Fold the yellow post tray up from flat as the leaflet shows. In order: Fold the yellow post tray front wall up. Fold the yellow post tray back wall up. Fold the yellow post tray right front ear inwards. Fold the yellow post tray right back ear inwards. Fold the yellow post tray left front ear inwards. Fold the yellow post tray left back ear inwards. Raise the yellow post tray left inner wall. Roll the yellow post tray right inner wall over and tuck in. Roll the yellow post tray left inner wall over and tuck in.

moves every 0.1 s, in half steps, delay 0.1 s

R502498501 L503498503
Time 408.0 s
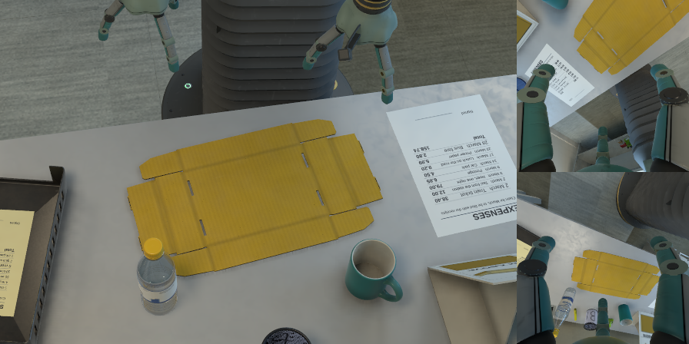C558 R466793500500600500600500505142t500418647i571541647m429541647e403756522 L554780478500600500400500495142t500582647i571459647m429459647e614730514

B502495500
B508483500
R499498502 L497498500 B514470500
B518462500
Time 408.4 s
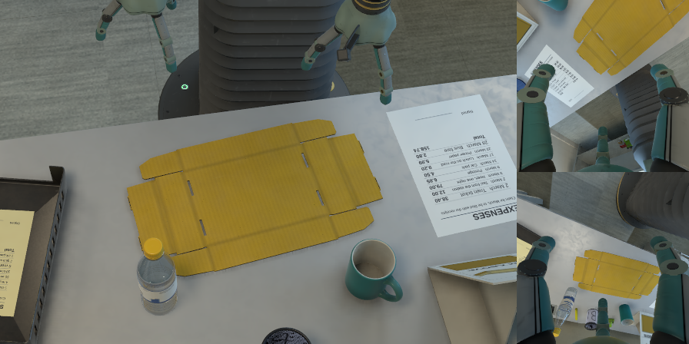C558 R462792498499600500600501506142t500418647i571541647m429541647e398756519 L551780476499600500400499494142t500582647i571459647m429459647e609730511

B517462499
B513472500
hold
hold
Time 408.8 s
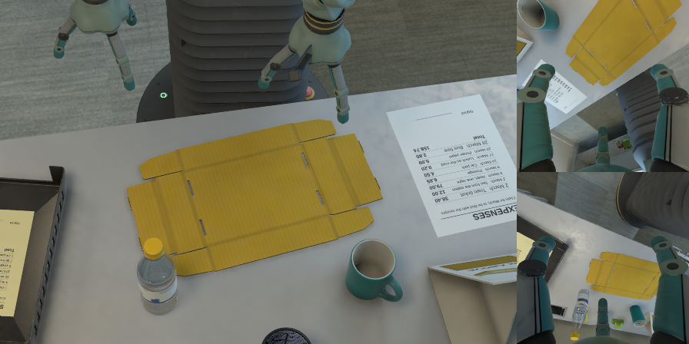C558 R446794490501600501600499505142t500418647i571541647m429541647e387756513 L534780467501600501400502495142t500582647i571459647m429459647e598730505

hold
hold
hold
hold
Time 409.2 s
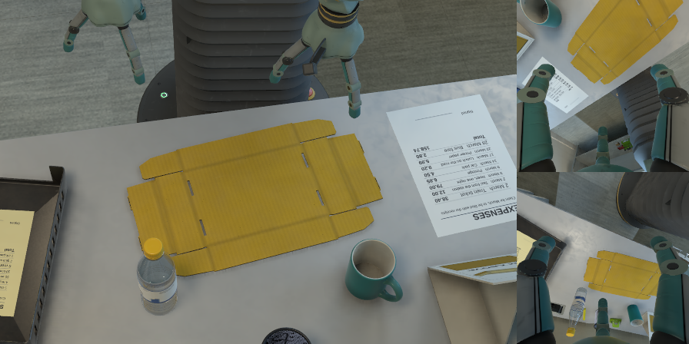C558 R451793492500600500600500506142t500418647i571541647m429541647e387756514 L539780470500600500400500494142t500582647i571459647m429459647e598730505

hold
hold
L508496507
hold
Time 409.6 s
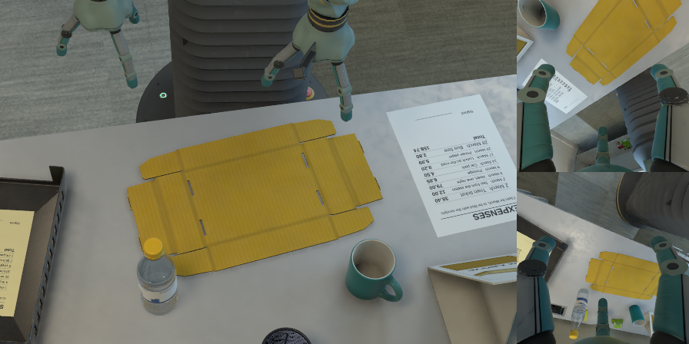C558 R449793492500600500600500505142t500418647i571541647m429541647e387756513 L538780469500600500400500495142t500582647i571459647m429459647e598730505

hold
hold
hold
hold
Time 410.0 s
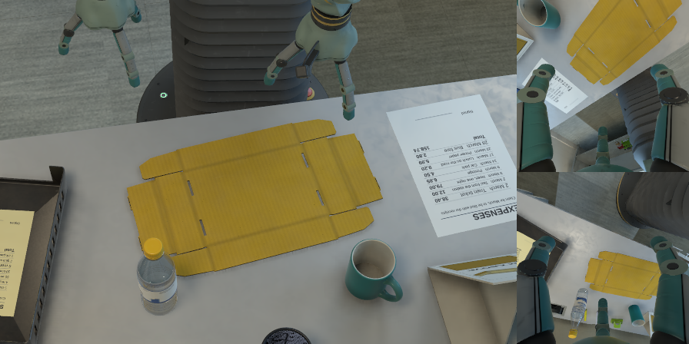C558 R449793492500600500600500506142t500418647i571541647m429541647e387756514 L538780469500600500400500495142t500582647i571459647m429459647e598730505

hold
hold
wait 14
R521508503499478502500t500502500i499499500m501499500 L495514493500492500500t500498500i498501500m502501500
R546522503495456503500t500510500i491495500m508495500 L489534482503484500500t500490500i491505500m509505500
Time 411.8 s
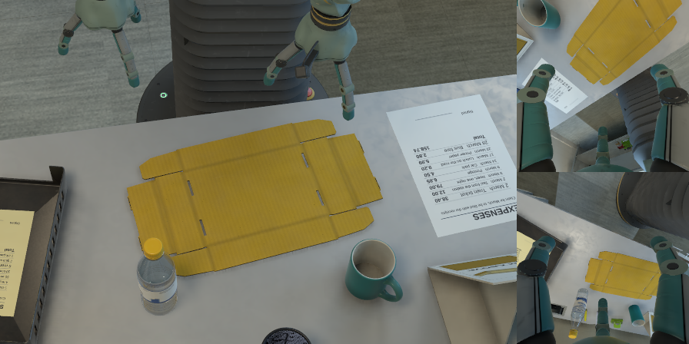C558 R449793492500600500600500506142t500418647i571541647m429541647e387756513 L538780469500600500400500494142t500582647i571459647m429459647e598730505

R579542500493434505500t500512500i490494500m510494500 L478560467506476500500t500488500i490506500m510506500
R602556499492424506500t500511500i491495500m510495500 L473578455506472500500t500489500i490506500m510506500
R620568499492414506500t500507499i491495499m509495499 L465594446506468500500t500492500i491505500m509505500
R629574501489408506500t500506500i491495500m509495500 L463604442506466500500t500494500i496502500m504502500
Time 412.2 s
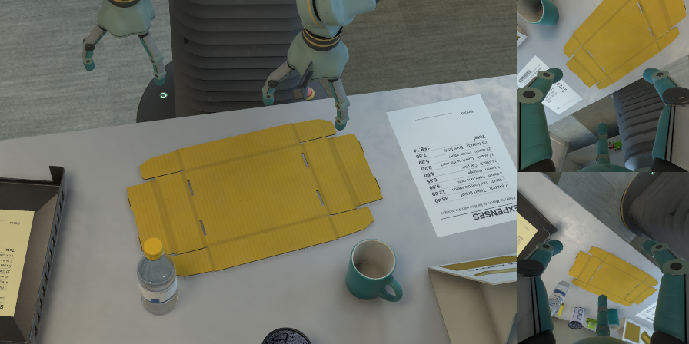C558 R462801491498600496591504542123t500431647i560535647m440535647e399759502 L534790463500600503402501481122t500569647i560466647m440466647e591738499

R631578502490404505500t500505500i491495500m509495500 L462610443506464500500t500495500i496502500m504502500
R631582502489400506500t500506500i490494500m510494500 L462612446506462500500i501500500m499500500
R625588503490400505500t500507500i490494500m510494500 L466616451507462501500t500500501i491506501m509506501
R618596502489402506500t500508500i490494500m510494500 L469620457507462501500t500501500i498501500m502501500
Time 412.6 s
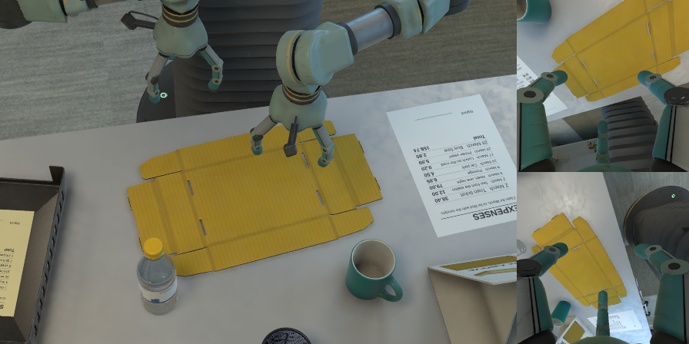C558 R485815490498599489553510584101t500438647i549528647m451528647e419764491 L527810453500600508408503460113t500563647i556468647m444468647e580751493

R601610500490406505500t500508500i490494499m510494499 L475624468506462500500t500499500i497501500m503501500
R579622500490410505500t500508500i490494495m510494495 L482624479506462500500t500487500i487507500m513507500
R548626502492418503500t500508500i490494491m510494491 L491618489506464500500t500498499i501500499m499500499
R523620504492428503500t500508500i489494487m511494487 L495606496506468500500t500495500i494504500m506504500
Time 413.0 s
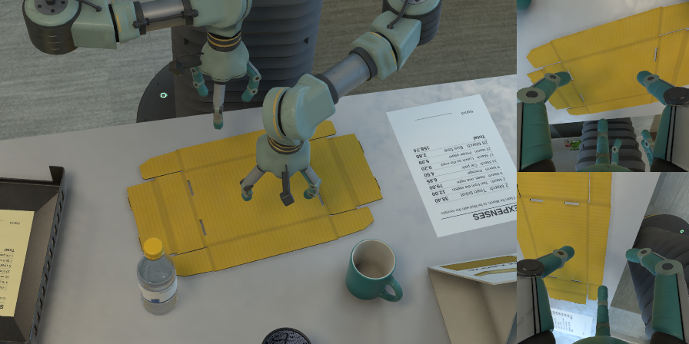C558 R502837490503599484494516598071t500449647i535520642m465520642e433773487 L523834447497599513421506439093t500556647i546473647m454473647e572766491

R505600504493448502500t500511495i491495490m508495490 L499586502504472498500t500505499i507496499m493496499
R500576503496470502500t500512491i496498494m504498494 L499564504503476500500
R499544502497488500500t500512489i498499498m502499498 L499536504501484498500
Rt500511492i498499499m503499499 L500516503500492500500
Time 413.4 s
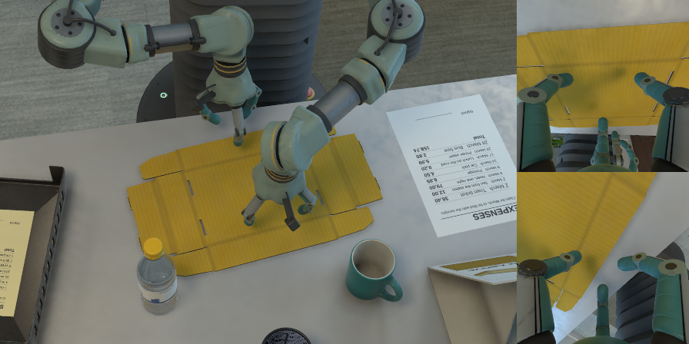C558 R503851491505598482471519594051t500461641i527515633m473515633e433781489 L523846447496599515430508429104t500561647i551470647m449471647e570775492

Rt500510498i491495496m509495496
R499498502t500499500i499500500m501500500
Rt500499497i502501501m498501501
Rt500499497i504502502m496502502
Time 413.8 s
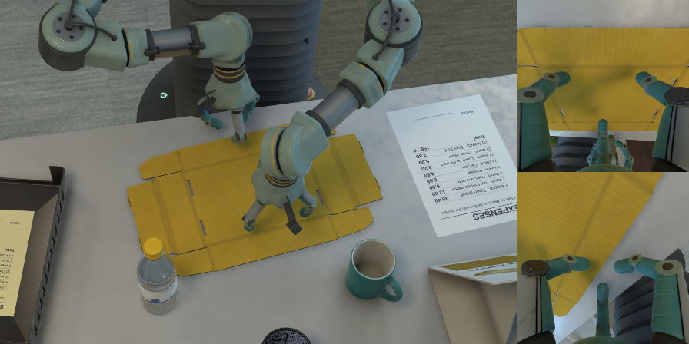C558 R503852490506598482471519594039t500469636i522513631m478513631e433782489 L522847447496599515432508427106t500561646i553470646m447470646e570776492

Rt500500499
Rt500501499 L502494504
R500496503t500501499 L503492505
hold
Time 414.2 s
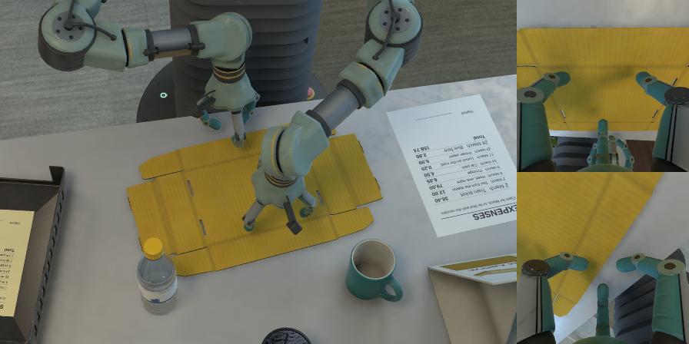C558 R503852490506598482471519594044t500469633i525515632m475515632e432782489 L523847447495599515432508427106t500561646i553470646m447470646e570775492

hold
hold
R500508503 L497514503
R497520503 L496530505
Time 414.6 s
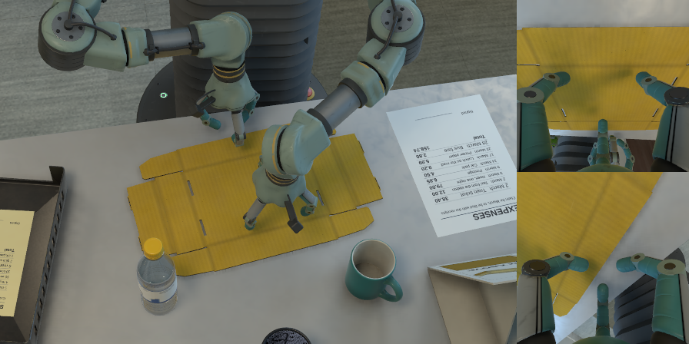C558 R503852490506598482471519594044t500470633i525515632m475515632e432782489 L523847447495599515432508427106t500561646i553470646m447470646e570775492

R497528503 L496540505
R497524503 L500536503
R500518503 L500526503
R502510501 L500520503
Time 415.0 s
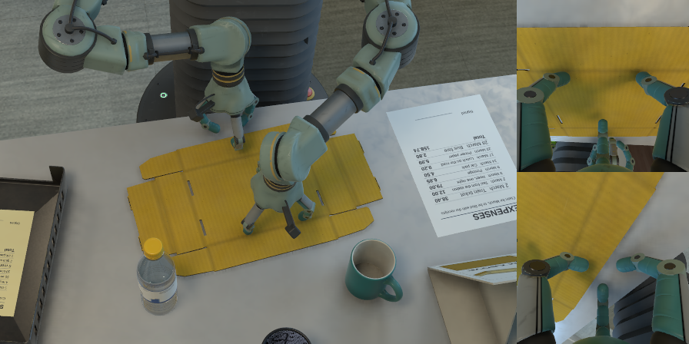C558 R503856491505598482471519594044t500470633i525515632m475515632e432785490 L522853447496599515432508427106t500561646i553469646m447470646e568779492

R505504488
R508500475
R508500475 Li501501501
R506498484
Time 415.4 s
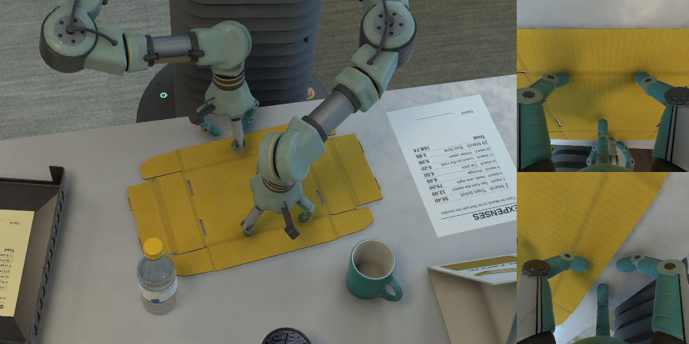C558 R504858489506598482471519594044t500470633i525515632m475515632e433785490 L522853447496599513432507427106t500560646i553468646m447470646e568779492

R502490494500502500500m499500500 Lt500502501i501502502
R501482496500506500500i501500500 Li501503502
R500472500500518500500
R499470504500532497500i501499500
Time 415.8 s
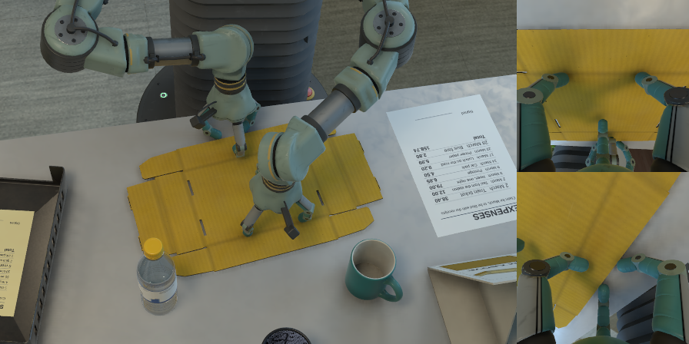C558 R504856488505598482473519594045t500470632i526516633m475517633e433784489 L522853447496599513432507427106t500560647i552468646m447470646e568779492

R498474506499540489500 Li502503501
R496484507497538479500m499497500 Lt500503500i502504501
R495496506498526469500m500499500
R496504505497512460500
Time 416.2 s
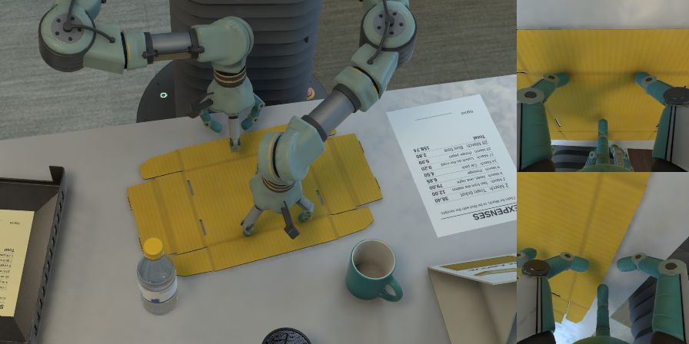C558 R503852488508598480494521598045t500470632i527515633m473515633e429787491 L522853447496599513432507427106t500560647i552468647m447470646e568779492

R497508500498494456500 Li502504501
R498508496499478459500 Lt500503500
R502504491499460470500 Li502505501
R505502488500446484500
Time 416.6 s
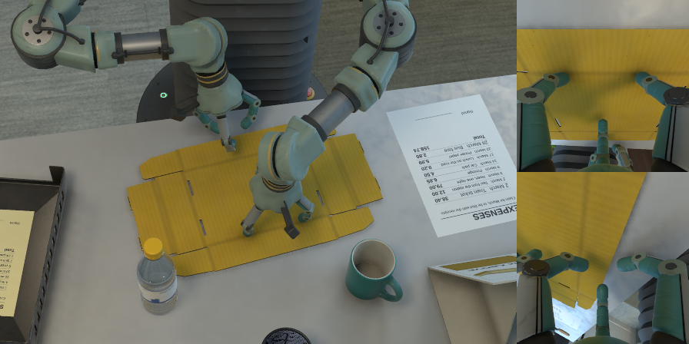C558 R504854488532593480495522597045t500470632i527515633m474515633e414795500 L522853447496599513432507427106t500561647i553468647m447470646e568779492

R509498487500442494500 L503518505499500502500i503505501e502524504
R509496489499442502500 L502520507491500498500e512522505
R509498502490442518500 L503526508481500494500
R508500515481442534500 L502528510474502493500t500504499
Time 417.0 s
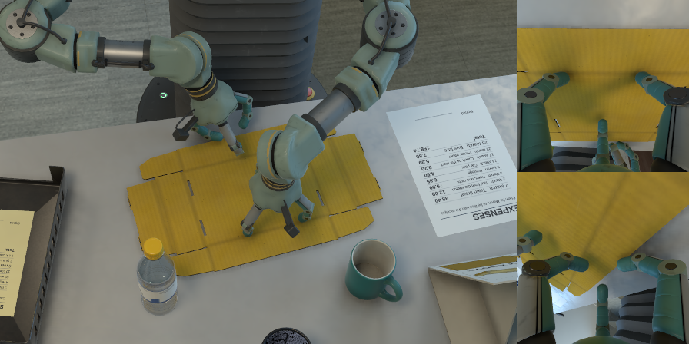C558 R505854487540591492464523591045t500470632i527515633m474515633e413791498 L522853447498600509433505426106t500561647i553469647m447470646e571780493

R507500517481458531500 L502526507480502496500t500504500i502506500
R503498508489478519500
L503522503t500499500
Lt500497500i501503500m501500502
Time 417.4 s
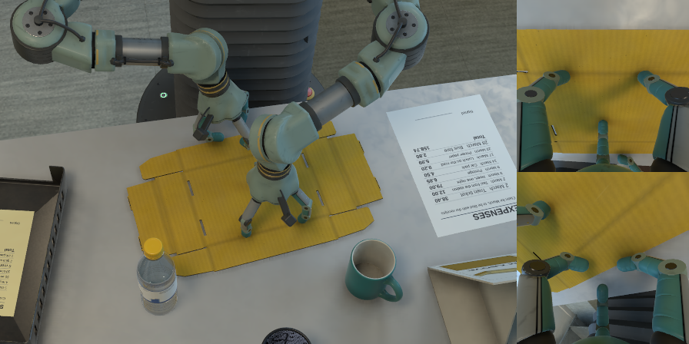C558 R505854489527596491442524578045t500470632i527515633m474515633e420785493 L522854447501600499433500426109t500564647i554471646m446470645e573780493

hold
R500496503499508504500 L505518504499502502500t500501500i502501501m498499502
R498484506497542519500 L503506505506502502500i502501501
R495472509495576533500 L503490505514500505500i502500501m497498502
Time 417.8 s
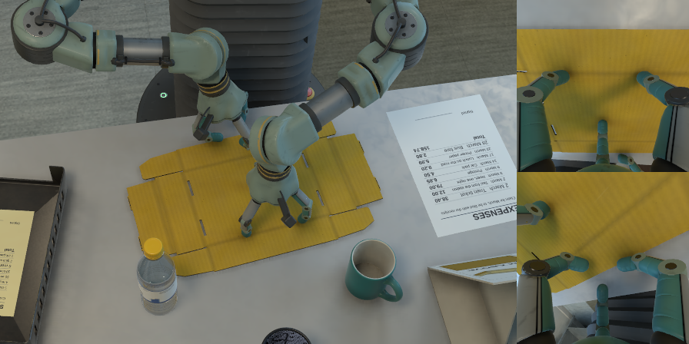C558 R505854489526596490443523579045t500470632i527515633m474515633e422784493 L522854447501600500432501426108t500563646i555471646m447470646e573780493

R494476513494572532500 L502474507522500508500m496497502
R495490514 L501462508525500511500i502498500m499499500
R495502514 L499464507i500498500m501500499
L498476506509502505500i499498500
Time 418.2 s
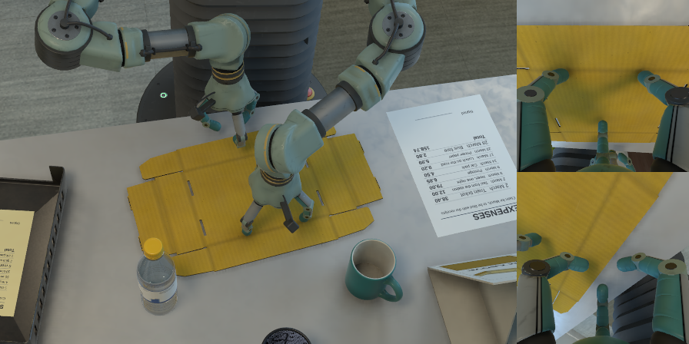C558 R503851490506598482470519594045t500470632i527515633m474515633e432781489 L522851448496599513432507427113t500564646i557470647m444467648e571778492

hold
Li499499500
hold
hold
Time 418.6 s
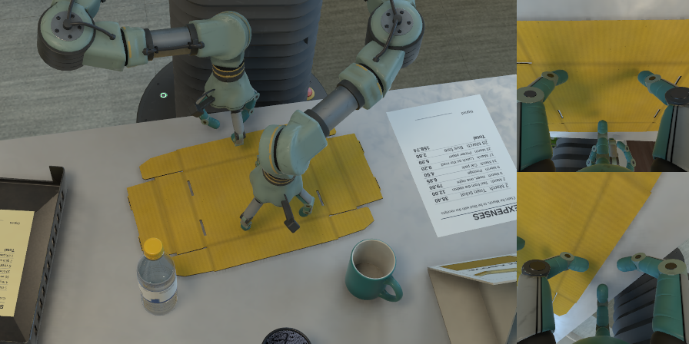C558 R503852491506598482470519594045t500470632i527515633m474515633e432782489 L522849448495599515432508427113t500564646i556469647m445468647e571777492

hold
R500512500 L503510500
R501524498 L504522495500498500500
R501530498 L504530495
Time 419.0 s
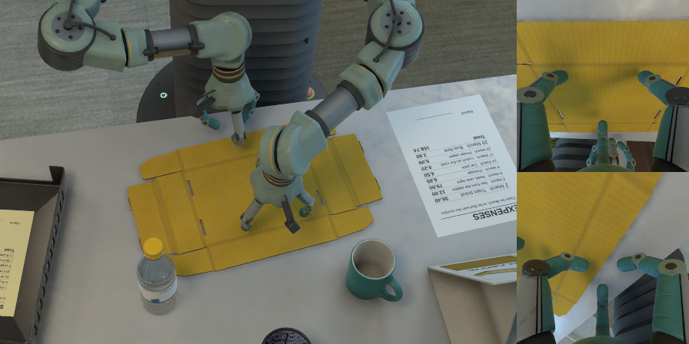C558 R503854490506598482470519594045t500470632i527515633m474515633e432783489 L522850448495599515432508427113t500564646i556468647m445468647e570778492

R501526498 L503528497
R500518500 L503522500
R501510498e502506501 L502522504
R506504487e504498498
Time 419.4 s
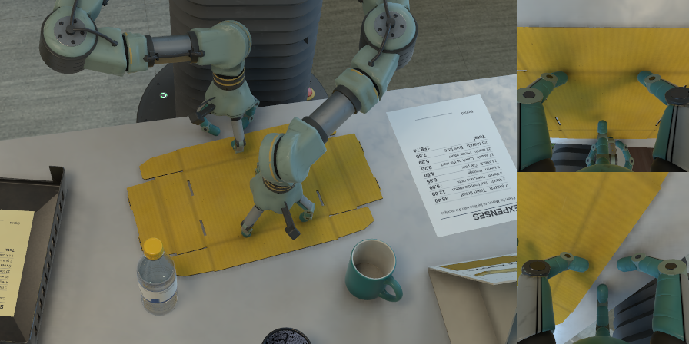C558 R503858490506598482470519594045t500470632i527515633m474515633e433785490 L522853447496599514432508427112t500564646i555467646m445468647e568780492

R510502474
R510500474
R506498481m500501500 Li501503501
R504492490498502499500i500499500
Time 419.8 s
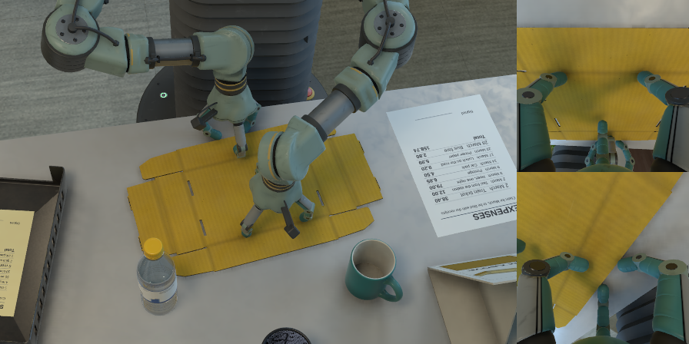C558 R504858487505598482470518594046t500470632i526517632m474517632e433785489 L522853447496599513432507427112t500563646i555466646m445468647e568780492

R501484493498506499500m500498500 Li501504501
R500476497498520499500m500497500 Lt500501501
R500470500498530499500i499496500m500496500 L503520505
R502478501500528500500m500495500 Li502505501
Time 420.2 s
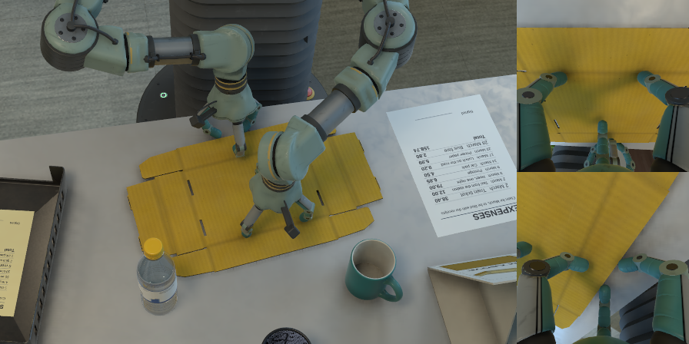C558 R504854487504598482481519596046t500470632i526515633m474519633e433783489 L522853447496599513433507426112t500563647i555466646m445468647e568780492

Ri499499500m500494500
R501494498 Li502506501
Rm499493499
hold
R503496497498502499500m499492499 Li502507501
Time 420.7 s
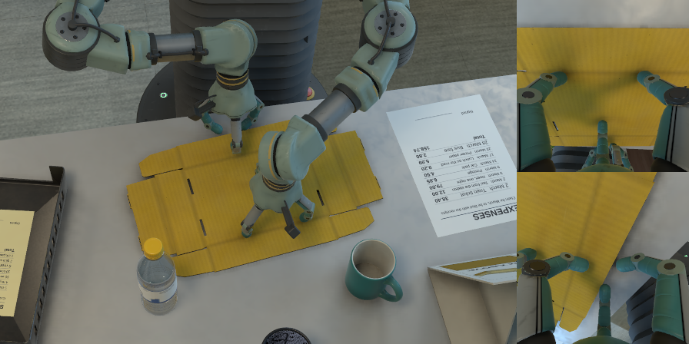C558 R504853488503598482485518597045t500470632i526514633m475518633e434783489 L522853447496599513433507426112t500563647i555466646m445468647e568780492

R501496498498512490500m499492499
R499496502497522479500m498491498 L503520505
R497500500496522468500 Li502507502
R497502497496514459500m498491498 Lt500501500
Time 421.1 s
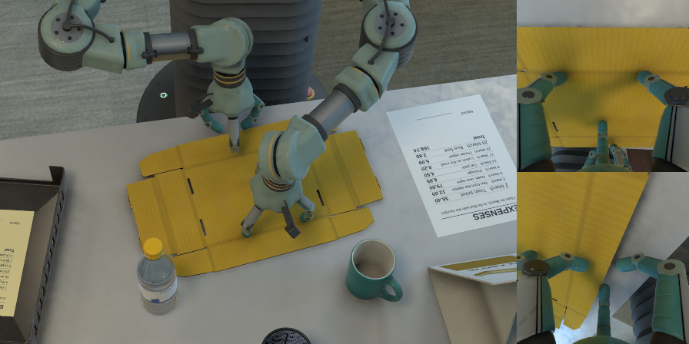C558 R504853488510598481495520598044t500470632i526514633m475516632e429787491 L522853447496599513433507426112t500564647i555467646m445468647e568780492

R498506493497496455500i501501500m497491499 Li502507502
R499506489498480456500 Lt500501500i502507501
R503502484498462469500m497492500
R506498481499450483500 Li502507501
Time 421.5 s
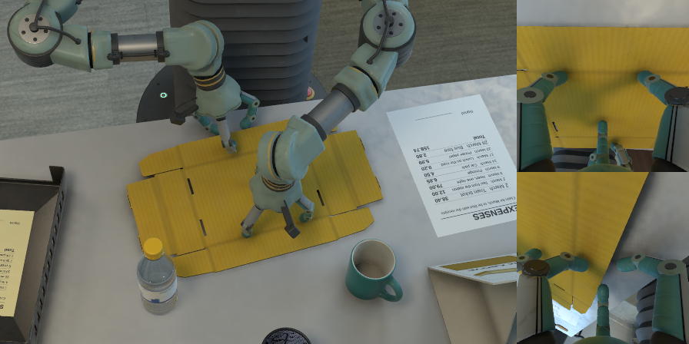C558 R504855488536592484488522597045t500470632i526515633m474515632e414794499 L522853447496599513433507426113t500564647i556468647m445468647e568780492

R510496482498444493500t500501500i497499499m502496499 L503522505499502502500
R512494484497444500500t500502499i496498498m504497498e505466486 L503524508493502499500
R511496496490442518500t500500501i500499500m500499500e535450466 L503530508483502496500i501507501
R509498511480442533500t500499500i502501500 L502532510477502493500
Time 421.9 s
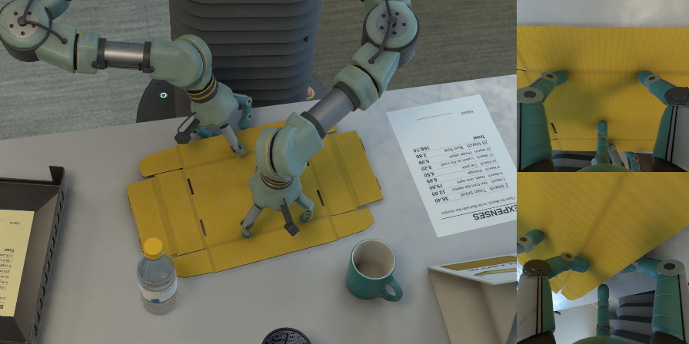C558 R505854486539592493460523589042t500471632i524515632m475515632e414790498 L522853447499600507433504426113t500564647i556468647m445468646e571780493

R507498517481456531500t500499501i502500501 L503530508480502496500m500501500
Rm500501500 Li501508501
hold
Ri498495498m500501500 Lt500499500m501500502
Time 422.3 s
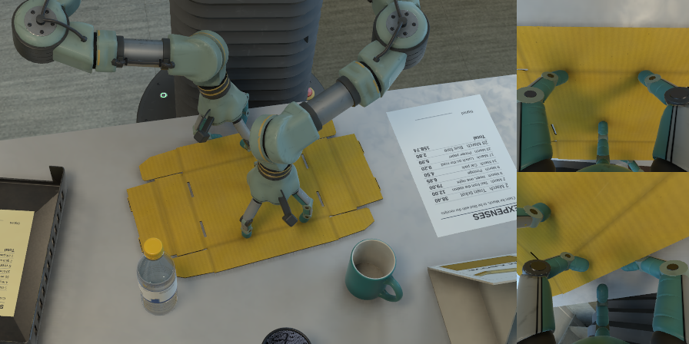C558 R506855488528596492441524577047t500470633i528519634m474515632e421784493 L522854447501600499433500425113t500565647i556469647m444468645e573780493

R501494498499500502500 Li501506500
Ri497494497
Lm501500503
R501494498497502503500i497493496 Lt500501500i503504501m499499503
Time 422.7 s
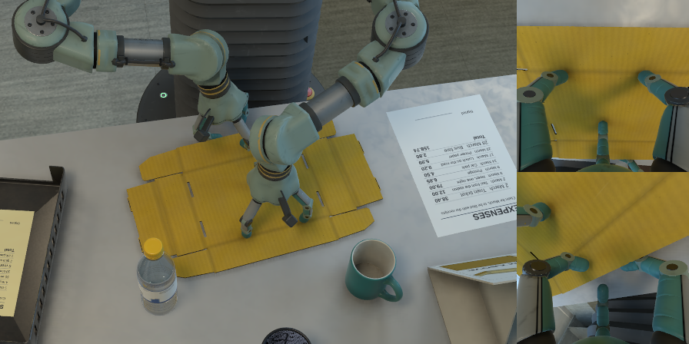C558 R506855488528596491442524578046t500470633i528518634m474515632e421784493 L522854447500600500433500425113t500565647i556469646m444468646e573780493

R502486494492510512500i497492496 L502528504t500502500m498498503
R503476487487522518500i496492496 Li503503501m498498502
R505466476489534522500 L503530505493504499500i503503500m497498501
R505462464491542519500i496493496 Li503503500m496498501
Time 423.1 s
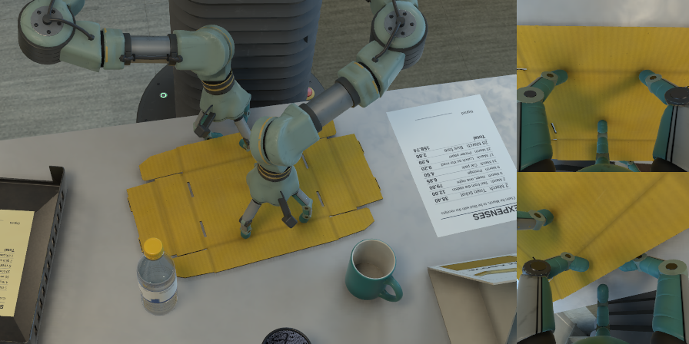C558 R505853487519597484448524582045t500470633i527516633m474515632e426781491 L522854447500600501433501425114t500566647i557468647m445468647e573780493

R498462453495542514500 Lm495498501
R492466442496538510500i497494496 L505530504i504502500
R487474438498528506500 Lm495497500
R487482436496520502500i501495497 Lm494496500
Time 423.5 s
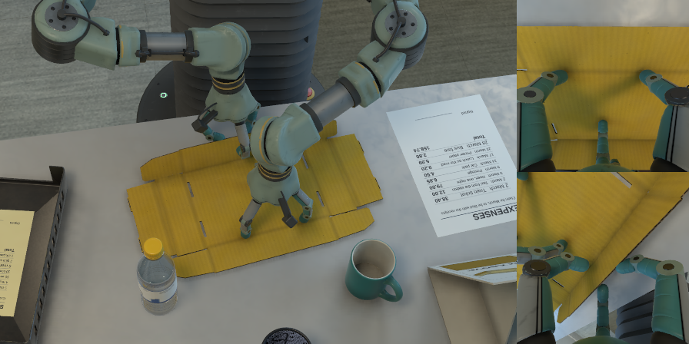C558 R505848478509597479467523591042t500470633i522515631m474515632e431776488 L522854447500600501433501426114t500567647i556468647m445468647e573780493

R490494438493510499500 Li505501500
R493504441490504499500i504495499
R498512451490500499500i504495501 Li506501500m493496500
R503514463493500499500i505496502 Lm493495500
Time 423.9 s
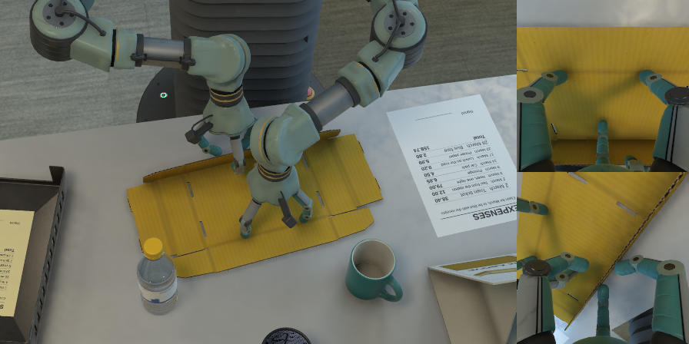C558 R503847469508596474471527592043t500470633i523513629m473516632e430776488 L522854447500600501433501426114t500567647i556468647m445468647e573780493

R501500487496500499500i505497503
R495478506i505498503m501498501 Lm492495499
R488462514i505499503 Li507501499m491495499
R486456509m500499500 L505526507
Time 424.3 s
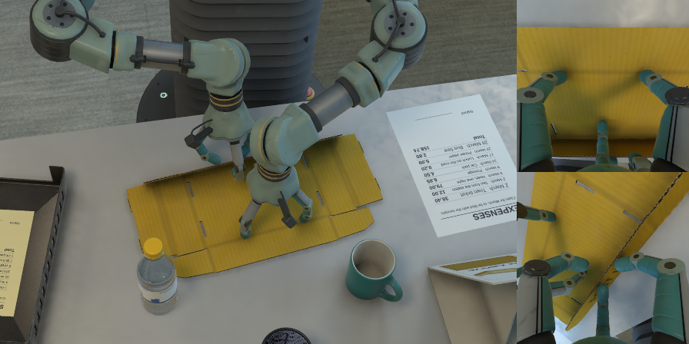C558 R503844468509596472472530591045t500470633i528511632m474516633e429775488 L522854447500600500433501426115t500567647i557467647m444467647e573780493

R482460500i499503501 L505500507m491495499
R477466493504500501500i498504500 L503474508i504500500
R481478494 L503468508i502499500
R489486498 Li497499500m501501500
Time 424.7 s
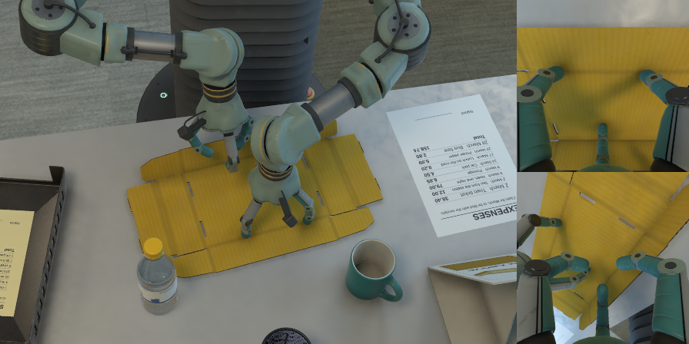C558 R500839466509596473471528592044t500470633i527514633m474515633e426770489 L522852447501600499432500426125t500567647i563468646m436463646e575778493

Ri499501500m500501500 Li495499500m505503500
L502494501m506504501
Li497499500
R500500503
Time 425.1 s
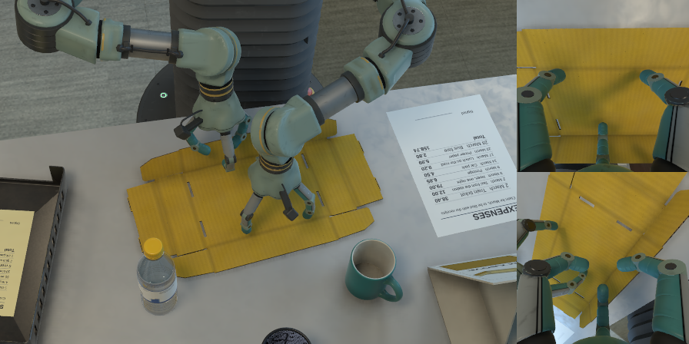C558 R499838467509596474471528592045t500470633i526515633m474515633e425770489 L522850447501600498432499426119t500567647i559467646m441466647e576777493

hold
R514506502504500501500t500496503i507504507m493504507 L501492498502500501500t500494500i492505500m507504500
R539520494510498504500t500490510i510506512m490506512 L504482490504502501500t500490500i489507501m510505500
R558542497514498505500t500478513i519511512m481510512 L507474471509504502500t500490500i489507500m510505500
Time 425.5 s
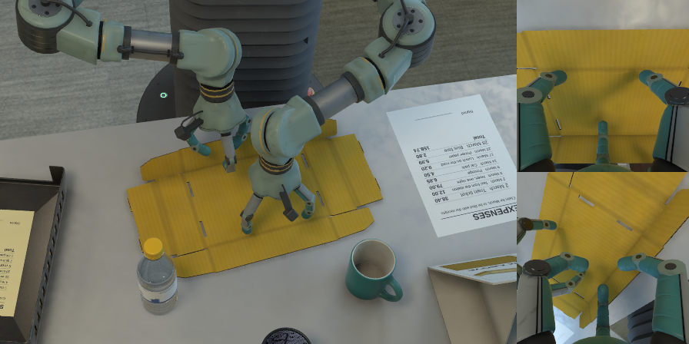C558 R501840466508597476471525592055t500466637i532518639m469519639e428771488 L522849447500600499432499427107t500562647i552470646m447470647e575776493

R559566509518498507500t500475510i521512508m479512508 L512474452511508502500t500493500i489506500m510505500
R541566520516500506500t500481504m483509503 L515482447511508502500t500495500i490506500m510506500
R520546526510502504500i510505501 L513490455509506502500t500495500i489506497m510506500
R505518525503504500500i504502500m496502500 L506494468506504502500t500494500i489506493m510506495
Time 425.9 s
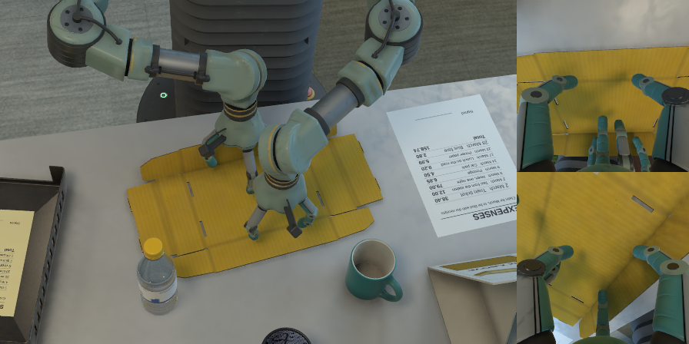C558 R509850468504599485470515594103t500442647i551530647m448530647e438777487 L524847438499600505429503430083t500554647i540477646m458476647e567774491

R499502526t500497500 L505496476504502501500t500492500i490506489m510506491
R496498526498504499500 L506498478504502501500t500490498i490506489m511506487
R499498526500504500500 L508502475503502500500t500488493i497502494m509505490
R497500524500504500500 L507502477504502501500t500488489i497502496m503502494
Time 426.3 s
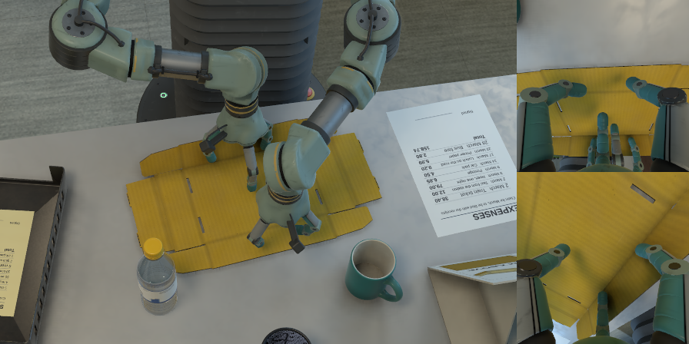C558 R509851472505599485472516595106t500439647i553530647m447530647e438778487 L525847433498600509428505431055t500542644i528484634m472483635e558775491

R497500534500506500500 L501504493504504501500t500488488m502501498
R494500553500510500500 L489512519509506502500t500491496i495503497m504502498
R492500570500514500500 L480518544510508504500t500503502i499500500m501501500
R494500580500514500500 L476522558511508502500t500502500
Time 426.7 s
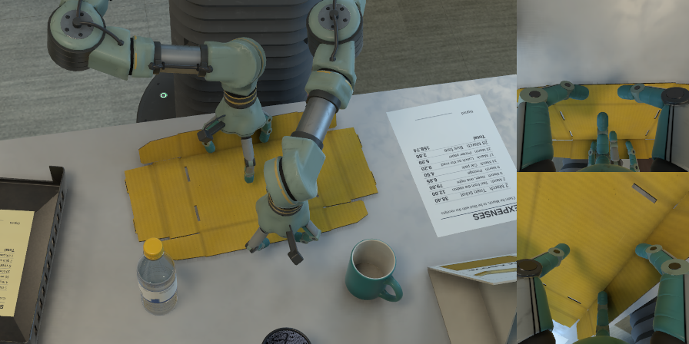C558 R507851482504599485478516596107t500439647i553530647m447530647e437779487 L523849435497599514425507434045t500533637i525486632m475485632e546777493

R495496567500512500500 L480518562511506502500t500500497
R500486540 L484514555509504502500t500496497i498501499m502501499
R499482513 L487508542t500493497i491505495m509505495
R500484500 Lt500499499i500500499m500500499
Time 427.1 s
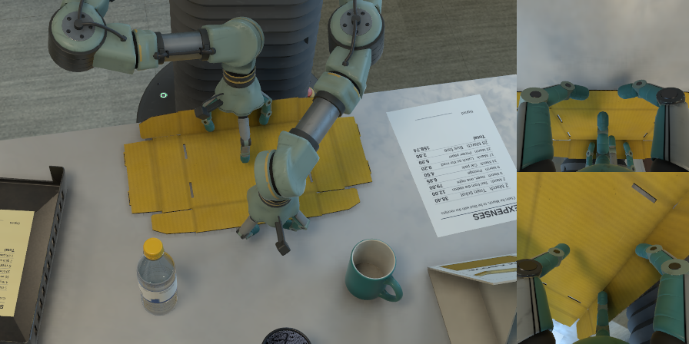C558 R507850488503599484482516597107t500439647i553530647m447530647e437780488 L520852442497598518424510436041t500530634i523486631m476486632e556779492

Lt500500499i503499501m497498501
Lm495497503
hold
hold
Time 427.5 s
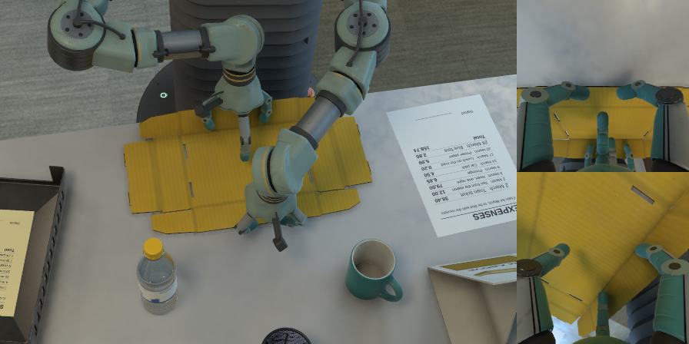C558 R507849488503599485482516597107t500439647i553530647m447530647e437779487 L520852443497598519424510436044t500530633i526485632m474485633e557779492

hold
hold
L502496507
hold
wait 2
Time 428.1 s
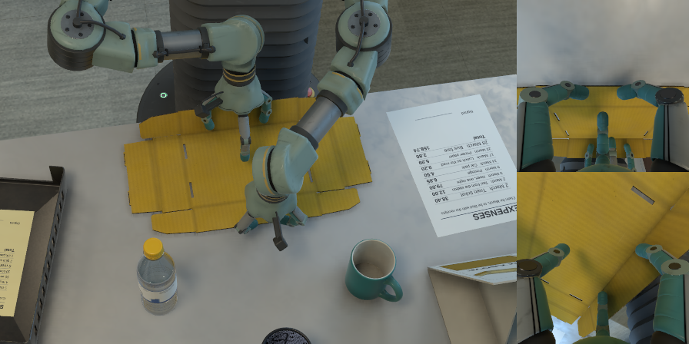C558 R507849488503599485482516597107t500439647i553530647m447530647e437779487 L520852443497598519424510436044t500530633i526485632m474485633e558779492

R499510502 L500510500
R496522499 L500524497
R496530499 L498530499
R497528500 L499524502
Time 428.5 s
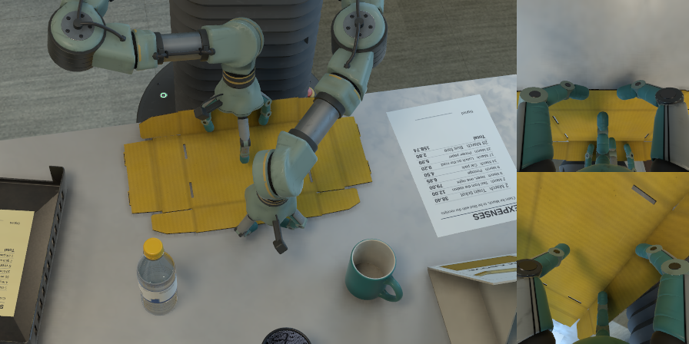C558 R507852487503599484482516597107t500439647i553530647m447530647e437781488 L520856442496598519424510436044t500530633i526485632m474485633e554781493

R499522502 L502514504
R500522503 L502508507
R499524502 L500504518
Ri499501501m500502501 L496502529
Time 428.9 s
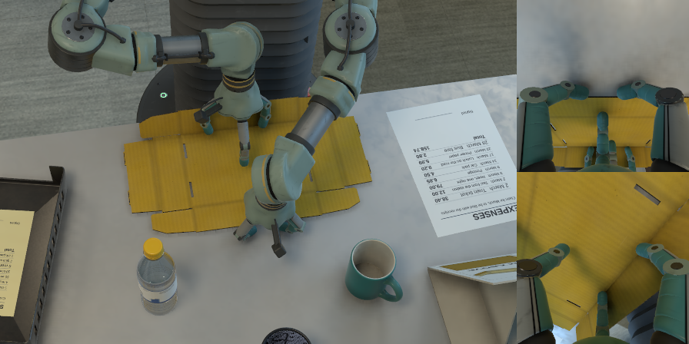C558 R507853487503599485482515597107t500439647i554530646m447529646e437782488 L519858443497598519424509436044t500530633i526486632m474485633e554782493

L496500529i498501499m502501499
L496500523t500497499i496502499m504502498
Ri498501502 L493494520503504500500t500494498i494501498m505503497
L494486519503508500500m503502498
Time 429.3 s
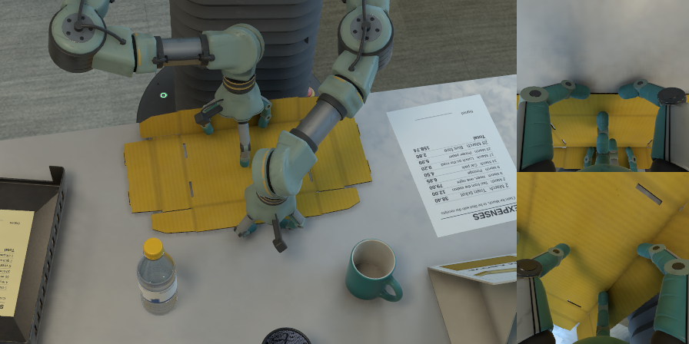C558 R507853487503599487482513597108t500439647i555532645m448532646e437782488 L520858445497598517424509436043t500532633i526487632m477487631e559782492

Rm499500502 L494476513503522500500t500495499i495500499m501501500
Ri497498503 L496472507503534503500i497500499m499500501
Rm498498502 L498478506504540511500t500497499i498500500m501500501
Ri497497503m498497502 L499486504506540521500t500499500i504498502m496497502
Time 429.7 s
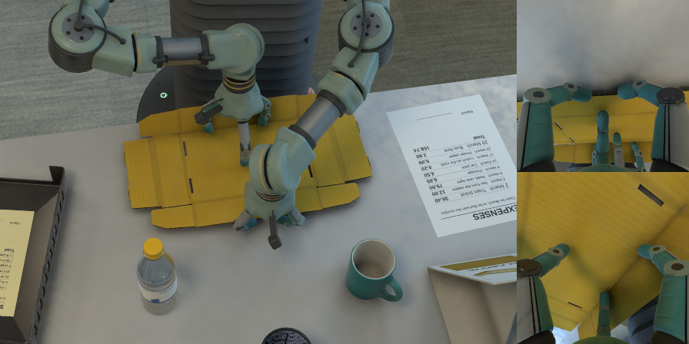C558 R507853487503599487482513597109t500439647i554533646m448533646e437782488 L520854445498598518415508447039t500531633i522487631m478487631e559779492

Ri497496502 L500496506508528533500t500499500
Rm498496501 L499504510510516540500i504498501m496498501
Ri497496501 L498510514509496545500t500498500
Ri497495501m498496501 L497510516509480542500
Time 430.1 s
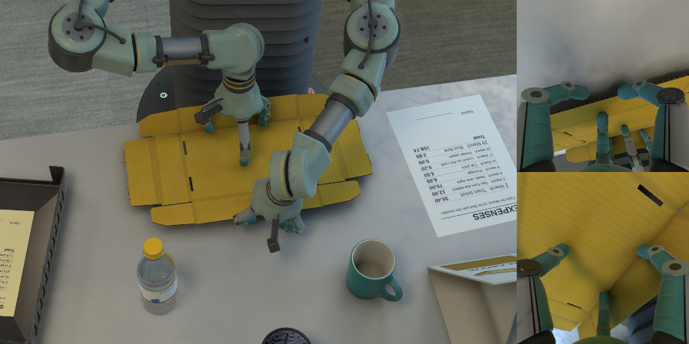C558 R507853487503599487482513597108t500439647i554533647m447532647e437782488 L520853444481595523410492456045t500531632i526485633m474485633e564781493

Rm498496501 L494508522505462531500
L492502525501450517500
R498524499499502502500i497495502m498495501 L489498525502446507500t500497500e580536524
R498526499506502502500 L489496522503446500500
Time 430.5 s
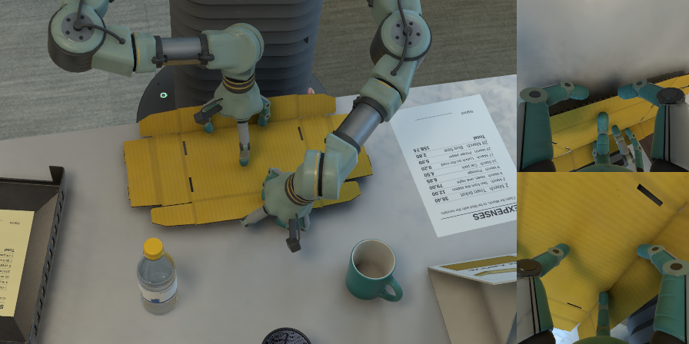C558 R507853488503599488482512598108t500439647i554532646m447532647e437782488 L519854446463592516427482434046t500532633i526485633m474485632e579787496

R498532496517500504500i496495502 L486498509510444482500t500496500
R500534494523500504500 L486500495516444466500t500495499
R500534494519500503500m498496501 L485498490516460469500
Ri496495501 L491496492510476479500t500499499i496499499
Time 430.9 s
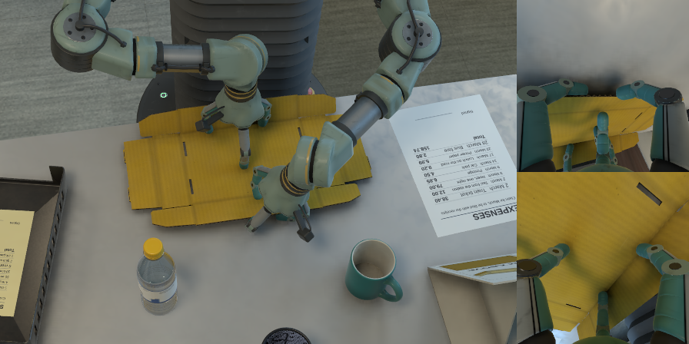C558 R507854487500600501482499598107t500439646i554531647m447531647e438782488 L518855445471595512449495414046t500528633i531486634m474485632e576787495

L496494499504492493500t500502500
Li493499498
Li492499498
Rt500497501i498495502m496497501 L496492505503500497500i491499498
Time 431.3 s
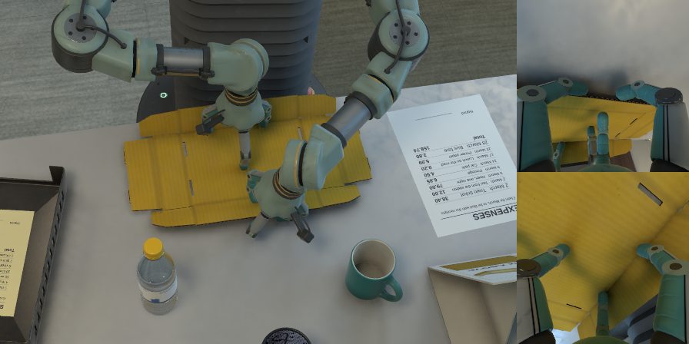C558 R507854487500600501482499598107t500439646i554532646m446531647e438783488 L518855445474596512451498413046t500530633i531487634m474485632e574786495

R499530502502500501500t500496501m496498501 L495486509506510490500i491498497
Rt500495501i499496502 L494476516510522479500i491498497
R499532502i499496501m495498500 L495466527510534477500i491497497
Rt500494500 L500460537506540478500i490497497
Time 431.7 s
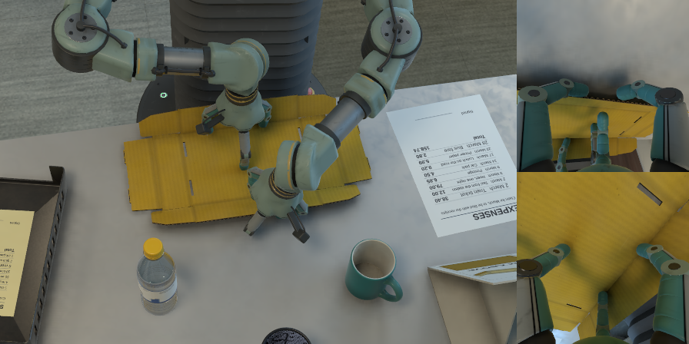C558 R507854487500600501482499598107t500439647i554531647m447531647e438782488 L518852448485597519440507420045t500530633i528486633m474485632e568782493

Ri500496501m494499500 L507460546502542486500
Rt500493500i500496501 L515464556501538490500
Rt500492500 L521472561502528494500i493497497
Ri501497501m493500500 L523480562505518497500
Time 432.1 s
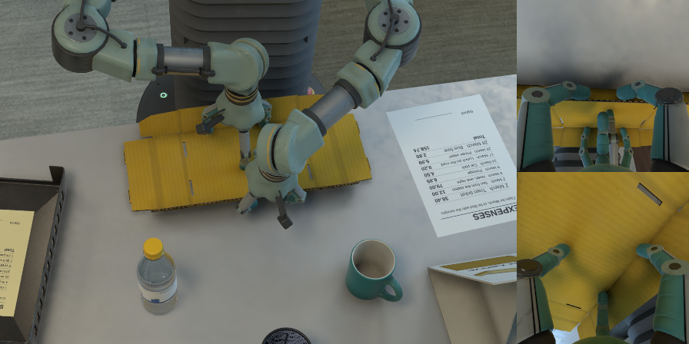C558 R507854487500600501482499598107t500439647i554531647m446530647e438782488 L520848455494598521426510433042t500530633i524487632m474485632e572777492

Rt500491499 L518492561508510499500i495495498
R497532500504500501500 L514502557513504501500i496494499
Rt500491499i502497501m492501500 L508512549513500501500
Rt500494499i502497500 L503514540i498494500
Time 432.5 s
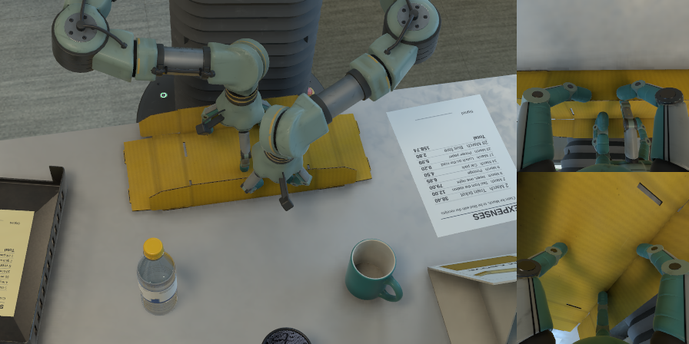C558 R507854487500600502482498598110t500435646i554531647m446531647e438783488 L522847464495596526423513437041t500530633i522486630m474485632e578777493

Rm492501499 L501498517507500501500i500494501
L503476497i501495502
Rt500495500i503497501m491502499 L506458487i502496502
R499526502 L511454491500500500500i504501502
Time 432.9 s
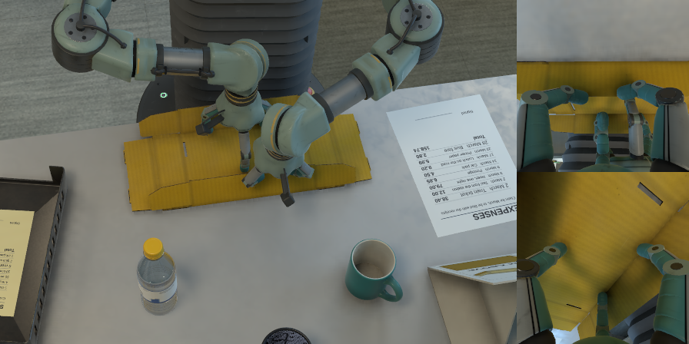C558 R507854487500600501482499598112t500435646i554531646m444531646e438783488 L523845465495596529423515438044t500530632i522480631m474485632e579775493

R497500503i503498501 L518458500i504504501
R496474502t500496500m495502500 L526466507496500499500
R497468500t500497500m498502500 L520476507
Rt500502500i499501500m501502500 Li501501500
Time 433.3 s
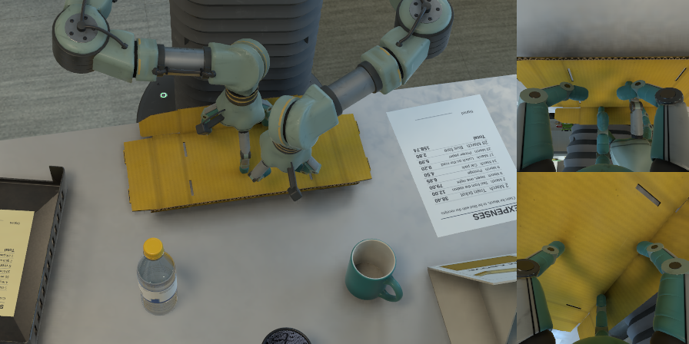C558 R506852486499600502482498598120t500431646i557529647m438533646e438781488 L526839465495596527423514437044t500530633i526484632m474485632e583771494

Rt500509501i492499500m509497501 L502492507
Rt500504500i499502499m505500500
Rt500505501i496499500m506498501
Rt500508500i491495500m510495501
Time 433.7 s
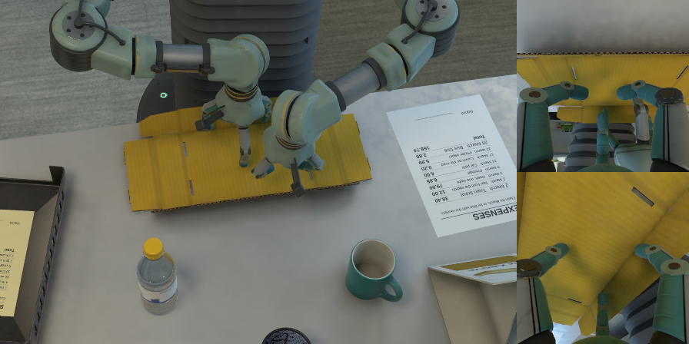C558 R506850487499600503482497598110t500437647i553530647m444532647e438780487 L527839466495596527423514437044t500530633i526485632m474485632e584770494

Rt500499500i502502500m501500500
L499500502
hold
hold
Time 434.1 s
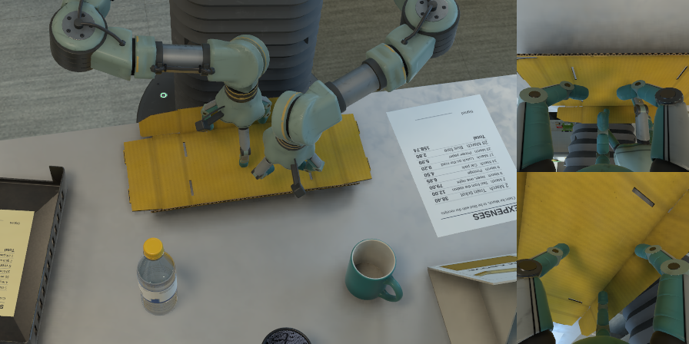C558 R506851487500600503482497598110t500437647i554531647m446531647e438780487 L526839465495596527423514437044t500530633i526485632m474485632e584771494

L500498500
Rm499500500
hold
hold
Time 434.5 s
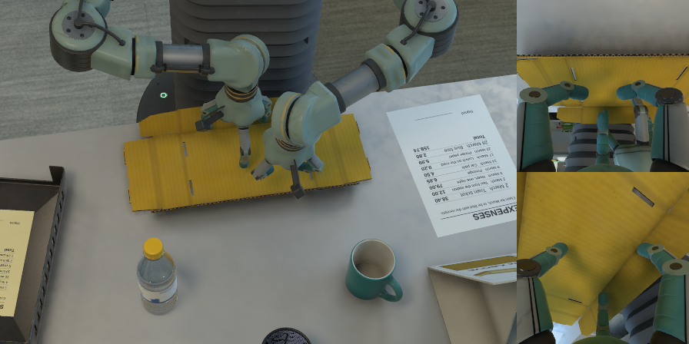C558 R506851487500600503482497598112t500436647i555532647m445532647e438780487 L526839465495596527423514437044t500530633i526485632m474485632e584771494

R500474503t500506500i496498500m504498500 Lt500504503i507496507m493496507
R500448503500498500500 Lt500511511i511494513m489494513
R497426503498480499500t500505500i496497500m504498500 Lt500522514i519489513m481489513
R486426507498458499500i496497500m504498500 L499498507497502500500t500519510m485491508
R453436515497434497500t500501500i496497500m504498500 L491502529489520501500
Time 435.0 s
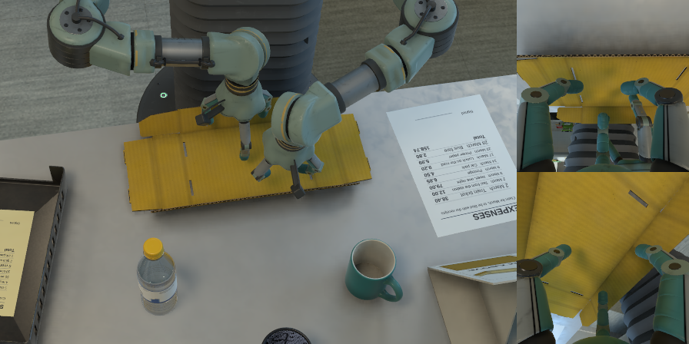C558 R506842487500600502476498597102t500441647i551530647m449530647e437773487 L526839465495596527423514437076t500545645i540477645m460477645e584771494

R418452521498422496500t500501500i496498500m504498500 L481508555479540503500t500507501
R386470528498412496500t500503500m503498500 L473530577469558502500t500502500e520520507
R373484530498406496500t500503500 L470552583463566502500
R367494530497402497500t500499500i499499500 L477568562466562502500
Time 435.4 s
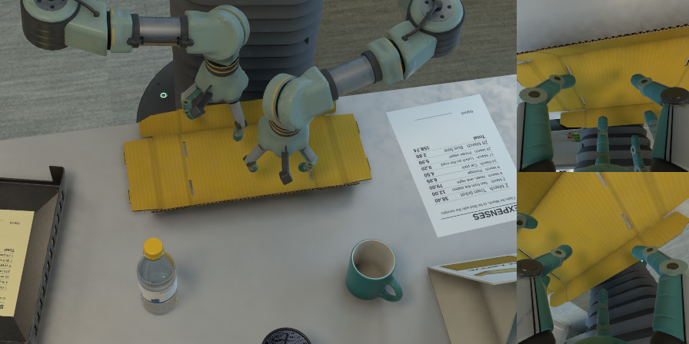C558 R493835490501600501435500576095t500443647i547527647m453528647e420764491 L524842473499599515411506456091t500554647i546473647m454473647e587773495

R367500530497400497500t500504500i493496500m507496500 L488570535473550503500i501500500
R372504531498402496500t500502500i499500500m501500500 L497562513485530502500
R373508533498406496500t500504500i495497500m505497500 L499552504
R379516532498414496500t500501500i503502500m497502500e389486591 L500530503
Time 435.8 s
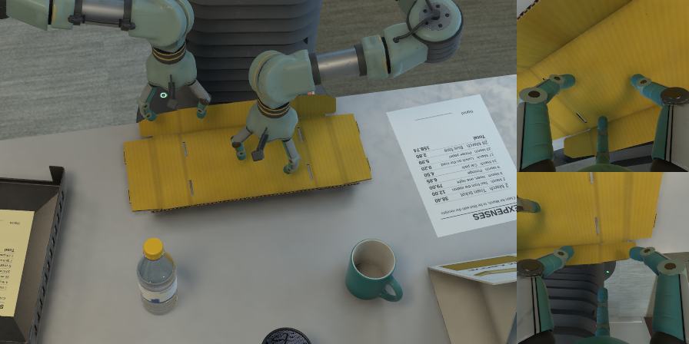C558 R470835495503600500404503528088t500446647i544526647m456526647e398759504 L521854479500600501402500481091t500554647i546473646m454473647e588778496

R389526530497424497500t500499500e405492587 L500520503
R420542518498444499500t500499500
R455556509500464500500
R486568495500482500500m499500500 Lt500501500m501502501
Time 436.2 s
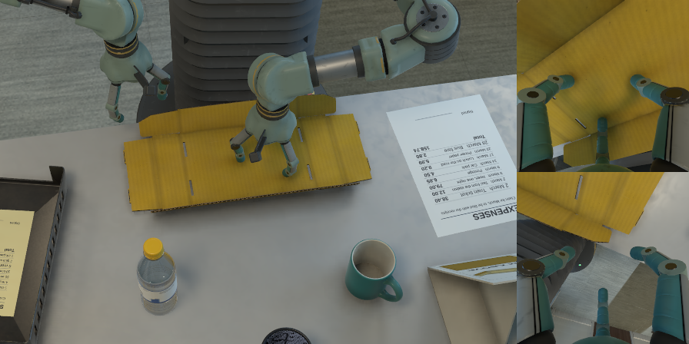C558 R453840500505600501401505487091t500446647i546527647m454527647e385759515 L521854479500600500402500481092t500553647i546472646m453472646e587778496

R500568484 Li501502501
R509538463 Lm501503501
R513502442
R527472433 Lm501503502
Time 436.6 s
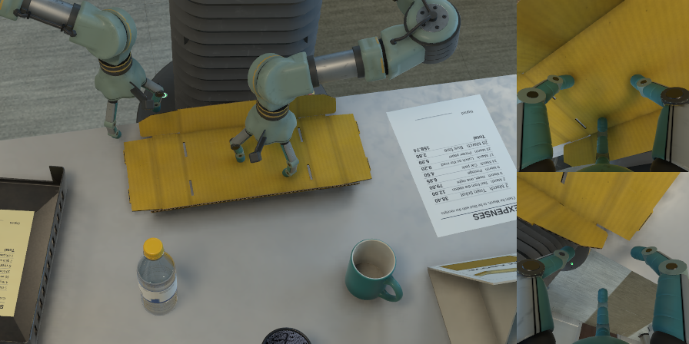C558 R452850495505600501402505482092t500446647i546527647m454527647e387764513 L521854479501600500402501482092t500553647i546472646m453472646e587778496

R541462435 Li501503502
R556466451 Lt500502500i502503502
R567472468 Lm501504502
R567482490
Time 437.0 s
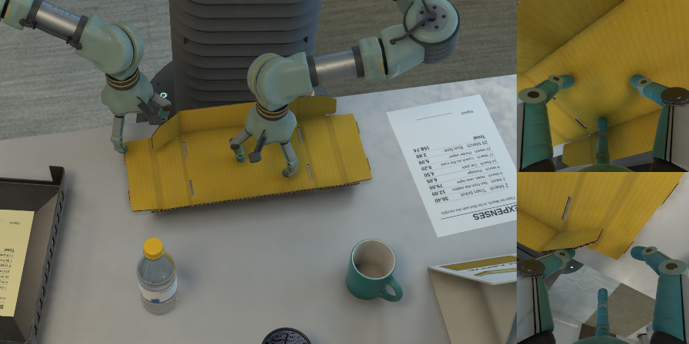C558 R460845486505600501402505482091t500447647i546527647m454527647e395761506 L521854479501600500402501482092t500554647i546472647m453472646e587778495

R561488500
R538478502 L503520503i502503501
R518462495
R499448483t500498500
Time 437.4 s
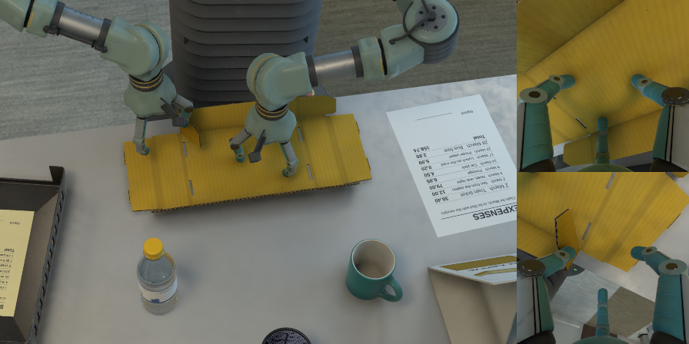C558 R468841485505600501402505482091t500447647i546527647m454527647e401759501 L521854479501600500402501482093t500555647i546473647m453473647e587778495

R489448470 Li503503501m502504501
R483462440496500502500 Lt500499500
R483478410495500503500e516480490
R482490381489500504500t500501500e529482482
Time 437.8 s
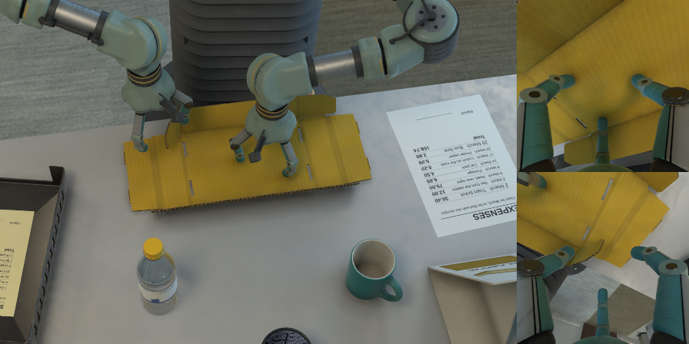C558 R465834477505600499402504482092t500445647i546527647m453527647e400755502 L521854479501600500402501482093t500555646i546473647m453473647e587778495

R485494365488500505500e542492473
R490496356483500507500e552498468
R497496354482500505500 Li504503500
R503506359482502505500
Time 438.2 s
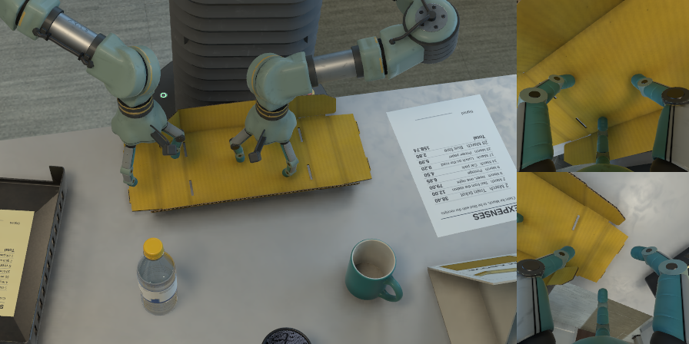C558 R463834456502600493402501482092t500446647i546527647m453527647e408753497 L521854479501600500402502482093t500555646i546473647m453473647e587778495

R507520373482502505500
R508544412485502505500
R505562451485500505500 Lt500498500i504503501
R501576490 Lm502504501
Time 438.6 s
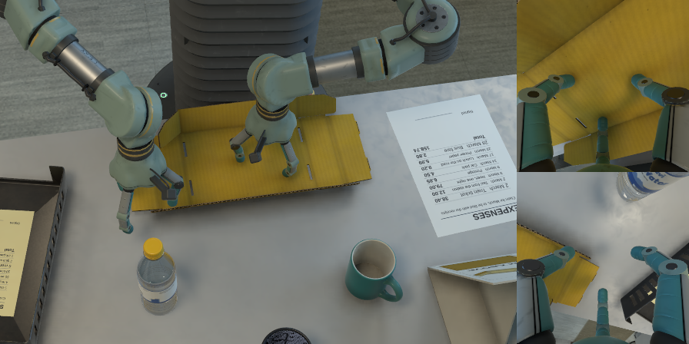C558 R464838436499599484402496483092t500446647i547527647m453527647e417759492 L521854479501600501402501482093t500555646i546473646m453473647e587778495

R497572513
R493542539505498497500
R490508557515498495500
R496482568526498491500 Lt500498501
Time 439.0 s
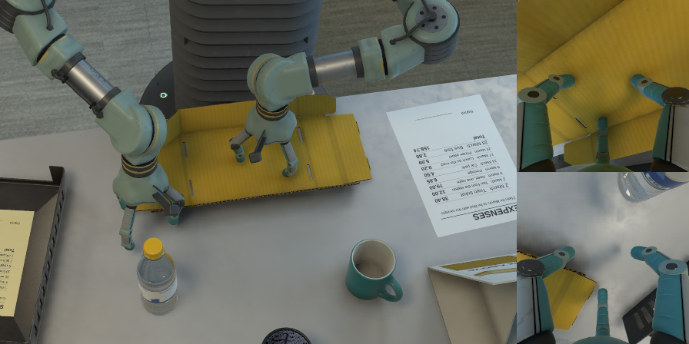C558 R463849438499598483402496482092t500446647i547527647m453527647e415764493 L521854479501600501402501482092t500554646i546473646m453473647e587778495

R509472569530500489500
R531474562526500491500
R549476551518500495500 Li504503501m502505501
R559486536510498498500t500499500 Lt500498500
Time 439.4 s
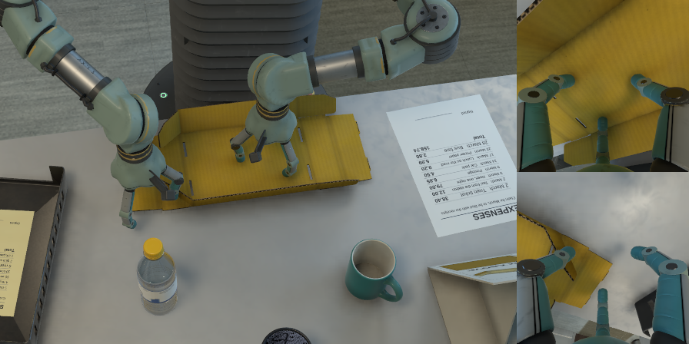C558 R465845449504600498402504482091t500447647i547527647m453527647e413761494 L521854479501600500402501482092t500554647i546473646m453473647e587778496

R557490523
R539480516t500498500
R518462513
R492448515 Li505503501
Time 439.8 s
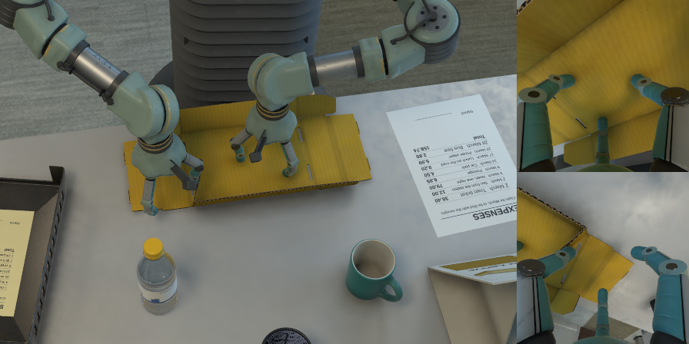C558 R474842454505600501402505481091t500447647i547527647m453527647e417759492 L521854479501600500402501482092t500554647i546473646m453473647e587778495

R479448518t500498500 Lt500497500
R480464514
R489480509t500499500
R497494503t500501500
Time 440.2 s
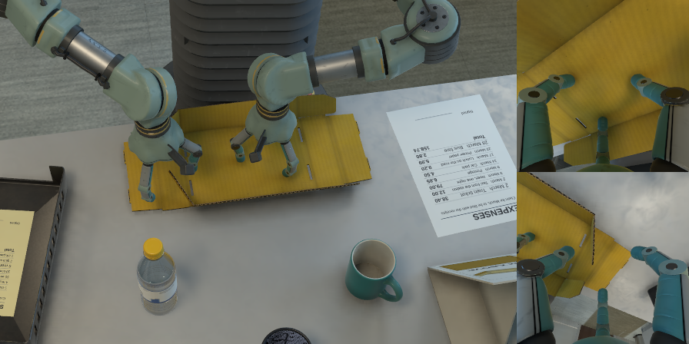C558 R471835456505600501402505481092t500445647i547527647m453527647e413755494 L521854479501600500402501482092t500554647i546473647m453473647e587778495

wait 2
Lt500497499
hold
R501500498
Lt500501500
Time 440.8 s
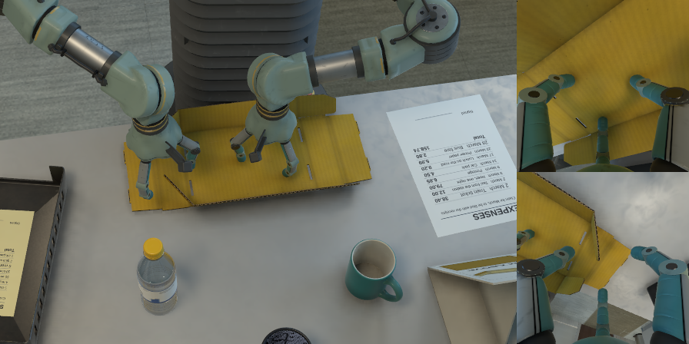C558 R471834456505600501402505481092t500446647i547527647m453527647e413755494 L521854479501600500402501482090t500551646i547473647m453473646e587778495

Lt500502501i505502501
Lt500503501
hold
Lt500504500
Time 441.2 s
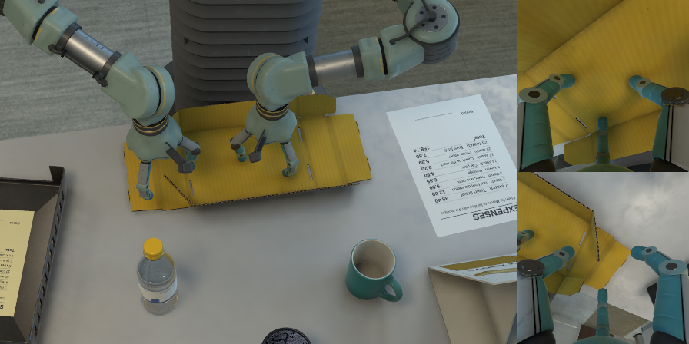C558 R471835456505600501402505481092t500446647i547527647m453527647e413755494 L521854479501600500402501482090t500551646i547474647m453473646e587778495

R503498503 L502516501t500507500i507500501m499503501
R515496508 L502498501t500508500i508500501
R531492519 L502476501500502503500i508499501m498502501
R558492534500500503500 L502446501499508504500t500501500i509499500
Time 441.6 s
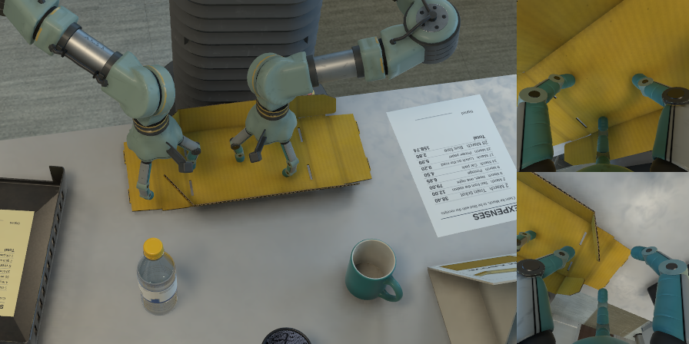C558 R472835457505600501402505482092t500446647i547527647m453527647e414755494 L521854479501600500402501482096t500558647i549474647m453474647e587777495

R579494550 L505418507499516504500t500498500i501498500m499498500
R595500562499500504500 L528404529499526504500i496499499m499497499
R602510568499500504500 L555406556500530503500t500498500
R602528565499500504500 L586432581502534504500i496500499m500498499
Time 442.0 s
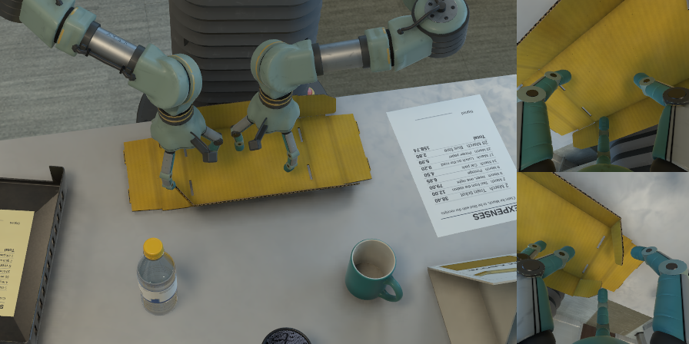C558 R485834464503600501402503482092t500446647i547527647m453527647e423754490 L523841481499600500400499492099t500557647i552472647m451474647e593767496

R596546560 L604460596502536504500
R571566543500500503500 L618490605502538504500m500499500
R541578526 L618504608502538504500
R515576513499500502500 L612516603502534501500
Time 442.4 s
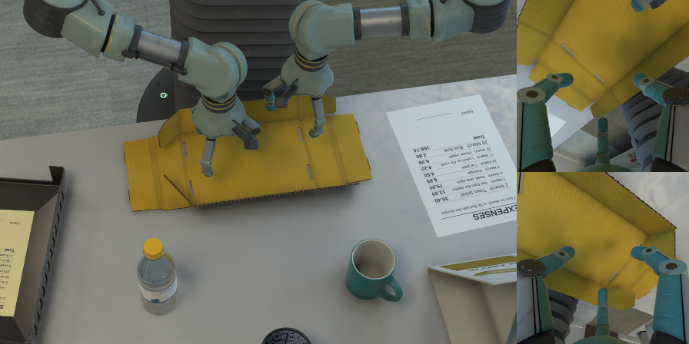C558 R500843473501600501402501482092t500446647i547527647m453527647e435761486 L541835497497600500401497514097t500557647i549472646m451472646e614763507

R503564505 L599526594502530501500
R499550502 L570544569502524501500
R497542500 L543560542502516501500
R497530500 L519572511
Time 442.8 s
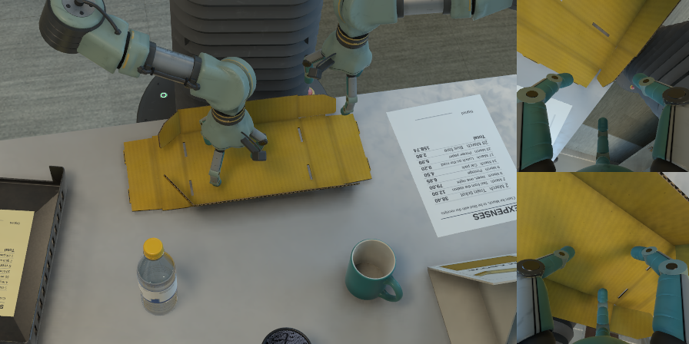C558 R501854474500600500402500482092t500446647i546527646m453527646e437768486 L557842512495600501405495531097t500557647i549472646m451472646e628766519

L509570489
L507540461
Ri501499501 L509504441
Rm502499501 L501472429
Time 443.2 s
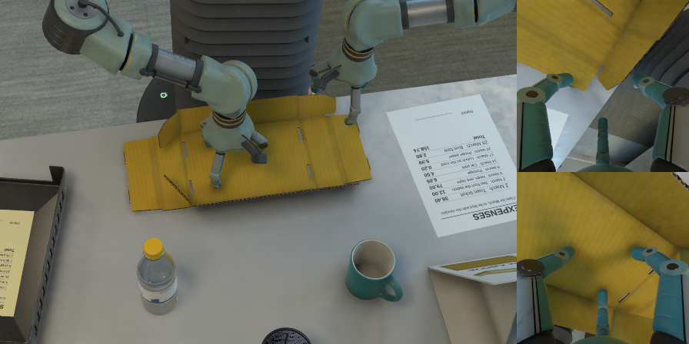C558 R502854474500600500402500482093t500446647i546528646m452527646e438768486 L559851510495600502406495532097t500557647i549472646m451472646e628771520

Ri502499501 L487462430
Rm502499502 L466464436
Ri502498501 L445472444
Rm503499502 L431484464
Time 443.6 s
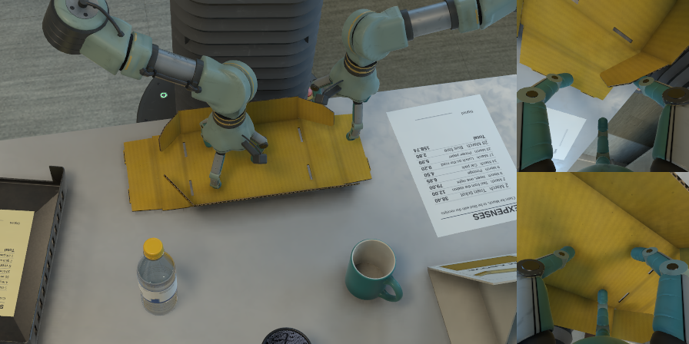C558 R502854474500600500402499482093t500446647i546528646m452527646e438768486 L557845498495600502406495533097t500556647i549472646m451472646e623767515

Ri503498501 L424494481
L429504502
L441512512
Ri503498502m503499502 L459514517
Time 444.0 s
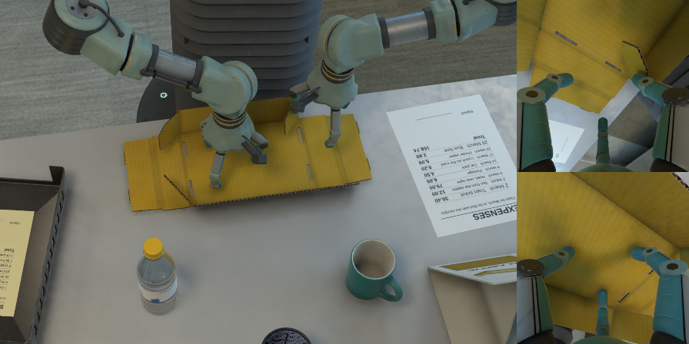C558 R501854474499600500402499482092t500446647i546527646m452527646e438768486 L545844495495600502406495532096t500556647i549472646m451472646e613768507

L475506513
Rm504499502 L495482493
R496520502501498498500i504498501 L512456474t500502500
L524438454
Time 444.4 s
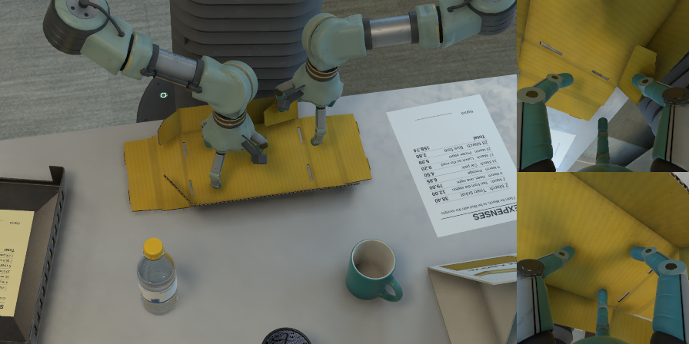C558 R501854474499600500402499482092t500446647i546527647m452527647e438768486 L541845496495600502406495532096t500556647i549472646m451472646e612768506

L533436450
Ri505498501 L553456445500492500500t500501500
L573476441500482500500t500499500
R497520503500498497500m505499501 L592492429500470500500t500499500
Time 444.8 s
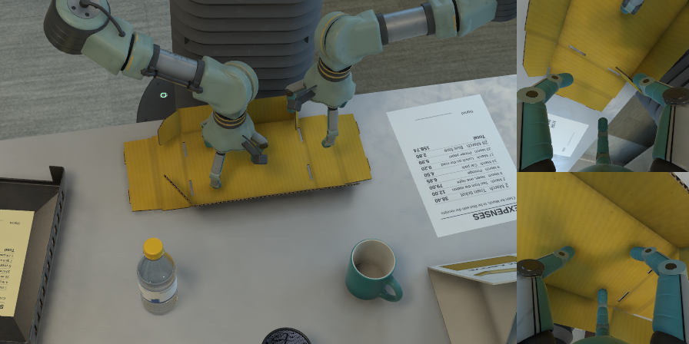C558 R501854474498600500402499482092t500446647i546527647m452527647e439768486 L548835487495600501405495530098t500557647i549472646m451472646e617761509

L599498417500464500500
Ri505499501 L592500400500462500500
R496520502 L576502389501460498500
Ri506498500m505499500 L557510383500460497500
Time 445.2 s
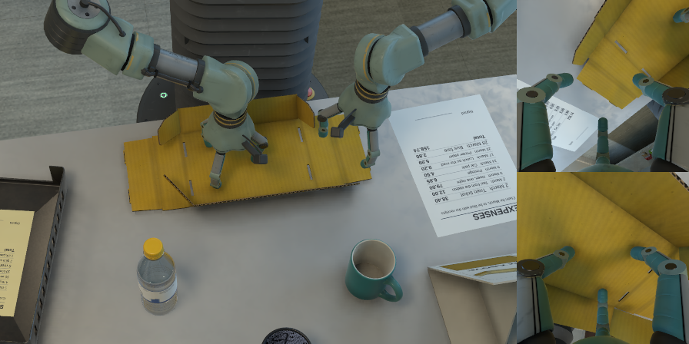C558 R501854474498600500402498482092t500446647i546527647m453527647e439768486 L564835472494600501401494510097t500557647i549472646m451472646e622761513

L541522390498460499500
L523542422498464499500
L510558458498470499500
L501570493498480499500
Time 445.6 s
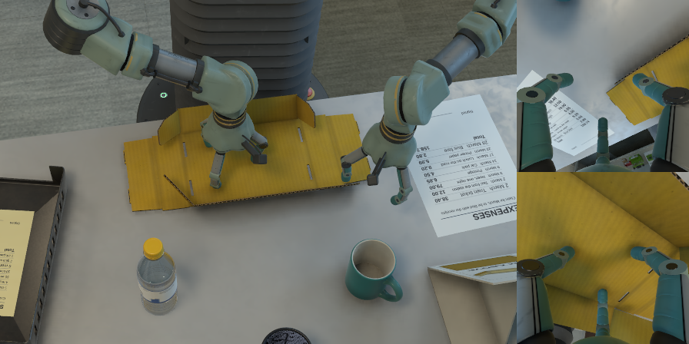C558 R501854474499600500402499482092t500446646i546527646m453527646e438768486 L571840455495600500401495487097t500557647i549472646m451472646e616766509

L495570514
L491542540
Rm506499501 L486506562
L476476570
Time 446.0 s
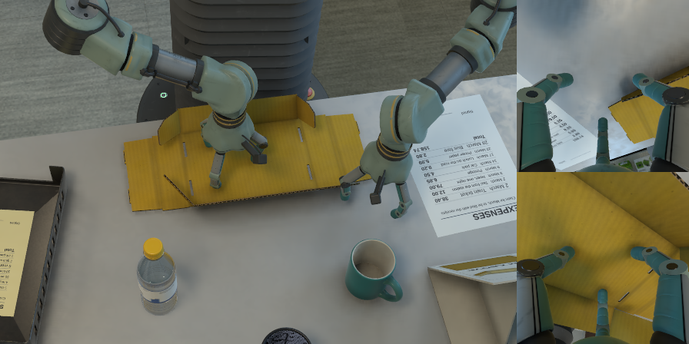C558 R501854474499600500402499482092t500446646i546527646m453527646e438768486 L570850460495600499402495481097t500557647i549472646m451472646e618771511

Ri506498501 L463466566
L445468550
Ri507498501 L430474532
L423486510
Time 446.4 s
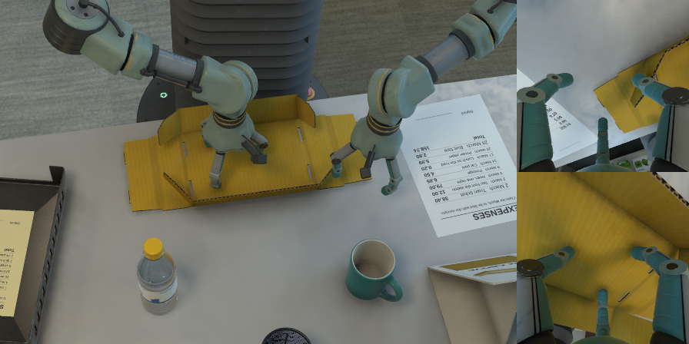C558 R501854474499600500402499482092t500446646i546527646m453527646e438768486 L564845469495600499402495481097t500556647i549472646m451472646e619768511

L423496488t500501500
Rt500501501 L434506475
Rm506498502 L450512467t500502500
L468512470
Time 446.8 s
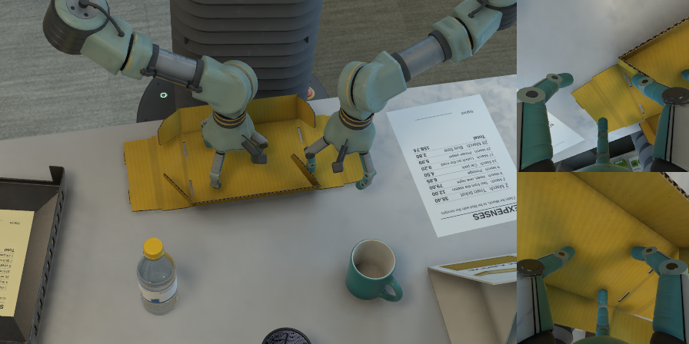C558 R501854474499600500402499482092t500446647i546527646m453527646e438768486 L552845467495600499402495481096t500555647i549472646m451472646e611769505

L482506479t500502500
L493482502t500502500
Rt500501500i506499501 L500458527t500502500
Rm507498501 L507438546
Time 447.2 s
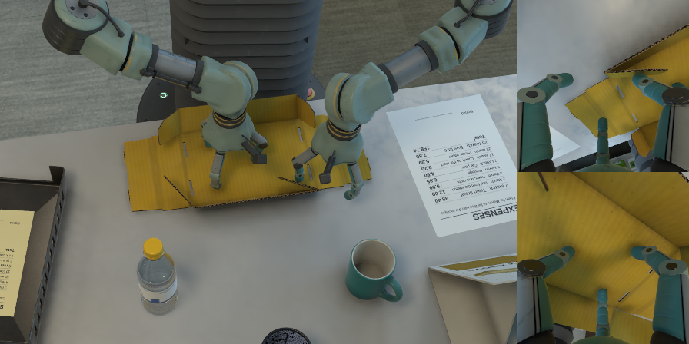C558 R501854474499600500402499482092t500446647i547527647m453527647e438768486 L549845464495600499402495481097t500557647i549472646m451472646e609768504

L509436553
L507454541t500499500
Lt500499500
hold
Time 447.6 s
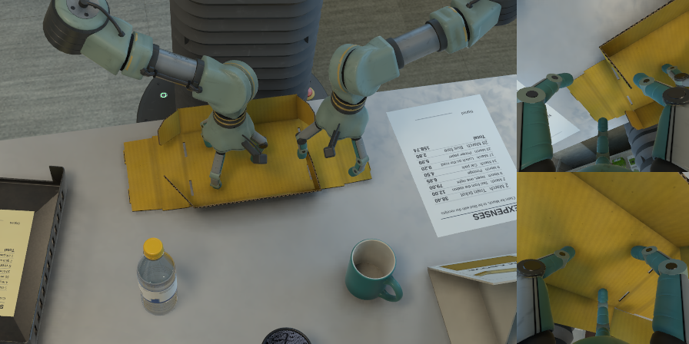C558 R501854474499600500402499482092t500446647i547527647m453527647e438768486 L551835472495600498402495481098t500557647i549472646m451472646e614763507

Rt500500499
Rm506498500
hold
hold
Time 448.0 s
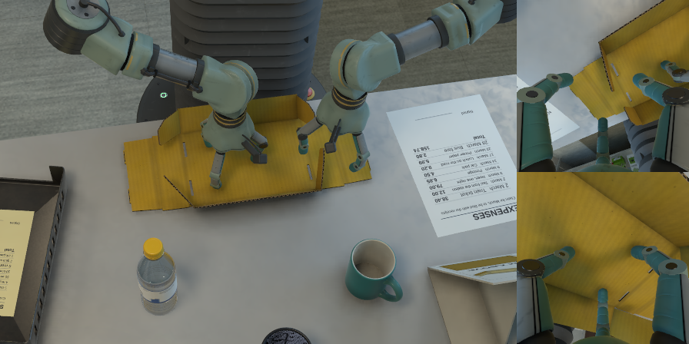C558 R501854474498600500402498482092t500446646i547527647m454527647e439768486 L551835472495600499402495481097t500557647i549472646m451472646e614763507

hold
Rt500500501i505500501 L497498497
hold
hold
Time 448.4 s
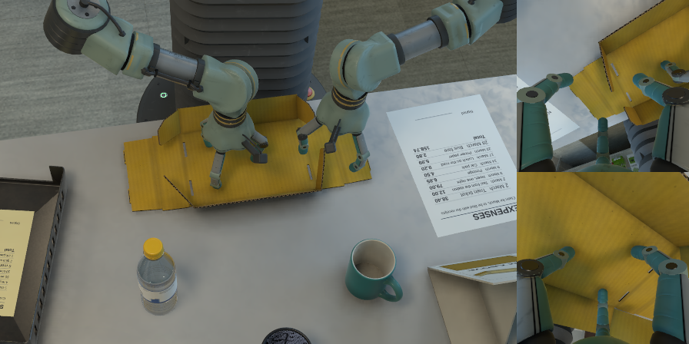C558 R501854474499600499402499482092t500446646i547527647m453527646e438768486 L550835472495600499402495481097t500557647i549472646m451472646e613763507

Ri505500500
Rm506498501
Ri504500500
R497522500 L502496504t500492500i492504500m508504500
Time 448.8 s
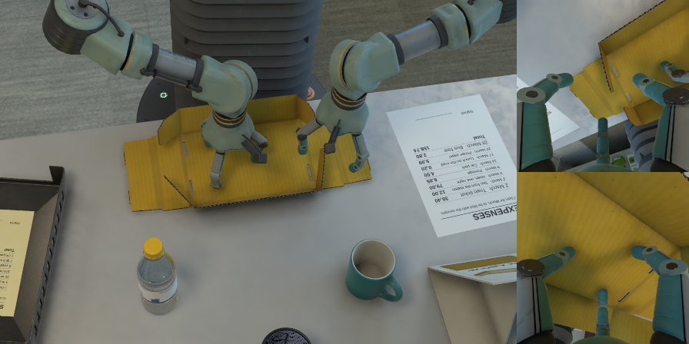C558 R501854474499600500402499482092t500447647i547527646m453527646e438768486 L550835472495600499402495481097t500557647i549472646m451472646e613763507

R497524500t500499500 L509492511500500503500t500488500i489506500m511506500
L521492521499500504500i489506499m511506499
L535496530499500507500t500490496i489506494m510506494
L545504539499500507500t500489491i490506489m510506489
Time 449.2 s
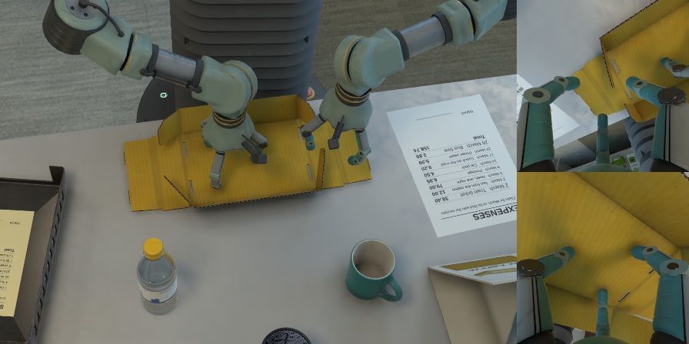C558 R501854474499600500402499482092t500447646i547527646m453527646e438768486 L553834475493600498402493481071t500544646i537479645m463478645e618763510

L553508546498500509500t500489488i489506487m511506487
Ri503500501 L554514550498500509500t500490491i498501498m504503496
L554522550498500509500t500493498i495503499m505503499
Rm506498502 L548536542501500508500t500503503i498501498m501501498
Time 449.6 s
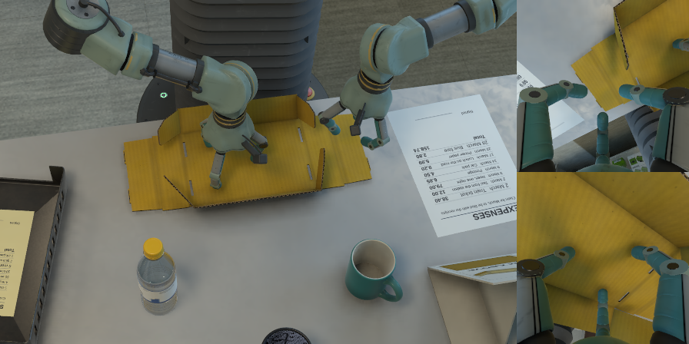C558 R501854474499600500402499481092t500447646i547527646m453527646e438768486 L562836483488599497403488481049t500531635i529483637m472484636e629766520

L538550533501500508500t500502500m502501497
Rt500498501i503499502 L526560522499500507500t500500496
L514562512499500507500t500496496i498501498m502501498
L506556505t500494498i491505495m509505495
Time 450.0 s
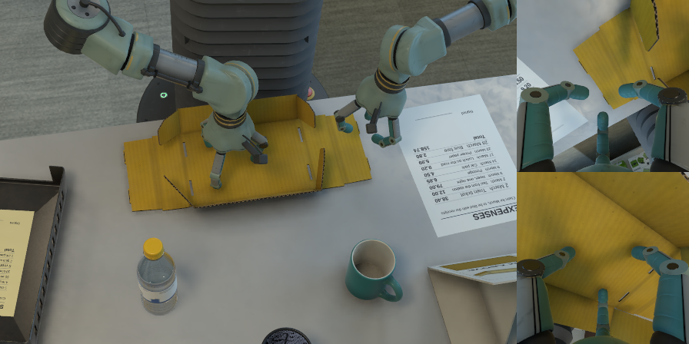C558 R502854474499600500402499481092t500447647i547527647m453527647e438768486 L568846488483599497403483481045t500532634i526485633m474485633e634771527

L502546501499500504500t500501501i501500500m500500499
Rt500497500 L500530500t500500499i502499501m498499501
Ri503499501 L497516500
hold
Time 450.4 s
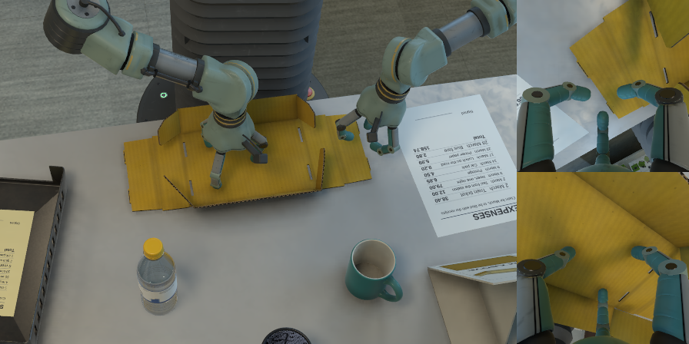C558 R502854474499600500402499481092t500447647i547527647m453527647e438768486 L568852488481598496404481482043t500530633i525486632m475486632e635775528

Rm507498501
hold
Rt500497500
L500506500
Ri502499500m507498500 L500518500
Rt500497500 L500526500
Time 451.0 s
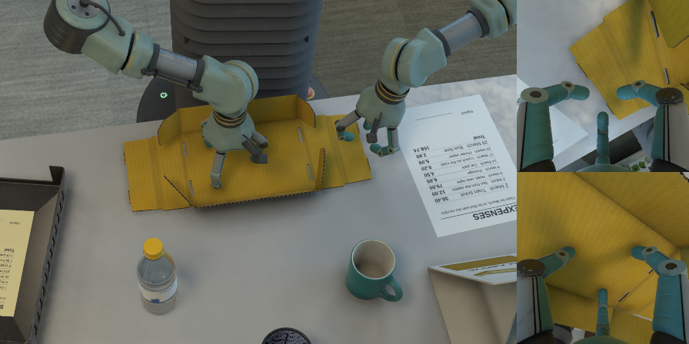C558 R501854474499600500402499481092t500446647i547527647m453527647e439768486 L568853488481598496404481482044t500530632i526485632m474485633e635776528

L500526500
L501520498
Rt500497500 L500514500
L491508498
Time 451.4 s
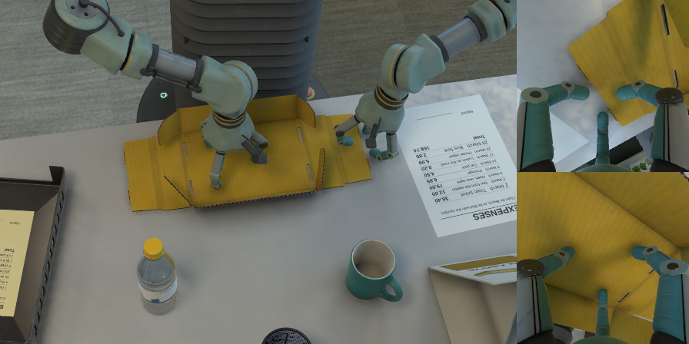C558 R501854474499600500402499481092t500446647i547527646m453527646e438768486 L568857488481598496404481482044t500530632i526485632m474485633e634778528

Rm507497501 L478504494
L473504495
Ri502498501 L477502496i501499501
L486498498i502499501m498500501
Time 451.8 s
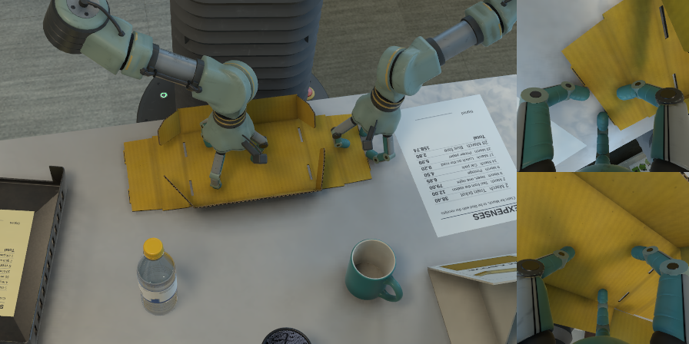C558 R501854474499600500402499481093t500446646i547527646m453527646e438768486 L566858487482598496404481481044t500530632i525484632m475484632e632779526

L490492499500498500500
Ri501498502 L491484498i502502501m497503501
Rm507497502 L490476499500500500500i502503501m497503501
Rt500496501 L487470499i502504501m497504501
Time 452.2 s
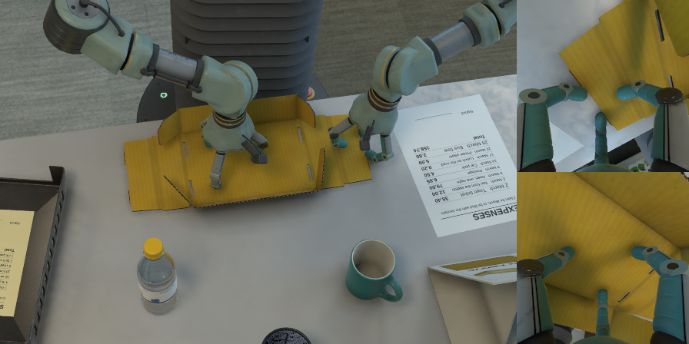C558 R501854474499600500402499481093t500446646i547527646m453527646e438768486 L565856487482598496404482480046t500530632i526482633m475481632e632778526

Rm508497502 L483470498m498505501
L477468496i502505500
R496526502t500498500i500498500m506498500 L470466495i502506500m497506501
Rt500503500i495496500m507496500 L463466494
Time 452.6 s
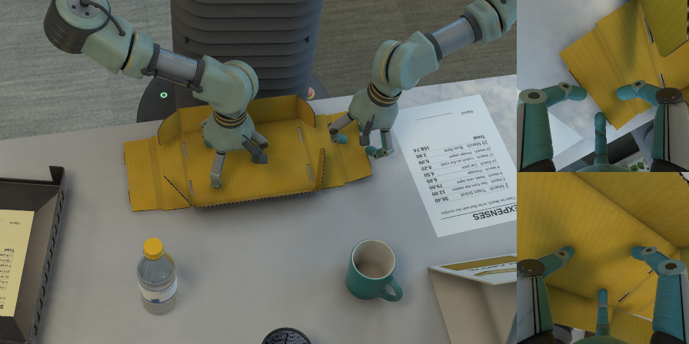C558 R502854474499600500402499481093t500446647i547527647m453527647e438768486 L564852487482598496404482481047t500530632i526481633m475480633e632776524

Rt500508499i490494499m511494499 L456468493i501508499
L457476492m497508500
Rt500506500i492494500m509495500 L467488495i501509499
Rt500503500i495496500m507496500 Lm496509501
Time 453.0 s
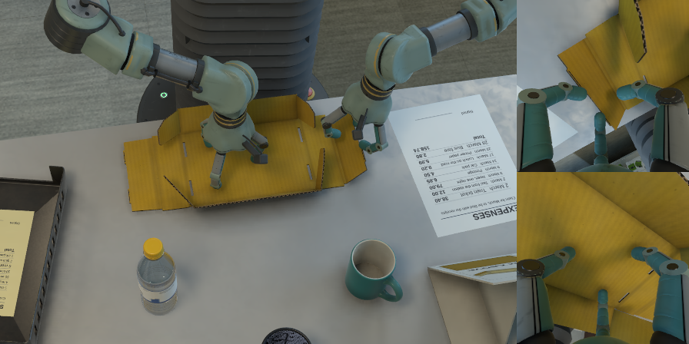C558 R502854474499600500402499481091t500448646i545527646m452527646e438768486 L559846486482598497403482481045t500530632i527488632m476481631e629773521

Rt500502501i497497501m506497501 Li500501500
Rt500501501i498498501m505498501 Li500500501m496509502
Rm504498501 L492506501i501499501m495510503
Rt500499500i499498501 L490504499m495510503
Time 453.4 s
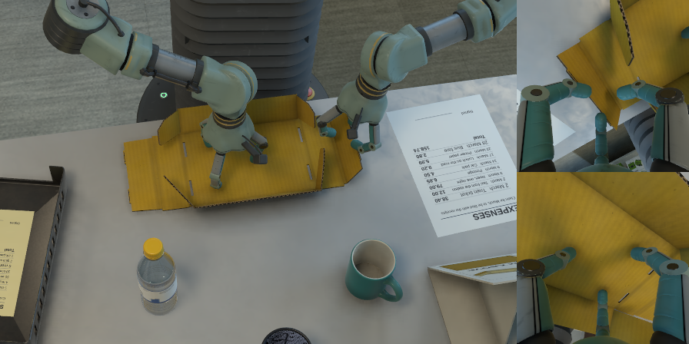C558 R502854474500600500402500481091t500448646i545527646m452528646e438768486 L558846486482598497403482482044t500530632i527490632m475482631e629773521

Rm503498501 L480502499i501498501m494511503
Ri500499501 L471500496i501497501
Rm503499501 L473502498i502496501
L487506499i502495502m494505504
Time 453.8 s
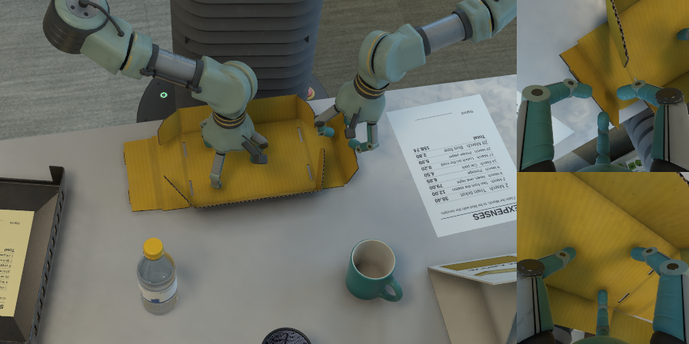C558 R502854474499600500402499481091t500448646i545527646m452527645e438768486 L556845485482598497403482482041t500530632i526490631m475490631e627773519

L514514505i502494502m493504504
L542524510i502493502m492502504
L562534514i503495503m499495501
L569536512i501499501m504492498
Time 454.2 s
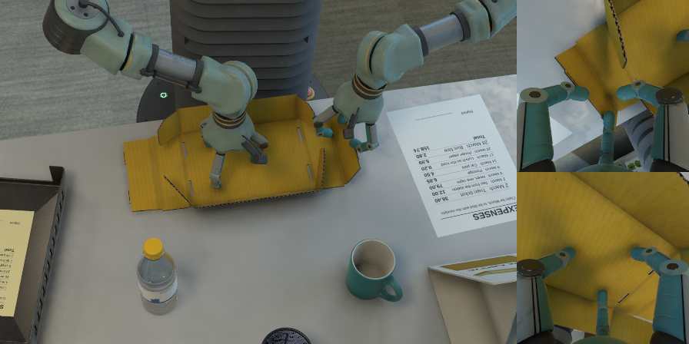C558 R502854474499600500402499481091t500448646i545527646m452527645e438768486 L559847486482598496404482481047t500530632i527484633m468494635e630774523

Rt500499501 L552524511i499501500
Li499502499m502498498
Li499502499m502497499
hold
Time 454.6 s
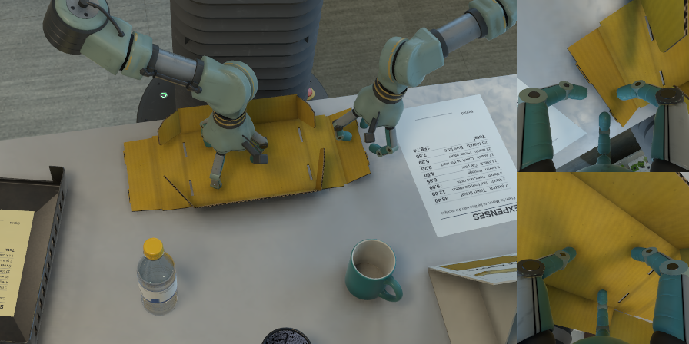C558 R502854474500600500402500481091t500448646i545527646m452528645e438768486 L567851487482598496404481481045t500530632i527484633m472487633e634775528

hold
R498500499500500500500
hold
R500500500
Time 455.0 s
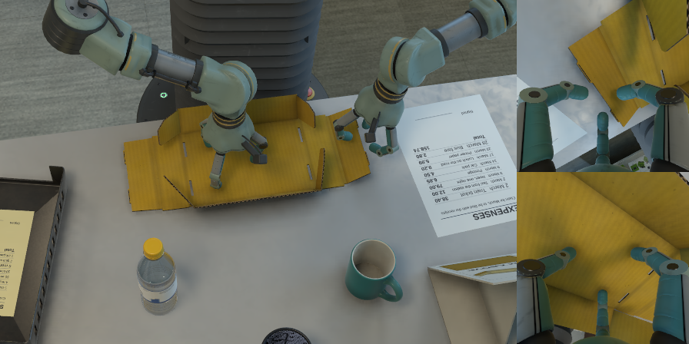C558 R502854474500600500402500481091t500448647i545527646m452527646e438768486 L567851487482598496404481481045t500530632i526485633m474485632e634775528

R499500502m502499501
hold
hold
R499498502
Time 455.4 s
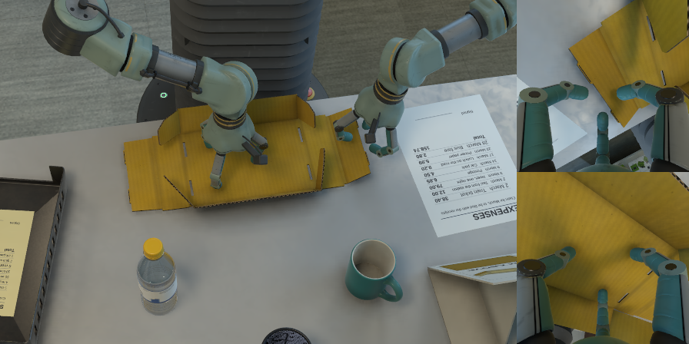C558 R502854474499600500402499481091t500447647i545527647m453527647e438768486 L567851487482598496404481481045t500530632i526485633m474485632e634775528

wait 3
R499498502500500500500
hold
Ri501500500
hold
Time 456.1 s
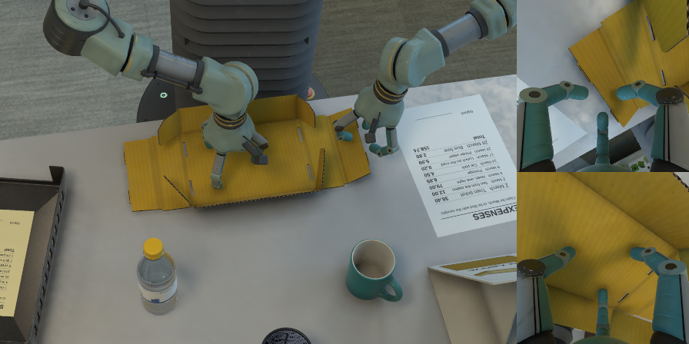C558 R502854473499600500402499481090t500447647i545527647m453527647e438767486 L567851487482598496404481481045t500530632i526485633m474485632e634775528

R497500503 L500502503499502504500
R496512505t500499500i502500500m499500500 L502518501497510516500
R495524506t500497500i503501500m498501500 L500534500496518526500
R495526506i503502500 L487532497496520529500
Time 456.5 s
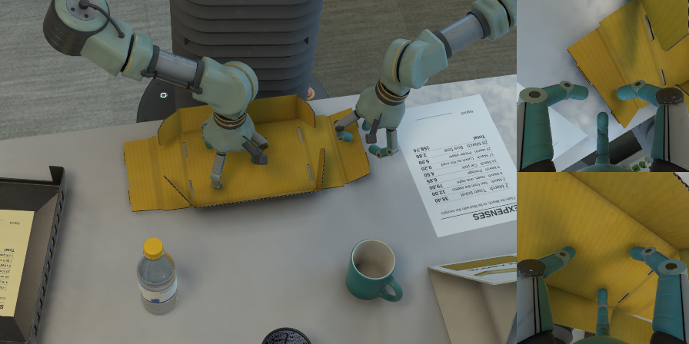C558 R502854474499600500402499481091t500447647i546527646m454527646e438768486 L567854487475597496404474486045t500530632i526485633m474485632e636777531

Rt500496499i504502500m497502500 L473522495497516524500
Rt500495500 L458508490497508516500
Ri505502501m496502501 L456498493499502510500
Rt500495500 L466480494498496509500
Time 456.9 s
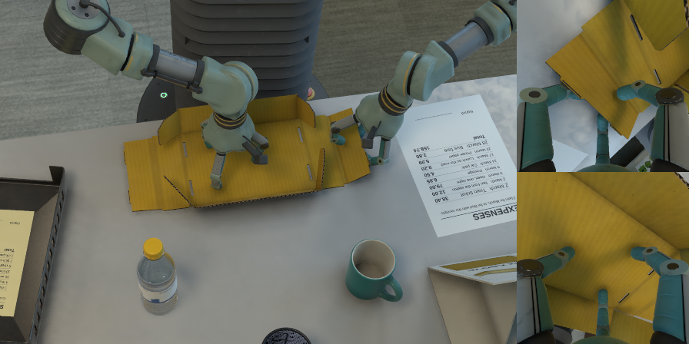C558 R502854474499600500402499481091t500446646i546527646m453527645e438768486 L561856486463593497407463493045t500530632i526485632m474485632e635781530

Rt500494500i506503501m495502502 L477464496499492510500
L481450497499492507500
R493524505501500498500t500495501i507503501m494503502 L474444496500492503500
R493524505i508503501 L457438492501490493500i500501500
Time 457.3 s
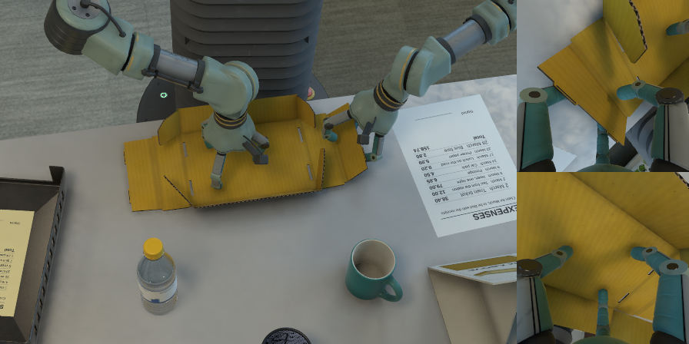C558 R502854474499600500402499481094t500443646i546527646m454527646e439768486 L558850485460591495409459489045t500530632i526484633m474485632e635780530

Ri508503501m493503502 L440438487503488487500
Ri509504501 L425444485503490481500
Rm492503502 L417456483503494479500i500503499
Ri510504501 L412474485503498479500
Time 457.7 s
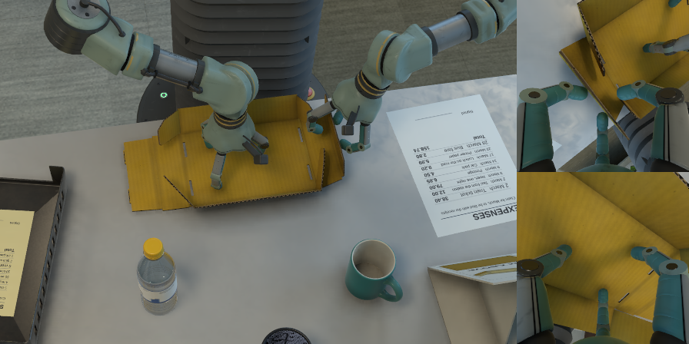C558 R502854474499600500402499481095t500441647i546527647m454527647e438768486 L547840483468595494407468483046t500530632i526483633m474484632e627775519

Rt500499500m490504501 L418482484503500481500
Ri510504501 L447472491503500484500i500503500m500501501
Rt500501499i510504500m489504500 L477454496502500486500
Ri510504500 L500442500503500487500
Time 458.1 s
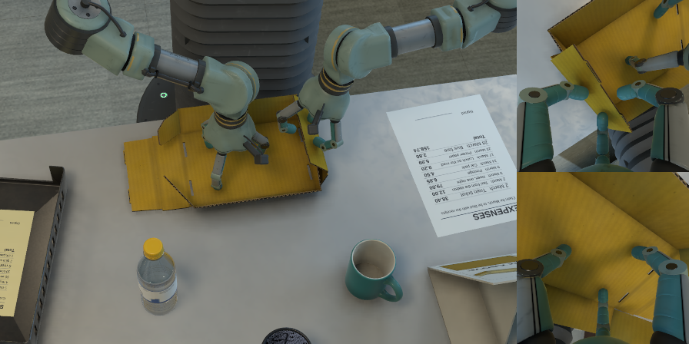C558 R502854474499600500402499481096t500441647i547528647m454527647e439768486 L538836481478597496404478482045t500530632i526486632m474485633e616770509

R493518505t500502499i511504499m489504500 L502444501502500489500m500501500
R492492506t500502500m488504500 L483456498502500489500
R490470505m488505500 L467472495502500489500i500499500
R493464505i504502500m489505500 L469484496
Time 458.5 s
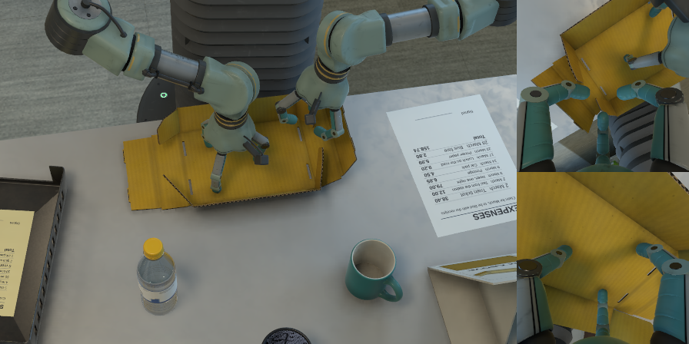C558 R501853474498600501402499481107t500443646i557531646m445530647e438767486 L536828480484599497403484482044t500530632i526487632m474485633e611763505

Rt500504500i495498501m508496500 Li500498500
Rt500512500i482491501m522488499
Rt500499500i495498500m504499500
Rt500496500i497499499m501501499
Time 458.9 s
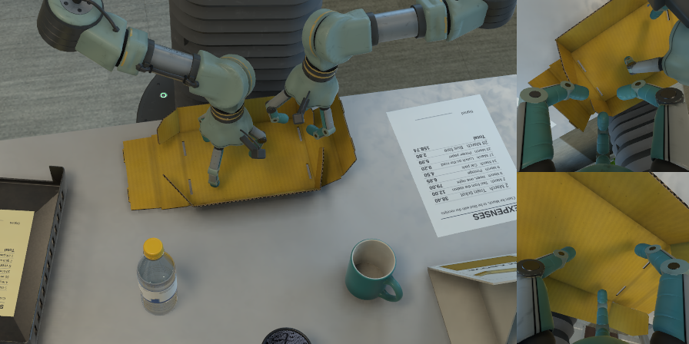C558 R501850474500600500402500481086t500451646i547526647m456524647e437765486 L534827480486599497403486482045t500530632i526485632m474485633e609762504

Rm495504500
Ri500501500
R497498503 L497498503
hold
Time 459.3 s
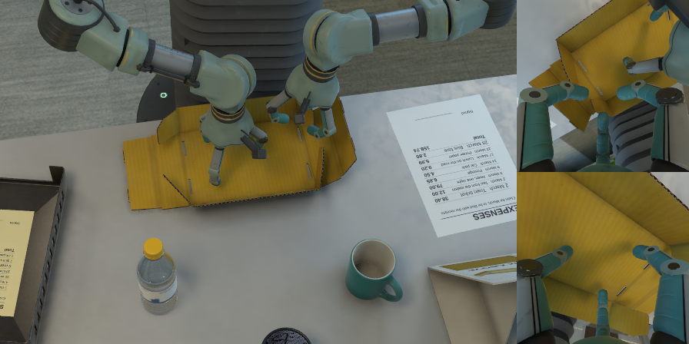C558 R501850474500600500402500481097t500444646i549529647m451528647e437765486 L534827480486599497403486482045t500530632i526485632m474485633e609762504

hold
hold
R489478501t500505500i496497500m504498500 L502498504501478498500t500503502i504498503m496497503
R477458499500500497500t500512500i490494500m510494500 L505498510504456498500t500506508i511494513m489493513
R464434495501500496500t500512500m510494500 L511498518507434495500t500519514i518490514m482489514
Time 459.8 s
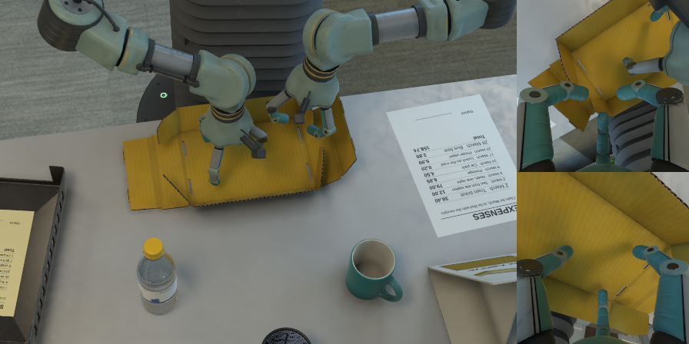C558 R500849474500600500402500481093t500446646i547527647m453527647e435763486 L534828481487599497404486476048t500531633i528484634m472484634e609763504

R453428493501500493500t500511497i490494496m510494496 L514496523507422495500t500523511i518490509m482490508
R443430490501500493500t500510492i490494491m510494491 L506498532508412497500t500528506i523487503m477487503
R431442490501500493500t500511488i489494487m511494486 L493498536508406497500t500528502i524486501m477486501
R420458488502500494500t500511490i492495492m508495492 L478500537510400495500t500524500i521488501m477487500
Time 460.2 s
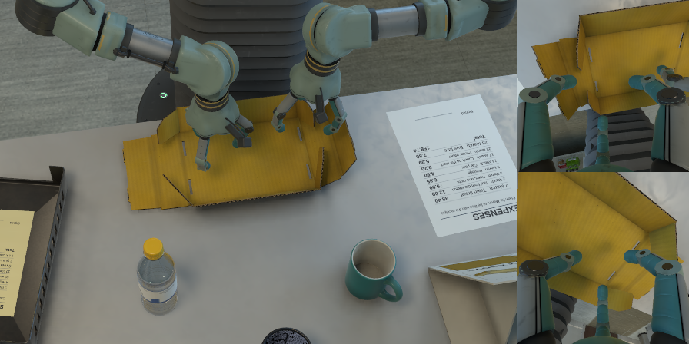C558 R492837472504600500402504481062t500461642i533519641m467519641e423756490 L536827484490599496424490435103t500559647i551470647m448470647e610765504

R413470488502500494500t500508497i495497499m505497499 L465500534510396495500t500515500i515491500m485491500
R408484486502500494500t500497503i499499497m502499498 L459502528511392494500t500508500m492496499
R408492486501500493500t500497501i498499497 L456504526510390495500t500505500
R408500486501500493500t500498497 L458508521511388494500t500504499
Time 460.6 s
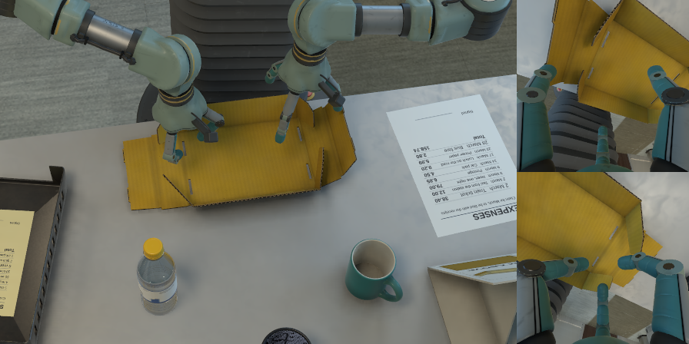C558 R478833470508600502402508481047t500467638i527516635m473515635e409754497 L531828489495600498475497403142t500580647i571459647m429459647e602770500

R410508485501500493500t500504495 L457514518510388495500t500502499
R411516486501500493500t500507495i493496496m506496496 L460520513510392495500
R416526487501500493500t500502499i500500499m500500499 L464526508510394495500
R431544490502500494500t500501500i497498499m504498499 L468528504510400495500
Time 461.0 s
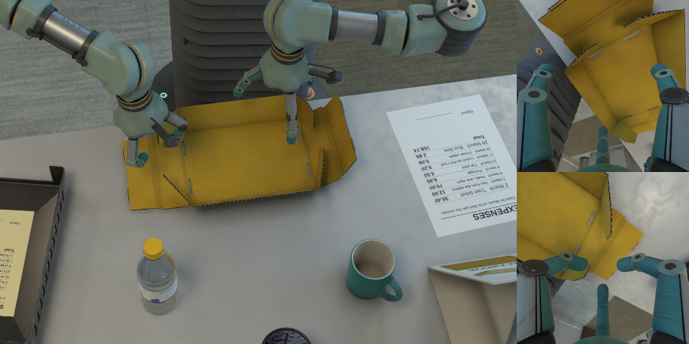C558 R461835467513599502403513481039t500471632i523513631m477513631e397757504 L523831492499600502546503411142t500582646i571459647m429459646e593778498

R448562492502500494500t500499501i503502502m497502502 L469532502508404497500
R470572498502500494500 L472534499508412497500
R484570500500502494500 L474538499505420497500
R497558503500500494500 L476536497505436497500
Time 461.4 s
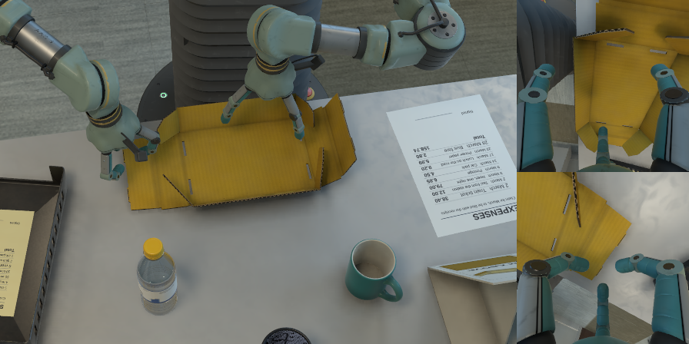C558 R454845466516599504403517482043t500470633i525515632m475515633e393764507 L519837492499600507582505443142t500582646i571459647m429459646e587787498

R502544501 L479538497503454497500
R502524501500500497500 L486550498501474498500
L493564499
L499564502e499536513
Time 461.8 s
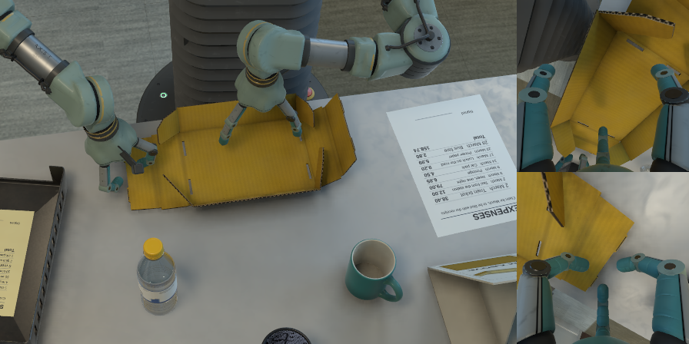C558 R453853466519598504404519482044t500470633i526515633m474515633e393768507 L515844492499600508594504467142t500582646i571459647m429459646e584795499

L502554504e503520508
L503544503e502514507
L503540503e502516507
L503526503
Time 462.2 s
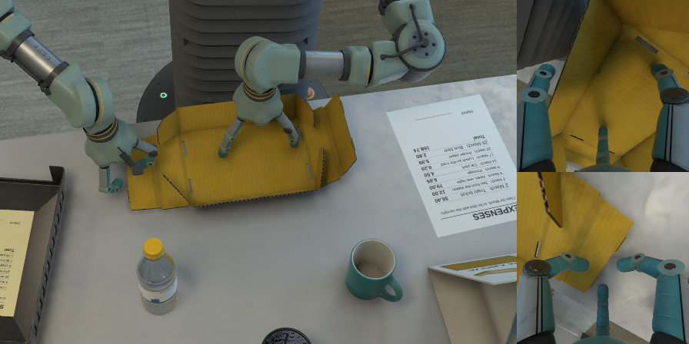C558 R453853466519598504404519482044t500470633i526515633m474515633e393768507 L515854492498600508594504467142t500582646i571459647m428459646e584798500

L503522503
Lt500498501m501500501
L504520501
Lm502499501
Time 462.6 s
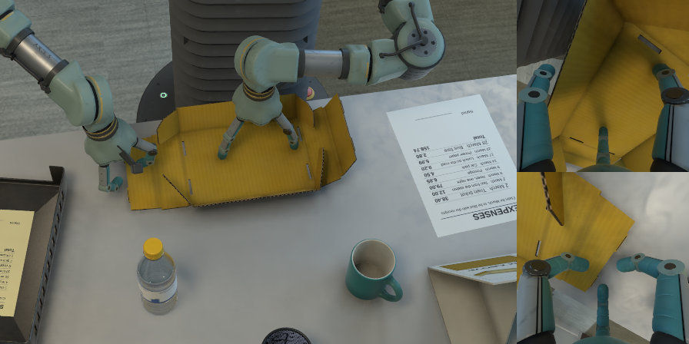C558 R453852466519598504404519482044t500470633i526515633m474515633e394768507 L515854492498600505594503467142t500584646i571459647m428460646e584798500

Lt500497502
hold
R503498500
R506498500
Lt500497501
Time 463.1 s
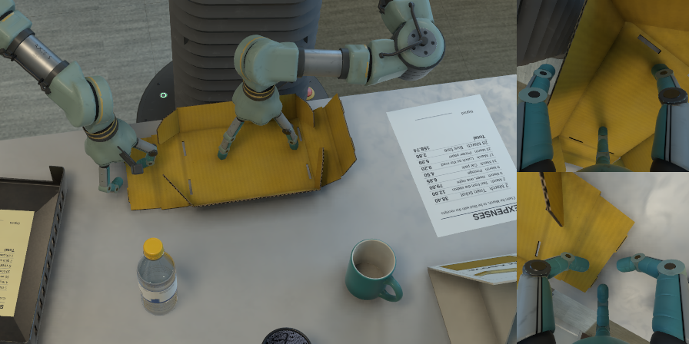C558 R453852466519598504404519482044t500470633i526515633m474515633e394768507 L515854492499600504595502468142t500583647i571459647m429459647e584798500

hold
hold
R500510500 Lt500496501
R499522502
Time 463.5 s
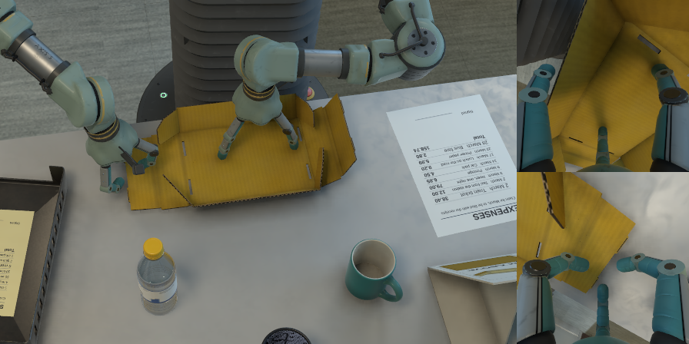C558 R454853466519598504404519482044t500470633i526515633m474515633e394768507 L515854491499600504595502468142t500583646i571459647m429459647e584798500

R499526502
R500522500
R501514498 Lt500496502
R503510500 Lm501501501
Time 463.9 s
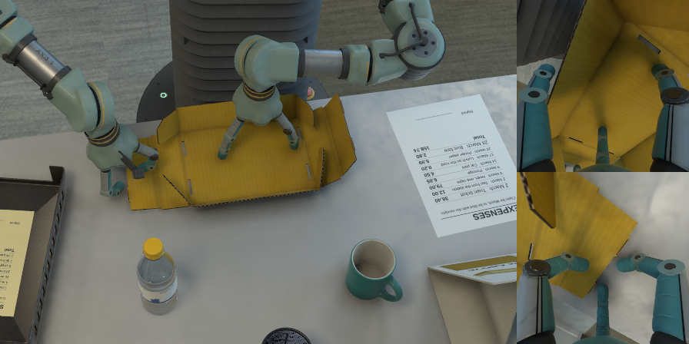C558 R454857466519598504404519482044t500470633i526515633m474515633e394771506 L515854491499600504595502468142t500583646i571459647m429458646e584798500

R513506503
R524502505
R524500505 Lt500495502
R519498503i501500500
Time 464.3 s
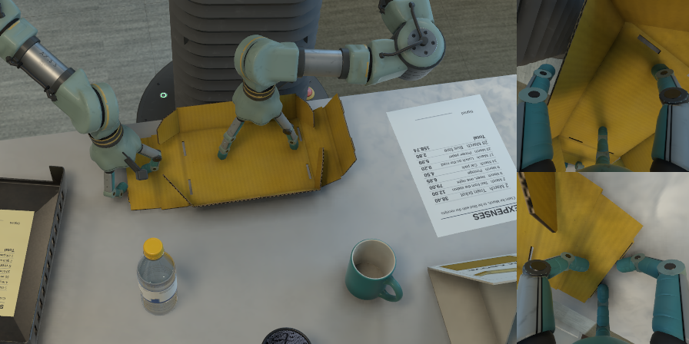C558 R456858466518598504403519482045t500470633i525516632m474516632e396771505 L515854492499600504595502468142t500583646i571459647m429459647e584798500

R511492502500502500500
R510486501m499497500
R510476501i501497500
R511470502500498500500i501496500m499495500
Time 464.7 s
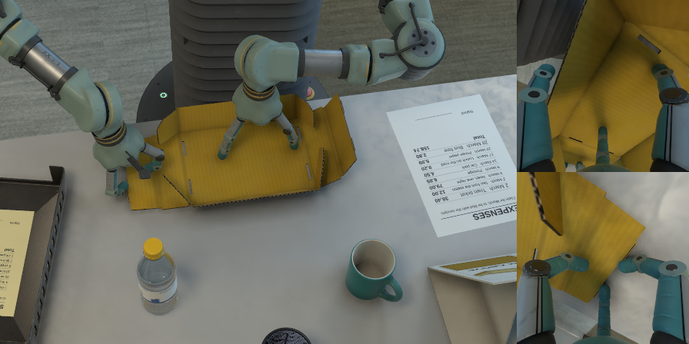C558 R456856466518598503403518483046t500470633i526518633m474518633e396770505 L515854491499600504595503468142t500583646i571459647m429459647e584798500

R516470503 Lt500494502m501501500
R520470504i502495500m499494500
R527470505i502494500
R534468506m499493500
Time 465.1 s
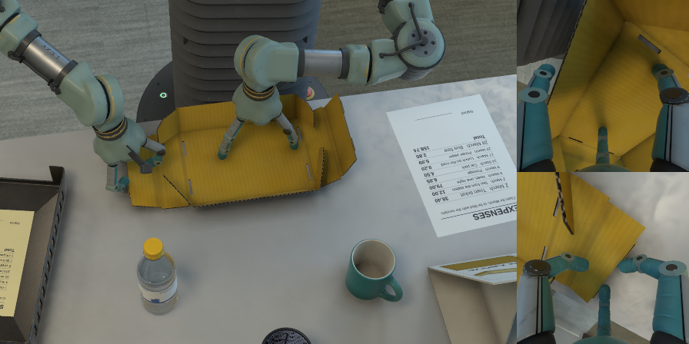C558 R458851467518598503403518483046t500470633i526518633m474519633e396768505 L515854491499600504595502468142t500583646i571459647m429459646e584798500

R543468508i502493500
R547470510m499491499 Lt500493503
R549478511501498498500i503492500
R545488510m499491499 Lm501502502
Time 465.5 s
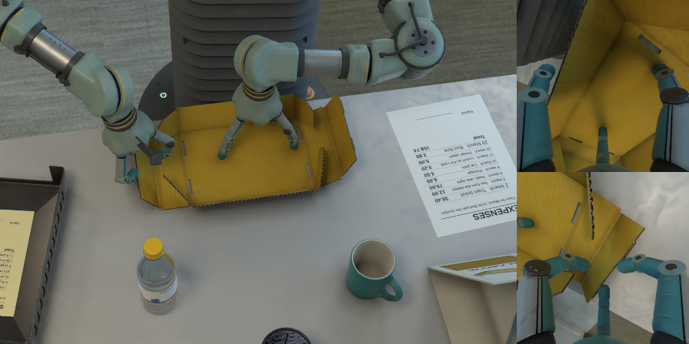C558 R463846468518598503403518482043t500470633i525514631m474514632e398765503 L515854491499600504595502468142t500583646i571459647m429459646e584798500

R533498508i503496502
R514502505
R484510500i505500504 Lt500493502
R457520494m498499501e478502516
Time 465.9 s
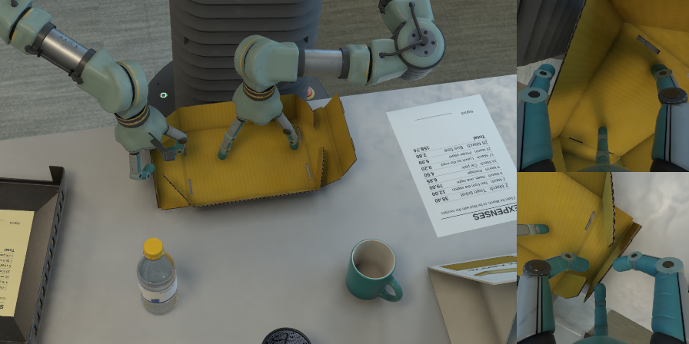C558 R467845468518598503403518482041t500470633i525509630m474510632e399765502 L515854491499600504595502467142t500582647i571459647m429458647e584797500

R437530490i506502504 Lm502503501
R430538489i506503505
R448532492i506504505m498501502
Ri506505504m498501501
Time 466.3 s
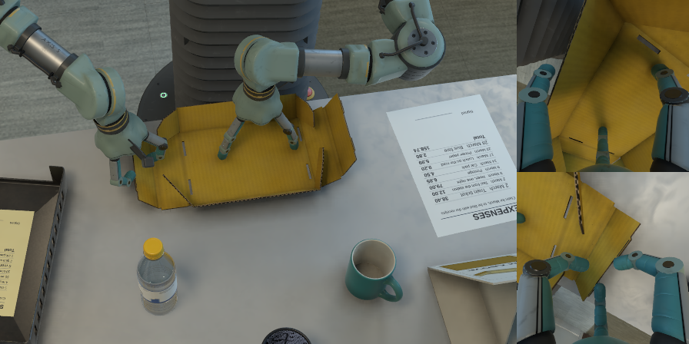C558 R455851466519598503404519482045t500470633i530511635m472510633e394766506 L515854491499600504595502468142t500583646i571459647m429458647e584798500

Ri499505500m501505500
Ri496503498
hold
R500502500500498497500i497500498m501502500
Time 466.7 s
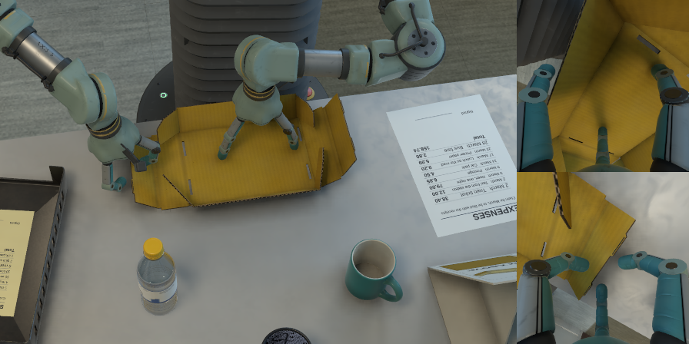C558 R455851466518598504403519482045t500470633i527515633m473514633e394767506 L515854491499600504595502467142t500582646i571459647m429458646e584798500

R499518502503492487500 Lt500492503m503504501
R500532503505486476500
R512534505507484471500
R527522505505486476500
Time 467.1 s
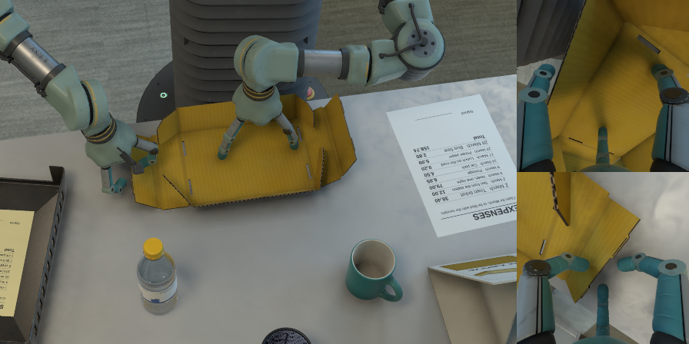C558 R455855467528596508407529476045t500470633i526515633m474515633e392771508 L515854491499600504595502468142t500583646i571459647m428458646e584798500

R542508507503490484500
R546498508504496490500
R534482506502502491500 Lt500491503
R523468504502508491500 Lm504504503
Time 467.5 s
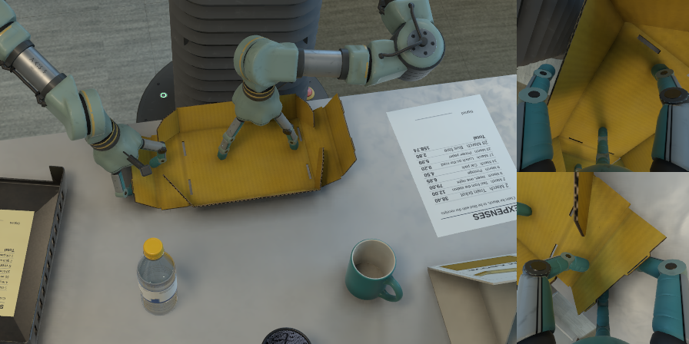C558 R462856468536593511411537474045t500470633i526515633m474515633e394774507 L515854491499600504595502468142t500583646i571459647m428458646e584798500

R519452503501510493500
R526444504501508496500 Lm504505503
R540438506499510504500
R557438507498512511500 Lt500491503
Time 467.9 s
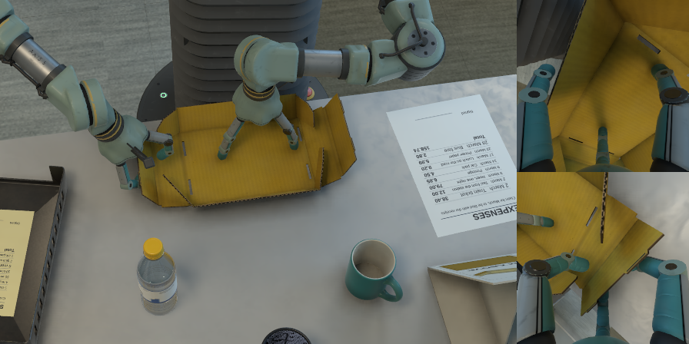C558 R467846469538592509410539480045t500470633i526517633m474515633e393771508 L515854491499600504595502468142t500582646i571459647m429458646e584798500

R575446512497510519500
R583458514496506520500i500497500
R585474515496502520500
R575484512497500519500i500497499m500498499
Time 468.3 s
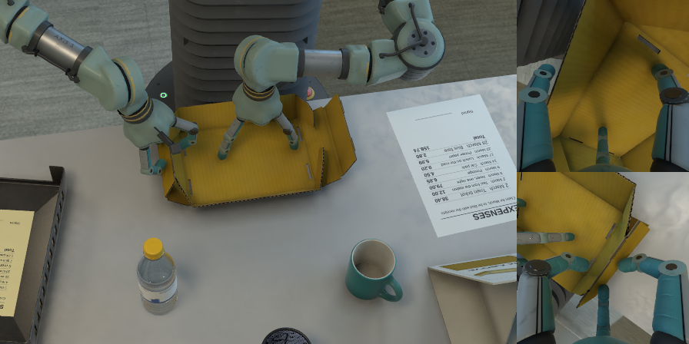C558 R478839471529596505406530483045t500470633i526516633m474516633e402764501 L515854491499600504595502467142t500582646i571459647m428458646e584798500

R538486493499500510500i500497499 Lm504505503
R491480468500500500500m500498500
R441474446502500491500 Lm505506503
R408472435502500489500 Lt500491503
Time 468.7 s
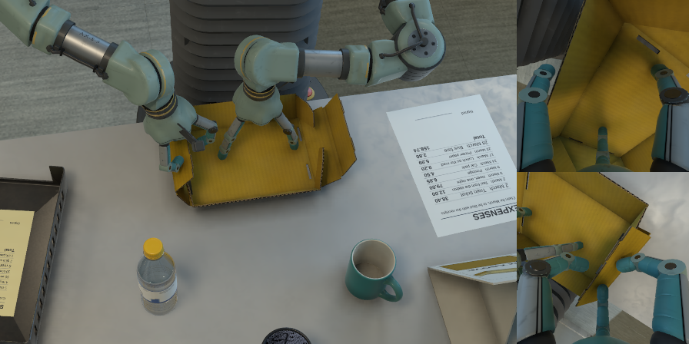C558 R479836467526596505405527483044t500470633i526514632m473515633e405762498 L515854491499600504594502467142t500582646i571459647m428458647e584798500

R386480443503500487500i500499501m501499500
R376492453502500486500m501500500 Lm505506502
R382514468502500489500i500501501m500501500
R396534479501500490500
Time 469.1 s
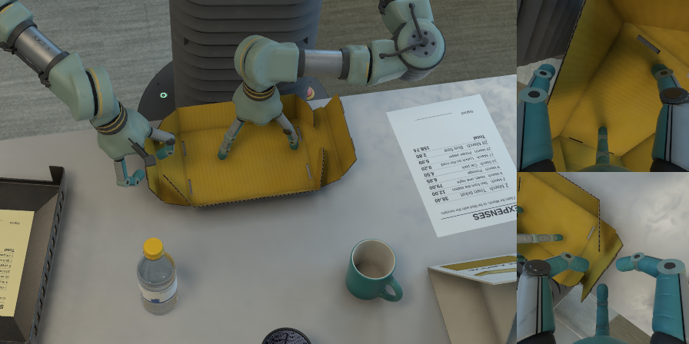C558 R460834458534594507408535483043t500470633i526513633m474514633e395763506 L515854491499600504595502467142t500582646i571459647m429458646e584798500

R431552488e480526517
R464558495 Lm505507503
R489544498
R500522500500500500500
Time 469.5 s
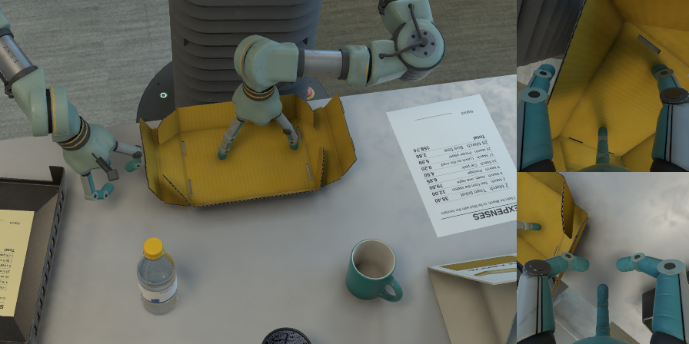C558 R450843457537593507409537483044t500470633i526514633m474515633e392768508 L515854491499600504595502467142t500582646i571459647m428459646e584798500

Lm506507503
hold
hold
R503504500t500497501i503502502m497502502
R506508500t500494506i508505509m493504509
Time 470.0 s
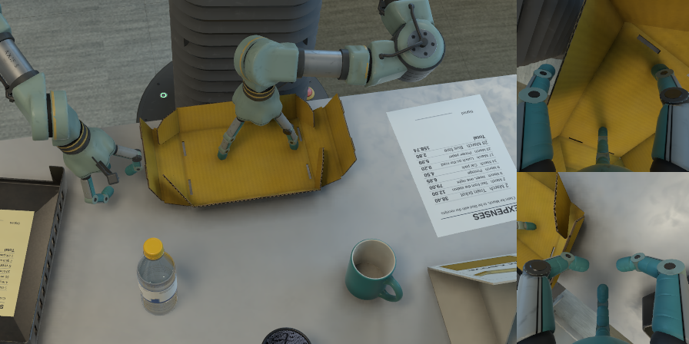C558 R450845457537593507409538483047t500469633i527515634m472516634e392768508 L515854491499600504595502467142t500583646i571459647m428459646e584798500

R520504501t500489510i508505509m493504509
R534492506t500491509i507504508m493504508 Lt500490504m506507504
R550478509t500493506
R560468513t500497502 Lm507507504
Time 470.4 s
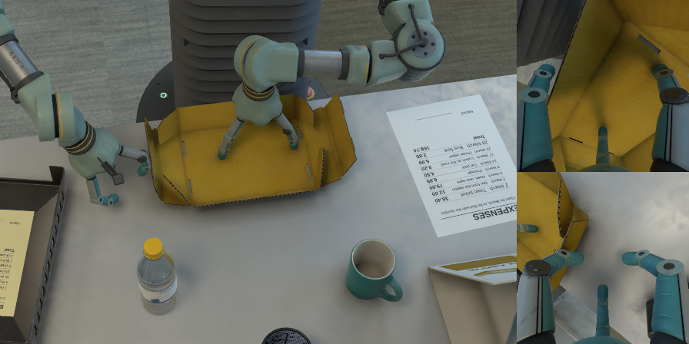C558 R456843457537593507409538483066t500459644i536520643m464521643e393768507 L515854491499600504595502467142t500583647i571459647m429459647e584798500

R570464514t500498499
R578464515t500501496
R582474516t500502496
R580484514
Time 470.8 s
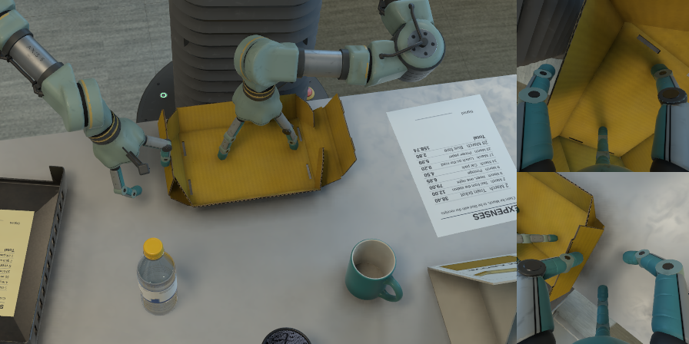C558 R469838460537593507409537483065t500462640i536520644m464521643e397765504 L515854491499600504595502467142t500582647i571459647m429459647e584798500

R557494510t500499500 Lt500491503
R532498506 Lm507508503
Rt500496502
Rt500496503
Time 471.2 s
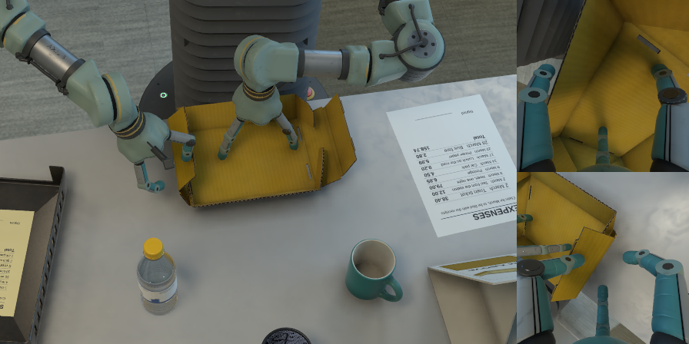C558 R474838461537593507409537483064t500462640i536520644m464521643e401765501 L515854491499600504595502467142t500583647i571459647m429459647e584798500

Rt500496503
Li500500499
Rt500497502 Li495503502
Li485509505
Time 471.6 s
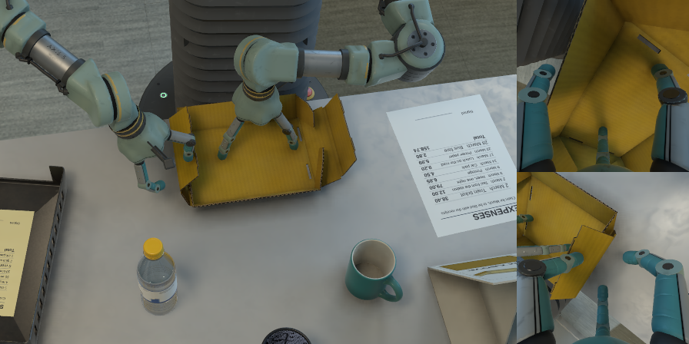C558 R474838461537593507409538483066t500460643i536520644m464521643e401765501 L515854491499600504595502468142t500583647i569460647m429459646e584798500

Li485509505
Rt500498501 Li486508504
Li485508503
Li484509502
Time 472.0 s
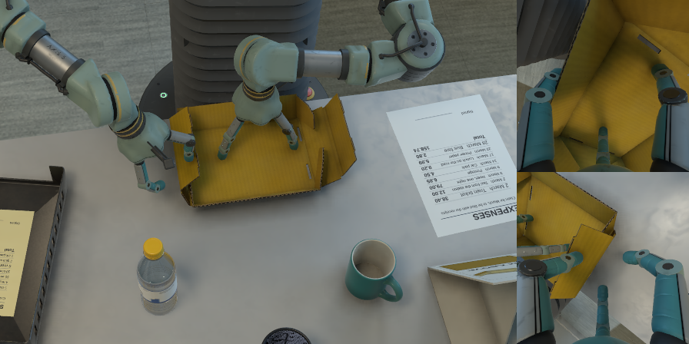C558 R474838461537593507409538483066t500459643i536520644m464521643e401766501 L515854492499600504594502467136t500583647i554468652m428459646e584798500

Li485509502
hold
Li497502499
Li499501498
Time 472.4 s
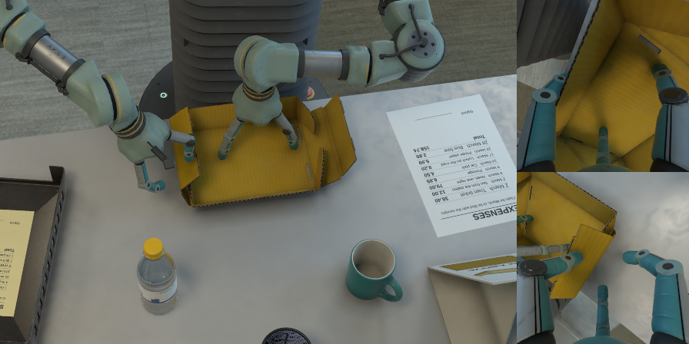C558 R474838461537593507409538483066t500459643i536520644m464521643e401766501 L515854492499600505594503467131t500583647i548472652m428460646e584798500

hold
Li500500499
hold
R504498501
R520500504 L504518501514502502500
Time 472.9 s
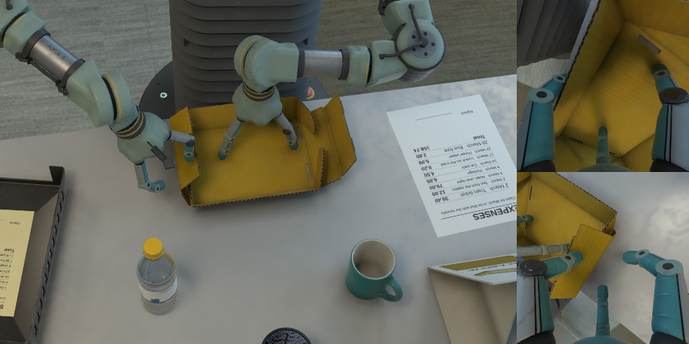C558 R474838461537593507409538483066t500460643i536520644m464521643e401766501 L515854491499600504594502467130t500582647i547473651m428459646e584798500

R540502509 L504516501521502503500
R553510509499498507500 L504512501527500505500
R552516508497500516500 L503512500530500505500
R534524506496500520500
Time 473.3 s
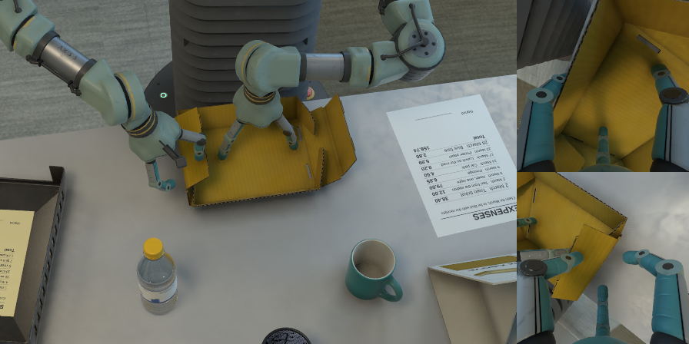C558 R481839462534594507408535482067t500459643i536520644m464521643e406765498 L515853491497599512594507468131t500583647i548473651m428459646e584798500

R514530502496500520500
R493534499497500516500 Li499501499
R481536497497500516500
R477536496498500517500t500502500 L503520505
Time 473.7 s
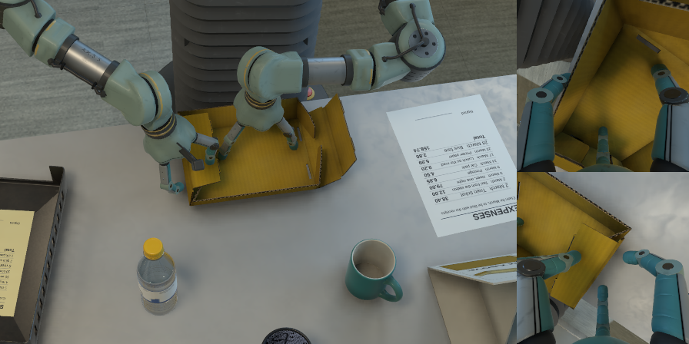C558 R482843462526597504405526482070t500454644i536520644m464521643e410765495 L515853491496599516594508468130t500582647i546473650m429459646e584798500

R477534496497500519500t500506500
R481530497498502517500t500509500
Rt500512500
Rt500515499
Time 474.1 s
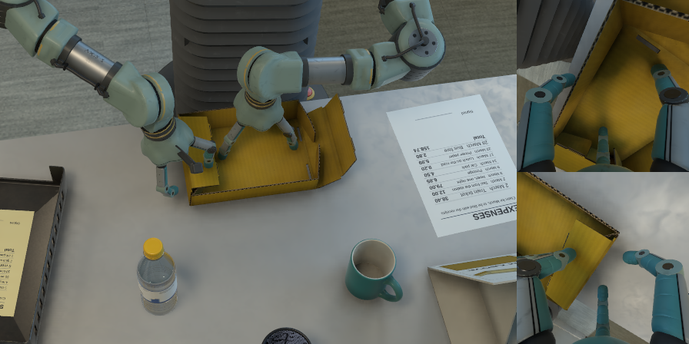C558 R480844462521598503404521481074t500448644i536520644m464521643e411764495 L515853491497599516594508468130t500582647i546474650m428459646e584798500

R490526499t500518499
Rt500520498
Rt500521498
Rt500521498
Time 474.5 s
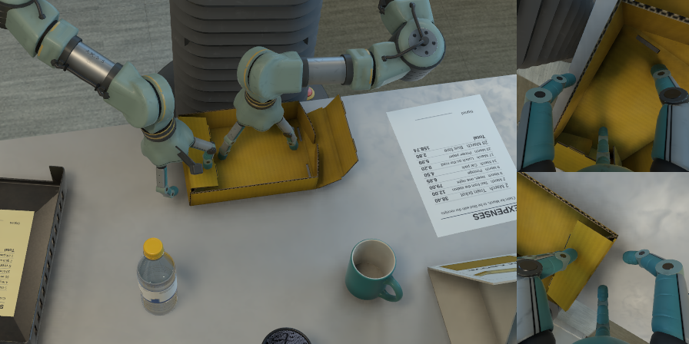C558 R480845462521598503404521481072t500451644i536520644m464521643e411765495 L515853491497599516594508468130t500582647i546474650m428459646e584798500

Rt500522497
R479524497t500523497
R464526495t500523496
R453524493t500524496
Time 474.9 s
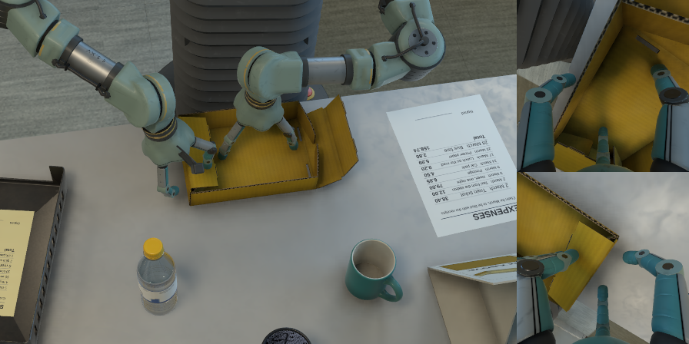C558 R479845462521598503404521481070t500455644i536520644m464521643e411765495 L515853491497599516594508468130t500582647i546474650m428459646e584798500

R450522493499502513500t500523496
R460520494
Rt500519496
R476522497t500522495
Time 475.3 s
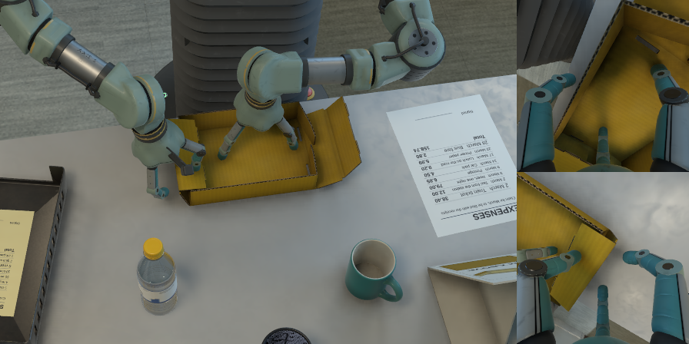C558 R475845461520598503404520481069t500456645i536520644m464521643e409764496 L515853491497599516594508467130t500582647i546474650m428459646e584798500

Rt500523494
hold
hold
R489528501t500523494
R499534502t500523494
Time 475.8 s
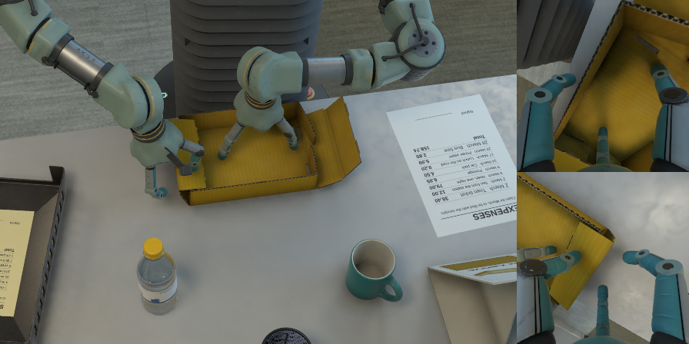C558 R475845461520598503404520481067t500458644i536520644m464521643e408764496 L515853491497599516594508467130t500582647i546474650m428459646e584798499

R507538504499502513500t500522494
R509544505500502516500
R503548503t500516496
R494554500500502518500t500512499
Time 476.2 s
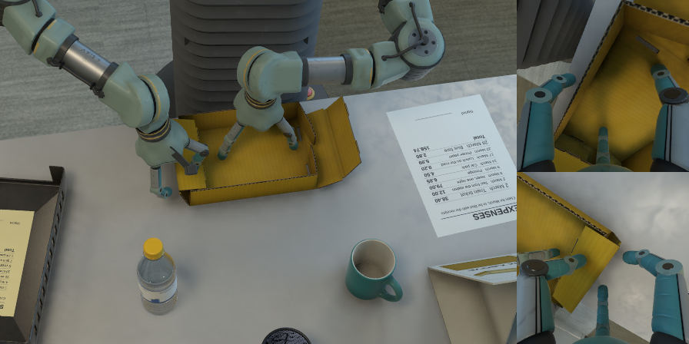C558 R478845461519598503404519481060t500469639i536520644m464521643e412764495 L515853491497599516594508467130t500582647i546474650m428459646e584798500

R484554500t500507502
R477554499500502518500t500503504
Rt500500506
Rt500498507
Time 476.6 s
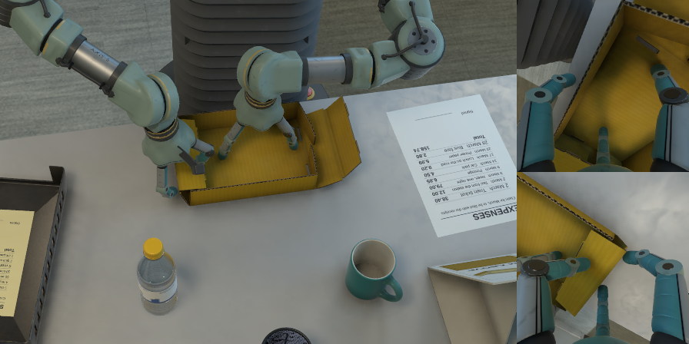C558 R479845462517599502403517480059t500471637i536520644m464521643e413764494 L515853491497599516594508467130t500582647i546474650m427459646e583798499

Rt500496508
Rt500495508
Rt500495508
R484556500t500496504i496498495m504498495
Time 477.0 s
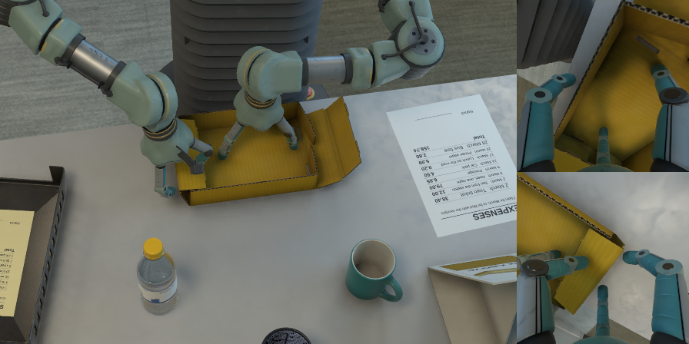C558 R478845461517599502403517480061t500468639i536520644m464521643e412764494 L515853491497599516594508467130t500582647i546474650m427460646e584798500

R494550500501502511500t500499497i496498494m505497494
R505542504502502510500t500499495i496498494
R512536505i496498494m504498494
R516530506499502510500i497498495m503498495
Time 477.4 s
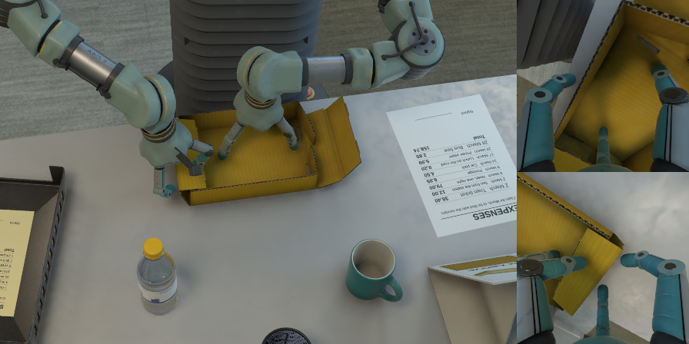C558 R479847462518598503404518481053t500468632i531518638m469518638e413765494 L515853491497599516594508467130t500582647i546474650m428460646e584798500

R519526506t500498503
R518526507499502507500t500497505i499500500m501500500
R516526506t500496509i495496499m505496499
R514526505t500499508i490492496m510492496
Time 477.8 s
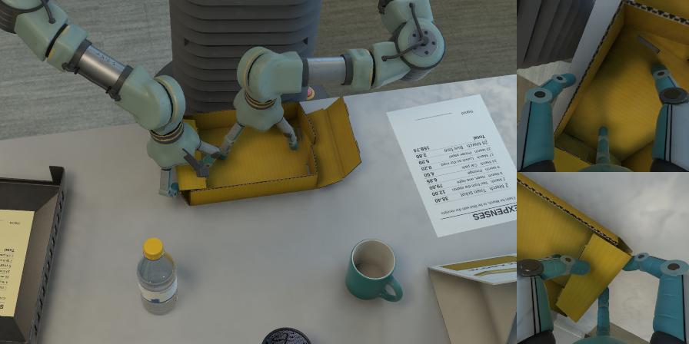C558 R482848462516599502403516481048t500473627i529519634m472519634e416765493 L515853491497599516594508468130t500582647i546474650m428459646e584798500

Rt500498509
Rt500499507i491491495m509492495
Rt500499503i494493496m506493496
Rt500498503i496494497m504494497
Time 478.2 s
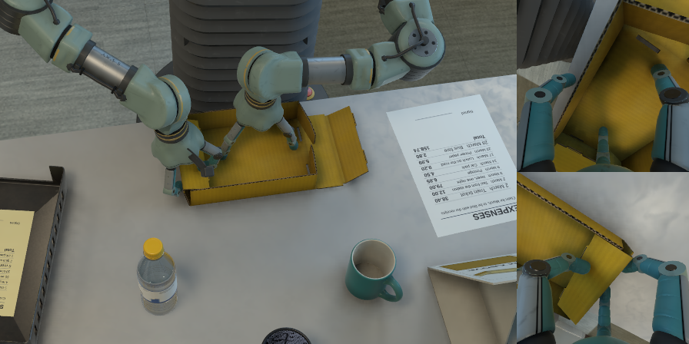C558 R483848462516599502403516481044t500472629i525519633m475518633e416765492 L515853491497599516594508468130t500582647i546474650m428460646e584798500

Rt500498504i497494498m503495498
Rt500497505i499495499m501496499 L503516505t500493503m505505503
L503490505t500498501m502502501
Ri499496500m500496500 L503462505t500501500m499500500
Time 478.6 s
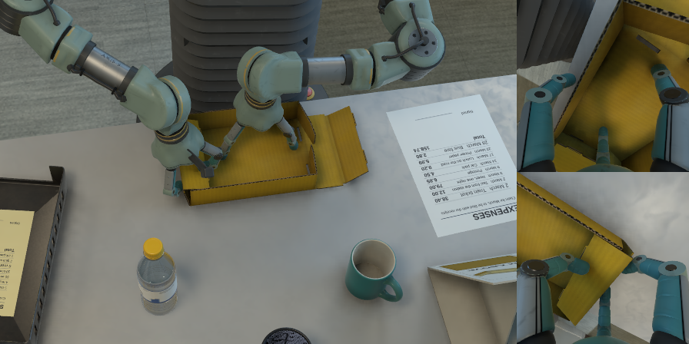C558 R483848462515599502403516481044t500471627i525518632m476518632e417765492 L515853491497599516594508468130t500582647i546474650m428460646e584798500

Ri500496500 L503432505i502499500
L502414501504504501500t500502499i510494500m499499499
L504430490499522502500i521488499m501499500
Rt500497506 L506458478492544501500t500499500i520488498
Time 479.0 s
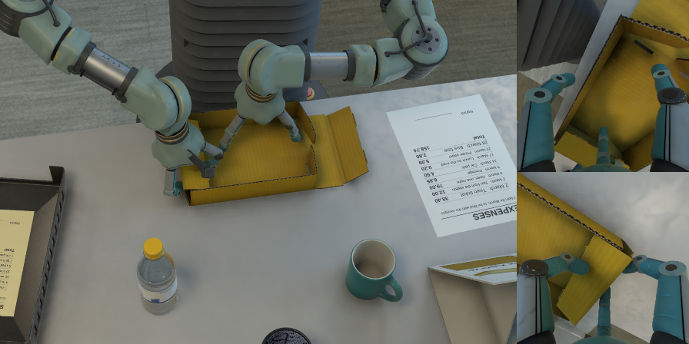C558 R483848462515599502403515481044t500471627i525518632m475518632e416765492 L515842492497598519594510467134t500583647i552471650m428460646e584790497

L510482464485566502500i515491497
Rm500497500 L511492454480580501500
L512494450477588502500
L513496448476590500500
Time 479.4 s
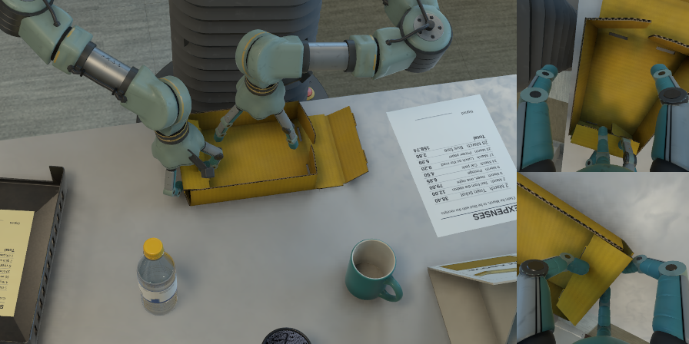C558 R483848462515599502403515481045t500471627i525518632m475518632e416765492 L516839485501599511575506434142t500582647i570460647m429459646e583781495

L515498449476588500500i501499499
L515502449477582502500
L514510457483564501500
L510522464489546501500
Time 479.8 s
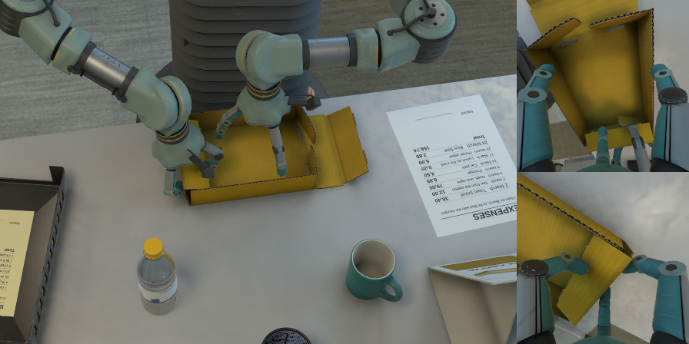C558 R483848462515599502403515481045t500471627i525518632m475518632e416765492 L518839476503600496532495406142t500582647i571459647m429459647e585775494

L507544477
L505564488497510500500
L504570498
L503562503
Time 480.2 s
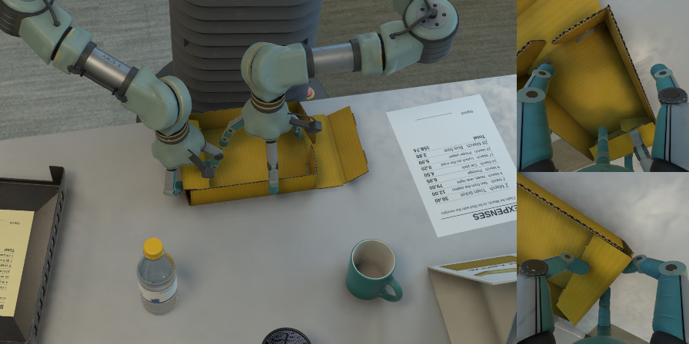C558 R483848462515599502403515481045t500471627i525518632m475518632e416765492 L519847472502600492518492402142t500582647i571459646m429459647e585780495

L502550501
R502518504 L500542503499500502500
R503512505502502494500 L500528500
R505504510505502486500e482516508
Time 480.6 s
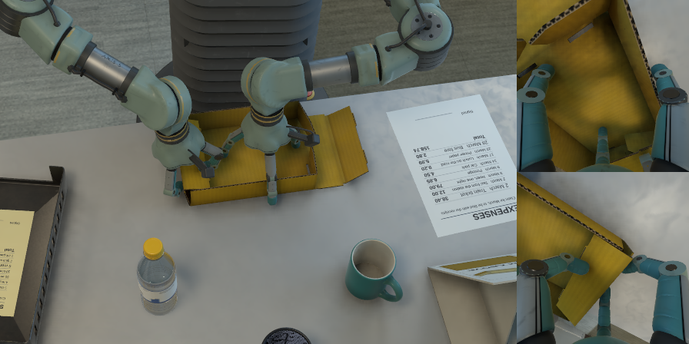C558 R483848462516599502403516481045t500470628i525518632m475518632e416765492 L519854472501600492518492402142t500582647i572458646m429458646e585784496

R505496510507502474500e463520518 L503522503
R505490510507500471500 Li498502502
R503486505505500476500 Li498503502m500503501
R503484503 Li497504503
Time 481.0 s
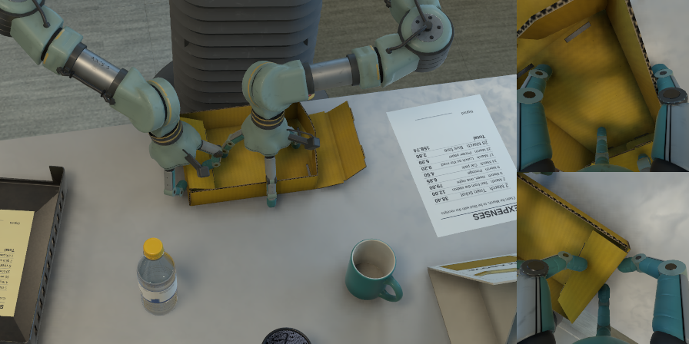C558 R484848463529596505406529483046t500467633i526517633m476517632e410769496 L519854471500600494518494402142t500583647i573456645m429456646e585784496

R504488501501500493500 Lt500499500i497505502m499504501
Lm499505501
R504496501i502499500m497499500 Li496505502
Li496505503m499505501
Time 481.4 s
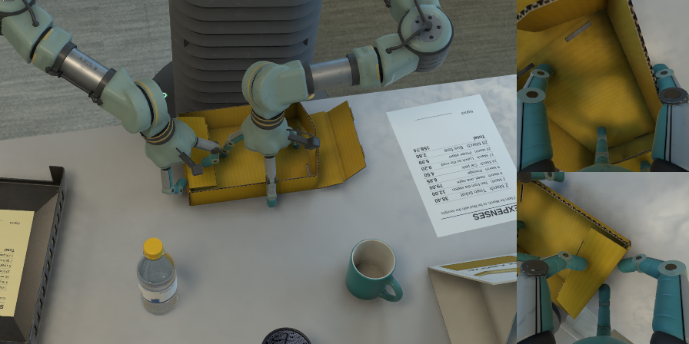C558 R484846463533594506407534483047t500467633i526517633m475517633e409769496 L519854471500600494518494402142t500583646i573457646m429458646e585784496

L503520505i495505503
Li495506503
Ri498496499m502496499
R502498501499500504500t500504499i493493497m507493497 Lt500498501i495506503m499505501
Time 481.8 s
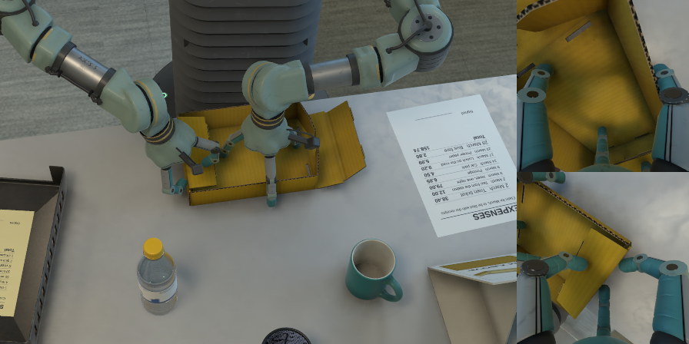C558 R485846463534594506407534483048t500468633i527518633m474518633e409769496 L519854472500600494518494402142t500583646i572458646m429458647e585784496

R499496502499500510500t500508498i489491495m511491495 Li494506503
R499502502497498516500t500508497i489491494m511491494 Lm499505500
R499510502496500520500t500507497i491492495m509492495
R502520501496500523500t500508497i490492495m509492496 Li494507503
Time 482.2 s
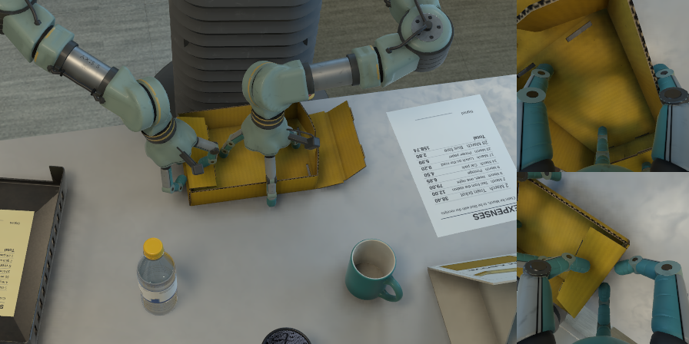C558 R484846463528596505406529483032t500473631i519513630m482513629e411767495 L519854472500600494518494402142t500583646i572458646m429459647e585784496

R502526501497500524500t500507498i493494497m506494498 Li493507503
R502530501497500524500t500504500i498496500m501496501 Lt500497501
R499536502496500526500t500501502i502497502m497497502 Lm500505501
R499542502496500526500i503497502
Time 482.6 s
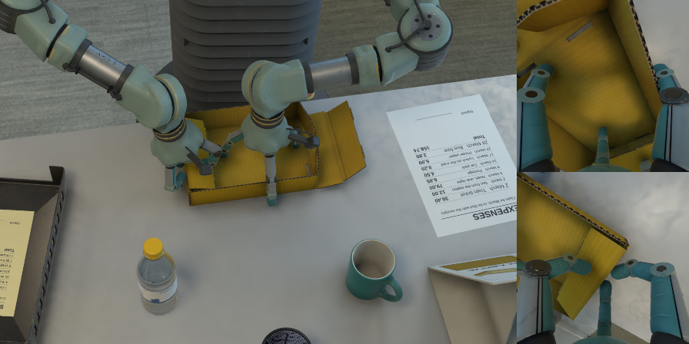C558 R484847463516599503403516482027t500474628i514513628m486513628e417764492 L519854472501600494518494402142t500583646i572459646m428459646e585784496

R497546500497500524500
R494546500497500521500 Li493506504
R494546500500500518500m499495501
R492544501501500514500i501494500m500494500 Lm501504502
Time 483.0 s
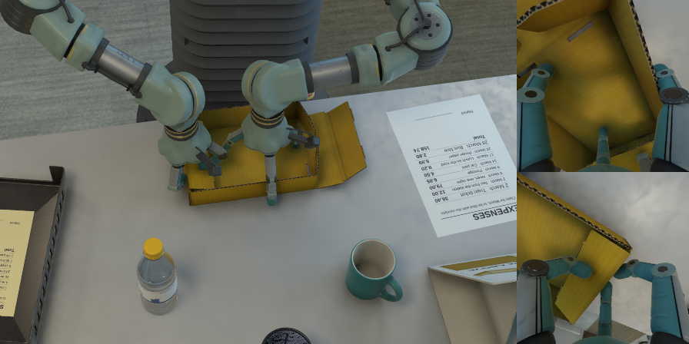C558 R484849463505600500402505482030t500476622i515515630m484515630e423762490 L519854472501600494517494402142t500582646i572459646m428460646e584784496

Rt500500510i500493500 Li493506503
R492542501502502507500t500500510i499492499m502492499 Lm502503502
Ri498492499 Li492506503
Rt500501510i498491498m503491498
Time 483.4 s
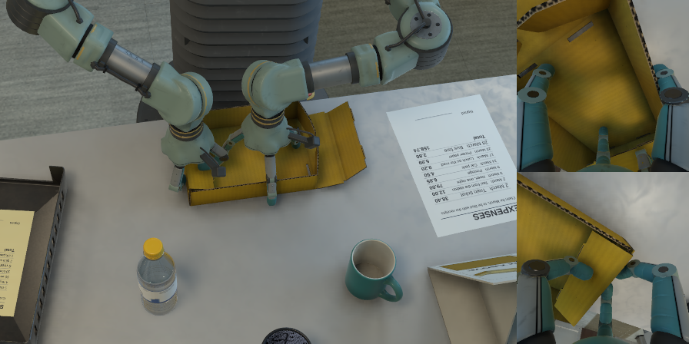C558 R484849463502600499402502482030t500477620i515516630m484516630e425762489 L519854472501600494518494402142t500582646i571459646m428460647e584784496

Rt500503508i495494498m505494498
R492528501508500488500t500500511i497495499m503495499 Lm502502501
R492512501513500466500t500497512i503498501m498498501 Li492506504
R489498504519502450500t500494511i508500502m492500502 Lm503502501
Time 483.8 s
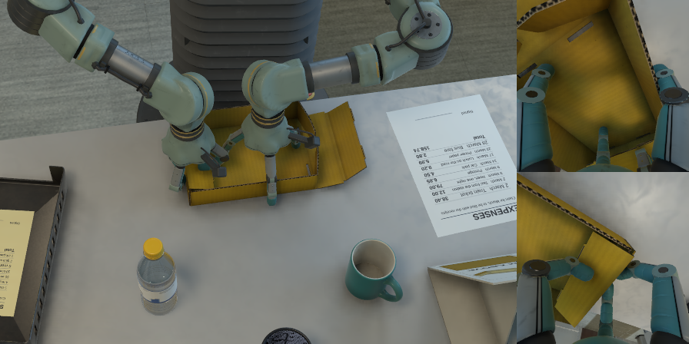C558 R484849463505600501402505481029t500478620i514518630m486518630e421763490 L519854472501600494518494402142t500582646i571459646m428460647e584784496

R488488511522506447500t500494509i510501503m490501502 Lt500498501
R487486536530512465500t500493508i510501502m490501502
R487482566540518490500t500493507i507498501m493498501 Lt500499501
R488482593552530511500t500494506i504497500m497497500 Li490508504
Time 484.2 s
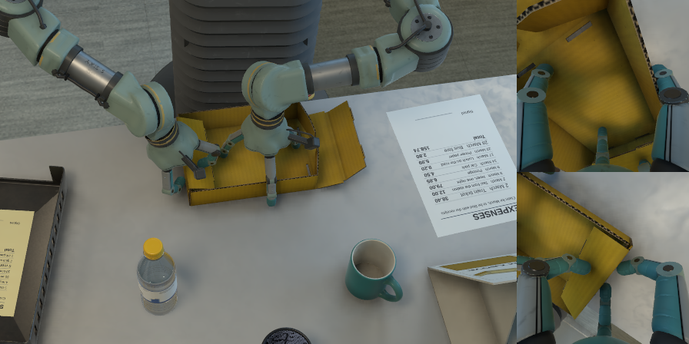C558 R483847466531594514406533488044t500471631i524518633m476518633e409769496 L519854471501600494518494402142t500581647i572458646m429458646e585784496

R492484607561548521500t500497503i499497499m501496499
R494492604550566519500t500502499i495497498m504495498 Lt500499501m502505502
R499496592525576511500t500506497i494496497m503493498 Li490509505m503505502
R501498575497576503500t500506497i495497498m500491499 Lt500499500i488508505
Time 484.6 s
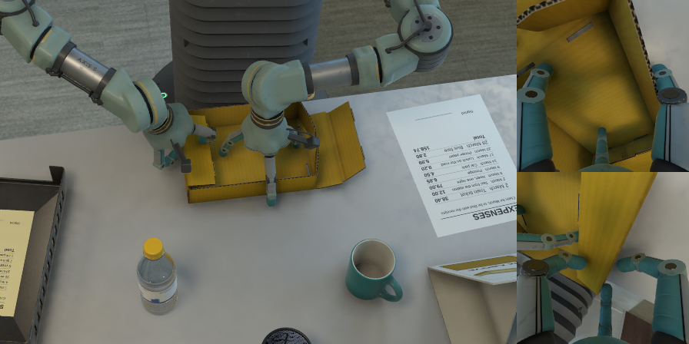C558 R481845485531590532407521530040t500469633i523513631m484520629e404770499 L519854472501600494517494402142t500582647i573458646m429456646e585784496

R504502554473562498500i498499500m495492502 Lm503508502
R508506533457548497500i501501501m491495505e453496536 Li487508505m502509503
R510508522449536498500t500501500i503502501m488497506e472496523 Li486507505m502510503
R514508512453528499500i503502501m486499508 Li485507505m502511503
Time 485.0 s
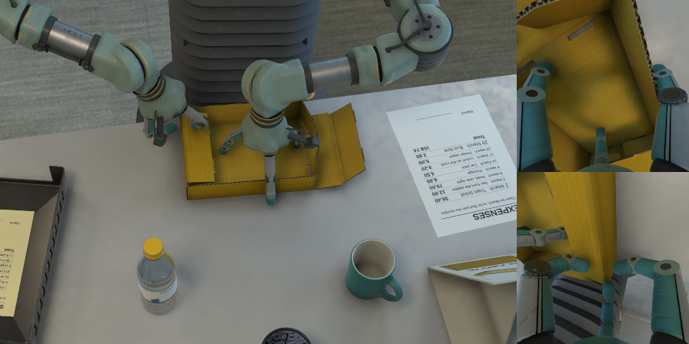C558 R480845490537593506419529551031t500472632i521512631m491515623e394769506 L519854472501600494517494402142t500581647i574460646m430455646e585784496

R516508503463520500500t500499500m484499509 Li485506505
R517506493473512500500i502501501 Li484506506m501512503
R516508485483508501500t500499501 Lt500500499i483506506m501513503
R516508482489504501500m484498510 Lt500500499i483505506m501513503
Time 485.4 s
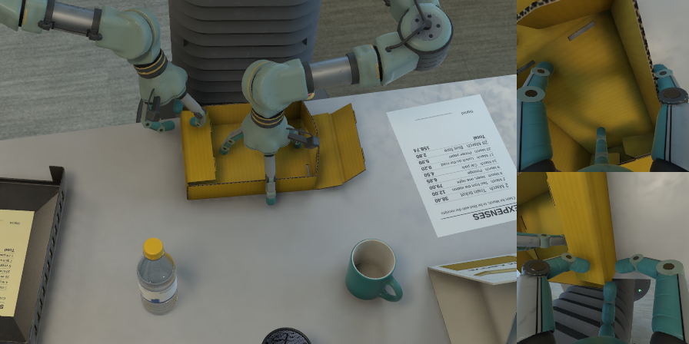C558 R480846490536592483425539553036t500471631i524514632m489518623e393770507 L519854472500600495516495401142t500581647i574460646m429456646e585784496

Rt500500501m487496509 Lt500500501i482505505m502513502
Ri499499499m488495508 Lt500500501i482504505m502511502
Rt500501500i498499499m490494508 Li481503505
Rt500502500i497498499m490493508 Lm503511503
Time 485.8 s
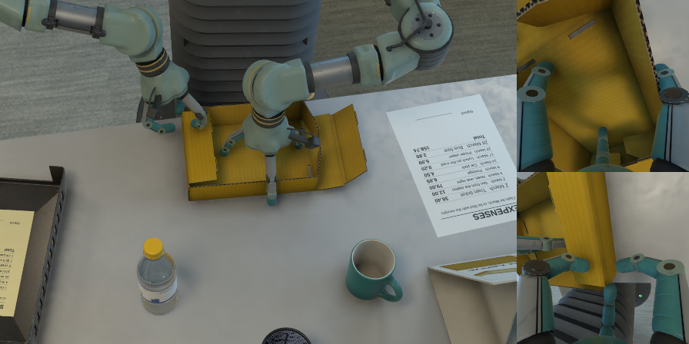C558 R481845489536591481425540553038t500471632i524514631m487520623e394770507 L519854472501600494516494401142t500584646i574461646m428459646e585784496

Rt500501500i499499500m490494508 Lt500497501i480503506
R509508492506492500500i501500500m489494508 Li480503506
R508506494521478497500t500499500i502501501m488494509e503512500 Lt500497501i479503506
R505502497537464498500e505514497 Li479502506m504512503
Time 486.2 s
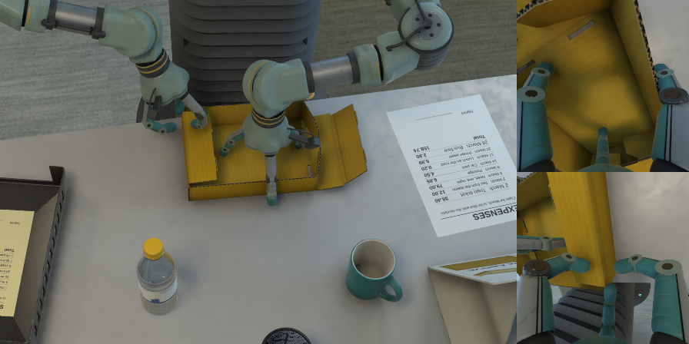C558 R481845489536592486423538551037t500472631i523513631m486520624e394770507 L519854472501600494516494401142t500582646i573460646m428458646e585784496

R503500500548454497500t500499501i502501501 Li478502506
R503496505554450496500m490495506 Lt500498501m505512504
R505492512556456493500 Li478503506
R508490518552472492500 Li478503506m506513504
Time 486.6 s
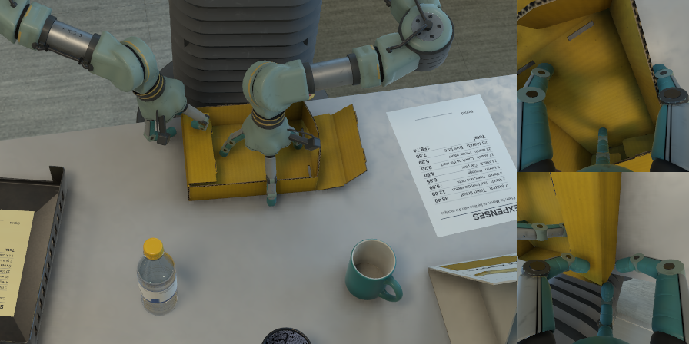C558 R481845490536590524411526538040t500471631i525514632m480517632e398771503 L520854472501600495515495401142t500581647i573458646m427458646e585784496

R511490520530504497500i498499500m497497501 Li478504506m507513504
R513498522504530501500t500499501i501501501m498500501 Li477504506m508513504
R511502520482544503500 Lt500499500
R495498496501490498500t500499501m498501500 L499498502500500500500m509513504
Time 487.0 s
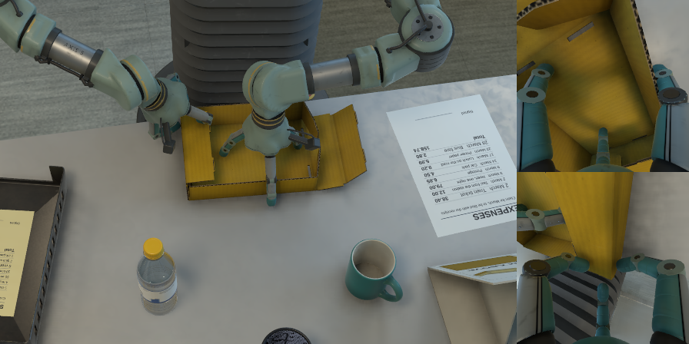C558 R483844494541588525417524550044t500470632i526515633m475515633e397772504 L519854472501600495515495401142t500581647i572459646m427459646e585784496

R494496489t500499501
Lt500499500i479504505m509511504
Lt500501500i487503503m505507502
Li490502502m504505502
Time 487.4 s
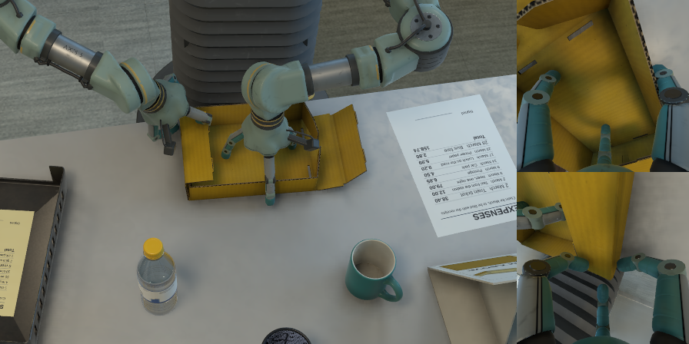C558 R481844492537585536411523539045t500470633i526515633m474515633e400771502 L519853472501600497514497401139t500581647i561458649m431467648e584783495

R500498503497502500500 Li492502502m503504502
R505502510487520502500 L500514503492494501500i494502501m502502501
R508506518475542502500e461516532 L502524504486490501500i496502501m502500500
R512506523465554501500e452530543 L502528504486490501500t500499500i498502501m501499500
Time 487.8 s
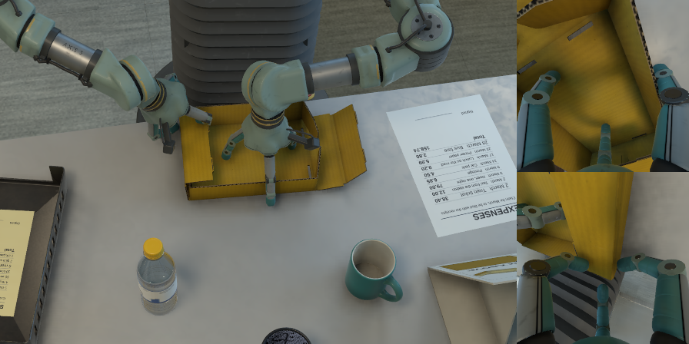C558 R482844493539588527414525546045t500470633i526515633m474515633e397771504 L519853472501600494516494401140t500583646i562457649m432466649e585783495

R510506522462550498500 L503530505489492501500i498503501m500498500
R508506512456538502500 Lt500498500i499503501m499497500
R506508505451526505500 Li500503501m498497499
R506506502449518506500i499500499 Li501503501m496496499
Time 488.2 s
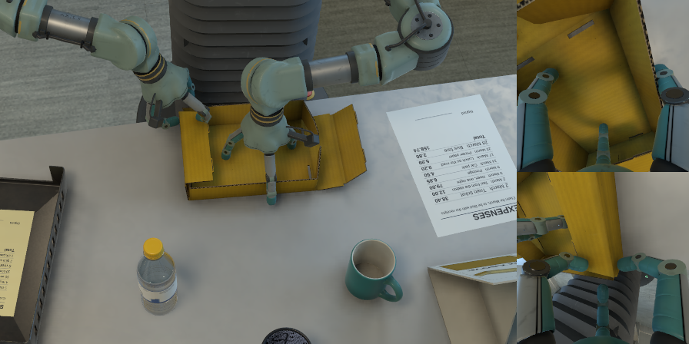C558 R483846495542591494427537558046t500469633i527515633m474515633e391776510 L519853471501600492518492402140t500581646i565458648m434463649e585783496

R504502501465512504500 Li502504500m495496498
Li503504501m494496498
Li504504501m495497498
R503500500 L508528507i505504500
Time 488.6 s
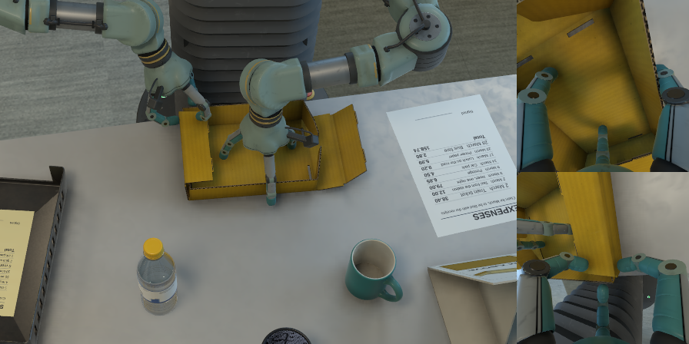C558 R483846494540589478430545555045t500469633i526516633m474515633e392779510 L518853471502600493519493402142t500582646i567459648m430459647e584783495

Lt500500501
R504500498499500502500 Lt500499501i505503499m497499499
R508502491499504502500 Li506503499
R510504485499506504500t500501500i500499500 Lt500497502m498499499
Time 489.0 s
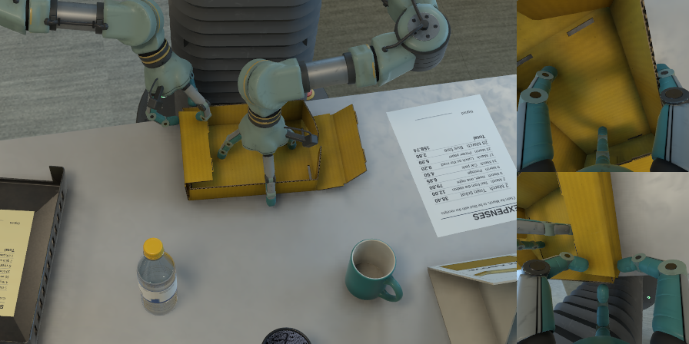C558 R483846494539589477430545555045t500469633i526516632m474515633e392779509 L518853471502600493520492402142t500583646i568459648m428458647e584783495

R510504479502508504500 Lt500496502i506503499
R510504479505506510500 Li505504499
R508508485514502520500i500498500
R506510490523498531500m501499500 Li505504498m499500499
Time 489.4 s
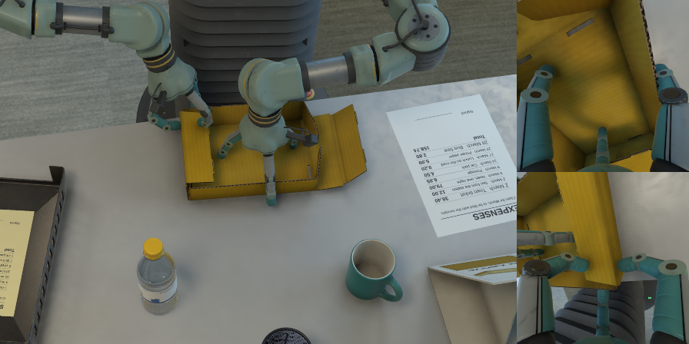C558 R484847491534591478430540559046t500470632i526516633m473517633e396778506 L518854471502600492520491402142t500582647i571459647m428458646e584784495

R507514492528496538500t500499500
R507516495528496538500m502498500 Lm499500499
R504518498522498535500 Lm500501500
R503516500519500530500t500499501m502497500
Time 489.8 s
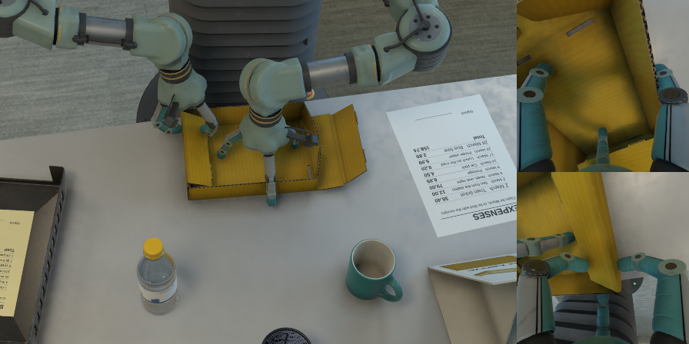C558 R484850491514599493423515561046t500470632i527515633m473516633e409773497 L519854471501600491520491402142t500582647i574458645m427458645e584784496

R502510501511500520500m503497499 Li501505501
Lt500498501i500505501
Li500505502m501502502
Ri499500500 Li499505502m502502502
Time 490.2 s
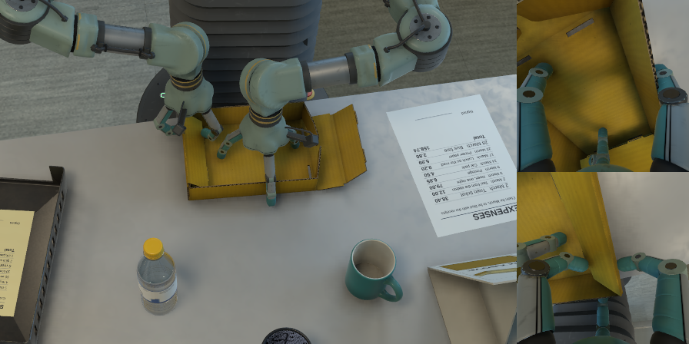C558 R484851491506600498422506562046t500469632i527515633m473515632e414772494 L519854471501600491519491402142t500582647i573459645m427458646e584784496

hold
R496502502t500501501 Li498505502
R485506511499500504500 Lm502502501
R474512517499502507500m503498500 Lt500498500i497505502m503502501
R477516517
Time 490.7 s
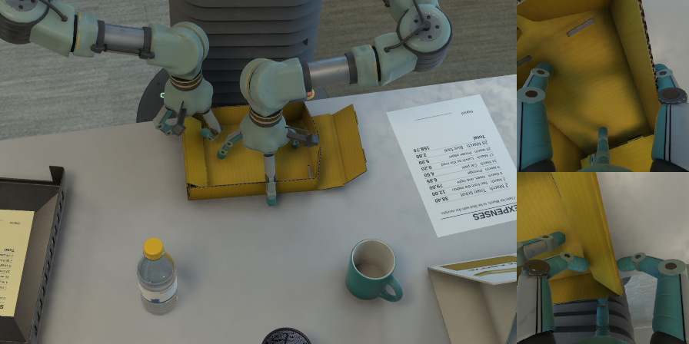C558 R483852492505600498421505562045t500469634i526515633m474514632e413772494 L519854471501600492519492402142t500582647i573459646m427459646e584784496

R487516512m500501500 Li496505502
R495516506505500504500t500503499m498502500 Lm504502502
R496514505506500508500t500504499
Lt500500501i496505503m505502503
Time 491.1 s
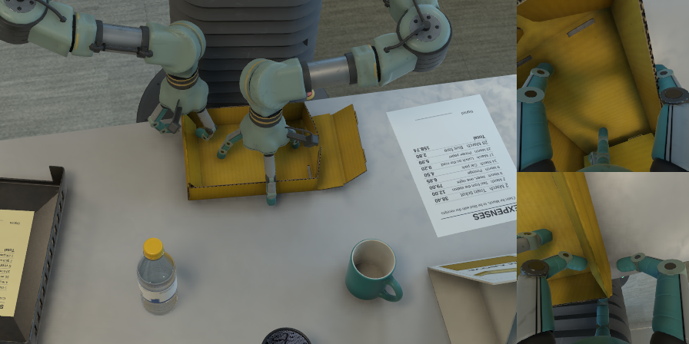C558 R481854493502600498421503562045t500468633i526515633m474515632e414773494 L519854472501600492519492402142t500581647i573459646m427459646e584784495

Rt500504499 Li495505503
Rt500504500 Lm506501502
Lm506502502
Rt500505500 Li494505503m507502502
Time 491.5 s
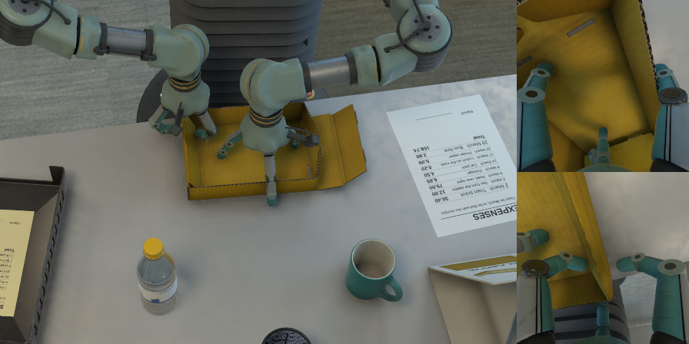C558 R481855493500600499421501562045t500468633i526515633m474515632e415773493 L519854471501600492519492402142t500583647i573459646m427459646e584784495

hold
Li493505504
Lm508502503
hold
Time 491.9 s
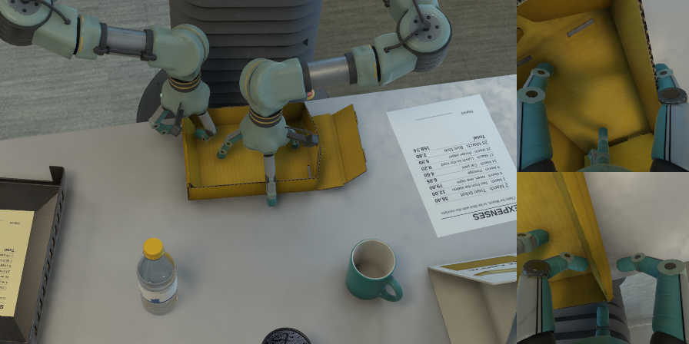C558 R481855493500600499421501562045t500469634i526515633m474515632e415773493 L519854471502600492519492402142t500583647i573459646m427458646e584784495

Li492506504
Lm509502504
Rt500505499 Li491506504
Lt500497500i491506503
Lm510503503
Li490506503
Lm511503504
hold
Lt500500501i489505505
Lm512503505
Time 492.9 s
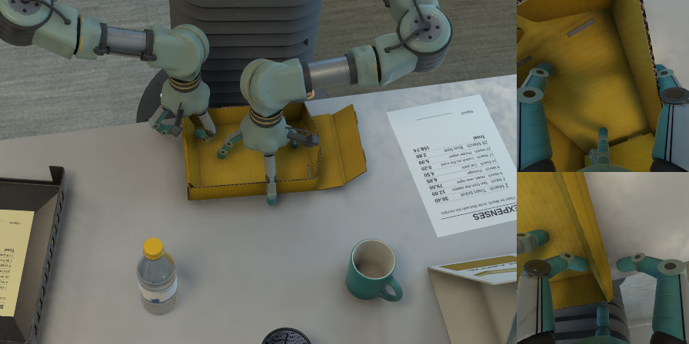C558 R481855493500600499421501562045t500469633i526515633m474515632e415773493 L519854471501600492519492402142t500582646i573459646m427459646e584784496

Li488505505m513503504
Lt500499500i488506505
Lm513503504
Li487506505m513503504
Lm514503504
hold
Li486506505
Lt500500501
Lm515503505
Li485506505
hold
Lm516504506
Lt500497501i484506506
hold
Lm517504505
Li483507506
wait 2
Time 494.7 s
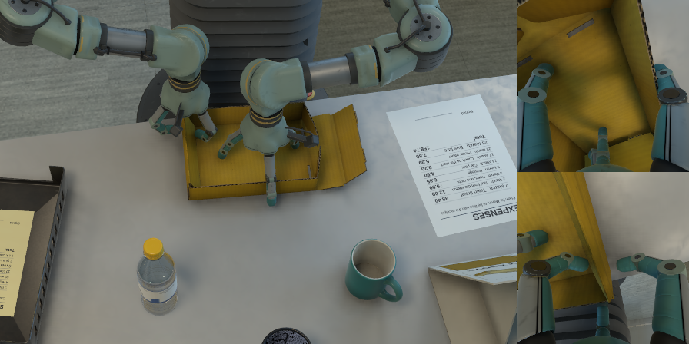C558 R481855493500600499421501562045t500470633i526515633m474515632e415773493 L519854471501600492519492402142t500582647i572459646m428459646e584784495

Lm517504504
Li482507505
hold
Lm517505505
Li482507506
Lt500499500i481507506
hold
Lm518505505
Li481508506m518505506
Li480508506
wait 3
Li479508506
hold
Rt500502501i494497503m506497503
Rt500512500 Li479508507
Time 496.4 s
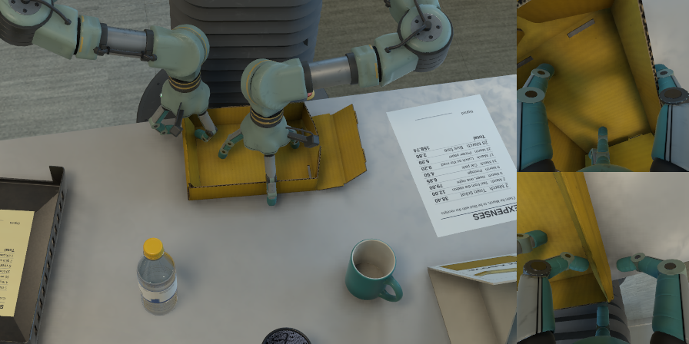C558 R481855493500600499421501562044t500470634i525514633m474515633e415773493 L519854472501600493519493402142t500582647i572459646m429459647e585784496

Rt500512502m506497503
Rt500511501i494497502m506496502 Li478508507m519505505
Ri494497502m506496502
R495504506i494497502m506496502
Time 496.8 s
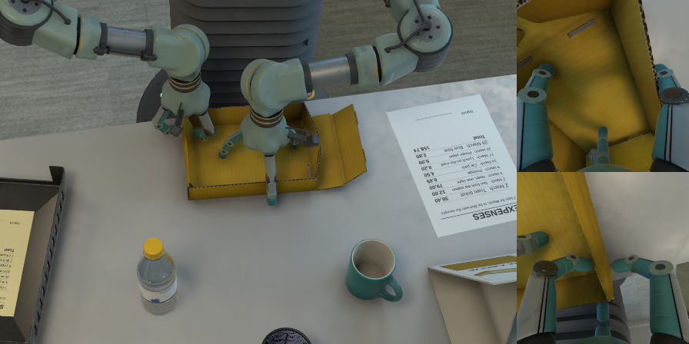C558 R481855493501600499421501562029t500475637i518511637m481511637e415772493 L519854472501600493519493402142t500582647i572459647m429459647e584784495

Ri494496501m506496501
Ri494496501m506496501
Ri494496501m506496501
Ri494496501m506496501 Li478508506
Ri494497501m506496501
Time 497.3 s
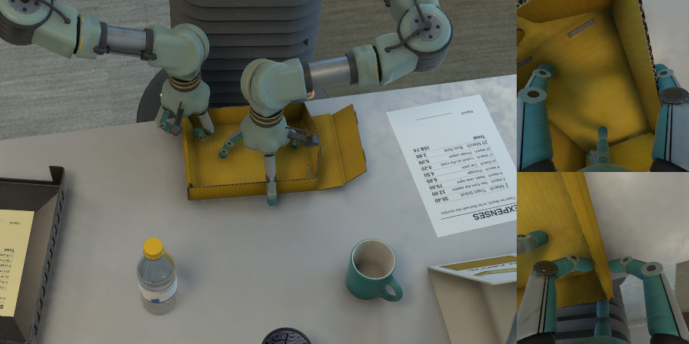C558 R481854493500600499421501562024t500475638i515508641m484509641e415772493 L519854472501600493519493402142t500582646i572459647m429459647e584784496

Ri493497501m506497501 Li477508506
Ri493497501m506497501
hold
hold
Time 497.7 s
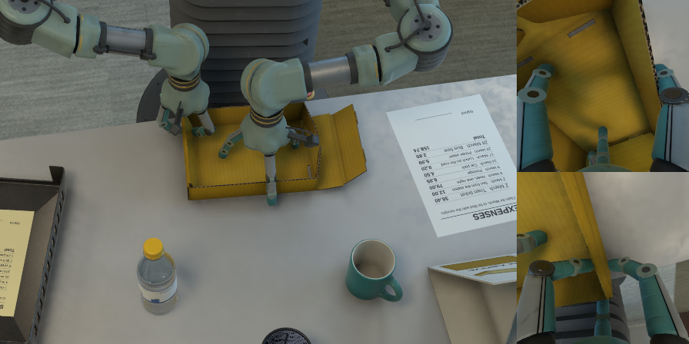C558 R481854493500600499421501562021t500477637i513508644m486509644e414772494 L519854472501600493519493402142t500582646i572459647m429459647e585784496

R499500502
R499494502 Lt500499501
R499490502
R499486502 Lt500498501
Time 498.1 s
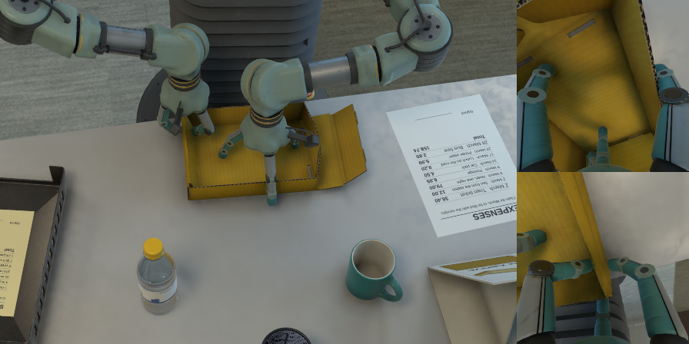C558 R481854494500600500421500562021t500477637i514508645m486508645e415772493 L519854472501600493519493402142t500582647i572459646m429459647e585784496

R499486502t500507498i494497498m505497499 Li476508506
Rt500509498i494496499
R500494500t500510497
R500500500t500511497m505496499
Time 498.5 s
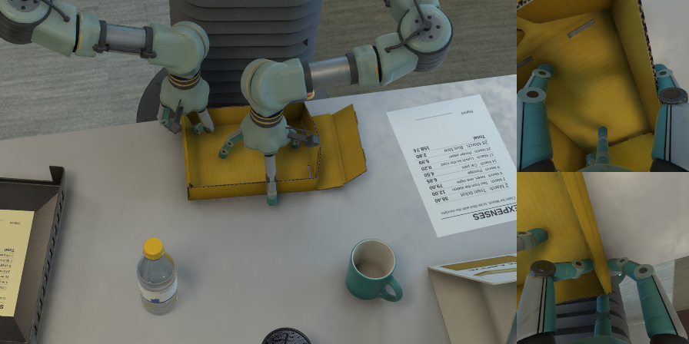C558 R481853494500600500421500562020t500478639i513508647m486508646e414771493 L519854472501600493519493402142t500582647i571459646m429459647e585784496

R500502500t500510496i494495498m506496499
Lt500499500
Lm518505505
Li476509506
R498502499
L505522504
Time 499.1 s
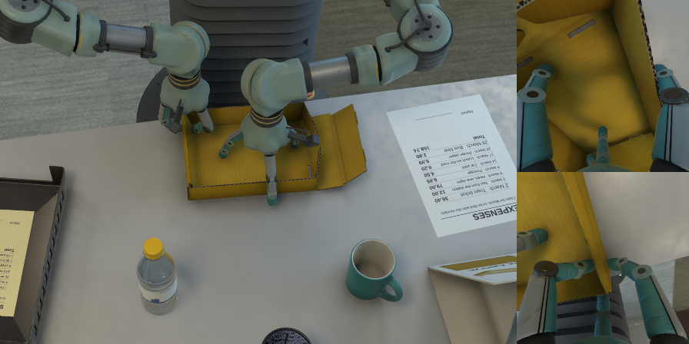C558 R481853494500600500421500562018t500480639i513508647m487508647e415771493 L519854472501600493519493402142t500581647i571459647m429459647e585784496

L505502504
L505478504
L503454505t500499501
L500434503i486506503m508503503
L496412502496498502500t500501500i511496498m490497498
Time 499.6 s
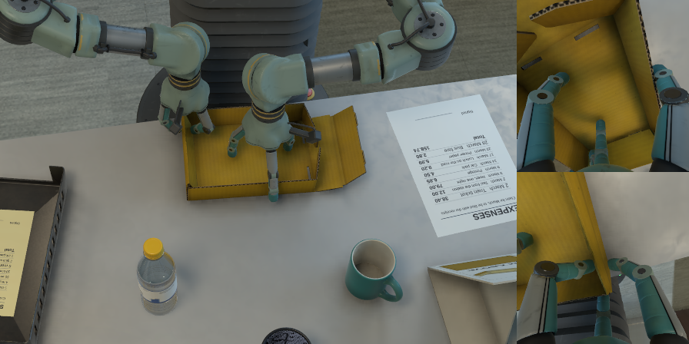C558 R481853493500600500422500562018t500480639i513509647m487509648e414771493 L519848472501600490519490402121t500581647i549467652m446463651e586780495

L491402495499496502500i520493495m485496495
Rt500508497 L474416472504494501500i520493494m486496495
Rt500509497 L458440450507492501500m491498497
Rt500510497i494494497 L447472436509490502500
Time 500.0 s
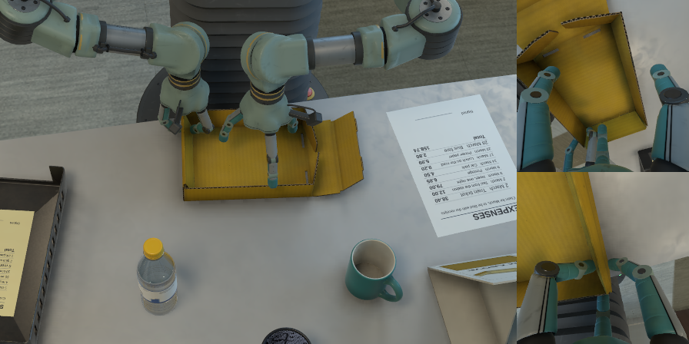C558 R481853493499600500422500562017t500481639i513509648m487508647e414771493 L516834468501600492522492403142t500582647i568460647m431460647e582771493

L447492436509488502500
L457504446507488504500i501499500
L468506461506490502500
L480502477503492503500
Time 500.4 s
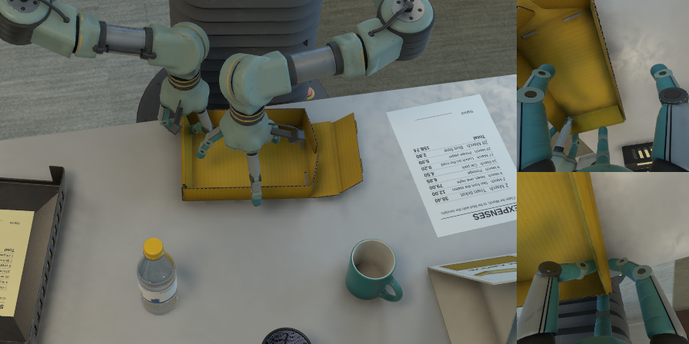C558 R481853493500600500422500562017t500483639i513509648m487508648e414771493 L508834458500600497529497404142t500582647i571459646m429459647e571771491

hold
L498498499
hold
hold
hold
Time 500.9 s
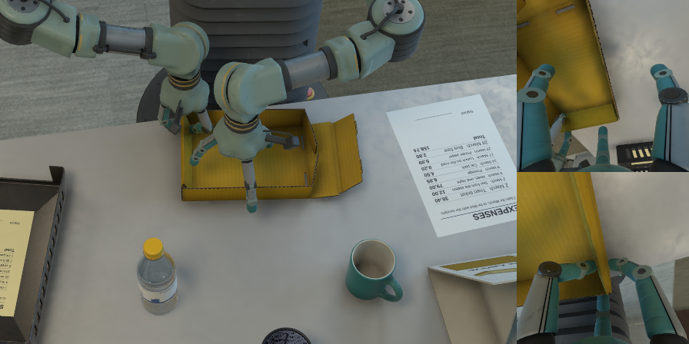C558 R481853493500600500422500562017t500483639i513509648m487508648e414771493 L507834457499600498531498405142t500582647i571459647m429459647e569771491

hold
L505498504
hold
hold
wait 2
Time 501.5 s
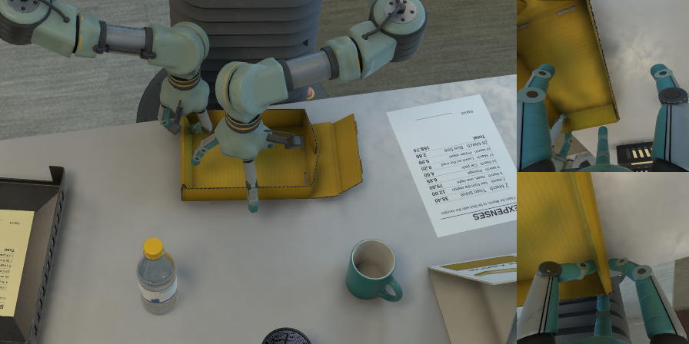C558 R481853493500600500422500562017t500483639i513509648m487508648e414771493 L507834457499600498531498405142t500582647i571459647m429459647e570771491

L486500501501504498500t500492500i493505500m507504500
L469504502501506498500t500488500i490506500m511506500
L449510503503510500500t500489500i490506500
L439512503503510500500t500491499i491505499m508505499
L442512503503510500500t500494500i490506500m509505500
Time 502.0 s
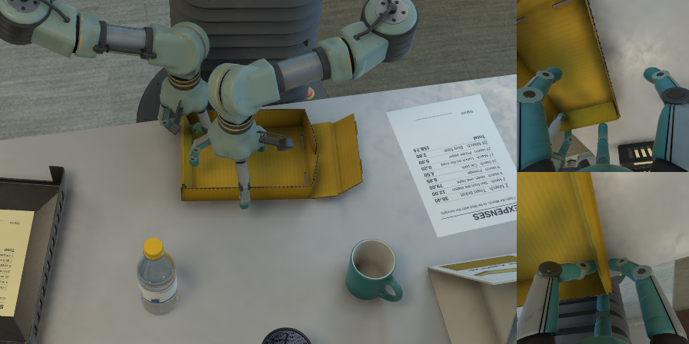C558 R481853493500600500422500562017t500483639i513509648m487508648e414771493 L502835457499600499527499404124t500570647i561465647m439465647e563772491

L452510500501508498500t500495500i490506500m509505500
L472512502t500495500i490505500m510505500
L487514502t500493500i496502500m503502500
L497514503t500492500i496502500m503502500
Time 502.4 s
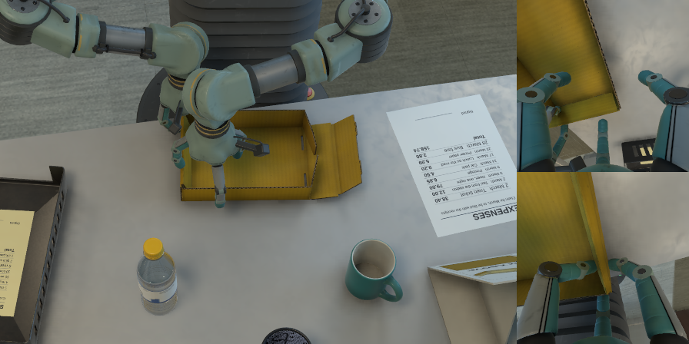C558 R480853493500600500422500562016t500483639i513509648m487508648e414771493 L494838457500600500523500403103t500563647i549472647m450471647e555773491

L502512501t500492500m503502500
L502508501t500498501i491506500m509505500
Lt500501500i499501500m502501500
Lt500501500i499501500
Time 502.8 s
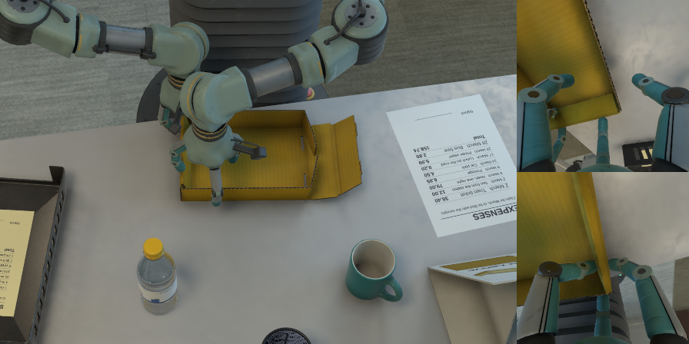C558 R480853493500600500422500562016t500483639i513509648m487508648e414771493 L493840457500600500522500403092t500556647i544475647m452472647e555774491

Lt500495499i495503499m507504499
Lm508504500
Lt500494500i492504500m509505500
L504504501t500501500i506496501m500500501
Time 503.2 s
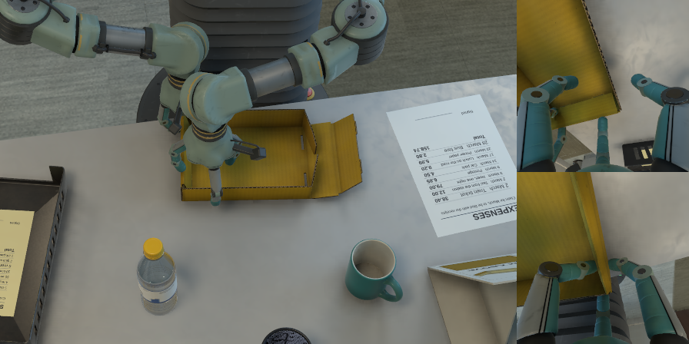C558 R480853493500600500422500562016t500483639i513509648m487508648e414771493 L493840457500600500522500403085t500552647i540477646m454473646e555774491

L506508502m498500500
L506512502m497499500
L507514504
L507514504
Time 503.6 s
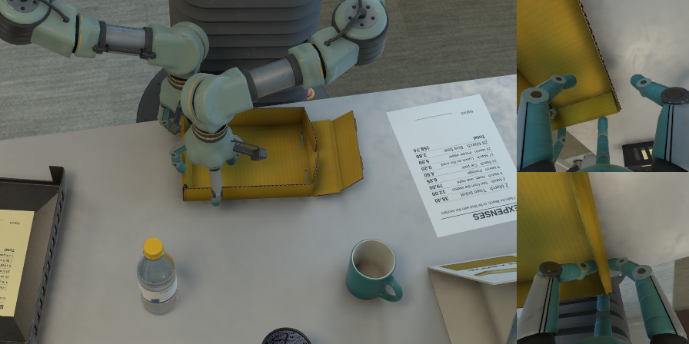C558 R480853493500600500422500562016t500483639i513509648m487508648e414771493 L494841457499600500523500403092t500554647i546473647m452473646e555775491

L509512502
L509512502m504501501
L507512501m506501502
L506512502m507502502
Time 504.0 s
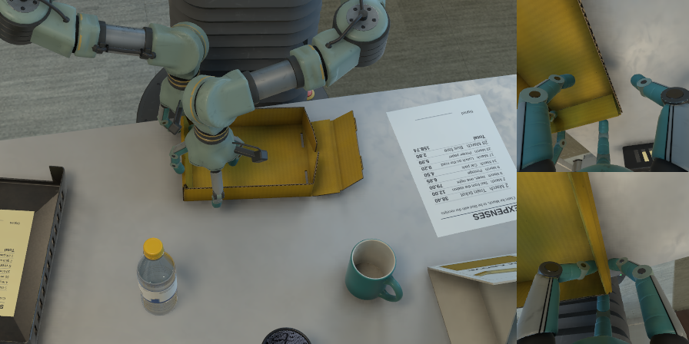C558 R480853493500600500422500562016t500483639i513509648m487508648e414771493 L494842457499600500523500403096t500554647i546473647m448472645e556776491

Lm509502502
Lm508502501
Lm507502501
Lm506502500
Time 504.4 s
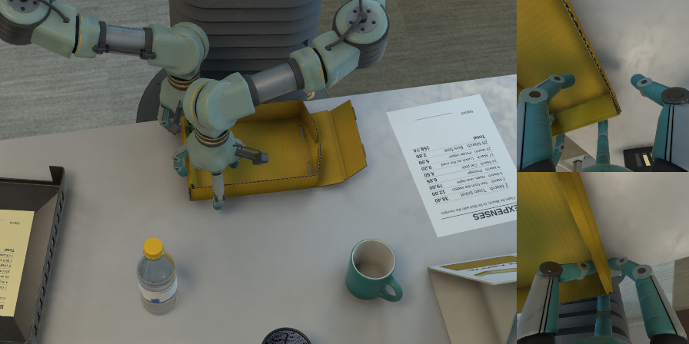C558 R480853493500600500422500562016t500484639i514508648m488509647e414771493 L494844457500600500523500403092t500554647i546473647m453473647e556777492

L503494503t500502500i502499500m503500500
L503482503
L500466503m500499500
L493452505502492504500m500499499
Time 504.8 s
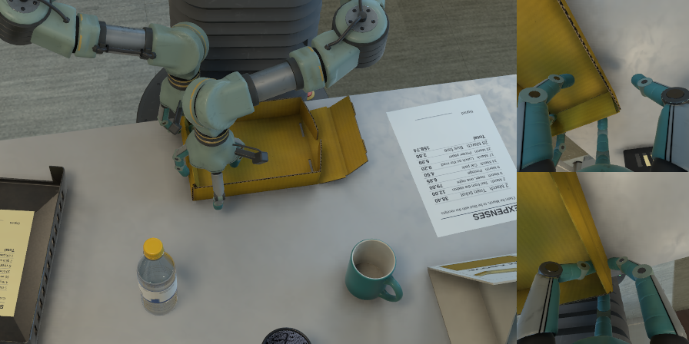C558 R480853493500600500422500562016t500484639i514508648m488509647e414771493 L495843457500600500523500403093t500555647i548472647m455473647e556775491

L483448507503480505500m498499499
L468464512506462511500m497499499
L454484513507446517500
L453500515508440518500m498500500
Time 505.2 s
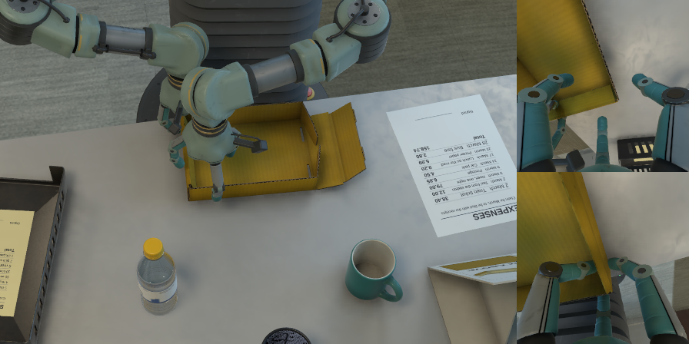C558 R480853493499600500422500562016t500484639i514508648m488509647e414771493 L490836458495600502540504408095t500556647i548472647m453472646e555773491

L463506512508442518500
L478502510505460512500
hold
L499498504
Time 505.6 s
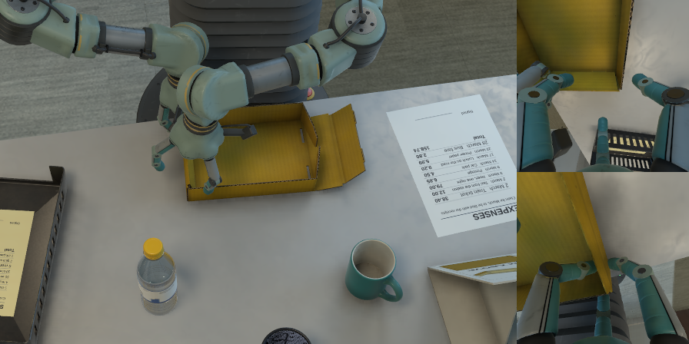C558 R480853493500600500422500562016t500484639i514508648m488509647e414771493 L484837460486599503562511422096t500556647i548472647m452472647e554778492

hold
hold
L502498501t500481500i486508500m513507500
Lt500489503i493504503m506503503
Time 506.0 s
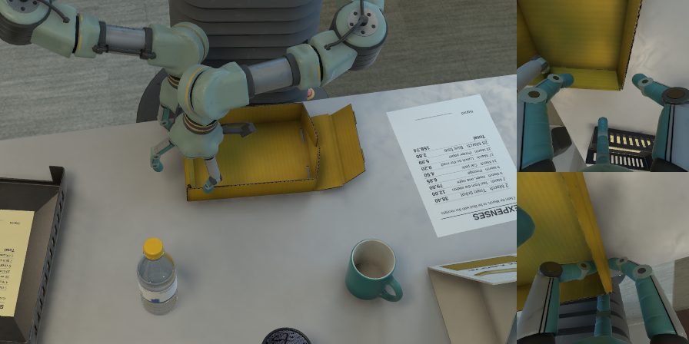C558 R480853493500600500422500562016t500484639i514508648m488509647e414771493 L484837460486599503562511423091t500553647i546473647m453473647e555778492

Lt500492504i493504503m506504503
Lt500493504i493504503m506504503
Lt500489502i490506501m509505501
Lt500485500i489506500m510506500
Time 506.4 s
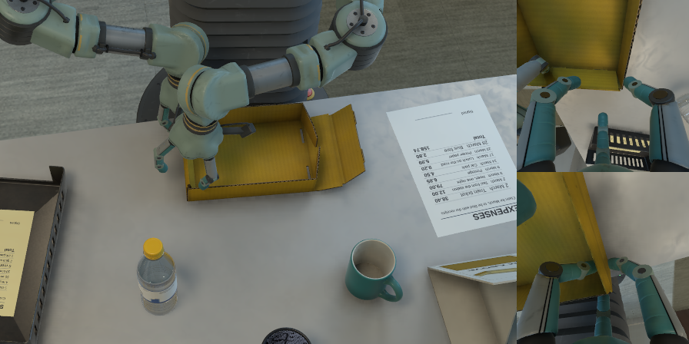C558 R480853493500600500422500562016t500484639i514508648m488509647e414771493 L484837460486599503562511423066t500539651i536479650m463479650e554778492

Lt500483499i489507499m510506500
Lt500484498i489506499m510506500
Lt500484497i489506498m510506499
Lt500484496i490506498m510506499
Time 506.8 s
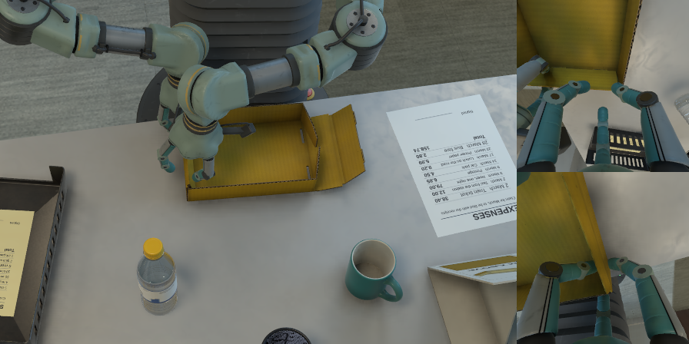C558 R480853493500600500422500562016t500484639i514508648m488509647e414771493 L484837460486599503562511423031t500517649i522487649m475486649e554778492

Li490506498m510506498
Li490506498m510506498
Li490506498m510506498
Li494504499m506503498
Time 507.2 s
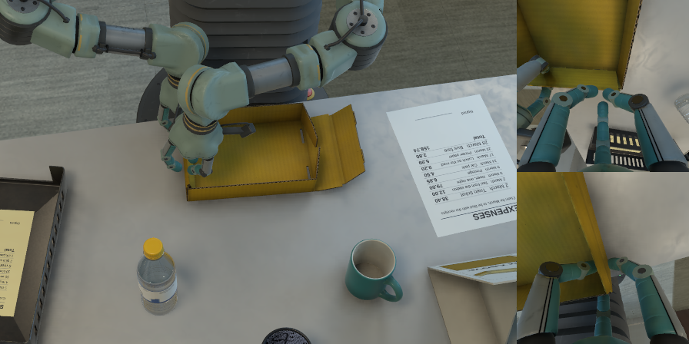C558 R480853493500600500422500562016t500484639i514508648m488509647e414771493 L484837460486599503562511423008t500508646i510494647m487493647e554778492

Li492505497m510506497
Lm509505497
hold
Lm504502498
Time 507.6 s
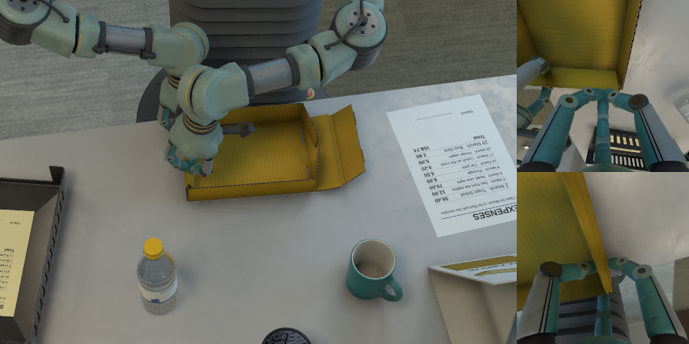C558 R480853493500600500422500562016t500484639i514508648m488509647e414771493 L484837460486599503562511423000t500509647i507497646m493496646e554778492

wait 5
L503506503
L503514503
L503518503
L502516501
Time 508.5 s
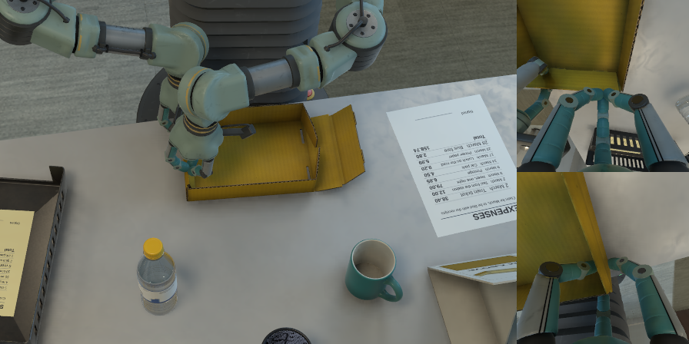C558 R480853493500600500422500562016t500484639i514508648m488509647e414771493 L484839460486599503562511423000t500509647i507497646m493496646e554780492

L502512501
L500510503
L502508504e499516504
L503510503i495501498m505503498
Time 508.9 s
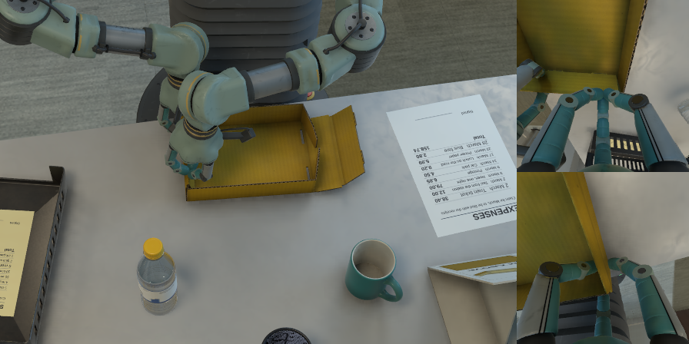C558 R480853493500600500422500562015t500484639i514508648m488508647e414771493 L484841460485599503562511423000t500509647i507497646m493497645e554781492

L505512504i492502496m508504497
L506514502i489502494m511505495
Li486502492
Li484501491m512504494
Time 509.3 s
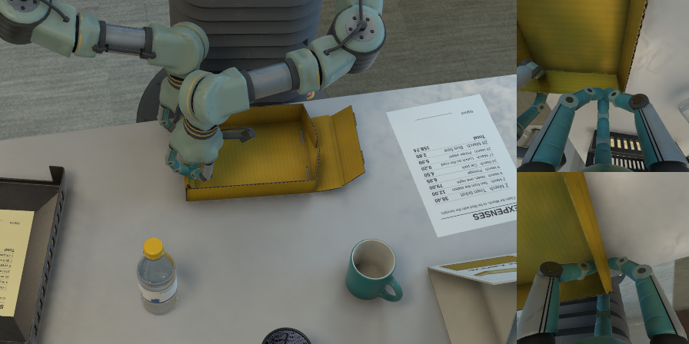C558 R480853493500600500422500562015t500484639i514508648m488508647e414771493 L484841460485599502562511422000t500509647i507498645m493497645e554782493

Li483500491m513504493
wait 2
L504518501
L506520502
L506524502
L506528502i494500498m506502498
L506530502i491501497m509503497
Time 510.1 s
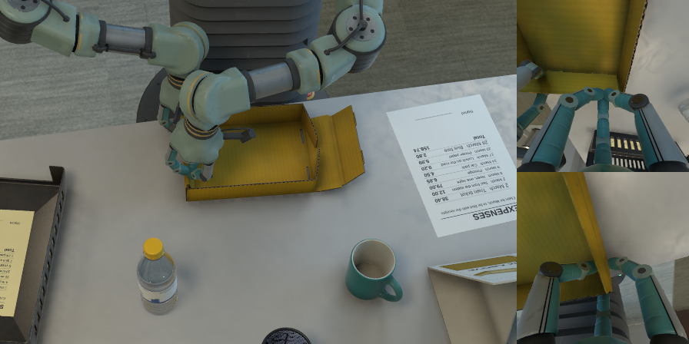C558 R480853493499600500422500562015t500484639i514508648m488508647e414771493 L484841460485599502562511422000t500509647i507498645m493497645e555782493

L506532502i488500495m510503497
Li485500494m509503498
Li483499492m509503498
Li482498491
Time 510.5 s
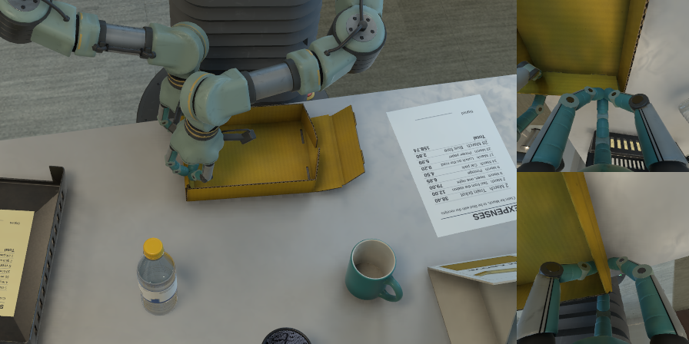C558 R480853494499600500422500562014t500485639i514508648m489508647e414771493 L484842460484599502562511422001t500509647i507498646m493495646e555783493

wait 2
R500500500
R497500500
R496500499
R493500499
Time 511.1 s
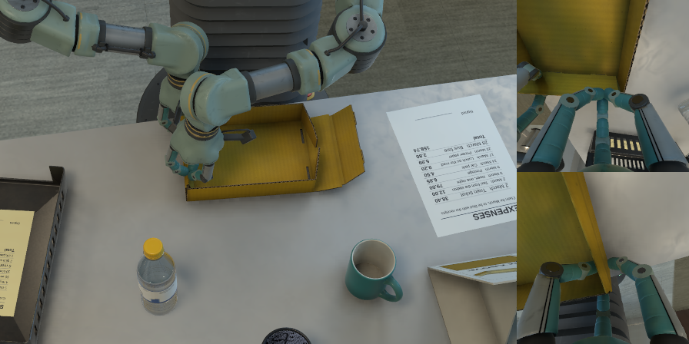C558 R480853494500600500422500562014t500485639i514508648m488507647e414771494 L484842460484599502562511422001t500509647i507498646m492495646e555783493

R493500499
R493500499
hold
hold
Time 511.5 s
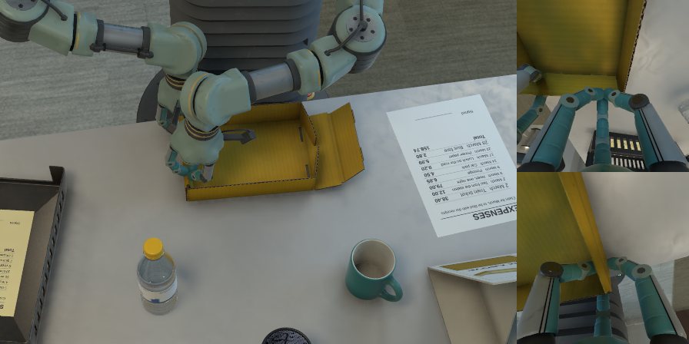C558 R479853493500600500421500562014t500485639i514507648m488507647e413771494 L484842460484599502562511422001t500509647i507498646m492495646e555783493

hold
R502500501 L505516504
R504502501e505496497 L503504503
R507500501 L500492503
L497482503
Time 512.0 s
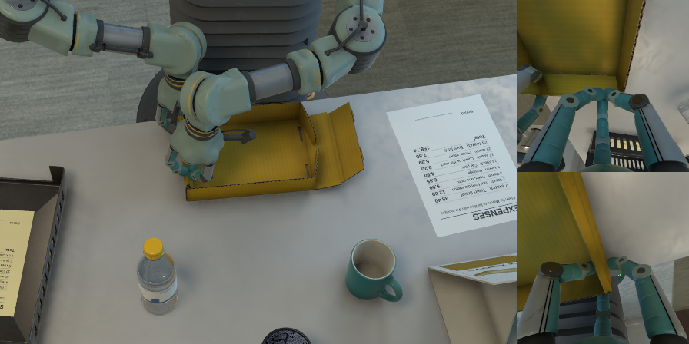C558 R479853493499600500422500562014t500485638i514508648m488508647e414770494 L484841460485599502562511422001t500509647i506498645m493495647e554782493

R504500501 L495480503
Li498501498m506505495
L497494503i501502500m505504496
L500504503m505503496
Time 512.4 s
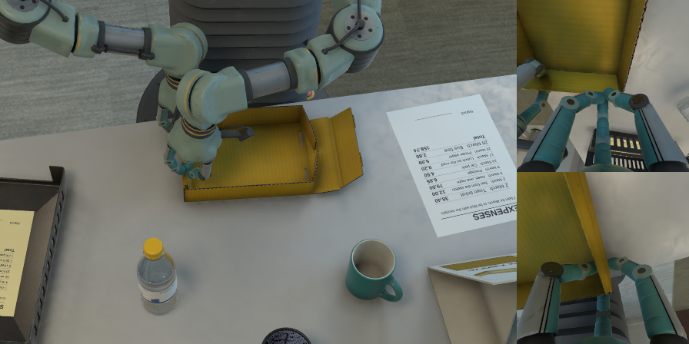C558 R480853493500600500422500562014t500486638i514508648m488508647e414770493 L483839460486599503562511423000t500509647i503497644m492496648e553781492

R502498501 L503498503i500501500
hold
hold
hold
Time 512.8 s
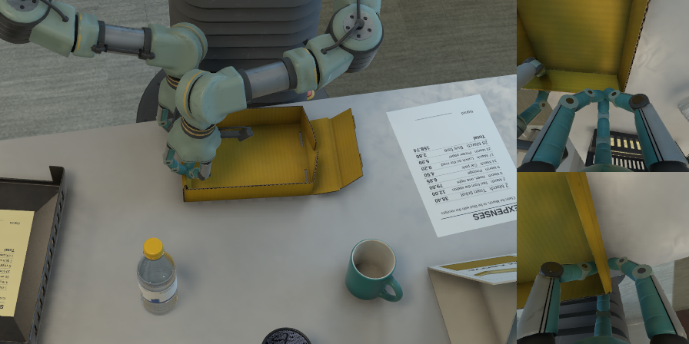C558 R480853493500600500422500562014t500486638i514508648m488508647e414770493 L483839460486599503562511423000t500509647i505497644m492497646e554781492

hold
R499498504 L500502500
R498500506 L501506498
L500506500
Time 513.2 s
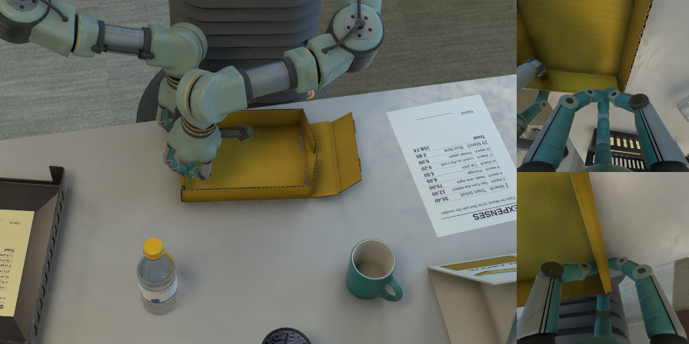C558 R480853493500600500422500562014t500486638i514508648m488507647e414770494 L483840460486599503562511423000t500509647i505497644m492497646e553781492

hold
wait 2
L502492501
L499488502
L493486502
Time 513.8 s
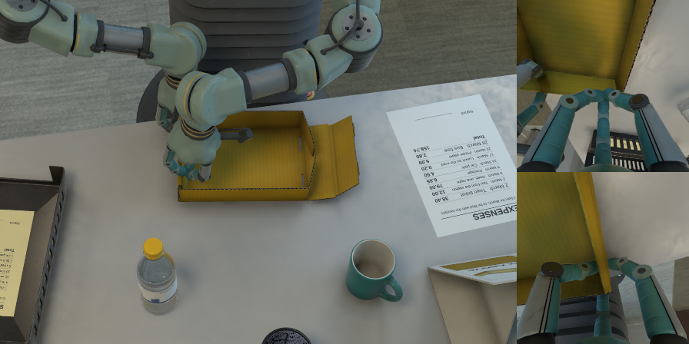C558 R479853493500600500422500562014t500486638i514508648m488507647e414770494 L483840459486599503562511423000t500509647i505497644m492497646e553781492

L485490502
L485494502
L486498501
L492502501
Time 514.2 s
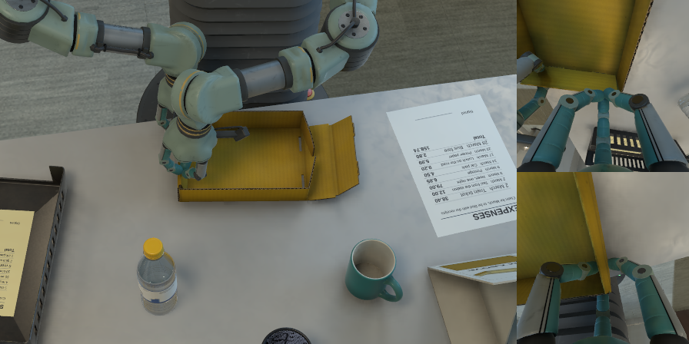C558 R479853493500600500422500562014t500486638i514508648m488507647e414770494 L481839459486599503562511423000t500509647i505497644m492497646e550780493

L496506502
L502508501
L503508503
hold
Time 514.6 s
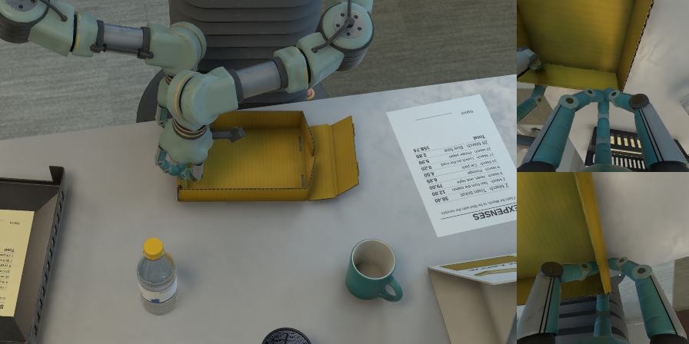C558 R479853493500600500422500562014t500486638i514508648m488507647e414770494 L480840459486599503562511423000t500509647i505497645m492497646e549780493

Lt500498500
hold
Lt500497500
hold
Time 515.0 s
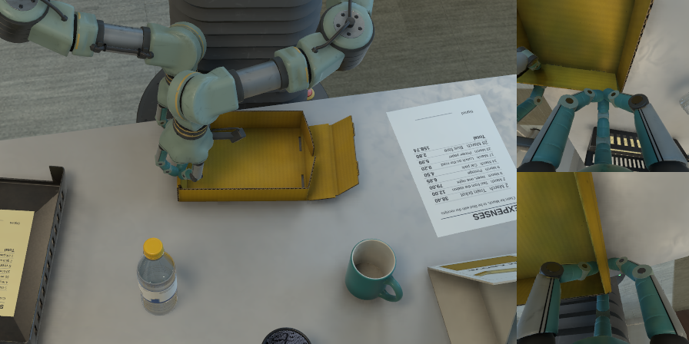C558 R479853493500600500422500562013t500486638i514508648m488507647e414770494 L480840459486599502562511423000t500508647i505496645m492496646e549780493

hold
L503510505t500499499
L503514505
L503516505t500500498
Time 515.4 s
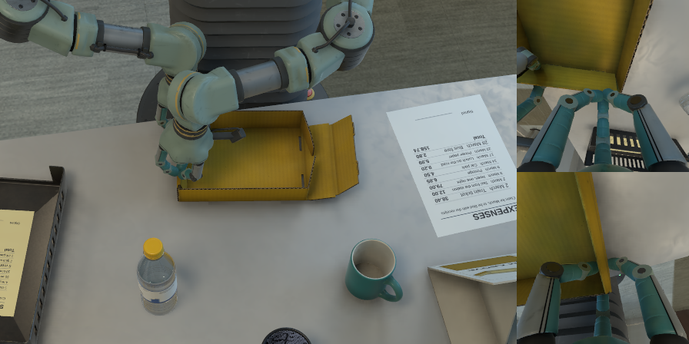C558 R479853493500600500422500562013t500486638i514508648m488507647e414770494 L480840459486599502562511423000t500507646i505496645m492496646e549781493

L503518505t500501499
Rt500506497 L503520505t500502500
Rt500507498m505497499 L505522507t500502502
Rt500508497 L506524505t500502504i498504500
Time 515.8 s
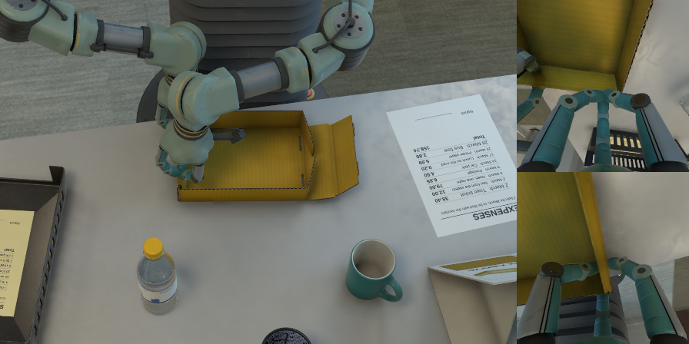C558 R479853494500600500422500562011t500489638i514508648m489506647e414770494 L480840459485599502562511422000t500508645i505496644m492496646e550781493

Rt500508497m505497499 L506526505t500500503i497506499
Ri492496497m506497499 Lt500500503i496507499
Rt500506498i491496496 Lt500502504i495509498
Lt500504504i494511496
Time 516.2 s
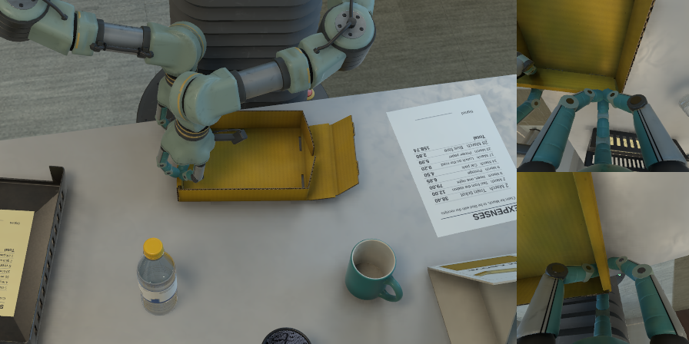C558 R479853494500600500422500562008t500492637i514507648m490506648e414770494 L480841459485599502562511422000t500506647i505496646m492496647e550781493

Lt500505503i493512494
Lt500507501i497505496
Rt500504498i493496497m504498498 L503522505t500511497i506498494m497498494
R500498500t500501499i498499499m501499499 L505502504t500524486i521489487m482489486
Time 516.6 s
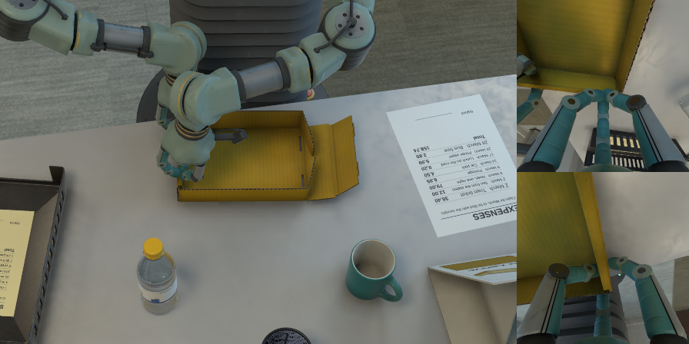C558 R479853494500600500422500562008t500492638i514508648m490506649e414770494 L481841459485599502562511422000t500508646i505496644m492496645e550782493

R500494500t500500501i501500500m499500500 L511478499t500532481i521489489
R500482503t500498501i502501500m498501500 L532452496t500521486
R500470506t500497502i503501500m497502500 L561444497499502502500t500505496i509495497
R502454507t500496502i503502499m496502500 L585454503495518503500t500495503
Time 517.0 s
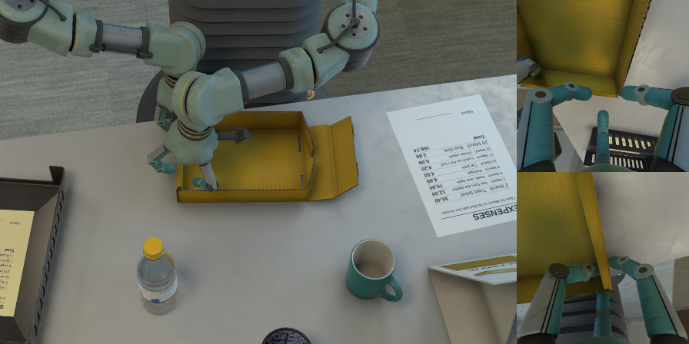C558 R479850494500600500422500562014t500490640i517509648m487508649e413769494 L486836458485599502562511422046t500534631i525486633m474485633e555778492

R503440503500502500500t500472508i510506491m487507493 L598464509490536502500
R510428495500508500500t500461508i521513495m478513495 L606474515486554504500t500498502
R517422486500518500500t500450507i529517501m468519500 L609482521480566504500t500499500
R535432472500538500500t500463501m473515503 L611488525479576506500
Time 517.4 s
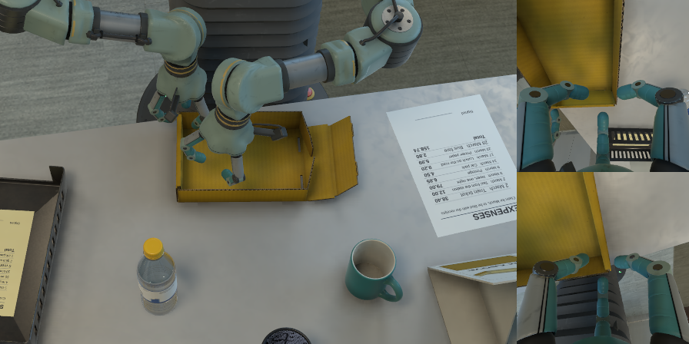C558 R480840493500600500424500565066t500453649i534520644m469518645e413762494 L502832459484599499539505408045t500530633i526485632m474485633e574775492

R551450457500558500500t500477498m484509502 L607490530476584506500
R564470445500576500500t500491497 L606490531476590506500
R570488439500588500500t500499499i501500500 L606492531473594506500
R570504439500594500500t500504499 L607494532473596506500
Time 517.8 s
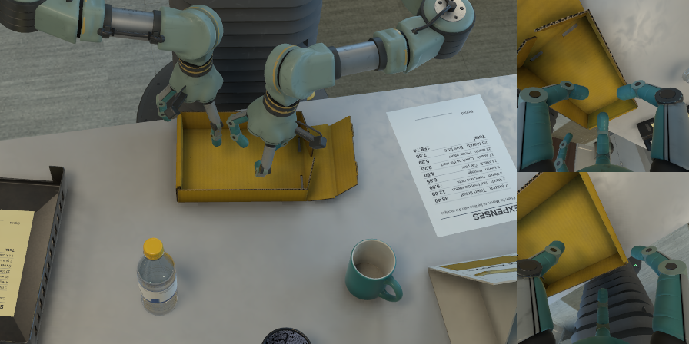C558 R490834484500600500455500589103t500431647i547527647m453527647e421761491 L520830464478597494489492401045t500530633i526485632m474485633e596773498

R566520443500598500500t500506500 L607496532473598506500
R552542453497596500500t500506500 L606496534473598506500
R537560466497594500500t500506500 L606498534473596506500
R519570482498586499500t500507500 L604498533473594506500
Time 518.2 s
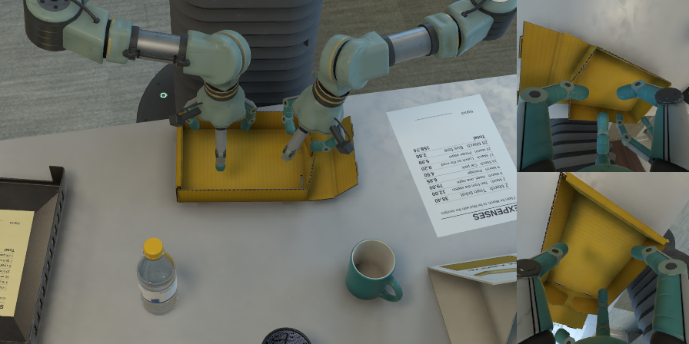C558 R499840475500600500511500599098t500438647i547527647m453527647e431769487 L538830469471595493438476425045t500530633i526485632m474485633e616771509

R508568494498576499500t500507500 L604502533473590506500
R500558500498554499500t500506500 L603506531475586505500
R500548503500532500500 L598514530478580504500
R499538502 L581530523480570504500
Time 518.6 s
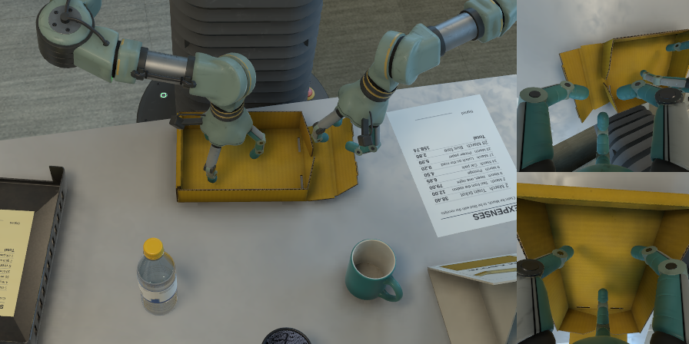C558 R500851474500600500546500589093t500445647i547527647m453527647e433780488 L555831475465593495411465469045t500530633i526485632m474485633e631771522

R499534502 L558544516483558504500
R497530500 L532552509490538502500
R496526502 L512544505494520500500
R495526503i498500500 L502530501
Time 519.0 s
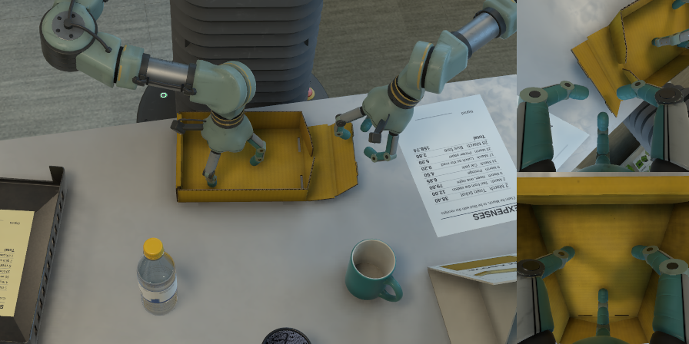C558 R501854474501600500547499588093t500446647i548527646m454527646e433782489 L563839477462592499408462496045t500530633i526485632m474485633e634774527

R495526503499500502500t500499500m501499500
Rt500503500i492496500m505496500
Rt500505500i491495500m507495500
R495524503t500504500i492497501m505496501
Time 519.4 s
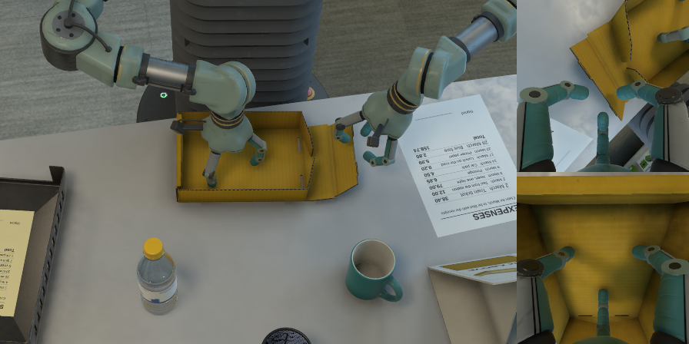C558 R501854474501600500547500588093t500446646i549527645m454527645e433782489 L563841477462593498407462497045t500530633i526485632m474485633e634775527

Rt500503500i494497501m504497501
Rt500502500i495498501m503498501
Rm502498501 L496496499
Rt500501500i496499501m501498501 L494496498
hold
Rm501499501
Ri497499501m500499501
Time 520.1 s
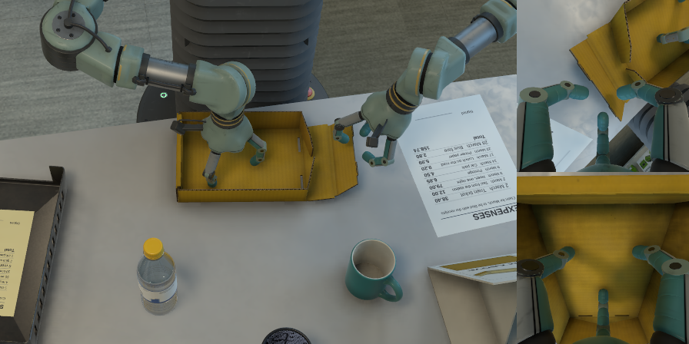C558 R501854474501600500547500588093t500446646i549527645m454528645e433783489 L562841477462593498407462497045t500530633i526485632m474485633e634775527

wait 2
L494520500
L492542501500498500500
Rt500500501 L482556500500498503500
L473548498
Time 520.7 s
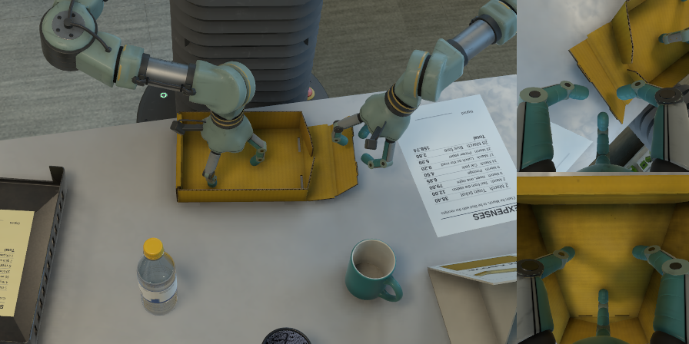C558 R501854474501600500547500588093t500446646i549527645m454528645e433783489 L562845477462593498408462497045t500530633i526485632m474485633e633778526

L466530497500500506500
L464512498499500504500
L469492499499500504500
L473478500
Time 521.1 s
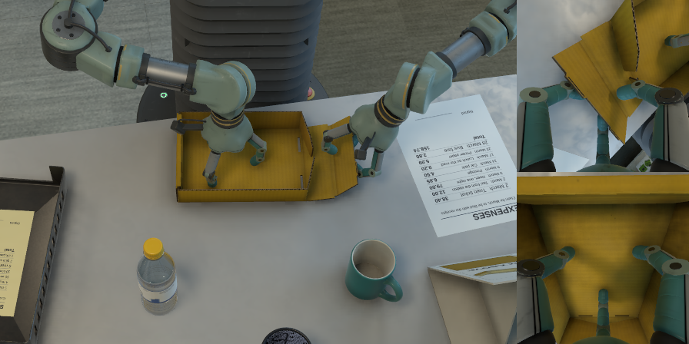C558 R501854474500600500547500588093t500446647i549527645m454528645e433782488 L557850476460591498409459496045t500530633i526485632m474485633e630781524

L477468499500500500500
L479468500501500496500
L484476500
hold
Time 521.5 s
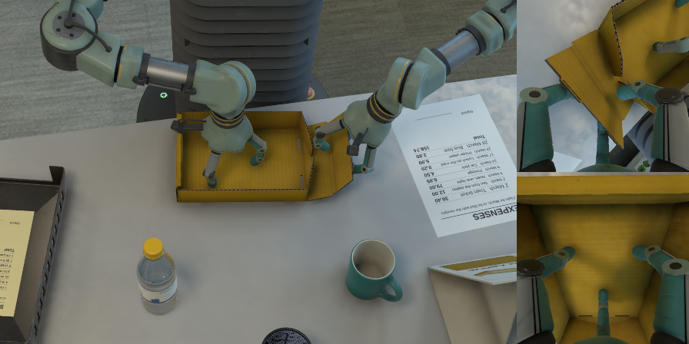C558 R501854474500600500547500588093t500446647i549527645m454528645e433782489 L553846476460592498408460496045t500530633i526485632m474485633e629779522

hold
hold
L493510499499500502500
L487522499499500504500
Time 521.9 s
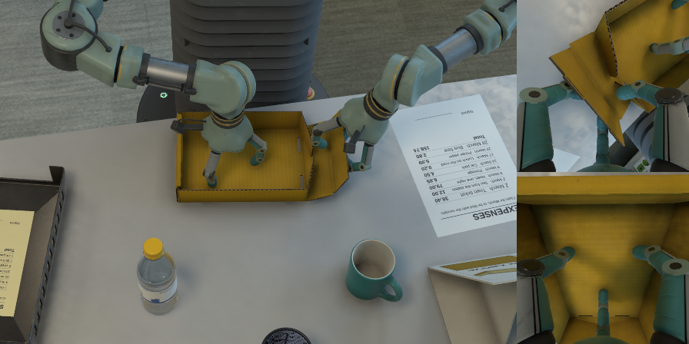C558 R501854474500600500547500588093t500446647i549527645m454528645e433782489 L552845476461592498408461496045t500530633i526485633m474484633e629779522

L483522498i499500500
L480512499
L477492499
L476482500m501502500
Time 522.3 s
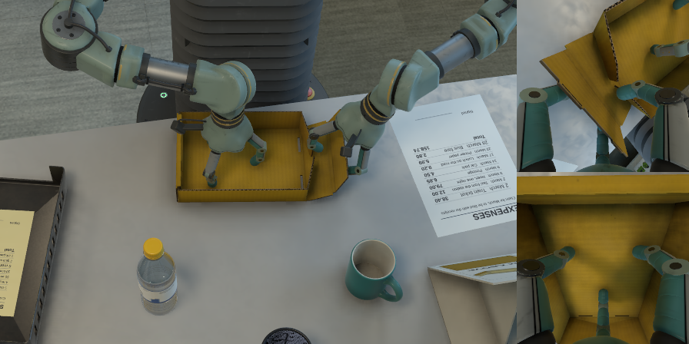C558 R501854474500600500547500588093t500446647i549527645m454528645e433782489 L550848476459591498409459496045t500530633i526483632m474483633e628781521

L470474501501500496500i500503500
L469472499499500492500m501503500
L462470498501500487500
L454472497500500484500i501502501m500503500
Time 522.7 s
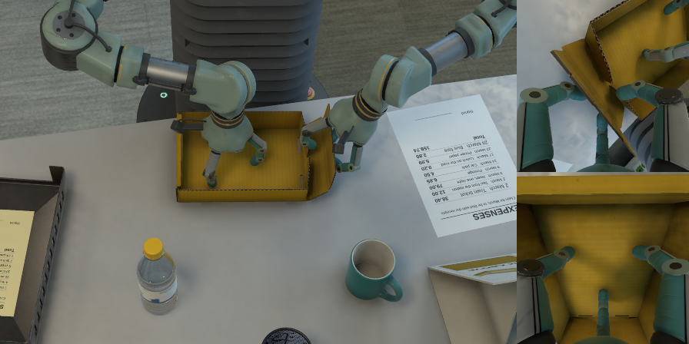C558 R501854474500600500547500588093t500446647i549527645m454528645e433782489 L546844476461592498408461496044t500530633i526485632m474484633e624779517

L449474498502500483500
L449478498500500482500
L455484500502500483500
L463490500499500486500i500501499
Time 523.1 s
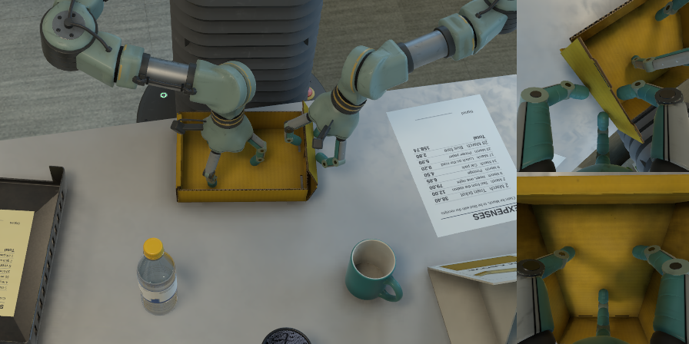C558 R501854474500600500547500588093t500446647i549527645m454528645e433782488 L538840475470596498405470496044t500530633i526485633m474486633e616774509

L476496500501500490500m500501499
hold
L496498499i500499500
hold
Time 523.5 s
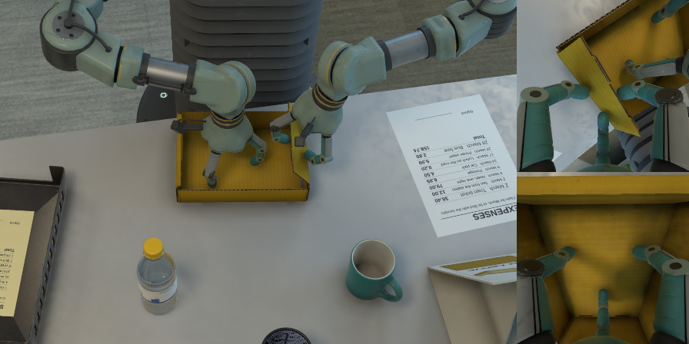C558 R501854474500600500547500588093t500446647i549527645m454528645e433782488 L535840475476597499403476496044t500530633i526486632m474486632e612773506

hold
L512480495500500506500t500504503i507496507m493496508
L529462491501500508500t500508509i510494511m488493513
L558448485499500513500t500510510i510494510m487492513
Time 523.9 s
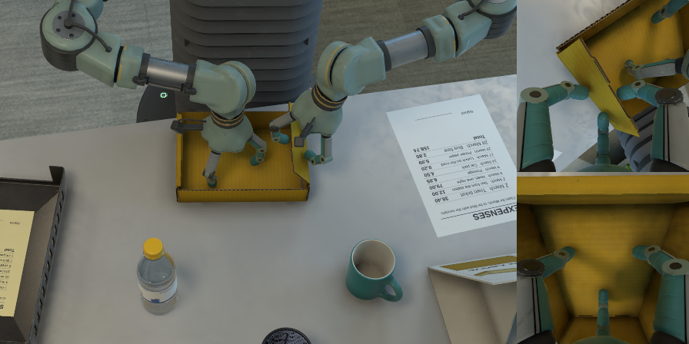C558 R501854474500600500547500588093t500447647i549527645m454528645e433782488 L537837475474596499404474496055t500533636i531482638m469482639e614772508

L581450483498500514500i505497505m490495508
L602464477500500516500t500504503m495497504
L610482477500500516500t500502501i499500500m502501499
L606502479501500511500t500501500m505502498
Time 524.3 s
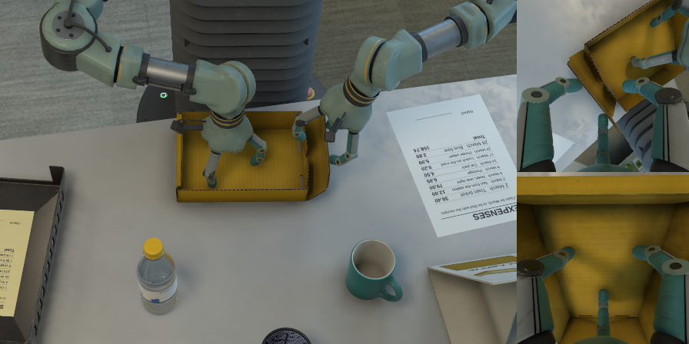C558 R501854474500600499547500588093t500446647i549527645m454528645e433782488 L549831472467594498406466496071t500540644i536479643m459477647e626770517

L595516482499500507500m505503497
L574526488
L556528491
L531520495
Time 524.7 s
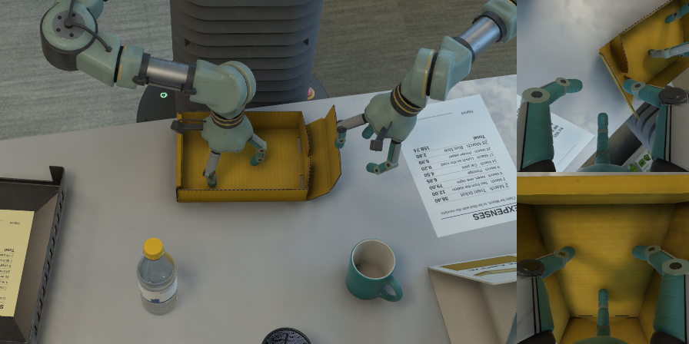C558 R501854474500600500547500588093t500446647i549527645m454528645e433782489 L566834469462592498408462497067t500541644i536479643m464480644e632772524

hold
hold
hold
L494514500
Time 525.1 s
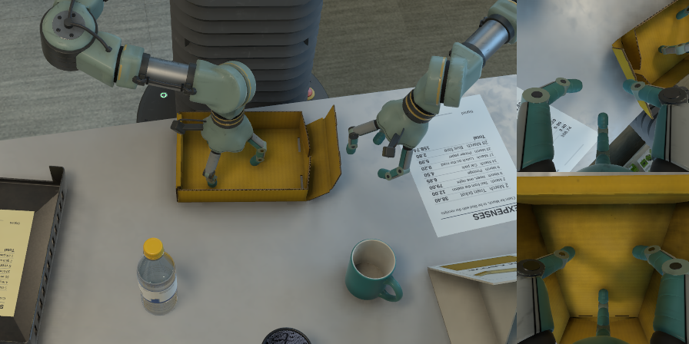C558 R501854474500600500547500588093t500446647i549527645m454528645e433782488 L568835468462593498407462497067t500541644i536479643m464480644e633772525

L489528501
L473532500
L456520499
L435498496
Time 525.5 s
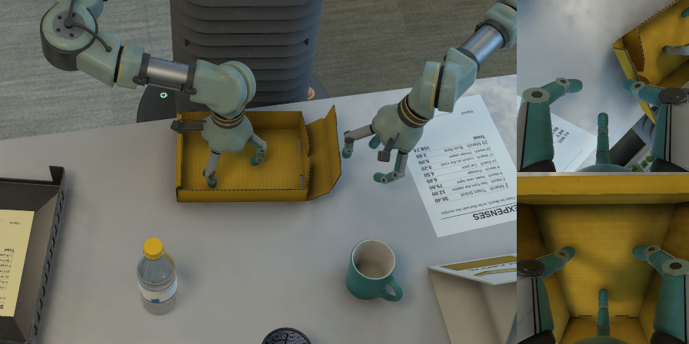C558 R501854474500600500547500588093t500446647i549527645m454528645e433782489 L565840468462593498407462497067t500541644i536479643m464480644e631775523

L420486497
L415484497
L415490497t500501500
L420498497
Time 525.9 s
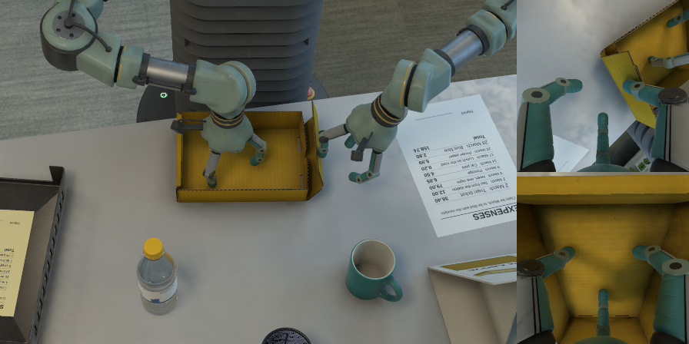C558 R501854474500600500547500588093t500446647i549527645m454528645e433782488 L550838468462593498407462496066t500540643i536479643m464480644e625775517

L429502496
L439508497501500493500t500502500
L452514498502500486500
L469522499501500480500t500503501
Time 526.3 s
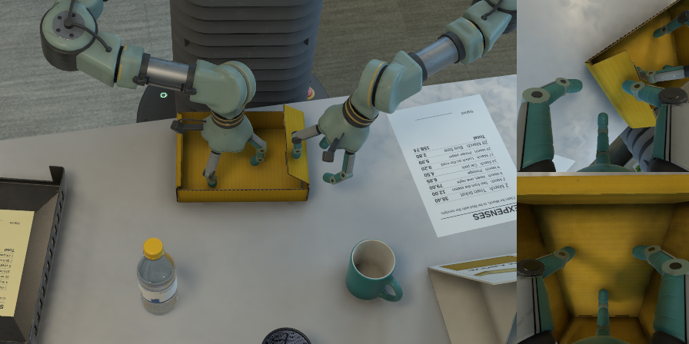C558 R501854474500600500547500588093t500446647i549527645m454528645e433782488 L541839467465594499406465496066t500540643i536479643m464480644e617775510

L489530498501500480500t500503501
L506532500499500483500
L516532500500500484500
L518528500500498484500
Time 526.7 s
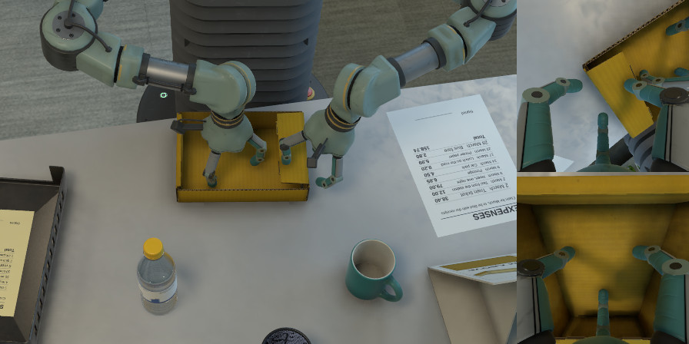C558 R501854474500600499547500588093t500446647i549527645m454528645e433782488 L540844467475597499403475497069t500544644i536479643m464480644e613775507

L516524500500498484500t500498500
L510514501501500487500
L506508500t500497500
hold
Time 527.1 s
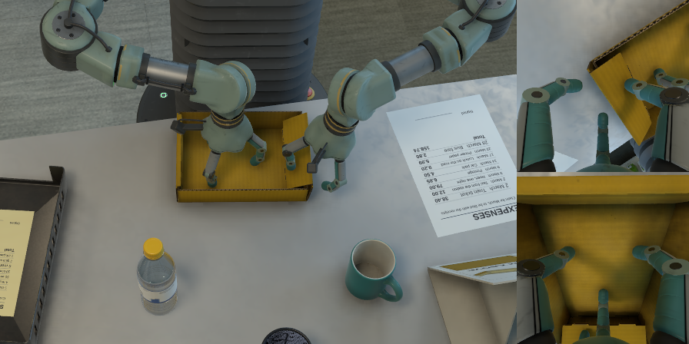C558 R501854474500600500547500588093t500446647i549527645m454528645e433782488 L543847467482598499402482496068t500543644i536479643m464480644e611775506

Lt500497500
hold
L500502500t500498500i496503495m503502495
L489508501501500496500i489507489m510506489
L477514502499500492500t500499500m510505490
L477516502501500487500i491505494m509505493
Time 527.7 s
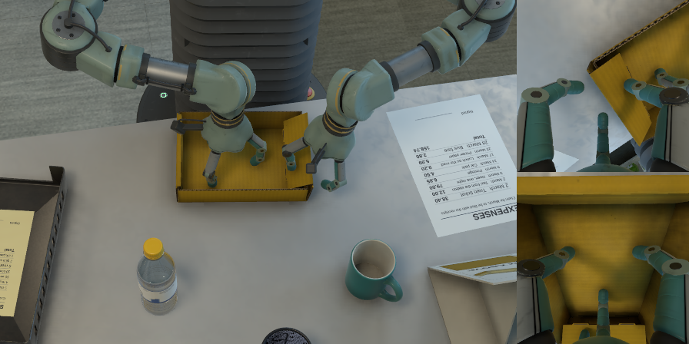C558 R501854474500600499547500588093t500446647i549527645m454528645e433782488 L542848467483598499402483496057t500542644i529483637m471483637e609775504

L484512500500500484500t500496499i501499502m499499502
L494504500501500487500t500494499i500500503m500500503
Lt500494498i499501499m501501500
Lt500491494i494503495m506504495
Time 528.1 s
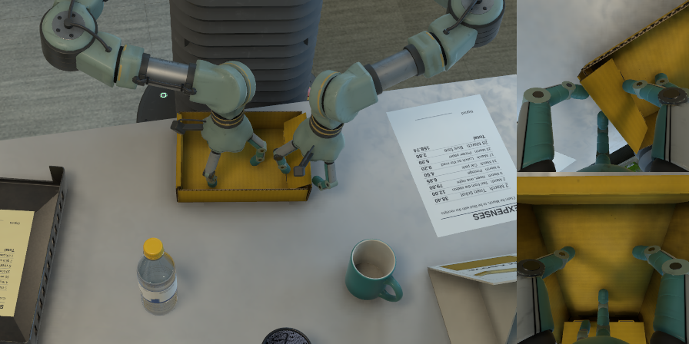C558 R501854474500600499547500588093t500447647i549527645m454528646e433782488 L539849467490599499401490497051t500540643i526485636m473485636e604774502

Lt500489491i494503495m506504494
Lt500489491i495503496m505503495
L506500500501498498500t500488493
L506498500t500488502i495504502m506503502
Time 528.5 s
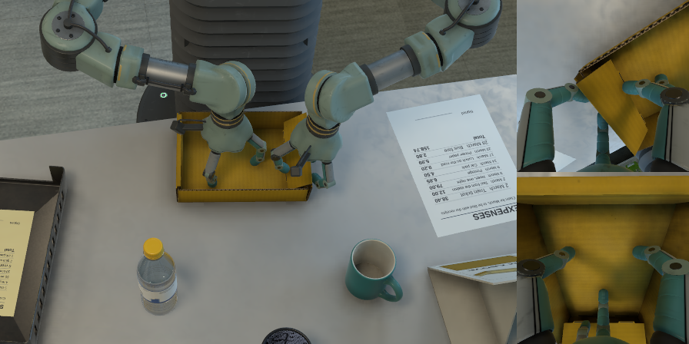C558 R501854474501600499547500588093t500447647i549528645m454528646e433782488 L539850467491600499401491497043t500540639i520487631m479488631e604774501

Lt500488503i495505502m506504502
Li495505502
Li495506502m505505502
Lt500489499i495506502m505505502
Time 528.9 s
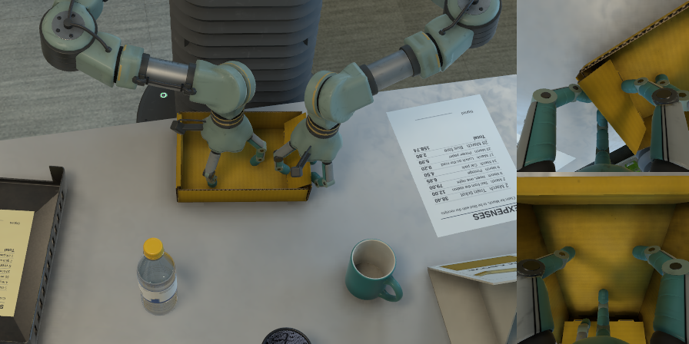C558 R501854474501600499547500588093t500447647i549528645m454528646e433782488 L539850467491600499400491496036t500539644i516490634m484490633e604774501

Lm505506501
Li496506501m504506501
hold
hold
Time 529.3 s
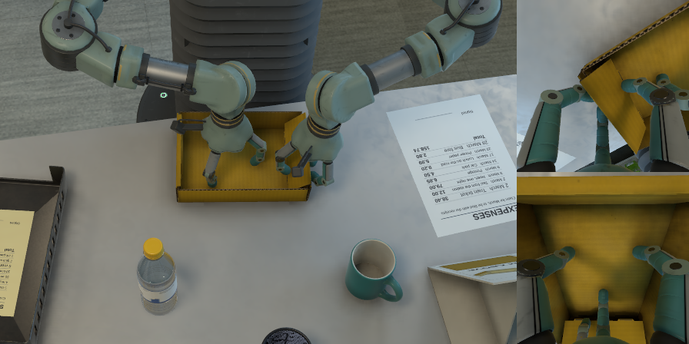C558 R501854474500600499547500588093t500447647i549528645m454528646e433782488 L540849467491600500400491496030t500539646i513492637m487492637e604774502

hold
hold
hold
Lt500493499i493502501m507502501
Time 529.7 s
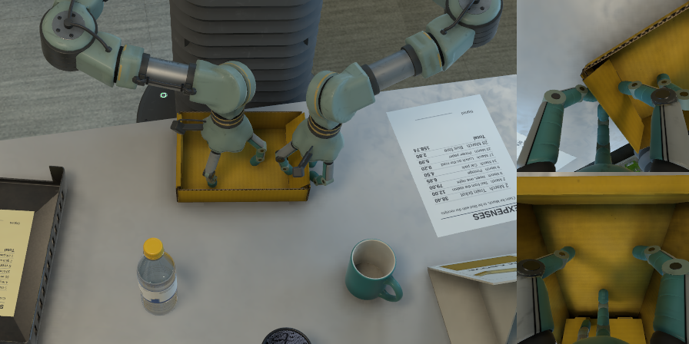C558 R501854474500600499547500588093t500447647i549527645m454528645e433782488 L540850467491600499401491496025t500533645i513494637m487494637e604774502

Lt500492500i492501501m508501501
Lt500491500i492500501m508501501
Lt500491499i493502500m507502500
Lt500491499i494504500m506505500
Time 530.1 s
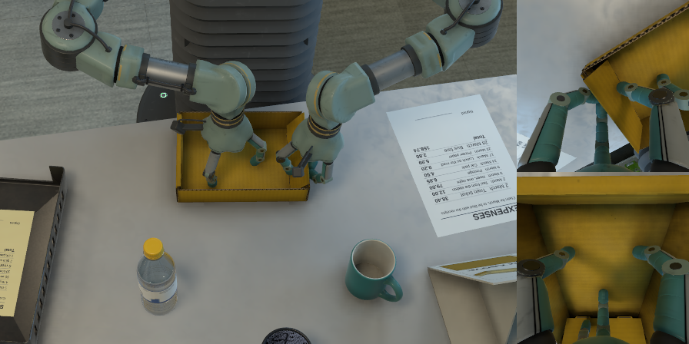C558 R501854474500600499547500588093t500447647i549528645m454528646e433782488 L539849467491600499401491496017t500530646i507493640m493493639e604774502

Lt500491499i495505500m505506500
Lt500491499i499503502m502504502
Lt500490499i501501503m499502503
Lt500489498i502500503m497500503
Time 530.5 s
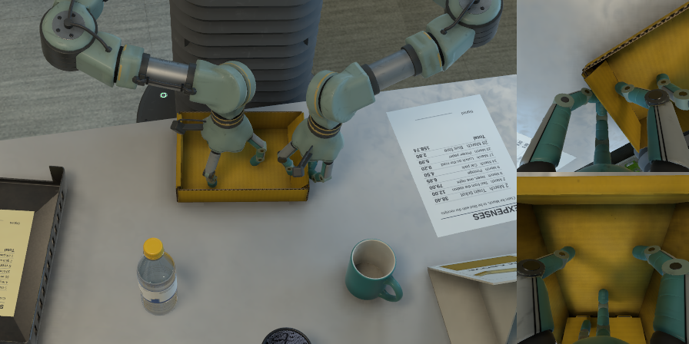C558 R501854474500600499547500588093t500447647i549527645m454528646e433782488 L540849467491600499401491496015t500529648i507494643m494494643e604774502

R500498500500500500500 Lt500488497i503501503m496502503
Lt500488497i504503503m495503503
Lt500488497i505505503m494505503
R499500502 Lt500488498i506506503m493507503
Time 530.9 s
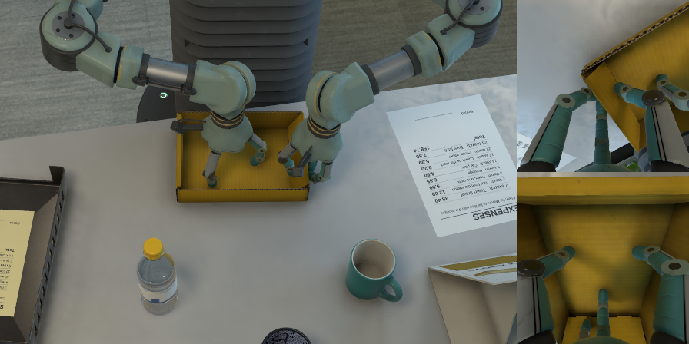C558 R501854473501600500547500588092t500446647i548527646m454527646e433782488 L539849467491600500401491496017t500526648i509493647m491493646e604774502

Lt500487497i507507501m492508502
R500498503 Li507508500m492509501
hold
hold
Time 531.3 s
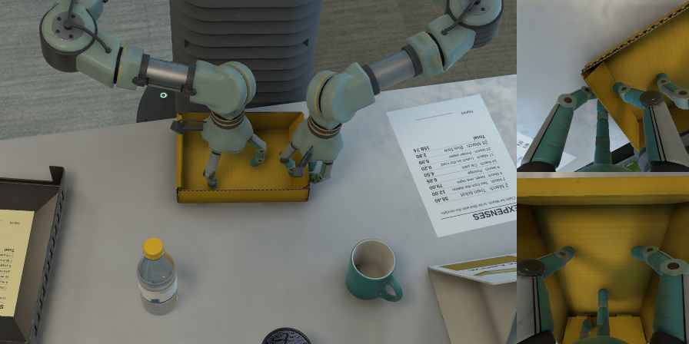C558 R501854473501600500547500588092t500446647i547527646m454527646e433782488 L540849467491600499401491496018t500526649i511494648m489494648e604773502

hold
R499500502
R496512505 L499506502500500497500
R493520505t500499499i501501500m498501500 L499510502501500493500
R493502505t500498500i502502501m497501501 L497514503501500490500
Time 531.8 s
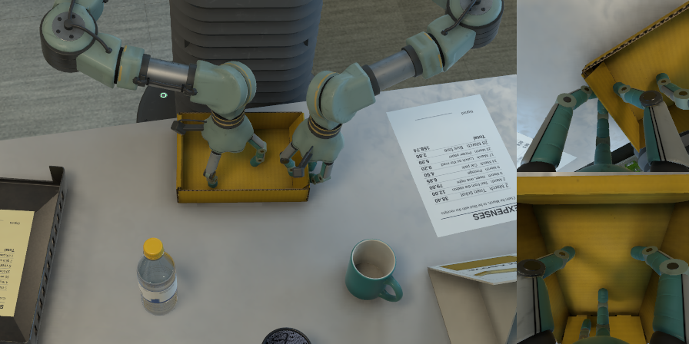C558 R501854473501600500547500588091t500446647i547526646m454527646e433782488 L540849467491600499400491496018t500526649i511494648m489494648e604773501

R493478505t500497499m497502500 L497518503501500487500
R496444505500504503500t500498500i504502501 L497522503502500489500
R502414504499510502500 L497522503501500490500
R518400513499514502500i501500500 L499520504501500493500
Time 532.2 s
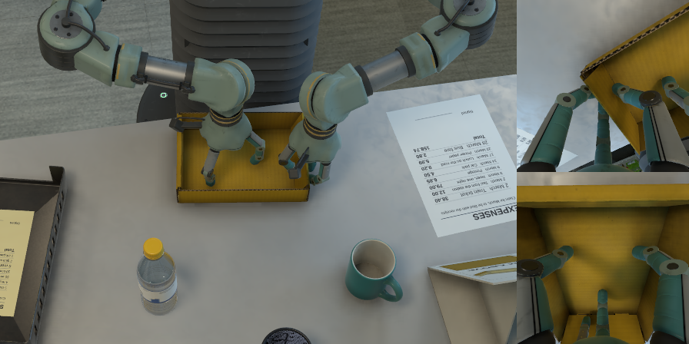C558 R500850474500600500548500588097t500444646i549528647m451528646e432778488 L540850467497600500400497496018t500523648i512494648m487494648e601773500

R537408527500518500500
R564436545500518500500 L500516503
R582468558500520500500
R586494562500518500500
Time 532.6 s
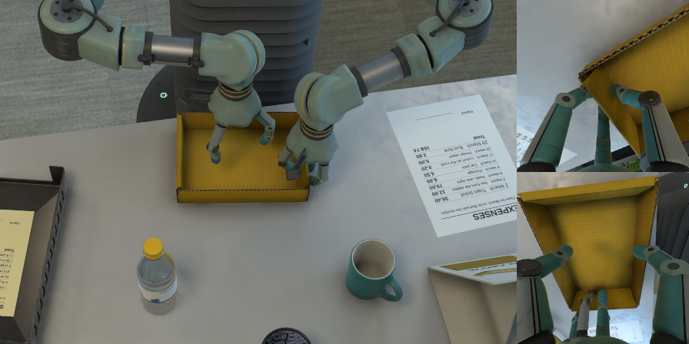C558 R507836479500600499557501582098t500444646i549528647m451528646e440772486 L539851467499600499400499496018t500521648i513494648m487494649e600772499

R582506558500520500500
R566508547501518498500
R549508538501516498500
R528504522
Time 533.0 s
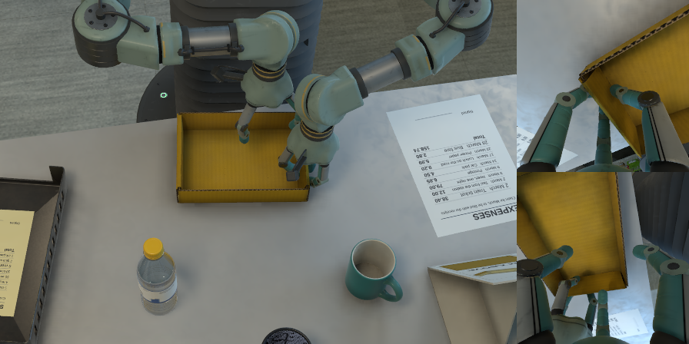C558 R521836488500600499566501575098t500444646i549528647m451528646e452775485 L540852467499600500400499496017t500520647i514495648m486495649e600773499

R514500512500504500500
R502498504
hold
hold
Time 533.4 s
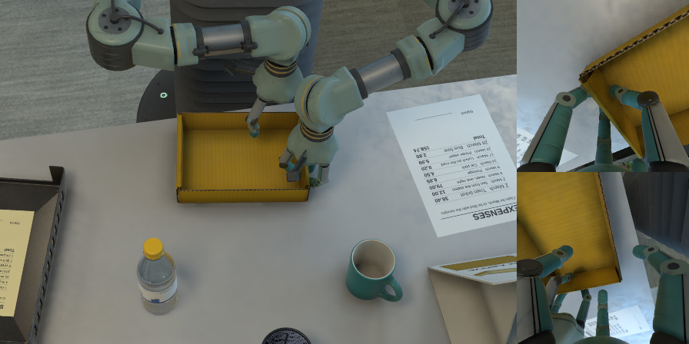C558 R523837490500600500568500573098t500444646i549528647m451528646e454776485 L540852467499600500400499496017t500519647i514496648m485496649e600773499

hold
hold
R496498502
hold
hold
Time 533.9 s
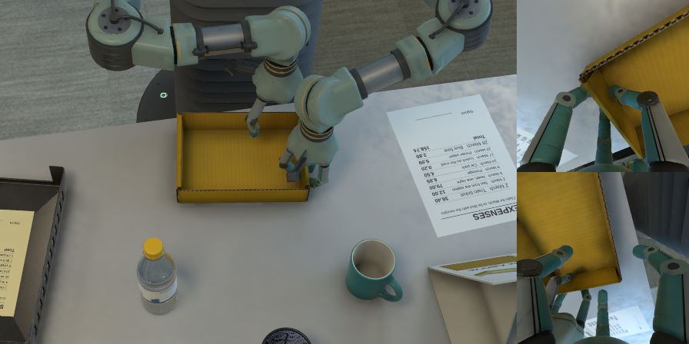C558 R523837490500600500568500573098t500444646i549528647m451528646e454776485 L540852467499600500400499496017t500519647i514496648m485496649e600773499

R496498502
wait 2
R498506509
R495512514500498500500
R495516514
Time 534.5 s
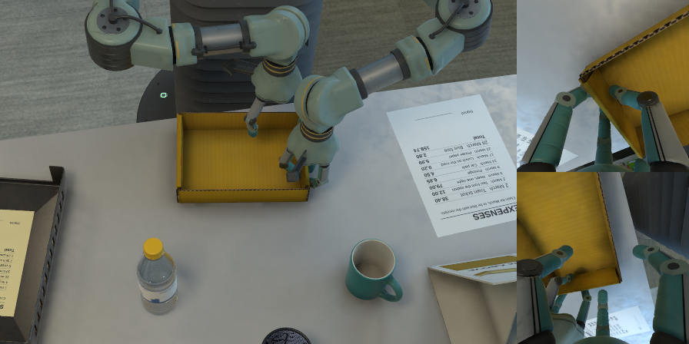C558 R523837491500600500568500573098t500444646i549528647m451528646e453776485 L540852467499600500400499496017t500519647i514496648m485496649e600773499

R496514510
R497514503
R499512502
hold
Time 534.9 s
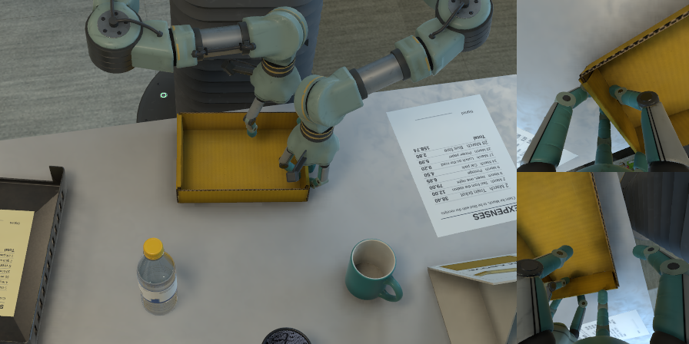C558 R523840492500600500567500574097t500444646i549528647m451528646e453778485 L540852467499600500400499496017t500519647i514496648m485496649e600773499

hold
Rm499500501
hold
hold
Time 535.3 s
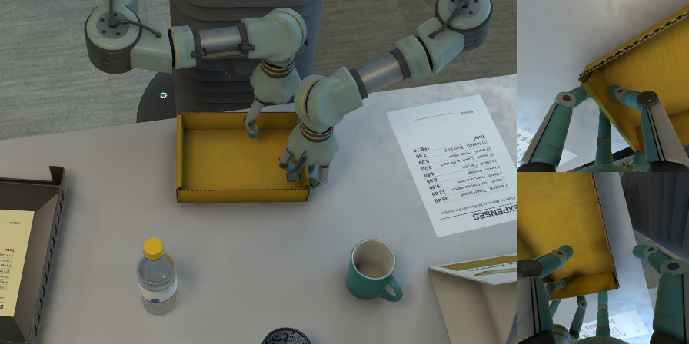C558 R523840492501600499567500574097t500444646i549528647m452528646e453778486 L540852467499600500400499496017t500519647i514496648m485496649e600773499

R499508502m499500501
R499512502
R497516503m498501502
R496520502 Li495498498m505498497
R496522502m497501502 Lt500492498i492497497m508496497
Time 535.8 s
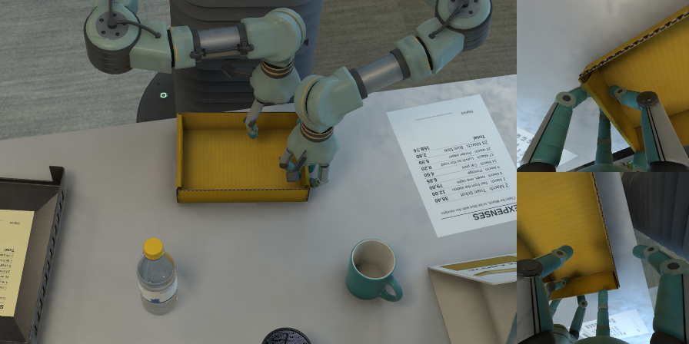C558 R523841492502600499567499574096t500444646i549528647m453528646e452779486 L540852467500600500400500496017t500518647i514496648m485496649e600773499

R496524502 Lt500491497i489495495m509494496
R497526503m496500502 Lt500491498i490498495m509497496
R496526505 Lt500491497i493502496m506501496
R496526505m497497502 Lt500491497i500504500m501504499
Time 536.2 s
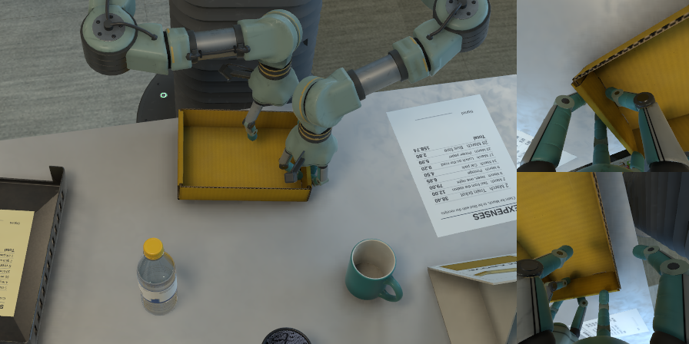C558 R523842492504600499567498574099t500444646i549528647m450532646e451780486 L539853467500600500400500496009t500512646i506489645m493489645e599774499

R493526505m499495502 Lt500490496i503505501m498505500
Rm503492503 Lt500490496i506510502m496508501
Rm506489503 Lt500489496m495511502
R495522503m508487503 Li505511501m496511501
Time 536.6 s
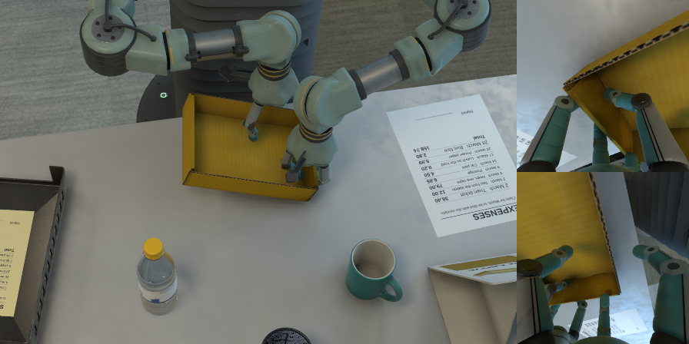C558 R523842492505600499567497575104t500444646i549528647m444536645e450781486 L540853467499600500400499496009t500510646i508489647m492489646e600774499

Rm509486503 Lt500488495i504511500m497512500
Rm510485503 Li502512498m498513498
Rm511484503 Li502512497m499513497
R493520502m512484503
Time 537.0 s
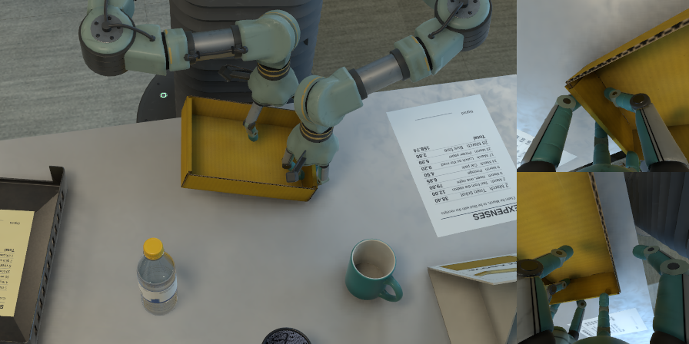C558 R523842492506600498566497575102t500444646i549528647m446534646e450781486 L540853467499600500400499496009t500511647i509490648m491491648e600774499

R492518501m512483502
R490516502m511484502
R492514503
R500494503m498504500
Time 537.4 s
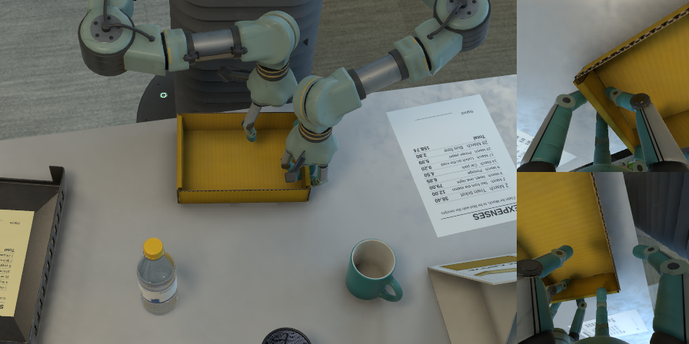C558 R522845492503600500567498574091t500444646i549528647m457518647e451782486 L539853467499600500400499496008t500512648i509492646m491493647e599773499

R500486503m494510499
R500486503m494511499
R499488502
R500488503m497504499
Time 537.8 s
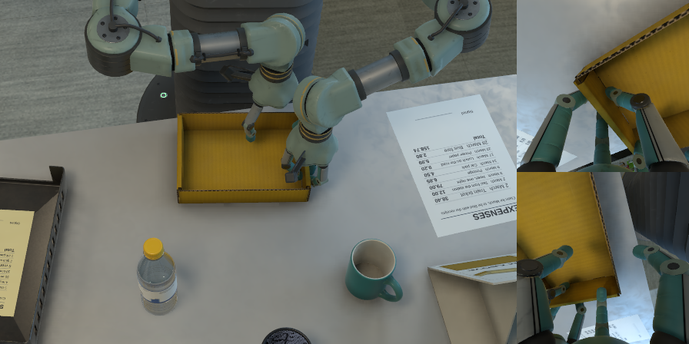C558 R522843492500600500567500574095t500443646i549528647m454526647e453780486 L539853467499600500400499496008t500513648i509493647m491493647e599773499

R502490501
Rm497503499
Rm497503500
hold
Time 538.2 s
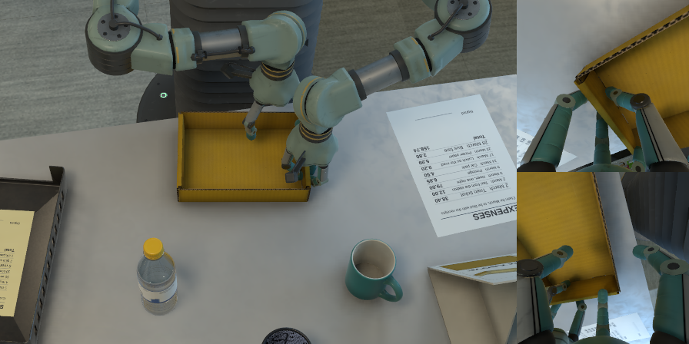C558 R522842492500600500567500574097t500444646i549528647m452528646e453779486 L540853467499600500400499496008t500513648i509493647m491493647e599773499

Rm497502500
hold
hold
Rm497501500
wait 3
R493476502t500497500i502502500m494503500 L499496502t500493497i501501500m499501500
R485452502m493503500 L499492502t500499500i499500500m501500500
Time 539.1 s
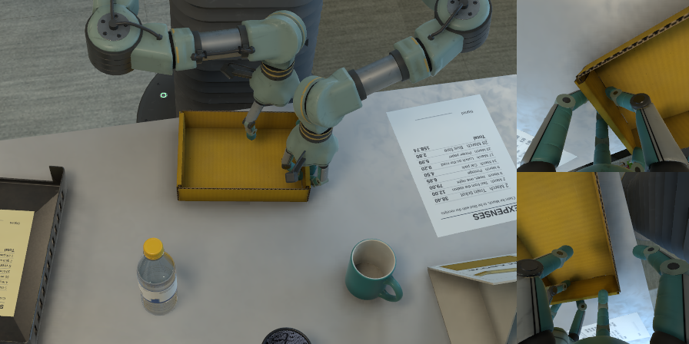C558 R522842492500600500567500574098t500444646i549528647m451529646e453779486 L540853467499600500400499496008t500513648i509493647m491493647e599773499

R467420501t500497500m496502500 L499474502t500502501i501499500m498500500
R451400502m501500500 L499452502t500503501i503500500m497500500
R433386500i501500500m502499500 L500422503t500504501i505499500m495499500
R422380501m502499500 L502402504t500516502i510497496m491497496
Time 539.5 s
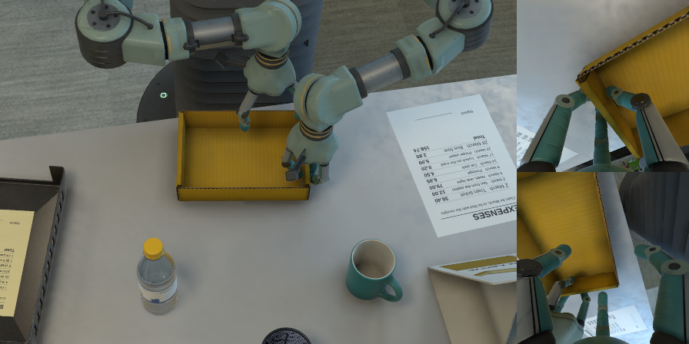C558 R517829492500600500567500574105t500441647i551530647m446531647e446768485 L540848467499600500400499496013t500516650i510491647m490491647e600769499

R419388501 L506384502t500533501i520491492m480491490
R424400502 L511374502t500545499i531484502m469484502
R438420501 L524372503t500531498i526486504m473486504
R452438500 L539376504t500519496m483491505
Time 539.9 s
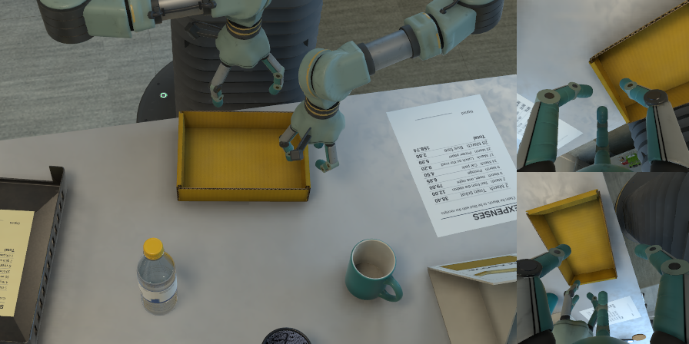C558 R503811492500600499567500574104t500440647i552530647m448530646e433756487 L541829467499600500400499496070t500553651i533481645m468481645e603756501

R472462502 L553392504t500506496i505497500m495497500
L557408505t500501497
R497494503 L553430504t500497499
L541448504t500495500
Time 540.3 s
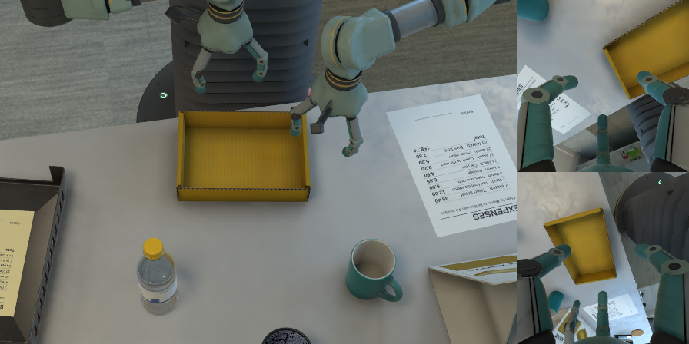C558 R499804492500600500567500574104t500440647i552530647m448530646e429753489 L549811467499600500400499496091t500563647i542475647m458475647e610746507

L524468503t500494500m500501500
Lt500493500
Lt500493500
Lt500493500
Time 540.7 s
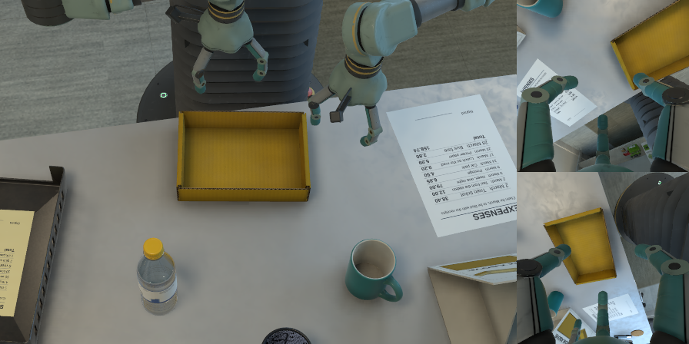C558 R499804492500600500567500574104t500440647i552530647m448530646e430753489 L554806467499600500400499496087t500555647i542475646m457476647e612743509

Lt500494500
hold
hold
hold
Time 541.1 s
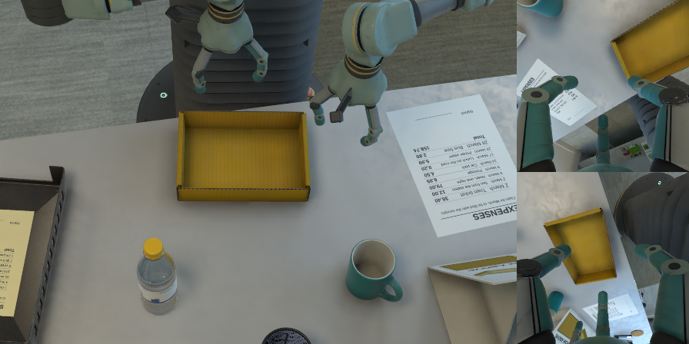C558 R499804492500600500567500574104t500440647i552530647m448530646e430753489 L554806467500600500400500496082t500549647i542475646m458476647e611743509

L499498504
hold
hold
hold
hold
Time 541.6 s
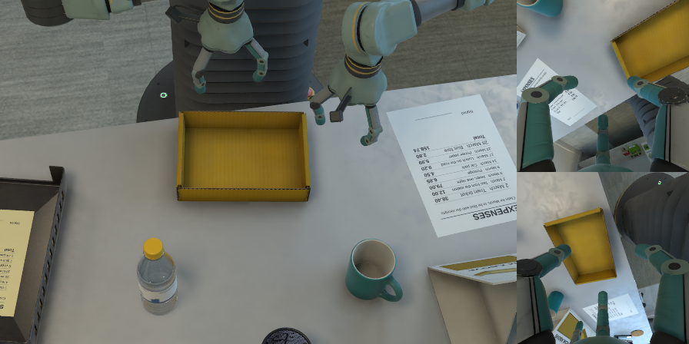C558 R499804492500600500567500574104t500440647i552530647m448530646e430753489 L554806468500600500400500496082t500549647i542475646m458476647e612743509

hold
hold
L500496503
hold
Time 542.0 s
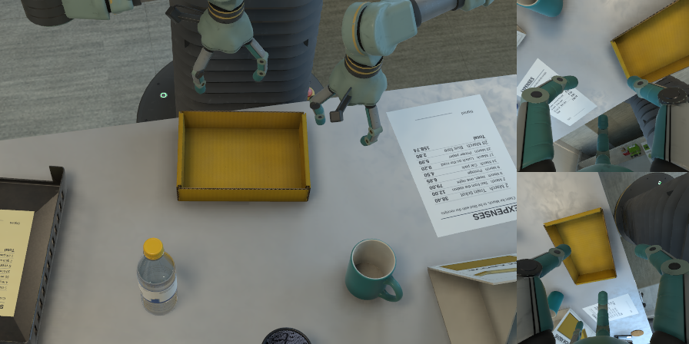C558 R499804492500600500567500574104t500440647i552530647m448530646e430753489 L554806468500600500400500496082t500549647i542475646m458476647e612743509

hold
hold
hold
hold
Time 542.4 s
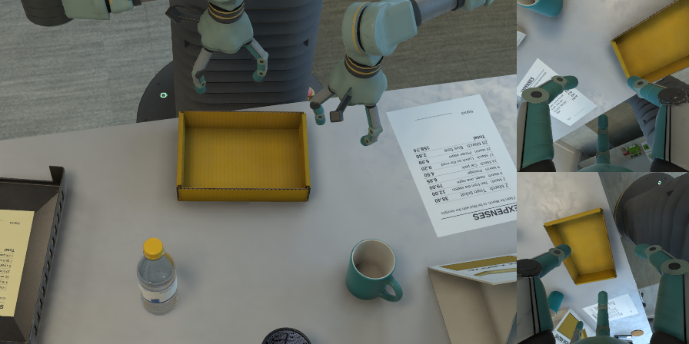C558 R499804492500600500567500574104t500440647i552530647m448530646e430753489 L554806468500600500400500496082t500549647i542475646m458476647e612743509

done
